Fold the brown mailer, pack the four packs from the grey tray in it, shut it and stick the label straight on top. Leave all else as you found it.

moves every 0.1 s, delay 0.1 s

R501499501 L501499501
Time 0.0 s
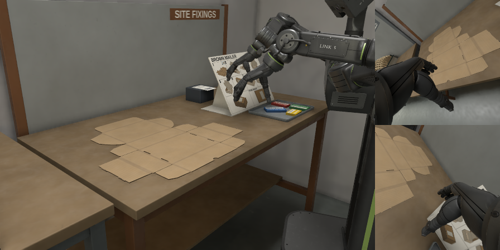C519 R557568590500600500407500536080t513490603i518589604m503589605r489590602l476588586e615514649 L552565493500600500593500464081t513510603i518411604m503411605r489410602l476412586e636529445

R501497501 L501497501
R501493501e499494499 L501493500e499494500
R502486500e499487499 L502486500e500487500
R502479500e499479499 L502479500e500479500
R502473500e500474499 L502472501e499475500
R501467501e501471499 L501466501e498473500
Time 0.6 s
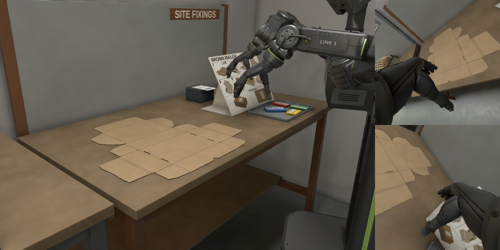C519 R557563590500600500407500536080t513490603i518589604m503589605r489590602l476588586e615508649 L552560493500600500593500464081t513510603i518411604m503411605r489410602l476412586e636523445

R501467501e501472499 L501467501e498473500
R501471501e500474500 L501471501e499474500
R502474501e499475500 L502474500e500475500
R502474501e499475500 L502474500e500474500
R502473500e499474499 L501473500e500474500
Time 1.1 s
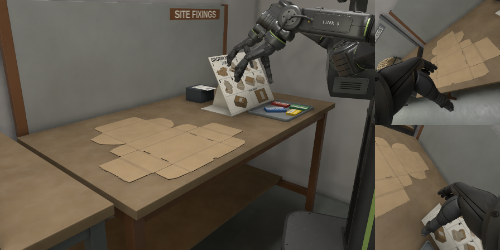C519 R557549590500600500407500536080t513490603i518589604m503589605r489590602l476588586e615496649 L552546493500600500593500464081t513510603i518411604m503411605r489410602l476412586e636512445

R501473500e500474499 L501473501e499474500
R501475500e499475499 L501474501e499475500
R501475501e499475500 L502475501e499475500
R502474501e499474500 L502474501e500474500
R502473501e500473500 L502473501e500473500
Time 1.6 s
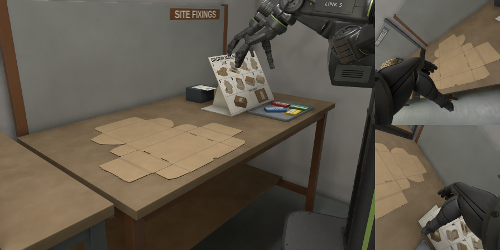C519 R557539590500600500407500536080t513490603i518589604m503589605r489590602l476588586e615485649 L552536493500600500593500464081t513510603i518411604m503411605r489410602l476412586e636501445

R502473501e500474499 L501472500e499473500
R501473501e499475499 L501473500e499475500
R501475501e499476499 L501475500e499475500
R501480500e498477499 L502479501e500475500
R502487500e498483499 L502486501e500481500
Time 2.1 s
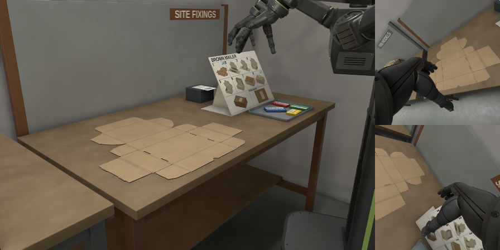C519 R557528590500600500407500536080t513490603i518589604m503589605r489590602l476588586e615474649 L552524493500600500593500464081t513510603i518411604m503411605r489410602l476412586e636490445

hold
hold
R501498501
hold
hold
hold
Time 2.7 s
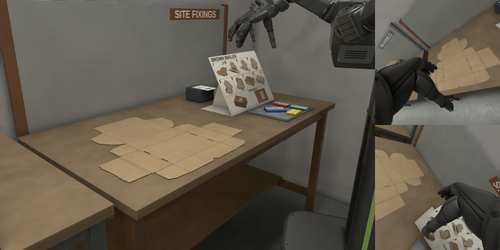C519 R557526590500600500407500536080t513490603i518589604m503589605r489590602l476588586e615472649 L552523493500600500593500464081t513510603i518411604m503411605r489410602l476412586e636487445

hold
B500502499
B501507497
B501513495
B501519494
B502525492
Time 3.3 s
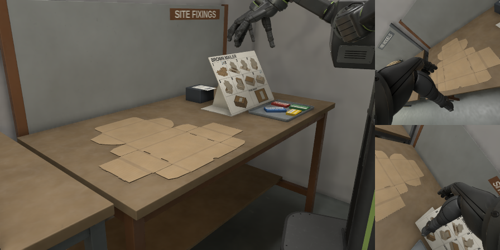C519 R555526587500600500407500538080t513490603i518589604m503589605r489590602l476588586e614472645 L548523490500600500593500462081t513510603i518411604m503411605r489410602l476412586e633487441

B503531489
B503535487
B503540486
B504544484
B505548483
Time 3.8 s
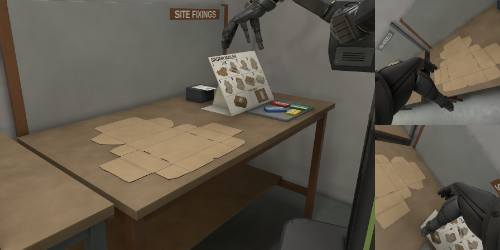C519 R548526576500600500409500542080t513490603i518589604m503589605r489590602l476588586e609472630 L537523479500600500591500458081t513510603i518411604m503411605r489410602l476412586e618487426

B505552482
B505556480
B505558479
B505560479
B506562478
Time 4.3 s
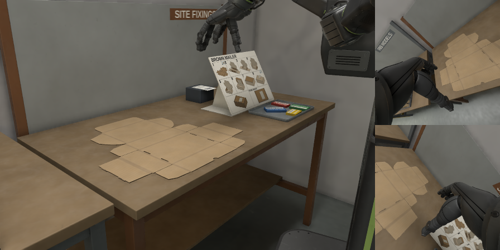C519 R535526558500600500412500548080t513490603i518589604m503589605r489590602l476588586e601472608 L517523463500600500588500452081t513510603i518411604m503411605r489410602l476412586e595487404

B506564477
B506565477
B506565477
B506564477
B506563478
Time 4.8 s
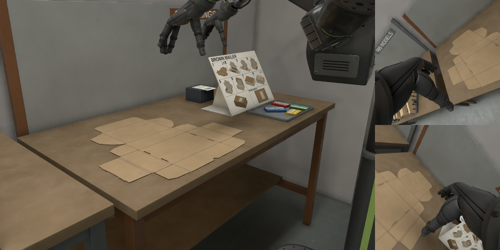C519 R518526538500600500417500556080t513490603i518589604m503589605r489590602l476588586e589472584 L491523444500600500583500444081t513510603i518411604m503411605r489410602l476412586e566487381

B506562478
B506560479
B505557479
B505555480
B505552482
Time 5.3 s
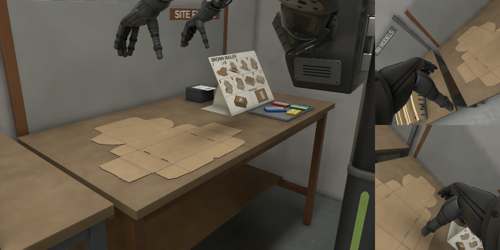C519 R502526522500600500422500562080t513490603i518589604m503589605r489590602l476588586e576472563 L468523431500600500578500438081t513510603i518411604m503411605r489410602l476412586e537487362

B504548484
B503543485
B503538486
B503534488
B503529490
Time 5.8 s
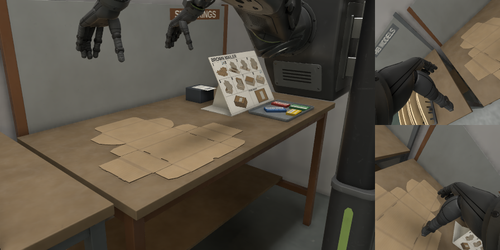C519 R491526512500600500425500566080t513490603i518589604m503589605r489590602l476588586e567472548 L452523423500600500575500434081t513510603i518411604m503411605r489410602l476412586e516487349

B502523491
B501517493
B501512496
B501506498
hold
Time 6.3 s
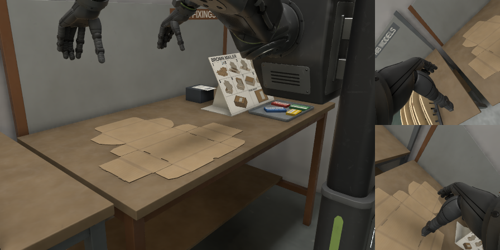C519 R487526509500600500426500568080t513490603i518589604m503589605r489590602l476588586e563472543 L447523421500600500574500432081t513510603i518411604m503411605r489410602l476412586e508487345

hold
hold
hold
hold
hold
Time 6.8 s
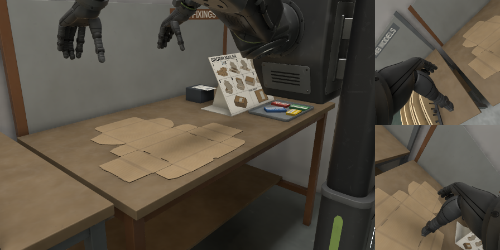C519 R487526509500600500426500568080t513490603i518589604m503589605r489590602l476588586e562472543 L447523421500600500574500432081t513510603i518411604m503411605r489410602l476412586e508487345

hold
hold
hold
Ri499500500m500493500r500498500
Ri497500500m500475495r500479500l501492504
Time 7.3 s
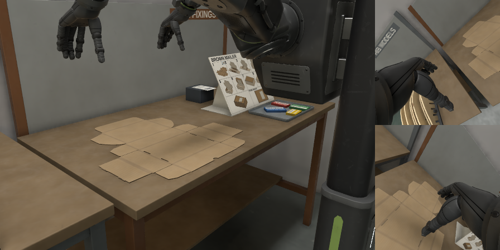C519 R487526509500600500426500568080t513490603i517589604m503586605r489588602l476588586e562472543 L447523421500600500574500432081t513510603i518411604m503411605r489410602l476412586e508487345

Ri496500500m501455478r501453487l503466504
Ri496500500m502456461r502449465l506447486
Rm501473463r502466454l505455465
Rm501491478r501489468l503477463
Rm501498492r501499485l500497477
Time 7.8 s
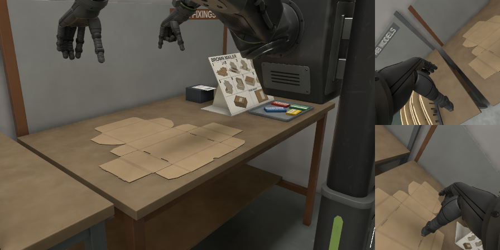C519 R487526509500600500426500568060t513489603i513588604m505537565r491534560l482532560e562472543 L447523421500600500574500432081t513510603i518411604m503411605r489410602l476412586e508487345

Rr500500496l500500493
R500502499497502501500i500499500l500501496e500500500 L503501503500501500500
R495514494485508505500t500506502i500494502m500500499r500500498e502499501 L507509513500506500500
R490526490471515509500t500502501i500498501r500500499e502506506 L513519525500511500500t500498500i500501500r500501500
R487533488461521511500t500506502i500494502l501500499e502520515 L516526533500515500500t500499500m500501500
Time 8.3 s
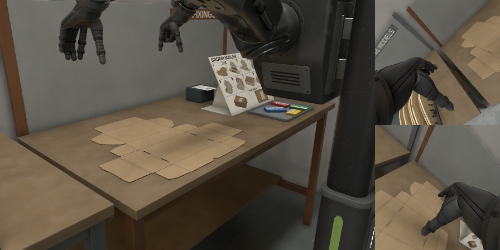C519 R485530507495599486431507572054t513493604i513583606m506537562r492534555l482533551e563472543 L449526424500600500570500428081t513510603i518411604m503411605r489410602l476412586e506488346

R487534488457524511500t500517503i500483502m500500497r500500498l501500498e502534522 L517528536500516500500t500498500l500501500
R488533490457526509500t500503501i500499500m499500500r500499500l500500499e502542524 L518528537500516500500t500501500
R489531492457527508500t500513502i500490501m500500499r500500498l500500498e505545524 L518528537501516500500m500501500r500501500
R490529494457527506500t500494498i500509498m500500502r500500501l500500501 L518527536501516500500
R491528497457528505500t500497497i500503495 L518528536501516500500t500499500l500500501
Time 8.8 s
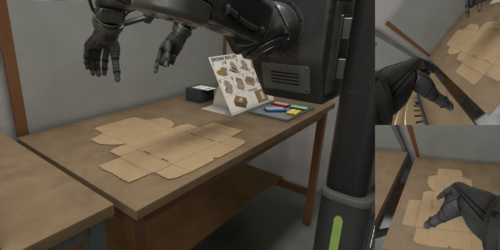C519 R478543501468572438457547577038t513504607i513573607m505537561r492534554l482533549e564488552 L455538440500600500551500414081t513510603i518412604m503412605r489412602l476413586e495494350

R492528502457528504500 L518527536500516500500
R493529506457528503500t500500495i500500493 L518528537500516500500t500498501i500501501
R496530510457528502500t500506497i500498500 L518528537500517500500t500499500m500501500
R499532512457528501500t500515500i500487501m500500498r500500498l500500498 L518528536501517501500r500501500
R503535515457527499500t500501497i500498496m500499500r500500501l500499500 L518528536501516501500
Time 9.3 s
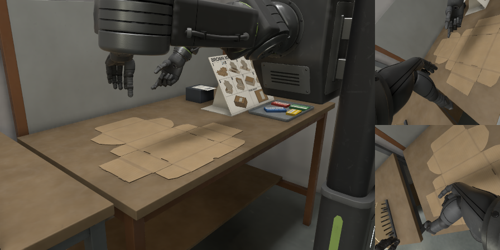C519 R474554503437526427481586547038t513505602i513574603m505537562r492534555l482533550e571510560 L462550456500600499529499404081t513508604i518413605m503412605r490412602l476414587e481505360

R507537516457526498500t500500493i500500493m500499500r500500501 L518527536501516500500i500501500m500501500l500501500
R512540518456525497500t500496493i500504493m500500501r500500501l500500501e531552504 L518528536500516500500
R518542518456524497500t500501494i500499494e534550501 L518528536500516500500m500501500r500501500
R525544517455523496500t500504494i500496495 L518528536500516500500
R531544514455521495500t500505495i500495496 L518528536501516500500t500499501m500501500l500500501
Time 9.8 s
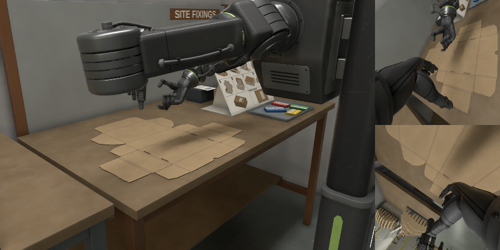C519 R479572512412485454493598482032t513508593i513570592m505536562r492534555l482533550e584532561 L470564472501600500503500400081t513508604i518414605m503414605r490414602l476415587e471521373

R536544511454520494500t500504497i500496499 L518528536501516501500
R539542509454519494500t500505499i500496500 L518528536500516501500i500501500m500501500r500501500
R542537508454519495500t500505500i500495500 L518527536500516501500
R543530508454519496500t501505500i501495500 L518527536500516500500t500499500m500501500
R539521508455520496500t501504500i501495500 L518528536501516500500e496524541
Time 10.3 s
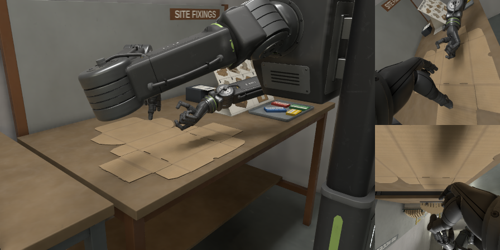C519 R495588517403477496487566426022t513515591i514563592m505537563r492534555l482533550e609560549 L477576488500600499479499402079t513506604i518415605m503415605r490414602l476415587e467535390

R533514510456523496500i501495500 L517528536501516500500t500499500i500501500l500501500
R523506515458526495500t500502500i500497500 L517528536501516501500
R515501519460529494500 L517528536501516501500m500501500r500501500l500501500
R509497522462530490500t500502500 L517528536500516500500
R505496522463530486500t500501499i500498499 L517528535500516500500m500501500r500501500
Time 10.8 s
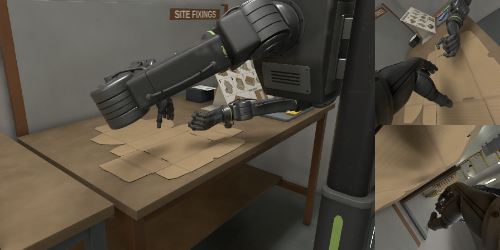C519 R503591526410499543458518411017t514518591i514559592m505537563r492534555l482533550e624570535 L484588504500600499456500410077t513506604i518416605m503416605r490415602l477416587e467544408

R505497519463528481500t500506498i501493497m500500498r500500498l501500498 L516528533500515500500
R507499514463524477500t500501500i500499500m500500499r499500500l501500500 L515527530501514501500
R513501505462518474500i499502501m500500501r500500501 L512526525501511501500
R520503499461513473500i499504502m500500501r500500501l500500501 L509525519501509501500t500499500i500501500
R529504496459510472500 L506525511
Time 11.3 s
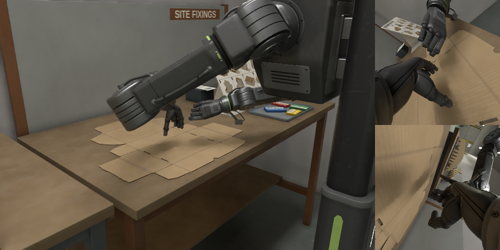C519 R508593531435556552433491426015t514520591i514559592m505536562r492534556l482533550e621559548 L489600515500600499441500420076t513505605i518417605m503416605r490415602l477416587e471551423

R537505497458509473500 L504525506501503500500
R546508503459511474500 L502525502
R552511511461513476500 L501524501
R556514519465516477500 L501520500
R558515525470518479500 L501516499
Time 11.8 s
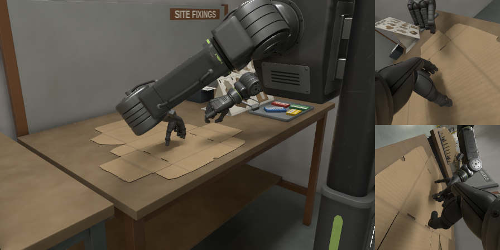C519 R530599533470594517416482449015t514519591i514559592m505537562r492534556l482533550e629541558 L490610517500600500439500421075t513504605i518417605m503416605r490415602l477416587e475555426

R559515528474519480500 L501513499
R555517526478518483500 L501511499
R537525517486513488500 L500510499
R517532507 L500509498
R503526501498502498500 Lm500500501
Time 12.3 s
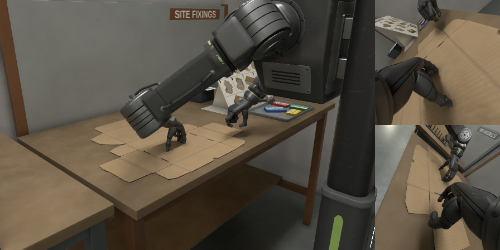C519 R548608540490599497405489470015t514519591i514559592m505537562r492534556l482533550e638532558 L490613517500600501439501420076t513505604i518417605m503416604r490415602l477416587e476556427

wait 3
Lm499500502
Lt499499500
hold
hold
R499499499
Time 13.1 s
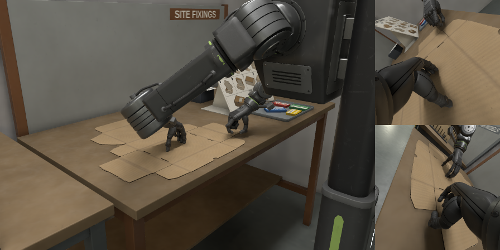C519 R548612540490599497405489470015t514519591i514559592m505537562r492534556l482533550e637534558 L490613517500600502439502420076t513505604i518417605m504417605r490415602l477416587e476556427

Lm499499502
Lt499499501
hold
R499500500 Lm499499502
Lt499499500
hold
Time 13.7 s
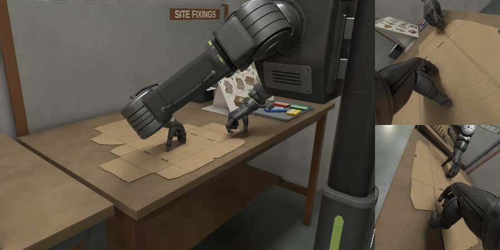C519 R547612540490599497405489470015t514519591i514559592m505537562r492534556l482533550e637534558 L490613517501600502439502420075t513505605i518417605m504417605r490415602l477416587e476557427

R500505499 L500510498
R500513498 L500511498
R500517498 L500512498
R499514499
R499509499 Lt499498500
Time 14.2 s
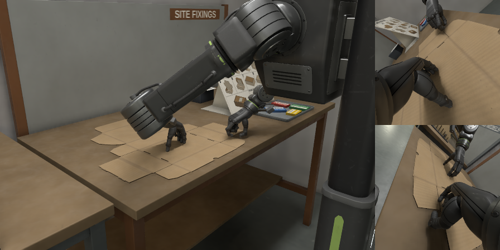C519 R547616539490599497405489470015t514519591i514559592m505537562r492534556l482533550e635536557 L490613517501600503440502420076t512506604i518417605m503417605r490415602l477416587e476557427

R498504499 L499512498m499498502
R497501498
R496500497 Lt499497500
R495500496
R494500495t500501500 Lm499497501
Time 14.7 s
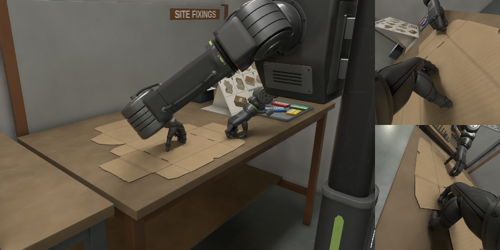C519 R546617538490599497405489470015t514519591i514559592m505537562r492534556l482533550e635537557 L490613517501600503439503420076t513506604i518417605m504417605r490415602l477416587e476557427

R495500495 Lt499496501m499497502
R496500496
R496498497
R497496498500500499500 Lt499495501
R497493499500500498500t503502499
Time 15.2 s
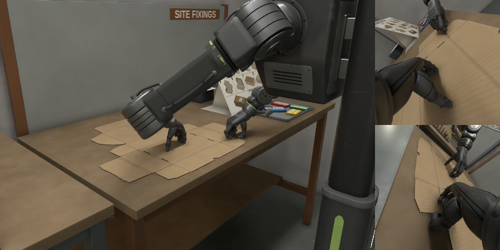C519 R546616537490600497405490470017t512518592i514559592m505537562r492534556l482533550e634538557 L490613517501600503439503420076t513506604i518417605m504417605r490415602l477416587e476557427

R497490499501500497500 Lm498496501
R496488498501500495500
R495486496502500494500t503503498 Lt499494501m498496501
R494484495502500493500t503503498
R492482493502500492500t504504498 Lm498495502
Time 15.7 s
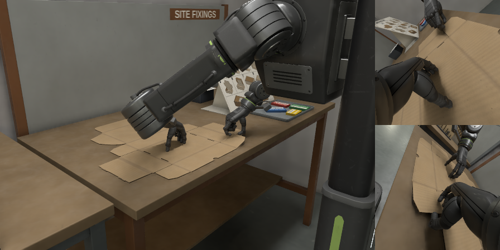C519 R545611537497600499405497470017t512518591i514559592m505537562r492534556l482533550e634537558 L490613517500600502439502420076t512506604i518417605m503417605r490415602l477416587e476557427

R491481492502500492500t504504498 Lt500494502
R489482490502500492500
R491487492502501494500t504505498 Lt500493502
R493493494
hold
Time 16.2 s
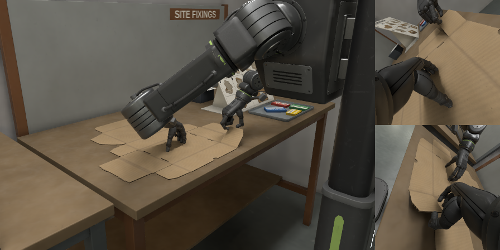C519 R543604534507600502405507470016t514519590i514559592m505537562r492534556l482533550e630537559 L490613517501600503439502421075t513505605i518417605m503417605r490415602l477416587e476557427

R498501498500500499500t503504499 Lt500494500
hold
Rt503504500
R499501500499500501500t503500501i500504500 Lm499495501
R502499504497500507500t503499501
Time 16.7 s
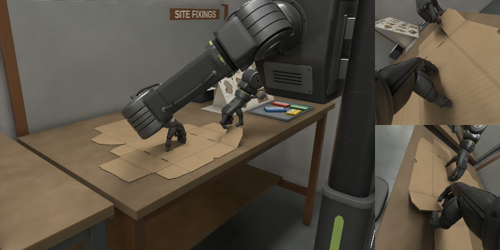C519 R543604534507600502405508470015t514520589i514559592m505537562r492534556l482533550e629537559 L490613517501600503439502421076t513505604i518417605m503416605r490415602l477416587e476557427

R506500510496500512500t503498501
R507511515495500516500t502492501i499506499
R507523518495500516500t497491501i499506500 Lm498496501
R504532514496501512500t496493500
R500531507498501508500t496497500i500502500
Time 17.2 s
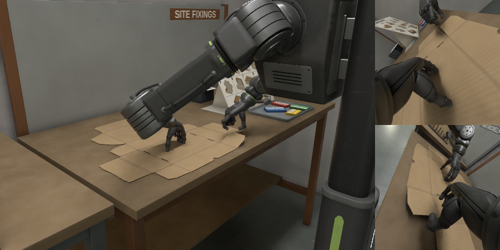C519 R545610539488599496406487470028t515511591i513568592m505537562r492534556l482533550e636535558 L490613517500600502439502420076t513505604i518417605m504416605r490415602l477416587e476557427

R493522497t498499500 Lt499494501
R488511489 Lt499494502
R486504486
R486500486
R489495489500500501500 Lm498496501
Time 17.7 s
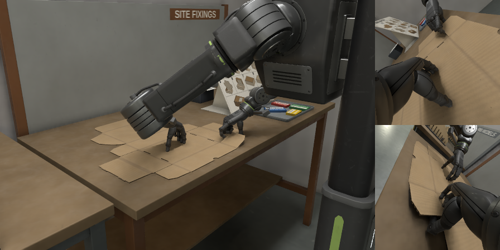C519 R540615535485599495406484470029t513511591i513568591m505537562r492534556l482533550e633541556 L490613517500600502439502420075t513505605i518417605m504416605r490415602l477416587e476557427

R492490493t501503500i500497500
R494483494499500502500t501506499i500495499m500500499r500500499l500500499
R495479493t502512498i501490498m500500497r500500498l500500498
R493475490t502519495i502485494r500500497l501500498 Lm498496502
R490475487t502518496i502487495m500500497l501500498
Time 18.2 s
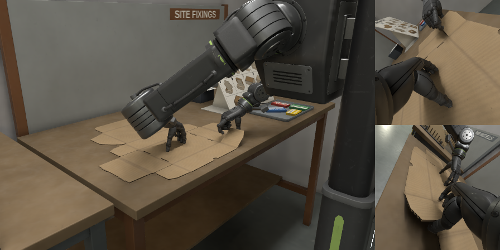C519 R538607531483598495406482470011t513522589i515555588m505537560r492534553l482533548e633541556 L490613517500600502439502420075t512505605i518417605m503416605r490415602l477416587e476557427

R485477482t502515496i502489496m500500497r500500498l501501498 Lt500494501
R481482478t502510497r500500498
R478487475t501492502i498508506m500500502r500500502l500500501 Lt500494500
R477494473t504494500i498510506r500501503l500499503
R479505474500500499500m500500503
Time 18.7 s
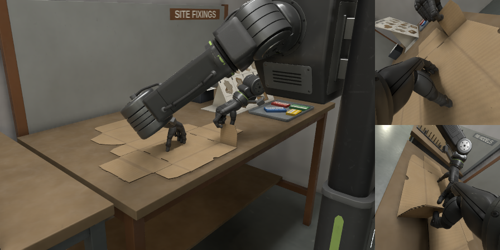C519 R531601523483598495406482470014t512520591i515555591m505537560r492534554l482533548e628546556 L490613517500600502439502421076t513505604i518417605m503416605r490415602l477416587e476557427

R483516477501500498500t503498499m500499503r500500502
R486522481m500499502
R487524484i500501500m500499501
R489524488t501500500 Lm498497501
R492522492t501501500
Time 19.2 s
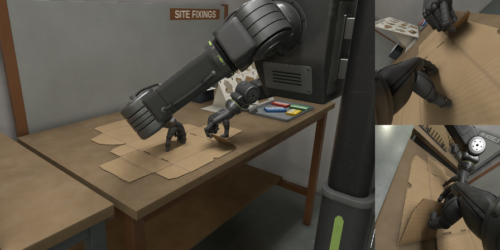C519 R524609514485599495406484470017t515518590i514559592m505536563r492534556l482533550e620556551 L490613517501600502439502421076t513505604i518417605m503416605r490415602l477416587e476557427

R495518496t500501500
R497514498t500502501
Rt499501501 Lt500494501
Rt499501501 Lt500494502
hold
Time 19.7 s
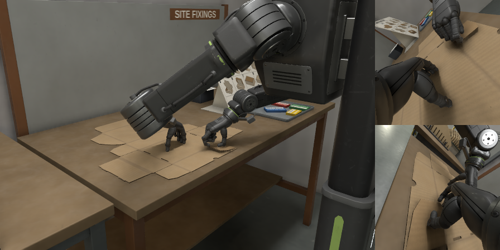C519 R523614513485599496406484470016t515519590i514559591m505536563r492534556l482533550e619559549 L490613517500600502439502421076t512505604i518417605m503416605r490415602l477416587e476557427

Lm498498501
Rt499501500
Rt499500501i500501500
R499496502500500498500t498496501i499504500
R497488502501500495500i500502500
R498478504501500495500t497492502i499505500 Lt500495501
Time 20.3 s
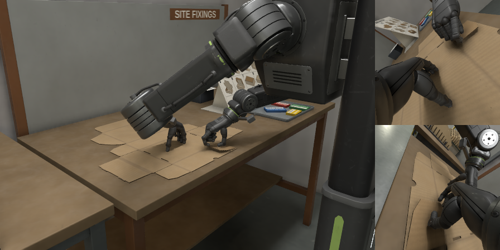C519 R523613513487599496406486470019t514517591i514562592m505536563r492534556l482533550e618558549 L490613517500600502439502421075t512505605i518417605m503416605r490415602l477416587e476557427

R501469506t499495500i500501500
R506466510t499497500i500501500
R511466514t500500499
R515465518t501506499i500496500 Lm499498502
R516461521
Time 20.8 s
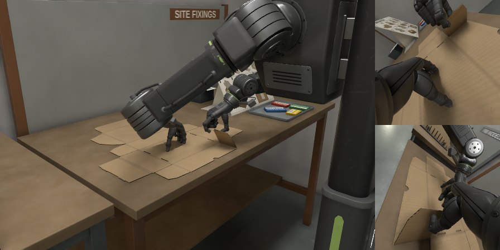C519 R526599517489599497405489470023t512513591i514563592m505536563r492534556l482533550e621551555 L490613517500600502439502421075t513505605i518417605m503416605r490415602l477416587e476557427

R512467531
R504478544500498499500t501502500
R496491555t501501500i500499500 Lt500495500
R491498560500497500500t501502500
R486504561t500503499i501495499m500500499r500500499
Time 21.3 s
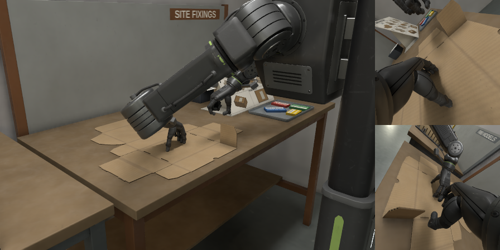C519 R528590535490599497406490468016t514519591i514559592m505536563r492534556l482533550e625539560 L490613517500600502439502421076t513505604i518417605m504416605r490415602l477416587e476557427

R482509559500498500500t500501500i500499500r499500500
R476514557i500501500r499500500
R472518554500499500500r500500501
R470520553500499500500
R469521552501498500500 Lt499494502
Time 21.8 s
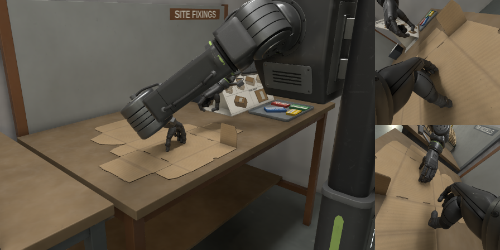C519 R517596562490599495407489465015t514520591i514559591m505536562r492534556l482533550e615541561 L490613517501600502439502421076t513505604i518417605m504416605r490415602l477416587e476557427

R470522550 Lm498497502
R471524548
R476529536 Lm498497502
R483535521501500500500e462511489
R491532508e476509491
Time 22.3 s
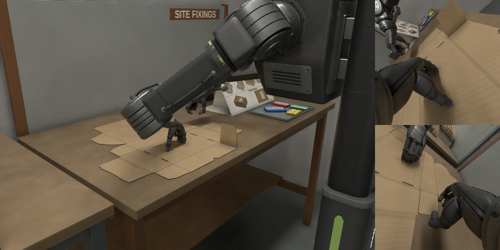C519 R508606577490599495407489464015t514520591i514559591m505536562r492534556l482533550e596547558 L490613517501600502439502421075t513505605i518417605m504416605r490415602l477416587e476557427

R496521502
hold
Lt499495500
hold
hold
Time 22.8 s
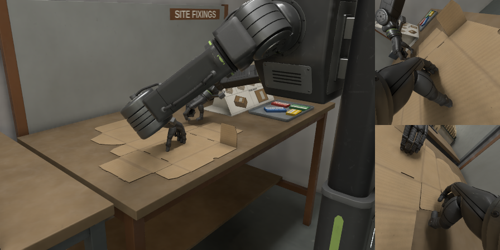C519 R507611578490599496407489464015t514520591i514559591m505536562r492534556l482533550e593548556 L490613517501600502439502421076t513505604i518417605m504416605r490415602l477416587e476556427

R500501500 Lt499495501
Lm497498501
R500502501
R500502501
R500502501
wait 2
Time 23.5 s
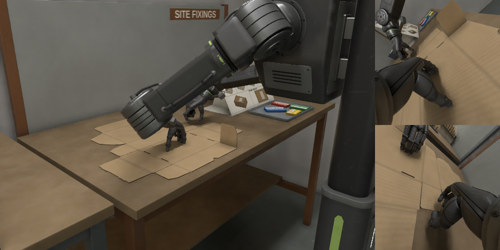C519 R507612578490599496407489464015t514520591i514559591m505536562r492534556l482533550e593549556 L490613517501600502439502421076t513505604i518417605m503416605r490415602l477416587e476556427

R500502500
R499509499
R498517498 Lt499494501
R498517498
R498513499
R498506499
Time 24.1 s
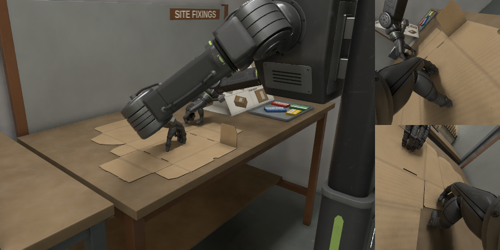C519 R507617577490599496407489464015t514520591i514559591m505536562r492534556l482533550e590551554 L490613517500600502439502421076t513505604i518417605m503416605r490415602l477416587e476556427

R498503499
R497502498
R496502496 Lm498498501
R495502495
R495501495 Lm499498502
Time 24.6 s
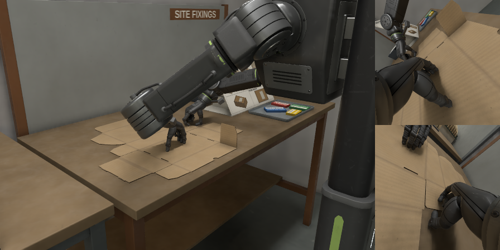C519 R505617576490599496407490464015t514520590i514559591m505536562r492534556l482533550e590551554 L490613517500600502439502421076t512505604i518417605m503416605r490415602l477416587e476556427

R496501496
R496500497
R497498498t501500500
R497496498500500499500
R498493498501500497500t502501499 Lt500493501
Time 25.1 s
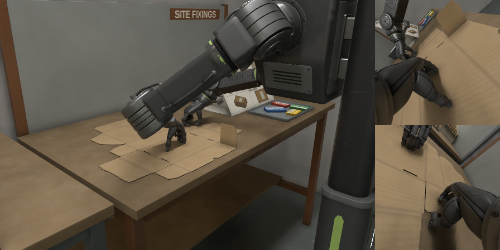C519 R505617575490599496407490464016t513518591i514559591m505536562r492534556l482533550e590551554 L490613517500600502439502421076t513505604i518417605m503417605r490415602l477416587e476557427

R497490498501500496500 Lm498497502
R496487497502500495500t503502498
R495485496502500494500t503503498 Lt499492502
R494483494503500493500
R493482492503500492500
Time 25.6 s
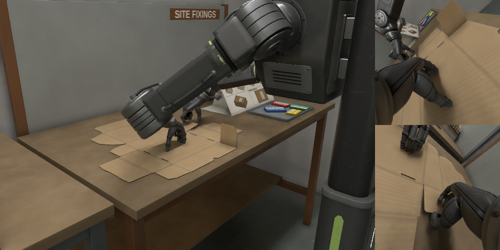C519 R504612575497600499407497464017t513518591i514559591m505536562r492534556l482533550e589547556 L490613517501600502439502421076t513505604i518417605m504417605r490415602l477416587e476557427

R491482491503500492500t503504498 Lt499491501
R490484490503500493500 Lt499492501
R492490492502500495500
Rt504504499
R497500497t503504499 Lm498497501
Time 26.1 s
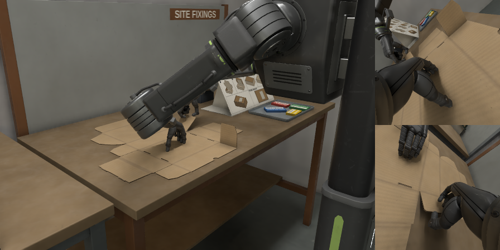C519 R502605572507600503407507463016t514519590i514559591m505536562r492534556l482533550e587543558 L490613517500600502439502421075t513505605i518417605m503416605r490415602l477416587e476556427

hold
Rt503504500 Lt499493501
Rt503504500
R500501501498500503500t503500501i500503500
R504498506496500508500
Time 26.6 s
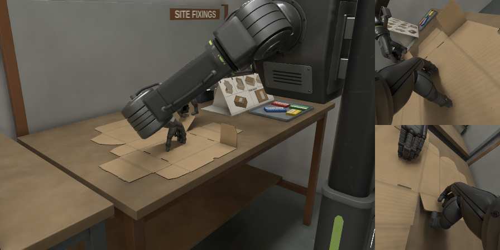C519 R502604572505600502407506463016t514519590i514560591m505536562r492534556l482533550e587543558 L490613517500600502439502421076t513505604i518417605m503416605r490415602l477416587e476556427

R507504512494500513500t502496501i499506500
R508516517494501516500t498492501i499507500
R507528516495501515500t496492500i499506500
R504534510497501510500 Lm498498502
R498529501498500506500
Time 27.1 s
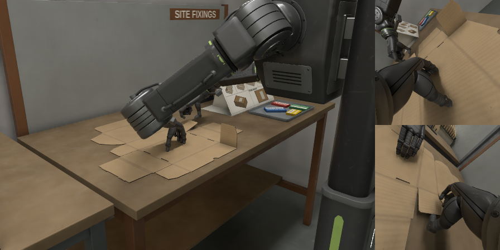C519 R504613577487599495408486464028t513511591i513568591m505536562r492534556l482533550e590550555 L490613517500600502439502421075t513505605i518417605m503416605r490415602l477416587e476556427

R491518491t500499500 Lt499494501
R487507487e492502497
R486502485
R488498488 Lm498499501
R490493490500500501500 Lt499493501
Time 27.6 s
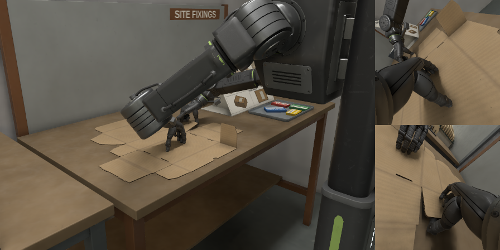C519 R499615572485599494408484464029t513510591i513568591m505536562r492534556l482533550e587552553 L490613517500600502439502421076t513505604i518417605m503416605r490415602l477416587e476557427

R493487493t500503500i500498500r500500499
R495481494499500501500t501510498i501492498m500500499r500500498l500500499
R494477492t502517496i502486496m500500497r500500497l500500498 Lm498498502
R492475488t503523493i503481492l501500498
R489476484t502515496i502488496m500500497r500500498l501500498
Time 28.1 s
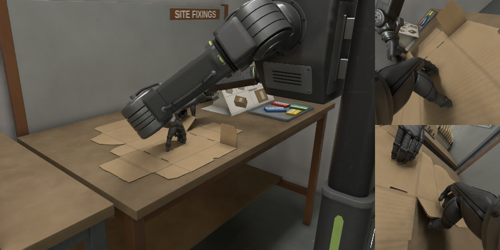C519 R497608569484599494408483464010t513523588i515555588m505536560r492534553l482533548e589549555 L490613517500600502439502421076t513505604i518417605m503416605r490415602l477416587e476557427

R485478481t502512497i501492498m500500497r500500498l501501498 Lt500492501
R480482477t501494502i498508506m500500502r500500501l500500501
R476489474t503498500i498510506m500500504r500499502l500500503 Lt499491501
R477500473t503496500m500500505l500500503
R481511476500500499500e484502493 Lt500491502m498499502
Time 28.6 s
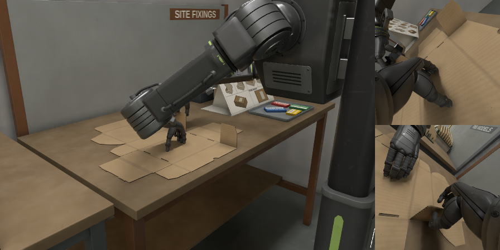C519 R488602558484599494408483464017t513518591i514558591m505537562r492534555l482533550e586548555 L490613517500600502439502421075t513504604i518417605m503416605r490415602l477416587e476557427

R485519479t503501499 Lt500490502
R487524482t503501499
R489526486500501499500
R491524490t500501500
R494521494m500500499 Lm498500502
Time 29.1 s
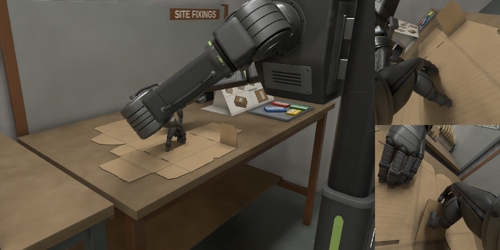C519 R483611551486599494408484464016t515519590i514559591m505537563r492534555l482533550e579551550 L490613517500600502439502421075t513504605i518417605m503415605r490415602l477416587e476557427

R497517497t499501500
R498512498
Lt500491501
Lm498501502
Rt499500501 Lt500492501
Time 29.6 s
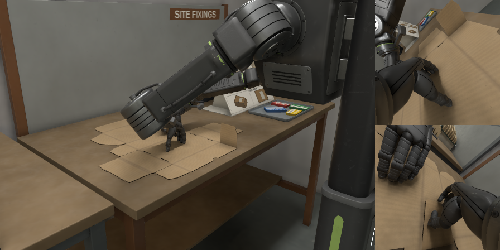C519 R482614551486599494408484464015t514520590i514559591m505537562r492534555l482533550e577553548 L490613517500600502439502421075t512504605i518417605m503416605r490415602l477416587e476557427

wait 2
R498494501501500498500t498495502i499505500
R497485502502500495500i500503500
R499474505t498492501i499505500 Lm499501501
R503467507t500495500i500501500 Lt500491501
R510465512i500501500
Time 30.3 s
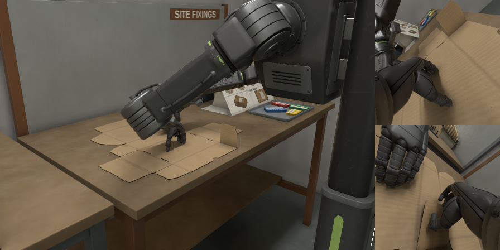C519 R482609551490599496407489464023t512514592i514563591m505537562r492534555l482533550e578548551 L490613517501600502439502421075t513504605i518417605m503416605r490415602l477416587e476557427

R515465515t501503499i500497500 Lt500491502m499502502
R521463518500499500500t501506499i500496500e524481520 Lt500490502
R527462520500498499500
R540472521499495499500i500498500
R552486523499492499500
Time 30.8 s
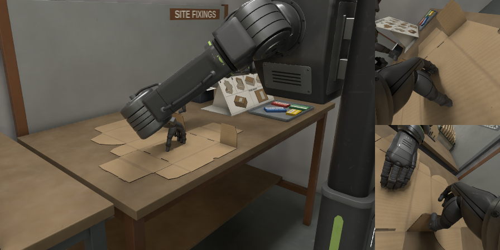C519 R492592559490599497408490462018t513518590i514560592m505537562r492534555l482533550e589541559 L490613517500600502439502421075t513504605i518417605m504416605r490415602l477416587e476556427

R561499523499491500500t500502500
R565505523499491500500t500500499i500497500 Lt499491501
R566512520t500505498i501492497m500500498r500500498l500500499 Lm498502502
R565517518499496499500t501500500i500499500m500499500r500499500l500499500e552495501
R564521516i500503501r500500501l500500501 Lt499492501
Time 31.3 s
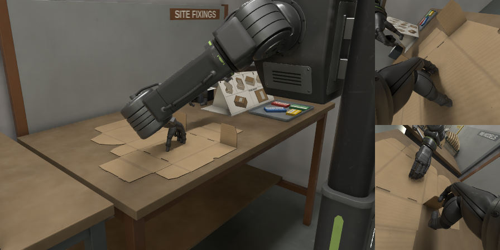C519 R516593567490599495412489453012t514521589i515555590m505537561r492534555l482533549e611540562 L490613517500600502439502421075t513505605i518417605m503416605r490415602l477416587e476557427

R564524514500500499500m500500501r500500501l500500501
R563526513 Lm499502502
R557528511500502500500
R541534508
R523537503
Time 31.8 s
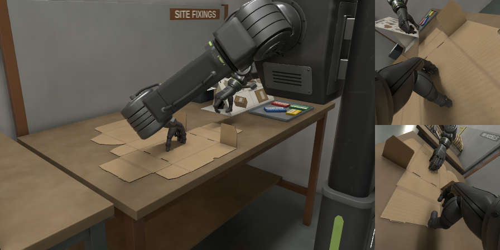C519 R542603572490599495412489454016t514519590i514559592m505537562r492534556l482533550e630538559 L490613517500600502439502421076t512505604i518417605m503416605r490415602l477416587e476557427

R508529500 Lm499502502
hold
R499506500500500499500
R500502500 Lt500491502
hold
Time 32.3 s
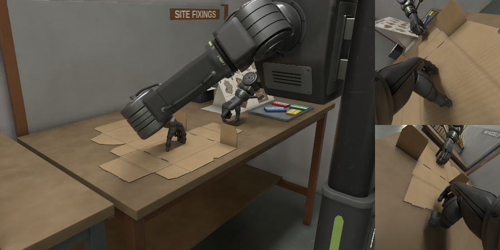C519 R546612573490599495412489454016t514519590i514559592m505537562r492534556l482533550e629541558 L490613517500600502439502420076t512505604i518417605m503416605r490415602l477416587e476557427

hold
R498509499 Lt500491501
R497517498
R496518498
R497513498
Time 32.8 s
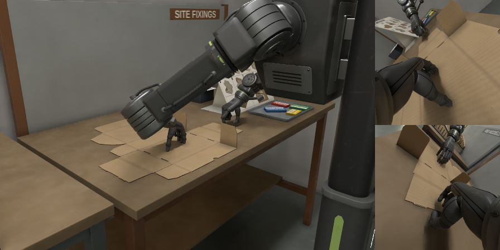C519 R546616572491599495412489454016t514519590i514559592m505537562r492534556l482533550e628544557 L490613517500600502439502421076t513505604i518417605m503416605r490415602l477416587e476557427

hold
R498502499
R497502498
R496502496i499500500
R495501495t499501500i499501500
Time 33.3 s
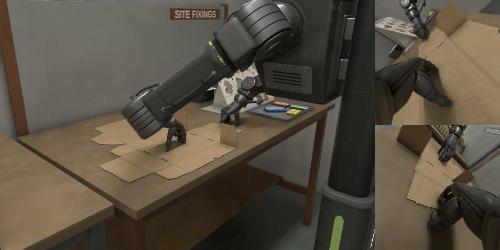C519 R545617571491599495412489454015t514519590i514558591m505537562r492534556l482533550e627544557 L490613517500600502439502421076t513505604i518417605m503416605r490415602l477416587e476557427

R494501494t499501501
R495501495
R496500497t500500501
R497498498e499495502
R497495499500500499500t501501500 Lt500490502
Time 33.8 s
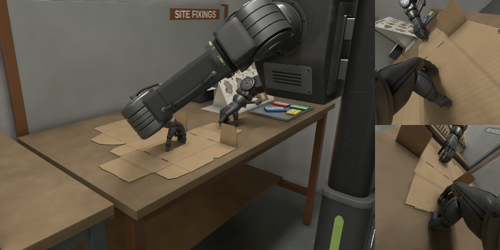C519 R543617570491599495412490454016t513519591i514559591m505537562r492534556l482533550e626544557 L490613517500600502439502421076t512505604i518417605m503416605r490415602l477416587e476557427

R498492499501500498500
R498490499502500496500t502502499
R497487498502500495500
R495485496503500494500t502503499
R493481494503500493500
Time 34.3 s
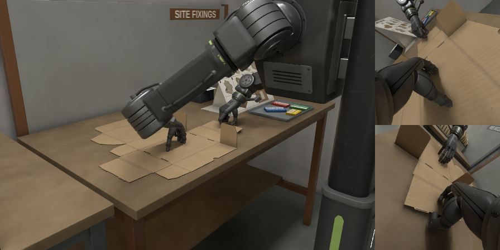C519 R543612570496600498411496454017t513518592i514559591m505537562r492534556l482533550e626540559 L490613517500600502439502421075t513505605i518417605m503417605r490415602l477416587e476556427

R492480492504500492500t502504498
R490480490504500492500
R488481488504500492500t503506497
R488484488504500493500
R489488489503500494500 Lt500491501
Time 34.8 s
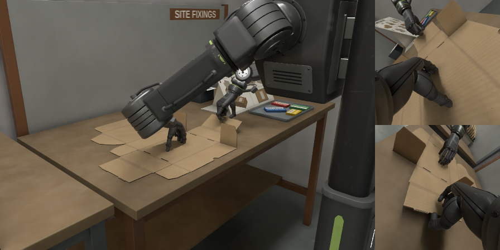C519 R541605567506600503412507454018t513517591i514559591m505537562r492534556l482533550e624536561 L490613517500600502439502421075t513505605i518417605m503417605r490415602l477416587e476556427

R492493493t503506498
Rt503506498 Lm499501501
hold
R498501498t502506499
Rt502506499 Lm499501502
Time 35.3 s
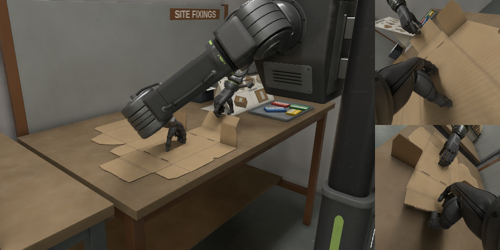C519 R539602565510599506412512454016t514519589i514559591m505537562r492534556l482533550e622536562 L490613517500600502439502421076t513505604i518417605m503417605r490415602l477416587e476556427

hold
R499500499499501502500t502504500i500501500
R501498502497501505500t502503500
R503496504495500509500t502501501i500503500
R505495507494500511500t501499501 Lm499501502
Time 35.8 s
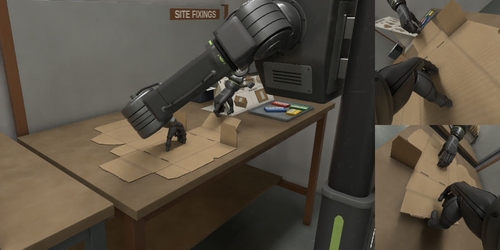C519 R539601566504600502412504454014t516522590i514561591m505537562r492534556l482533550e624536561 L490613517500600502439502421076t513505604i518417605m503416605r490415602l477416587e476556427

R507505512494500513500t498492501i499505500 Lm499501502
R511526519493500514500t496489501i499507500
R511540520493500512500t496491500 Lt500490501
R508543514495501509500
R500533502t500498500 Lt500490502
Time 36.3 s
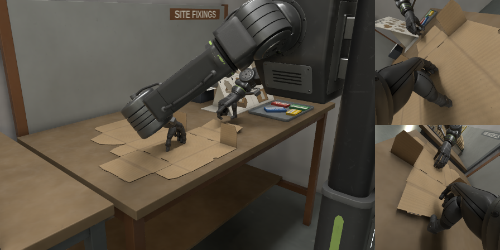C519 R543613571487599492412485454029t512511591i513568591m505537562r492534556l482533550e627542558 L490613517500600502439502420076t513505604i518417605m503416605r490415602l477416587e476556427

R492519492 Lt500489502
R487508486
R485502485e494501502 Lm499501503
R488498487e496498503 Lt500489502
R492494492
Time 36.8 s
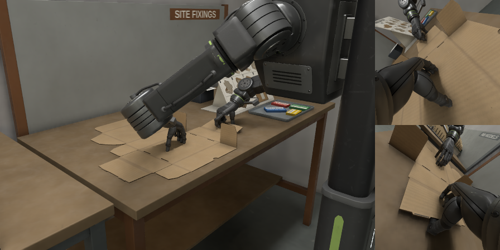C519 R538616567486599493412485455029t513510591i513569591m505537562r492534556l482533550e624545557 L490613517500600502439502420075t513504605i518417605m503416605r490415602l477416587e476557427

R495487496 Lm499502502
R495479495
R493469493499499501500t500501500i500497499 Lt500490501
R490458490499499502500t501509499i501490498m500500498r500500498l500500498 Lt500490501
R487452485498500503500t501515498i502485496m500500497
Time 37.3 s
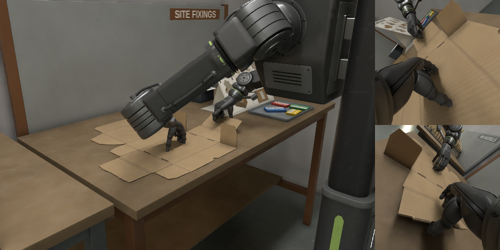C519 R536605564485599492413484454027t512511591i513565591m505537562r492534555l482533550e626540559 L490613517500600502439502420075t513504605i518417605m503416606r490415602l477416587e476557427

R483449480498500504500t502522495i503481493r500500497l501500498 Lt500491501
R478451474497500505500t502514497i502490497m500500497l501501498
R472456470497500505500t501510498m500500497r500500498e493489506
R467463464497500504500t502494501i498511506m500500502r500500502l500500502 Lm499502501
R463471459t501492500m500500505l500500501
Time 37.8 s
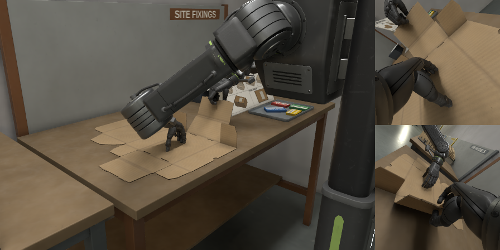C519 R526586553479597490414477455008t513523591i516551587m505537558r492534552l483534547e626535561 L490613517500600502439502420075t513505604i518417605m503416605r490415602l477416587e476557427

R462479458t501491499i498510504m500499504r500500503l500500501
R463487459i499504501m500500503l500500501
R468494466m500500501 Lt500490502
R477498475
R486501485t501501500 Lt500489502
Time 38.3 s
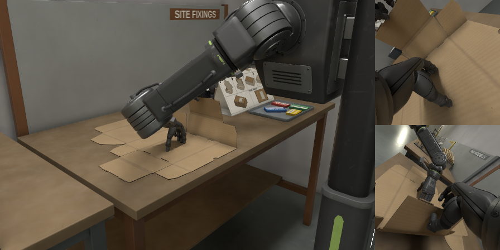C519 R512580537479597489414476455022t514514590i514561591m505536563r492534555l482533550e613538563 L490613517500600502439502421075t513505605i518417605m503416605r490415602l477416587e476556427

hold
R499497500t501502500
R505490507t500502500 Lt500490501
R510482513t500502500 Lm499502502
R514476516t499502500 Lt500491501
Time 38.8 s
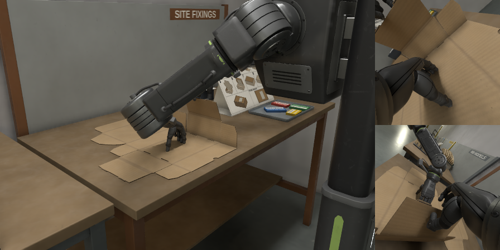C519 R512577537478597489414476455020t515516590i514561591m505536563r492534555l482533550e614537563 L490613517500600502439502421075t513505605i518417605m503416605r490415602l477416587e476556427

R519474521t499502500
R523473526
R521477524
R513486516
hold
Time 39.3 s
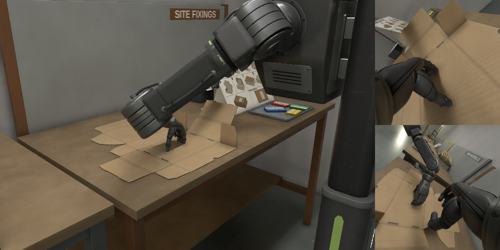C519 R520567546478597489414475455018t514518590i514561591m505536563r492534555l482533550e622530564 L490613517500600502439502421075t513505604i518417605m503416605r490415602l477416587e476556427

Lt500490501
Lt500490502m499502503
Lt500489502
hold
Rt500498503i500503505m500500503r500499501
Rt500491511i500512512m499502517r500498510l501498505
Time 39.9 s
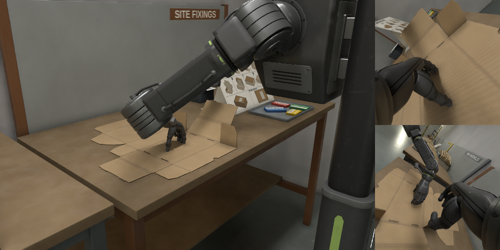C519 R521567547478597489414476455018t514518590i514561592m505536563r492534555l482533550e622530564 L490613517500600502439502421075t513504605i518417605m503416606r490415602l477416587e476556427

Rt500480514i501522513m498519535r498507532l500500522 Lt500490501
Rt501475510i503521508m498546538r497538545l497520539
Rt499480503i504515501m499546525r496552537l493549533 Lt500491501m499503501
Rm500535509r498545516l493549517
Rm500517500r501527501l496535499
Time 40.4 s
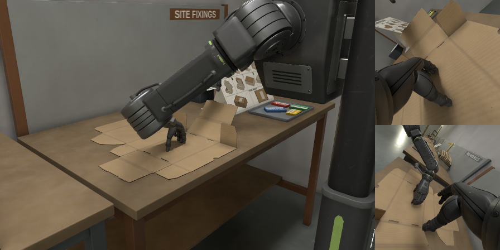C519 R521567547478597489414476455078t514492604i516587605m503578606r488572604l478562592e622530564 L490613517500600502439502421075t513504605i518417605m503416606r490415602l477416587e476556427

Rr501512498l500516494
L500511498t500492502i500497501m499500502r500498500l500498500
Rl500504498 L500503498t500495501i500495500m498496502r500495500l500496498
R498501498500499499500t500501501i500499501m500499500r500499500l500501500 L500494497t500492501i500498500m498499502r500499500l500500501
R487505488502496497500e481502503 L499480496t501497500i500497499m499494501r500496500l500498499
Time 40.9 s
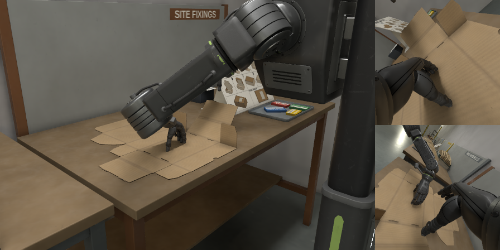C519 R520567547479597489414476455080t513490603i517588604m503589605r489589602l476588586e622530564 L490613517500600501439501421074t513501605i518413605m503415606r490412602l476414586e476556426

R475510475505492494500t500503501i500498501m500497500r500498500l500499501e461506504 L499468491499498500500t501501499m499494500r500498500
R466512465507489492500t500505502i500497501m500498500r500498500l500498501e445508503 L495466475501494500500t500510498m501496499
R462514460507488491500t500512503i500492502m500497500r500497500l500497501e437508500 L491474458502490499500t500510498
R462515460507488491500t500501500i500498500m500499500l500498501 L487483444504487498500t499508499e490485436
R464518463507488491500t500511502i500494501m500496500r500498500l500499501 L485487438504485497500t500504499m501500499
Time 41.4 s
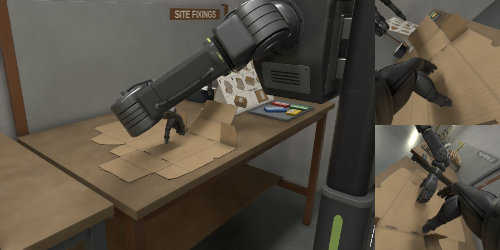C519 R507573534491599494420489441072t513498606i517582606m503586605r489586603l476584587e602533565 L487602506500600503447503415081t513509603i518411604m503410606r490410602l476412586e471551412

R470524470506490493500t500497499i500502499m500498500 L485488437504484497500t500502500
R477531476505492494500t500506501i500498501m500497500 L486490437504484497500
R486540484t500494498i500503499m500499500 L488496438503485497500
R493546491502498498500m500501500 L490503438502486498500
R498551496501499500500m500501500 L491512439501487499500
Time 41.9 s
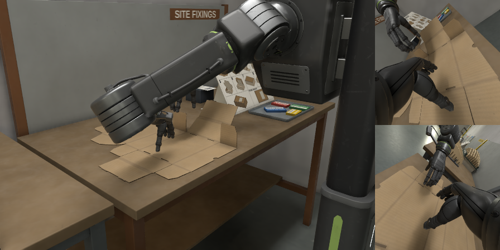C519 R498584525500600499426500433071t513499605i517582606m503583605r489585602l476584588e585539559 L481599482503600509466510406081t513511603i518411604m503410605r490410602l476412586e472540382

R500554499 L493518443500488499500
R501555500 L496515460
R501552500 L499508479
R501537500 L500503494500499500500
R502520501
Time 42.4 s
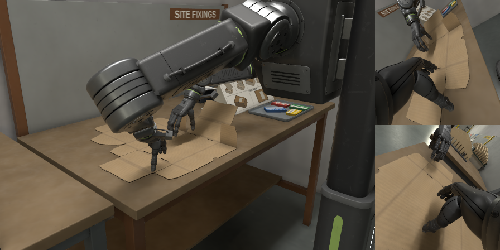C519 R497607525500600500427500432076t513495604i517584605m503584605r489585602l476584588e584549554 L478604464502599510478511403081t513511603i518411604m503410605r490410602l476412586e476532371

L501500500
hold
hold
hold
L501499500
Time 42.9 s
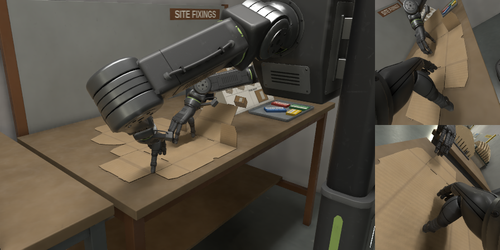C519 R497610525500600500426500432076t513495604i517584605m503584605r489585602l476584588e584549553 L478604464502599510478511403081t513511603i518411604m503410605r490410602l476412586e476532370

hold
R502498499 L502498500
hold
L502499500
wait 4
Lm500503500
Li498500500m500516498r500511501l500502501
Li497500500m500540486r500533495l501520505
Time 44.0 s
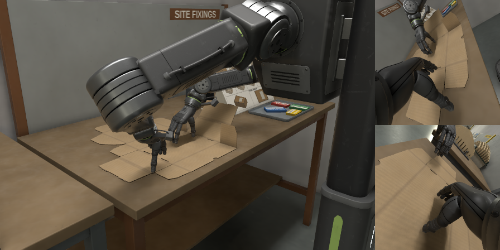C519 R498610525500600500426500432076t513495604i517584605m503584605r489585602l476584588e585549553 L479604464502599510478511403081t513511603i518411604m503412605r490410602l476413586e476531370

Li496500500m501548466r501552474l505547495
Li497500500m502536461r502543457l506552472
Lm502515471r502524462l504534462
Lm501503487r501504478l502511471
Lr500501492l500500488
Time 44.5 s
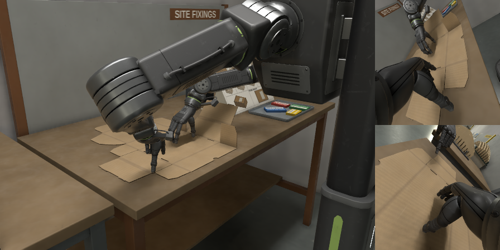C519 R498610525500600500426500432076t513495604i517584605m503584605r489585602l476584588e585549553 L479604464502599510478511403061t513511603i513411604m505463564r492466560l482468556e476531370

Lt500499500i500501500r500500496l500499494
R501503500 L502502501t500495501i500505501l500499496
R501508500 L502506501t500494501
R501512500 L502509501t500492499i499509497r500500499
R501513500e497503497 L502511501t500493496i500509494
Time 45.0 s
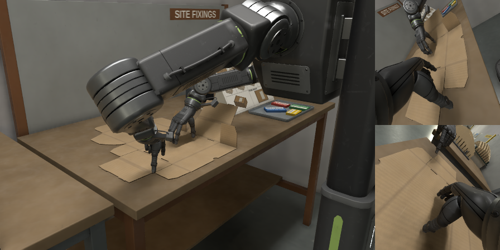C519 R498612525500600500426500432076t513495604i517584605m503584605r489585602l476584588e584550553 L479605464502599510478511403051t513504604i513417605m505463563r492466556l482467550e476533371

R501512500 L503511501t500490491i500512488
R502509500 L503511501t500489488i500511489
R502509500 L502511501t500488490i500511493
L501511501t501489494i501510497
Rt500501501 L501509501t501490497i501505499
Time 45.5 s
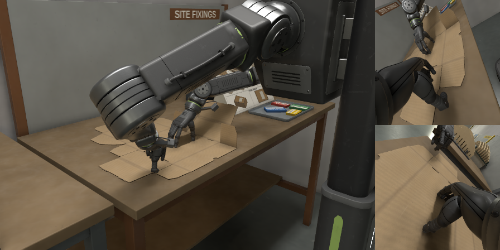C519 R497613524499600500426499432076t512494604i517584605m503583604r489585602l476584588e584551552 L479610465502599510478511403028t513489592i513434592m505463563r492466555l482467550e476536372

Rm500501502 Lt501495499i501505500
Rt500502501i501500500 Lt500498500
Rm500502502 L500500501
Lt500499500
Rt500502500
Rm500503502 Lt500496499i501506498m500500499r500500499
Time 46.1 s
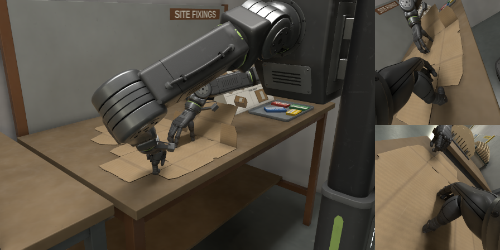C519 R497613524498600499426498432076t513494604i518583605m503583604r489585602l476584588e584551552 L479612465502599510478511403017t514482590i514441592m505463563r492466555l482467550e476537373

Lt500498500i500501500r500499500
Lt500499500i500499500r500500501
Rt500503500m500503502 Li499497501r500500501
Rt500503501 L499500501m500500501
hold
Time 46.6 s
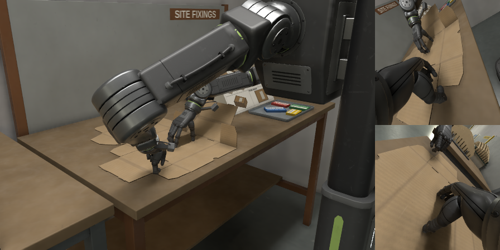C519 R497613524498600499426498432076t513494604i518583605m504583605r489585602l476584588e584551552 L479612465502599510478511403015t514480590i514441592m505463562r492466556l482467550e476537373

Rm500504502
L500500500
hold
R502510501 L501502500
R502512500t499503500 L501510502
R502513500 L502516503
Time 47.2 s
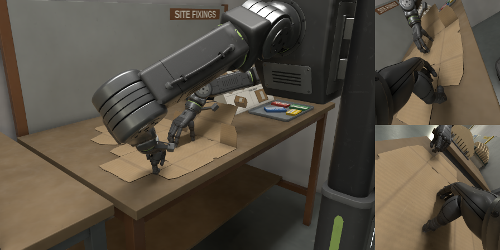C519 R497613525498600499426498433076t513495604i518583605m504583605r489585602l476584588e584551552 L480613465502599511478511403015t514480590i514441592m505463563r492466556l482467550e476538373

L502516503
L501511503
Rm499505501
L501502502
Rt499504501 L502500503
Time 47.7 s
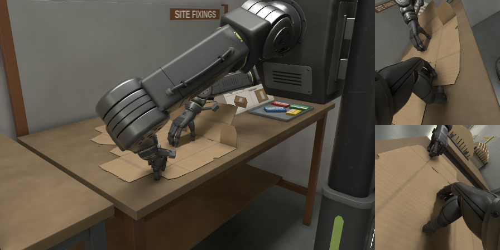C519 R497613524498600499426498433076t513494604i518583605m503583605r489585602l476584588e584551552 L480617466502599510478511403015t514480590i514441592m505463563r492466556l482467550e477541375

R502513501 L503500505
L504500506
L504500506
L504500506
R502513501t500505501m500506501 L504499506
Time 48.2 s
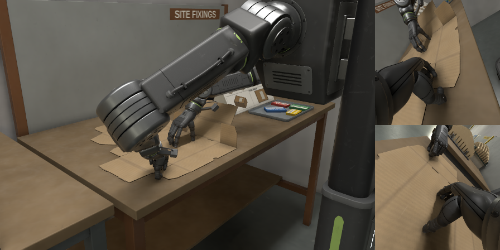C519 R497613524498600499426498432076t512494604i518583605m503583605r489585602l476584588e584551552 L481617467502599510478510403017t512482591i514441592m505463563r492466556l482467550e477542375

L503497505499500500500
L503495505498500500500t503497499
Rm499507502 L502492505497500500500t504496498
Rt499506502 L503489505496500501500t504495497
Rm499508502 L504486506495500501500t505494496
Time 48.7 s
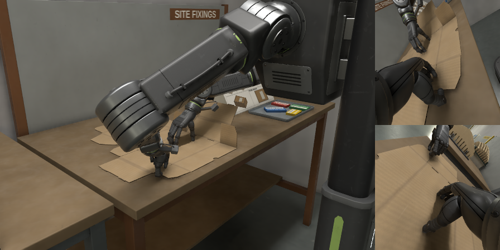C519 R497613524498600499426498432076t513494605i518583605m503583605r489585602l476584588e584551552 L482614468501600506478506403019t511484592i514441592m505463563r492466556l482467550e477541376

L505484507494500501500t505493496
L506483509493499501500t505492496
L507482511492499501500t505492496
L509483512492499502500t506491496
Rt500505500m499508501 L509486512493500502500
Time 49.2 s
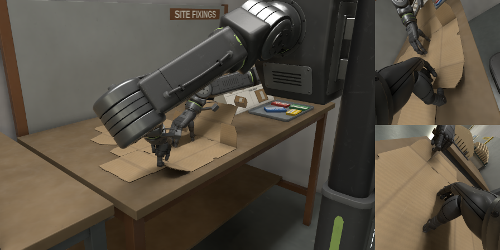C519 R497613524497600499426497433075t512495605i518583605m503583605r489585602l476584588e584551552 L484606470498600496478495403017t513482589i514441592m505463563r492466556l482467550e475541378

Rm500509501 L507492510495500501500t505491497
Lt505492497
hold
Lt504493500
Lt503495501
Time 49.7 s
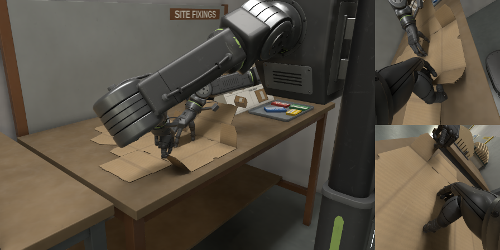C519 R497613525497600499426498433076t512495604i518583605m503583605r489585602l476584588e584551552 L485604471498600492478492403013t516478586i514441592m505463563r492466556l482467550e474542380

Lt502496502
Rt501506501m500509500 L501504503t502498504i500498500
L498502500504499499500t501501505i500496500
L493500496510499497500i500499500
L488508493515500496500t500507504i499495499
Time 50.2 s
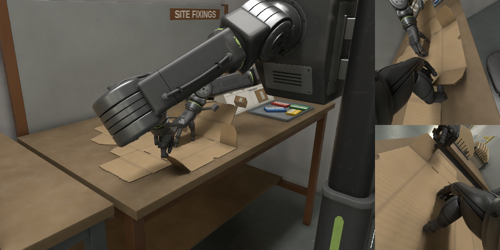C519 R497613525498600499426498433076t512495604i518583605m504584605r489585602l476584588e584551552 L484604470499600496478496403016t515479590i514438592m505463563r492466556l482467550e475541379

L483520492517500496500t502510503i499493500
L484530494515499497500t497510501i499493500
L489534497510499499500t497506499
Rt501505502 L499526504505499500500
Rm499507501 L508515511
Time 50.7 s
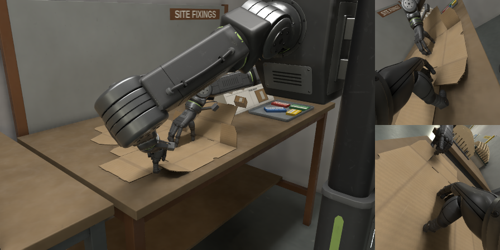C519 R498613525498600500426498433075t512496605i518583605m504584605r489585602l476584588e584551552 L480614470503599515478515404030t513490592i513431592m505463563r492466556l482467550e477541375

L513506515t499500499
Rt501504501 L513502515500500500500t500500499
L511497513501500500500
L508492509502500499500t500499500i500501500
L506485507t500498500i500502500m500500499
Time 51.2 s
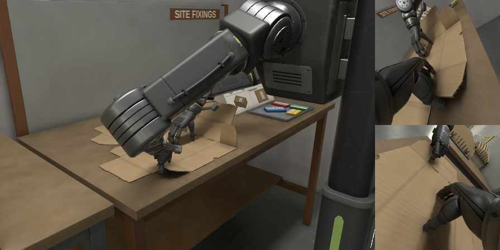C519 R497613525498600499426498432075t513495605i518583605m503584605r489585602l476584588e584551552 L485614474503599516478516404030t512490591i513432592m505463563r492466556l482467550e478545378

Rt501504500m499508501 L506481507t502491499i501508498m500500498r500500498l500500499
L508477508t503485497i502514496m500500497l500500498
L511475510t503479495i503518493m500500497r500500497l501500498
L515476514t502484496i502512495m500500497l501499498
Rm499508501 L518479518t502487496i501508497m500500497r500500498l501499498
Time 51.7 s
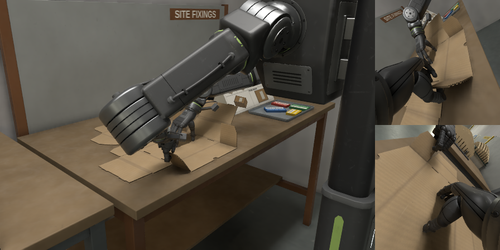C519 R497613525498600499426498432076t513495604i518583605m504584605r489585602l476584588e584551552 L489604478504599517478517404006t512475589i516450585m505463559r492466553l482466547e477544378

L522485523t500513502i497485506m500501500r500500499l501500500
L524491526t503505501i498491506m500500502r500500502l500501502
Rt501505501 L525501525500500500500t505504500i498492505m500500503r500500502e505523522
L523512520498500500500i500500501m500500503
L519520517t503498499r500500502l500500501
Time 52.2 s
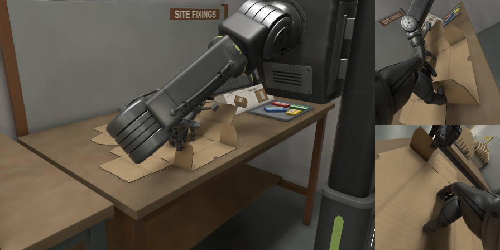C519 R498613525498600499426498432076t513495604i518583605m504584605r489585602l476584588e584551552 L499603488504599516478516404018t514482591i514441592m505463562r492466554l482467549e479553386

L516524514r500500501l500500501
L512524512t501498499
L509523509
L505520506t500499500
L503516504
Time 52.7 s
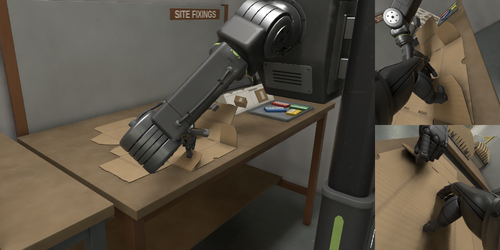C519 R498613525498600499426498432076t513495604i518583605m504584605r489585602l476584588e584551552 L504612492504599515478516404015t516480590i514441592m505463562r492466555l482467550e483560391

L500510502t499499501
hold
Rm498507500 L499502501
hold
Rt501504502 Lt499500500
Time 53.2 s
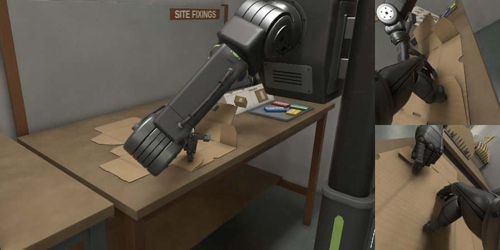C519 R498613525498600500426498432076t512495604i518583605m503584605r489585602l476584588e584551552 L504614492504599515478516404015t515480590i514441592m505463562r492466555l482467550e484562392

Rm499507501
Rt502505502 L499499501499500500500t498505501i499496500
L498491502497500501500t498507502
L497482502495500501500t498506501
Rm499507501 L495472500496500501500t499506500i500497500
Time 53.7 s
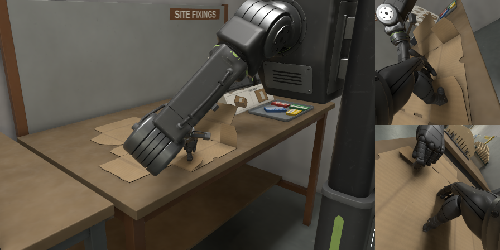C519 R498613525498600499426498432075t512496605i518583605m503584605r489585602l476584588e584551552 L504612492503599512478513403022t513485591i514437592m505463562r492466555l482467550e483561393

Rt502504500 L492467496t499503500i500499500
Rt502503500 L488466489t500501500
L485466484t501496500i501504500
L481463482t501494499i500505500
L475464483t501495499i500504500
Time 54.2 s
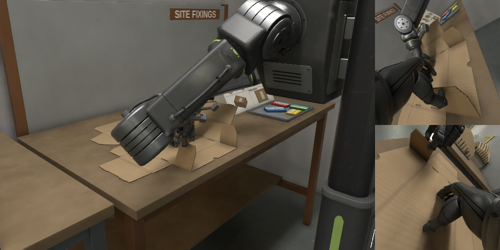C519 R497613525498600500426498432076t513495604i518583605m503584605r489585602l476584588e584550552 L499597488502599511478511403021t513485591i514439592m505463562r492466555l482467550e477553388

L462473489499501500500i500502500
Rm499506502 L450486496499502500500t501498500
L441496502
L438502506500502499500t500501500i500502500
L439507511500502499500t500497499i501505498m500500499r500500499l500500499
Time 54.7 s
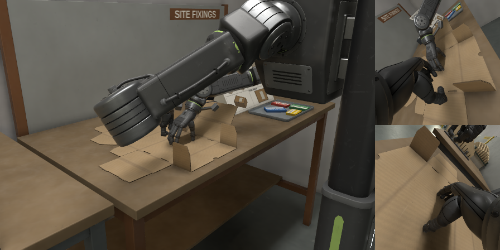C519 R497613525498600499426498432076t513495604i518583605m503584605r489585602l476584588e584551552 L479590486502599510476510403017t514482591i514441592m505463562r492466555l482467550e472543386

L440512516500502500500t500499500i500499500m499500500r500500501l501500500
L442516521500502501500i500498500r500500501l500500501
L444519524r500500501l500500501
Rm498506501 L445521526500501501500
L446523526500501501500m501500500
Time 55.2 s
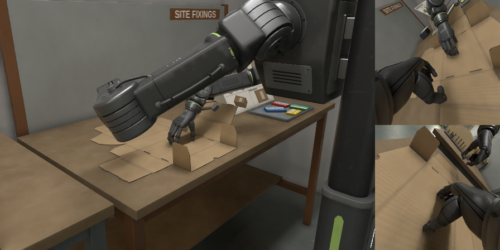C519 R497613525498600499426498432076t513495604i518583605m504584606r489585602l476584588e584551552 L455596494503599510473510404016t514480591i514441591m504463562r492466556l482467550e470547400

L448524525500501501500
Rm498506500 L456527523500501501500
L471533517
Rt501504501 L486534511
L496525505
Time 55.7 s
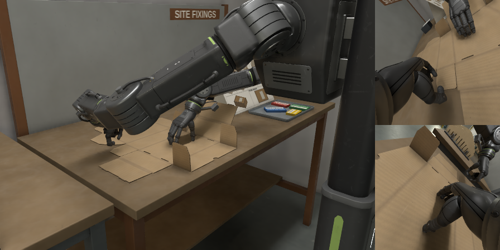C519 R497613525498600499427498432076t513495604i518583605m503584605r489585602l476584588e584550552 L438609503504599510472511405016t514480591i514441591m506463562r492466556l482467550e471551420

L499514502
hold
hold
hold
Rm499506502
hold
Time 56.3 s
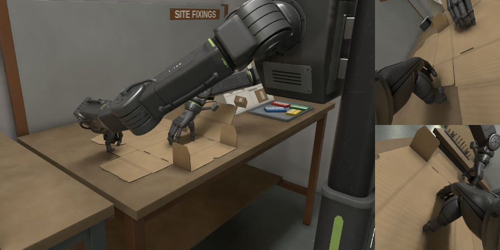C519 R497613525498600500426498432076t513495604i518583605m503584605r489585602l476584588e584550552 L438611503503599510472510405016t514480591i514441591m506463562r492466556l482467550e472552422

hold
L499501500
Rt501505501
Rm498506501
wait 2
L501510502
L502517502
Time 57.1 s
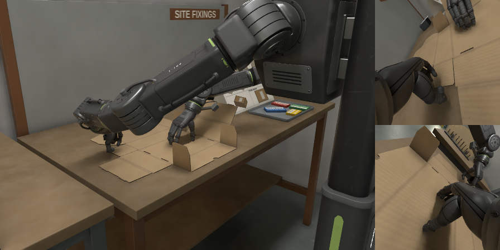C519 R497613525498600499426498432076t513495604i518583605m503584605r489585602l476584588e584551552 L438613503503599510472510405016t514480591i514441591m506463562r492466556l482467550e472552422

L502518503
Rt501506501 L501513502
L501507501
L501503501
L502501502
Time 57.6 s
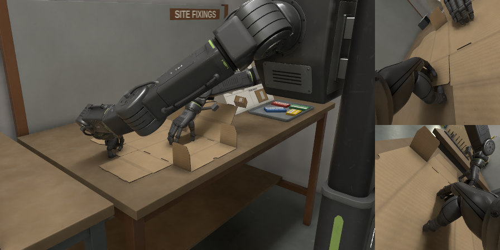C519 R497613525498600499426498432076t513495604i518583605m503584605r489585602l476584588e584550552 L439617504503599510472510405016t514480590i514441591m506463562r492466556l482467550e474554425

L503501504
Rt501506501 L504501506
Rt501507501 L504501506
L504501505
Rt501507502 L504500505
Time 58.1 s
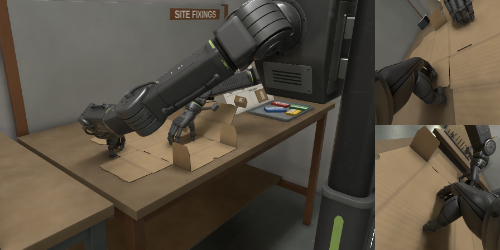C519 R497613525498600499427498432076t513495604i518583605m503584605r489585602l476584588e584551552 L440617505502600510472510405018t513482591i514441591m506463562r492466556l482467550e474554425

Rt501508502m499505501 L503498504t502497499
L502496504499500500500
Rm499506501 L502493504498500500500
L503490504496500501500t504495497
L504487505495500501500t504494497
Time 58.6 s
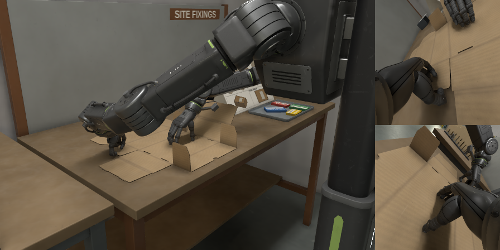C519 R497613525498600499426498432076t513495605i518583605m503584605r489585602l476584588e584551552 L441614505502600507472507404019t512483592i514441591m506463562r492466556l482467550e473553424

L505485507494500501500
L506483508493500502500t504493497e491487502
L508482510492500502500
Rt501508501 L509482512492499502500t505492496
L510484512493499502500t505491496
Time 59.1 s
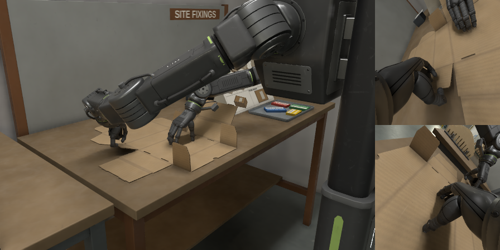C519 R497613525498600499426498432076t513495605i518583605m503584605r489585602l476584588e584551552 L442607507499600497472497404018t513483591i514441591m506463562r492466556l482467550e470548425

L508490510495500501500
hold
Rt501507501 Lt504492498
hold
hold
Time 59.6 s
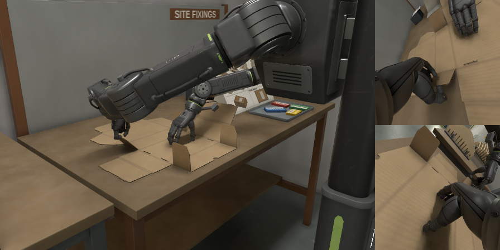C519 R497613525498600500426498432076t512495604i518583605m503584605r489585602l476584588e584551552 L443604508498600493472492404014t515479587i514441591m506463562r492466556l482467550e469546427

Rm499506502 Lt503494500
Lt502495501
Lt502499503i500498500
Rt502508502 L498502500505500499500t501501505i499497500
L493501496511500497500i499498500
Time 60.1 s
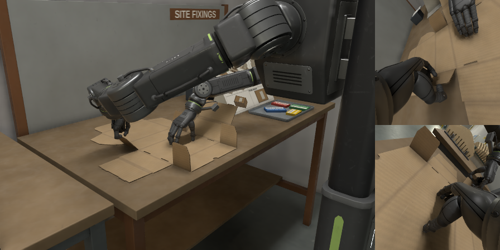C519 R497613525497600499426498432076t512495604i518583605m503584605r489585602l476584588e584551552 L443604508498600494471493404015t515479589i514439591m506463562r492466556l482467550e469546426

L488509493515499496500t501506504i499494500
Rm499506501 L484521491517499495500t501510503i499493500
L486530493514499496500t497510501
L492534497509500498500t497506499
Rt501506501m499505501 L502526505504500499500t497502498
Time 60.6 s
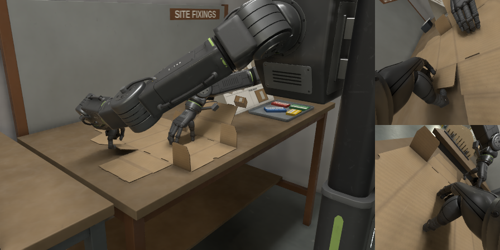C519 R498613525498600499426498432075t513496605i518583605m504585606r489585602l476584588e584551552 L439612507504599514472514405029t514489593i513432591m506463562r492466556l482467550e473552425

L509515511t499500498
Rt501506501 L512505515t499500499
Rt501505501m498504501 L513501515t500500499
Rm498504500 L511497512501500500500
L508492508502500500500t501499500i500502500
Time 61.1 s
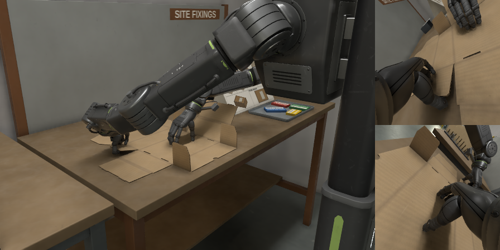C519 R497613525498600499426498432075t513495605i518583605m503584605r489585602l476584588e584551552 L443615511504599515472516405030t512490591i513432591m506463562r492466556l482467550e475555428

Rt501505501 L507485507t502495499i501504499r500500499l500500499
L507480507t503487498i502511497m500500498r500500498l500500498
Rt501506501 L510477509t503481496i502516495m500500497r500500497l501500498
Rm499506502 L512475511t504478494i503517493l501499498
L515476514t502486496i501509497m500500497r500500498l501499498e494492497
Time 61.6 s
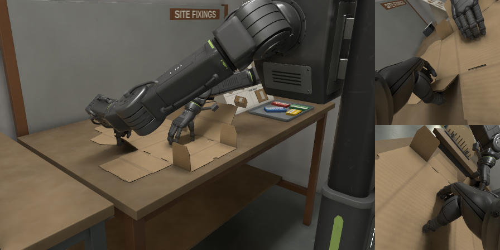C519 R497613525499600500426499432076t513495604i518584605m503584604r489585602l476584588e584551552 L447607514504599516472517406009t513477589i515447587m506463560r492466554l482467548e473553425

L519478519t502487496i500505499m500500497r500500498l501500498e495493502
Rt500505501 L522483523t502502500i498490507m500500502r500501501l500500501e498495508
L524490526t504500499i498490506m500499503e502499514
L524502525t504502498l500500502e505502517
L523514520498500499500t503501499m500501503r500500501e508506517
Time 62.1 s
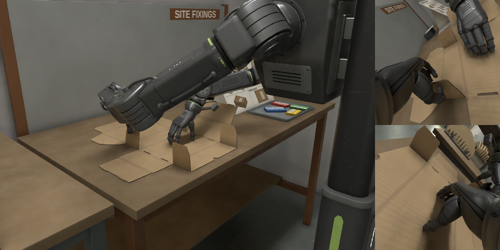C519 R497613525498600499426498432076t512495604i518584605m503584605r489585602l476584588e584551552 L457602524504599516472517406016t514481590i514442591m506462561r492466555l482467549e473552428

L519521516498500500500m500501502l500500501e509508516
L516524514
L512525512
L508524509
L504520506
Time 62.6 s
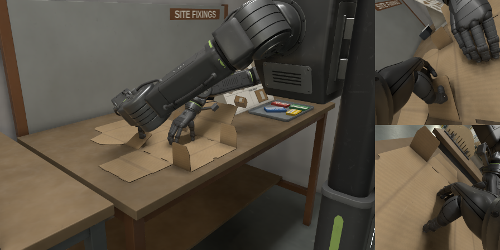C519 R497613525498600499426498432076t512495605i518584605m503584605r489585602l476584588e584551552 L462611529504599515472515405016t515481590i514441591m506463563r492466555l482467549e477555435

L502515503
L501510502t499500500
Rm499504502 Lt499499501
hold
L499502500t499499501
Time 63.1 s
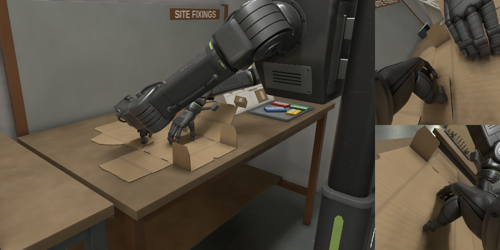C519 R497613525498600499426498432076t512495604i518584605m503584605r489585602l476584588e584551552 L463614530504599515472515405015t515480590i514441591m506463563r492466555l482467549e479556436

hold
hold
Rm500504501 L499494501497500501500t498504501i499495500
L498485502495500501500i500497500
L495473500t497508502i499495500
Rt501505501 L493467496t499504501i500499500
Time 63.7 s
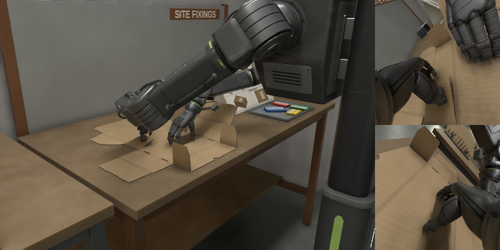C519 R497613525498600499426498432076t513495605i518584605m504584605r489585602l476584588e584551552 L462608530503599511472511405023t512486592i514437591m506463563r492466555l482467549e477554437

L490465490499500500500i500499500
L486465484t501497499i500503500
L483463477t502494499i501504500
L483462471500502500500i500504500e483482470
L482472458500505500500
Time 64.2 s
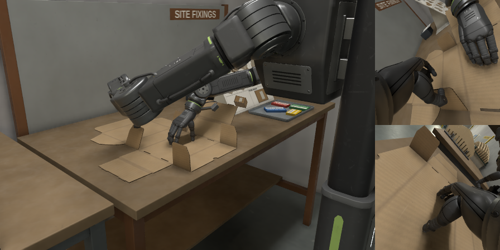C519 R497613525498600499426498432076t513495605i518584605m504584605r489585602l476584588e584551552 L456593522502599510471511405017t514482591i514441591m506463563r492466555l482467549e470548428

L482487446500508499500i500501500
Rt500505501 L483499437500509499500t500501500
L484505434499509499500t500498499i501505499m500500499r500500499
Rm499503502 L486511433t500499500i500500501r499500500
L488517433499504499500i500499500
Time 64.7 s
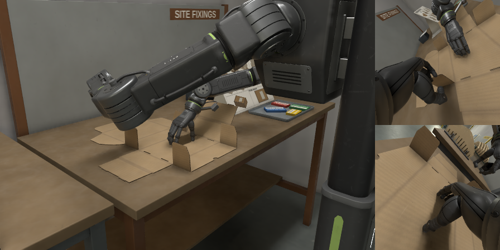C519 R497613525498600499426498432076t513495604i518584605m503584605r489585602l476584588e584550552 L450593495503599510461510409014t514480591i514443592m506463562r492466555l482467549e468545407

L490521434500501499500r500500501
L492524435m500500501
L492526437500499499500
L493528442499499500500e510491461
L496534458499499500500
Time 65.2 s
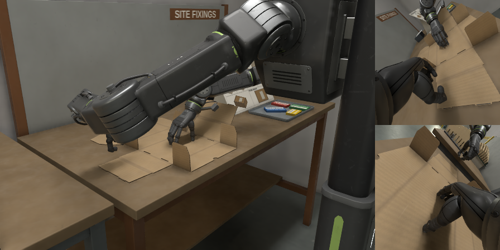C519 R497613525498600499426498432076t513495604i518584605m503584605r489585602l476584588e584551552 L447603469504599510461511408015t514480591i514441591m506463563r492466556l482467550e472543386

L499537477
L501529491
L501516498
hold
Rm499504501
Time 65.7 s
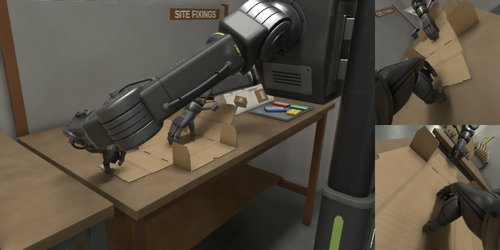C519 R497613525498600499426498432076t513495604i518584605m503584605r489585602l476584588e584551552 L447612465504599510462511408015t514480591i514441591m506463563r492466556l482467550e474545384

hold
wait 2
Rm500504501 L500509502
L501517503
L501518503
L501513503
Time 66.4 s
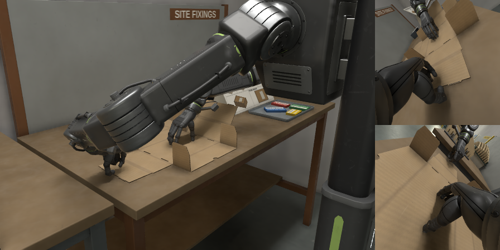C519 R497613525498600499426498432076t513495604i518584605m503584605r489585602l476584588e584551552 L447616465504599510462511408015t514480591i514441591m506463563r492466556l482467550e475548386

hold
L501503502
Rm500504502 L502501503
L504501505
L505501506
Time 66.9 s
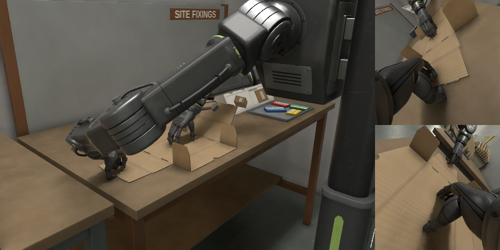C519 R497613525498600500426498433076t513495604i518584605m503584605r489585602l476584588e584551552 L448617466504599510462510408015t514480591i514441591m506463563r492466556l482467550e475548387

L505501506
L504501505
L504500505t501500499
L503498505t501499499
L502496504499500500500
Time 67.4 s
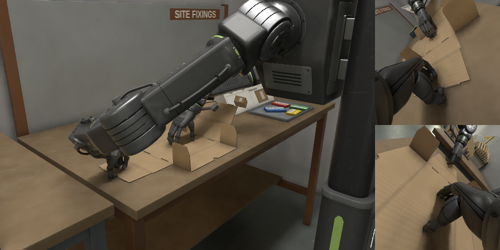C519 R497613524498600499426498433076t513494604i518584605m503583605r489585602l476584588e584551552 L449616467503599509462510408018t512483592i514441591m506463563r492466556l482467550e475548387

L502492504498500501500t502497498
L502489504496500501500t503496497
L503486505495500502500t503495497
Rt501507501m499505502 L505484506494500502500
L507482508493499502500t503494497
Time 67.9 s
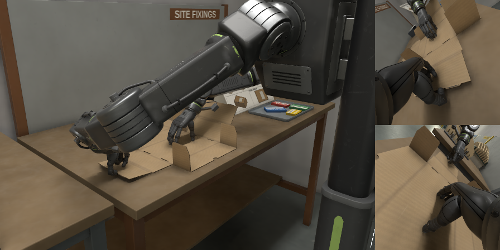C519 R497613524498600499426498433076t513494604i518584605m504583605r489585602l476584588e584551552 L449613468501600505461505408018t513483591i514441591m506463563r492466556l482467550e473546387

L509480511492499503500
L510480513491499503500t503493497
L512482514491500503500
L512485514493500503500t504492497
Rt501508502 L510490513494500502500
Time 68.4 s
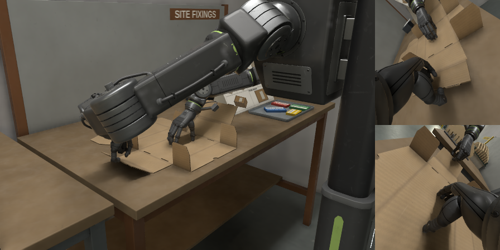C519 R497613525497600499426498432076t513494604i518584605m503584605r489585602l476584588e584551552 L452604471497600493462492408018t513483590i514441591m506463563r492466556l482467550e470542388

Rm500505501 L507495509t504492497
Rt501509502
Lt503493499
L502502503500500500500t502494500
Lt502495501
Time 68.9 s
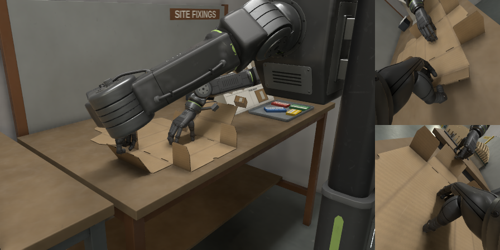C519 R497613525498600500426498433076t512495605i518584605m503584605r489585602l476584588e584551552 L454602473495599489462488408014t515479587i514441591m506463563r492466556l482467550e470542390

Rt501508501 L501503502
Lt501496502
Rt501507501 Lt501498502i500498500
L500502501503500499500t501499502
L497500499507500497500t501499502e502496491
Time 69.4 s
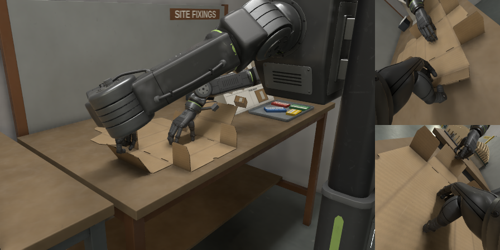C519 R497613525498600500426498433076t512495604i518584605m503584605r489585602l476584588e584551552 L454601472495599489462488408015t514479590i514440591m506463563r492466556l482467550e470542390

L495498496511500495500t501501502i500498500
L493497494512500495500i500499500
L487511490514499494500t499508501i499494500
L481531486515500494500t498510500i499493500
L482542488512499495500t498508499
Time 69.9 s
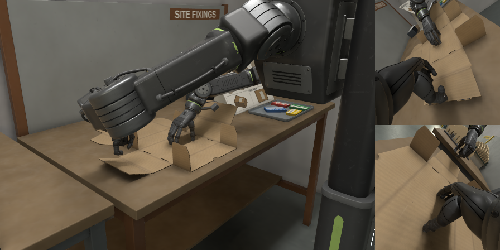C519 R497613525498600500426498433076t513495604i518584605m503585605r489585602l476584588e584551552 L451603471502600505461505408021t515483592i514436591m506463563r492466556l482467550e472542385

Rt501508501m500503501 L489541493508500497500
L501528503t499501499
L510515511
Rt501509502m499503502 L513505515
L514501515
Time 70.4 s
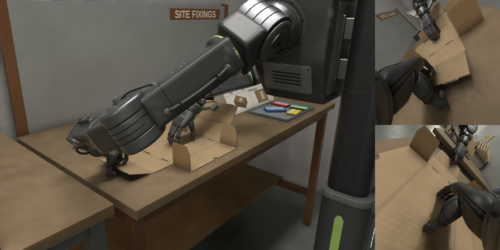C519 R497613525498600500426498433076t513495604i518584605m504584605r489585602l476584588e584551552 L449615470506599514462516409029t513489591i513431591m506463563r492466556l482467550e475549389

Rt501510502 L510497511
L505493507
L504485506
L505477507t501500500i500502500
Rt501509501 L508466510501500499500t501497500i500503500m500500499r500500499
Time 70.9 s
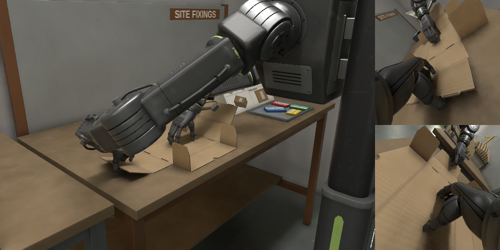C519 R497613525498600499426498432076t513495605i518584605m503584605r489585602l476584588e584551552 L453612474506599514462515409030t512490591i513431591m506463563r492466556l482467550e474548388

L511456512502500499500t501491499i501508498m500500497r500500498l500500499e493481491
L515451516504500498500t501484497i502514496r500500497l500500498e492480492
Rm499502502 L520449520505500498500t502481495i503516494m500500497e493483495
Rt501509502 L525453526505500497500t501484496i502512496m500500497r500500498l501500498
L529457531505500497500r500500498l501500498
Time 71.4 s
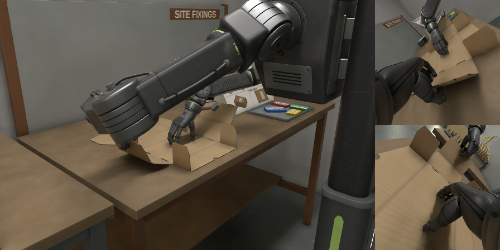C519 R497613525498600499426498432076t513495604i518584605m503584605r489585602l476584588e584551552 L460591481507598519462520410010t513479589i516449586m506463559r492465553l482467548e471541385

Rt501510502m500502502 L534466537t502504501i498490505m500500504r500500502l500500501
L538473542t502505501m500500502l500500502
L538483543t502507500m500500502
L536489540m499500502r500501501
L528496531r500501501l500500501
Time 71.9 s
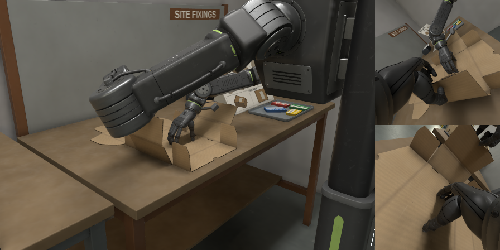C519 R497613525498600499426498432076t513495605i518584605m504584605r489585602l476584588e584551552 L474580496509597522462523410020t514484591i514439591m506463561r492465555l482467549e469543395

Rt501509501 L519499522
L510501512t500499500
Rm499501501 L504500505
Rt500508501 L498495498t500498500
L492488492
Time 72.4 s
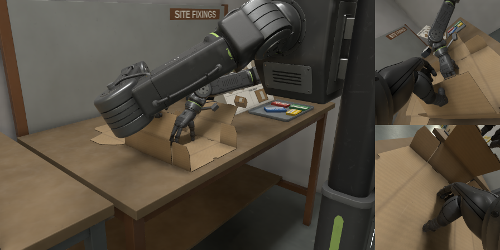C519 R497613525498600499426498432076t513495604i518584605m503584605r489585602l476584588e584551552 L481580503509597522463524410020t514484591i514439591m505463563r492466556l482467550e469545400

L487480487t500498500
Rt501509502 L484475483
L479473478
Rt501510502 L475473474500500500500
L479480479
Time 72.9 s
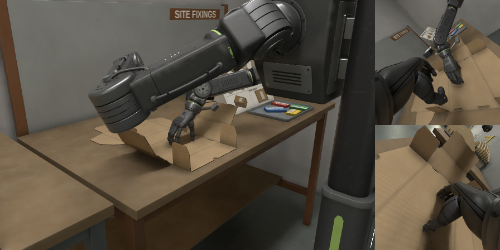C519 R497613525498600500426498432076t513495605i518584605m503584605r489585602l476584588e584551552 L473569495509597522463524410019t514482591i514439591m505463563r492466556l482467550e467539393

hold
L495497496
hold
Rt501509501m500500502
hold
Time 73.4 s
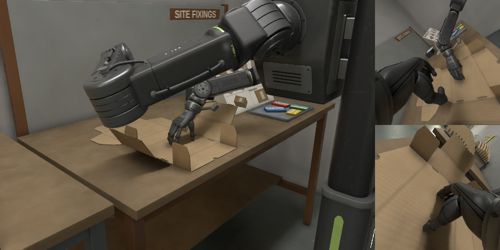C519 R497613525498600500426498432076t513495604i518584605m503584605r489585602l476584588e584551552 L470566492509597522463524410019t514482591i514439591m505463563r492466556l482467550e467537390

Li500499501
Rt501508501 Lt500503505i500495507m500500506r500500502l500501501
Rt501509502m500500503 Lt500512512i500485513m499492525r500501515l501502509
Lt500522513i502477512m499469539r498484539l500496528
Lt500524508i503479506m499450535r496453544l497471540
Lt499517502i504489501m499461519r497448531l492448528
Lt498508499i503495499m500476503r500458509l493452511
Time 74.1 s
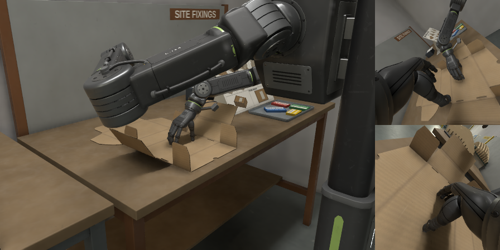C519 R497613525498600499426498432076t513495605i518584605m504584606r489585602l476584588e584551552 L470566492509597522463524410072t514505604i516413605m503428605r489441601l481455586e467537390

Rt500509501 Lt499503499m500489499r501483499l498472497
Rm499500502 Lr501491498l501489496
Rt500508501 L505504497499501501500t500496501i500505501m500502500r500502499l501499500e499495497
L520514489495505502500t500494501i500505501
Rm499500501 L534524480492509504500t500491501i500508501m500509500r500509500l500503502
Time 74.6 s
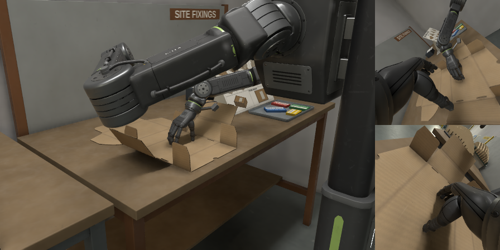C519 R497613525498600499426498432076t513495604i518584605m503584606r489585602l476584588e584551552 L471567492509597522462523410081t513508604i518414605m503414605r489414602l477415588e467536389

L543531474490512505500i500507499m500505500r500505500
L546532472489513506500t499492500i500505499m500508500r500508500l500506503
L547532472489513506500t499489500i500503498m500511500r500511500l500510503
L544533475490511505500t500488500i500506499m500512500r500512500l500511502
L534537481492509504500t500490500i500509500m500507500r500506500
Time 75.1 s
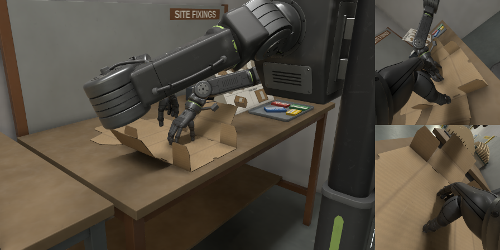C519 R497613525498600499426498432076t512495604i518584605m503584605r489585602l476584588e584551552 L491581479502600505445505417053t512493605i518426606m503429605r490429602l477427592e469537385

Rt501509502m500499502 L522534488494506502500t500496500i500504500m500505500r500505500l500505500
L510524494t500497500i500504500m500503500r500503500
Li500501500m500501500
Lt501486498i500508499m500504499
Lt500499500i500502500m500501500
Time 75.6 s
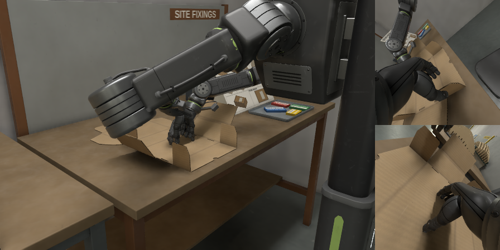C519 R497613525498600499426498432076t513495605i518584605m503584605r489585602l476584588e584551552 L497590475500600500440500420039t513485604i518434606m503434605r490434602l477432592e471540386

L500500501i500501500
L500501501t499503500i500501500m500501500r500502500l500501500
Rt501508501 L500512501t500498500m500501500r500503500l500503500
L500526501t500491499i500505500m500502500r500507500l500507500
L500536501t500497500m500503500r500503500l500503500
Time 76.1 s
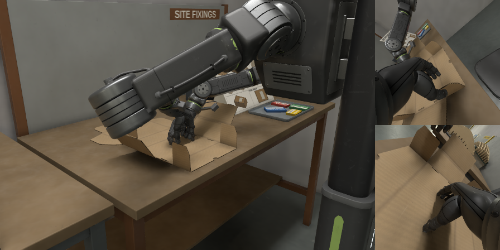C519 R497613525498600500426498432076t513495605i518584605m503584605r489585602l476584588e584551552 L497592475500600500440500420034t513483604i518437605m503436605r490436602l477434592e471542386

L499539501t500496500i500506500m500506500r500506500l500505500
Rt501508501 L499531500t500498500i500505500m500511500r500505500l500505500
L499520500i500505500m500510500r500505500
L499510500t500497500i500505500m500505500r500505500l500505500
Li500505500m500503500r500505500l500505500
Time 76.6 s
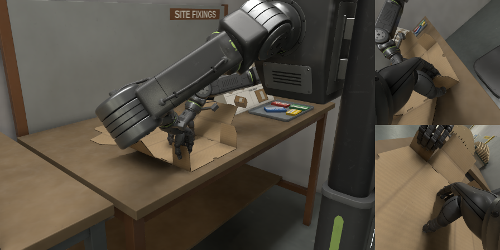C519 R497613525498600499426498432076t513495604i518584605m503584605r489585602l476584588e584551552 L497605476500600500440500420018t513477604i518445605m503447605r490444602l477442592e473546387

Rm500499503 Lt500497500
Lt500497500i500504500m500503500r500504500l500504500
L500500501t500496500i500506500m500505500r500505500l500506500
Rt500509502 Lm500505500r500505500
Lt500496500i500506500m500505500r500505500l501506500
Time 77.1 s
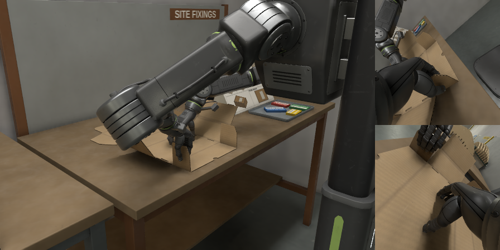C519 R497613525498600499426498432076t513495604i518584605m503584606r489585602l476584588e584551552 L497606476500600500440500420008t513473604i518453606m503452605r490452602l476450592e474546387

Rt501510502 Lt500496500i500506500m500505500r500505500l501506500
Lm500505500r500505500
Rm500499502
Lt500495498i500503499m500501499r500502499l500505500
Lt501488495i499505497m500501498r500503499
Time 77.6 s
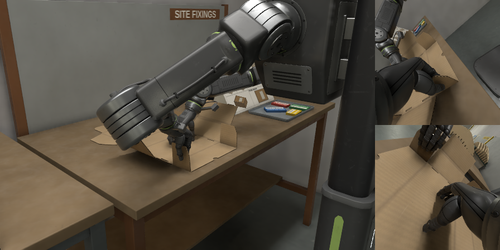C519 R497613525498600499426498432076t513495605i518584605m503584606r489585602l476584588e584551552 L497605476500600500440500420001t513472605i518458605m503457606r489456603l477456592e474546387

Rm500498501 L499501501t502483493i499508496m500502497l500502499
L498500502i499506497l501503499
Rt500509501 L496498504500501499500t502483494m500502499r501503499l502503499
L494495506499501499500l502502499
L491492509498502498500l502503499
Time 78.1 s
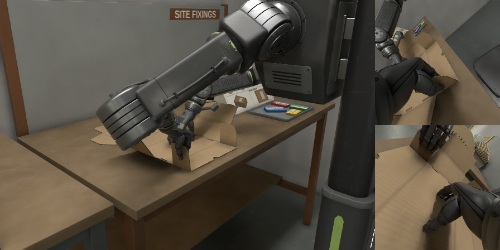C519 R497613525498600500426498432076t512495604i518584605m503584605r489585602l476584588e584551552 L496605476501600500440500420000t513471604i517460604m503458604r489457603l476457593e473546388

L489490512498502498500
L487490514498503497500l500502499
Rt501510502 L485492515498503497500t500484494l500502499
L484493517t498484494
Rt501511502 L483495517499502498500
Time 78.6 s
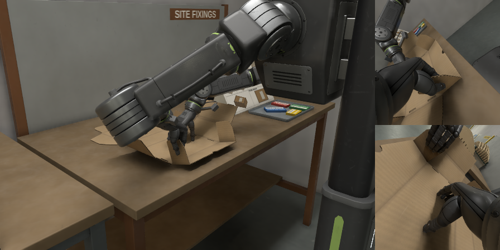C519 R497613524498600500426498433076t512495604i518584605m503584605r489585602l476584588e584551552 L492602480505600496436500423000t516470604i517459604m503458604r490458603l477458592e471547394

L482498517498503498500
Rt502511502 L482501517498503497500t496484494l501502499
Rm501498503 L483504517498503498500
L483506516498502498500
Rm502498503 L484509515498502498500t495485494
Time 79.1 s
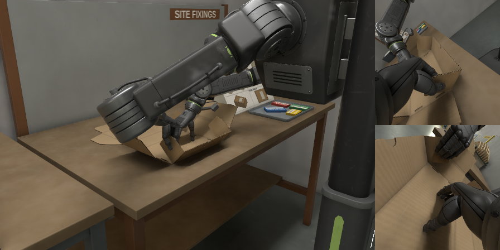C519 R497613525498600500426498433076t512495605i518584605m503584605r489585602l476584588e584551552 L486601486508599493433500426000t515470604i517459604m503458604r490458602l477459592e470548402

Rt502510501 L485511514498502498500
Rt502509501m501497502 L489511511
Rm501497502 L492509506
L496507503
hold
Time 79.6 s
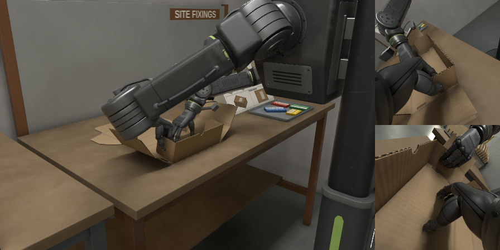C519 R497613525498600499426498433076t513495604i518584605m504584605r489585602l476584588e584551552 L482604490510599490431500428000t513469604i517459605m503458604r490458602l477459592e470550408

L499505501
hold
Rm501496502
Rt501510502
Rm501496501 Lt497486495i500507497m501503499r500503499l502501500
Rt501511502
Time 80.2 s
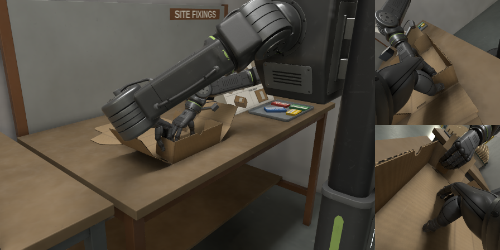C519 R497613525498600499426498433076t513495605i518584605m504584605r489585602l476584588e584551552 L482605490510599490431500428000t513469604i517459605m503458604r490458602l476459592e470550408

Lt498492497i500504498m500502499r500502499l501501500
L499502500t500498500i500501500m499500500r501500500l499500500
Rt501511502 Lt500501500i500499500m500499500r500499500l499499500
L499501500t500501500i500498500m500498500r500498500l499498500
Rt501510501m500496502 L498494501t500499500i500500499m500499500r500499500l500499500
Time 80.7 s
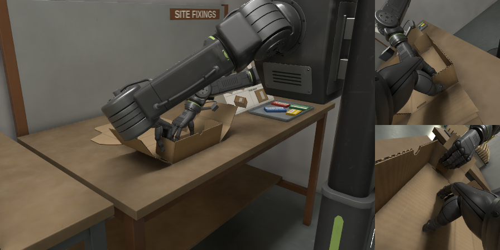C519 R497613525498600500426499433076t513495605i518584605m504584605r489585602l476584588e584551552 L482605490510599490431500427002t513471604i517457605m503457604r489457603l476458592e470550408

L497477503t500500499i500499500m500499500r500499500l500499500
L495462505t500503499i499496500m500496500r500496500l500495500e490483501
Rm500496503 L492454508t500511499i499485500m500487500r500488500l500486500e488479504
L486458514501499501500t500505500i500492500m500493500r500491500l500491500e488479510
L476470523502498502500t500508501i501490501m500490501r500492499l500488500e490482519
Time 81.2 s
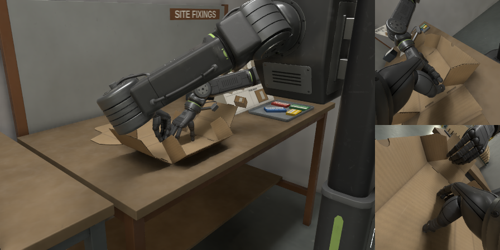C519 R497613525498600500426498432076t513495604i518584605m504584605r489585602l476584588e584551552 L480593492510599491431500427015t513477603i516449605m503449604r490450602l476450592e467544409

L466482532503497503500t500509501i501490501m500489501r500489500l501488500e491482528
Rt500511502 L458490539504497505500t500513501i501486501m500485501r500489500l500487500e494486536
L455494542505496505500t500509500i501489500r500489500l500489499e497489541
L453496544505495506500t500504500r500492500l500493499
L457501540505496506500t500498500i500500499m500501500r500497500l501498500
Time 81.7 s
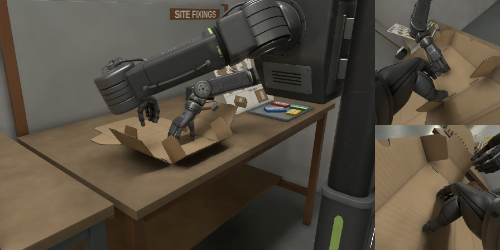C519 R497613525498600499426498432076t513495605i518584605m504584605r489585602l476584588e584551552 L463585508505600496435500424044t513490604i518433606m503433605r489434602l476432592e465538424

L466512531504497505500i500502500m500502500
L478519520r500501500
L489516510l500501500
L495509504501499502500
hold
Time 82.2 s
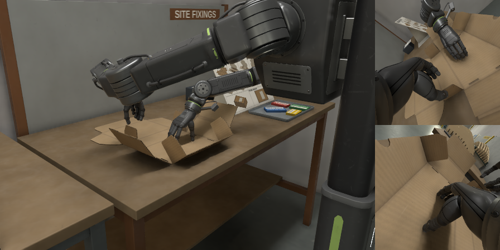C519 R497613525498600499426498432076t513495605i518584605m504584605r489585602l476584588e584551552 L453590517501600500437500422040t513487605i518435606m503434605r489434602l477432592e467539435

hold
L500501500
Lt500498500i500502500m500502500r500502500
L499508500t500497500m500501500r500503500l500503500
L498517499t500492499i500504499m500502499r500507500l500507500
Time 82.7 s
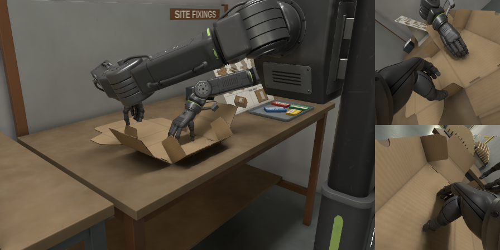C519 R497613525498600499426498433076t513495605i518584605m503584605r489585602l476584588e584551552 L453591517500600500438500422037t513486605i518436606m503436605r490435602l477433592e467539434

L498524499t500497500i500504500m500504500r500503500l500502500
L498524499t500495500i500507500m500507500r500506500l500505500
Rm500495502 L499519499t500491500i500510500m500511500r500505500l500504500
L500513500t500496500i500501500m500500499l500506500
L500508500t499500500i500501500m500501500r500501500l500501500
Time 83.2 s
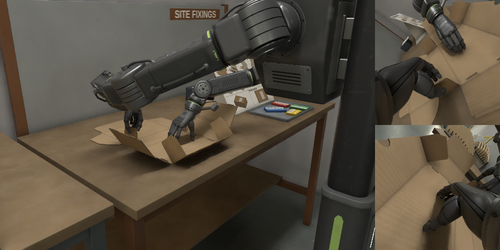C519 R497613525498600499426498432076t513495605i518584605m503584605r489585602l476584588e584551552 L453599517500600500438500422020t513476604i518444605m503443605r490444602l477442592e469542436

Lt500498500i500503500m500504500r500505500l500505500
Lt500496500m500504501l500505500
Li500505500m500505500r500505500l500506500
Lt500495500i500505500m500505500r500506500l500506500
Rt500510501 Lt500496500i500505500m500505500r500505500l500506500
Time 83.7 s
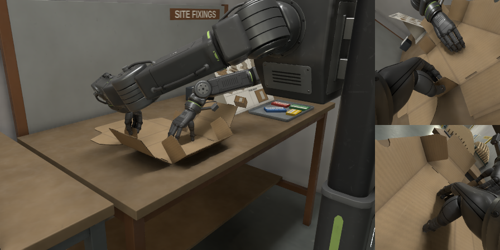C519 R497613525498600499426498432076t513495605i518584605m503584605r489585602l476584588e584551552 L453600517500600500438500422012t513473604i518449605m503448605r489449602l477448592e470543436

Lt500496500i500506500m500505500r500506500l500506500
Lt500495500i500506500m500505500r500506500l500506500
Lt500495500i500506500m500505500r500505500
Rt500511502 Lt500498500m500505500r500501499
Lt500494498i500503499m500501499r500503499l501504499
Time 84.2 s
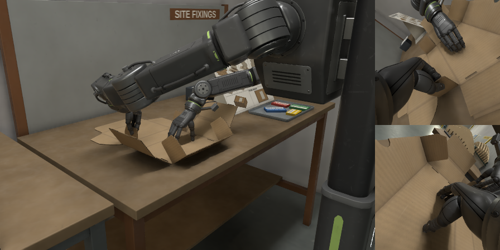C519 R497613525498600499426498432076t513495604i518584605m503584605r489585602l476584588e584551552 L453600517500600500437500422001t513470605i518457606m503456606r489455603l476455592e470543436

Rt500512502 Lt501488495i499505497m500501498l501502499
L501502499t502482492i499507496m500502497r501503499
L502502498r501503499
L505500496501500502500i500507497m501503499
L508498493502501503500t502484494
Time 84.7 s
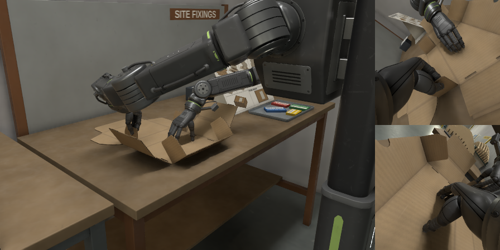C519 R497613525498600499426498432076t513495605i518584605m503584605r489585602l476584588e584551552 L453600516498600501437500422000t512468604i518458605m503456604r490456603l476455592e469543435

L513498490504502504500
L516498487504502505500
L519500485505502505500t504484494
L520502485505502505500e496502469
L520504484505502505500
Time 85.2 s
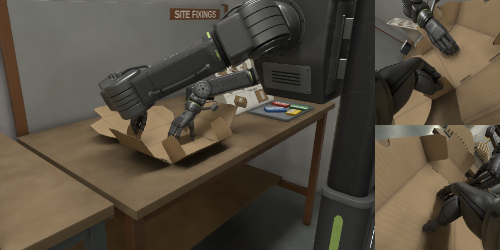C519 R497613525498600499426498432076t513495605i518584605m504584605r489585602l476584588e584551552 L459599511490599508435500424000t509468604i518458605m504457604r490456603l477456592e468545423

L520507484505503505500t508483494l500501500
L519510484505503505500
L518512485505503505500
L517515487505502505500
Rt499512502 L515516488505502505500t508484494i498510496l499501500
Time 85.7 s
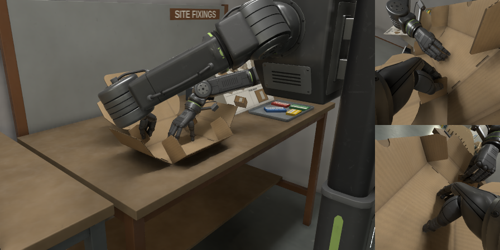C519 R497613525498600499426498432076t513495605i518584605m503584605r489585602l476584588e584551552 L466603506482597517432500426000t511467604i518456605m504457604r490457602l477457592e468546412

L514519489504502504500l500501500
L512520490504503504500
L509518493
Rt500511501 L505514496
L502510498
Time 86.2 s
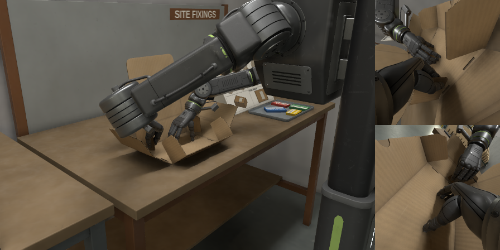C519 R497613525498600499426498432076t512495605i518584605m503584605r489585602l476584588e584551552 L470609503478595522430500428000t513467604i516456606m504457604r490458602l477458592e470549408

L501508499
Rt500510502
Lt504486494m500503498l500501500
Rt500511502 L500503500
L500503500
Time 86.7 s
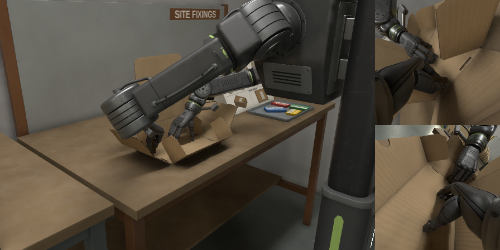C519 R497613525498600499426498432076t512495605i518584605m503584605r489585602l476584588e584551552 L470610503478595522430500428000t514467604i516456606m504457604r490458602l477458592e470549408

Rt500510501
hold
R503510500t500505500i500504499m500500502r500504500l500503498 Lt503487495i501512495l500501500
R503501500t500504501i500505499m500502502r500505500l500504498
R502487500t500506501i500504500m500501502r500503500l500503499
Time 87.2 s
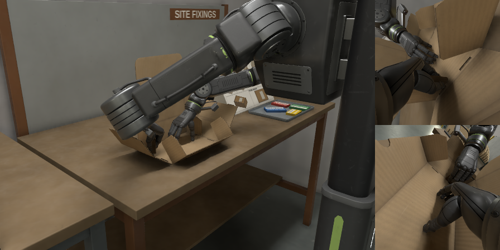C519 R498613525499600499426498432077t512497605i518588604m503585606r489589602l477586587e584551552 L470611503478595522430500428000t516467604i519456606m504457603r490458602l477459592e470550408

R502467500t501503501i500503500m501503502r500502500l500503498 Lt501486495i498510496
R502447499t500498500i499500500m501502500r501500500l500501500
R507439499501500500500t500492499m500502499
R515442500502499501500t500497499i500496501m500498498r500496500l500497502e514472518
R528452502504498503500i500495501r500496500l500496502 Lt500487495i498512495l501501500
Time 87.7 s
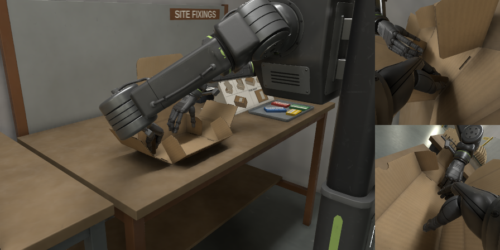C519 R500592525498600501427500432080t512493604i518587605m503586606r490587603l477585587e587543558 L470611503478595521430500428000t515467604i518456606m504457604r490458602l477459592e470549407

R542463502506497506500t500504500i500493501m500493499r500492500l500496502
R556474503508497508500t500508500i500494500m500496500r500491500
R564480503509497509500t500508500i500492500m500492500r500489500l500495502
R568484503510496509500t500507499i500489500m500489500r500489500l500493503
R563490503509496508500t500506499i500488500m500488500r500489500l500493503
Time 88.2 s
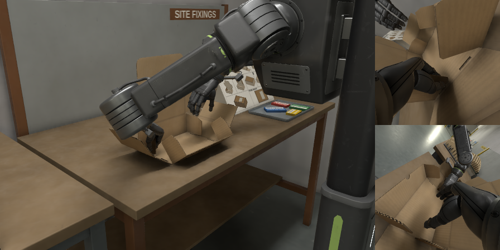C519 R521582527487598513429499429060t513503605i518575605m504577605r490574603l477579590e611534564 L470611503478595521430500428000t515467604i517456606m504457604r490458602l477460592e470549407

R548503504507497506500t500509500i500490500m500489500r500496500l500490502
R530512504505498504500i500497500m500499500r500496500 Lt499487495m500503499
R514512503t500499500i500499500m500499500r500499500l500496500
Rt500502500i500499500m500497500r500497500l500499499
Rt501509498i500494499m500496499l500498500
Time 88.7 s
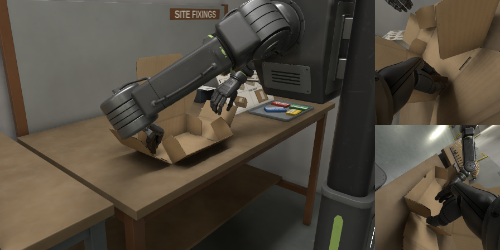C519 R533584528480596519431500427044t513510605i518567605m504567605r490567603l477569592e625531563 L470610503478595521430500428000t514467604i517456606m504457604r490458602l477460592e470549407

Rt500500499i500499500m500499500l501500500
Rt500501500i500499500m500499500l500499500
Ri500502500
hold
R500500499t500501500
hold
Lt498488495l501501499
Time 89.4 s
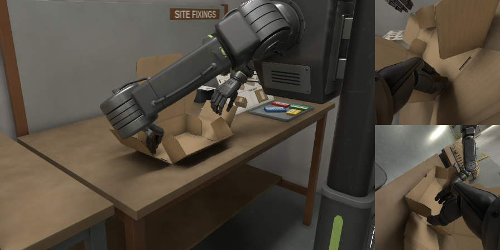C519 R533585528480596519431500427039t513513604i518565605m504565605r490566603l477568592e625531563 L470611503478595521430500428000t514467604i517456606m504457604r490458602l477460592e470549407

R500500499
hold
Lm500502499r499500500
R500500499
R500501499t500502500i500499500m500498500r500498500l500498500
R497513501t500503500m500499500r500497500l500497500 Lr501502499l501500500
R493529503t500508499i500496500m500498500r500494500l500494500
R491540505t500503500m500497500r500496500l500497500
R491542506t500505500i500494500m500494500r500493500l500494500
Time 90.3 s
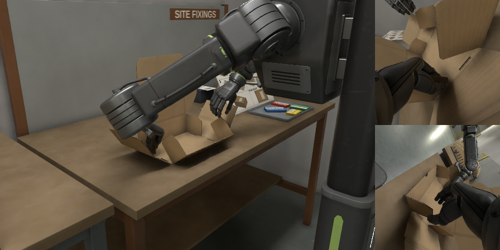C519 R531592529480596519431500427031t513519604i518562605m504563605r490561603l477563592e623535562 L470611503478595521430500428000t514467604i517457606m504457604r490459602l478460591e470549407

R494533505t500508500i500491500m500489500r500494500l500495500
R497521503t500502500i500499500m499500500r500496500l500496500
R499509501t500507498i500497499m500499499r500496499l500496500
R500503500t500501500i500498500m500497500r500496500l500496500
Rt500502500m500495500r500496500l500496500 Ll499500500
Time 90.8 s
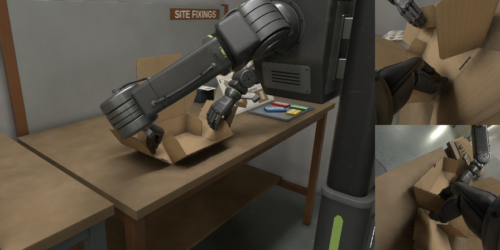C519 R530601531480596519431500427019t513525603i518556605m503557605r490554602l476556592e621539561 L470611503478595521430500428000t514467604i517457606m504457604r490459602l478460591e470549407

Rt500501501r500496500l501496500
Rt500502501i500496500m500495500r500494500l501495500
Rt500503500i500496500m500495500l500495500
Rt500504500i500496500m500495500r500495500l500495500
Rt500505500i500496500m500495500r500494500l500495500
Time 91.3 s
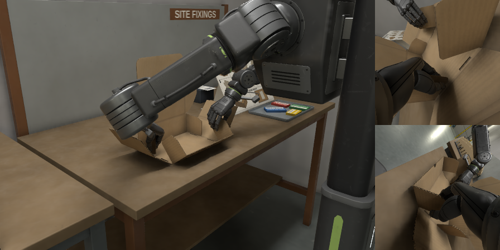C519 R529601531480596519431500427011t513527604i517552605m503550605r490548603l477550592e621539561 L470611503478595521430500428000t514467604i517457606m504457604r490459602l477460592e470549407

Ri500496500m500495500l500495500
Rt500504500i500496500m500495500l500496500
Rt500505500i500495500m500495500
Rt499500500i500495500
Ri500495500m500499500
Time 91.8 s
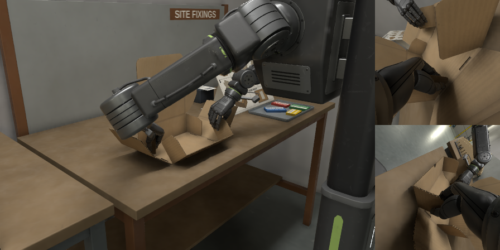C519 R530601531480596519431500427001t513531605i518546605m503544606r490543603l477544592e621539561 L470611503478595521430500428000t514467604i517457606m504457604r490459602l477460592e470549407

Rt500508497i500498498m500498498r500498499l500497500
R499503500498500499500t501516495i500496498m500497498r500498499
R498506502496500496500t502520492i499495496m501496497r500498499
R496506503494500494500t502518493i499494497r500498499
R495506504492499492500r501497499e483498504
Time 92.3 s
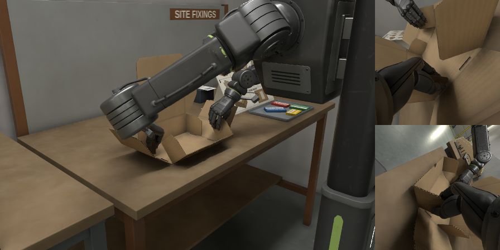C519 R529602531482597517431500427000t512533604i517544605m503543605r489542602l476541592e619539561 L470611503478595521430500428000t514467604i517457606m504457604r490459602l477460592e470549408

R495505504491499490500t503516494
R494505505491499490500
R494506505490499488500r500496498
R493507506488499487500
R493508506487499485500
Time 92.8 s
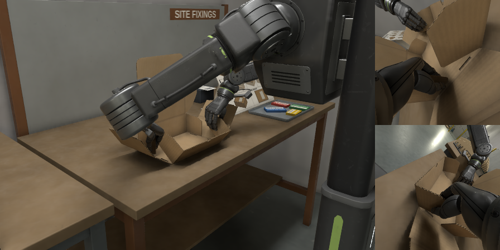C519 R527603533496600504433500426000t512533604i517544604m504543605r490542602l477541592e611539562 L470611503478595521430500428000t514467604i517457606m504457604r490459602l477460592e470550407

R492508506486498485500
R492510506490498488500
R491512506494497493500
R491515507 L500501499504499504500
R492517506499498499500 L501501497509499510500
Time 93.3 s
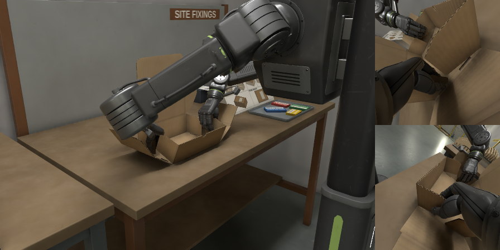C519 R523606536513598489435500424000t513533604i517544604m504543605r489542602l477541592e601542561 L470611503477595522431500428000t514467604i517457606m504457604r490459602l477460592e470550407

R495515505 L501502496513499514500
L502502496515499516500
L502502497515499516500
L502501498515499516500
L502501498511499512500t498487496i499510496m500501500l502502499
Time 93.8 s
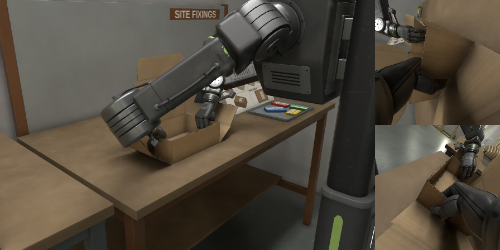C519 R522609537514598488436500423000t514533604i517544604m504543605r489542602l477541592e598544560 L470611502457582539432499427000t513468604i517458605m504457604r490458602l476459592e473552399

hold
hold
Rt500516494m499496499r501496498
hold
Lt500486495l502501499
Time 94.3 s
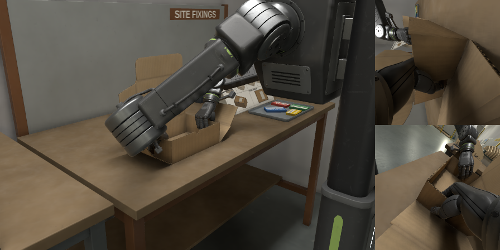C519 R522609538514598488436500423000t514533604i517544604m503543605r489542602l477541592e598544560 L470610502453577542432499426000t512469605i516458605m504457604r490458602l476459592e475554397

hold
hold
R500499499t500519491i500492497m501495497r501495498
R501496499r501496498
R500495499t500507498i500497499m500498499r500499499
R500495500t500499500i500501500m500501500r500501500l500501500 Lt501486495l501500500
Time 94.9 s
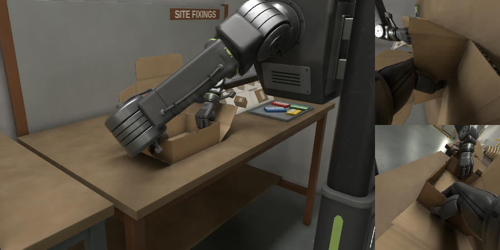C519 R522608537514598488436500423000t514533604i517545605m503544605r489542602l477541592e599543560 L470610502453577542432499426000t512469605i516458605m504457605r490458602l477459591e475554397

Rt500498500m500502500r500502500l500502500
Rt500498500i500502500m500502500r500502500l500503500
Rt500498500i499502500m500503500r500503500l500503500
Rt500495500i500506500m500507500r500507500l500506500 Lm500502499l499500500
Rt499490500i500512500m500512500r500514500l500516500
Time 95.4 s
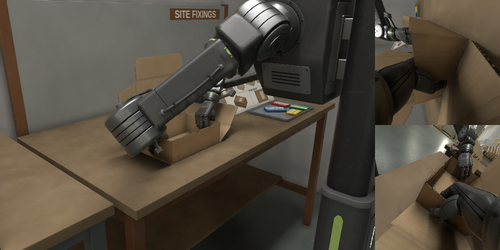C519 R522608538514598488436500423005t514529605i517548605m503548605r489546602l477545592e599543560 L470610502453577543432499426000t512468605i516458605m504457605r490458602l478458592e475554396

Rt499488500i501513501m500513500r501511500l500516500
Rm500510500r501509500l500511500
Ri500504500r500506500l501507500
hold
hold
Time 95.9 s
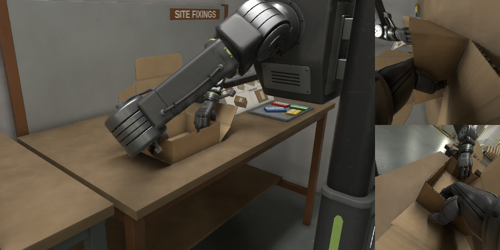C519 R522608538514598488436500423030t513518605i517560605m503561605r489561602l477563592e599543560 L470610502453577543432499426000t512468605i516458605m504457604r490458602l477458592e475554396

Ri500501500
R500497499500500501500t500498500i500503500m501502500r500502500l500502500 Lt502486495i501509496l500501499
R498481502496501504500r500503500l500503500
R497463505492502508500t500498500
R498449509490503510500t500496500i500504500m500504500r500504500l500504500e518486507 Li499506497l501500500
R503445511491505510500t500497500i500502500m500502500r500502500l500502500e523483508
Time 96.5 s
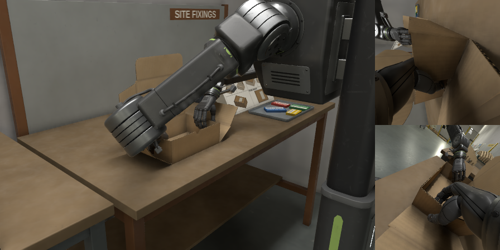C519 R520598539506598482435490425035t513515605i517564605m504564605r489564602l477566592e602541562 L470610502453577543432499426000t513469605i519458605m504457604r490458602l477458591e475554396

R512447516494508510500t500493500i500507500m500507500r500507500l500507500e533480508
R521452520498511509500t500498500i500502500m500502500r500502500l500502500e543479506
R529459525502512508500t500493500i500506500m500506500r500507500l500506499e549476504
R534465528504512505500t500498500i500501500m500501500r500501500l500501499
R536477533504511503500t500493500i500507500m500507500r500507500l500504500
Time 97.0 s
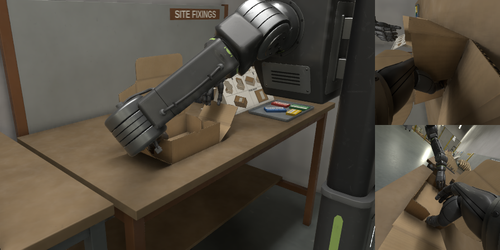C519 R528579548491598480427480435049t513508605i517570605m504570605r489571602l477573592e620531564 L470610502453577543432499426000t513468605i519457605m504457604r490458602l478458591e475554396

R538490537502509501500t500494500i500506500m500506500r500506500l500503500
R538504540501507501500
R538513540499506502500l500503499
R536520539498507505500
R534527537498508508500
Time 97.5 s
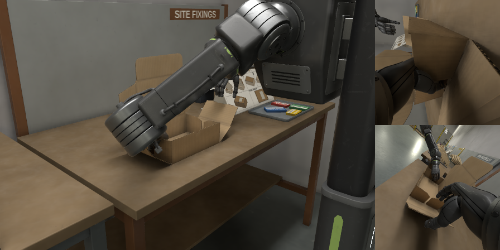C519 R545581566484597482420476445061t513503605i517576605m504576605r489577602l477577591e635527561 L470610502453577543432499426000t513468605i519457605m504457604r490458602l478458591e475554397

R526537528498508511500
R518545517499508511500e507513493 Lr500503498l499500500
R509536507500506508500
hold
hold
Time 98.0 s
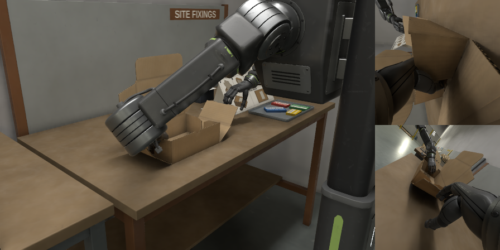C519 R551594572471594483419466452061t513502605i517576605m504576605r489577602l477577591e638530558 L470610502453577543432499426000t513468605i519457605m504457604r489458602l477458591e475553397

R500500498500500500500
hold
R500499499
hold
R497500496
R493501491
R487496484
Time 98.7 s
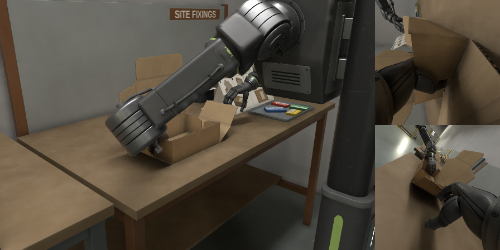C519 R550595571471594482419466452061t513502605i517576605m504576605r489577602l477577591e638531558 L470610502453577543432499426000t513468605i519457605m504457604r489458602l477458591e475554397

R480485478500499500500
R474476474500496500500
R468473473500491500500
R463475473500487500500
R460480472500485500500e464508510
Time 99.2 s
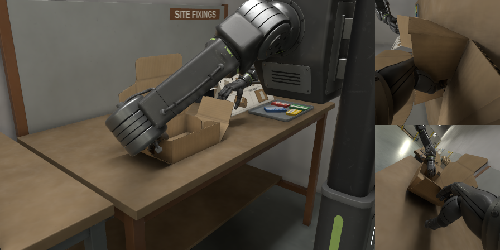C519 R541587563472594481422466447061t513502605i517576605m504576605r489577602l477577591e633531560 L470610502453577543432499426000t513468605i519457605m504457604r489458602l477458591e475554397

R460485471500485500500e460509509 Lt502486495m500503498
R461490471500487501500e460510507
R464498470498490503500m499501500e465514503
R467508468494495507500
R472517470491498509500
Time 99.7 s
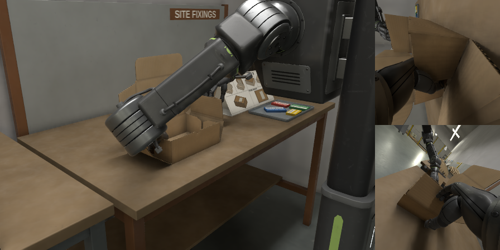C519 R523584549474593473435462434061t513502605i517576605m503576605r489577602l477577591e618537563 L470610502453577543432499426000t513468605i519457605m504457604r489458602l477458591e475554397

R479524475490500510500
R485527482493500508500t500501500i500499500r500497500l500499500
R489527487t500511500i500494500m501497499
R493524491501500499500t501522499i500488500m501494500r500497500l500499500
R496519494507500493500t502535493i500481498m501488499
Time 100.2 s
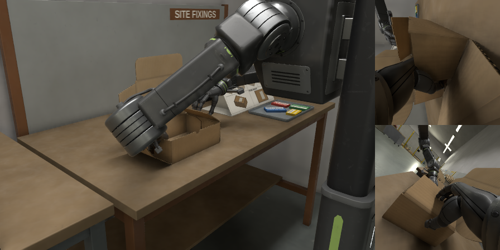C519 R515594541465587464439450438050t513511605i517573605m503575605r489574602l478573592e612547558 L470610502453577543432499426000t513468605i519457605m504457604r489458602l477458591e475554397

R498515497512500488500t502530492i500480498m500487499r500497500l499500500 L500501499
R499512498516500485500t499487500i500502500m500499500e487481510 L500499499
R498512497517500484500i500504500m500501501r500495500l499499499e483480510 L500498500
R497515496516500484500t499475502i500506500l500498500e480483508 L500497500
R497516497515501486500t500496501i500496501m500494501r500492500l500494500e479487506 L501498500501500500500
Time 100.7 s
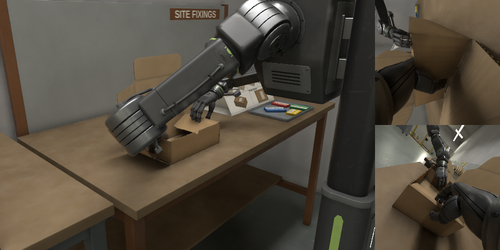C519 R515599541482596481433473431043t512513604i517568605m504569605r489570602l477570593e606541561 L470610502453577543432499426000t514468605i519457605m504457604r489459601l477458591e475553396

R499518499513501488500t500505501i500494501m500492501l499496499 L501498499
R500518500512500490500t500508500i500500501m499500500r501500500l499504498
R502517501509500491500t500510500i500503500m500504500r500502500l499500498
R503512503507500494500t501505499i500495499m500497499r500499500l500496498
R505508505r500499500
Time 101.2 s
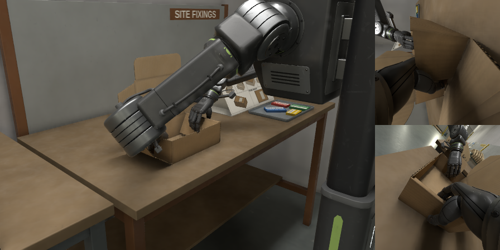C519 R515607541499600498430498429037t513518604i518568606m503569606r489567602l477564592e600539562 L470610502453577543432500426000t514468605i519457605m504457604r489458602l477458591e475553396

R505504505t500502499i500491499m500492499l500495500 Lt500487495l502500500
Rt500503499i500493499m500494499r500499500l500496500
R503500502t500505499i500493499
Rt500505499i500493499m500495499r500498500l500497500
Rt500506499i500493499m500495500l500497500
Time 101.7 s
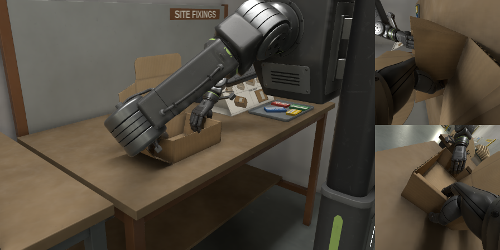C519 R516608543500600500430500429026t513522603i518560605m503561605r489565602l477558592e600539562 L470610502453577543432500426000t514468605i519457605m504457604r489457602l478457592e475553396

Rt500506499i500492499m500495500r500498500
Rt501507499i500492499m500495500r500498499l500498500
Rt501509498i500491498m500494499r500498499l500499500
Rt501510498i499490498m500493499r500498500 Li499506498m500502499l499501500
Rt501512497i499489498m500492498l500499500
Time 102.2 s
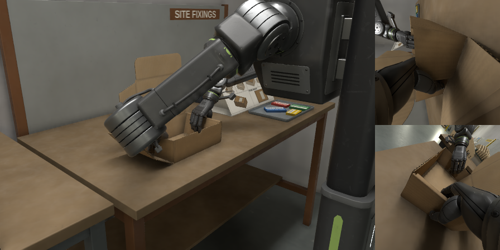C519 R516608543499600500430500429021t513524603i518558605m503559605r490562602l477556592e600539562 L470610502453577543432499426000t513469605i519458605m504457604r489457602l478457592e475554396

Rt501513496i499488497r500498500
Rt501514496r500498500
Rt502515495i500488497r500497500l500498500 Lr501505498l501502499
Rt502516494m501492497
Rt502517494i500487496r500497500
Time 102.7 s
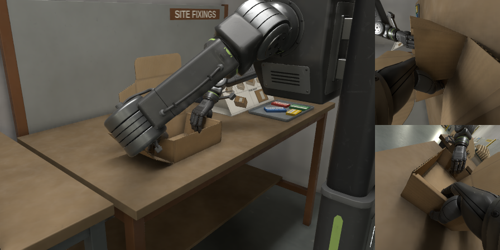C519 R516608543499600500430499429020t513525603i517557605m503558606r490559602l477556592e600539562 L470609502453577543432499426000t513469605i519458605m503456604r489457602l477457592e475554396

Rt502518493i500486496m501491497r500497499l501498500
Lt500486495
Rt502520492i499485495r500497499
R501500500500500499500t502521492m500491497l500498499 Lr501505497
Rt502524491i499483495m500489497 Lt501486495
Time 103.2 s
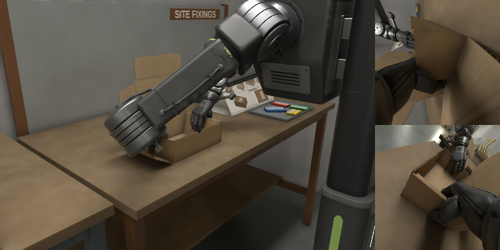C519 R516608543499600500430500429019t513525603i518556605m504557605r489558602l477555592e600539562 L470609502453577543432499426000t513469605i518458605m503456604r489457602l477457592e475553396

Rt503525490i499483495
Rt503526489i499483495m500489497
Rt503527488i499483494r500498500
R501500499t503528487i500482494m500489496r500497500
Rt504529486i500482493m501489496
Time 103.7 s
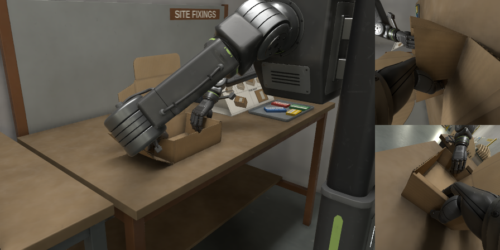C519 R516608543500600500430500429013t513528603i517553605m503554605r489556601l477554591e600539562 L470609502453577543432499426000t513469605i518458605m503457604r489457602l477457592e475553396

Rt504529485i500481493m501489496r500497499
hold
R500503499t503525486i499482492m500490496r500497500l500499500
R500509499t503526486i498481492m500489496
R501512499t504528484i497480491m500488496
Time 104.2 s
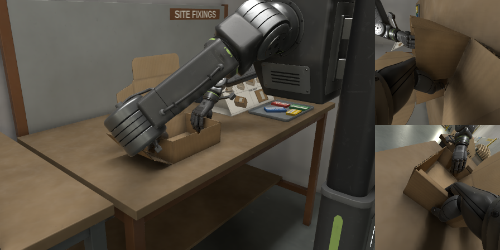C519 R516609543500600500430500429003t514533602i518549604m503550604r489552601l477553591e600539562 L470609502453577543432500426000t513469605i519457605m503457604r489458601l477458591e475553396

R501515500t504529483r501497499l500499500
R500518500
R501519500
R502519500
R502516500 L500500501
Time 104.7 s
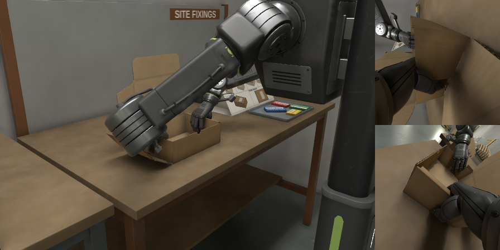C519 R516611543499600500430499429003t513533602i520548604m503549604r490551601l477552591e599541561 L470609502453577543432500426000t513469605i519457605m503457604r489458601l477458591e475553396

R502516500
hold
hold
R502511500 L500496501
R502509500 L500493501t501489496i499505498r501502499l501500500
R502508500 L499492500t500496499i500502499m500501500r500501500l501500500
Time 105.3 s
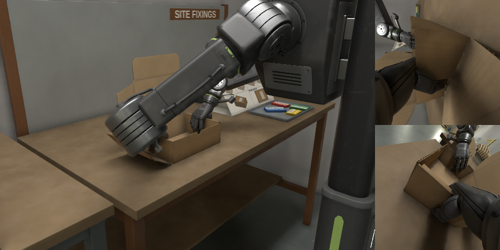C519 R516611543499600500430499429003t513532602i520548604m503549604r490550601l477552591e599541561 L470609502453577543432500426000t513469605i519457605m503457604r489458601l478458591e475553396

L498494499t500501500i500499500m500499500r500499500l500499500
Lt500501500i500499500m500498500r500499500
Lt500502500i500498500m500498500r500498499l499498500
Lt500502500i500497500m500497500r500498500l499497500
Lt499505499i500492500m500494500r500493500l500495500
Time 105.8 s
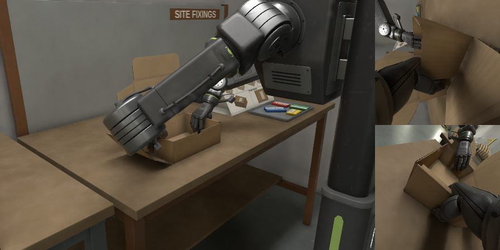C519 R516611543500600500430500429003t513532602i520548604m503549604r490550601l477552591e599541561 L469607501453577543432500426003t514471605i519456605m503455604r489456601l477456591e474552396

Lt499510500i500487500m500488501r500490500l500489500
Lt499510500i499486500m500486501r500486501l499487501
Lr500488501l499490501
Ll500491500
Li500498500
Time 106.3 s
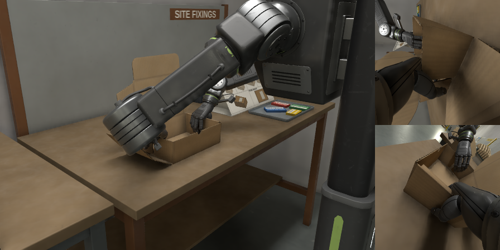C519 R516611543500600500430500429003t513532602i520548604m503549604r490550601l477552591e599541561 L469607501453577543432500426029t512482605i518440605m503440605r489441602l477442592e474552396

hold
Ll500498500
L502498499t500501500i500498500m500499500r500498500l500498500
L509486492t500502500i500497500m500497500r500497500l500497500
L517472484i500498500m500498500r500498500l500498500
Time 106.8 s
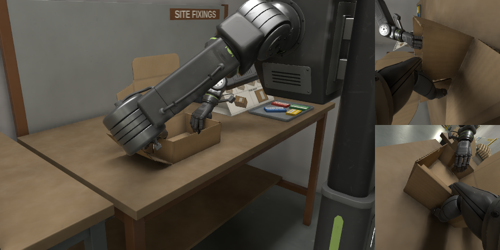C519 R516611543500600500430500429003t513532602i520548604m503549604r490550601l477552591e599541561 L470606501453577543432500426033t512483605i518438605m503438605r489437602l477436592e474552395

L520463479500500498500t500504500i500496500m500496500r500496500l500496500
L517460478499499496500t500502500i500499500m500499500r500499500l500498500
L505462479497497490500t500506500i500495500m500494500r500494500l500495500
L494464481495496485500t500502500i500499500m500498500r500499500l500499500
L485465482494494481500t500507500i500493500m500493500r500494500l500494500
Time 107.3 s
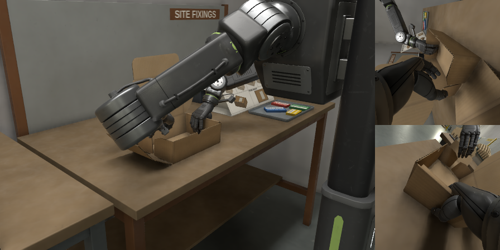C519 R516611543500600500430500429003t513532602i520548604m503549604r490550601l477552591e599541561 L474589491461583539435505424043t512488605i518433605m503433605r489432602l477431592e472543385

L480466482494494479500t500501500i500498500m500499500r500499500l500499500
L478468481494494478500t500507500i500493500m500494500r500493500l500496500
L476471479494494477500t500502500i500498500m500498500r501498500
L472479474496494478500t500507500i500494500m500494500r501493500l500494499
L468489467497495478500
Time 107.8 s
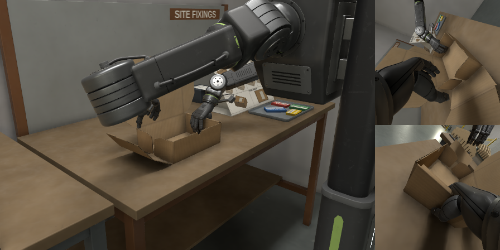C519 R516611543500600500430500429003t513532602i520548604m503549604r490550601l477552591e599541561 L465578481486595530446518418056t512495605i518426605m503426605r490426602l477424591e470531379

L463501460499496478500m500496500r500496500
L460510455501496479500
L461518456502496481500
L465525460502497484500
L476535472501498489500
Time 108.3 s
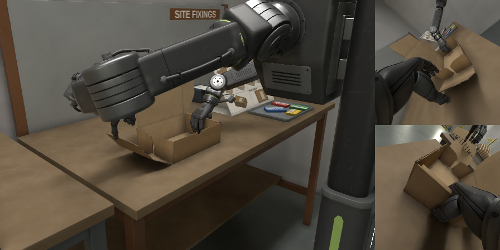C519 R516611543500600500430500429003t513532602i520547604m503549604r490550601l477552591e599541561 L450584463512594531457533416062t512498605i518424605m503424605r490423602l477423591e473530373

L486542484500499494500
L495534494
L499520498
hold
hold
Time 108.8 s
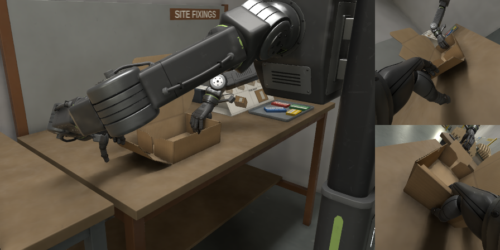C519 R516611543500600500430500429003t513532602i520547604m503549604r490550601l477552591e599541561 L448594460515594531459534415062t512498605i518424605m503424605r490423602l477423591e474536376

hold
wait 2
L501499502
L502498502
hold
L501499501
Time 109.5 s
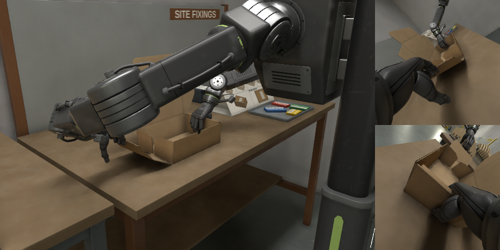C519 R516611543500600500430500429003t513532602i520547604m503549604r490550601l477552591e599541561 L448594460515594531459534415062t512498605i518424605m503424605r490423602l477423591e474536376

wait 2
L503506501500499500500e499499501
L507510504
L514498512
L521482522500501500500
L526471533500505500500
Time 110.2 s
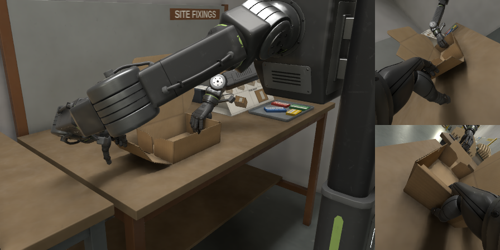C519 R516611543500600500430500429003t513532602i520547604m503549604r490550601l477552591e599541561 L451593463515594531460534415061t512498605i518424605m503424605r490423602l477423591e474535376

L527470540500510500500
L528475546500515500500
L528481549500517500500
L528487549500516500500e488514542
L528492545501513500500
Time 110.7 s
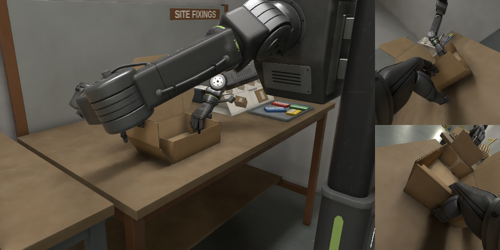C519 R516611543500600500430500429003t513532602i520547604m503549604r490550601l477552591e599541561 L463584482520594528444534424061t512498605i518424605m503424605r490423602l477423591e469539388

L528501539504508497500
L527512533508503493500
L523521526510501491500
L518526519510500492500i500502500m500503500r500502500l499501500
L513527514507500495500t500498500r500503500
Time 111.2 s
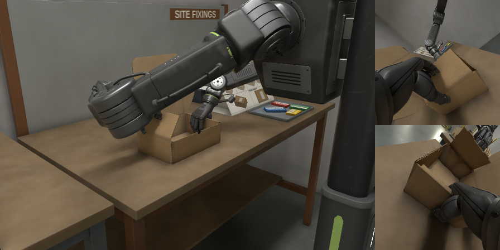C519 R516611543500600500430500429003t513532602i520547604m503549604r490550601l477552591e599541561 L473587494529589534442545432061t512498605i518425605m503424605r490423602l477423591e471548399

L510526511503499498500i500503500m500503500r500504500l500502501
L506522507496499504500t500498500m500503500
L504517504490500509500t500498499i500503500m500505500r500503500l500501500
L502514503485500513500t500498499e489486509
L502512503483500514500t500497500i500505500m500505500r500504500l499503500
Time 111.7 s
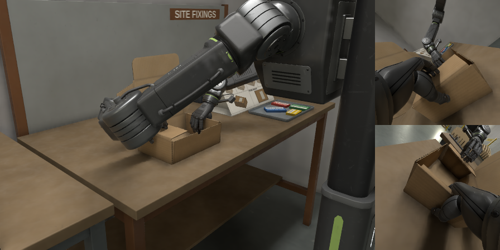C519 R516611543500600500430500429003t513532602i520547604m503549604r490550601l477552591e599541561 L476597498525592530440539430054t512495604i518428605m503427605r490428602l477427592e471550402

L502513503482500515500t500495500i500499500m500499500l499503500
L502515503483500514500t500494500i500502500m500501500r500505500l500504500
L502517503485500513500t501492500i500503500
L501518502487500511500t501493500i500505500m500504500r500501500l500503499
L500517500490500509500t500494500i500505500m500504500r500501500l500503500
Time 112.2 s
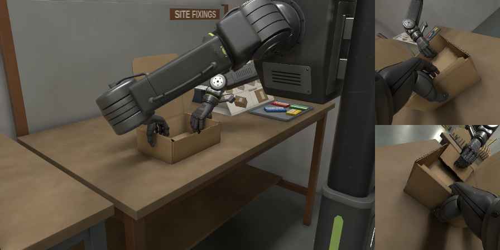C519 R516611543500600500430500429003t513532602i520547604m503549604r490550601l477552591e599541561 L476603498508599509436512424045t513488604i518431605m503429605r490433602l477432592e468546408

L498515499492500507500t500495500i500505500m500505500r500501500l500504500
L496511497495500505500t500495499i500506500m500504500l500504500
L495507496t500495499i500506499m500504500l500504500
L496503496t500496499i500506499m500504500r500501500l500504500
R500500500500500500500 L501499501500500500500
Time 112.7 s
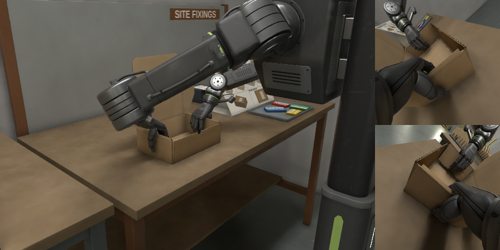C519 R516611543500600500430500429003t513532602i520548604m503549604r490550601l477552591e599541561 L475608497500600500435500424032t513480604i518435605m503434605r490434602l477438592e468546410

hold
Lt500499500r500501500
Lt500496500i499505500m500504500l500502500
Lt500494499i499505500r500502500
R501503500 L500500498t501492498i499506499
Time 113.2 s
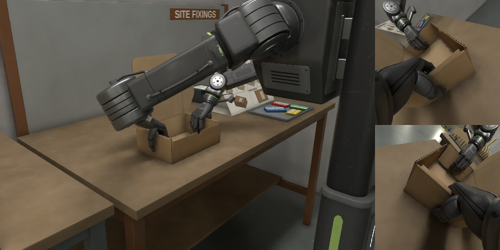C519 R516611543500600500430499429003t513532602i520548605m503549605r490550601l477552591e599541561 L475607498500600500435500424029t513479604i518438605m503437606r490435602l477441592e468546410

R502507499 L497502496t501490498i500508499m500505499l500502500
R502511499 L495503494t501489498r500502499
L495503494t501490498i500509499m500506499
R502510499501500499500 Lt501491498i500511498m500507498r500502500
Lt501491497i500513497m500509497
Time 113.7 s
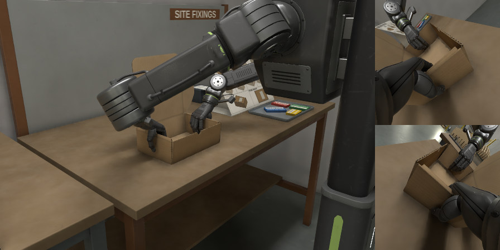C519 R516612543499600500430499429003t513532602i520548604m503549605r490550601l477552591e599541561 L474608497500600501435501424022t513472603i518439606m503438606r490437602l477441592e468546410

Lt501491497i500514496m501510497l500502499
Lt501490497i499514496r500503500l500503499
Li499514497
Lt501489497i499514497m500509498r500503499
Lt502488496i500515497r500503499
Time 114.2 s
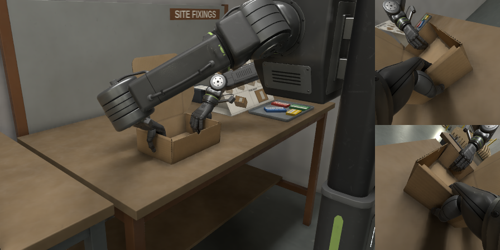C519 R516612543499600500430500429003t513532602i520548604m503549605r490550601l477552591e599541561 L474608496500600500435500424018t513471602i518441606m503440605r490440602l477443591e468546410

Lt502486495i500515495m500509497l500502500
Lt502484494i499516495m500510497
Lt502484494i499517495m500510497l500502500
Lt502483494i499517495m500510497r500502500l500503500
Lt503482492i499518494m501511496
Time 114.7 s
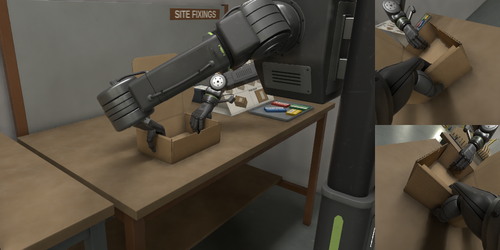C519 R516612543499600500430500429003t513532602i520547604m503549605r490550601l477552591e599541561 L474608496500600500435500424015t513470602i518443606m503442606r490441601l477444591e468546410

Lt503480492i499518494m501511496r500502500l500503500
Lt503479491i499519493m501511496r500502500l500503500
hold
Lt503477490i499520493m500512496r500503500l501504499
Lt503477489
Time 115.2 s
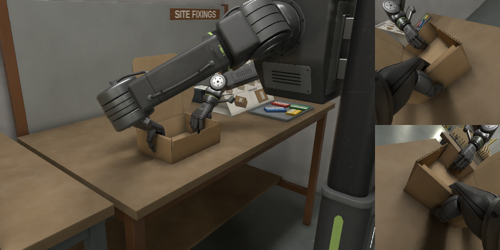C519 R516612543499600500430500429003t513532602i520547604m503549605r490550601l477552591e599541561 L474608496500600500435500424012t513469602i517445605m504444605r490443602l477445592e468546410

Lt504476488i500521492m500512495r500503499
Lt504475487r500504499
Lt504474486i500521491m501512495
hold
Lt504473485i497521491m500512495l500503500
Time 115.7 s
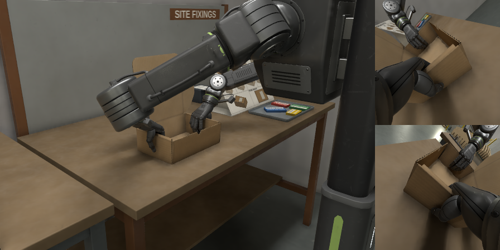C519 R516612543499600501430500429003t513532602i520547604m503549604r490550601l477552591e599541561 L473608496500600500435500424006t513467602i521449605m504447605r490446601l478447591e468546410

L502501501
L502506501
L502511501
L502513501t504473485m501509496r500503499l500503500
L502516501
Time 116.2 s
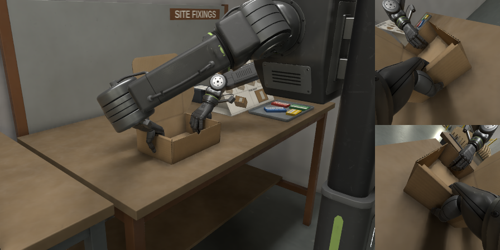C519 R516612543499600501430500429003t513532602i520547604m503549604r490550601l477552591e599541561 L473610496500600501435501424003t513467602i520452604m503450604r490448601l477449592e468547410

L502517501t504472483i496516492l500501500
L502518500r500502500l500502500
L501518500
L500515501
L500515501
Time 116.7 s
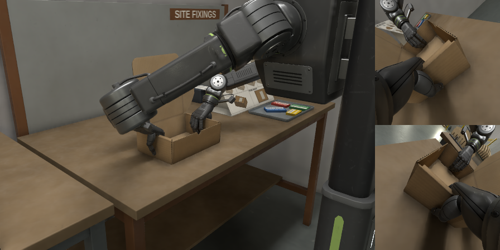C519 R516612543499600501430500429003t513532602i520547604m503549605r490550601l477552591e599541561 L474611496500600502435501424003t512468601i514452603m503451603r490450601l477450592e469548410

hold
hold
R502510500 L500515501t505473486i503513495m501505499r500502500l500502499
Lt504479490i503510496m501503499r500501500
L500516501t503483493i502508498m500502500l500501500
L501517500t502485495i500506499m500501500
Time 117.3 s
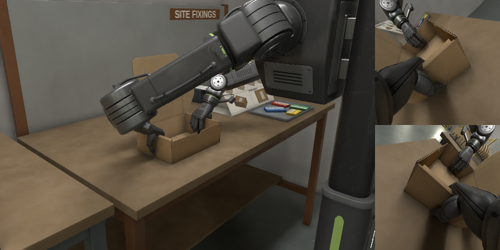C519 R516612543499600501430500429003t513532602i520547604m503549605r490550601l477552591e599541561 L474612496499600502435501424004t513468602i517453603m504451603r490450601l477451591e469548410

Lt501487496i500505499
Lt501488496i500504498m500501500
Lt501489496i500503498m499500500r500500501
Lt501490497i500503499
Li500502499m500499500
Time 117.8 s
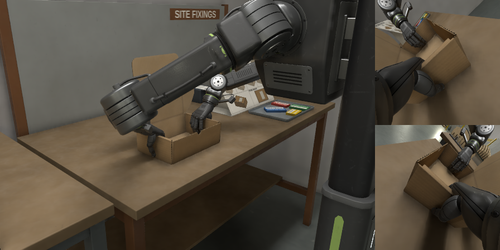C519 R516612543499600501430500429003t513532602i520547604m503549605r490550601l477552591e599541561 L474613496498600502435500424006t513470603i518452603m503450604r490450602l476451592e469548410

Lt501491497i500502500r500501500
hold
Lt501491497
R502506500 L501507499
R501500500 L501497499r500501500
R501492499 L500487499
R501484499 L501478499t501490497i500504499m500501500l501501500
R502481499 L501476499r500502499
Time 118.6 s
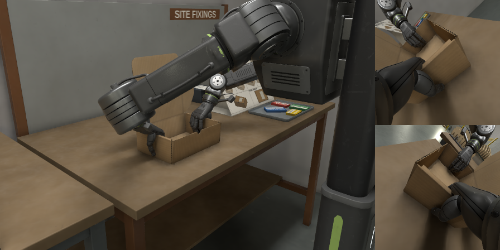C519 R515610543500600500430500429003t513532602i520548605m503549605r490550601l477552591e600540562 L473610496499600500435500424006t513470603i518452604m503450604r490450602l476450592e468547409

R503486498
Lm500502500
Ll500502499
Li499505498
Lt501489497
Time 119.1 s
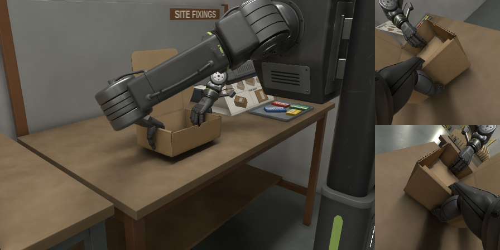C519 R516606543500600500430500429003t513532602i520548605m503549605r490551601l477552591e601538562 L474606496500600500435500424006t513470603i517452604m503451604r489451602l476451592e467545409

Lr500501500l500501500
L501499499 B499494500
B496482500
Lr500502499 B493469499
B491458499
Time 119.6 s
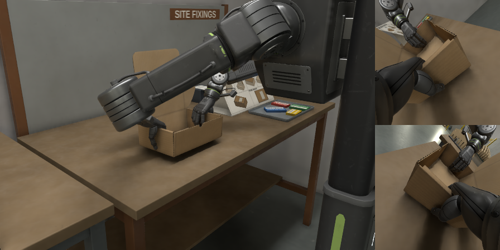C519 R523606547500600501430501429003t513532602i520548605m503549605r490551601l477552591e607538566 L481606501500600500435500424006t513470604i517452604m503451604r489451602l476451592e473545413

B490449498
B488442498
B487438498
B486436499
R501499499 Lt500489496 B487437499
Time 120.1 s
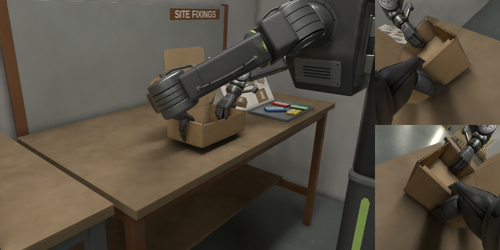C519 R547606565500600500429500429003t513532602i520548605m503549605r490551601l477552591e632538584 L505606519500600500434500425006t513470604i517452604m503451604r489451602l476451592e498545432

B488441498
B489448498
B491456499
B493467499
B496480499
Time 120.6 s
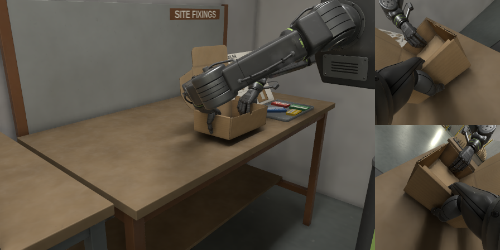C519 R571606582500600500429500430003t513532602i520548605m503549605r490550601l477552591e654538599 L528606536500600500434500425006t513470604i517452604m503451604r489451602l476451592e520545447

B498492500
Lr501501500
hold
hold
hold
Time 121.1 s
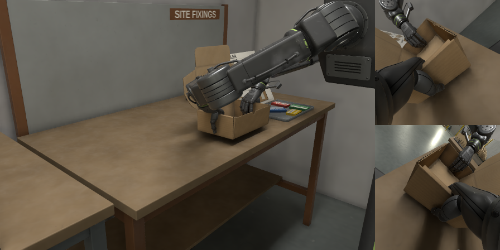C519 R571606581500600500429500430003t513532602i520548605m503549605r490550601l477552591e656538601 L528606536500600500434500425006t513470604i517452604m503451604r490450602l476451592e521545449

hold
hold
hold
R500500499 L500501499500500500500
R500505500 L501506500
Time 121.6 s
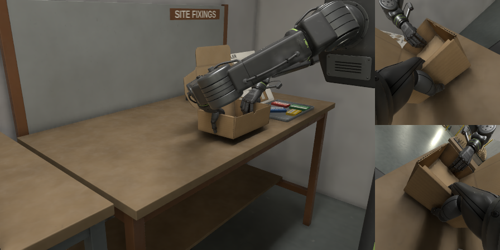C519 R571606582500600500429500430003t513532602i520548605m503549605r490550601l477552591e656538601 L528606536500600500434500425006t513470604i517452604m503451604r490450602l476451592e521545449

R500511500500499500500 L501511500500499500500
R501513500 L502513500
R501512499 L501512500
hold
R500503499 L501503499
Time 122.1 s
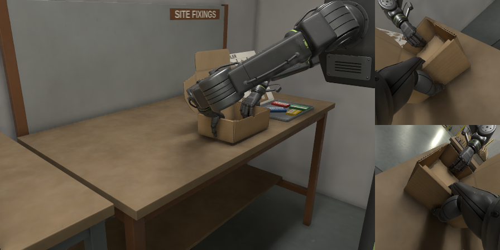C519 R571611582500600500430500429003t513532602i520548605m503549605r490550601l477552591e655541599 L529611536500600500434500425006t512470604i517452604m503451604r490450602l476451592e522547450

Li500504499
Lt501488496
hold
Lm500502499l500502500
Rt501516493i498490496m501494497r500499500 Lt501494498i500502499m500501500r500501500l500501500
Rt500501500i500499500m500499500r500500501 L501499500t500500499i500500499m501500500r500501500l501500500
Rt500499500i500501500m500501500r500501500l500501500 Lt500501500i500499500m500499500r500499500l500499500
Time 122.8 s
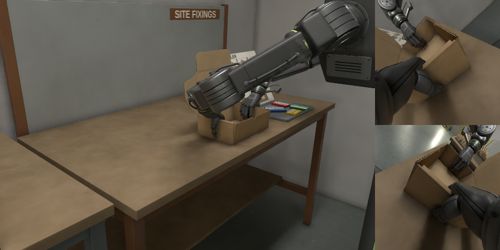C519 R571611582500600500430500429005t513531603i520548605m503549605r490550601l477552591e655541599 L529611536500600500434500424007t512471604i517452604m504451605r490450602l476451592e523548449

Rt500499500i500502500m500502500r500502500l500502500 Lt500501500i500498500m500498500r500498500l500498500
Rt500499500i500502500m500503500r500503499l500503500 Lt500501500i500497501m499497500r500497500l500497500
Rt500498500i500503500m500503500r500504500l500504500 Lt500502500i500497500m500497500r500496500l500496500
Rt500497499i501504500m500504500 Lt500503500i500497500
Rr500501500l500501500 Lr500497500
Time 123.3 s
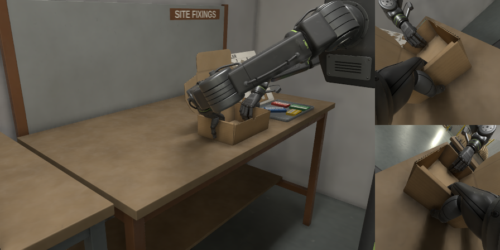C519 R571611582500600500430500429012t513528603i521552605m503553605r490554601l477556591e655541599 L529611536500600500435500424013t512474604i517448605m503447604r490446602l476446592e523548450

Rt500497500i499502500l500501500 Li500498500m500498500r500498500l500495499
Rt500497502i498501500r500500501 Lt500502500i500498500l500496499
R501498499t500492502i498507500m500506500r499507501l500507501 Lt500506501i500493501m500494501r500494500l500492500
R501497499t500490501i498510500m500509500r499510501l500509500 L501497499t500510501i500490501m500490501r500491500l500491500
R501489499t500494500i498506500m500506500r499506500l500506500 L501489499t501506500i500494500m500494500r500495500l500495500
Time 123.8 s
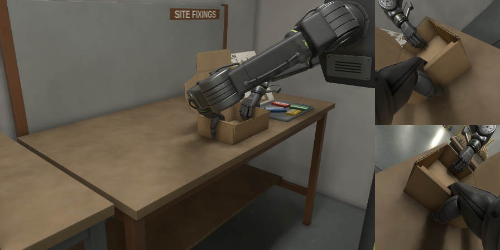C519 R571611582500600500430500429026t513520604i519559605m503559605r490560602l477562592e655541599 L529611536500600500435500424026t512480605i517441605m504441605r490440603l476438592e522547449

R501477500t500491500i499508500m500508500r500508500l500507500 L500476500t501508500i500492500m500492500r500493500l501493500
R501462500 L500462500t500506500i500494500m500494500r500494500l500495500
R501449499l500505500 L501449499l500495500
R501443499e506473510 L501443499t500503500
R501442499 L501442499
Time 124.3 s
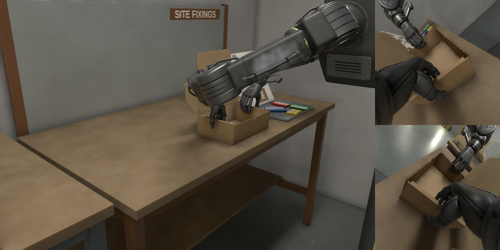C519 R571595582500600501430500429043t513512604i518567605m503567605r490568602l477569592e658534602 L529595536500600500435500424043t512488605i517433605m503433605r490432603l477430592e520541447

R509452508499504500500t500498500i500502500m500502500r500502500l500502500 L506451497500496499500t500503500i500498500m500498500r500498500l500498500
R525467523499510501500 L514465494501488499500l500498500
R540479536498515502500t500496500i500504500m500504500r500504500l501502500 L522477490503481498500t500504500i500496500m500496500r500496500l501499500e499488476
R550486543498518502500l500502500 L527483488504477498500t500503500l501498500
R552487546498519502500t500496500i500504500m500504500r500504500l501502500 L529484487504476498500t500505500i500495500m500495500r500495500l500498500
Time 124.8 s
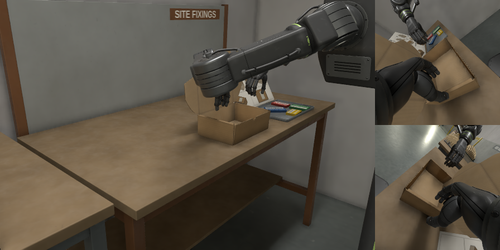C519 R582581592498600499420498440049t513508604i518570605m503571605r490571602l477572592e673526604 L534580533500600503450502414050t512492605i517429606m503429605r490428603l477428592e518535439

R551489547499519502500 L528485487503476498500l500498500
R550489547499519502500t500496500i500503500m500503500r500503500l500502500 L527486487503476498500t500505500i500495500m500495500r500496500l500497500
R550489547499519502500l500501500 L527486488503476498500m500497500
R551488546499520502500t500496500i500503500m501503500r500503500l500504499 L523488490503480498500l500497499
R551488546499520502500l500503499 L515492493
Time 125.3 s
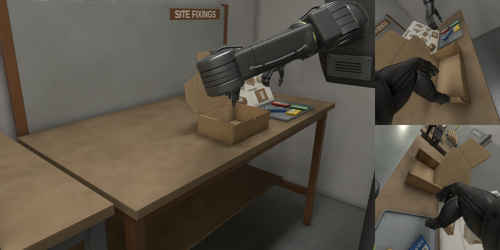C519 R605575614493600498405493468059t513503604i518575605m503575605r489575602l477576591e695519598 L546574528501600508484508402061t512498605i517423606m503424605r490424603l478425592e520534431

R542490537499516502500r500502500 L507497496501495499500l499497499
R526494523m500501500
hold
R502499502500501500500
hold
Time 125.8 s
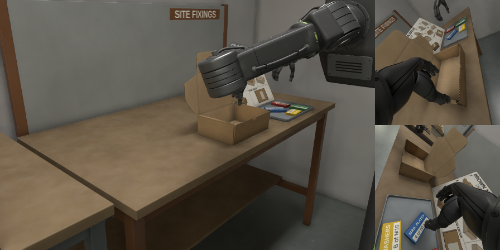C519 R614573622491600498403491479061t512502604i518576605m504576605r489577602l477578591e702515594 L547574528501600508487508401062t512498605i517423606m503424605r490424603l477422591e520534430

L500499499
R501499498
hold
L500499498
L500499497
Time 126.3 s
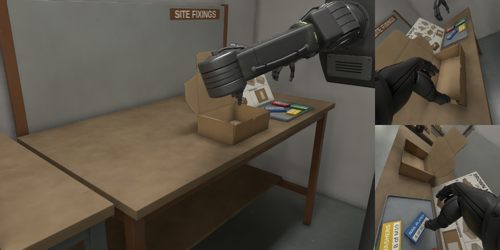C519 R614573622491600498403491479061t513502604i518576605m504576605r489577602l477578591e702515594 L547573528501600508486508401062t512498605i517423606m503424605r490424603l477422591e520534430

hold
hold
hold
B500499500
B502493497
B505482493
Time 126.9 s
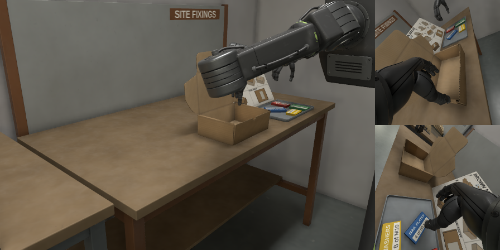C519 R614573622492600499403491479061t513502604i518576605m504576605r489577602l477578591e703515595 L547573528501600509486509401062t512498605i517423606m503424605r490424603l477422591e520534431

B508470488
B511458484
B513449480
B515443478
B515440477
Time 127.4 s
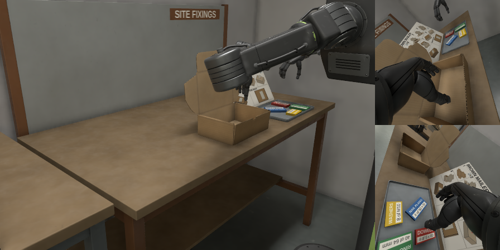C519 R635574644491600499401491485061t513502604i518576605m504576605r489577602l477578591e722515611 L562573555502600508480508402062t512498605i517423606m503424605r490424603l477422591e529534459

B515440477
B514444478
B513450480
B511459484
B508470488
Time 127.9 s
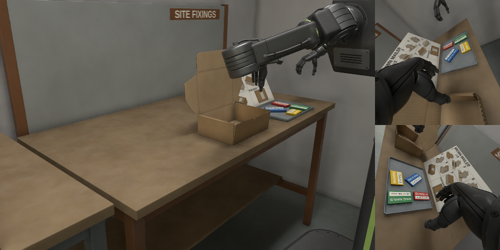C519 R662574670491600499401491493061t513502604i518576605m504576605r489577602l477578591e746515629 L583573586502600508473508404062t512498605i517423606m503424605r490424603l477422591e542534492

B504483493
hold
hold
hold
hold
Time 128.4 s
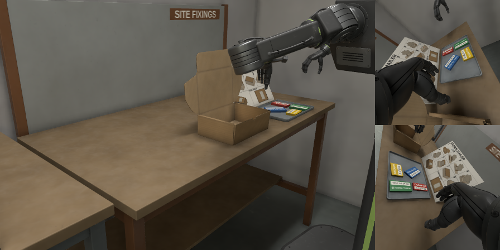C519 R666573672491600500401491494061t513502604i518576605m504576605r489577602l477578591e750515632 L585573589503600508472509404062t512498605i517423606m503424605r490424603l477422591e544533496

L502500502
hold
hold
hold
hold
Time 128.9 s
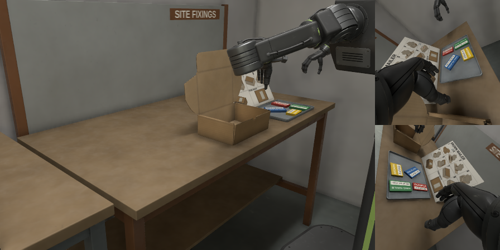C519 R666573673491600499401491494061t513502604i518576605m504576605r489577602l477578591e750515632 L586573590502600508472508404062t512498605i517423606m503424605r490424603l477422591e544534497

hold
hold
L516505513500503500500t500501500m500499500r500499500l500499500
L532510527499506501500i500499500m500498500r500498500l500498499
L544513538498509501500
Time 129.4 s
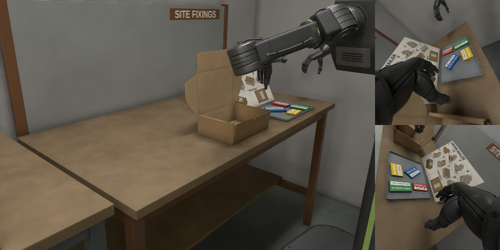C519 R666573672491600500401491494061t513502604i518576605m504576605r489577602l477578591e750515632 L590575593503600508469508405063t512499605i517423606m503423605r490423603l477422591e545537503

L547514541498509501500t500502500i500498500m500498500r500498500l500498499
L548514541499510501500
L548514540499509501500i500498500r500498500
L548514540499510501500m500499500
L548514540499509501500t500501500i500498500m500498500l500499500
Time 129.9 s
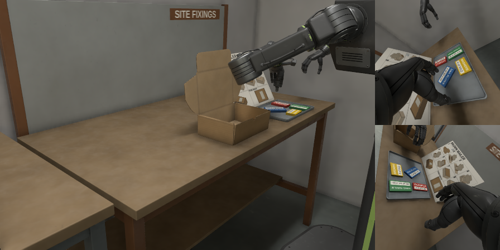C519 R666573673491600500401491494061t513502604i518576605m504576605r489577602l477578591e750515632 L608581609502600504457504410067t512500605i517421606m503421605r490420603l477420590e553548530

L548515541499510501500i500499500e531508556
L548515541499509501500t500502500i500499500r500498499l500499499
L547514541500509501500m500499500
L547514540500509501500t500502500i500499500m500499500l500499499
L547514540500510501500r500499500
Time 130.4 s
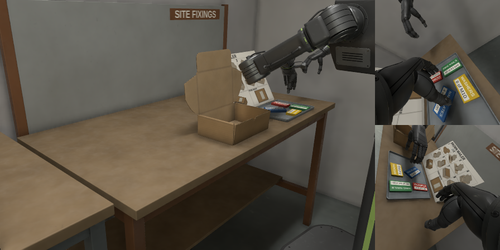C519 R666573673491600500401491494061t513502604i518576605m504576605r489577602l477578591e750515632 L628587627501600501445501416071t512503605i517419606m503419605r490418602l477421590e568551553

L545513538500509501500m500499500
L532509527500506500500
hold
hold
hold
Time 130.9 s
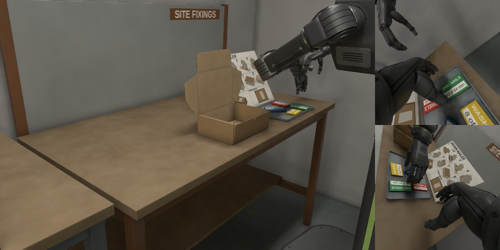C519 R667574673491600499401491494061t513502604i518576605m504576605r489577602l477578591e750515632 L643592639500600499437500422073t512504605i517418606m503418605r490418602l477421590e580550563

hold
hold
L503518500500501500500t500498500i500501500m500501500
L505536501500502500500t501492501i500504501m500502500r500501500
L505546501t500498500i500501500m500501500
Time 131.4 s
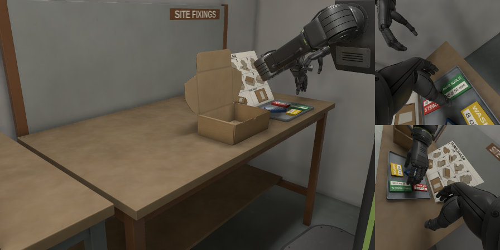C519 R666573673491600500401491494061t513502604i518576605m504576605r489577602l477578591e750515632 L643595639500600500437500423071t512502605i517419606m503419605r490418602l477420590e582552563

L504544501t500501500i500499500
L503536500
L501529499
L500518498
L500510498
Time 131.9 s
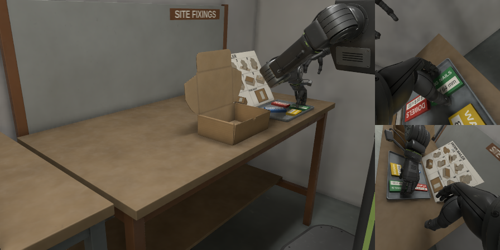C519 R666573673491600500401491494061t513502604i518576605m504576605r489577602l477578591e750515632 L644612640500600500436500423070t512502605i517419606m503419605r490418602l477420590e587557562

hold
Lm500499500
Li500499500
Lt500493501i500503500m500503500r500506500l500503501
Lt501484501i500508501m500505500
Lt501477500i500512501m500507500
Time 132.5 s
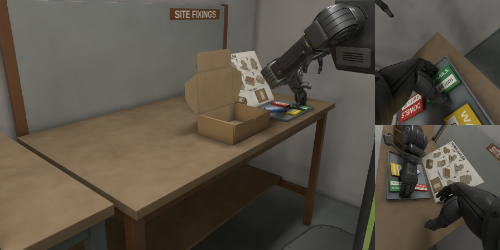C519 R666573672491600500401491494061t513502604i518576605m504576605r489577602l477578591e750515632 L644613640501600500436501423067t512500605i517420606m503420605r490421602l478422591e588558562

Lt501478499i500510501m500507500r500502500l499500500
Lt501481498i500508500m500506500r500503500l499500500
Li500509499m500506499r500504500l499501500
Lt501484498i500510499r500504500l499502500
Lt501483497i500511499m500507500l499502499
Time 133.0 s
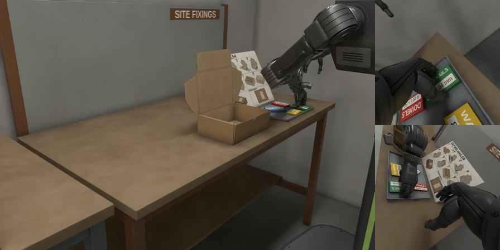C519 R666573672491600500401491494061t513502604i518576605m504576605r489577602l477578591e750515632 L644613640500600500436500423051t513490605i518427606m503427605r490426602l478428593e588557562

Lt501481497i500511499m500507500l499501499
L499492498t501480496
L499476498t501479496i500512499m500508499l500501499e490490504
L492465493500501500500
L481464484499502501500
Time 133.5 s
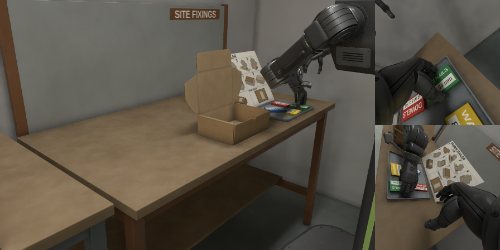C519 R666574673491600499401491494061t513502604i518576605m504576605r489577602l477578591e750515632 L644609640500600500436500423050t513490605i518428606m503428605r490427602l477431592e585555562

L466471473498503502500
L454478464496503503500
L448483458496503502500
L445485455496502502500
L445485454496500501500
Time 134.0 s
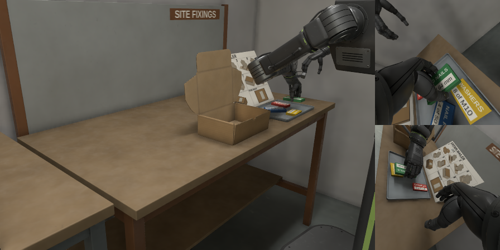C519 R666573673491600499401491494061t513502604i518576605m504576605r489577602l477578591e750515632 L626598626497600496433495426050t513490605i518428606m503428605r490427602l477431591e567551551

L446484453497498500500
L447483452498496499500e461483447
L447482451499495498500
L448483451500495498500
L448484450502495497500
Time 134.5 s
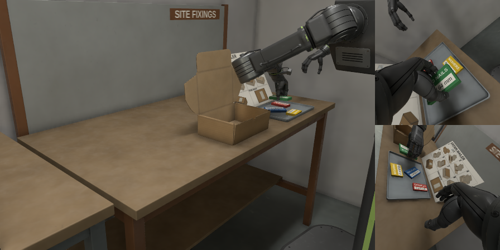C519 R666573672491600499401491494061t513502604i518576605m504576605r489577602l477578591e750515632 L603591606499600495437495423050t513490605i518428606m503428605r490427602l477431591e550545527

L449486449503497497500
L448489448504499498500
L448492448504502499500
L447495448504503500500
L447497449504505500500
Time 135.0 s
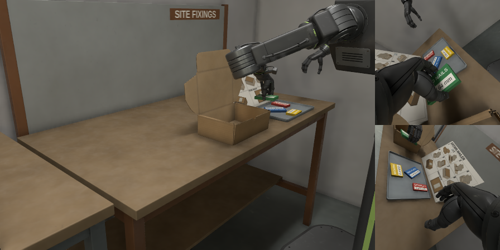C519 R666573672491600499401491494061t513502604i518576605m504576605r489577602l477578591e750515632 L582586585502600501437502422050t513490605i518428606m503428605r490427602l477431591e544534497

L446499450503505501500
L445500451502505501500
L445501451500505501500
L444501452499503501500
L445501453498502501500
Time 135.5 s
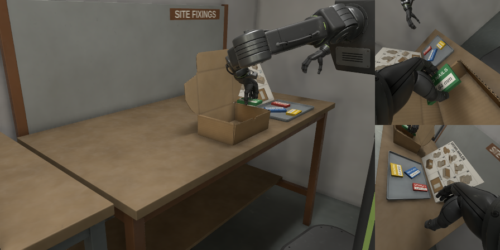C519 R666573672491600500401491494061t513502604i518576605m504576605r489577602l477578591e750515632 L561587567501600504432504426050t513490605i518428606m503428605r490427602l477431591e547522478

L448505456497500501500
L455513462497500501500
L467527472497500500500t499479497i499512499m501508499r500503500
L482543484
L493552493e496520515
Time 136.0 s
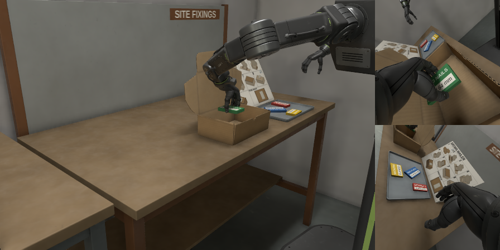C519 R666573672491600500401491494061t513502604i518576605m504576605r489577602l477578591e750515632 L541595551501600501432501427050t512491605i517428606m504428605r490427602l477431591e549520474

L499550498
L501541499
L501531499
L501521499t501489499i500506500m500504500r500501500
L501511499t501500500i500500501m500501500r500501500
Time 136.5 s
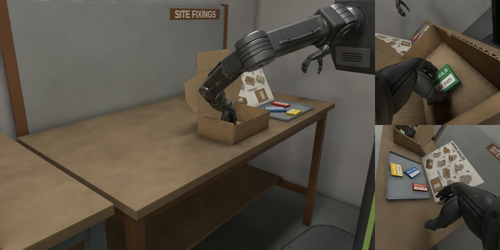C519 R666573672491600500401491494061t513502604i518576605m504576605r489577602l477578591e750515632 L541611550501600500432501427050t512491605i517428606m504428605r490427602l477431591e548528479

Lt500501500i500499500m500499500r500499500l500499500
Lt499501500i500498500m500498500r500498500l500498500
Lt499501500i500498500m500497500r500497500l500497500
Lt500502500i500497500m500497500r500496500l500497500
Lt500508500i500495500m500493500r500494500l500490498
Lt500509500m500492500r500496500
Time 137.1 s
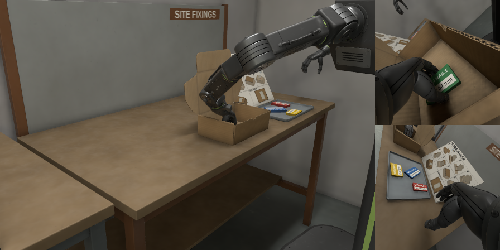C519 R666573672491600500401491494061t513502604i518576605m504576605r489577602l477578591e750515632 L541613550501600500432500427058t512495605i517424606m503424605r489423602l477426591e548528479

Lt500509499m500493500r500498500l500494499
Lt500502500m500495500
Lt501498500m500501500
Lt501488501i500504500m500505500
Lt501479501i500509501m500508500
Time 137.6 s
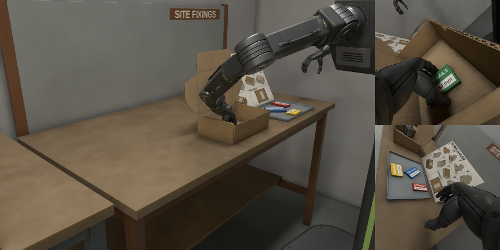C519 R666573672491600500401491494061t513502604i518576605m504576605r489577602l477578591e750515632 L541613550501600500432500427063t513497605i517423606m503420605r489421602l477421590e548529479

Lt501477499i500511500m500509500
Lt500506499i500497499m500499500
Lt500511498i500494499
L501497500t500513498i500494499
L500478499i500497500
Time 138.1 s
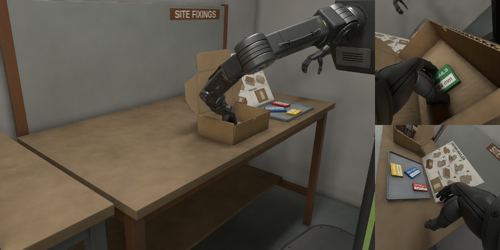C519 R666573672491600500401491494061t513502604i518576605m504576605r489577602l477578591e750515632 L541613550501600500432500427065t513500604i518422605m503422605r489421602l477421590e548528479

L500457499t500502500
L500441499t500498501i500501500
L503438501500499500500t500498501i500501500
L512446512499496501500
L523460524498493501500i500499500m500499500r500499500l499498499
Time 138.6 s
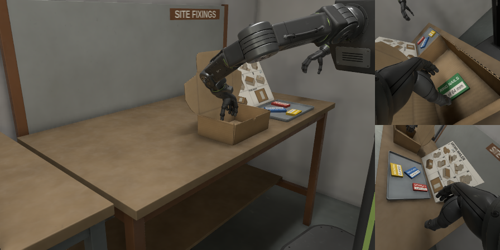C519 R666573672491600500401491494061t513502604i518576605m504576605r489577602l477578591e750515632 L542592551499600500433500426067t512501605i518421605m503421605r489421602l477421590e549518473

L535475537498489501500
L543485546498487501500t500501500i500499500
L547491552498485502500m500499500
L549494554499485502500i500499500m500499500r500499500l499497499
L548497554499484502500e489525545
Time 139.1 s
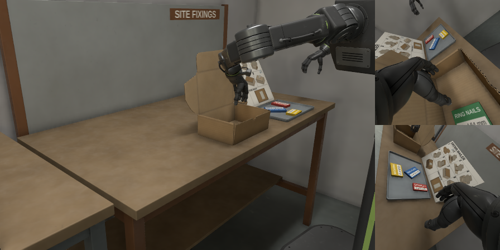C519 R666573672491600500401491494061t513502604i518576605m504576605r489577602l477578591e750515632 L559585570497600495448494415069t512502605i518420605m503420605r489420602l477421590e546524481

L548500554500485502500t500501500i500498500m500499500r500498500l500496498
L548502554500485502500i500499500m500499500r500499500l500498499
L548504554501485502500t500501500i500499500m500498500r500499500l500498499
L548506553502484501500m500499500
L549507552503484500500
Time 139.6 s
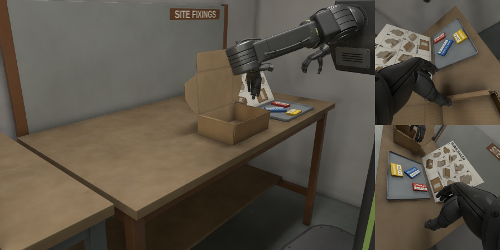C519 R666573672491600500401491494061t513502604i518576605m504576605r489577602l477578591e750515632 L579586593496600494468493406072t512503605i518418605m503418605r489418602l477419589e544537505

L549508551503484500500
L549509551503484499500
L548509552503484499500
L548509552504484498500
L547509552504485498500e540522558
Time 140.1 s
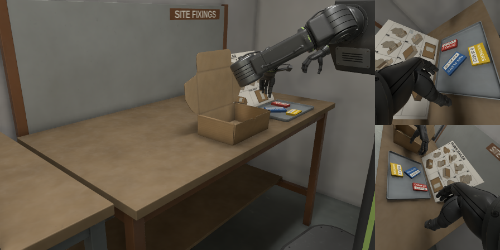C519 R666573673491600500401491494061t513502604i518576605m504576605r489577602l477578591e750515632 L599589616498600497491497400072t512503605i518418605m503418605r489418602l477418589e555551532

L545508549504486499500e541517553
L532506534503490499500
hold
L505502504501498500500
hold
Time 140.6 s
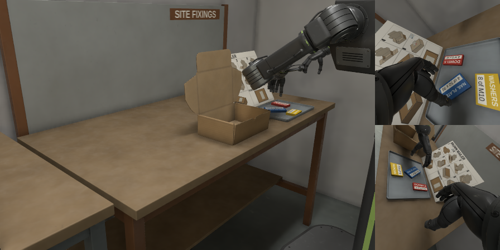C519 R666573673491600500401491494061t513502604i518576605m504576605r489577602l477578591e750515632 L611592630500600500504500400072t512503605i518418605m503418605r489418602l477418589e566555546

hold
hold
hold
hold
L499500498
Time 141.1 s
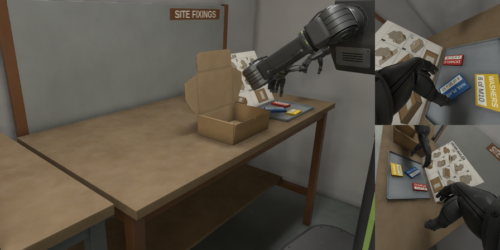C519 R666573673491600499401491494061t513502604i518576605m504576605r489577602l477578591e750515632 L611592630500600500504500400072t512503605i518418605m503418605r489418602l477418589e567555546

hold
hold
hold
L500518502r500501500l499500500
L499536504t500495501i500503501m500502500r500502500l500501500
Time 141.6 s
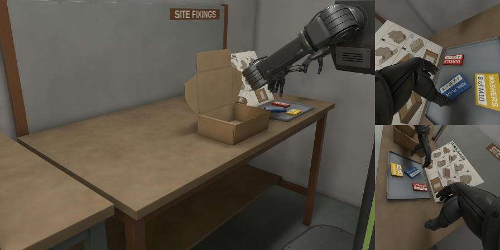C519 R666573673491600500401491494061t513502604i518576605m504576605r489577602l477578591e750515632 L611593630500600500504500400072t512503605i518418605m503418605r489418602l477419589e567556546

L499546505500501500500t500499500i500502500
L499544504t500494500i500503500
L500536502t500487500i500506500m500503500
L500529500t500501499i500499499m500501500
L500519499
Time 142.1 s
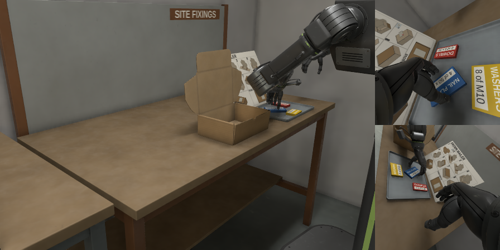C519 R666573673491600500401491494061t513502604i518576605m504576605r489577602l477578591e750515632 L611610632500600500503500400058t513493605i518424606m504421605r489420602l478422591e572561544

L500511498m500499500
Lt500504500i500499500
hold
L499501499
Lt500496500i500505500m500503500r500503500l499503501
Lt500491500i500510500m500509500r500508500l499509501
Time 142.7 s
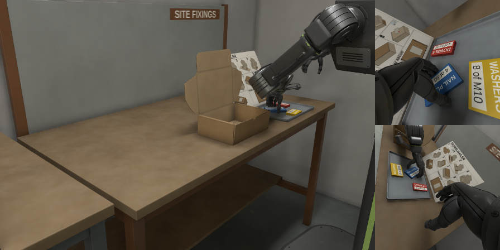C519 R666573672491600500401491494061t513502604i518576605m504576605r489577602l477578591e750515632 L611613632500600501503501400067t512501605i518421605m504421605r489420602l477423591e573562544

Lt500488500i500513500m500513501r500512500l499512501
Lt500488500i500512500m500512501r500512500
Lt500488500i500502500m500510500r500507500l500502499
Lt501492500i500503500m500500499r500501500
Lt501483499i500507500m500501500r500501500l500498500
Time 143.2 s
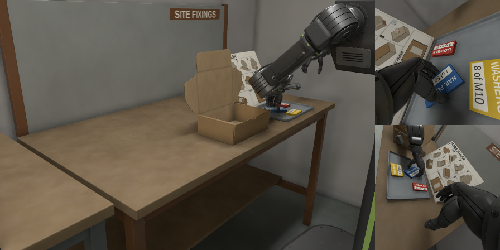C519 R666573672491600500401491494061t513502604i518576605m504576605r489577602l477578591e750515632 L611613632500600500503500400051t513493605i518430605m503429605r489430602l477433592e573562544

Lt501475497i500512499m500503499r500502500
Lt501477497m500505500
L500493498t501476496i500515498m500507499l500502500
L499477498e492490504
L495464492500502500500
L487460481499506500500
L478464467499510499500
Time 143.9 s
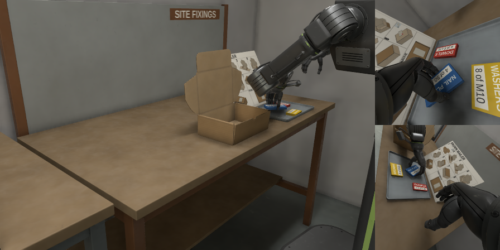C519 R666574673491600499401491494061t513502604i518576605m504576605r489577602l477578591e750515632 L609604630500600500501500400050t513492604i518430605m503430605r489430602l477434592e568559543

L469470455499514499500
L463473448499516499500
L460475445499518499500
L459476445500519498500e463463442
L459477446501520498500e468460439
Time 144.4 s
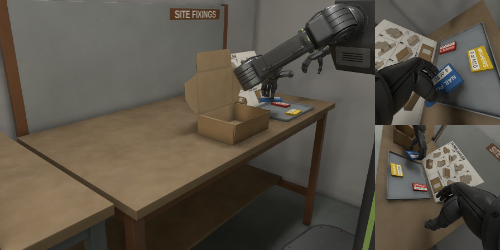C519 R666573672491600499401491494061t513502604i518576605m504576605r489577602l477578591e750515632 L595593610501600499478500402050t513492604i518430605m503430605r489430602l477434592e551548522

L458479445502520498500e475458438
L458482444502520497500
L457486444501519497500
L456490444500519498500
L454494446500518499500
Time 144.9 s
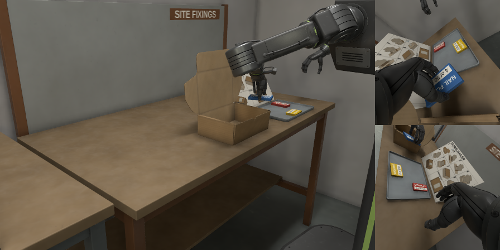C519 R666573672491600499401491494061t513502604i518576605m504576605r489577602l477578591e750515632 L579586589504600501454503411050t513492604i518430605m503430605r489430602l477434592e544531496

L452499448500518501500
L454507455500516502500t500477497i499515498r501504499
L460518463500514504500
L472533474499510503500
L484547485
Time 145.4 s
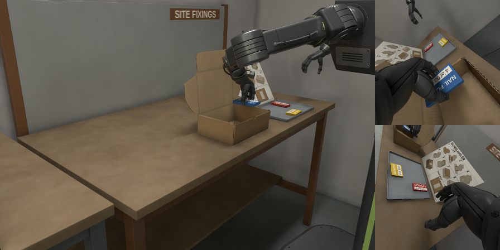C519 R666573672491600500401491494061t513502604i518576605m504576605r489577602l477578591e750515632 L559591569501600501433501425050t513493605i518431605m503430605r490430602l477434592e546525483

L494552494
L499548498500501501500
L501539499
L501530498e501512509
L501520498t500488499i500507499m500503499r500502500
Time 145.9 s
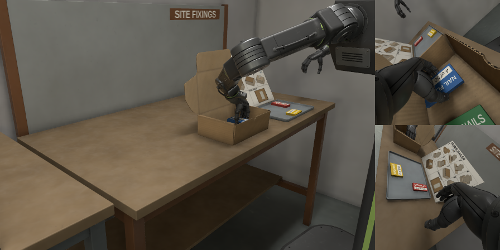C519 R666573672491600500401491494061t513502604i518576605m504576605r489577602l477578591e750515632 L557609568501600500432500427050t513493605i518431605m503430605r490430602l477434592e547533487

L500510499t499500500i500501500m500501500r500501500
Lt500501500i500499500m500499500r500499500l500499500
Lt500501500i500498500m500498500r500498500l500498500
Lt500501500i500497500m500497500r500497500l500497500
Lt500502500i500497500m500497500r500497500l500496500
Lt500505500i500494500m500493500r500494500l500491499
L501500499t500503500m500493500l500490499
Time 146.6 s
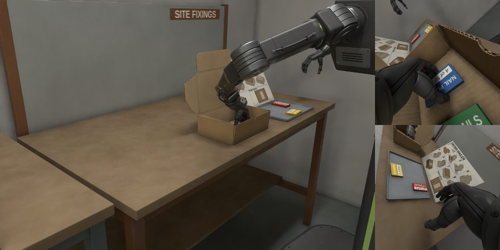C519 R666573672491600500401491494061t513502604i518576605m504576605r489577602l477578591e750515632 L557613568500600500432500427058t513497605i518426605m503427605r490426602l477429592e547534488

Lm500493500
hold
Lm500497501
hold
Lm500499501
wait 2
L500481499m501500500
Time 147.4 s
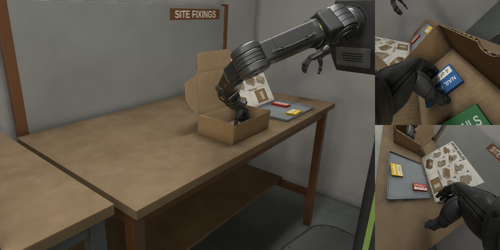C519 R666573672491600500401491494061t513502604i518576605m504576605r489577602l477578591e750515632 L557613568500600500432500427065t512499605i518423605m503421605r490423602l477422590e547534488

L500460499
L500444500m500502500
L502441501
L507449508
L515461518501500501500
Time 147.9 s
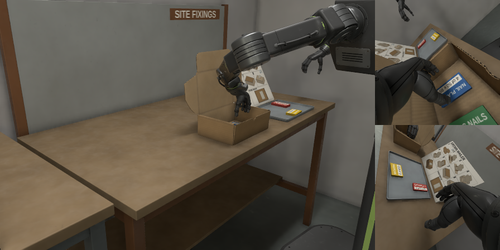C519 R666573672491600500401491494061t513502604i518576605m504576605r489577602l477578591e750515632 L558593568500600500432500427064t512499605i518423605m503422606r490423602l477422590e546526483

L525477532
L533490543502500502500t500499500i500501500e493513536
L539498550503501502500e494519546
L541501552503501503500e496519551
L542502551503501503500
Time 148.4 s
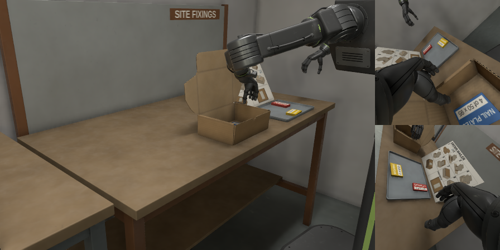C519 R666573672491600500401491494061t513502604i518576605m504576605r489577602l477578591e750515632 L573588588496600503431499427063t513498605i518424605m503422606r490423602l477422590e543531498

L541502551503501503500m500501500
L541502551504501502500
L541502552504500502500
L541502552504500503500
L541502552503501503500
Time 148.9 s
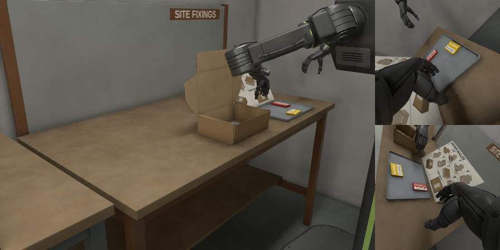C519 R666573672491600500401491494061t513502604i518576605m504576605r489577602l477578591e750515632 L590590611493600507431500428062t513498605i518424605m503423606r490423602l477422590e547539521

L541502552503501503500
L541502552504501503500e525508557
L541502552504500503500
L541502551504500503500t500499500i500501500r500501500
L541502551504501503500
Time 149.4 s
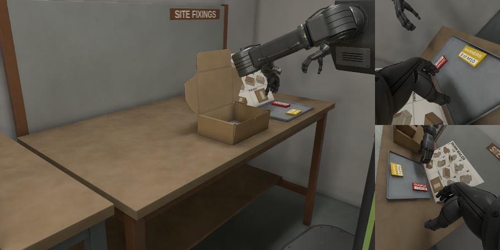C519 R666573673491600500401491494061t513502604i518576605m504576605r489577602l477578591e750515632 L607591633489599510430499429062t513498605i518424605m503423606r490423602l477422590e558543546

L541502551504501503500
L540503551504501503500
L538502548
L527501534503500502500i500499500
hold
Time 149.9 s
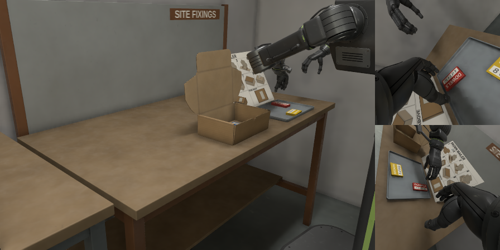C519 R667574673491600500401491494061t513502604i518576605m504576605r489577602l477578591e750515632 L621592652486598513429499429061t513498605i518424605m503423606r490423602l477422590e576543565

L504500504
hold
hold
hold
L503518502t500497500i500502500r500501500l500501501
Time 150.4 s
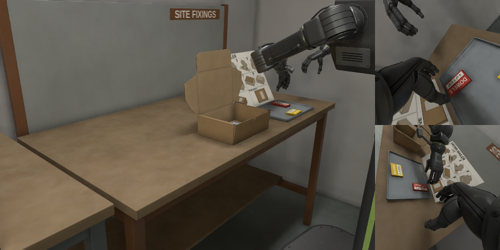C519 R666573672491600500401491494061t513502604i518576605m504576605r489577602l477578591e750515632 L622592654485598515429500429062t513498605i518424605m503423606r490423602l477422590e577543566

L506535504t500492500i500505500m500502499
L507545504t500497500i500502500m500501499
L506543503t500501500m500502500
L504537501i500498500
L502529499e514508502
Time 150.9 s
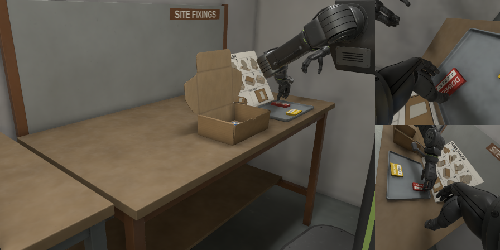C519 R666573673491600500401491494061t513502604i518576605m504576605r489577602l477578591e750515632 L625609656485598514429500429057t513495605i518426605m503425605r490424602l477424591e585549567

L500519498
L500510498
hold
hold
hold
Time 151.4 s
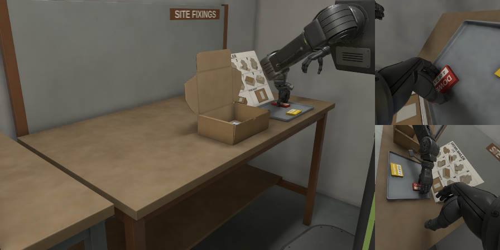C519 R666573672491600500401491494061t513502604i518576605m504576605r489577602l477578591e750515632 L625613656485598515429500429058t513496605i517425605m503426605r490424602l477424591e587550567

Lt500497500i500504500m500503500r500503500l500503500
Lt500492500i500509500m500508500r500509500l500508500
Lt500488500i500513500m500512500r500512500l500511500
Lt500489500i501513500m500512500r500512500
Lt500502500i501512500m500505500r500507500l499507499
Lt500496499i501500500m500501499r500502500l499501500
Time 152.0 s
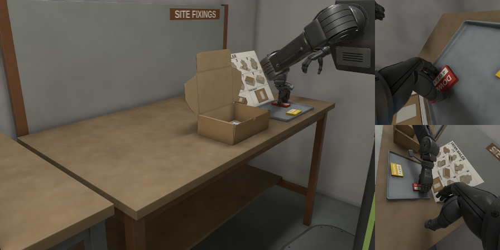C519 R667573672491600500401491494061t513502604i518576605m504576605r489577602l477578591e750515632 L625612656486598515429501429042t513489605i517434605m503435606r490437602l477437592e587550567

Lt501486498i500502500m500502499
Lt501475495i500505499m500504498r500501500
Li500508499m500506498
Lt501477495i500512499m500510498l500502500
Lt500478495i500513498m500511498r500503499
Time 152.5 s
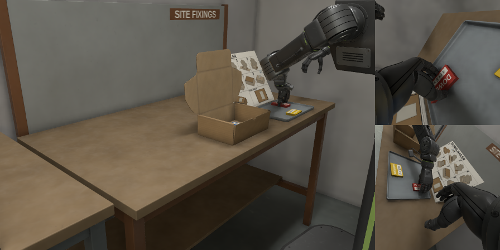C519 R666573672491600500401491494061t513502604i518576605m504576605r489577602l477578591e750515632 L625612656486598515429501429040t514486604i517434605m503434605r489436602l477437592e587551567

L499493498
L498477498
L494465492e477483499
L485462482499501501500t500479496i500510499m501509498r500501500
L475469468499502501500t500477494i500511498m501510497
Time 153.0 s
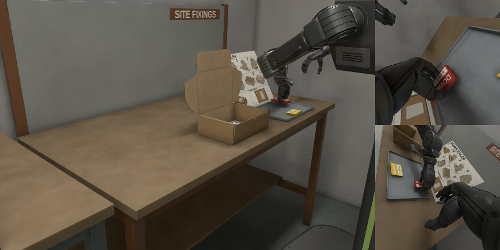C519 R666573673491600499401491494061t513502604i518576605m504576605r489577602l477578591e750515632 L622603653485598515429500430040t513486604i518434605m503434606r489438602l477439592e580547566

L465475457498502502500
L459480450498502502500
L457482447498501502500
L457484445498500501500
L458484445498499501500e460487450
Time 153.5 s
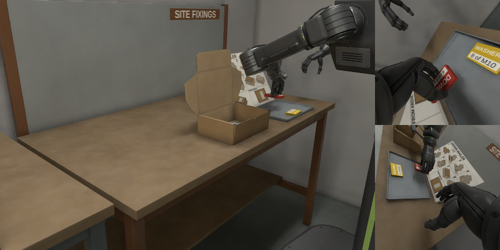C519 R666573673491600499401491494061t513502604i518576605m504576605r489577602l477578591e750515632 L607595635483597514428497431039t513486604i518434605m504434606r489438602l477439592e560543549

L458485444498497501500e463484448
L459486444498496501500
L459487443499496500500
L460488442499496499500
L460489441500496498500
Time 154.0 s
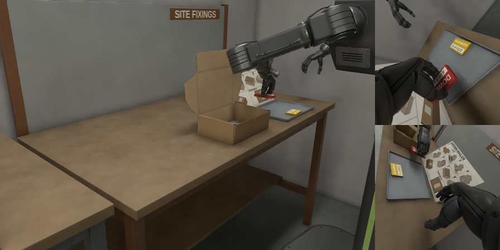C519 R666573673491600499401491494061t513502604i518576605m504576605r489577602l477578591e750515632 L588589609481598512432496427039t513486604i518434605m504434606r489438602l477439592e546537525

L460491441501496498500
L460493441502498497500
L459495441502499497500
L458496441502501497500
L458497442502502497500
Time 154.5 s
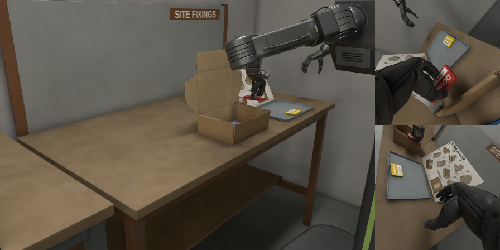C519 R666573672491600499401491494061t513502604i518576605m504576605r489577602l477578591e750515632 L573587587485598514433501426039t513486604i518434605m504434606r489438602l477439592e543528495

L457498443502503497500
L456498445
L454499445
L453500446499501501500
L454502449498500502500
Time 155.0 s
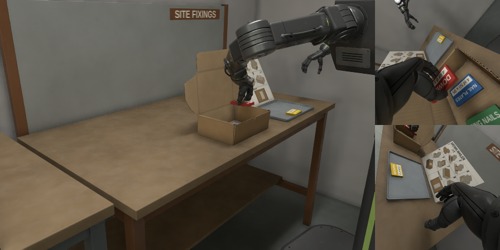C519 R666573672491600500401491494061t513502604i518576605m504576605r489577602l477578591e750515632 L554587564488598517431504428039t513486604i518434605m504434606r489438602l477439592e549517473

L458507454498499502500
L467519464498499502500
L480536477
L491546489
L498546496
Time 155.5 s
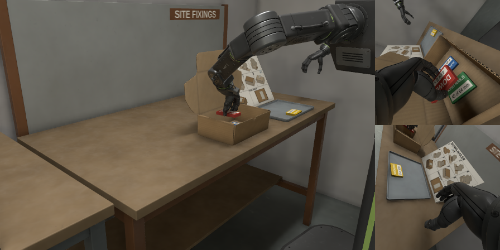C519 R666573672491600500401491494061t513502604i518576605m504576605r489577602l477578591e750515632 L541597550486598515432501427039t513486604i518434605m504434606r489438602l477439592e551516469

L500538498
L501529498
L502520499t500488499i499506500m500505499
Lt499500500i500501500m500501500r500499500
Lt500501500i500499500m500499500l500499500
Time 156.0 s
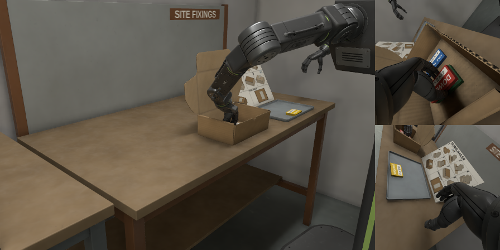C519 R666573672491600500401491494061t513502604i518576605m504576605r489577602l477578591e750515632 L541609550485598515432501427041t513488605i517434605m504434606r489438601l477439592e549521473

Lt500501500i500498500m500498500r500497500l500498500
L500501499t500501500i500497500m500497500r500496500l500497500
Lt500502500i500497500m500497500r500495501l500496500
Lt500506500i500494500m500495500r500490501l500489500
Lt500505500i500496500r500491501l500492500
Lr500494500l501495500
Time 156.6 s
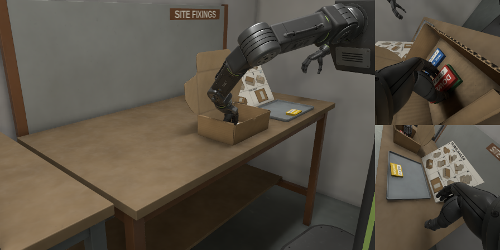C519 R666573672491600500401491494061t513502604i518576605m504576605r489577602l477578591e750515632 L541610550485598514432500427051t513492605i518428605m504429606r489430602l476430592e549522473

Lt500501500i500501500r500499500l500498500
Li500501500
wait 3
Ll500499500
L501499500
hold
hold
L501499499
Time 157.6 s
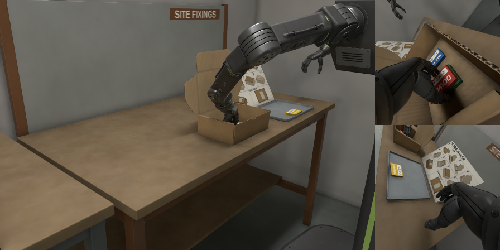C519 R666573672491600500401491494061t513502604i518576605m504576605r489577602l477578591e750515632 L541609550485598514432500427054t513494605i518428605m504427606r489427602l477425592e549521473

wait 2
L500479499
L500459499
L501444500
L504444502t500503500i500497500m500497500r500497500l500497499
L514455512498501497500
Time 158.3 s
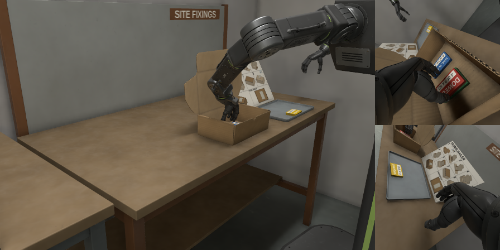C519 R666573672491600500401491494061t513502604i518576605m504576605r489577602l477578591e750515632 L541597550485598514432500427054t513494605i518428605m504427606r489427602l477425592e551514468

L525470522497501494500
L536484533496502493500t500505500i500495500m500495500r500495500l500496498
L544492539496501493500t500503500i500497500m500497500r500497500l500498499e486515527
L550496540497500494500t500507500i500493500m500493500r500493500l500495498
L553497539498499495500t500503500i500497500m500497500r500497500l500496498
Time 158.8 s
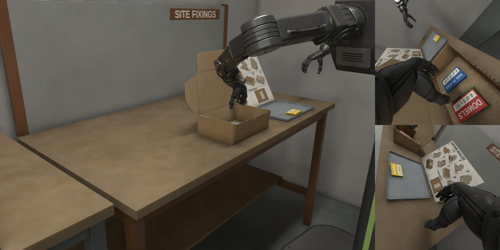C519 R666573672491600500401491494061t513502604i518576605m504576605r489577602l477578591e750515632 L554586562493599509431502428065t513500605i518422605m504422606r489421602l477423591e548518475

L554498538499498497500t500507500i500494500m500493500r500493500l499492496
L555499537500497498500t500503500i500497500m500497499r500497500l499496498
L555500537501496499500t500506499i500493499m500493499r500493500l499495497
L555501537501496499500t500502500i500497500m500497500r500497500l500498499
L554503538500496498500t500504499i500496499m500495500r500496500l500498499
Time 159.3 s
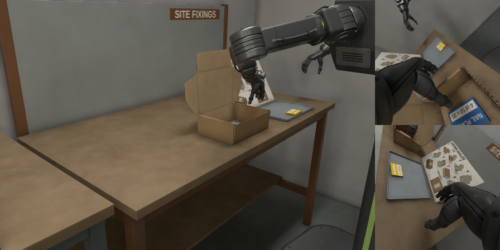C519 R666573672491600500401491494061t513502604i518576605m504576605r489577602l477578591e750515632 L579586580496600507434503425081t512508604i518412605m504413605r489412603l476414587e544526491

L553504539499496498500m500498500
L553506539499497497500l500499500e503526559
L552507539498498497500l500499499e508526561
L552508540498499496500
L551508540497499497500
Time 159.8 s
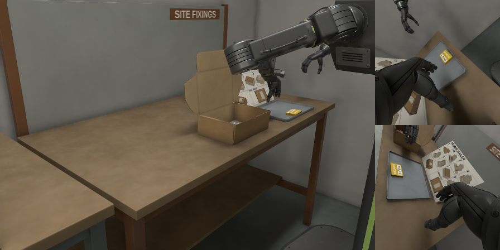C519 R666573672491600500401491494061t513502604i518576605m504576605r489577602l477578591e750515632 L599589595499600505437503423081t512511603i518410604m504411605r489410602l476413586e545538516

L551507540497499498500
L552506539
L553504539498499500500
L551503536499499501500
L536501524499499501500
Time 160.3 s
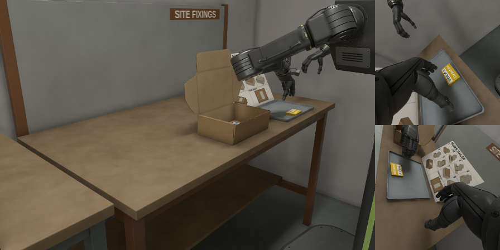C519 R666573673491600500401491494061t513502604i518576605m504576605r489577602l477578591e750515632 L624592614501600500438501422081t512511603i518410604m504411605r489410602l477415587e558547542

L519501511
L505500502
hold
hold
hold
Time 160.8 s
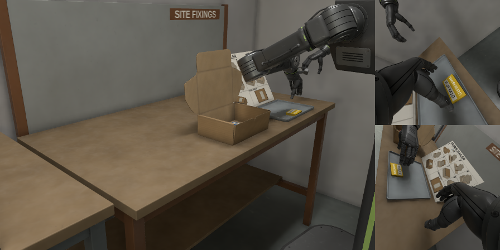C519 R666573672491600500401491494061t513502604i518576605m504576605r489577602l477578591e750515632 L629592617500600500438500421081t512511603i518410604m504411605r489410602l477415587e561548546

hold
hold
L499500498
hold
hold
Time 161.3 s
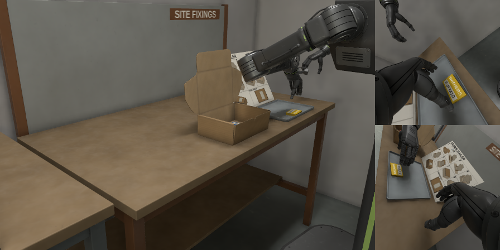C519 R666573672491600500401491494061t513502604i518576605m504576605r489577602l477578591e750515632 L628592617500600500438500421081t512511603i518410604m504411605r489410602l477415587e561548546

hold
hold
Lt500502499i500497498m500498499r500499500
Lt500509495i500490494m500492496r500495498l499496498
Lt500516491i500485491m500488493r501492495l499493496
Lt499517488i500479486m500486491r501484489l498486490
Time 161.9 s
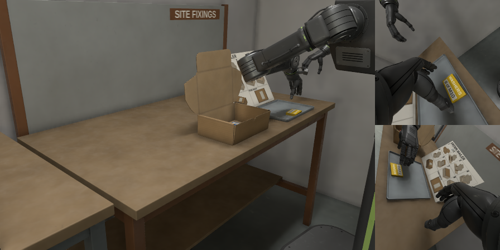C519 R666573673491600500401491494061t513502604i518576605m504576605r489577602l477578591e750515632 L628592617500600500438500421081t513518600i518405601m504404602r489406601l476412586e561548546

Lt500513490i500486490m500486490r500484488l498485487
Li500490491m500490492r500488491l498486486
Lt501503497i500494494r500493494
Li500495494
Li500496495
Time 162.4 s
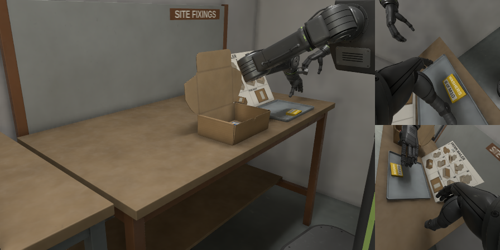C519 R666573673491600500401491494061t513502604i518576605m504576605r489577602l477578591e750515632 L628592617500600500438500421081t513531589i517390592m503390591r490389588l474394569e561548546

Li501497496
Li501497496
Li501498497
Li500498497
Li500498497
Li500498496
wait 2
L501511500t500497503i500508506m500503503r500504503l501503504
L503523502t500492506i500511508m500508506r500508507l502506507
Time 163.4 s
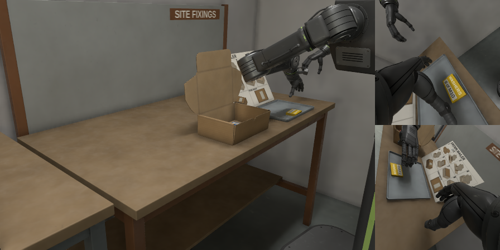C519 R666573673491600500401491494061t513502604i518576605m504576605r489577602l477578591e750515632 L629593617500600500438500421081t513531590i518389590m503390591r490389588l474395570e561548546

L504532503t500489509i500514510m500512509r500512509l502510511
L505533503t500490507i500508505m500512509r500512509l502510510e511512502
L504531502i500505503m500510507r500511507l501509507
L503529501t500496502i500505503m500505503r500505503l500505504
L501527500t500496502m500503502r500503502
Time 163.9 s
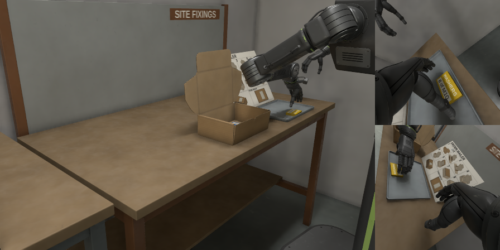C519 R666573673491600500401491494061t513502604i518576605m504576605r489577602l477578591e750515632 L630605619500600499438500421081t513519599i518403599m503404602r490404599l477408582e565554546

L501524500t500496502i500502501m500501500
L500517499t500499500i500502501m500503501
L500509499t500504497m500501500
Lt500499500i500500501
Lt500492503i500503501m500502501
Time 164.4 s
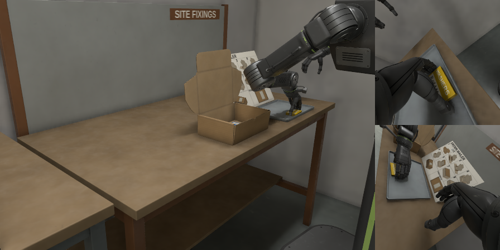C519 R666573673491600500401491494061t513502604i518576605m504576605r489577602l477578591e750515632 L630613619500600500438500421081t513518599i518407602m504407603r490406600l476408583e568556545

Lt500482505i500507502m500505501
Lt500485504r500505502l500504503
Lt500483503i500508503m500507502r500507502l500505504
Lt500484502i500510503m500509502r500508502l500506504
Lt500484502r500506500l501505503
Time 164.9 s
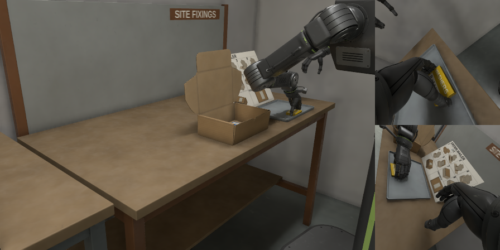C519 R666573672491600500401491494061t513502604i518576605m504576605r489577602l477578591e750515632 L630613619500600500438500421078t513502604i518412604m504411604r490411602l476412586e568556545

Lt501484502i499512503m500508501r500506501
Lr500503501l500503501
Lt501483502r500504501
Lt501482502i500511503r500503501
Lt501477501i500516502m500510500r500502500l500504502
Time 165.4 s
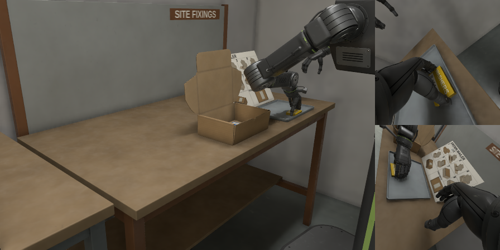C519 R667573673491600500401491494061t513502604i518576605m504576605r489577602l477578591e750515632 L631613619500600500438500421076t513502605i517414605m503414605r490414602l477418588e567556545

hold
L499499498
L499485498
L497470496t501478501i500514502r500503501
L487461490500500500500
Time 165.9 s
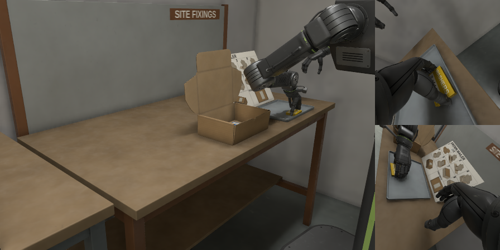C519 R666574673491600499401491494061t513502604i518576605m504576605r489577602l477578591e750515632 L630611619500600500438500421075t513503605i518415605m503415605r490414602l477421590e566555545

L475463481
L461470471498501501500
L451474464e463472463
L446477461498500501500t499478501r500502500
L445477460
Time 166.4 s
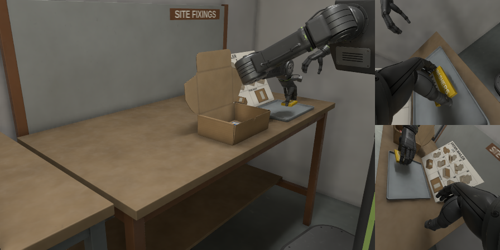C519 R666573673491600499401491494061t513502604i518576605m504576605r489577602l477578591e750515632 L617597609499600499438499422075t514503605i518415605m503415605r490414603l477422590e553545533

L445478459500500501500
L445479458501500500500
L445481456503502498500
L445485454504504497500
L444490454504506496500
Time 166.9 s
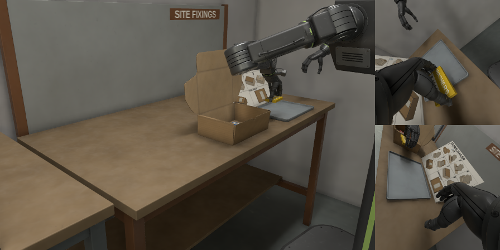C519 R666573673491600499401491494061t513502604i518576605m504576605r489577602l477578591e750515632 L594588592500600501437501422075t513503605i518415605m503415605r490414602l477422590e543533507

L443494455503506497500
L442498458501505498500t499477501r500503501
L441500460499504500500
L443505465497502502500
L448512470496500503500
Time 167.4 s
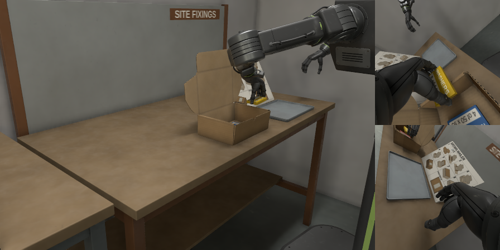C519 R666573672491600500401491494061t513502604i518576605m504576605r489577602l477578591e750515632 L570587575503600504432505427075t513503605i518415605m503415605r490414603l477422590e545524486

L463528479
L479543488e500509505
L492548494
L498543498
L500534499
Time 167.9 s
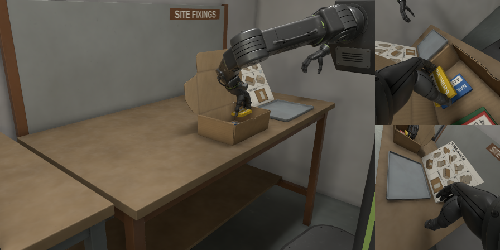C519 R666573672491600500401491494061t513502604i518576605m504576605r489577602l477578591e750515632 L557601568501600500432501427075t513503605i518415605m503415605r490415603l477422590e545527486

L500526499t499483501i499509502m500506500r501502500
L501516499500500501500t500494501i500503501m500502500r500501500
Lt500501500i500499500m500499500r500499500
Lt500501500i500499500m500499500r500498500l500498499
Lt500501500i500498500m500498500r500498500
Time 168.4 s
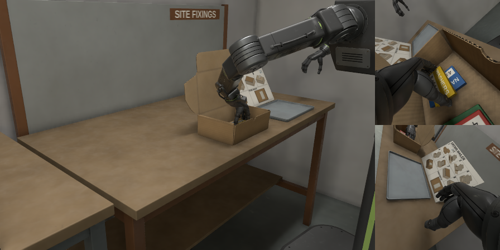C519 R666573672491600500401491494061t513502604i518576605m504576605r489577602l477578591e750515632 L557610568500600500432500427079t513505605i518414605m503414605r490414602l477422590e545530488

Lt500501500i500498500m500497500r500497500l500497499
Lt500505498i500495498m500495499r500495498l500496498
Lt500506498i500497499m500496500r500496499l500493497
Li500498499m500498500r500499500l500492496
hold
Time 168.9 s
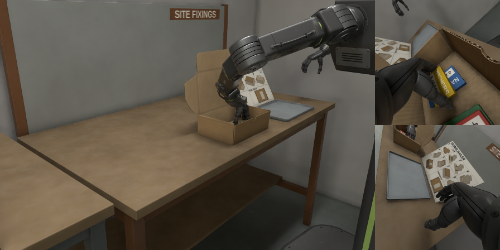C519 R666573672491600500401491494061t513502604i518576605m504576605r489577602l477578591e750515632 L557610568500600500432500427081t513510603i518410604m503409604r490408601l477416588e545530488

Lt500501500r500501500
Ll500499499
hold
Li500501500r500499500
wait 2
L500483499l500500501
L500466499
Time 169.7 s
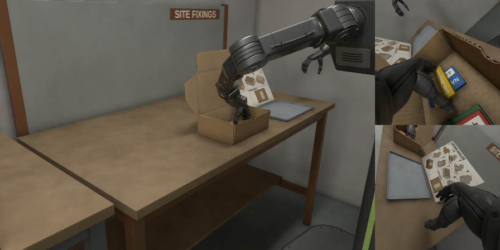C519 R666573672491600500401491494061t513502604i518576605m504576605r489577602l477578591e750515632 L557610568500600500432500427081t512512603i518410603m503409605r490408602l477411584e545530488

L500453499
L501450499
L501449499
L500448499
L500447500
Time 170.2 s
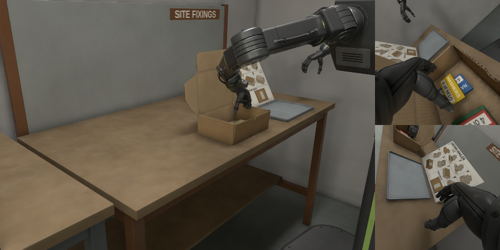C519 R666573672491600500401491494061t513502604i518576605m504576605r489577602l477578591e750515632 L557590568500600501432500427081t512512603i518410603m503409605r490408602l477413586e545522482

L500449500
L501463499
hold
hold
hold
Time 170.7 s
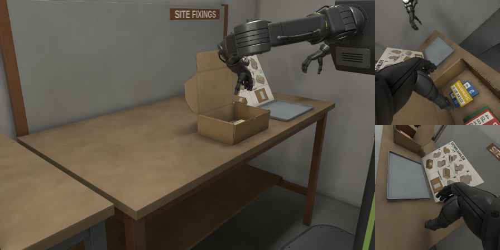C519 R666573672491600500401491494061t513502604i518576605m504576605r489577602l477578591e750515632 L557574568500600500432500427081t512512603i518410603m503409605r490408602l477413586e546518480

hold
B499503501
B494511504
B488522509
B481533514
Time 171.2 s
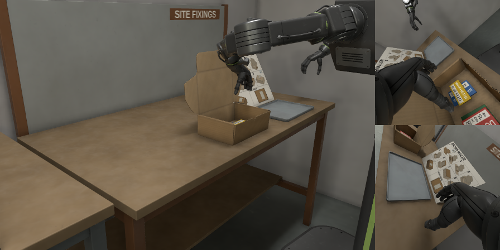C519 R663574669491600499401491493061t513502604i518576605m504576605r489577602l477578591e747515628 L555574563500600500433500426081t512512603i518410603m503409605r490408602l477413586e544518473

B476542518
B471549521
B469554522
B468557523
B468556523
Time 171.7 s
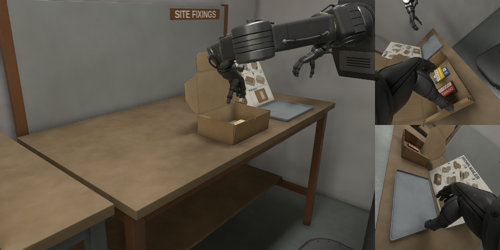C519 R641573639491600499401491485061t513502604i518576605m504576605r489577602l477578591e728515606 L542574525500600500439500421081t512512603i518410603m503409605r490408602l477413586e538518436

B470552522
B473546520
B478539517
B484529512
B490518507
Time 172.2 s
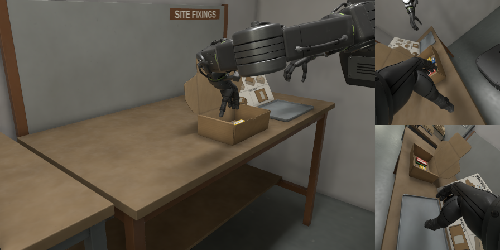C519 R623573610492600499403492478061t513502604i518576605m504576605r489577602l477578591e713515585 L532575490500600501444501417081t512512603i518410603m503409605r490408602l477413586e535518404

hold
hold
hold
hold
L500499497
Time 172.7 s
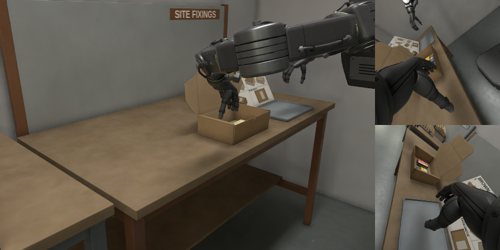C519 R623574611491600498403491478061t513502604i518576605m504576605r489577602l477578591e712515584 L532575490500600500444500417081t512512603i518410603m503409605r490408602l477413586e535518401

hold
hold
hold
hold
hold
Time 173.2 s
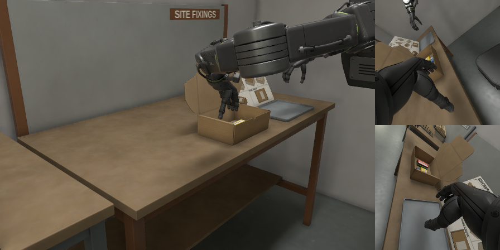C519 R623573610491600498403491478061t513502604i518576605m504576605r489577602l477578591e712515584 L532574490500600500444500417081t512512603i518410603m503409605r490408602l477413586e535518401

hold
Lt500499500i500500501m500501500r500501500
Li500501501
Lm500501501l499499500
hold
hold
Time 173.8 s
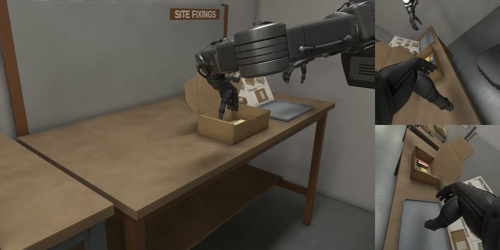C519 R623573610491600498403491478061t513502604i518576605m504576605r489577602l477578591e712515584 L532574490500600500444500417081t513511603i518411604m503410605r490409602l477412586e535518401

hold
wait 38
R486491501495506501500t500502500i500499500m500499500r500499500l500499500 L501494509504497499500
R471483504490512502500t500507501i499496501r500497500l500497501 L500488519508494499500
R459477506487516503500t501518500i499490501m500495500 L500484527511491499500
R456477507486517504500t500504500i500496500r500496500l500497501 L500483529512490498500
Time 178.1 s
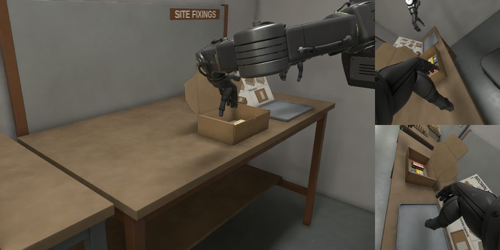C519 R614568612489599488401488492047t513512605i517570606m504574605r489574602l477575592e707517586 L532571497501600509451508413081t513511603i518411604m503410606r490409602l476412586e534518402

R458479506486517504500t500506500i500497500m500497500r500497500 L500483529512490498500
R460480505485517505500t500507499i500495499m500495500r500496500l500496500 L501483529512490498500
R463483505485517506500t500498500i500499500m500497500l500499500 L501483529513490499500
R465486505486517507500t500498500i500499500l500499500 L501483529513490499500
R467490505486517507500i500501500m500498500r500497500l500498500 L501483529513490498500
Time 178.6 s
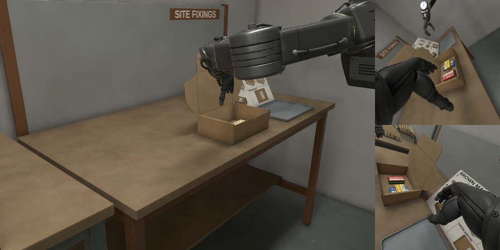C519 R598561614478594473403482518042t513513605i517567606m504569605r489570602l477572592e697520590 L532564509501597525463523410081t513511603i518411604m503410606r490409602l476412586e533520405

R470492504486517507500t500501500i500498500m500497500 L501483529512490498500
R474495503485517507500t500504500m500499500r500496500l500496500 L501483529512490498500
R477498503485517507500t501514498i500492499m500497499r500495500l500495500 L501483529512490499500
R480501502485517507500t500501500i500499500m500499500r500496500l500497500 L501483529512490499500
R482502501485516507500t500510498i500493499m500495499r500496500l500496500e491503502 L501483530513491499500
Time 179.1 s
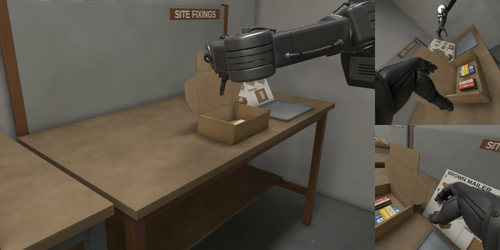C519 R586559615461583461413480545030t513521604i517562605m504566605r490564602l477566592e691523592 L532557522499591541477539411081t513511603i518411604m503410606r490409602l476412586e531522410

R484503501484516506500t499496500i500500501m500499500r500498500l500499500 L501484530513491498500
R486504501484516506500t500501500i500499500r500498500l500498500 L501484529513490498500
R487505501484516507500t500507499i500496499m500498500 L502484529512490498500
R488506501484516507500t500497501i501500500m500497501 L502483529512490499500
R489506501484515508500i500501500 L501483530512490499500
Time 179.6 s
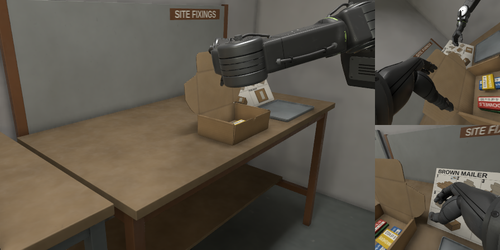C519 R579561616443568454428486568024t513524603i518558605m504563605r490562602l477564592e689524592 L532550536494583555490555417081t513511603i518411604m503410606r490409602l476412586e529527418

R490507501484514509500 L501483530513490499500
R490509501484513510500t500497500 L500484530513490499500
R490509502484513511500 L500484529513490499500
R490510502484512511500 L500484529512489498500
R491510503484511512500 L500484529512489498500e513537535
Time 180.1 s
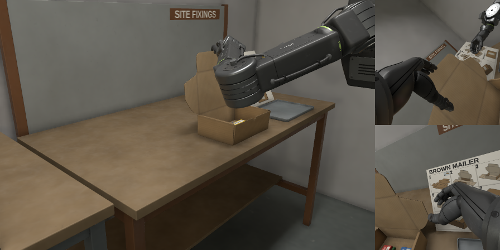C519 R573564617426547452444496583031t513517604i517561605m504561606r490562602l477564592e687530591 L532543549488572568502569428081t513511603i518411604m503410606r490409602l476412586e531541429

R491511503484510513500 L500484530512489498500e515536536
R492512504484510514500 L501484530513489499500
R492513504484510515500 L501484530513489499500
R493512504485509514500 L501485528512490499500
R496509503489506510500 L500490519508493499500
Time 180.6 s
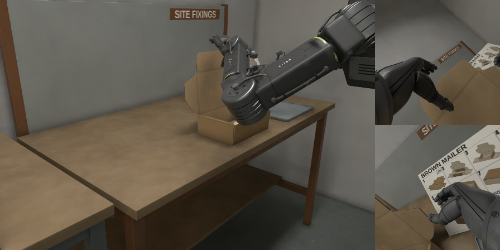C519 R569569619412518456456507590031t513517604i517561605m504561606r490562602l477564592e683547585 L532535564478558578515581444081t513511603i518411604m503410606r490409602l476412586e538556445

L500495509
hold
hold
hold
hold
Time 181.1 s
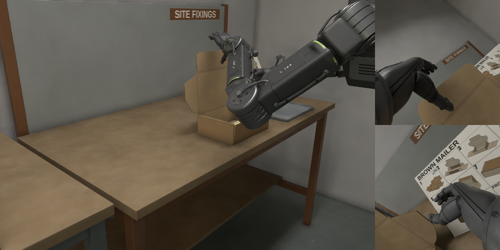C519 R568569620411514457458509590031t513517604i517561605m504561606r490562602l477564592e682551582 L532534565477557579516582445081t513511603i518411604m503410606r490409602l476412586e541558449

hold
hold
R501499498
hold
hold
hold
L500499499
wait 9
R498499500 L497509513500499500500
R496499502499501499500 L493518527
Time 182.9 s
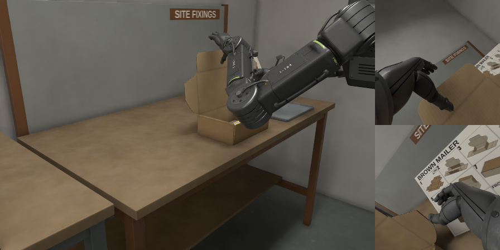C519 R568569619411514457458509590031t513517604i517561605m504561606r490562602l477564592e682551582 L531535566476557579517582446081t513511603i518411604m503410606r490409602l476412586e541559450

R494500503 L490525536
R494500505499500499500 L490525535t500495502i500502501m500503500r500504501l500502501
R494500504 L492523527i500505501m500505500r500506501l500504502
R494499503499500499500 L495520518t500493502i500507501m500508500r500508500l500505503
R494499503 L497515508t500493501m500510500r500504500l501507504
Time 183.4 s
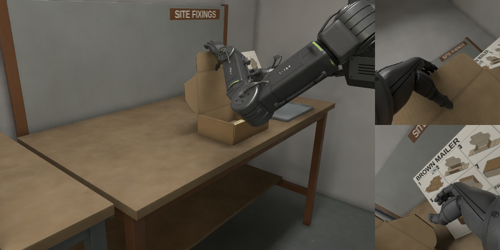C519 R565569622411514457458511590031t513517604i517561605m504561606r490562602l477564592e679550583 L528546580476557578517582445076t513505605i517417605m503416606r490416602l476416588e546561461

R494499503499500499500 L500511500t500493500i500507500m500506500r500506500
R494500503499500499500 L501508495t500490499i500504500m500508499r500509500l501508503
R493499503 L502509494t500490500i500500501m500506500r500512500l500499500
R493500504499500498500 L501511494t500489500i500499501m500511500r500511500l499497499
R493501504 L500513494t499487500m500512500r500512500
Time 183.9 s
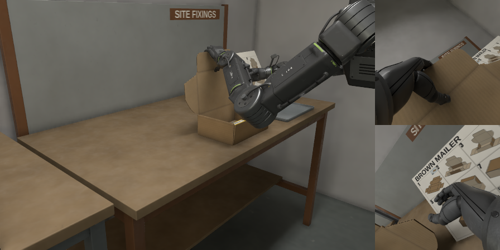C519 R563569623411515457458512590031t513517604i517561605m504561606r490562602l477564592e675549584 L528548579476557579516582446063t513495605i517412604m503427605r490428602l477417589e547562460

R493501505 L501515493t499489500i500505501m500512500r500512500l500498499
R492501505499500499500 L502517491t499490500m500512500r500512500
R491500505 L503519490t500491500m500512500r500503500l500501500
R491501505499500498500 L503522489t500498500m500499500r500498500l499500500
R491502504 L502525489t500498499
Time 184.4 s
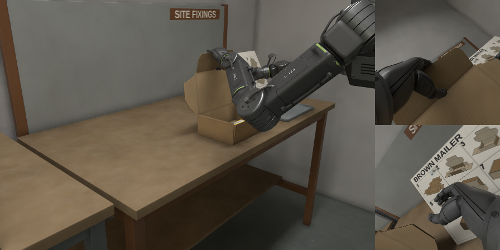C519 R561570626412515456458514590031t513517604i517561605m504561606r490562602l477564592e671549585 L531551576475558578515582444042t513481605i518413604m503439606r490438602l477414587e549565457

R492500504499500498500 L503519489t500498500
R494499503 L504515490m500501499
R495498503 L504512493i500502501m500502499
R494500503499501499500 L502511496t500497500m500502499
R493501503 L500511498m500501499r500501500
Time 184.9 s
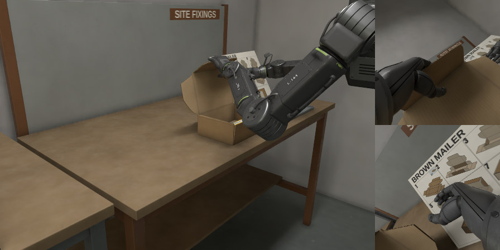C519 R557570628412517456458516589031t513517604i517561605m504561606r490562602l477564592e667548585 L532557573475556579516583446043t513478605i518416605m503428606r490433603l476413586e553569453

R495501502 L499510499t500497500m500501500r500501500
R497500501500500499500 Lt500497500m500501500r500501500
R500499500 Lm500501500r500501500
Lt500498500m501500500r500500499
hold
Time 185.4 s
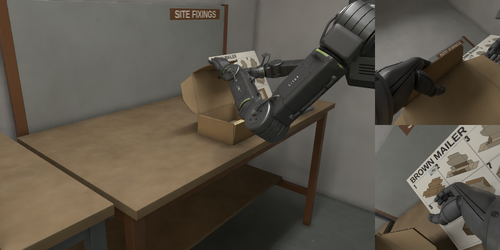C519 R556571628412517456459517589031t513517604i517561605m504561606r490562602l477564592e665547585 L532558573475556579516583446042t513475605i518416605m503424606r489429602l476413586e554570453

Lt500499500r501500500
Lt500499500m500500499r500501500
Lr500501500
L500506500t500499500r500501500
L500511500m500501500
L500512499t501492497i500507502m500504501r500498500l500501501
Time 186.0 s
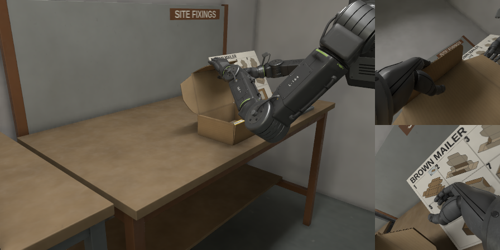C519 R556571628412517456459517589031t513517604i517561605m504561606r490562602l477564592e666547585 L532559573475557579516582446042t513473605i518416605m503422605r489426602l476413586e554570453

Lt502478490i499516502m500510500r500501500l500502501
L500506500t504467481i499524501m501515499r501506500l500502501
Lt504474484i499523500
Lt502487492i499520499m500512499r500506500l500499500
R499499499 Lt500497499m500511499r500505500
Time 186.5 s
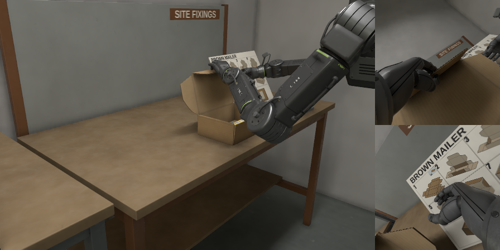C519 R557571629412517456459517589031t513517604i517561605m504561606r490562602l477564592e666547585 L532561573476556579516583446007t516447593i518427607m503428605r490429602l476414587e556571453

Lt500496499i499518498m500512499r500506500
L499506499t501493496i500518497l500502501
L498510499t502491494i500517498r500504500l500503501
L498513498t502488492m500512498r500504500
Li499517498l500503501
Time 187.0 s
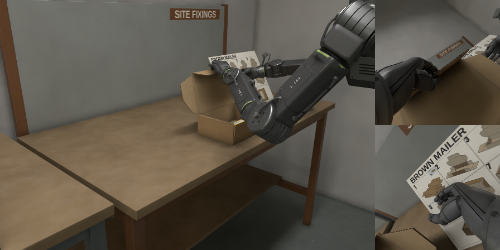C519 R557570629412517456459517589031t513517604i517561605m504561606r490562602l477564592e665547585 L532561573475555580516583447009t515449595i518428606m503428605r489430602l477420590e556572453

Lt502487491m500514498l500503501
Lt502489491i499519497l500504501
hold
Ll499502501
hold
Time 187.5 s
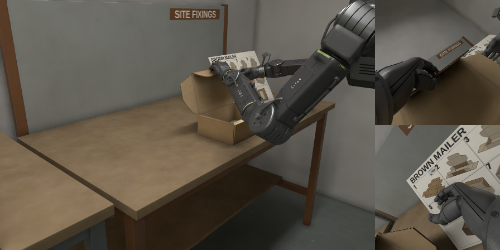C519 R557571629412517456459517589031t513517604i517561605m504561606r490562602l477564592e665547585 L532562573475555580515584447009t515449596i518429606m503427605r489429602l477428592e557572453

hold
R493501496498500498500 L499509499
R485503491496500496500e489487506 L498510499
R479504485496500495500 L498511499
R477502480497500496500
R488499479498499498500
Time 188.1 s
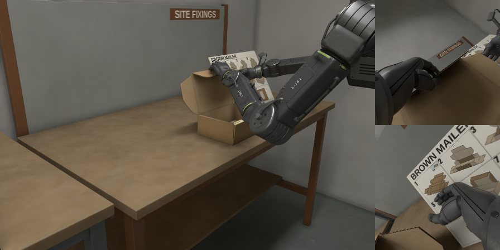C519 R551572625413519455460522589031t513517604i517561605m504561606r490562602l477564592e662543587 L532562573475554580515584448009t515449596i517428606m503427605r489429602l477427592e557572453

R503496481499497500500t500498500i500502500m500502499r500502500l500501500 Lt502488491r500506500
R515495483499493501500t500496500i500504500m500504499r500504500l500503500
R518494483498489501500t500498500i500502500m500502500r500502500l500501500
R512493480498486502500t500492500i500506500m500506500r500506500l500506500
R506494477498486502500t500495500i500501500m500501500r500501500l500502500
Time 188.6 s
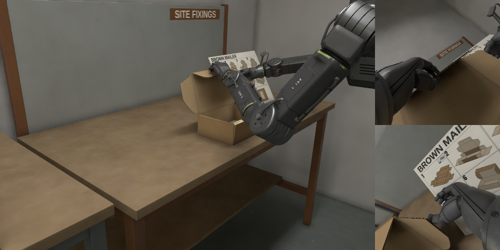C519 R555570617418517446450524583036t513516604i517565605m504565605r490565602l477566592e667543588 L532562573475554580515584448009t515449596i517428606m503426605r489429602l477427592e557572453

R499495475498487503500t500488500i500506500m500506500r500506500l500507500
R494496474498489502500t500486500i500506500m500506500r500506500l500506499
R488497473498490502500t500486499
R484498474498490502500t500492500i500499500m500499500r500499500l500499500
R482499474498491502500l500497500
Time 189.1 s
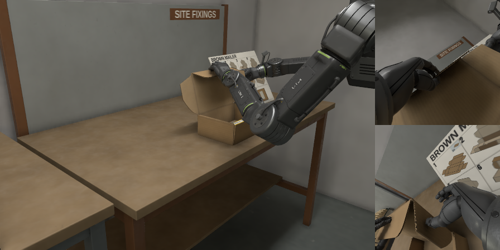C519 R552568605428512431435525572052t512506604i518571605m504571605r489571602l477573592e666546586 L532562573475554580515584448009t515449596i517428606m503426605r489428602l477427592e557572453

R482499475498491501500t500496500i500498500m500499500r500498500
R481499476499493501500t500505500i500495500m500495500r500495500l500495500
R481500479499495501500t500512500i500493500m500493500r500493500l500494500
R481500483i500488500m500488500r500488500l500489500
R483501487t501505500i500495500m500495500r500495500l500495500
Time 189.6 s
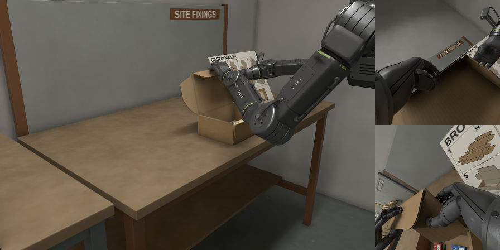C519 R545568596434509425429525566035t512513604i517560605m504561605r489561602l477563592e658548584 L532562573475554580515584448009t515449596i517428606m503426605r489428602l477427592e557572453

R486501491t501498500i500495500m500495500r500495500l500495500
R488501494i500495500m500495500r500495500l500495500
R491501497
Ri500495500m500495500r500495500l500495500
R497500499i500495500m500495500r500495500l500495500
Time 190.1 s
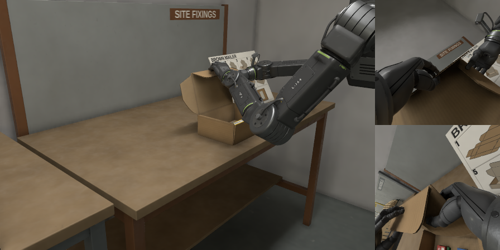C519 R541568595434510425429525566033t512509604i517555605m504555605r489555602l476557592e654549583 L532562573475554580515584448009t515449596i517428606m503426605r489428602l477427592e557572453

Ri500495500m500495500r500495500l500495500e499496502
Ri500495500m500495500r500495500l500495500
Ri500494500m500495500r500495500l501494500
Rm500495500r500495500l501494500
Rt501517498i500494497m500497498r500497499
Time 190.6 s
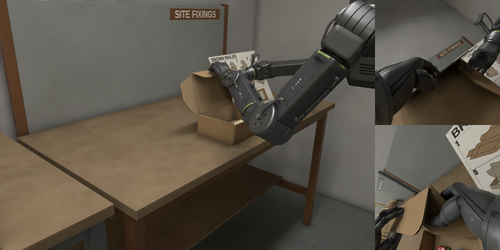C519 R541568595434510425429525566028t512508604i518549606m504549606r489548603l477548592e654547583 L532562573475554580515584448009t515449596i517428606m503426605r489428602l477427592e557572453

Rt503533492i499487493m500494496r501496498l500497500
Rt504545484i499480489m500491494r501494497l500497499 L499508498
R500502498t504534486i499480489m500489494r501493497l501496499 L500500498493500496500
R501505499t503524489i499478490m501487495l501498499 L500490498489500495500
R500507499t503524489i499476489m501485495r501494497 L501482497486500494500
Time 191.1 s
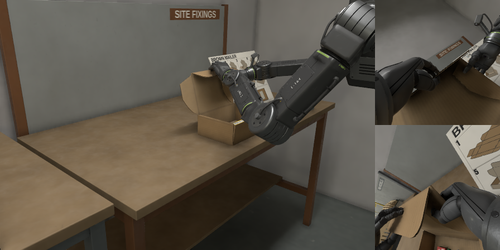C519 R541569595434509426429524566002t514529602i517543604m502544604r490544601l477544591e654548583 L533560573476560577517580443007t515449596i517430605m503429605r489431602l477427592e554570453

R500509499500500499500t502526488i498476489 L502477496486500495500t502488492e464468502
R500510498t502527487r500496498 L504485495489500496500t501493496i500515499m501510499r500504499l500499500e474476501
R500510498t501529486i498480489r500498499 L505496494t500498499i500510499m501506499r500503499
R499510498t502533483i498483490m499492495r500501501 L506506494t500499500i500504500m500501500r500501500
L506510494t500499499i500500499m500499500r500498501l500501500
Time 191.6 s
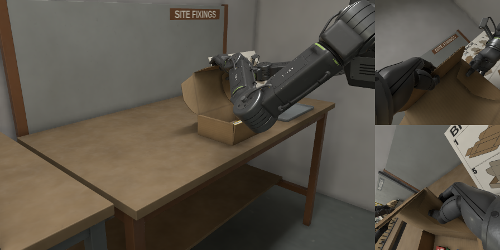C519 R541570595434509425429525566002t517524603i517539604m506540604r490542600l478544591e654549582 L534557571478569569520573434006t514449596i517430606m503432605r489435602l477426592e546563453

L506513494t501499499i500499500m500499500r500497501l500501500
L505514493t501498498i500501500r500499500
L504515492t501499498i500502500m500502499r500500499l500497499
L503515491t500501499i500501500m500502499r501500500l499494498
L502517492t499517504i501495500m501498499r501495500l499489496
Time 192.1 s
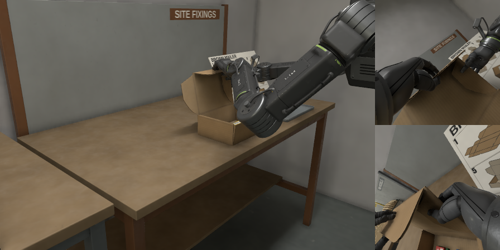C519 R541570595434509425429525566002t518524603i517539604m506540604r491542600l478544591e654549582 L536561568478568570520573435015t514451597i517425605m502423605r489427602l478429593e548566450

L501518492t499540507i501489500m501493500r501491500l499486495
L500516495t499556505i501484498m501487500r501487499
L500510497t499542504i501487497m501487500r501485499
Lt499522500i501495498m501491499r501490499l499494497
Li500501501r501492499
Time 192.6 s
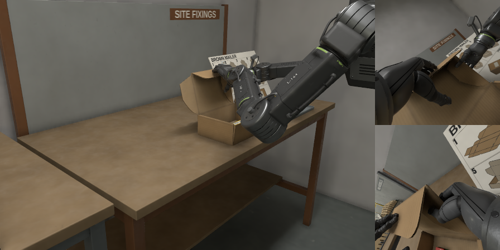C519 R541570596434509426429525566002t519527603i518541605m507542605r491543600l478544591e653549582 L536566567479569570520573434081t513506604i518407603m503404604r490406601l476415587e550568447

Rt499530484i498480489r500499500 Lm501500500
Lt500501500i500504502m501503501r500501500
Li500505502m501504501r499505501
Li500506502m500505502r499507502
L504499494498499500500i500506502m500506502r499505501
R500507496r500498499 L515492481495498499500i500506502m500506502r500505501
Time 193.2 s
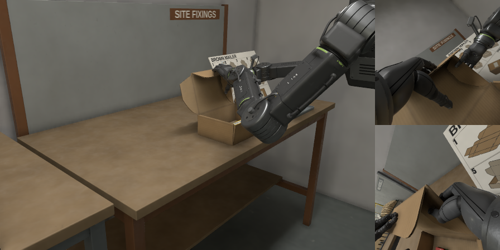C519 R541570596434509426429525566002t519527603i518541605m507542605r490543601l478544591e654549582 L537565566479569569520573434081t512507604i518410604m504406605r489408602l476413586e550568447

R500508496 L517487465493498498500m500506501r500504501l501501501
R500509496 L505487452492497498500m500505501l501502501
R500510496 L485492446493497498500m500504500e481479453
L469497446494497498500i500499500r500501500l500501501e479472448
L460501449495497497500t500498501i500502501m500501500r500501500e481468448
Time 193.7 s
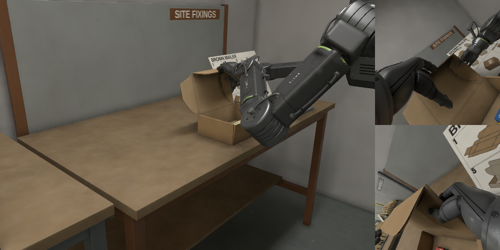C519 R541571595434509426429524566002t520527603i518541605m507542605r490542601l478544591e653549582 L536561548477575562525566429081t512507604i518414605m504413606r490412602l477414587e546563432

L457502453497497496500t500490502i500506501m499501500l500501501e485468451
L458503459499496492500t500499500i500501500m499500500r500501500e489470459
L463503470501495487500t500499499i500501499m500504499r500504500l500502501
L469504481503494482500t500501499i500501499l500503501
L475504491504494480500t500500499m500504500r500504500
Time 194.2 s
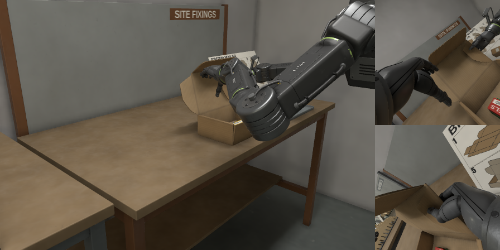C519 R541571595434509426429524566002t521527602i518541605m507542605r490542600l478544591e653549582 L521563533483579560535561429075t512504605i518417605m503415605r490415602l477416588e541552416

L479505496505494479500i500504500m500505500r500504500
L481505499506494479500t500499499r500504500l500502501
L483505500506494479500t500496500i500504500m500505500r500505500l500503502
L483505500507494480500t500490501i500505500m500502500r500504500
L483505499508494480500t500499500i500501500r500501500l500504502
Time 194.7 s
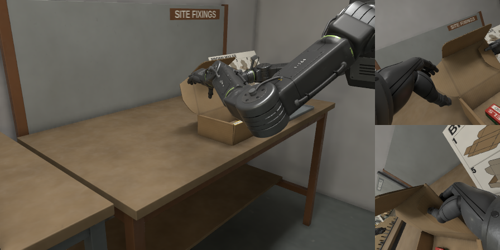C519 R541571595434509426429524566002t521527602i518541605m507542605r490542600l478544591e653549582 L513565532504575566561551439063t512499605i518424605m503422605r490422602l477421590e540551416

L483506499508494480500t500498500i500502500m500501500r500503500
L483506499508494480500t501488500i500507500m500505500r500505500l500504501
L483506499508493480500t500498500i500503500m500504500r500503500
L483506499508493481500t500497500i500503500m500505500r500505500l500503500
L483506499508493480500t500496499i500504500
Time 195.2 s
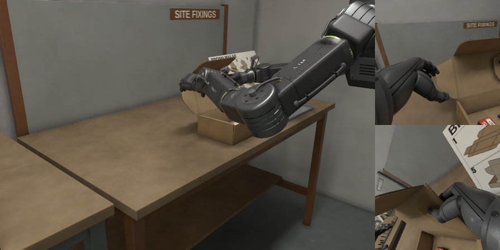C519 R541571595434509426429524566002t521527602i518541605m507542605r490542600l478544591e653549582 L506567532518563575579536450053t513493605i518428605m504426605r490426602l477426592e541552417

L483506500508493480500t501485499i500510500m500504500r500505500l500503500
L484506500508493480500t500500499i500502500m500503500
L484506500507493480500t500501500i500501500m500505500r500504500l500504500
L484506499507493480500
L483506499506494480500t500499500i500502500m500504500r500504500l500504500
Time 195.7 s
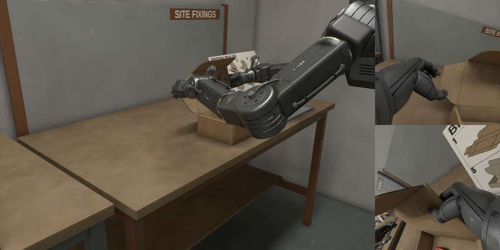C519 R541571595434509426429524566002t521527602i518541605m507542605r490542600l478544591e653549582 L499569532527548584591516462043t513488604i518433605m504432605r490432602l477431592e540553419

L484507499506494479500t500493500i500504500m500501500l500502500
L483506500506494479500t500499500i500501500m500501500r500501500
L484506500506495479500t500498500i500502500m500501500r500503500l500502500e494495508
L481506505505496479500t501488498i500507499m500505499r500504500l500504500
L474506514505497480500t500497500i500503500m500504500
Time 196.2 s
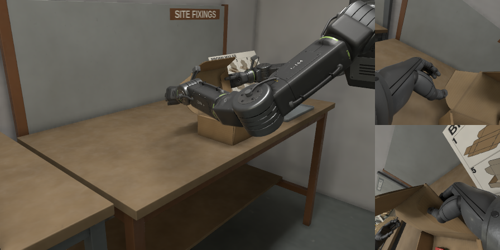C519 R541571595434509426429524566002t521527602i518541605m507542605r490542600l478544591e653549582 L493571533532532589595492469037t513485604i518436605m504434605r490436602l477434592e538552422

L469505527504498483500t500493499i500504500
L466503540503500489500t499504501i500499501m500502501
L476502550502502494500i500499500m500501500
L499501554502503498500i500499500
L517500549501503499500
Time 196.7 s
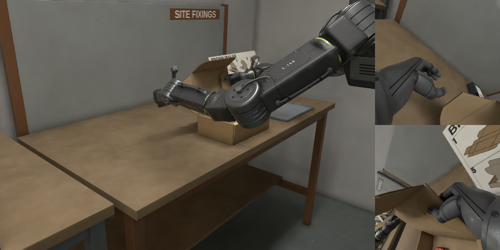C519 R541571596434509426429524566002t521527602i518541605m507542605r490542600l478544591e653549582 L482572547538520590591475468030t513481604i518439605m504439605r490438602l477437592e537554446

L518500531
hold
hold
hold
L504498492500502499500
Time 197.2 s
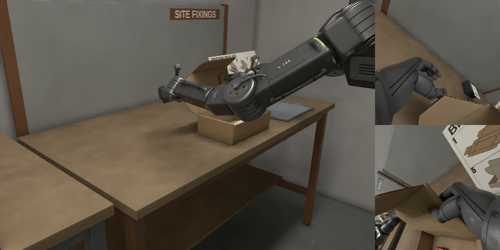C519 R541571595434509426429524566002t521527602i518541605m507542605r490542600l478544591e653549582 L487572557540520590591475466030t513482605i518439605m504439605r490439602l477437592e538554451

L508496485500504498500t500503500i500497500m500498500r500498500l500497500
L513494481500508497500t500505500i500496500m500496500r500496500l500496500
L516494483501512497500t500503500i500498500m500498500r500498500l500498500
L520493490503514497500t500508500i500494500m500494500r500494500l500496500
L523494496503513498500t500505500i500498500m500498500r500498500l500498500
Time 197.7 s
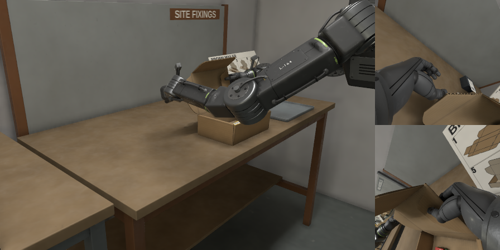C519 R541571595434509426429524566002t521527602i518541605m507542605r490542600l478544591e654549582 L492570551549518585586472457035t512484605i518436605m504436605r490436602l477434592e538555445

L524495503503512498500t500512499i500493500m500493500r500493500l500493500
L525496508502511498500t500513499i500494500m500494500r500494500
L525498514502510498500t501514499
L524499517502510498500t501508500i500502500m500502500r500501500l500502500
L524499519502509498500e502500518
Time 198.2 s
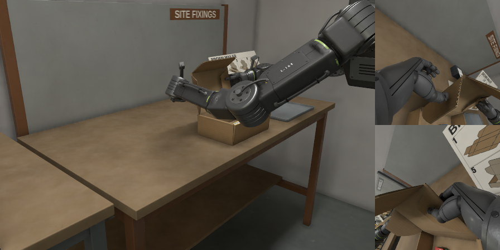C519 R541571595434509426429524566002t521527602i518541605m507542605r490542600l478544591e654549582 L502568553563513577577472442052t512493604i518428605m504428605r490428602l477427592e539557448

L523499519502509498500t500502500i500502500m500502500r500502500e502499518
L521499519502507498500t500493501i500505500m500505500r500505500l500505500
L518500519t500487501i500508500m500508500r500507500l500507500
L514500518t500487500i500512500m500512500r500512500l500512500
L510501516t500501500i500506500m500505500r500505500l500505500
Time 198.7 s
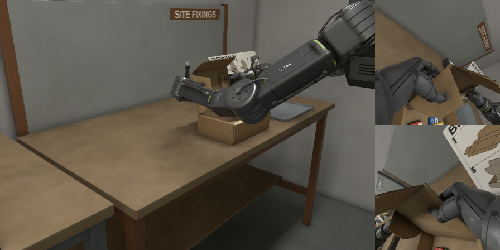C519 R541571595434509426429524566002t521527602i518541605m507542605r490542600l478544591e653549582 L511568561571510570569472434039t512488605i518436606m504436605r490435602l477435592e541557455

L507501513i500506500m500505500r500506500l500505500
L504502511i500506500m500505500r500506500l500505500
R500506496
R500504496 Li500506500m500505500r500506500l500505500
R500502496 Li500506500m500505500r500506500l500505500
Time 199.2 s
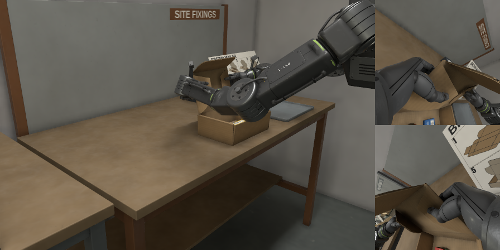C519 R541571596434509426429524566002t521527602i518541605m507542605r490542600l478544591e653549582 L513569566571510570569472434034t512493605i518447606m504446605r490446603l477445592e541557458

R502501495 L501500499501500501500i500506500m500505500r500506500l500505500
R507500489504500503500 L507499493505500506500i500507500m500505500r500506500l500505500
R513499482507501507500 L513498487509500510500i500507500m500505500r500506499l500506500
R516499479511501511500 L517498483513500514500i500506499m500505500r500506499l500506500
R516500479513500513500 L517498483515500515500m500505500r500505500l500505500
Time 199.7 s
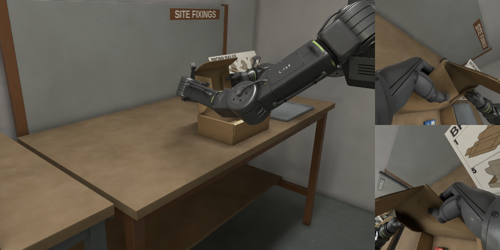C519 R543570593433510427429518568002t520527602i517541605m507542605r490543601l478544591e660552581 L516568564570511570571481432027t513494605i518455606m504453605r490454602l477452592e544561453

R514502481515500514500 L516499484515500516500t500493500m500500499r500501500l500505500
R513503483515500515500 L516500484515500516500t501477497i499509497m500503498r500502499l500505500
R514504484517500513500 L516501484513500518500t503463491i498516493m500506496r501505498
R514505484519501511500t500530484i498481489 L516502484511499520500t504458484i498522488m500509495r501506497l502504499
R514506484521501510500 L516503485509499521500t503470487i498522487r501506497l503505498
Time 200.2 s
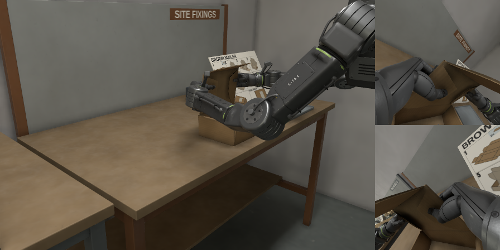C519 R549570586430512430428487569002t519527602i517541605m507542605r490543601l478544591e666563573 L522568557567513573572512431005t513476603i518459605m503458603r490458602l476458592e552570448

R514508484521502509500 L516505485509498521500t503469485i496525484m501512495
R513509484521503509500e511519479 L515507485509497521500i496526484m502512496
R512511485521504509500e510519477 L515509485509497521500
R511512486521504510500 L515510486509496521500
R510513487520504509500 L514512487508496520500
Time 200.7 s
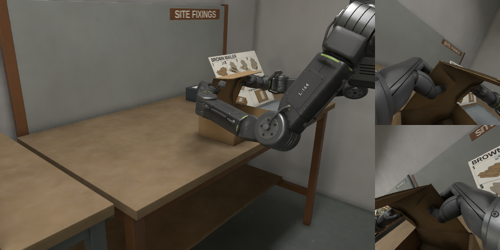C519 R556572581425523438435457563002t520527602i518542605m507543605r490543601l478544591e671571564 L528570551559523578565543438003t514476603i518460605m503460605r490459601l477460592e562576444

R506511490514503506500 L510510491505497514500m501511493
L505507495
hold
hold
R497504499501501499500 L500503500500500500500
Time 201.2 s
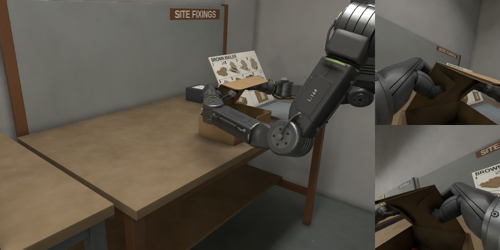C519 R558574578422526444441443557002t520528602i518542605m507543605r490543601l478544591e672575559 L531572549552527581559557443003t514476603i518461605m504460605r490459601l477460592e567579443

Li496524485m500512492r500503499l501503499
hold
hold
R501508495506502503500 L504507496503498507500e509504497
R504511492512504505500 L508510492505496512500t501474490i497518490m500510494
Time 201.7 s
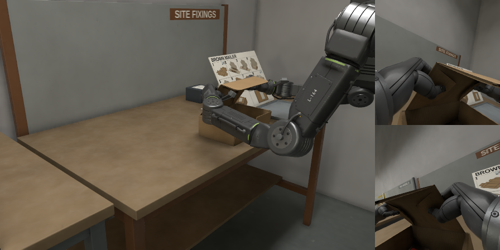C519 R559575578421526445442439555002t520528602i518542605m507543605r490544601l478544591e672575558 L532573548551527582557561445003t513476603i518461605m504460605r489459601l477460592e567579443

R504511492511504505500 L508510492505496511500t500491498i499506497m500503498r500501500l500501500
L506506495t500501500i500499500m500499500r500499500l500499500
L502503496501499502500m500499500r500499500l500499500
R498503499501501500500 L500503495
L498504493t500501499i499500500m500500499r500499499l500499500
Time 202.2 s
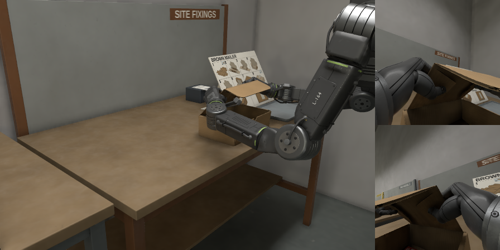C519 R560576577418527449446433551002t519528602i518542605m507543606r490544601l478545591e672578553 L533575546546528584554567449009t513479604i518457605m504457606r489457602l476458592e572581442

L497504491t500503499i500497500m500497499r500495500l500496499
L494504488t500508500i500486500m500488499r500488500l500483500
R499502499 L491503485t500502501i500488498m500489499r500489500l501486498
L486501482t500505501i499482497m500486498r501489500l502484498
L482500480i499493499m499493500l501493499
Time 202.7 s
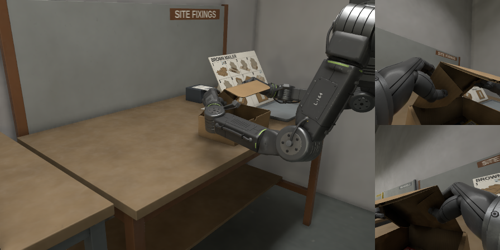C519 R560576577418527450447432551002t519528602i518542605m507543606r490544601l477545591e672578553 L531576542546528584554567449030t513486604i518444604m504444605r489444602l477442591e572581439

L474499474t499507501i500492501m499492501r500492500l500492500
L470496468499500501500t499507500r500494500l499495501
L486484466495500505500t500509500i500492501m500491500r500490500l499491501
L509470468490500510500t500502500i500497500m500496500r500495500l499496500e487485449
L529460470486500513500t500505500i500493500m500492500r500492500l500493500e486478435
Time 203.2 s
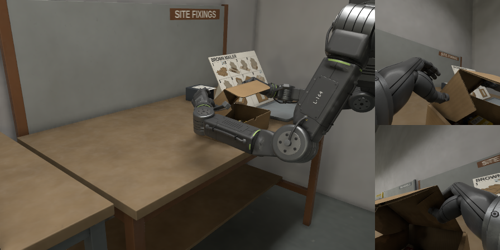C519 R560576577418527450447432551002t519528602i518542605m507543606r490544601l477545591e672578553 L523572529544534583551567445050t513496604i517433605m503433605r490433602l477430592e567578429

Rt500529485i498479488m497488492r500496498 L537457473485500514500t500509500i500490500m500489500r500489500l501493499
L537462483484501512500t500514499i500485500m500485500r500485500l500489498
L533470496483503509500t500503500i500496500m500496500r500496500l500498500
L528481512481504506500t500503500i500496500m500496500r500496500l500496498
L524489525480504504500t500496500
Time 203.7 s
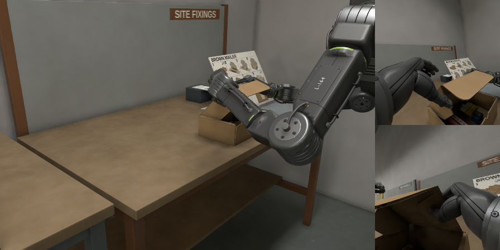C519 R560576576418527450447432551002t518528602i517542605m503543605r489544601l477545591e672578553 L537559523538561570539558428070t512504605i518422605m503422605r490422602l477422591e554562409

L521494534479501502500t500497500
L520497540479499502500t500498500i500501500m500500499r500500499l499498499
L518498540479497503500t500498501i500502500m500502500r500501500
Rt502529485l499499500 L517498538479496504500t500488502i500507501m500505500
L515498533479496504500t500499500i500501500m500501500
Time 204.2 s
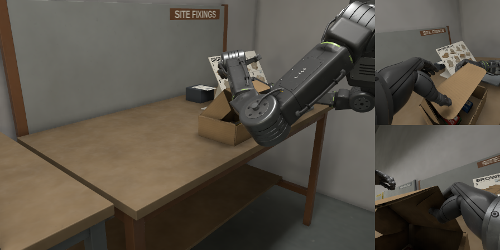C519 R560576576418527450447432551002t518528602i517542605m503543605r489544601l477545591e672578553 L547558540535582546538532413062t512497606i518424606m503423605r490420602l477423591e543560428

L514497530479496504500t500489500i500505500m500503500r500501500l499498499
L512498526479497504500t500507498i500498499m500499500e486485555
L511499524479497504500t500503499i500499500m500501500r500501500e484476551
L510500521479498504500t500504499i500497500m500499500r500501500e483469547
L510502519479498504500i500499500l500498499e486467545
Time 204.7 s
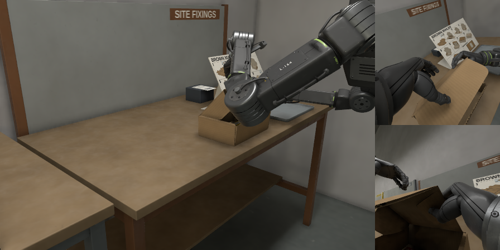C519 R560576576418527450447432551002t519528602i517542605m503543605r489544601l476545591e672578553 L551559550529594519541506409064t512499605i518422606m503423605r490421602l477423591e537553450

L511512515479497504500e488467539
L511521512480497504500e490467532
L508519506486497504500l499497499e493476521
L503511502e496486510
hold
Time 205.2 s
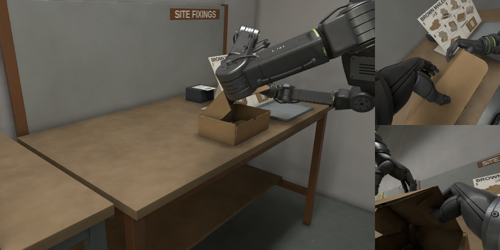C519 R560576576418527450447432551002t519528602i517542605m503543605r489544601l476545591e672578553 L555565553523597499544489411063t512499605i518423605m503423605r490422602l477422591e533542463

hold
hold
L501502498501498500500t500498500i500502500m500503500r500503500l500502501
L502505496503497501500t500495500m500502500r500504500l500503501e498500493
L502506495506497503500t501482500i500509501m500505500e495497488
L501506496509498505500t500497500i500504500m500503500r500503500l500502501e493494484
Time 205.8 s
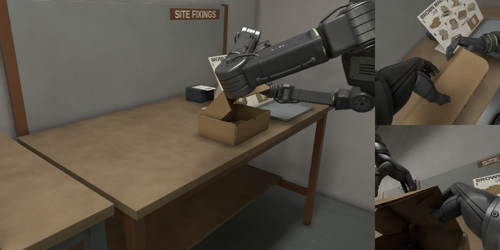C519 R560576576418527450447432551002t519528602i517542605m503543605r489544601l476545591e672578553 L555566552523597502546491412058t513496605i518424605m503425605r490425602l477424591e532541461

L500506497513499507500t500493500i500505500m500504500e495500481
Rt501523490i499484492m501491495r501497499 L500507497517500509500t500498500r500506500l500505500
R501500497500499499500t500508498i500494498m500497499r500499500 L500507497519500510500t500494500i500504500m500504500r500502500l500502500
R502497494501497500500t500499500i500501500m500501500r500501500l500501500 L499507497519501510500t500494499m500504500r500507500l500507500
R504498495i500501500m499501500r500501500l500502500 L499506498516500508500i500504500m500503500r500499500l499499499
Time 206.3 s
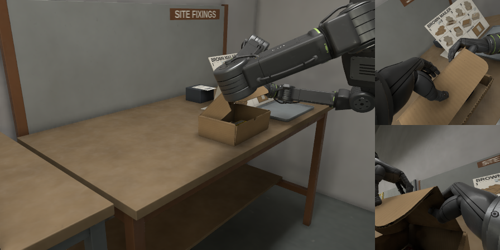C519 R560576576418527449446432550004t518527603i518543605m504544606r489545602l476545591e673578553 L555568552511597523547515413045t513489605i518431606m503430605r490430602l478430593e532544452

R505499496t501501499m500500499r500500499l500501500 L500505498513500506500t500494499r500499500l499497499
R508501499t501500499m500500499r500501500l500501500 L502505497511500506500t499497500i500501500l500496499
R509502502t500498500i500504499m500504499r500505500l500505500 L503506495512500507500t499501500i500499500m500499500r499500500
R512502506t498491501i500515499m500511499r499513500l500515500 L504509494512500507500t499503500i500498500r500501500l500501500
R514502510t496496502i500511499m500509499r500508500l501508500 L505511494513500507500t499502500i500499500m500501500r500502500l500502500
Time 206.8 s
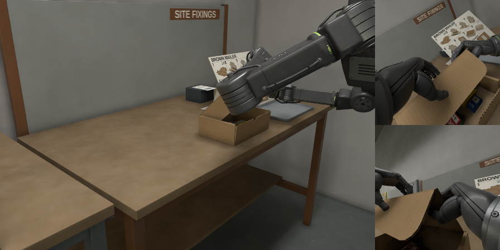C519 R563576576419527448445432549015t517521603i518549605m504550605r489551602l476551592e674578553 L555571551501591542544538419044t514488604i518432606m503431605r489430602l477428592e535550444

R515501514t495492502i500511500m500510500r500509500l500509500 L504512494514500507500t498502500m500501500
R517500519t495495501i500503500m500505500r501503500l501504500 L504513494516500508500t499499500i500500499m500502500r500503500
R523498528t496490500i500506500m500508500r500508500l500509500e510493512 L504514494517500509500t499489499i500505499m500502500r500506500l500505500e520524477
R529497534501500499500t498495500i500502500m500503500r500503500l500504500e514489516 L504516493518500510500t501477496i500511499m500505499e525527476
R530496529502499493500t500494499i500507500m500507500r500508500l500507500e524483523 L504518493520500511500t502465489i500518497m500508498e531530475
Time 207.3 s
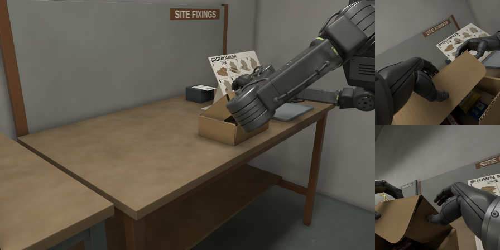C519 R571576585419528448445432549040t511509605i518562605m504562605r489562602l477564592e679576556 L556575549491578562538560430039t514485604i518433605m503434605r489435602l477433592e542560435

R527495518504499486500t501499500i500504500m500504500r500504500l500504500e533475529 L505520492520500511500t503463486i499521496m500510498l500502500
R524494509506499480500t502494500i500509500m500509500r500509500l500509500e538467533 L506522491515500509500t501477492i499515497m500506499
R522494505506498478500t501497500i500504500m500504500r500504500l500504500e537460536 L506522490t499493497i500509498r500501500
R522494504506498477500t501493500i500508500m500508500r500508500l500508499 L501521487506499504500t499508504i501499500m500498500r500501500
R522494504506498477500t500497500i500504500m500504500r500504500l500503500 L495519485506499503500t499515506i501492502m500496501r500499500l500499500
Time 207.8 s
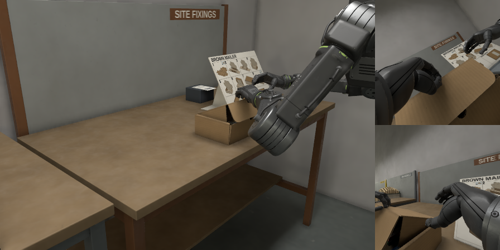C519 R582575591431551449428445543053t513504604i518570605m504570605r489571602l477572592e694562570 L558583546483563576530576443000t516457596i517446603m503442604r490437602l477435592e554570427

R522493504506498478500t500498500i500504500m500504500r500504500l501502500 L494515486499499499500t500515505i500490501m500495500r500498500l500498500
R522494504506498478500t500504500i500499500m500499500r500499500l500499500 L497511490490500494500i500492501m500495501r500496500l500497500
R521494505506498477500t500509500i500495500m500497500 L500508494483500491500t499508502i500495500m500496500r500496500l500496500
R520495505506498478500t500502500i500499500m500499500 L502508496480500490500t499507502m500497500
R515496504505499484500t500508500i500496500m500498500 L502507497479500489500t498507502i500499500m500499500r500499500l500499500
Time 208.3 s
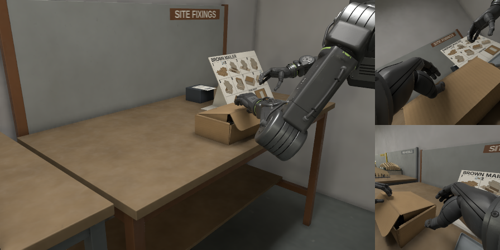C519 R591574593451573453414466537051t513507605i518570605m504572605r489573602l477572592e702541582 L557588543487571569535569436023t517470600i518435605m503435604r489433602l477432592e551566425

Rt500499500i500502500m500501500 L502506497478500489500m500501500l500502500
L502504497478501489500t499504501i500501500m500501500
L501505498478501488500t500501500
L501504498479501488500t500498500e478478523
L501504499479500488500m500503500
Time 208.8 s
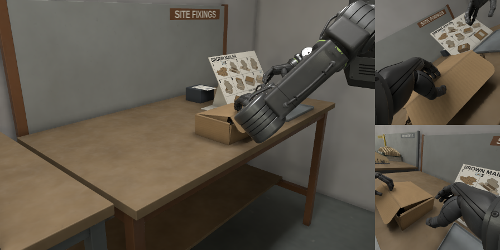C519 R594574594459579455410474536052t513507605i518572605m504572605r489572602l477572593e703537583 L558591541502591541544536418029t516476602i518435605m503433604r489433602l477433592e541558433

L501504499479500489500m500504500
L500503500478500489500m500505500
L500503500478500488500r500501500
L499503501479500488500m500506499
L499505501480500489500
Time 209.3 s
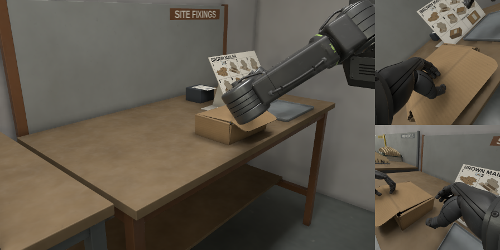C519 R594574594459579455410474536052t513507605i518572605m504572605r489572602l477572593e703537583 L558592541517598512547503412027t516474602i518435605m504434604r490432602l477433592e535551444

L499506501483500490500m499505500
L500507500488500493500m500500501r499503501
L502509498m500498501r499503502
L504509496m500497500
L505508494499499498500r499503502
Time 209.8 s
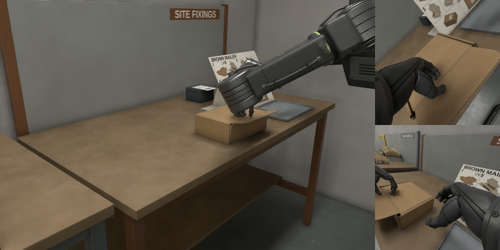C519 R594574594459579455410474536052t513507605i518572605m504572605r489572602l477572593e703537583 L558592541524597497546486413025t516474602i518435605m503437604r490432601l477433592e534548450

L506508493t501501500r499504502
L507508493t501502500
L507508493r499507501
L507508493t501505501r499508501
Lr500510501
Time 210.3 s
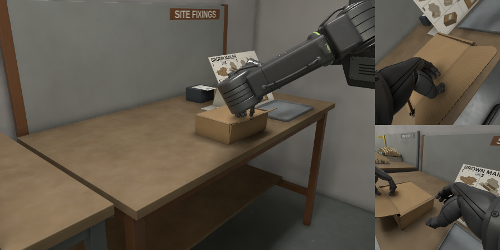C519 R594574594459579455410474536052t513507605i518572605m504572605r489572602l477572593e703537583 L559592540523597497547486413022t516470600i518435605m503436604r489429602l477433592e534549449

Lt501508502
Lt500509502r500510500
L504509496t500509503r500510500
Lr500510500
Lt500508503
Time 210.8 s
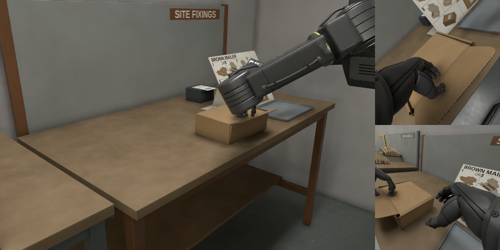C519 R594574594459579455410474536052t513507605i518572605m504572605r489572602l477572593e703537583 L560592540524597497547486413024t516472600i518435605m503436604r490436602l477433592e534549448

hold
Lt500507502r499501501
Lr499499501
Lr499497502
L501504497t500506501m500498501r499495502
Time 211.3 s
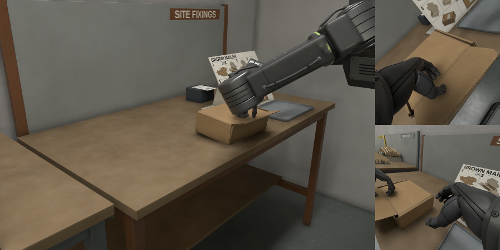C519 R594574594459579455410474536052t513507605i518572605m504572605r489572602l477572593e703537583 L560592539524597497547485413026t516475602i518435605m503437603r490440601l477433592e534549449

L501501497r499494502
L501497497t499505501r499493502e498496500
L500494499r499495501
L491487505500502499500
L479480511501505499500t500497500m500501500
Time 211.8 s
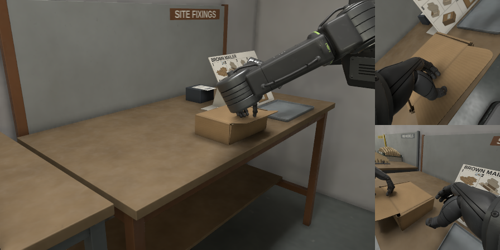C519 R594573594459579455410474536052t513507605i518572605m504572605r489572602l477572593e703537583 L559589540525597495546484412032t516480603i518435605m503435604r489432603l477433592e533547449

L478475512503505500500t499504501i500497500m500498500r500496500l500497500
L484473508505503502500t498504501i500499500m500499500r501499500l500499500
L491474503509501504500t498512501i500494500m500494500r501493499l500494500
L495476500513500506500t498506501i500500501m500500501r501501499l500499500
L495479499517500508500t498512501i500495501m500495501r500497499l500495500
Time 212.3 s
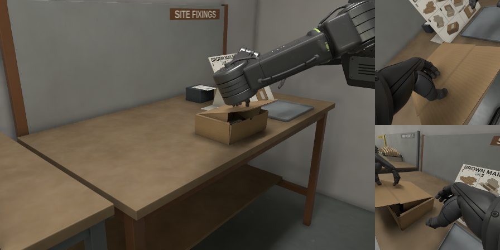C519 R594574594459579455410474536052t513507605i518572605m504572605r489572602l477572593e703537583 L553580543521598503543494410043t514487604i518431605m503431605r489428602l477428592e531543448

L495483499519500509500t498507501i499500500m500500501r500503500
L495487500519500509500t498512500i500494500m500494500r500496500l500496499
L495490501518500508500t499516499i500490500m500490500r500491500l499493498
L496494501513500506500t499515498r500491500
Lt500511498
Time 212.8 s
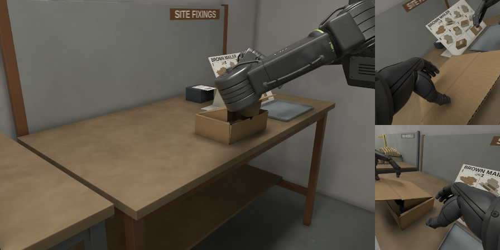C519 R594574594459579455410474536052t513507605i518572605m504572605r489572602l477572593e703537583 L550574545510596528542521412070t512504604i518422606m503422606r489422602l477421590e532545440

hold
Lt500502500
Lt500499500
Lt501497501
R497500497500499503500t500499500i500501500m500501500r500501500 L501498500t501493501i500501500m500501500
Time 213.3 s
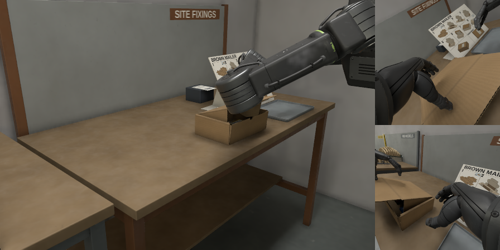C519 R594574594459579455410474536052t513507605i518572605m504572605r489572602l477572593e703537583 L550574545509595530541524412075t512508603i518420606m503420605r489420602l476419590e532545439

R490503493501498509500 L502493502t501488502i500503500m500503500
R483506490503498516500t500498500i500502500m500502500r500502500l499504499 L502488504499500499500t501478502i500508501m500506500r500501500l501501500
R479508489504498520500 L502485506498500499500t501466498i499516500m500509499e495491512
R477509488504498522500t500497500i500502500m500502500r500502500l500505499 L502484506t501474497r500502500l500501501e495490513
R477510488504497522500t500498500l500503499 L502483506498500499500t499513499i500494499m500496500r500501500
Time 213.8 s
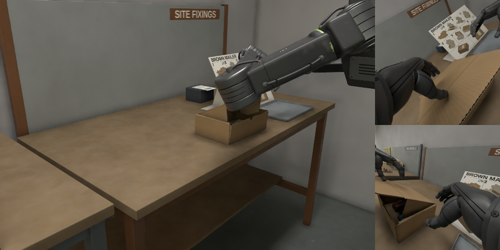C519 R587576591445571456417455532056t512505605i518574605m503574605r489574602l477575592e699549578 L551570547509595528542522412031t513476604i517435606m503429605r489421602l477420590e531543443

R477510488504497522500t500498500i500502500m500502500r500502500l500503499 L503483506t499519500i501492499m500498500r500505500l500504502
R477510488504498522500i500502500 L503483506498500499500t499523500i501489499m500494500r500501500l500501500
R477510487504498522500t500498500i500503500m500502500r500503500l500502499 L503483506t500503499i500502499m500504500r500506500l500506502
R477510487504498522500i500502500 L502483506498500499500t500504500i500498500m500498500r500499500l500499500
R480508488504498519500e465528472 L502485505i500498500
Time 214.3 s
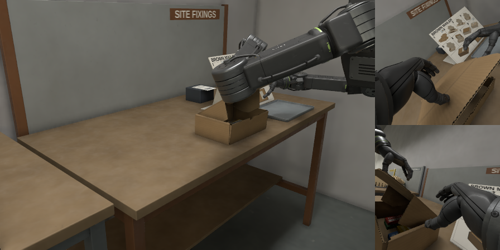C519 R575580586425550457437427524062t512502605i518577605m503577605r489578602l478576591e686570564 L552562550511596526542519411057t512495604i518426605m503426605r489425602l477426592e529540448

R487505492502499512500
hold
hold
hold
hold
R491501488501500501500i500499500r500499500l499502499
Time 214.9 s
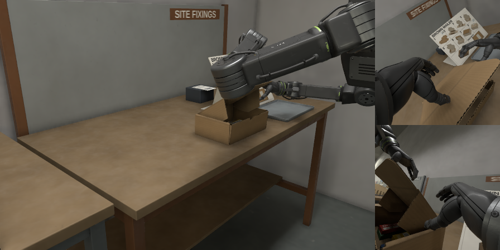C519 R572581584422545457442422523062t512502605i518577605m503577605r489578602l478576591e681574559 L552560551511596525542518411061t512498604i518424605m503424605r489423602l477423591e529539450

R483502478502500502500t500502500i500497500m500497500r500497500l499499500
R480502473t500504500m500499500r500495500
R482501476t501516500i500492501m500495500r500494500l499498500
R485500482t500504500i500496500m500496500r500496500l499498499 L501499499
R487499485t500498500i500493500m500493500r500493500l499496499
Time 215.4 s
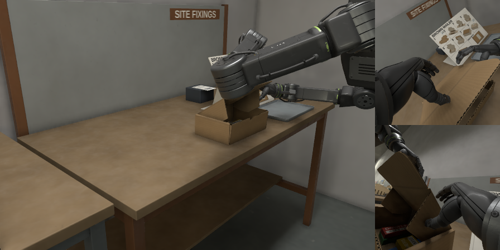C519 R565582576421544457443420522048t512511605i518571606m503573605r489572602l477571593e677576555 L552560551511596525542518411061t512498604i518424605m503424605r489423602l477423591e529539450

R488497489i500490499m500489500r500489500l500493499
R490495492i500495500m500495500r500495500l500497499
R494495496t501499500i500495500m500495500r500495500l500495500
R497496499t501500500i500495500m500495500r500495500l500495500
R500497500t501500500m500495500l500495500
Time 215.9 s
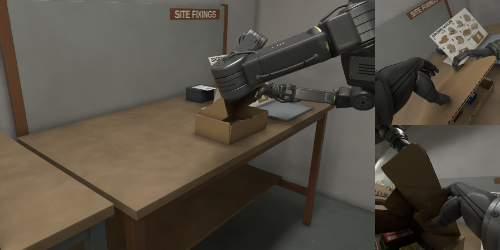C519 R561580573421544457443420522047t512504605i518563605m503564605r489564602l477564592e674577555 L552560551511596525542518411061t512498605i518424605m503424605r489423602l477423591e529539450

Ri500495500m500495500r500495500l500495500
Ri500495500m500495500r500495500l500495500
Ri500495500m500495500r500495500l500495500
Ri500495500m500495500r500495500l500495500
Ri500495500m500495500r500494500l500495500
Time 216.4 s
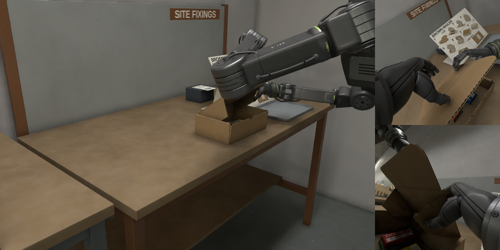C519 R561580573421544457444420522040t512503604i518555605m504556605r489555602l477557592e674577555 L552560551511596525542518411061t512497605i518424605m503424605r489423602l477423591e529539450

Ri500495500m500495500r500494500l500495500
Ri500495500m500495500r500494500l500495500 Lt500501500
Ri500499500m500495500r500494500l500495500
Rm500495500r500494500l500495500
Ri500501499m500495500r500495500l500495500
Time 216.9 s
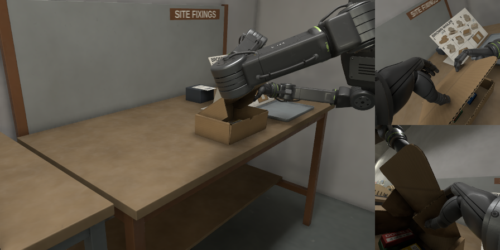C519 R561580573421544457444420522035t512502604i518551606m504549606r489546603l477548592e674577555 L552560551511596525542518411062t512498605i518424605m503424605r489423602l477423591e529539450

Rt501513500i500493498m500498499r501498499
Rt502530497i499485495m500495497r501497498
Rt504543489i499479491m500492494r501496498
Rt503536489i499481490m500492495r501495498
Rt502527488i499478490m501487497l500498500 L503501498501500501500t500499500
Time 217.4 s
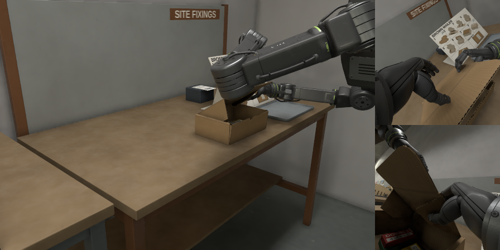C519 R561580573421544457444420522003t513526603i516542603m503542602r490541601l477545592e674577555 L552560551511596525542518411062t512498605i518424605m503424605r489423602l477423591e529539450

Rt502523490i498475488m501487497l500495500 L506505495503500502500
Rt500516494i499478490m501489498r500499500 L508508493
Ri498481490m501492496 L507511493501500500500
Rt501522492i498485492m500494497 L506513494498500499500i500501500
Ri498487493m500496498 L505515495497500499500
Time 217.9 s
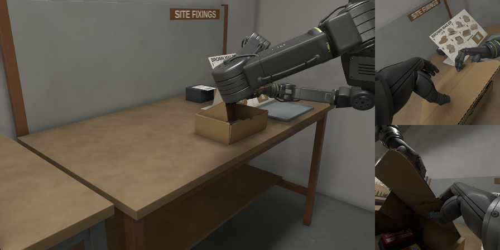C519 R561580573421544457444420522003t513521604i517537603m504537604r490540601l477540592e674577555 L554563549510596527542521412061t512498605i518424605m503424605r489423602l477423591e530541447

L504516497497500499500
Rm500495497r500499500 L503517498497500498500
L502518499497500498500m500501500r500501500l499500500
L501518500l499500500
L500516500503499502500t500497500i500502500r500502500l500501500
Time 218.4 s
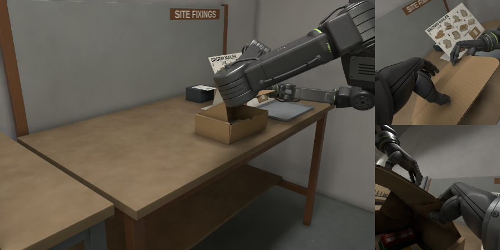C519 R561580573421544458444420522003t513521604i518537604m503537604r490539601l477540592e674577555 L555570548513597523542516411061t513498604i518424605m503424605r489424602l477423591e531544447

L499513499511499506500t500489500i500506500m500503500
L499510498518500509500t501478499i500511500m500505500r500502500l500501500
L498508498522500510500t502465494i500517499m500509499
Rt501523492i498488494m502494496r500499500 L498507498522500510500t501474496i500512499m500508499r500503500l499500500e514521475
Rt502527489i498486492m502493495 L498507499521500510500t498508500i500493500m500499500l499498499
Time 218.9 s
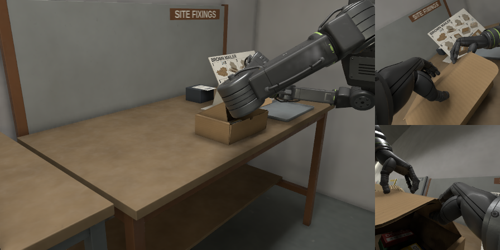C519 R561580573421544458444420522003t512520604i517536603m503537604r490539601l477540592e674577555 L554575548503590543540539417025t515474602i518440605m503432604r490426602l477428593e535551439

Rt503531487i498485491m502492495r500498499 L498507500520500510500t497520502i500490501m500498501r500503500l499500499
Rt504535484i498484490m502492495r500498499 L497507500519500509500t496525502m500497501l500503500
Ri498485491m502491494 L497507499517500509500t496519501i500499500m500501501r500502500l500503500
Ri498487492 L497506499515500508500t495514500m500501500r500502500l499498499
Rr501498499 L498505499512500506500l499495498
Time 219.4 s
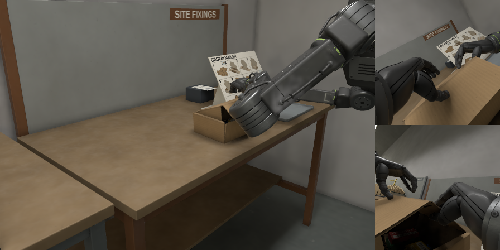C519 R561580573421544458444420522003t510520604i517534602m503537604r490538601l477540592e674577555 L552576549492576565533563430051t515494605i518431605m503431605r490430602l478434594e543560431

L499504500t494506499l499495498
Lt494503499l499496498
Rt506535484i498488493m502489493r500498499 Lt494500499l499497498
Lt495498500l499497498
Lt495496500l499497498
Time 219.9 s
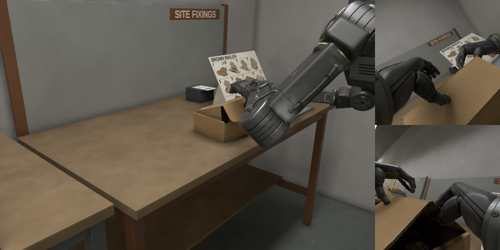C519 R561580573420544458444420522003t510520604i517535603m503538604r490538601l477540592e674577555 L552577549491572569532568434054t513498604i518431605m503431605r490431602l478432593e546563429

Lt495495500l499497498
Lt495495500l499497498
Rm502488492 Lt496495500l499497498
Lt496495500l499497498
Ll499497498
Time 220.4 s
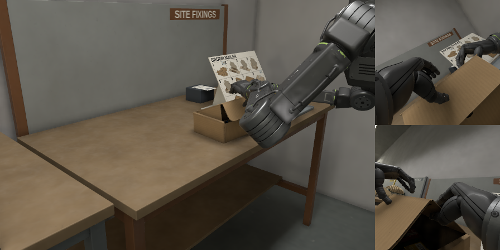C519 R561580574420544458444420522003t511521604i517535603m503537604r490538600l477540592e674577555 L552577549491572569532568434049t512493604i518431605m503431605r490431602l478432593e546563429

Lt497496500l499497498
Lt498496500l499497498
Ll499497498
Ll499497498
Rt506534485m502488491 Ll499497498
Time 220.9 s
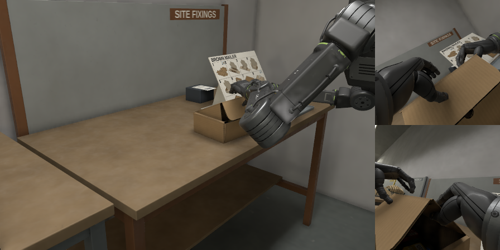C519 R561580574421544458444420522003t511521604i517535603m503537604r490537600l477540592e674577555 L552577549490572569532568434047t511491605i518431605m503431605r490431602l478432593e546563429

Lt499497500l499497498
L499500501498500500500t499500500i500497500m500497500r500497500l499495499
R500498498 L498500504492501497500
R500497499 L497501506487502494500t499504500i500495500m500495500r500495500l499494498
R500496499 L496501507483503492500t500505500l500495498
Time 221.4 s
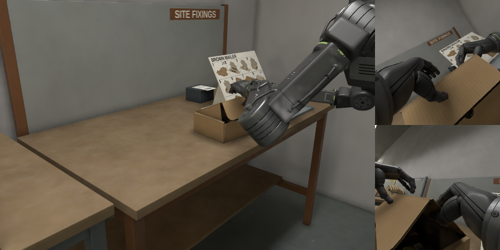C519 R561580574421544458444420522003t511520604i517535603m503537603r490537600l477540592e674577555 L552577549492575565533564430050t511491605i518429605m503429605r490428602l477428593e543560432

R500496499i498488493m502487490 L497502507481503492500t500505500i500496500m500497500r500497500l500495499
R500497499 L497502506481503492500t500506500i500496500m500497500r500497500l499494498
R500497499 L498502505481503492500i500497500
L498502505482502493500l500498499e482472524
L498502504483502493500
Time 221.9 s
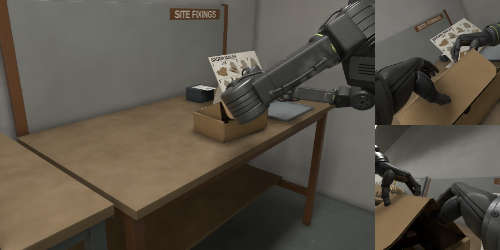C519 R561579574421544458444420522003t512520604i517536603m504537603r490537600l477540592e674577555 L551579552506591541536536414064t513500604i518423605m503424605r489423602l477422590e533548441

L498501504485502494500
L499501502488502495500
L500500501t498498500l500501501
Lt498497500
R500498499t506534484i498489494m502487490 Lt498496500l500501500
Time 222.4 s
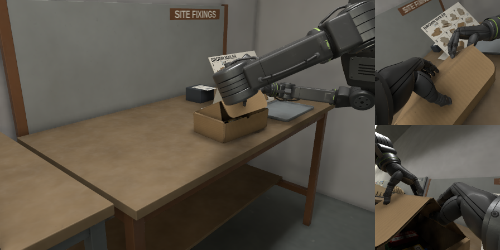C519 R561579574421544458444420522003t512521604i517536603m504537603r490537600l477540592e674577556 L551580552512596526536520409065t513501604i518423605m503424605r489423602l477422591e530542447

Ll500499500
Lt497495500
L500500500500500500500t498497500i500501500m500501500r500501500l499500500
L500501500499501500500t499492501i500502500r500505500l500506501
L500502501498503499500t500490501i500504500m500502500
L499503500499503500500r500504500
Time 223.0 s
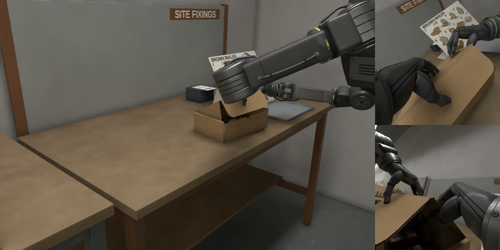C519 R561579574421544458444420522003t512521604i518536603m504537603r490537600l477540592e674577556 L551580552513596524536519408063t513500604i518424605m503424605r490426602l477425591e530541448

L499503500502502501500m500503500
L499504500505501502500t498491500
Rm502486489 L499504500506500502500
L498504500507500502500
L498504500507500502500
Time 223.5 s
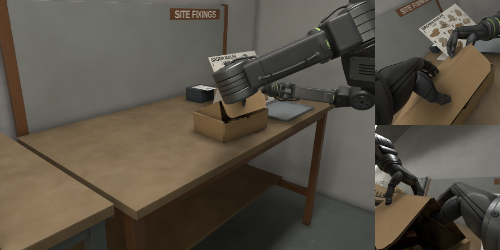C519 R561579574421544458444420522003t512521604i518536603m504537603r490537600l477540592e674577556 L550580553512595528533523409060t514498604i518425605m503425605r490428602l477428591e531543446

L498504500507500503500
L498504500506500503500
hold
hold
Rt505534485i498490495r500499499 L499502500t497495500
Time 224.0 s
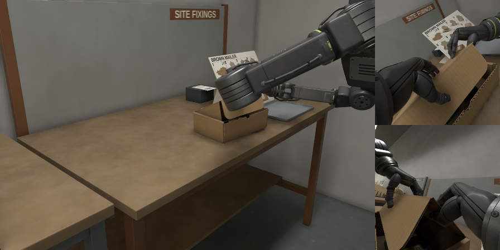C519 R561579574421544458444420522003t512521604i518536603m504537603r490537600l477540592e673577556 L550581553509593536532531411056t514496604i518426605m503427605r490428602l477428591e532546444

hold
Rm502485488
hold
hold
R502500498502500501500 L500503500502500501500m501500500
R503503497504500502500 L500505499503500502500
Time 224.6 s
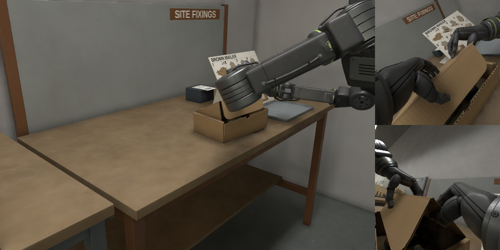C519 R561579574421544458444420522003t512521604i518536603m504537603r490537600l477540592e673577555 L550581553509593536532531411056t514495604i518426605m503427605r490428602l477428591e532546444

R504505496505500504500 L501507498504500503500
R504506495506500504500 L502508497505499504500
R504506495506500504500e499503493 L502509496506500505500
R503505495506500504500e499502494 L503510496506500505500m499500500
R503505495505500504500 L502509497506500505500
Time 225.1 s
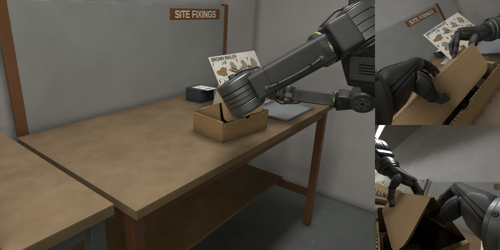C519 R562582573418542461449415516003t512521604i518536603m504536603r490536599l477540592e673579552 L550584552505591541531538413056t513495604i518426605m504426605r490428602l477428591e535550441

R503505496505500504500 L502508498505500505500i500502500
L501506498504500503500
hold
hold
L500501500
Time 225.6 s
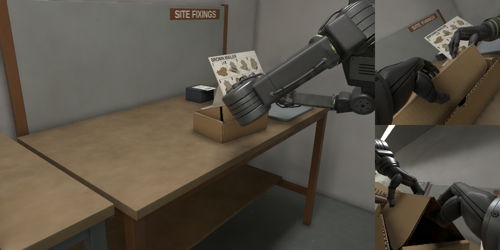C519 R563583572416540463453412511003t512521604i518536603m504536602r490536599l477540592e672580550 L551586552501589546529544415056t513494604i518426605m503426605r490428602l477428591e537553439

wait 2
L500501499t499498500i500501500
Lt500499500i500499500
L500501497499500500500t500501500m500499500r500499500l500499500
R501500498500501500500t503528490i498492496m501489492r500500501 L501500497496501498500t500502500i500498500m500498500r500498500l500498500
R505504498502506502500t501510498i499497499m500496498r500500501 L500498497492502496500t499502500i500498500m500497500r500497500
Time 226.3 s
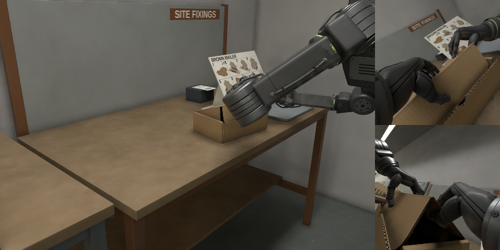C519 R563584572416540464454412512003t512520604i518536603m504536602r490536600l477540592e672580549 L551587551502590544529541414061t515497604i518424605m503424605r489427602l477426591e536553439

R509509498504512505500t500499500i500501500m500501500r500501500l500501500 L500497498489502495500t499502500i500498500m500497500r500497500l501499500
R510508499504512505500t500499500l500502500 L499494499487503494500t498502500i500498500m500497500r500497500
R510506502t500499500l500501500 L499493500486503493500m500499500
R511502506t500499500i500498500m499499499r500501499l500502500 L499492501486503492500i499500500r500497500l499495499e486471518
R513500510t500497499i500502500m500504499r499505500l500504500 L499493501486503493500i500501500m500501500r500498500
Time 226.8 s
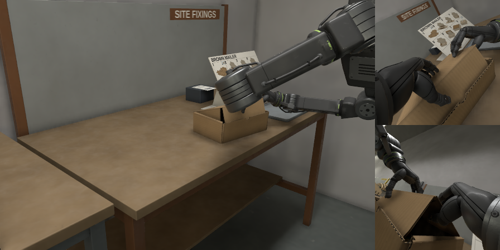C519 R565585572410537475460409513011t513517604i519541605m503540604r490538600l477541592e674583541 L550585550511595528529524407065t513500604i518422605m503422605r489423602l478424591e531543444

R515498513t500494500i499514500m500515500r498516501l499516501 L500495501490502495500
R515496513t500503500m500513500r500511502l499508500 Lt500499500
R513495511t500501500i498512497m500513501r500512502l500510500 L501498499498501499500
R512495509t500497500i499513499m500511501r501511501l499511499
R516496512t500488500i500514500m500514501r500516501l500516500e510497509
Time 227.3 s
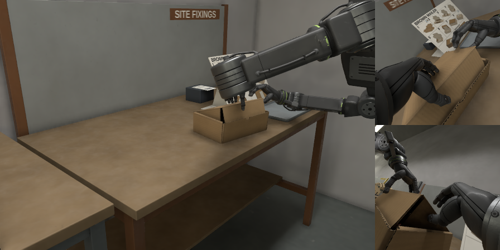C519 R571584578410537476459410513033t513513604i517558604m503558605r489557602l476559592e678582544 L550584550516597519527514405064t513499604i518423605m503422605r489422602l477421590e529539447

R523496518i501514502m500513501l500513500e514495511
R534490522t500494500r500511500l501509500e523493512
R539483522t500501500i500504500l501505500e528491511
R531484515t500503500m500502500
Rt500504500l500502500
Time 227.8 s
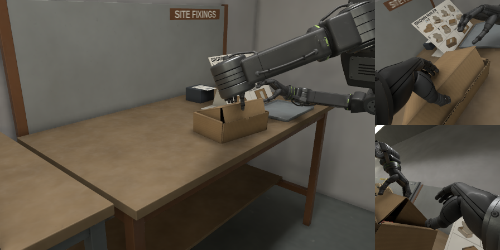C519 R584580586410537476459410513051t512505604i518569605m503569605r489570602l477571592e687579548 L550584551516597519527514405064t513499604i518423605m503422605r489422602l477421590e529539447

Rt500503500
hold
hold
hold
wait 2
R502500499 L502499499
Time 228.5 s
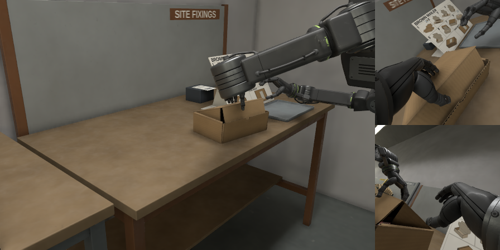C519 R585579586410537476459410513049t513508604i517570605m503570605r489570602l477572592e688578548 L550584550516597519527514405064t513499604i518423605m503422605r489422602l477421590e529539447

hold
hold
hold
L497498490496499499500t500497500i500503500m500503500r500502500l500501501
L495498482493499498500t500491500i500504500m500502500r500506500l500506502
L496500481491499497500t500496500i500502500m500502500r500502500l500501500
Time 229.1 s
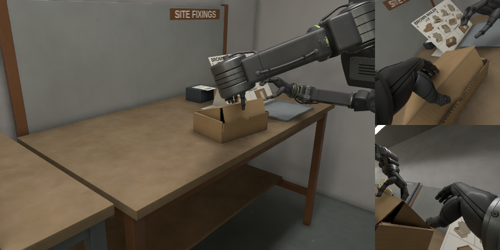C519 R585579586410537475459410513049t513508604i517570605m503570605r489570602l477572592e688578548 L550584548517597515528510405059t513496604i518425605m503424605r489424602l477423591e528538446

L500504487491499497500t500495500i500505500m500505500r500505500l500504501
L504509492491500497500m500505500r500504500l500502500
L505512494491500497500l499502500
L506513494491500497500m500505500l499499499
L506514493491500498500t500490500i500505500m500503500l499498499
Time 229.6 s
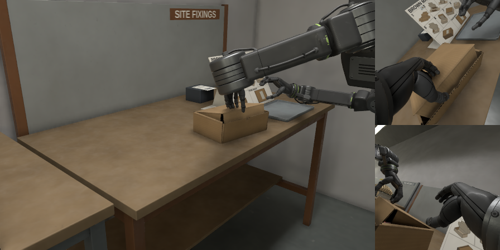C519 R585579586410537476459410513049t513508604i517570605m503570605r489570602l477572592e688578548 L551588543522598502529495404050t513491604i518430605m503427605r489430602l478431593e528536447

L505513494492500498500t501478497i499512499m500506500l499497498
L504512495493500498500t500501500i500499500m500503500
L503510497i500496500m500503500
L502509498
L502508497m500500501
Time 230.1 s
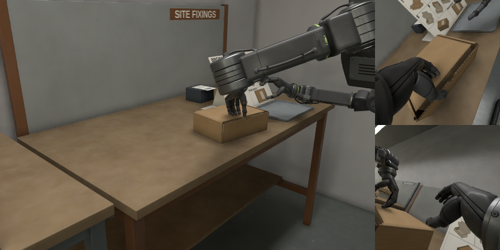C519 R585579586410537476459410513049t513508604i517570605m503570605r489570602l477572592e688578548 L552592542524597495529488405045t513489604i518431605m503431605r489429602l478431593e529537449

L502507497
L503507495m500499500
L504507494
L505507493
L506507493m500501501l499497499
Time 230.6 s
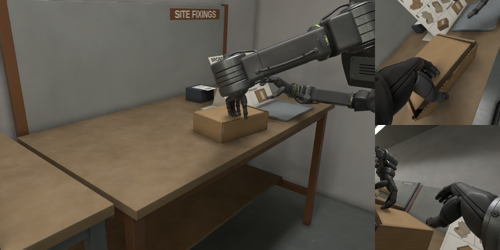C519 R585579586410537475459410513049t513508604i517570605m503570605r489570602l477572592e688578548 L553593541522597496529490405049t513491604i518431605m503428604r489427601l478431593e529538448

L506506493r500504501
L506506493m500502501r500505501
Lm500503501r500506501
hold
Lm500503501r500506501
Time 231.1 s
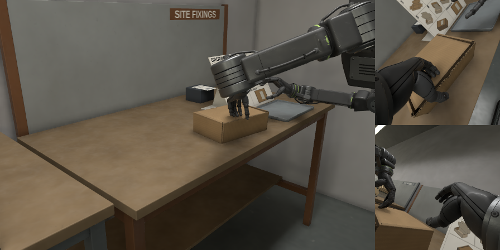C519 R585579586410537476459410513049t513508604i517570605m503570605r489570602l477572592e688578548 L553592540522598496529490405048t513491604i518431605m503429605r489428602l477431593e529538447

Lr500506501
Lr500506501
Lm500502501
L503505496r500506501
L503500496
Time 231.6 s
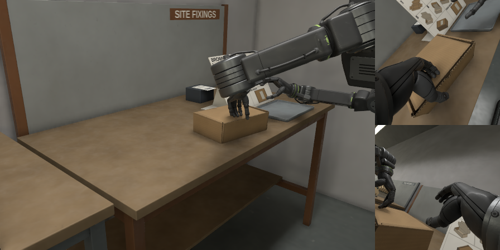C519 R585579586410537476459410513049t513508604i517570605m503570605r489570602l477572592e688578548 L554592540522598496529490405048t513491604i518431605m503431605r489429602l477430593e529538447

L502490496
L502476497m500501501r500505500e495486501
L502458497r500499500e492478500
L505445494m500499499r500496499e491473498
L506449492m500499499
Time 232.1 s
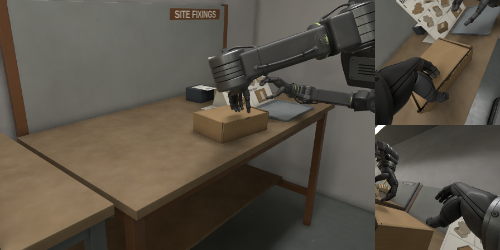C519 R585579586410537475459410513049t513508604i517570605m503570605r489570602l477572592e688579548 L555581538523597495529488405047t513491604i518430605m503432606r489433603l477430593e526532447

L505467494
Lm500499500
L501496499r500499500l500498499
hold
hold
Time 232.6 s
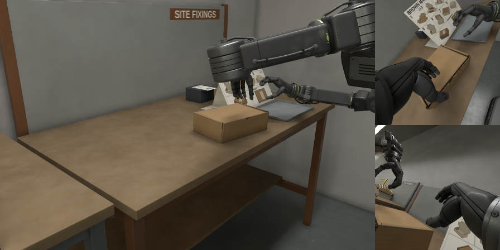C519 R585579586410537475459410513049t513508604i517570605m503570605r489570602l477572592e688578548 L556573537524597495529488405048t513491604i518430605m503430605r489430602l478430593e525529446

L493499494500493496500l500501500
L486499490499486491500t500501500i500499500m500499500r500499500l499497499
L480499486499481488500
L478499485499480487500l499494498
L478500484499479487500i500499500
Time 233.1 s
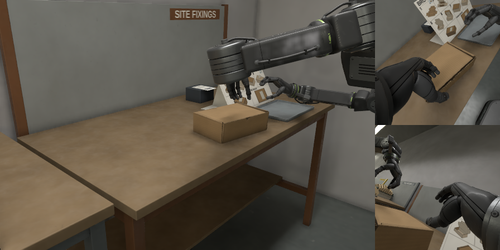C519 R585579586410537475459410513049t513508604i517570605m503570605r489570602l477572592e688578548 L550573534536593499544482412049t513492604i518430605m503430605r489429602l478431593e525529440

L478500485499479487500t500501500m500499500r500499500
L478500485499479487500
L479500485499479487500i500499500m500499500l499496499
L478500484499479487500
L479500484499479487500t500501500m500499500r500499500l499499500
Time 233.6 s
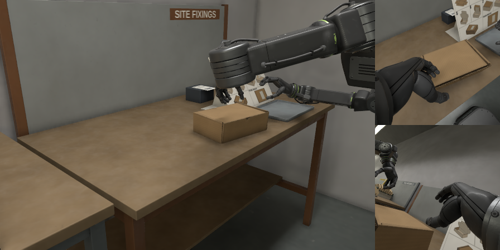C519 R585579586410537475459410513049t513508604i517570605m503570605r489570602l477572592e688578548 L540573527553584513566469431051t513492604i518429605m503429605r489428602l478428592e526529430

L479500484499479487500l499498499
L479499485499479487500i500499500l499497499
L479499485499480486500l500497499
L479500485499480487500t500501500m500499500r500499500l499496499e503495483
L480500484499479487500e503494484
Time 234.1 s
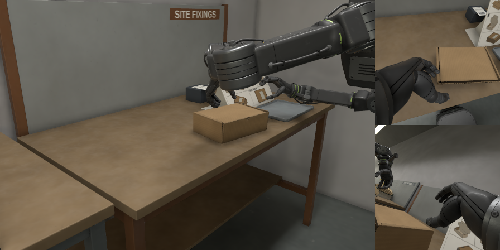C519 R585579586410537476459410513049t513508604i517570605m503570605r489570602l477572592e688578548 L531572521562572529576454454053t513493604i518428605m503428605r489427602l477426592e528528422

L480500484499479487500t500501500i500499500e503494485
L480500484499479487500l500499500
L480500484499479487500t500501500m500499500r500499500
L480500484499479487500
L480499485499479487500t500501500i500499500
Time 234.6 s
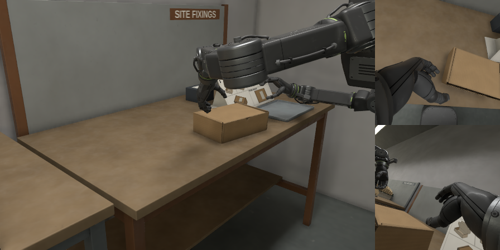C519 R585579586410537476459410513049t513508604i517570605m503570605r489570602l477572592e688578548 L522572515563560548576438479055t513494604i518427605m503427605r489426602l477425592e529526415

L481499485499480487500
L481500485499480487500t500501500m500499500l500499500
L481500484499479487500
L481500484499479487500t500501500i500499500r500499500
L481499484499479486500
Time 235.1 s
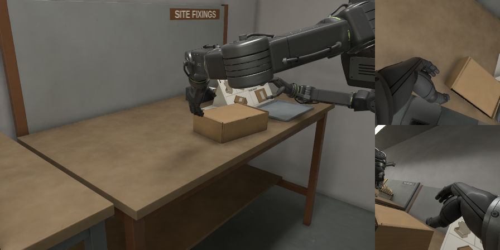C519 R585579586410537476459410513049t513508604i517570605m503570605r489570602l477572592e688578548 L514572510557550565566425499056t513495604i518426605m503426605r489426602l477424591e531524410

L482499485499480486500t500501500m500499500
L482500485499480487500
L482500485498479487500t500501500i500499500r500499500l500498499
L481499485498479487500
L482499485499479487500t500501500m500499500
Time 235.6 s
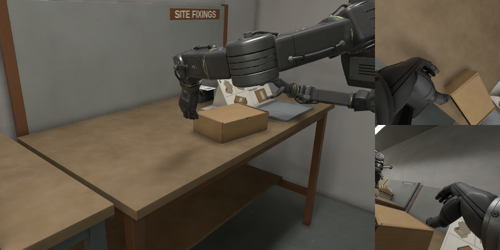C519 R585579586410537476459410513049t513508604i517570605m503570605r489570602l477572592e688578548 L506572504545541579547414518058t513496604i518425605m503425605r489425602l477425592e532523407

L482499485499479487500
L482499485499479487500t500501500i500499500r500499500
L483499486499479487500
L482499486499479487500t500501500m500499500
L483499486499480487500
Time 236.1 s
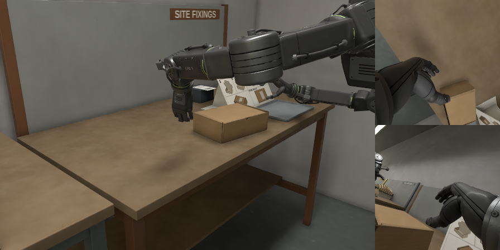C519 R585579586410537476459410513049t513508604i517570605m503570605r489570602l477572592e688578548 L497571499526535590521407530060t513497604i518424605m503424605r489424602l478425592e533522404

L483498486499481488500
L489498490499486491500
L495499495
L499499499
hold
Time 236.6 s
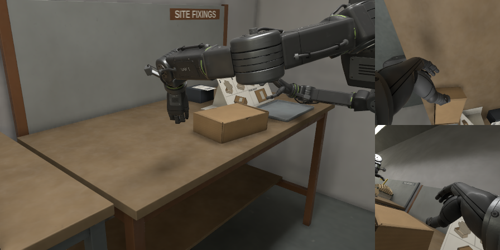C519 R585579586410537476459410513049t513508604i517570605m503570605r489570602l477572592e688578548 L492571495513534593504406534061t513497604i518424605m503424605r489424602l478425592e534521404

hold
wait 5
L502499501 B502500497
B509499490
B520497478
B530496466
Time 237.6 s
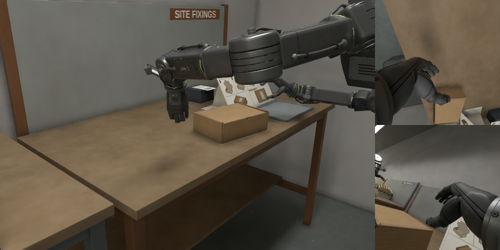C519 R586579588410537477460409514049t513508604i517570605m503570605r489570602l477572592e688578550 L491571499515534593505406533061t513497604i518424605m503424605r489424602l478425592e529521411

B539494456
L499501503 B546493448
B552491441
B556490436
B558490434
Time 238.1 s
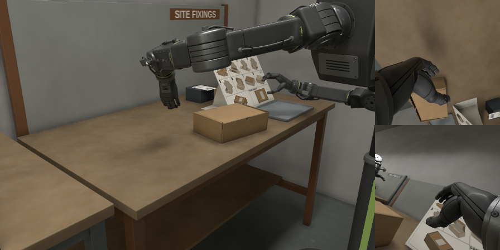C519 R597579621407537496463410522049t513508604i517570605m503570605r489570602l477572592e689578561 L485571554534534588512406532061t513497604i518424605m503424605r489424602l478425592e506521456

B557490435
B555491437
B551492442
B545493449
B537494458
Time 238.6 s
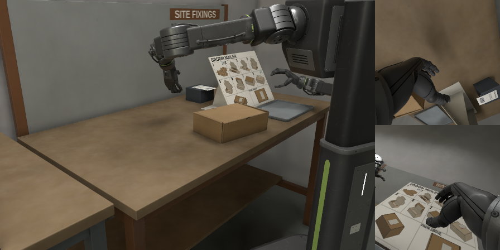C519 R614580650408537515468410529049t513508604i517570605m503570605r489570602l477572592e692578573 L491571607551534579518406529061t513497604i518424605m503424605r489424602l478425592e490521510

B528496468
B517498480
B507499492
hold
hold
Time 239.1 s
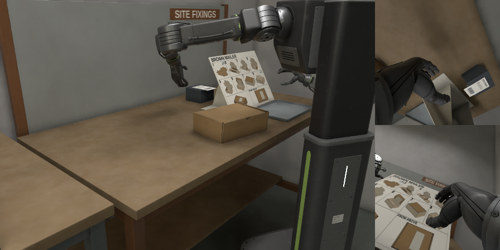C519 R623579660410537523471410532049t513508604i517570605m503570605r489570602l477572592e694578576 L497571628557534575521406528061t513497604i518424605m503424605r489424602l478425592e488521526

hold
hold
hold
L501499499t500502500i500498500m500499500r500501500
Lt500506500i501493500m501496500r500513497l500501500
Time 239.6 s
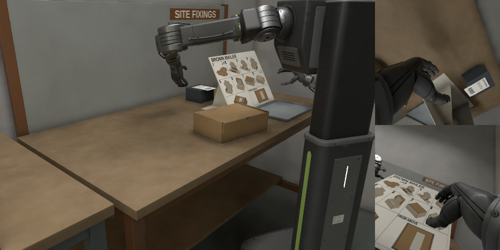C519 R622579660410537523471410532049t513508604i517570605m503570605r489570602l477572592e694578576 L497571627557534575520406528061t513497604i518424605m503424605r489424602l478425592e488521527

Lt500510500i501490500m501491500r501536483l503525498
Lt500511499i502490499m502489500r502539466l505542481
Lt500508499i501494499m502491500r503528458l504537463
Lm501495500l502517461
Ll500501477
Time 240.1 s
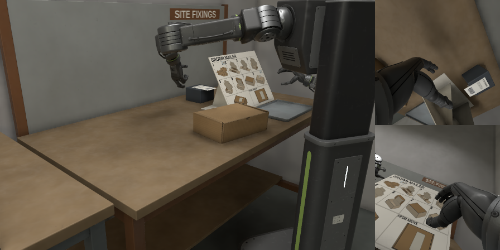C519 R622579660410537523471410532049t513508604i517570605m503570605r489570602l477572592e694578576 L497571627557534575520406527081t513510603i520411604m505412605r491466564l482469566e488521527

Lr500500496l500498491
L502500500t500498501i500502501m500502500l500499497
L505505506501500500500t500495501i500505501m500505500
L509511514502500499500t500493501i500507501m500507500
L513515519502500498500t500489501i500511500m500511500
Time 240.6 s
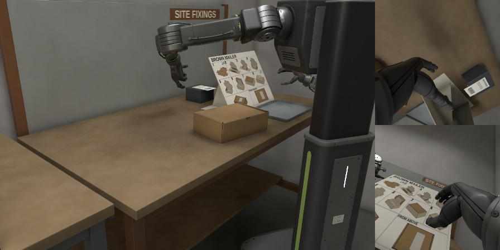C519 R623579660410537523471410531049t513508604i517570605m503570605r489570602l477572592e694578576 L498573629557533575520406527079t512507604i520416606m505415605r492466556l482467551e488523528

L514517521502500498500t500490501i500511500m500512500
L514517521502499498500i500511500m500512500
L515518522503499499500t500496499i500512500m500512500
L517521525503499499500t500497498i500511500m500512500
L520525529504500498500t500494499i500510500m500507500
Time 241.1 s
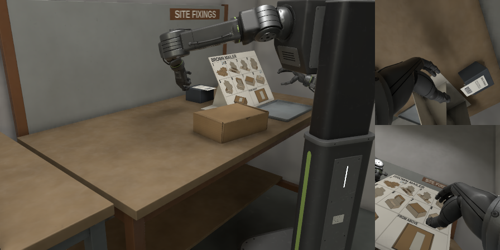C519 R623579660410537523471410531049t513508604i517570605m503570605r489570602l477572592e694578576 L504581639558529576517404523049t513496605i520434606m505433606r492466556l482467551e491529537

L523528534504500497500t500490500i500505500m500505500
L526529538504499497500t500489500i500503500m500503500
L528528539504499498500t500496500i500503499m500504499r500500499l501500499
L528525536504499498500t501484497i499509498m500510497r500500498l501500498
L520517525t500497500i501500500m500501500r500500499l501500500
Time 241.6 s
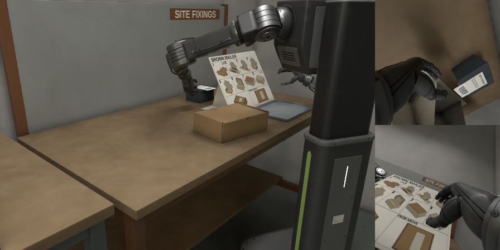C519 R623579660410537523471410532049t513508604i517570605m503570605r489570602l477572592e694578576 L513591653559523578513403518032t513485605i520441605m505440605r492466556l482467550e498540552

Lt501489498i500503499m500503499l500500499
Lt500504501i501495501m500495502r500500501l500500501
Lm500497501
Lt499505501
hold
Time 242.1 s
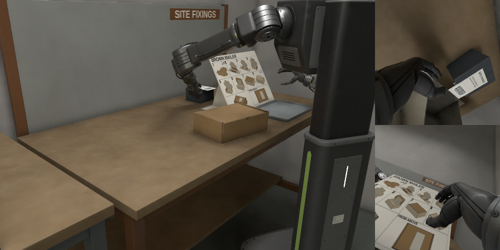C519 R623579660410537523471410531049t513508604i517570605m503570605r489570602l477572592e694578576 L517595658559521578512402517028t513481604i520440605m505440605r492467555l482467550e500542555

hold
L510503511503500498500t500499500i500501500m500501500
L518507521505500496500i499500500
L525510529507500495500t500494499i499502499m500503499r500500499l500500499
L525510530506499496500t500499500i500501500m500501500r500499500l500501500
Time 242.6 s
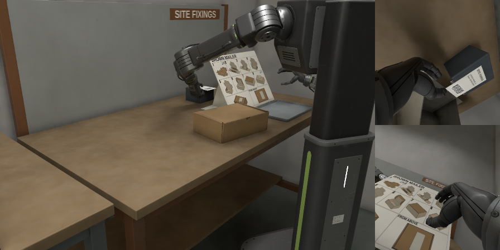C519 R623579660410537523471410532049t513508604i517570605m503570605r489570602l477572592e694578576 L522597665560514579508401511025t513479604i519441605m505442605r492466555l482467550e504545559

L521507526504499497500
L517503521
L514500517
L512499514r500501500l500499500
L508499510
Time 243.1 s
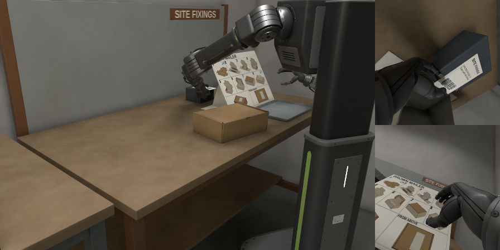C519 R623579660410537523471410531049t513508604i517570605m503570605r489570602l477572592e694578576 L528598673559511580506401509026t513480604i520441605m505441605r492466556l482468550e512548568

L505499505
hold
Lt500497500i500503500m500503500
Lt500495500i500505500m500505500
Li500505500m500505500
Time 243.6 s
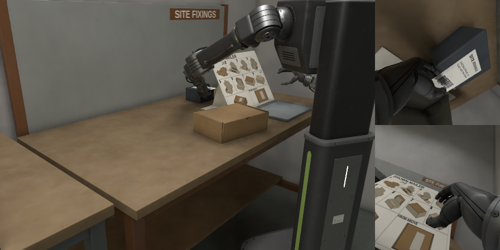C519 R623579660410537523471410531049t513508604i517570605m503570605r489570602l477572592e694578576 L530598675559511580506401509020t513477604i520444605m505445605r492467556l482467550e513548570

Lt500496500i500505500m500505500
Lt500496500i500505500m500505500
Lt500496500i500505500m500505500
Lt500496500i500505500m500505500
Lt500496500i500505500m500506500
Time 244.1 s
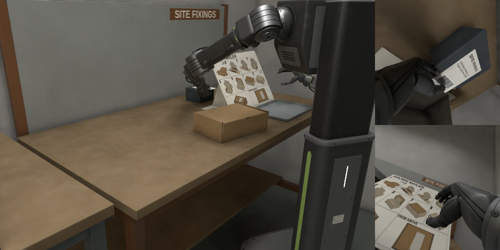C519 R623579660410537523471410531049t513508604i517570605m503570605r489570602l477572592e694578576 L530598675559511580506401509008t513472604i520451605m505451606r492467556l482467550e513548570

Lt500496500i500505500m500506500
Lt500495500i500506500m500506500
Lt500495500
Li499501499
L501498499t500493498i498505498m500504498l500500499
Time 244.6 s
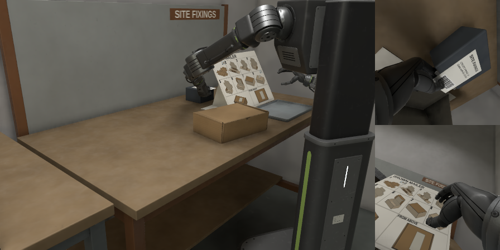C519 R623579660410537523471410531049t513508604i517570605m503570605r489570602l477572592e694578576 L530598675559511580506401509000t513468605i520455606m505457606r492467556l482467550e513548569

L501496499t501487494i498508496m499507495r500500498l500500498e498496501
L501492499t502482492i498510496m499509494l501500498e496494501
L500485499501500500500t501485493i499506497r500500497l501500498
L500479498t501483492i498505497l501499498
L501470496t500484493i498508496m499507496r500500498
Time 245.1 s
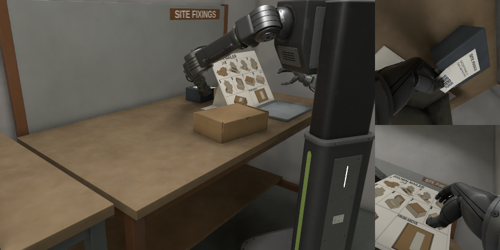C519 R623579660410537523471410532049t513508604i517570605m503570605r489570602l477572592e694579576 L530595675559511580506401509000t514465604i520455606m506459604r492467553l482467548e511546569

L502465492t500486494i497511495r500500498l500500498
L497464483t500484493i498508496r500500498l500500498
L492466478i498505497r500500498
L492476481
Li499505497r500500498l500500498
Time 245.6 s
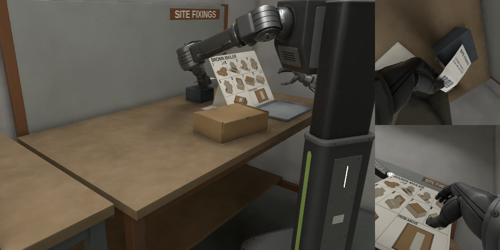C519 R623579660410537523471410531049t513508604i517570605m503570605r489570602l477572592e694579576 L528581668559511580506401509000t513467604i519459605m507459604r492467550l482466545e502540561

hold
Lt500489496i500503499m498504498r500499498
Li499502499l500499499
Lt500488496i499502499
L495496492r500499499
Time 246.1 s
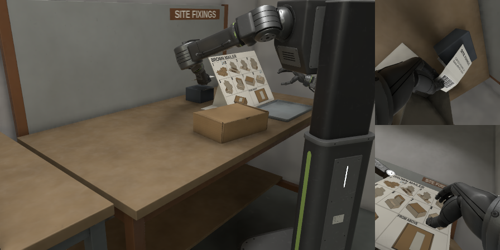C519 R623579660410537523471410532049t513508604i517570605m503570605r489570602l477572592e694579576 L528581668559510580506401509000t513467604i519458605m505458605r492466548l482465543e502539560

L486491479
L475488469
L467489467t500487495i500503498r499499500
L460492472t500485494i499504498m499506497
L455496478t500484493i499505498e491492483
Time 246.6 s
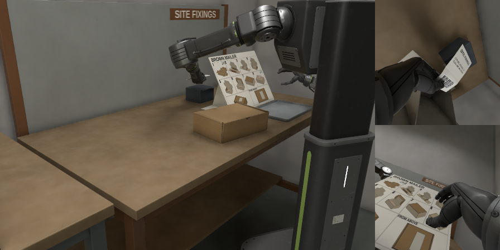C519 R623579660410537523471410531049t513508604i517570605m503570605r489570602l477572592e694579576 L515577657559511580506401509000t513467604i519458605m505458605r491465547l482465543e496536550

L461498484t500485494i499504498r500499499
L476499490t500488496i500502499m501505498
hold
L498499498t500488495
Lm499506497
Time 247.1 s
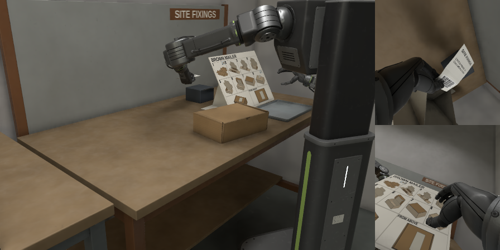C519 R623579660410537523471410531049t513508604i517570605m503570605r489570602l477572592e694579576 L507577654559510580506401508000t513467604i520459605m506458606r491464547l482465543e494535547

hold
B499500501
B492500508
B480500522
B465500538
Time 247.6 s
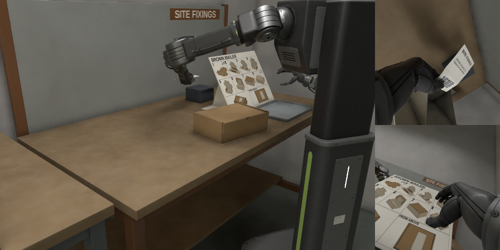C519 R620580658409537520470410531049t512508604i517570605m503570605r489570602l477572592e694579574 L504578648557511581506401509000t513467604i520459605m505458606r491464547l482465543e495535540

B453500552
B444500561
B440499566
B440499566
B444499561
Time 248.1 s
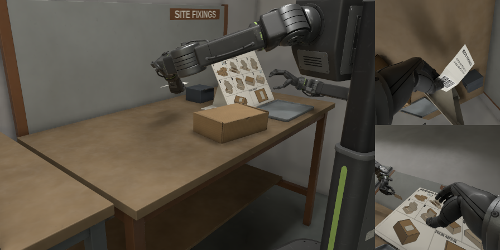C519 R602579626407537500464410523049t513508604i517570605m503570605r489570602l477572592e692579563 L491577592538510592504401509000t513467604i520459605m505458606r491464547l482465543e505535486

B452500553
B463500541
B477500525
hold
hold
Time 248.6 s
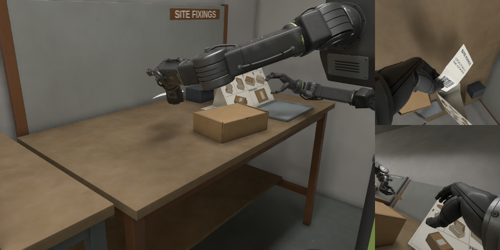C519 R595579608408537489462409518049t513508604i517570605m503570605r489570602l477572592e692579556 L490576559526510596503401510000t513467604i520459605m505458606r491464547l482465543e517535456

hold
hold
hold
hold
hold
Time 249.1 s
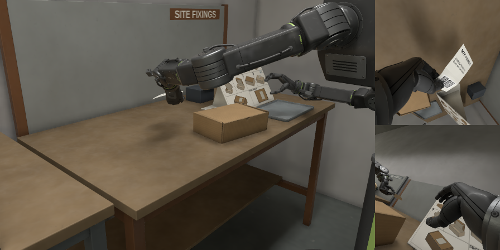C519 R595579608408537489462410519049t513508604i517570605m503570605r489570602l477572592e692579556 L490577560526510596503401510000t513467604i520459605m505458606r491464547l482465543e517535456

hold
hold
hold
hold
R493498494503497494500t500502500i500499500r500498500l500498500 L512496493502503497500
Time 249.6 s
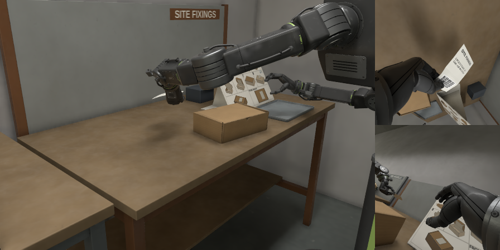C519 R595579609408537488462410519049t513508604i517570605m503570605r489570602l477572592e692579556 L490577561526510596502401510000t513467604i520459605m505458606r491464547l482465543e517535456

R484498490506493488500t500509500i500496500m500498500r500497500l500496500 L523494487503506493500
R477497486508491483500t500503500i500498500r500498500l500499500 L532490482503509491500
R476496485509490482500t500506500i500497500m500498500r500496500l500496500 L534487480503511492500t500486495m499507496
R477496485509491482500t501518497i500490499m500494499 L535483480501512493500t500485493i499503498m499508495
R477497485509490482500t500503500i500496500m500495500r500496500 L536481481499513495500t500483493i499504498
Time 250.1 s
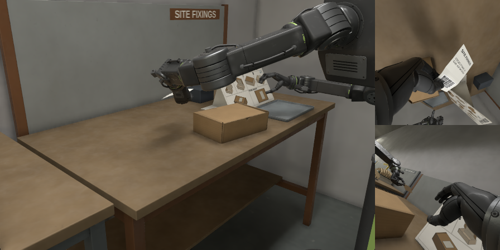C519 R586579603420557483442419504036t513517604i517565605m503567605r489566602l477567592e694573567 L501573554538504593493400507000t513466604i520458605m505458605r491464547l482465543e518534448

R476497485509490482500t500501500i500499500m500499500r500497500l500497500 L537480485497514497500
R476497485509490481500t500504500i500497500m500497500r500496500l500496500e489471541 L539480489495514498500
R476497484509490481500t500498500i500499500m500498500r500498500l499500500e484470540 L540482495494514499500i499503498
R476497485510491481500t500503500i500498500m500498500r500496500l500496500 L542485500493514498500
R476497485510491482500t501514496i500492499m500495499 L543489505493514498500
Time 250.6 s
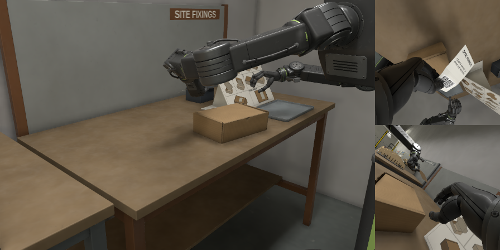C519 R575579596443580482421441483027t513522604i517560605m503562605r489561602l477563592e688561584 L520565550556510582492402517000t512466604i520459605m505458605r491464547l482465543e517530445

R476497484509491482500t500500501i500497500m500496500r500496500 L543493509493514497500
R475497484509490482500m500496500l500497500 L544499511493513496500
R475497484509490481500t500501500i500499500m500499500r500497500l500496500 L542503513493513495500t500488495i500501499m500505497
R475497484509490481500t500498501i500500501m500499501l500499500 L540509513494512494500
R475497484509491481500t500503499i500499500m500499500r500497500l500496500 L536512512495511494500
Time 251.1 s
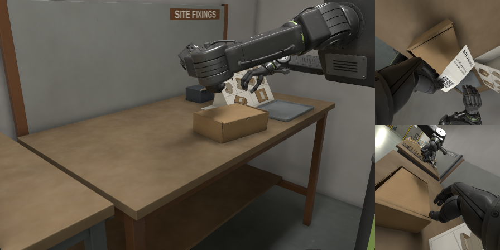C519 R566579590467593486413464466018t513526604i517556605m503558605r489557602l477558592e673554593 L536565554570513570490404527000t512466604i520459605m505458605r491464547l482465543e516533455

R475498484510491482500t501513496i500493498m500495499 L530517509495509495500t500488496i499501499m500506497e501509525
R475498483510491482500t500502500i500496500m500496500r500496500l500496500 L524520506496508496500e502509521
R475498483510490482500m500496500 L517524504
R476497484509491483500t500497501i500502501m500500501 L510526501499503498500
R484498489506493488500t501512496i500494498m500496499 L505520500
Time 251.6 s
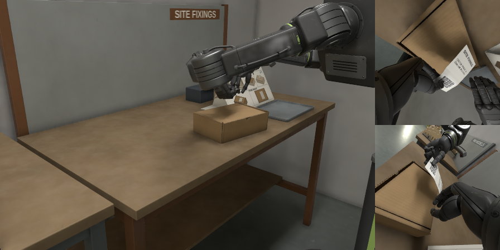C519 R555579584497600498413496450011t513529603i517552605m503554605r489552602l477555592e651546594 L546576557578511562487407533000t512466604i520458605m506458605r491464547l482465543e517537462

R492498493t500501500i500498500m500499500
R499498498501499498500t501509497i500494498m500496498 L502503499
Rt499491503i500503502m500500501
R502499500i500503501
Rm500501501
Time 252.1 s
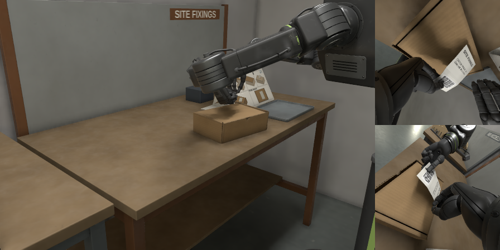C519 R554579583500600500414500448007t513531604i517550605m503552605r489552602l477555592e646544594 L546577557578511561487407533000t512466604i520458605m506458605r491464547l482465543e518539463

L501505499499500500500
L501514498498501498500
L502521496
L503521496498501498500
L504517495
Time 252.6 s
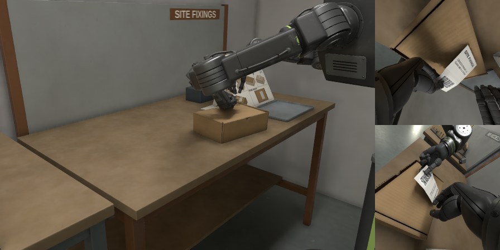C519 R554579583500600499414500449012t512527605i517552605m503552605r489552602l477555592e646544594 L546584556579511560486408536000t512466604i520458605m506458605r491464547l482465543e519541463

L505513495
L504510495
L504508496t501488495m498507496
hold
L502502499
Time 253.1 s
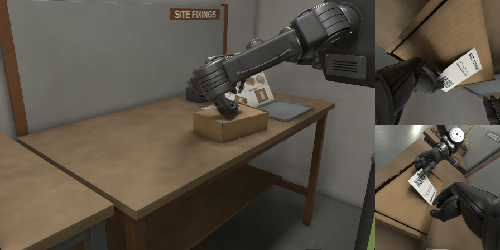C519 R554579583500600499414500449012t512527605i517552605m503552605r489552602l477555592e646544594 L548588554579511560485408536000t512466604i520458605m504458605r491464547l482465543e520543463

Lm500506497
hold
hold
R486505485 L501499499500499500500
R470510472 L500499499500498500500
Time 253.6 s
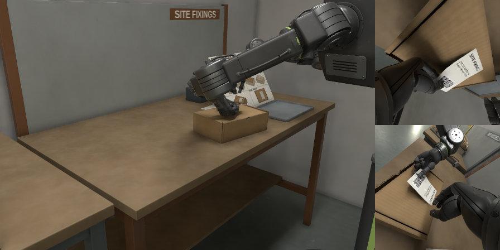C519 R552580581500600499414500449012t513527605i517552605m503552605r489552602l477554592e645544593 L548588554579511561485408536000t512466604i520458605m504458605r491464547l482465543e520543463

R460514463
R461516464
R474519475
R488522487
R498520496
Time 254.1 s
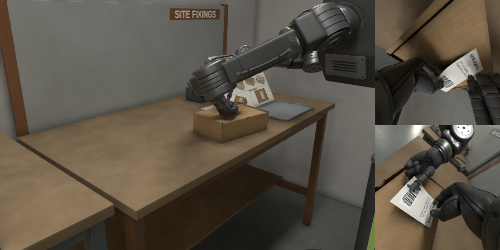C519 R539587570501600499414500448012t513527605i517552605m503552605r489552602l477554592e632546585 L547588554578511562485408536000t512466604i520458605m504458605r491464547l482465543e520543462

R501517499
R502513500
R501511500
R501508500
R501505500 Lt501491497i500501499m500504498
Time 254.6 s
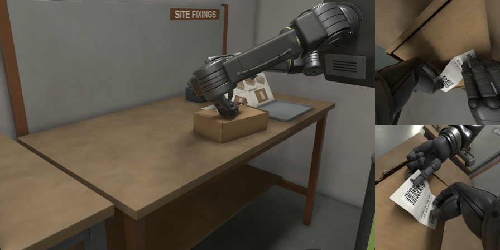C519 R539593570500600499414500449012t513527605i517552605m503552605r489552602l477554592e632549583 L547588554578511562485408536000t512466604i520458606m504458605r491464547l482465543e520543462

L501499500t500497499i500501500m500501499
L500499501t500501500i500499500m500499500
Lt500501500m500498500
L502498499m500499500
L506497494
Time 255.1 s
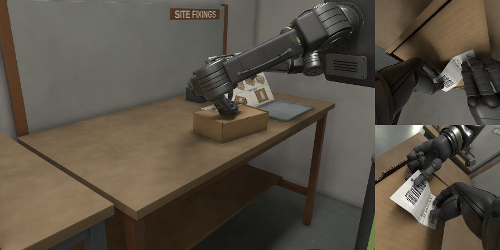C519 R539593570500600500414500449012t513527604i517552605m503552605r489552602l477554592e632549583 L547588554578511562485408536000t512469604i520457606m504456605r491464547l482465543e520543462

L510497487t500503500i500494501m500496500
L516496480t499511500i499486500m500489500r500500501l500502502
L521496472t500512500i499488497r500502505l500502505
Rt496499500m500501501 L525495467t500507500i499487495m501492500r500501504l500500504
Ri501501500 L526496467501500501500t501498500i500494498m501499500r500501506l501500502
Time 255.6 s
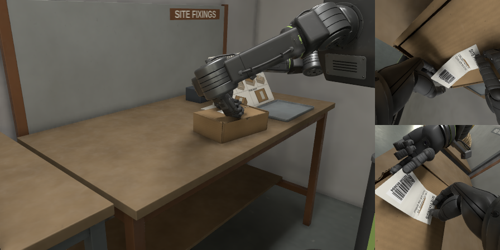C519 R539593570500600499414500449010t514528604i517551605m503551605r489552602l477554592e632549583 L553587546578511562485408536021t512479604i519444604m504446605r492465550l481467547e520541453

Rt496498500 L521498476505499506500t500498500i501499501m501499500r500501504l501500501
L516501485510497511500t500498500i500498502r500501504l501501503
Rt496497500 L511502492514496515500i500502501
Rt496497501i500501501 L510502495516495516500i500504500
L510502496516495517500i500504500
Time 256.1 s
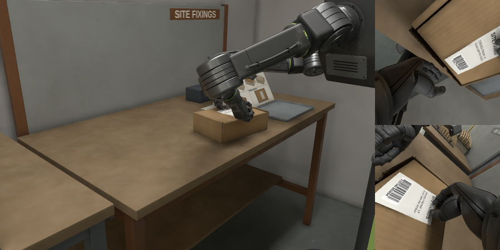C519 R539593570500600499414500449010t513528604i518551605m503551605r489552602l477554592e632549583 L560587539572514568501402519020t512476604i520443605m505445605r492466555l482467550e520537442

Rt496497501 L509502496516495517500t500499500i500499500m500501500
Ri499502500 L510503495516495517500t501493499i500501500m500504499r500500499l500500499
Rm500501500 L509505496515495516500t500497500i500504500m500503500r500500501l500500501
L507518497511496511500t500498500i500504500m500503500r500500501
Rt496496501 L504533500i500504500r500500501l500500501e505514503
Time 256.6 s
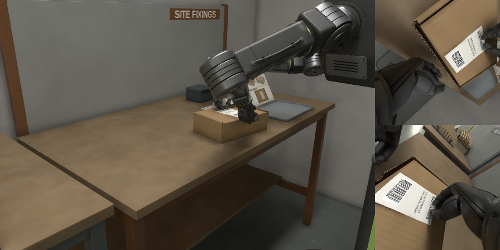C519 R539593570500600499414500449011t512528604i517552605m503552605r489552602l477554592e632549583 L563590537564514575521402501013t513472604i520446605m505448605r492466556l482467550e522536436

Rt497495501 L499540504t500498500i500501500r500500499
L496537507t501492498i500503499m500504499r500500498l500500498
L494525508t500499500i500501500m500501500r500500499l500500499
Rt497494501 L495513507t500494498i500504499m500504499r500500499
Ri501500501 L497504505t499504502i500500501m500498501r500500501l500500501
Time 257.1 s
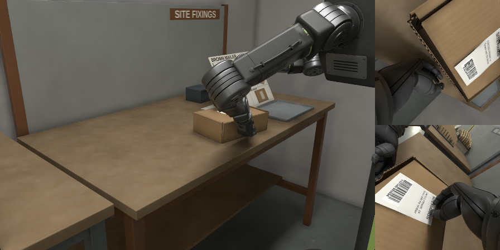C519 R539593570500600500414500449011t512528604i517553605m503552605r489552602l477554592e632549583 L561603540564513576522402499006t513469603i520449605m505451605r492466555l482467549e524542440

L499501503t499504501
Rt497494501
Rt498494501 Lt500502500m500499500
R503504500
hold
R503504501
R502504503500502500500i500501500
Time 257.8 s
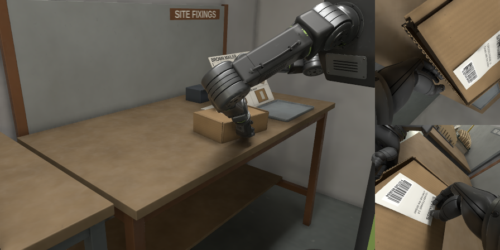C519 R539593570500600499414499449012t512527604i518552606m503552605r489552602l477554592e632549583 L561603540564514576522402499011t512472604i520449606m505449605r492466556l482467550e524543441

R501504504500503500500t499494501
R500504506501504500500
R500504507501505499500
R499504507500505499500t500494501
R500503506500504500500i500500499
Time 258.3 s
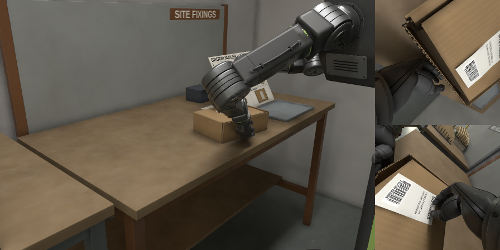C519 R538593571500600500411500453013t511526605i518553606m503552605r489552602l477554592e632549583 L561603540564514576522402499011t512472604i520449606m505449605r492466556l482467550e524543441

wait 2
R502503501t498495501
Ri500500501
hold
R502503500500499500500t497495501
R504503493500496500500e500499501
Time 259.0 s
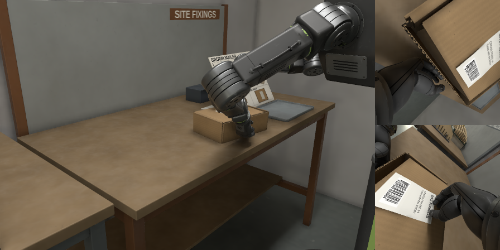C519 R538593572500600500411500455013t514526605i518552606m503552605r489552602l477554592e632549583 L561603540564514576522402499011t512472604i520449606m505449605r492466556l482467550e524543441

R506504486500492500500
R510504481t498496501
R514504480
R517504479t505498501i499500500
R519504480t507499501
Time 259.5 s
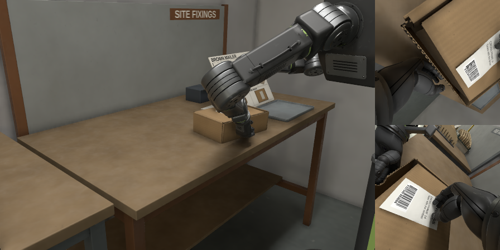C519 R542593565500600500414500449015t507524605i517552606m503552605r489552602l477554592e634550584 L561603540564514576522402499011t512472604i520449606m505449605r492466556l482467550e524543441

R519504479t508500501
R520505479t507501500
R520506478t509501500i501500500
R520506478
R520504477t507500500
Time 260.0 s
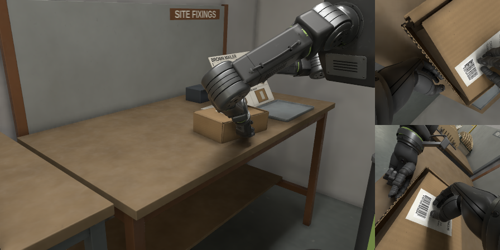C519 R548594557499600500414500449013t513526604i517551605m503552605r489552602l477554592e640553585 L561603540564514576522402499011t512472604i520449606m505449605r492466556l482467550e524543441

R520503478
R515497484
R506491494t504497500i500505499m500503500r500504500l499503500
R491487511t501492500i500510499m500509500r500508500l500507500
R479488527t497497500i500504500m500503500r500503500l500503500
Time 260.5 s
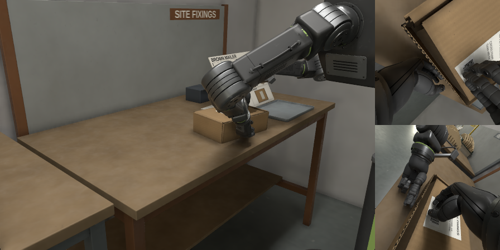C519 R551591554500600500414500449023t517521605i518557604m503557605r489557602l477559592e642554586 L561603540564514576522402499011t512472604i520449606m505449605r492466556l482467550e524543441

R471492536t495494500i500506501m500506500r500506500l500506500
R470497538t496491500i500508501m500509500r500509500l500509500
R476503531i500509500r500510500
R484507521
R492510511
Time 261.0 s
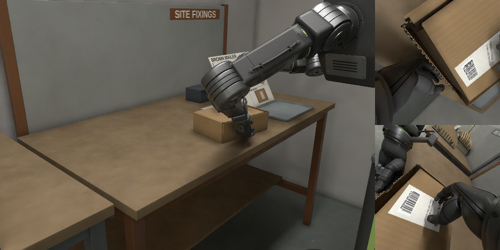C519 R540592567500600499414500449041t513512605i518566605m503567605r489567602l477568592e634549584 L561603540564514576522402499011t512472604i520449606m505449605r492466556l482467550e524543441

R498510504
R506507495
R512504487
R518504480
R521504476e515507505
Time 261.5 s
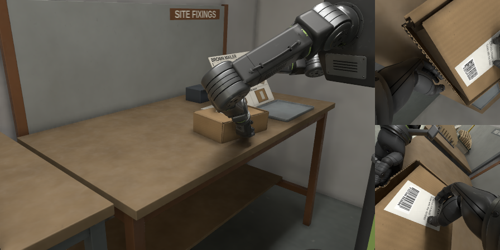C519 R543593563499600500414499449042t512512604i518567605m503566604r489567602l477568592e635551584 L561603540564514576522402499011t512472604i520449606m505449605r492466556l482467550e524543441

R523504475t501500500
R524504473
R525504473t503500500
R524504474m500501501
R517503482
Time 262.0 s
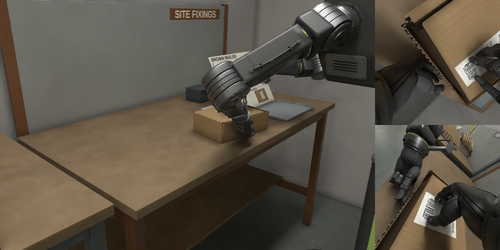C519 R552594553499600500414499449042t512512604i518567605m503567605r489567602l477568592e642554586 L561603540564514576522402499011t512472604i520449606m505449605r492466556l482467550e524543441

R510503489
hold
Rm501501501
hold
Rt502500500
R503504499t502499500
R503505499t502499501
R503507499m501501502
R504507498
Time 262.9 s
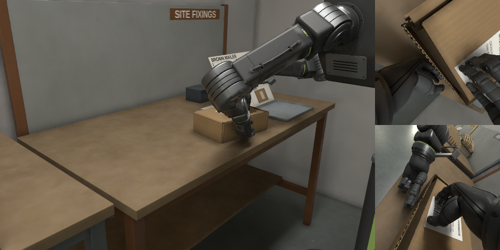C519 R553594551499600500414499449042t513512605i518567605m503566605r489567602l477568592e643555585 L561603540564514576522402499011t512472604i520449606m505449605r492466556l482467550e524543441

R504508497
R506508496
R507509495m501502501
R508509493
R508509492
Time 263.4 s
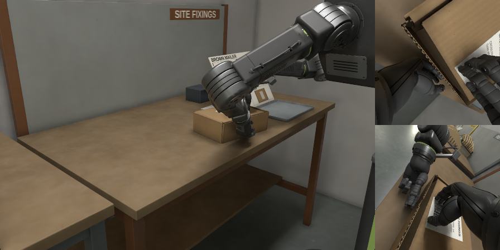C519 R553594550499600500414499449041t510513605i518567605m503566605r489567602l477568592e644555585 L561603540564514576522402499011t512472604i520449606m505449605r492466556l482467550e524543441

R508509492t506499500m501502501
R507509494t507499500
Rt508499500
hold
Rt509499501m501503502
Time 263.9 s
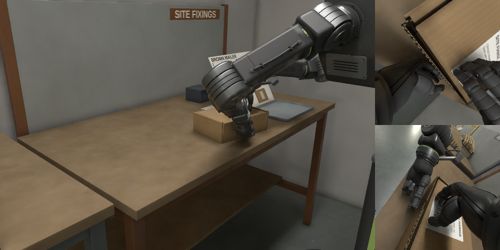C519 R555594548499600500414499449042t511512604i518567605m503566605r489567602l477568592e645556585 L561603540564514576522402499011t512472604i520449606m505449605r492466556l482467550e524543441

Rt508499501
hold
R504508498
R504504498
R504498498t508495500i500503500m501506501r500503500l500504500 L501498497t500503500i500498500m500497500
R505481499t506493500i500504500m501508501r500505500 L501493484t500507500i500493500m500493500
R507463502t500496500i500503500m501507501r500503500 L500486470t500502500i500498500m500498500
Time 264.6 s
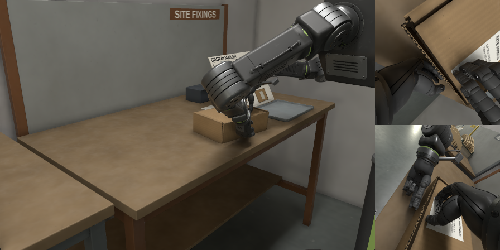C519 R555593548499600500414500449046t519510605i518568605m504569606r489569602l477571592e645555586 L561603540564514576522402499013t512473604i520448606m505448605r492466556l482467550e524542439

R517456510t495495500i500505500m500505500r500505500l500503500 L492478461t500506500i500494500m500494500
R529462519t494498500m499501499l500504499 L482473461t500502500i500498500m500498500
R539471527t495496500i500505500m499502499r500505500l500505499 L473470464t500508500i500493500m500492500
R545476533 L467469467t500502500i500499500m500499500
R548479535500499499500t499496500i500504500m500504500r500504500l500504499 L464468467t500506500i500494500m500494500
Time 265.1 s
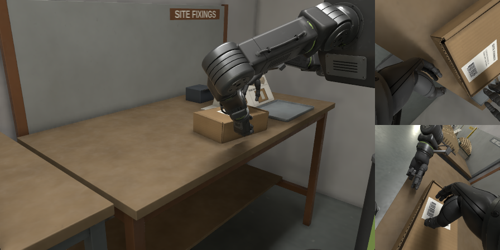C519 R565578555499600500414499449058t513504605i518575605m504575605r489575602l477577591e655549594 L554593525563514576522403500028t512481604i520440606m505440605r492466556l482467550e524525425

R549479535m500502500 L463468467t500502500i500499500m500499500
R549479534t500495500i500505500m500504500r500505500l499504498 L463468467t500507500i500493500m500493500
R547480532 L465469469t501511500i500489500m500489500
R534486523 L475477478t501516500i500484500m500484500
Rl500500501 Lt500515500i500486500m500486500
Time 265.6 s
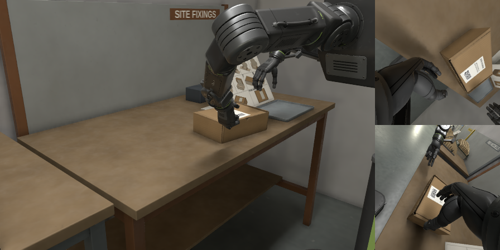C519 R584569569499600500414499449070t513498605i518581605m503580605r489581602l477581589e675542599 L538581511563515576523403500047t512490605i520431606m506431605r492466556l482467550e529508416

Li500491499
R502500501l501500500
Rl500501500 Lt500501500
hold
hold
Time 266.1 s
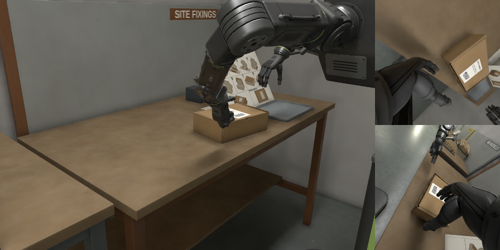C519 R587568571500600500414500448070t513497605i518581605m503580605r489581602l477580590e677542599 L536579509564514576522402499071t512502604i520419605m506419605r492466556l482467550e529507415

hold
hold
hold
hold
hold
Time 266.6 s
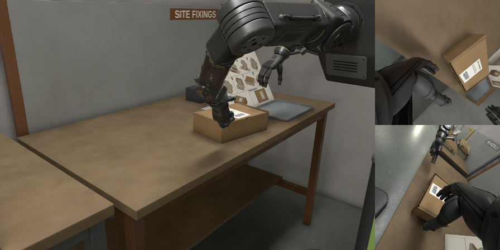C519 R587568571500600500414500448070t513497605i518581605m503580605r489581602l477582589e677542599 L536579509564514576522402499070t512502605i520419605m506419605r492466556l482467550e529507415

hold
hold
hold
hold
hold
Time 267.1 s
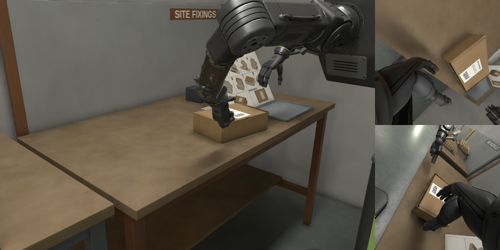C519 R587568571500600500414500448070t513497605i518581605m503580605r489581602l477582589e677542599 L536579509564514576522402499070t512502605i520419605m506419605r492466556l482467550e529507415

done
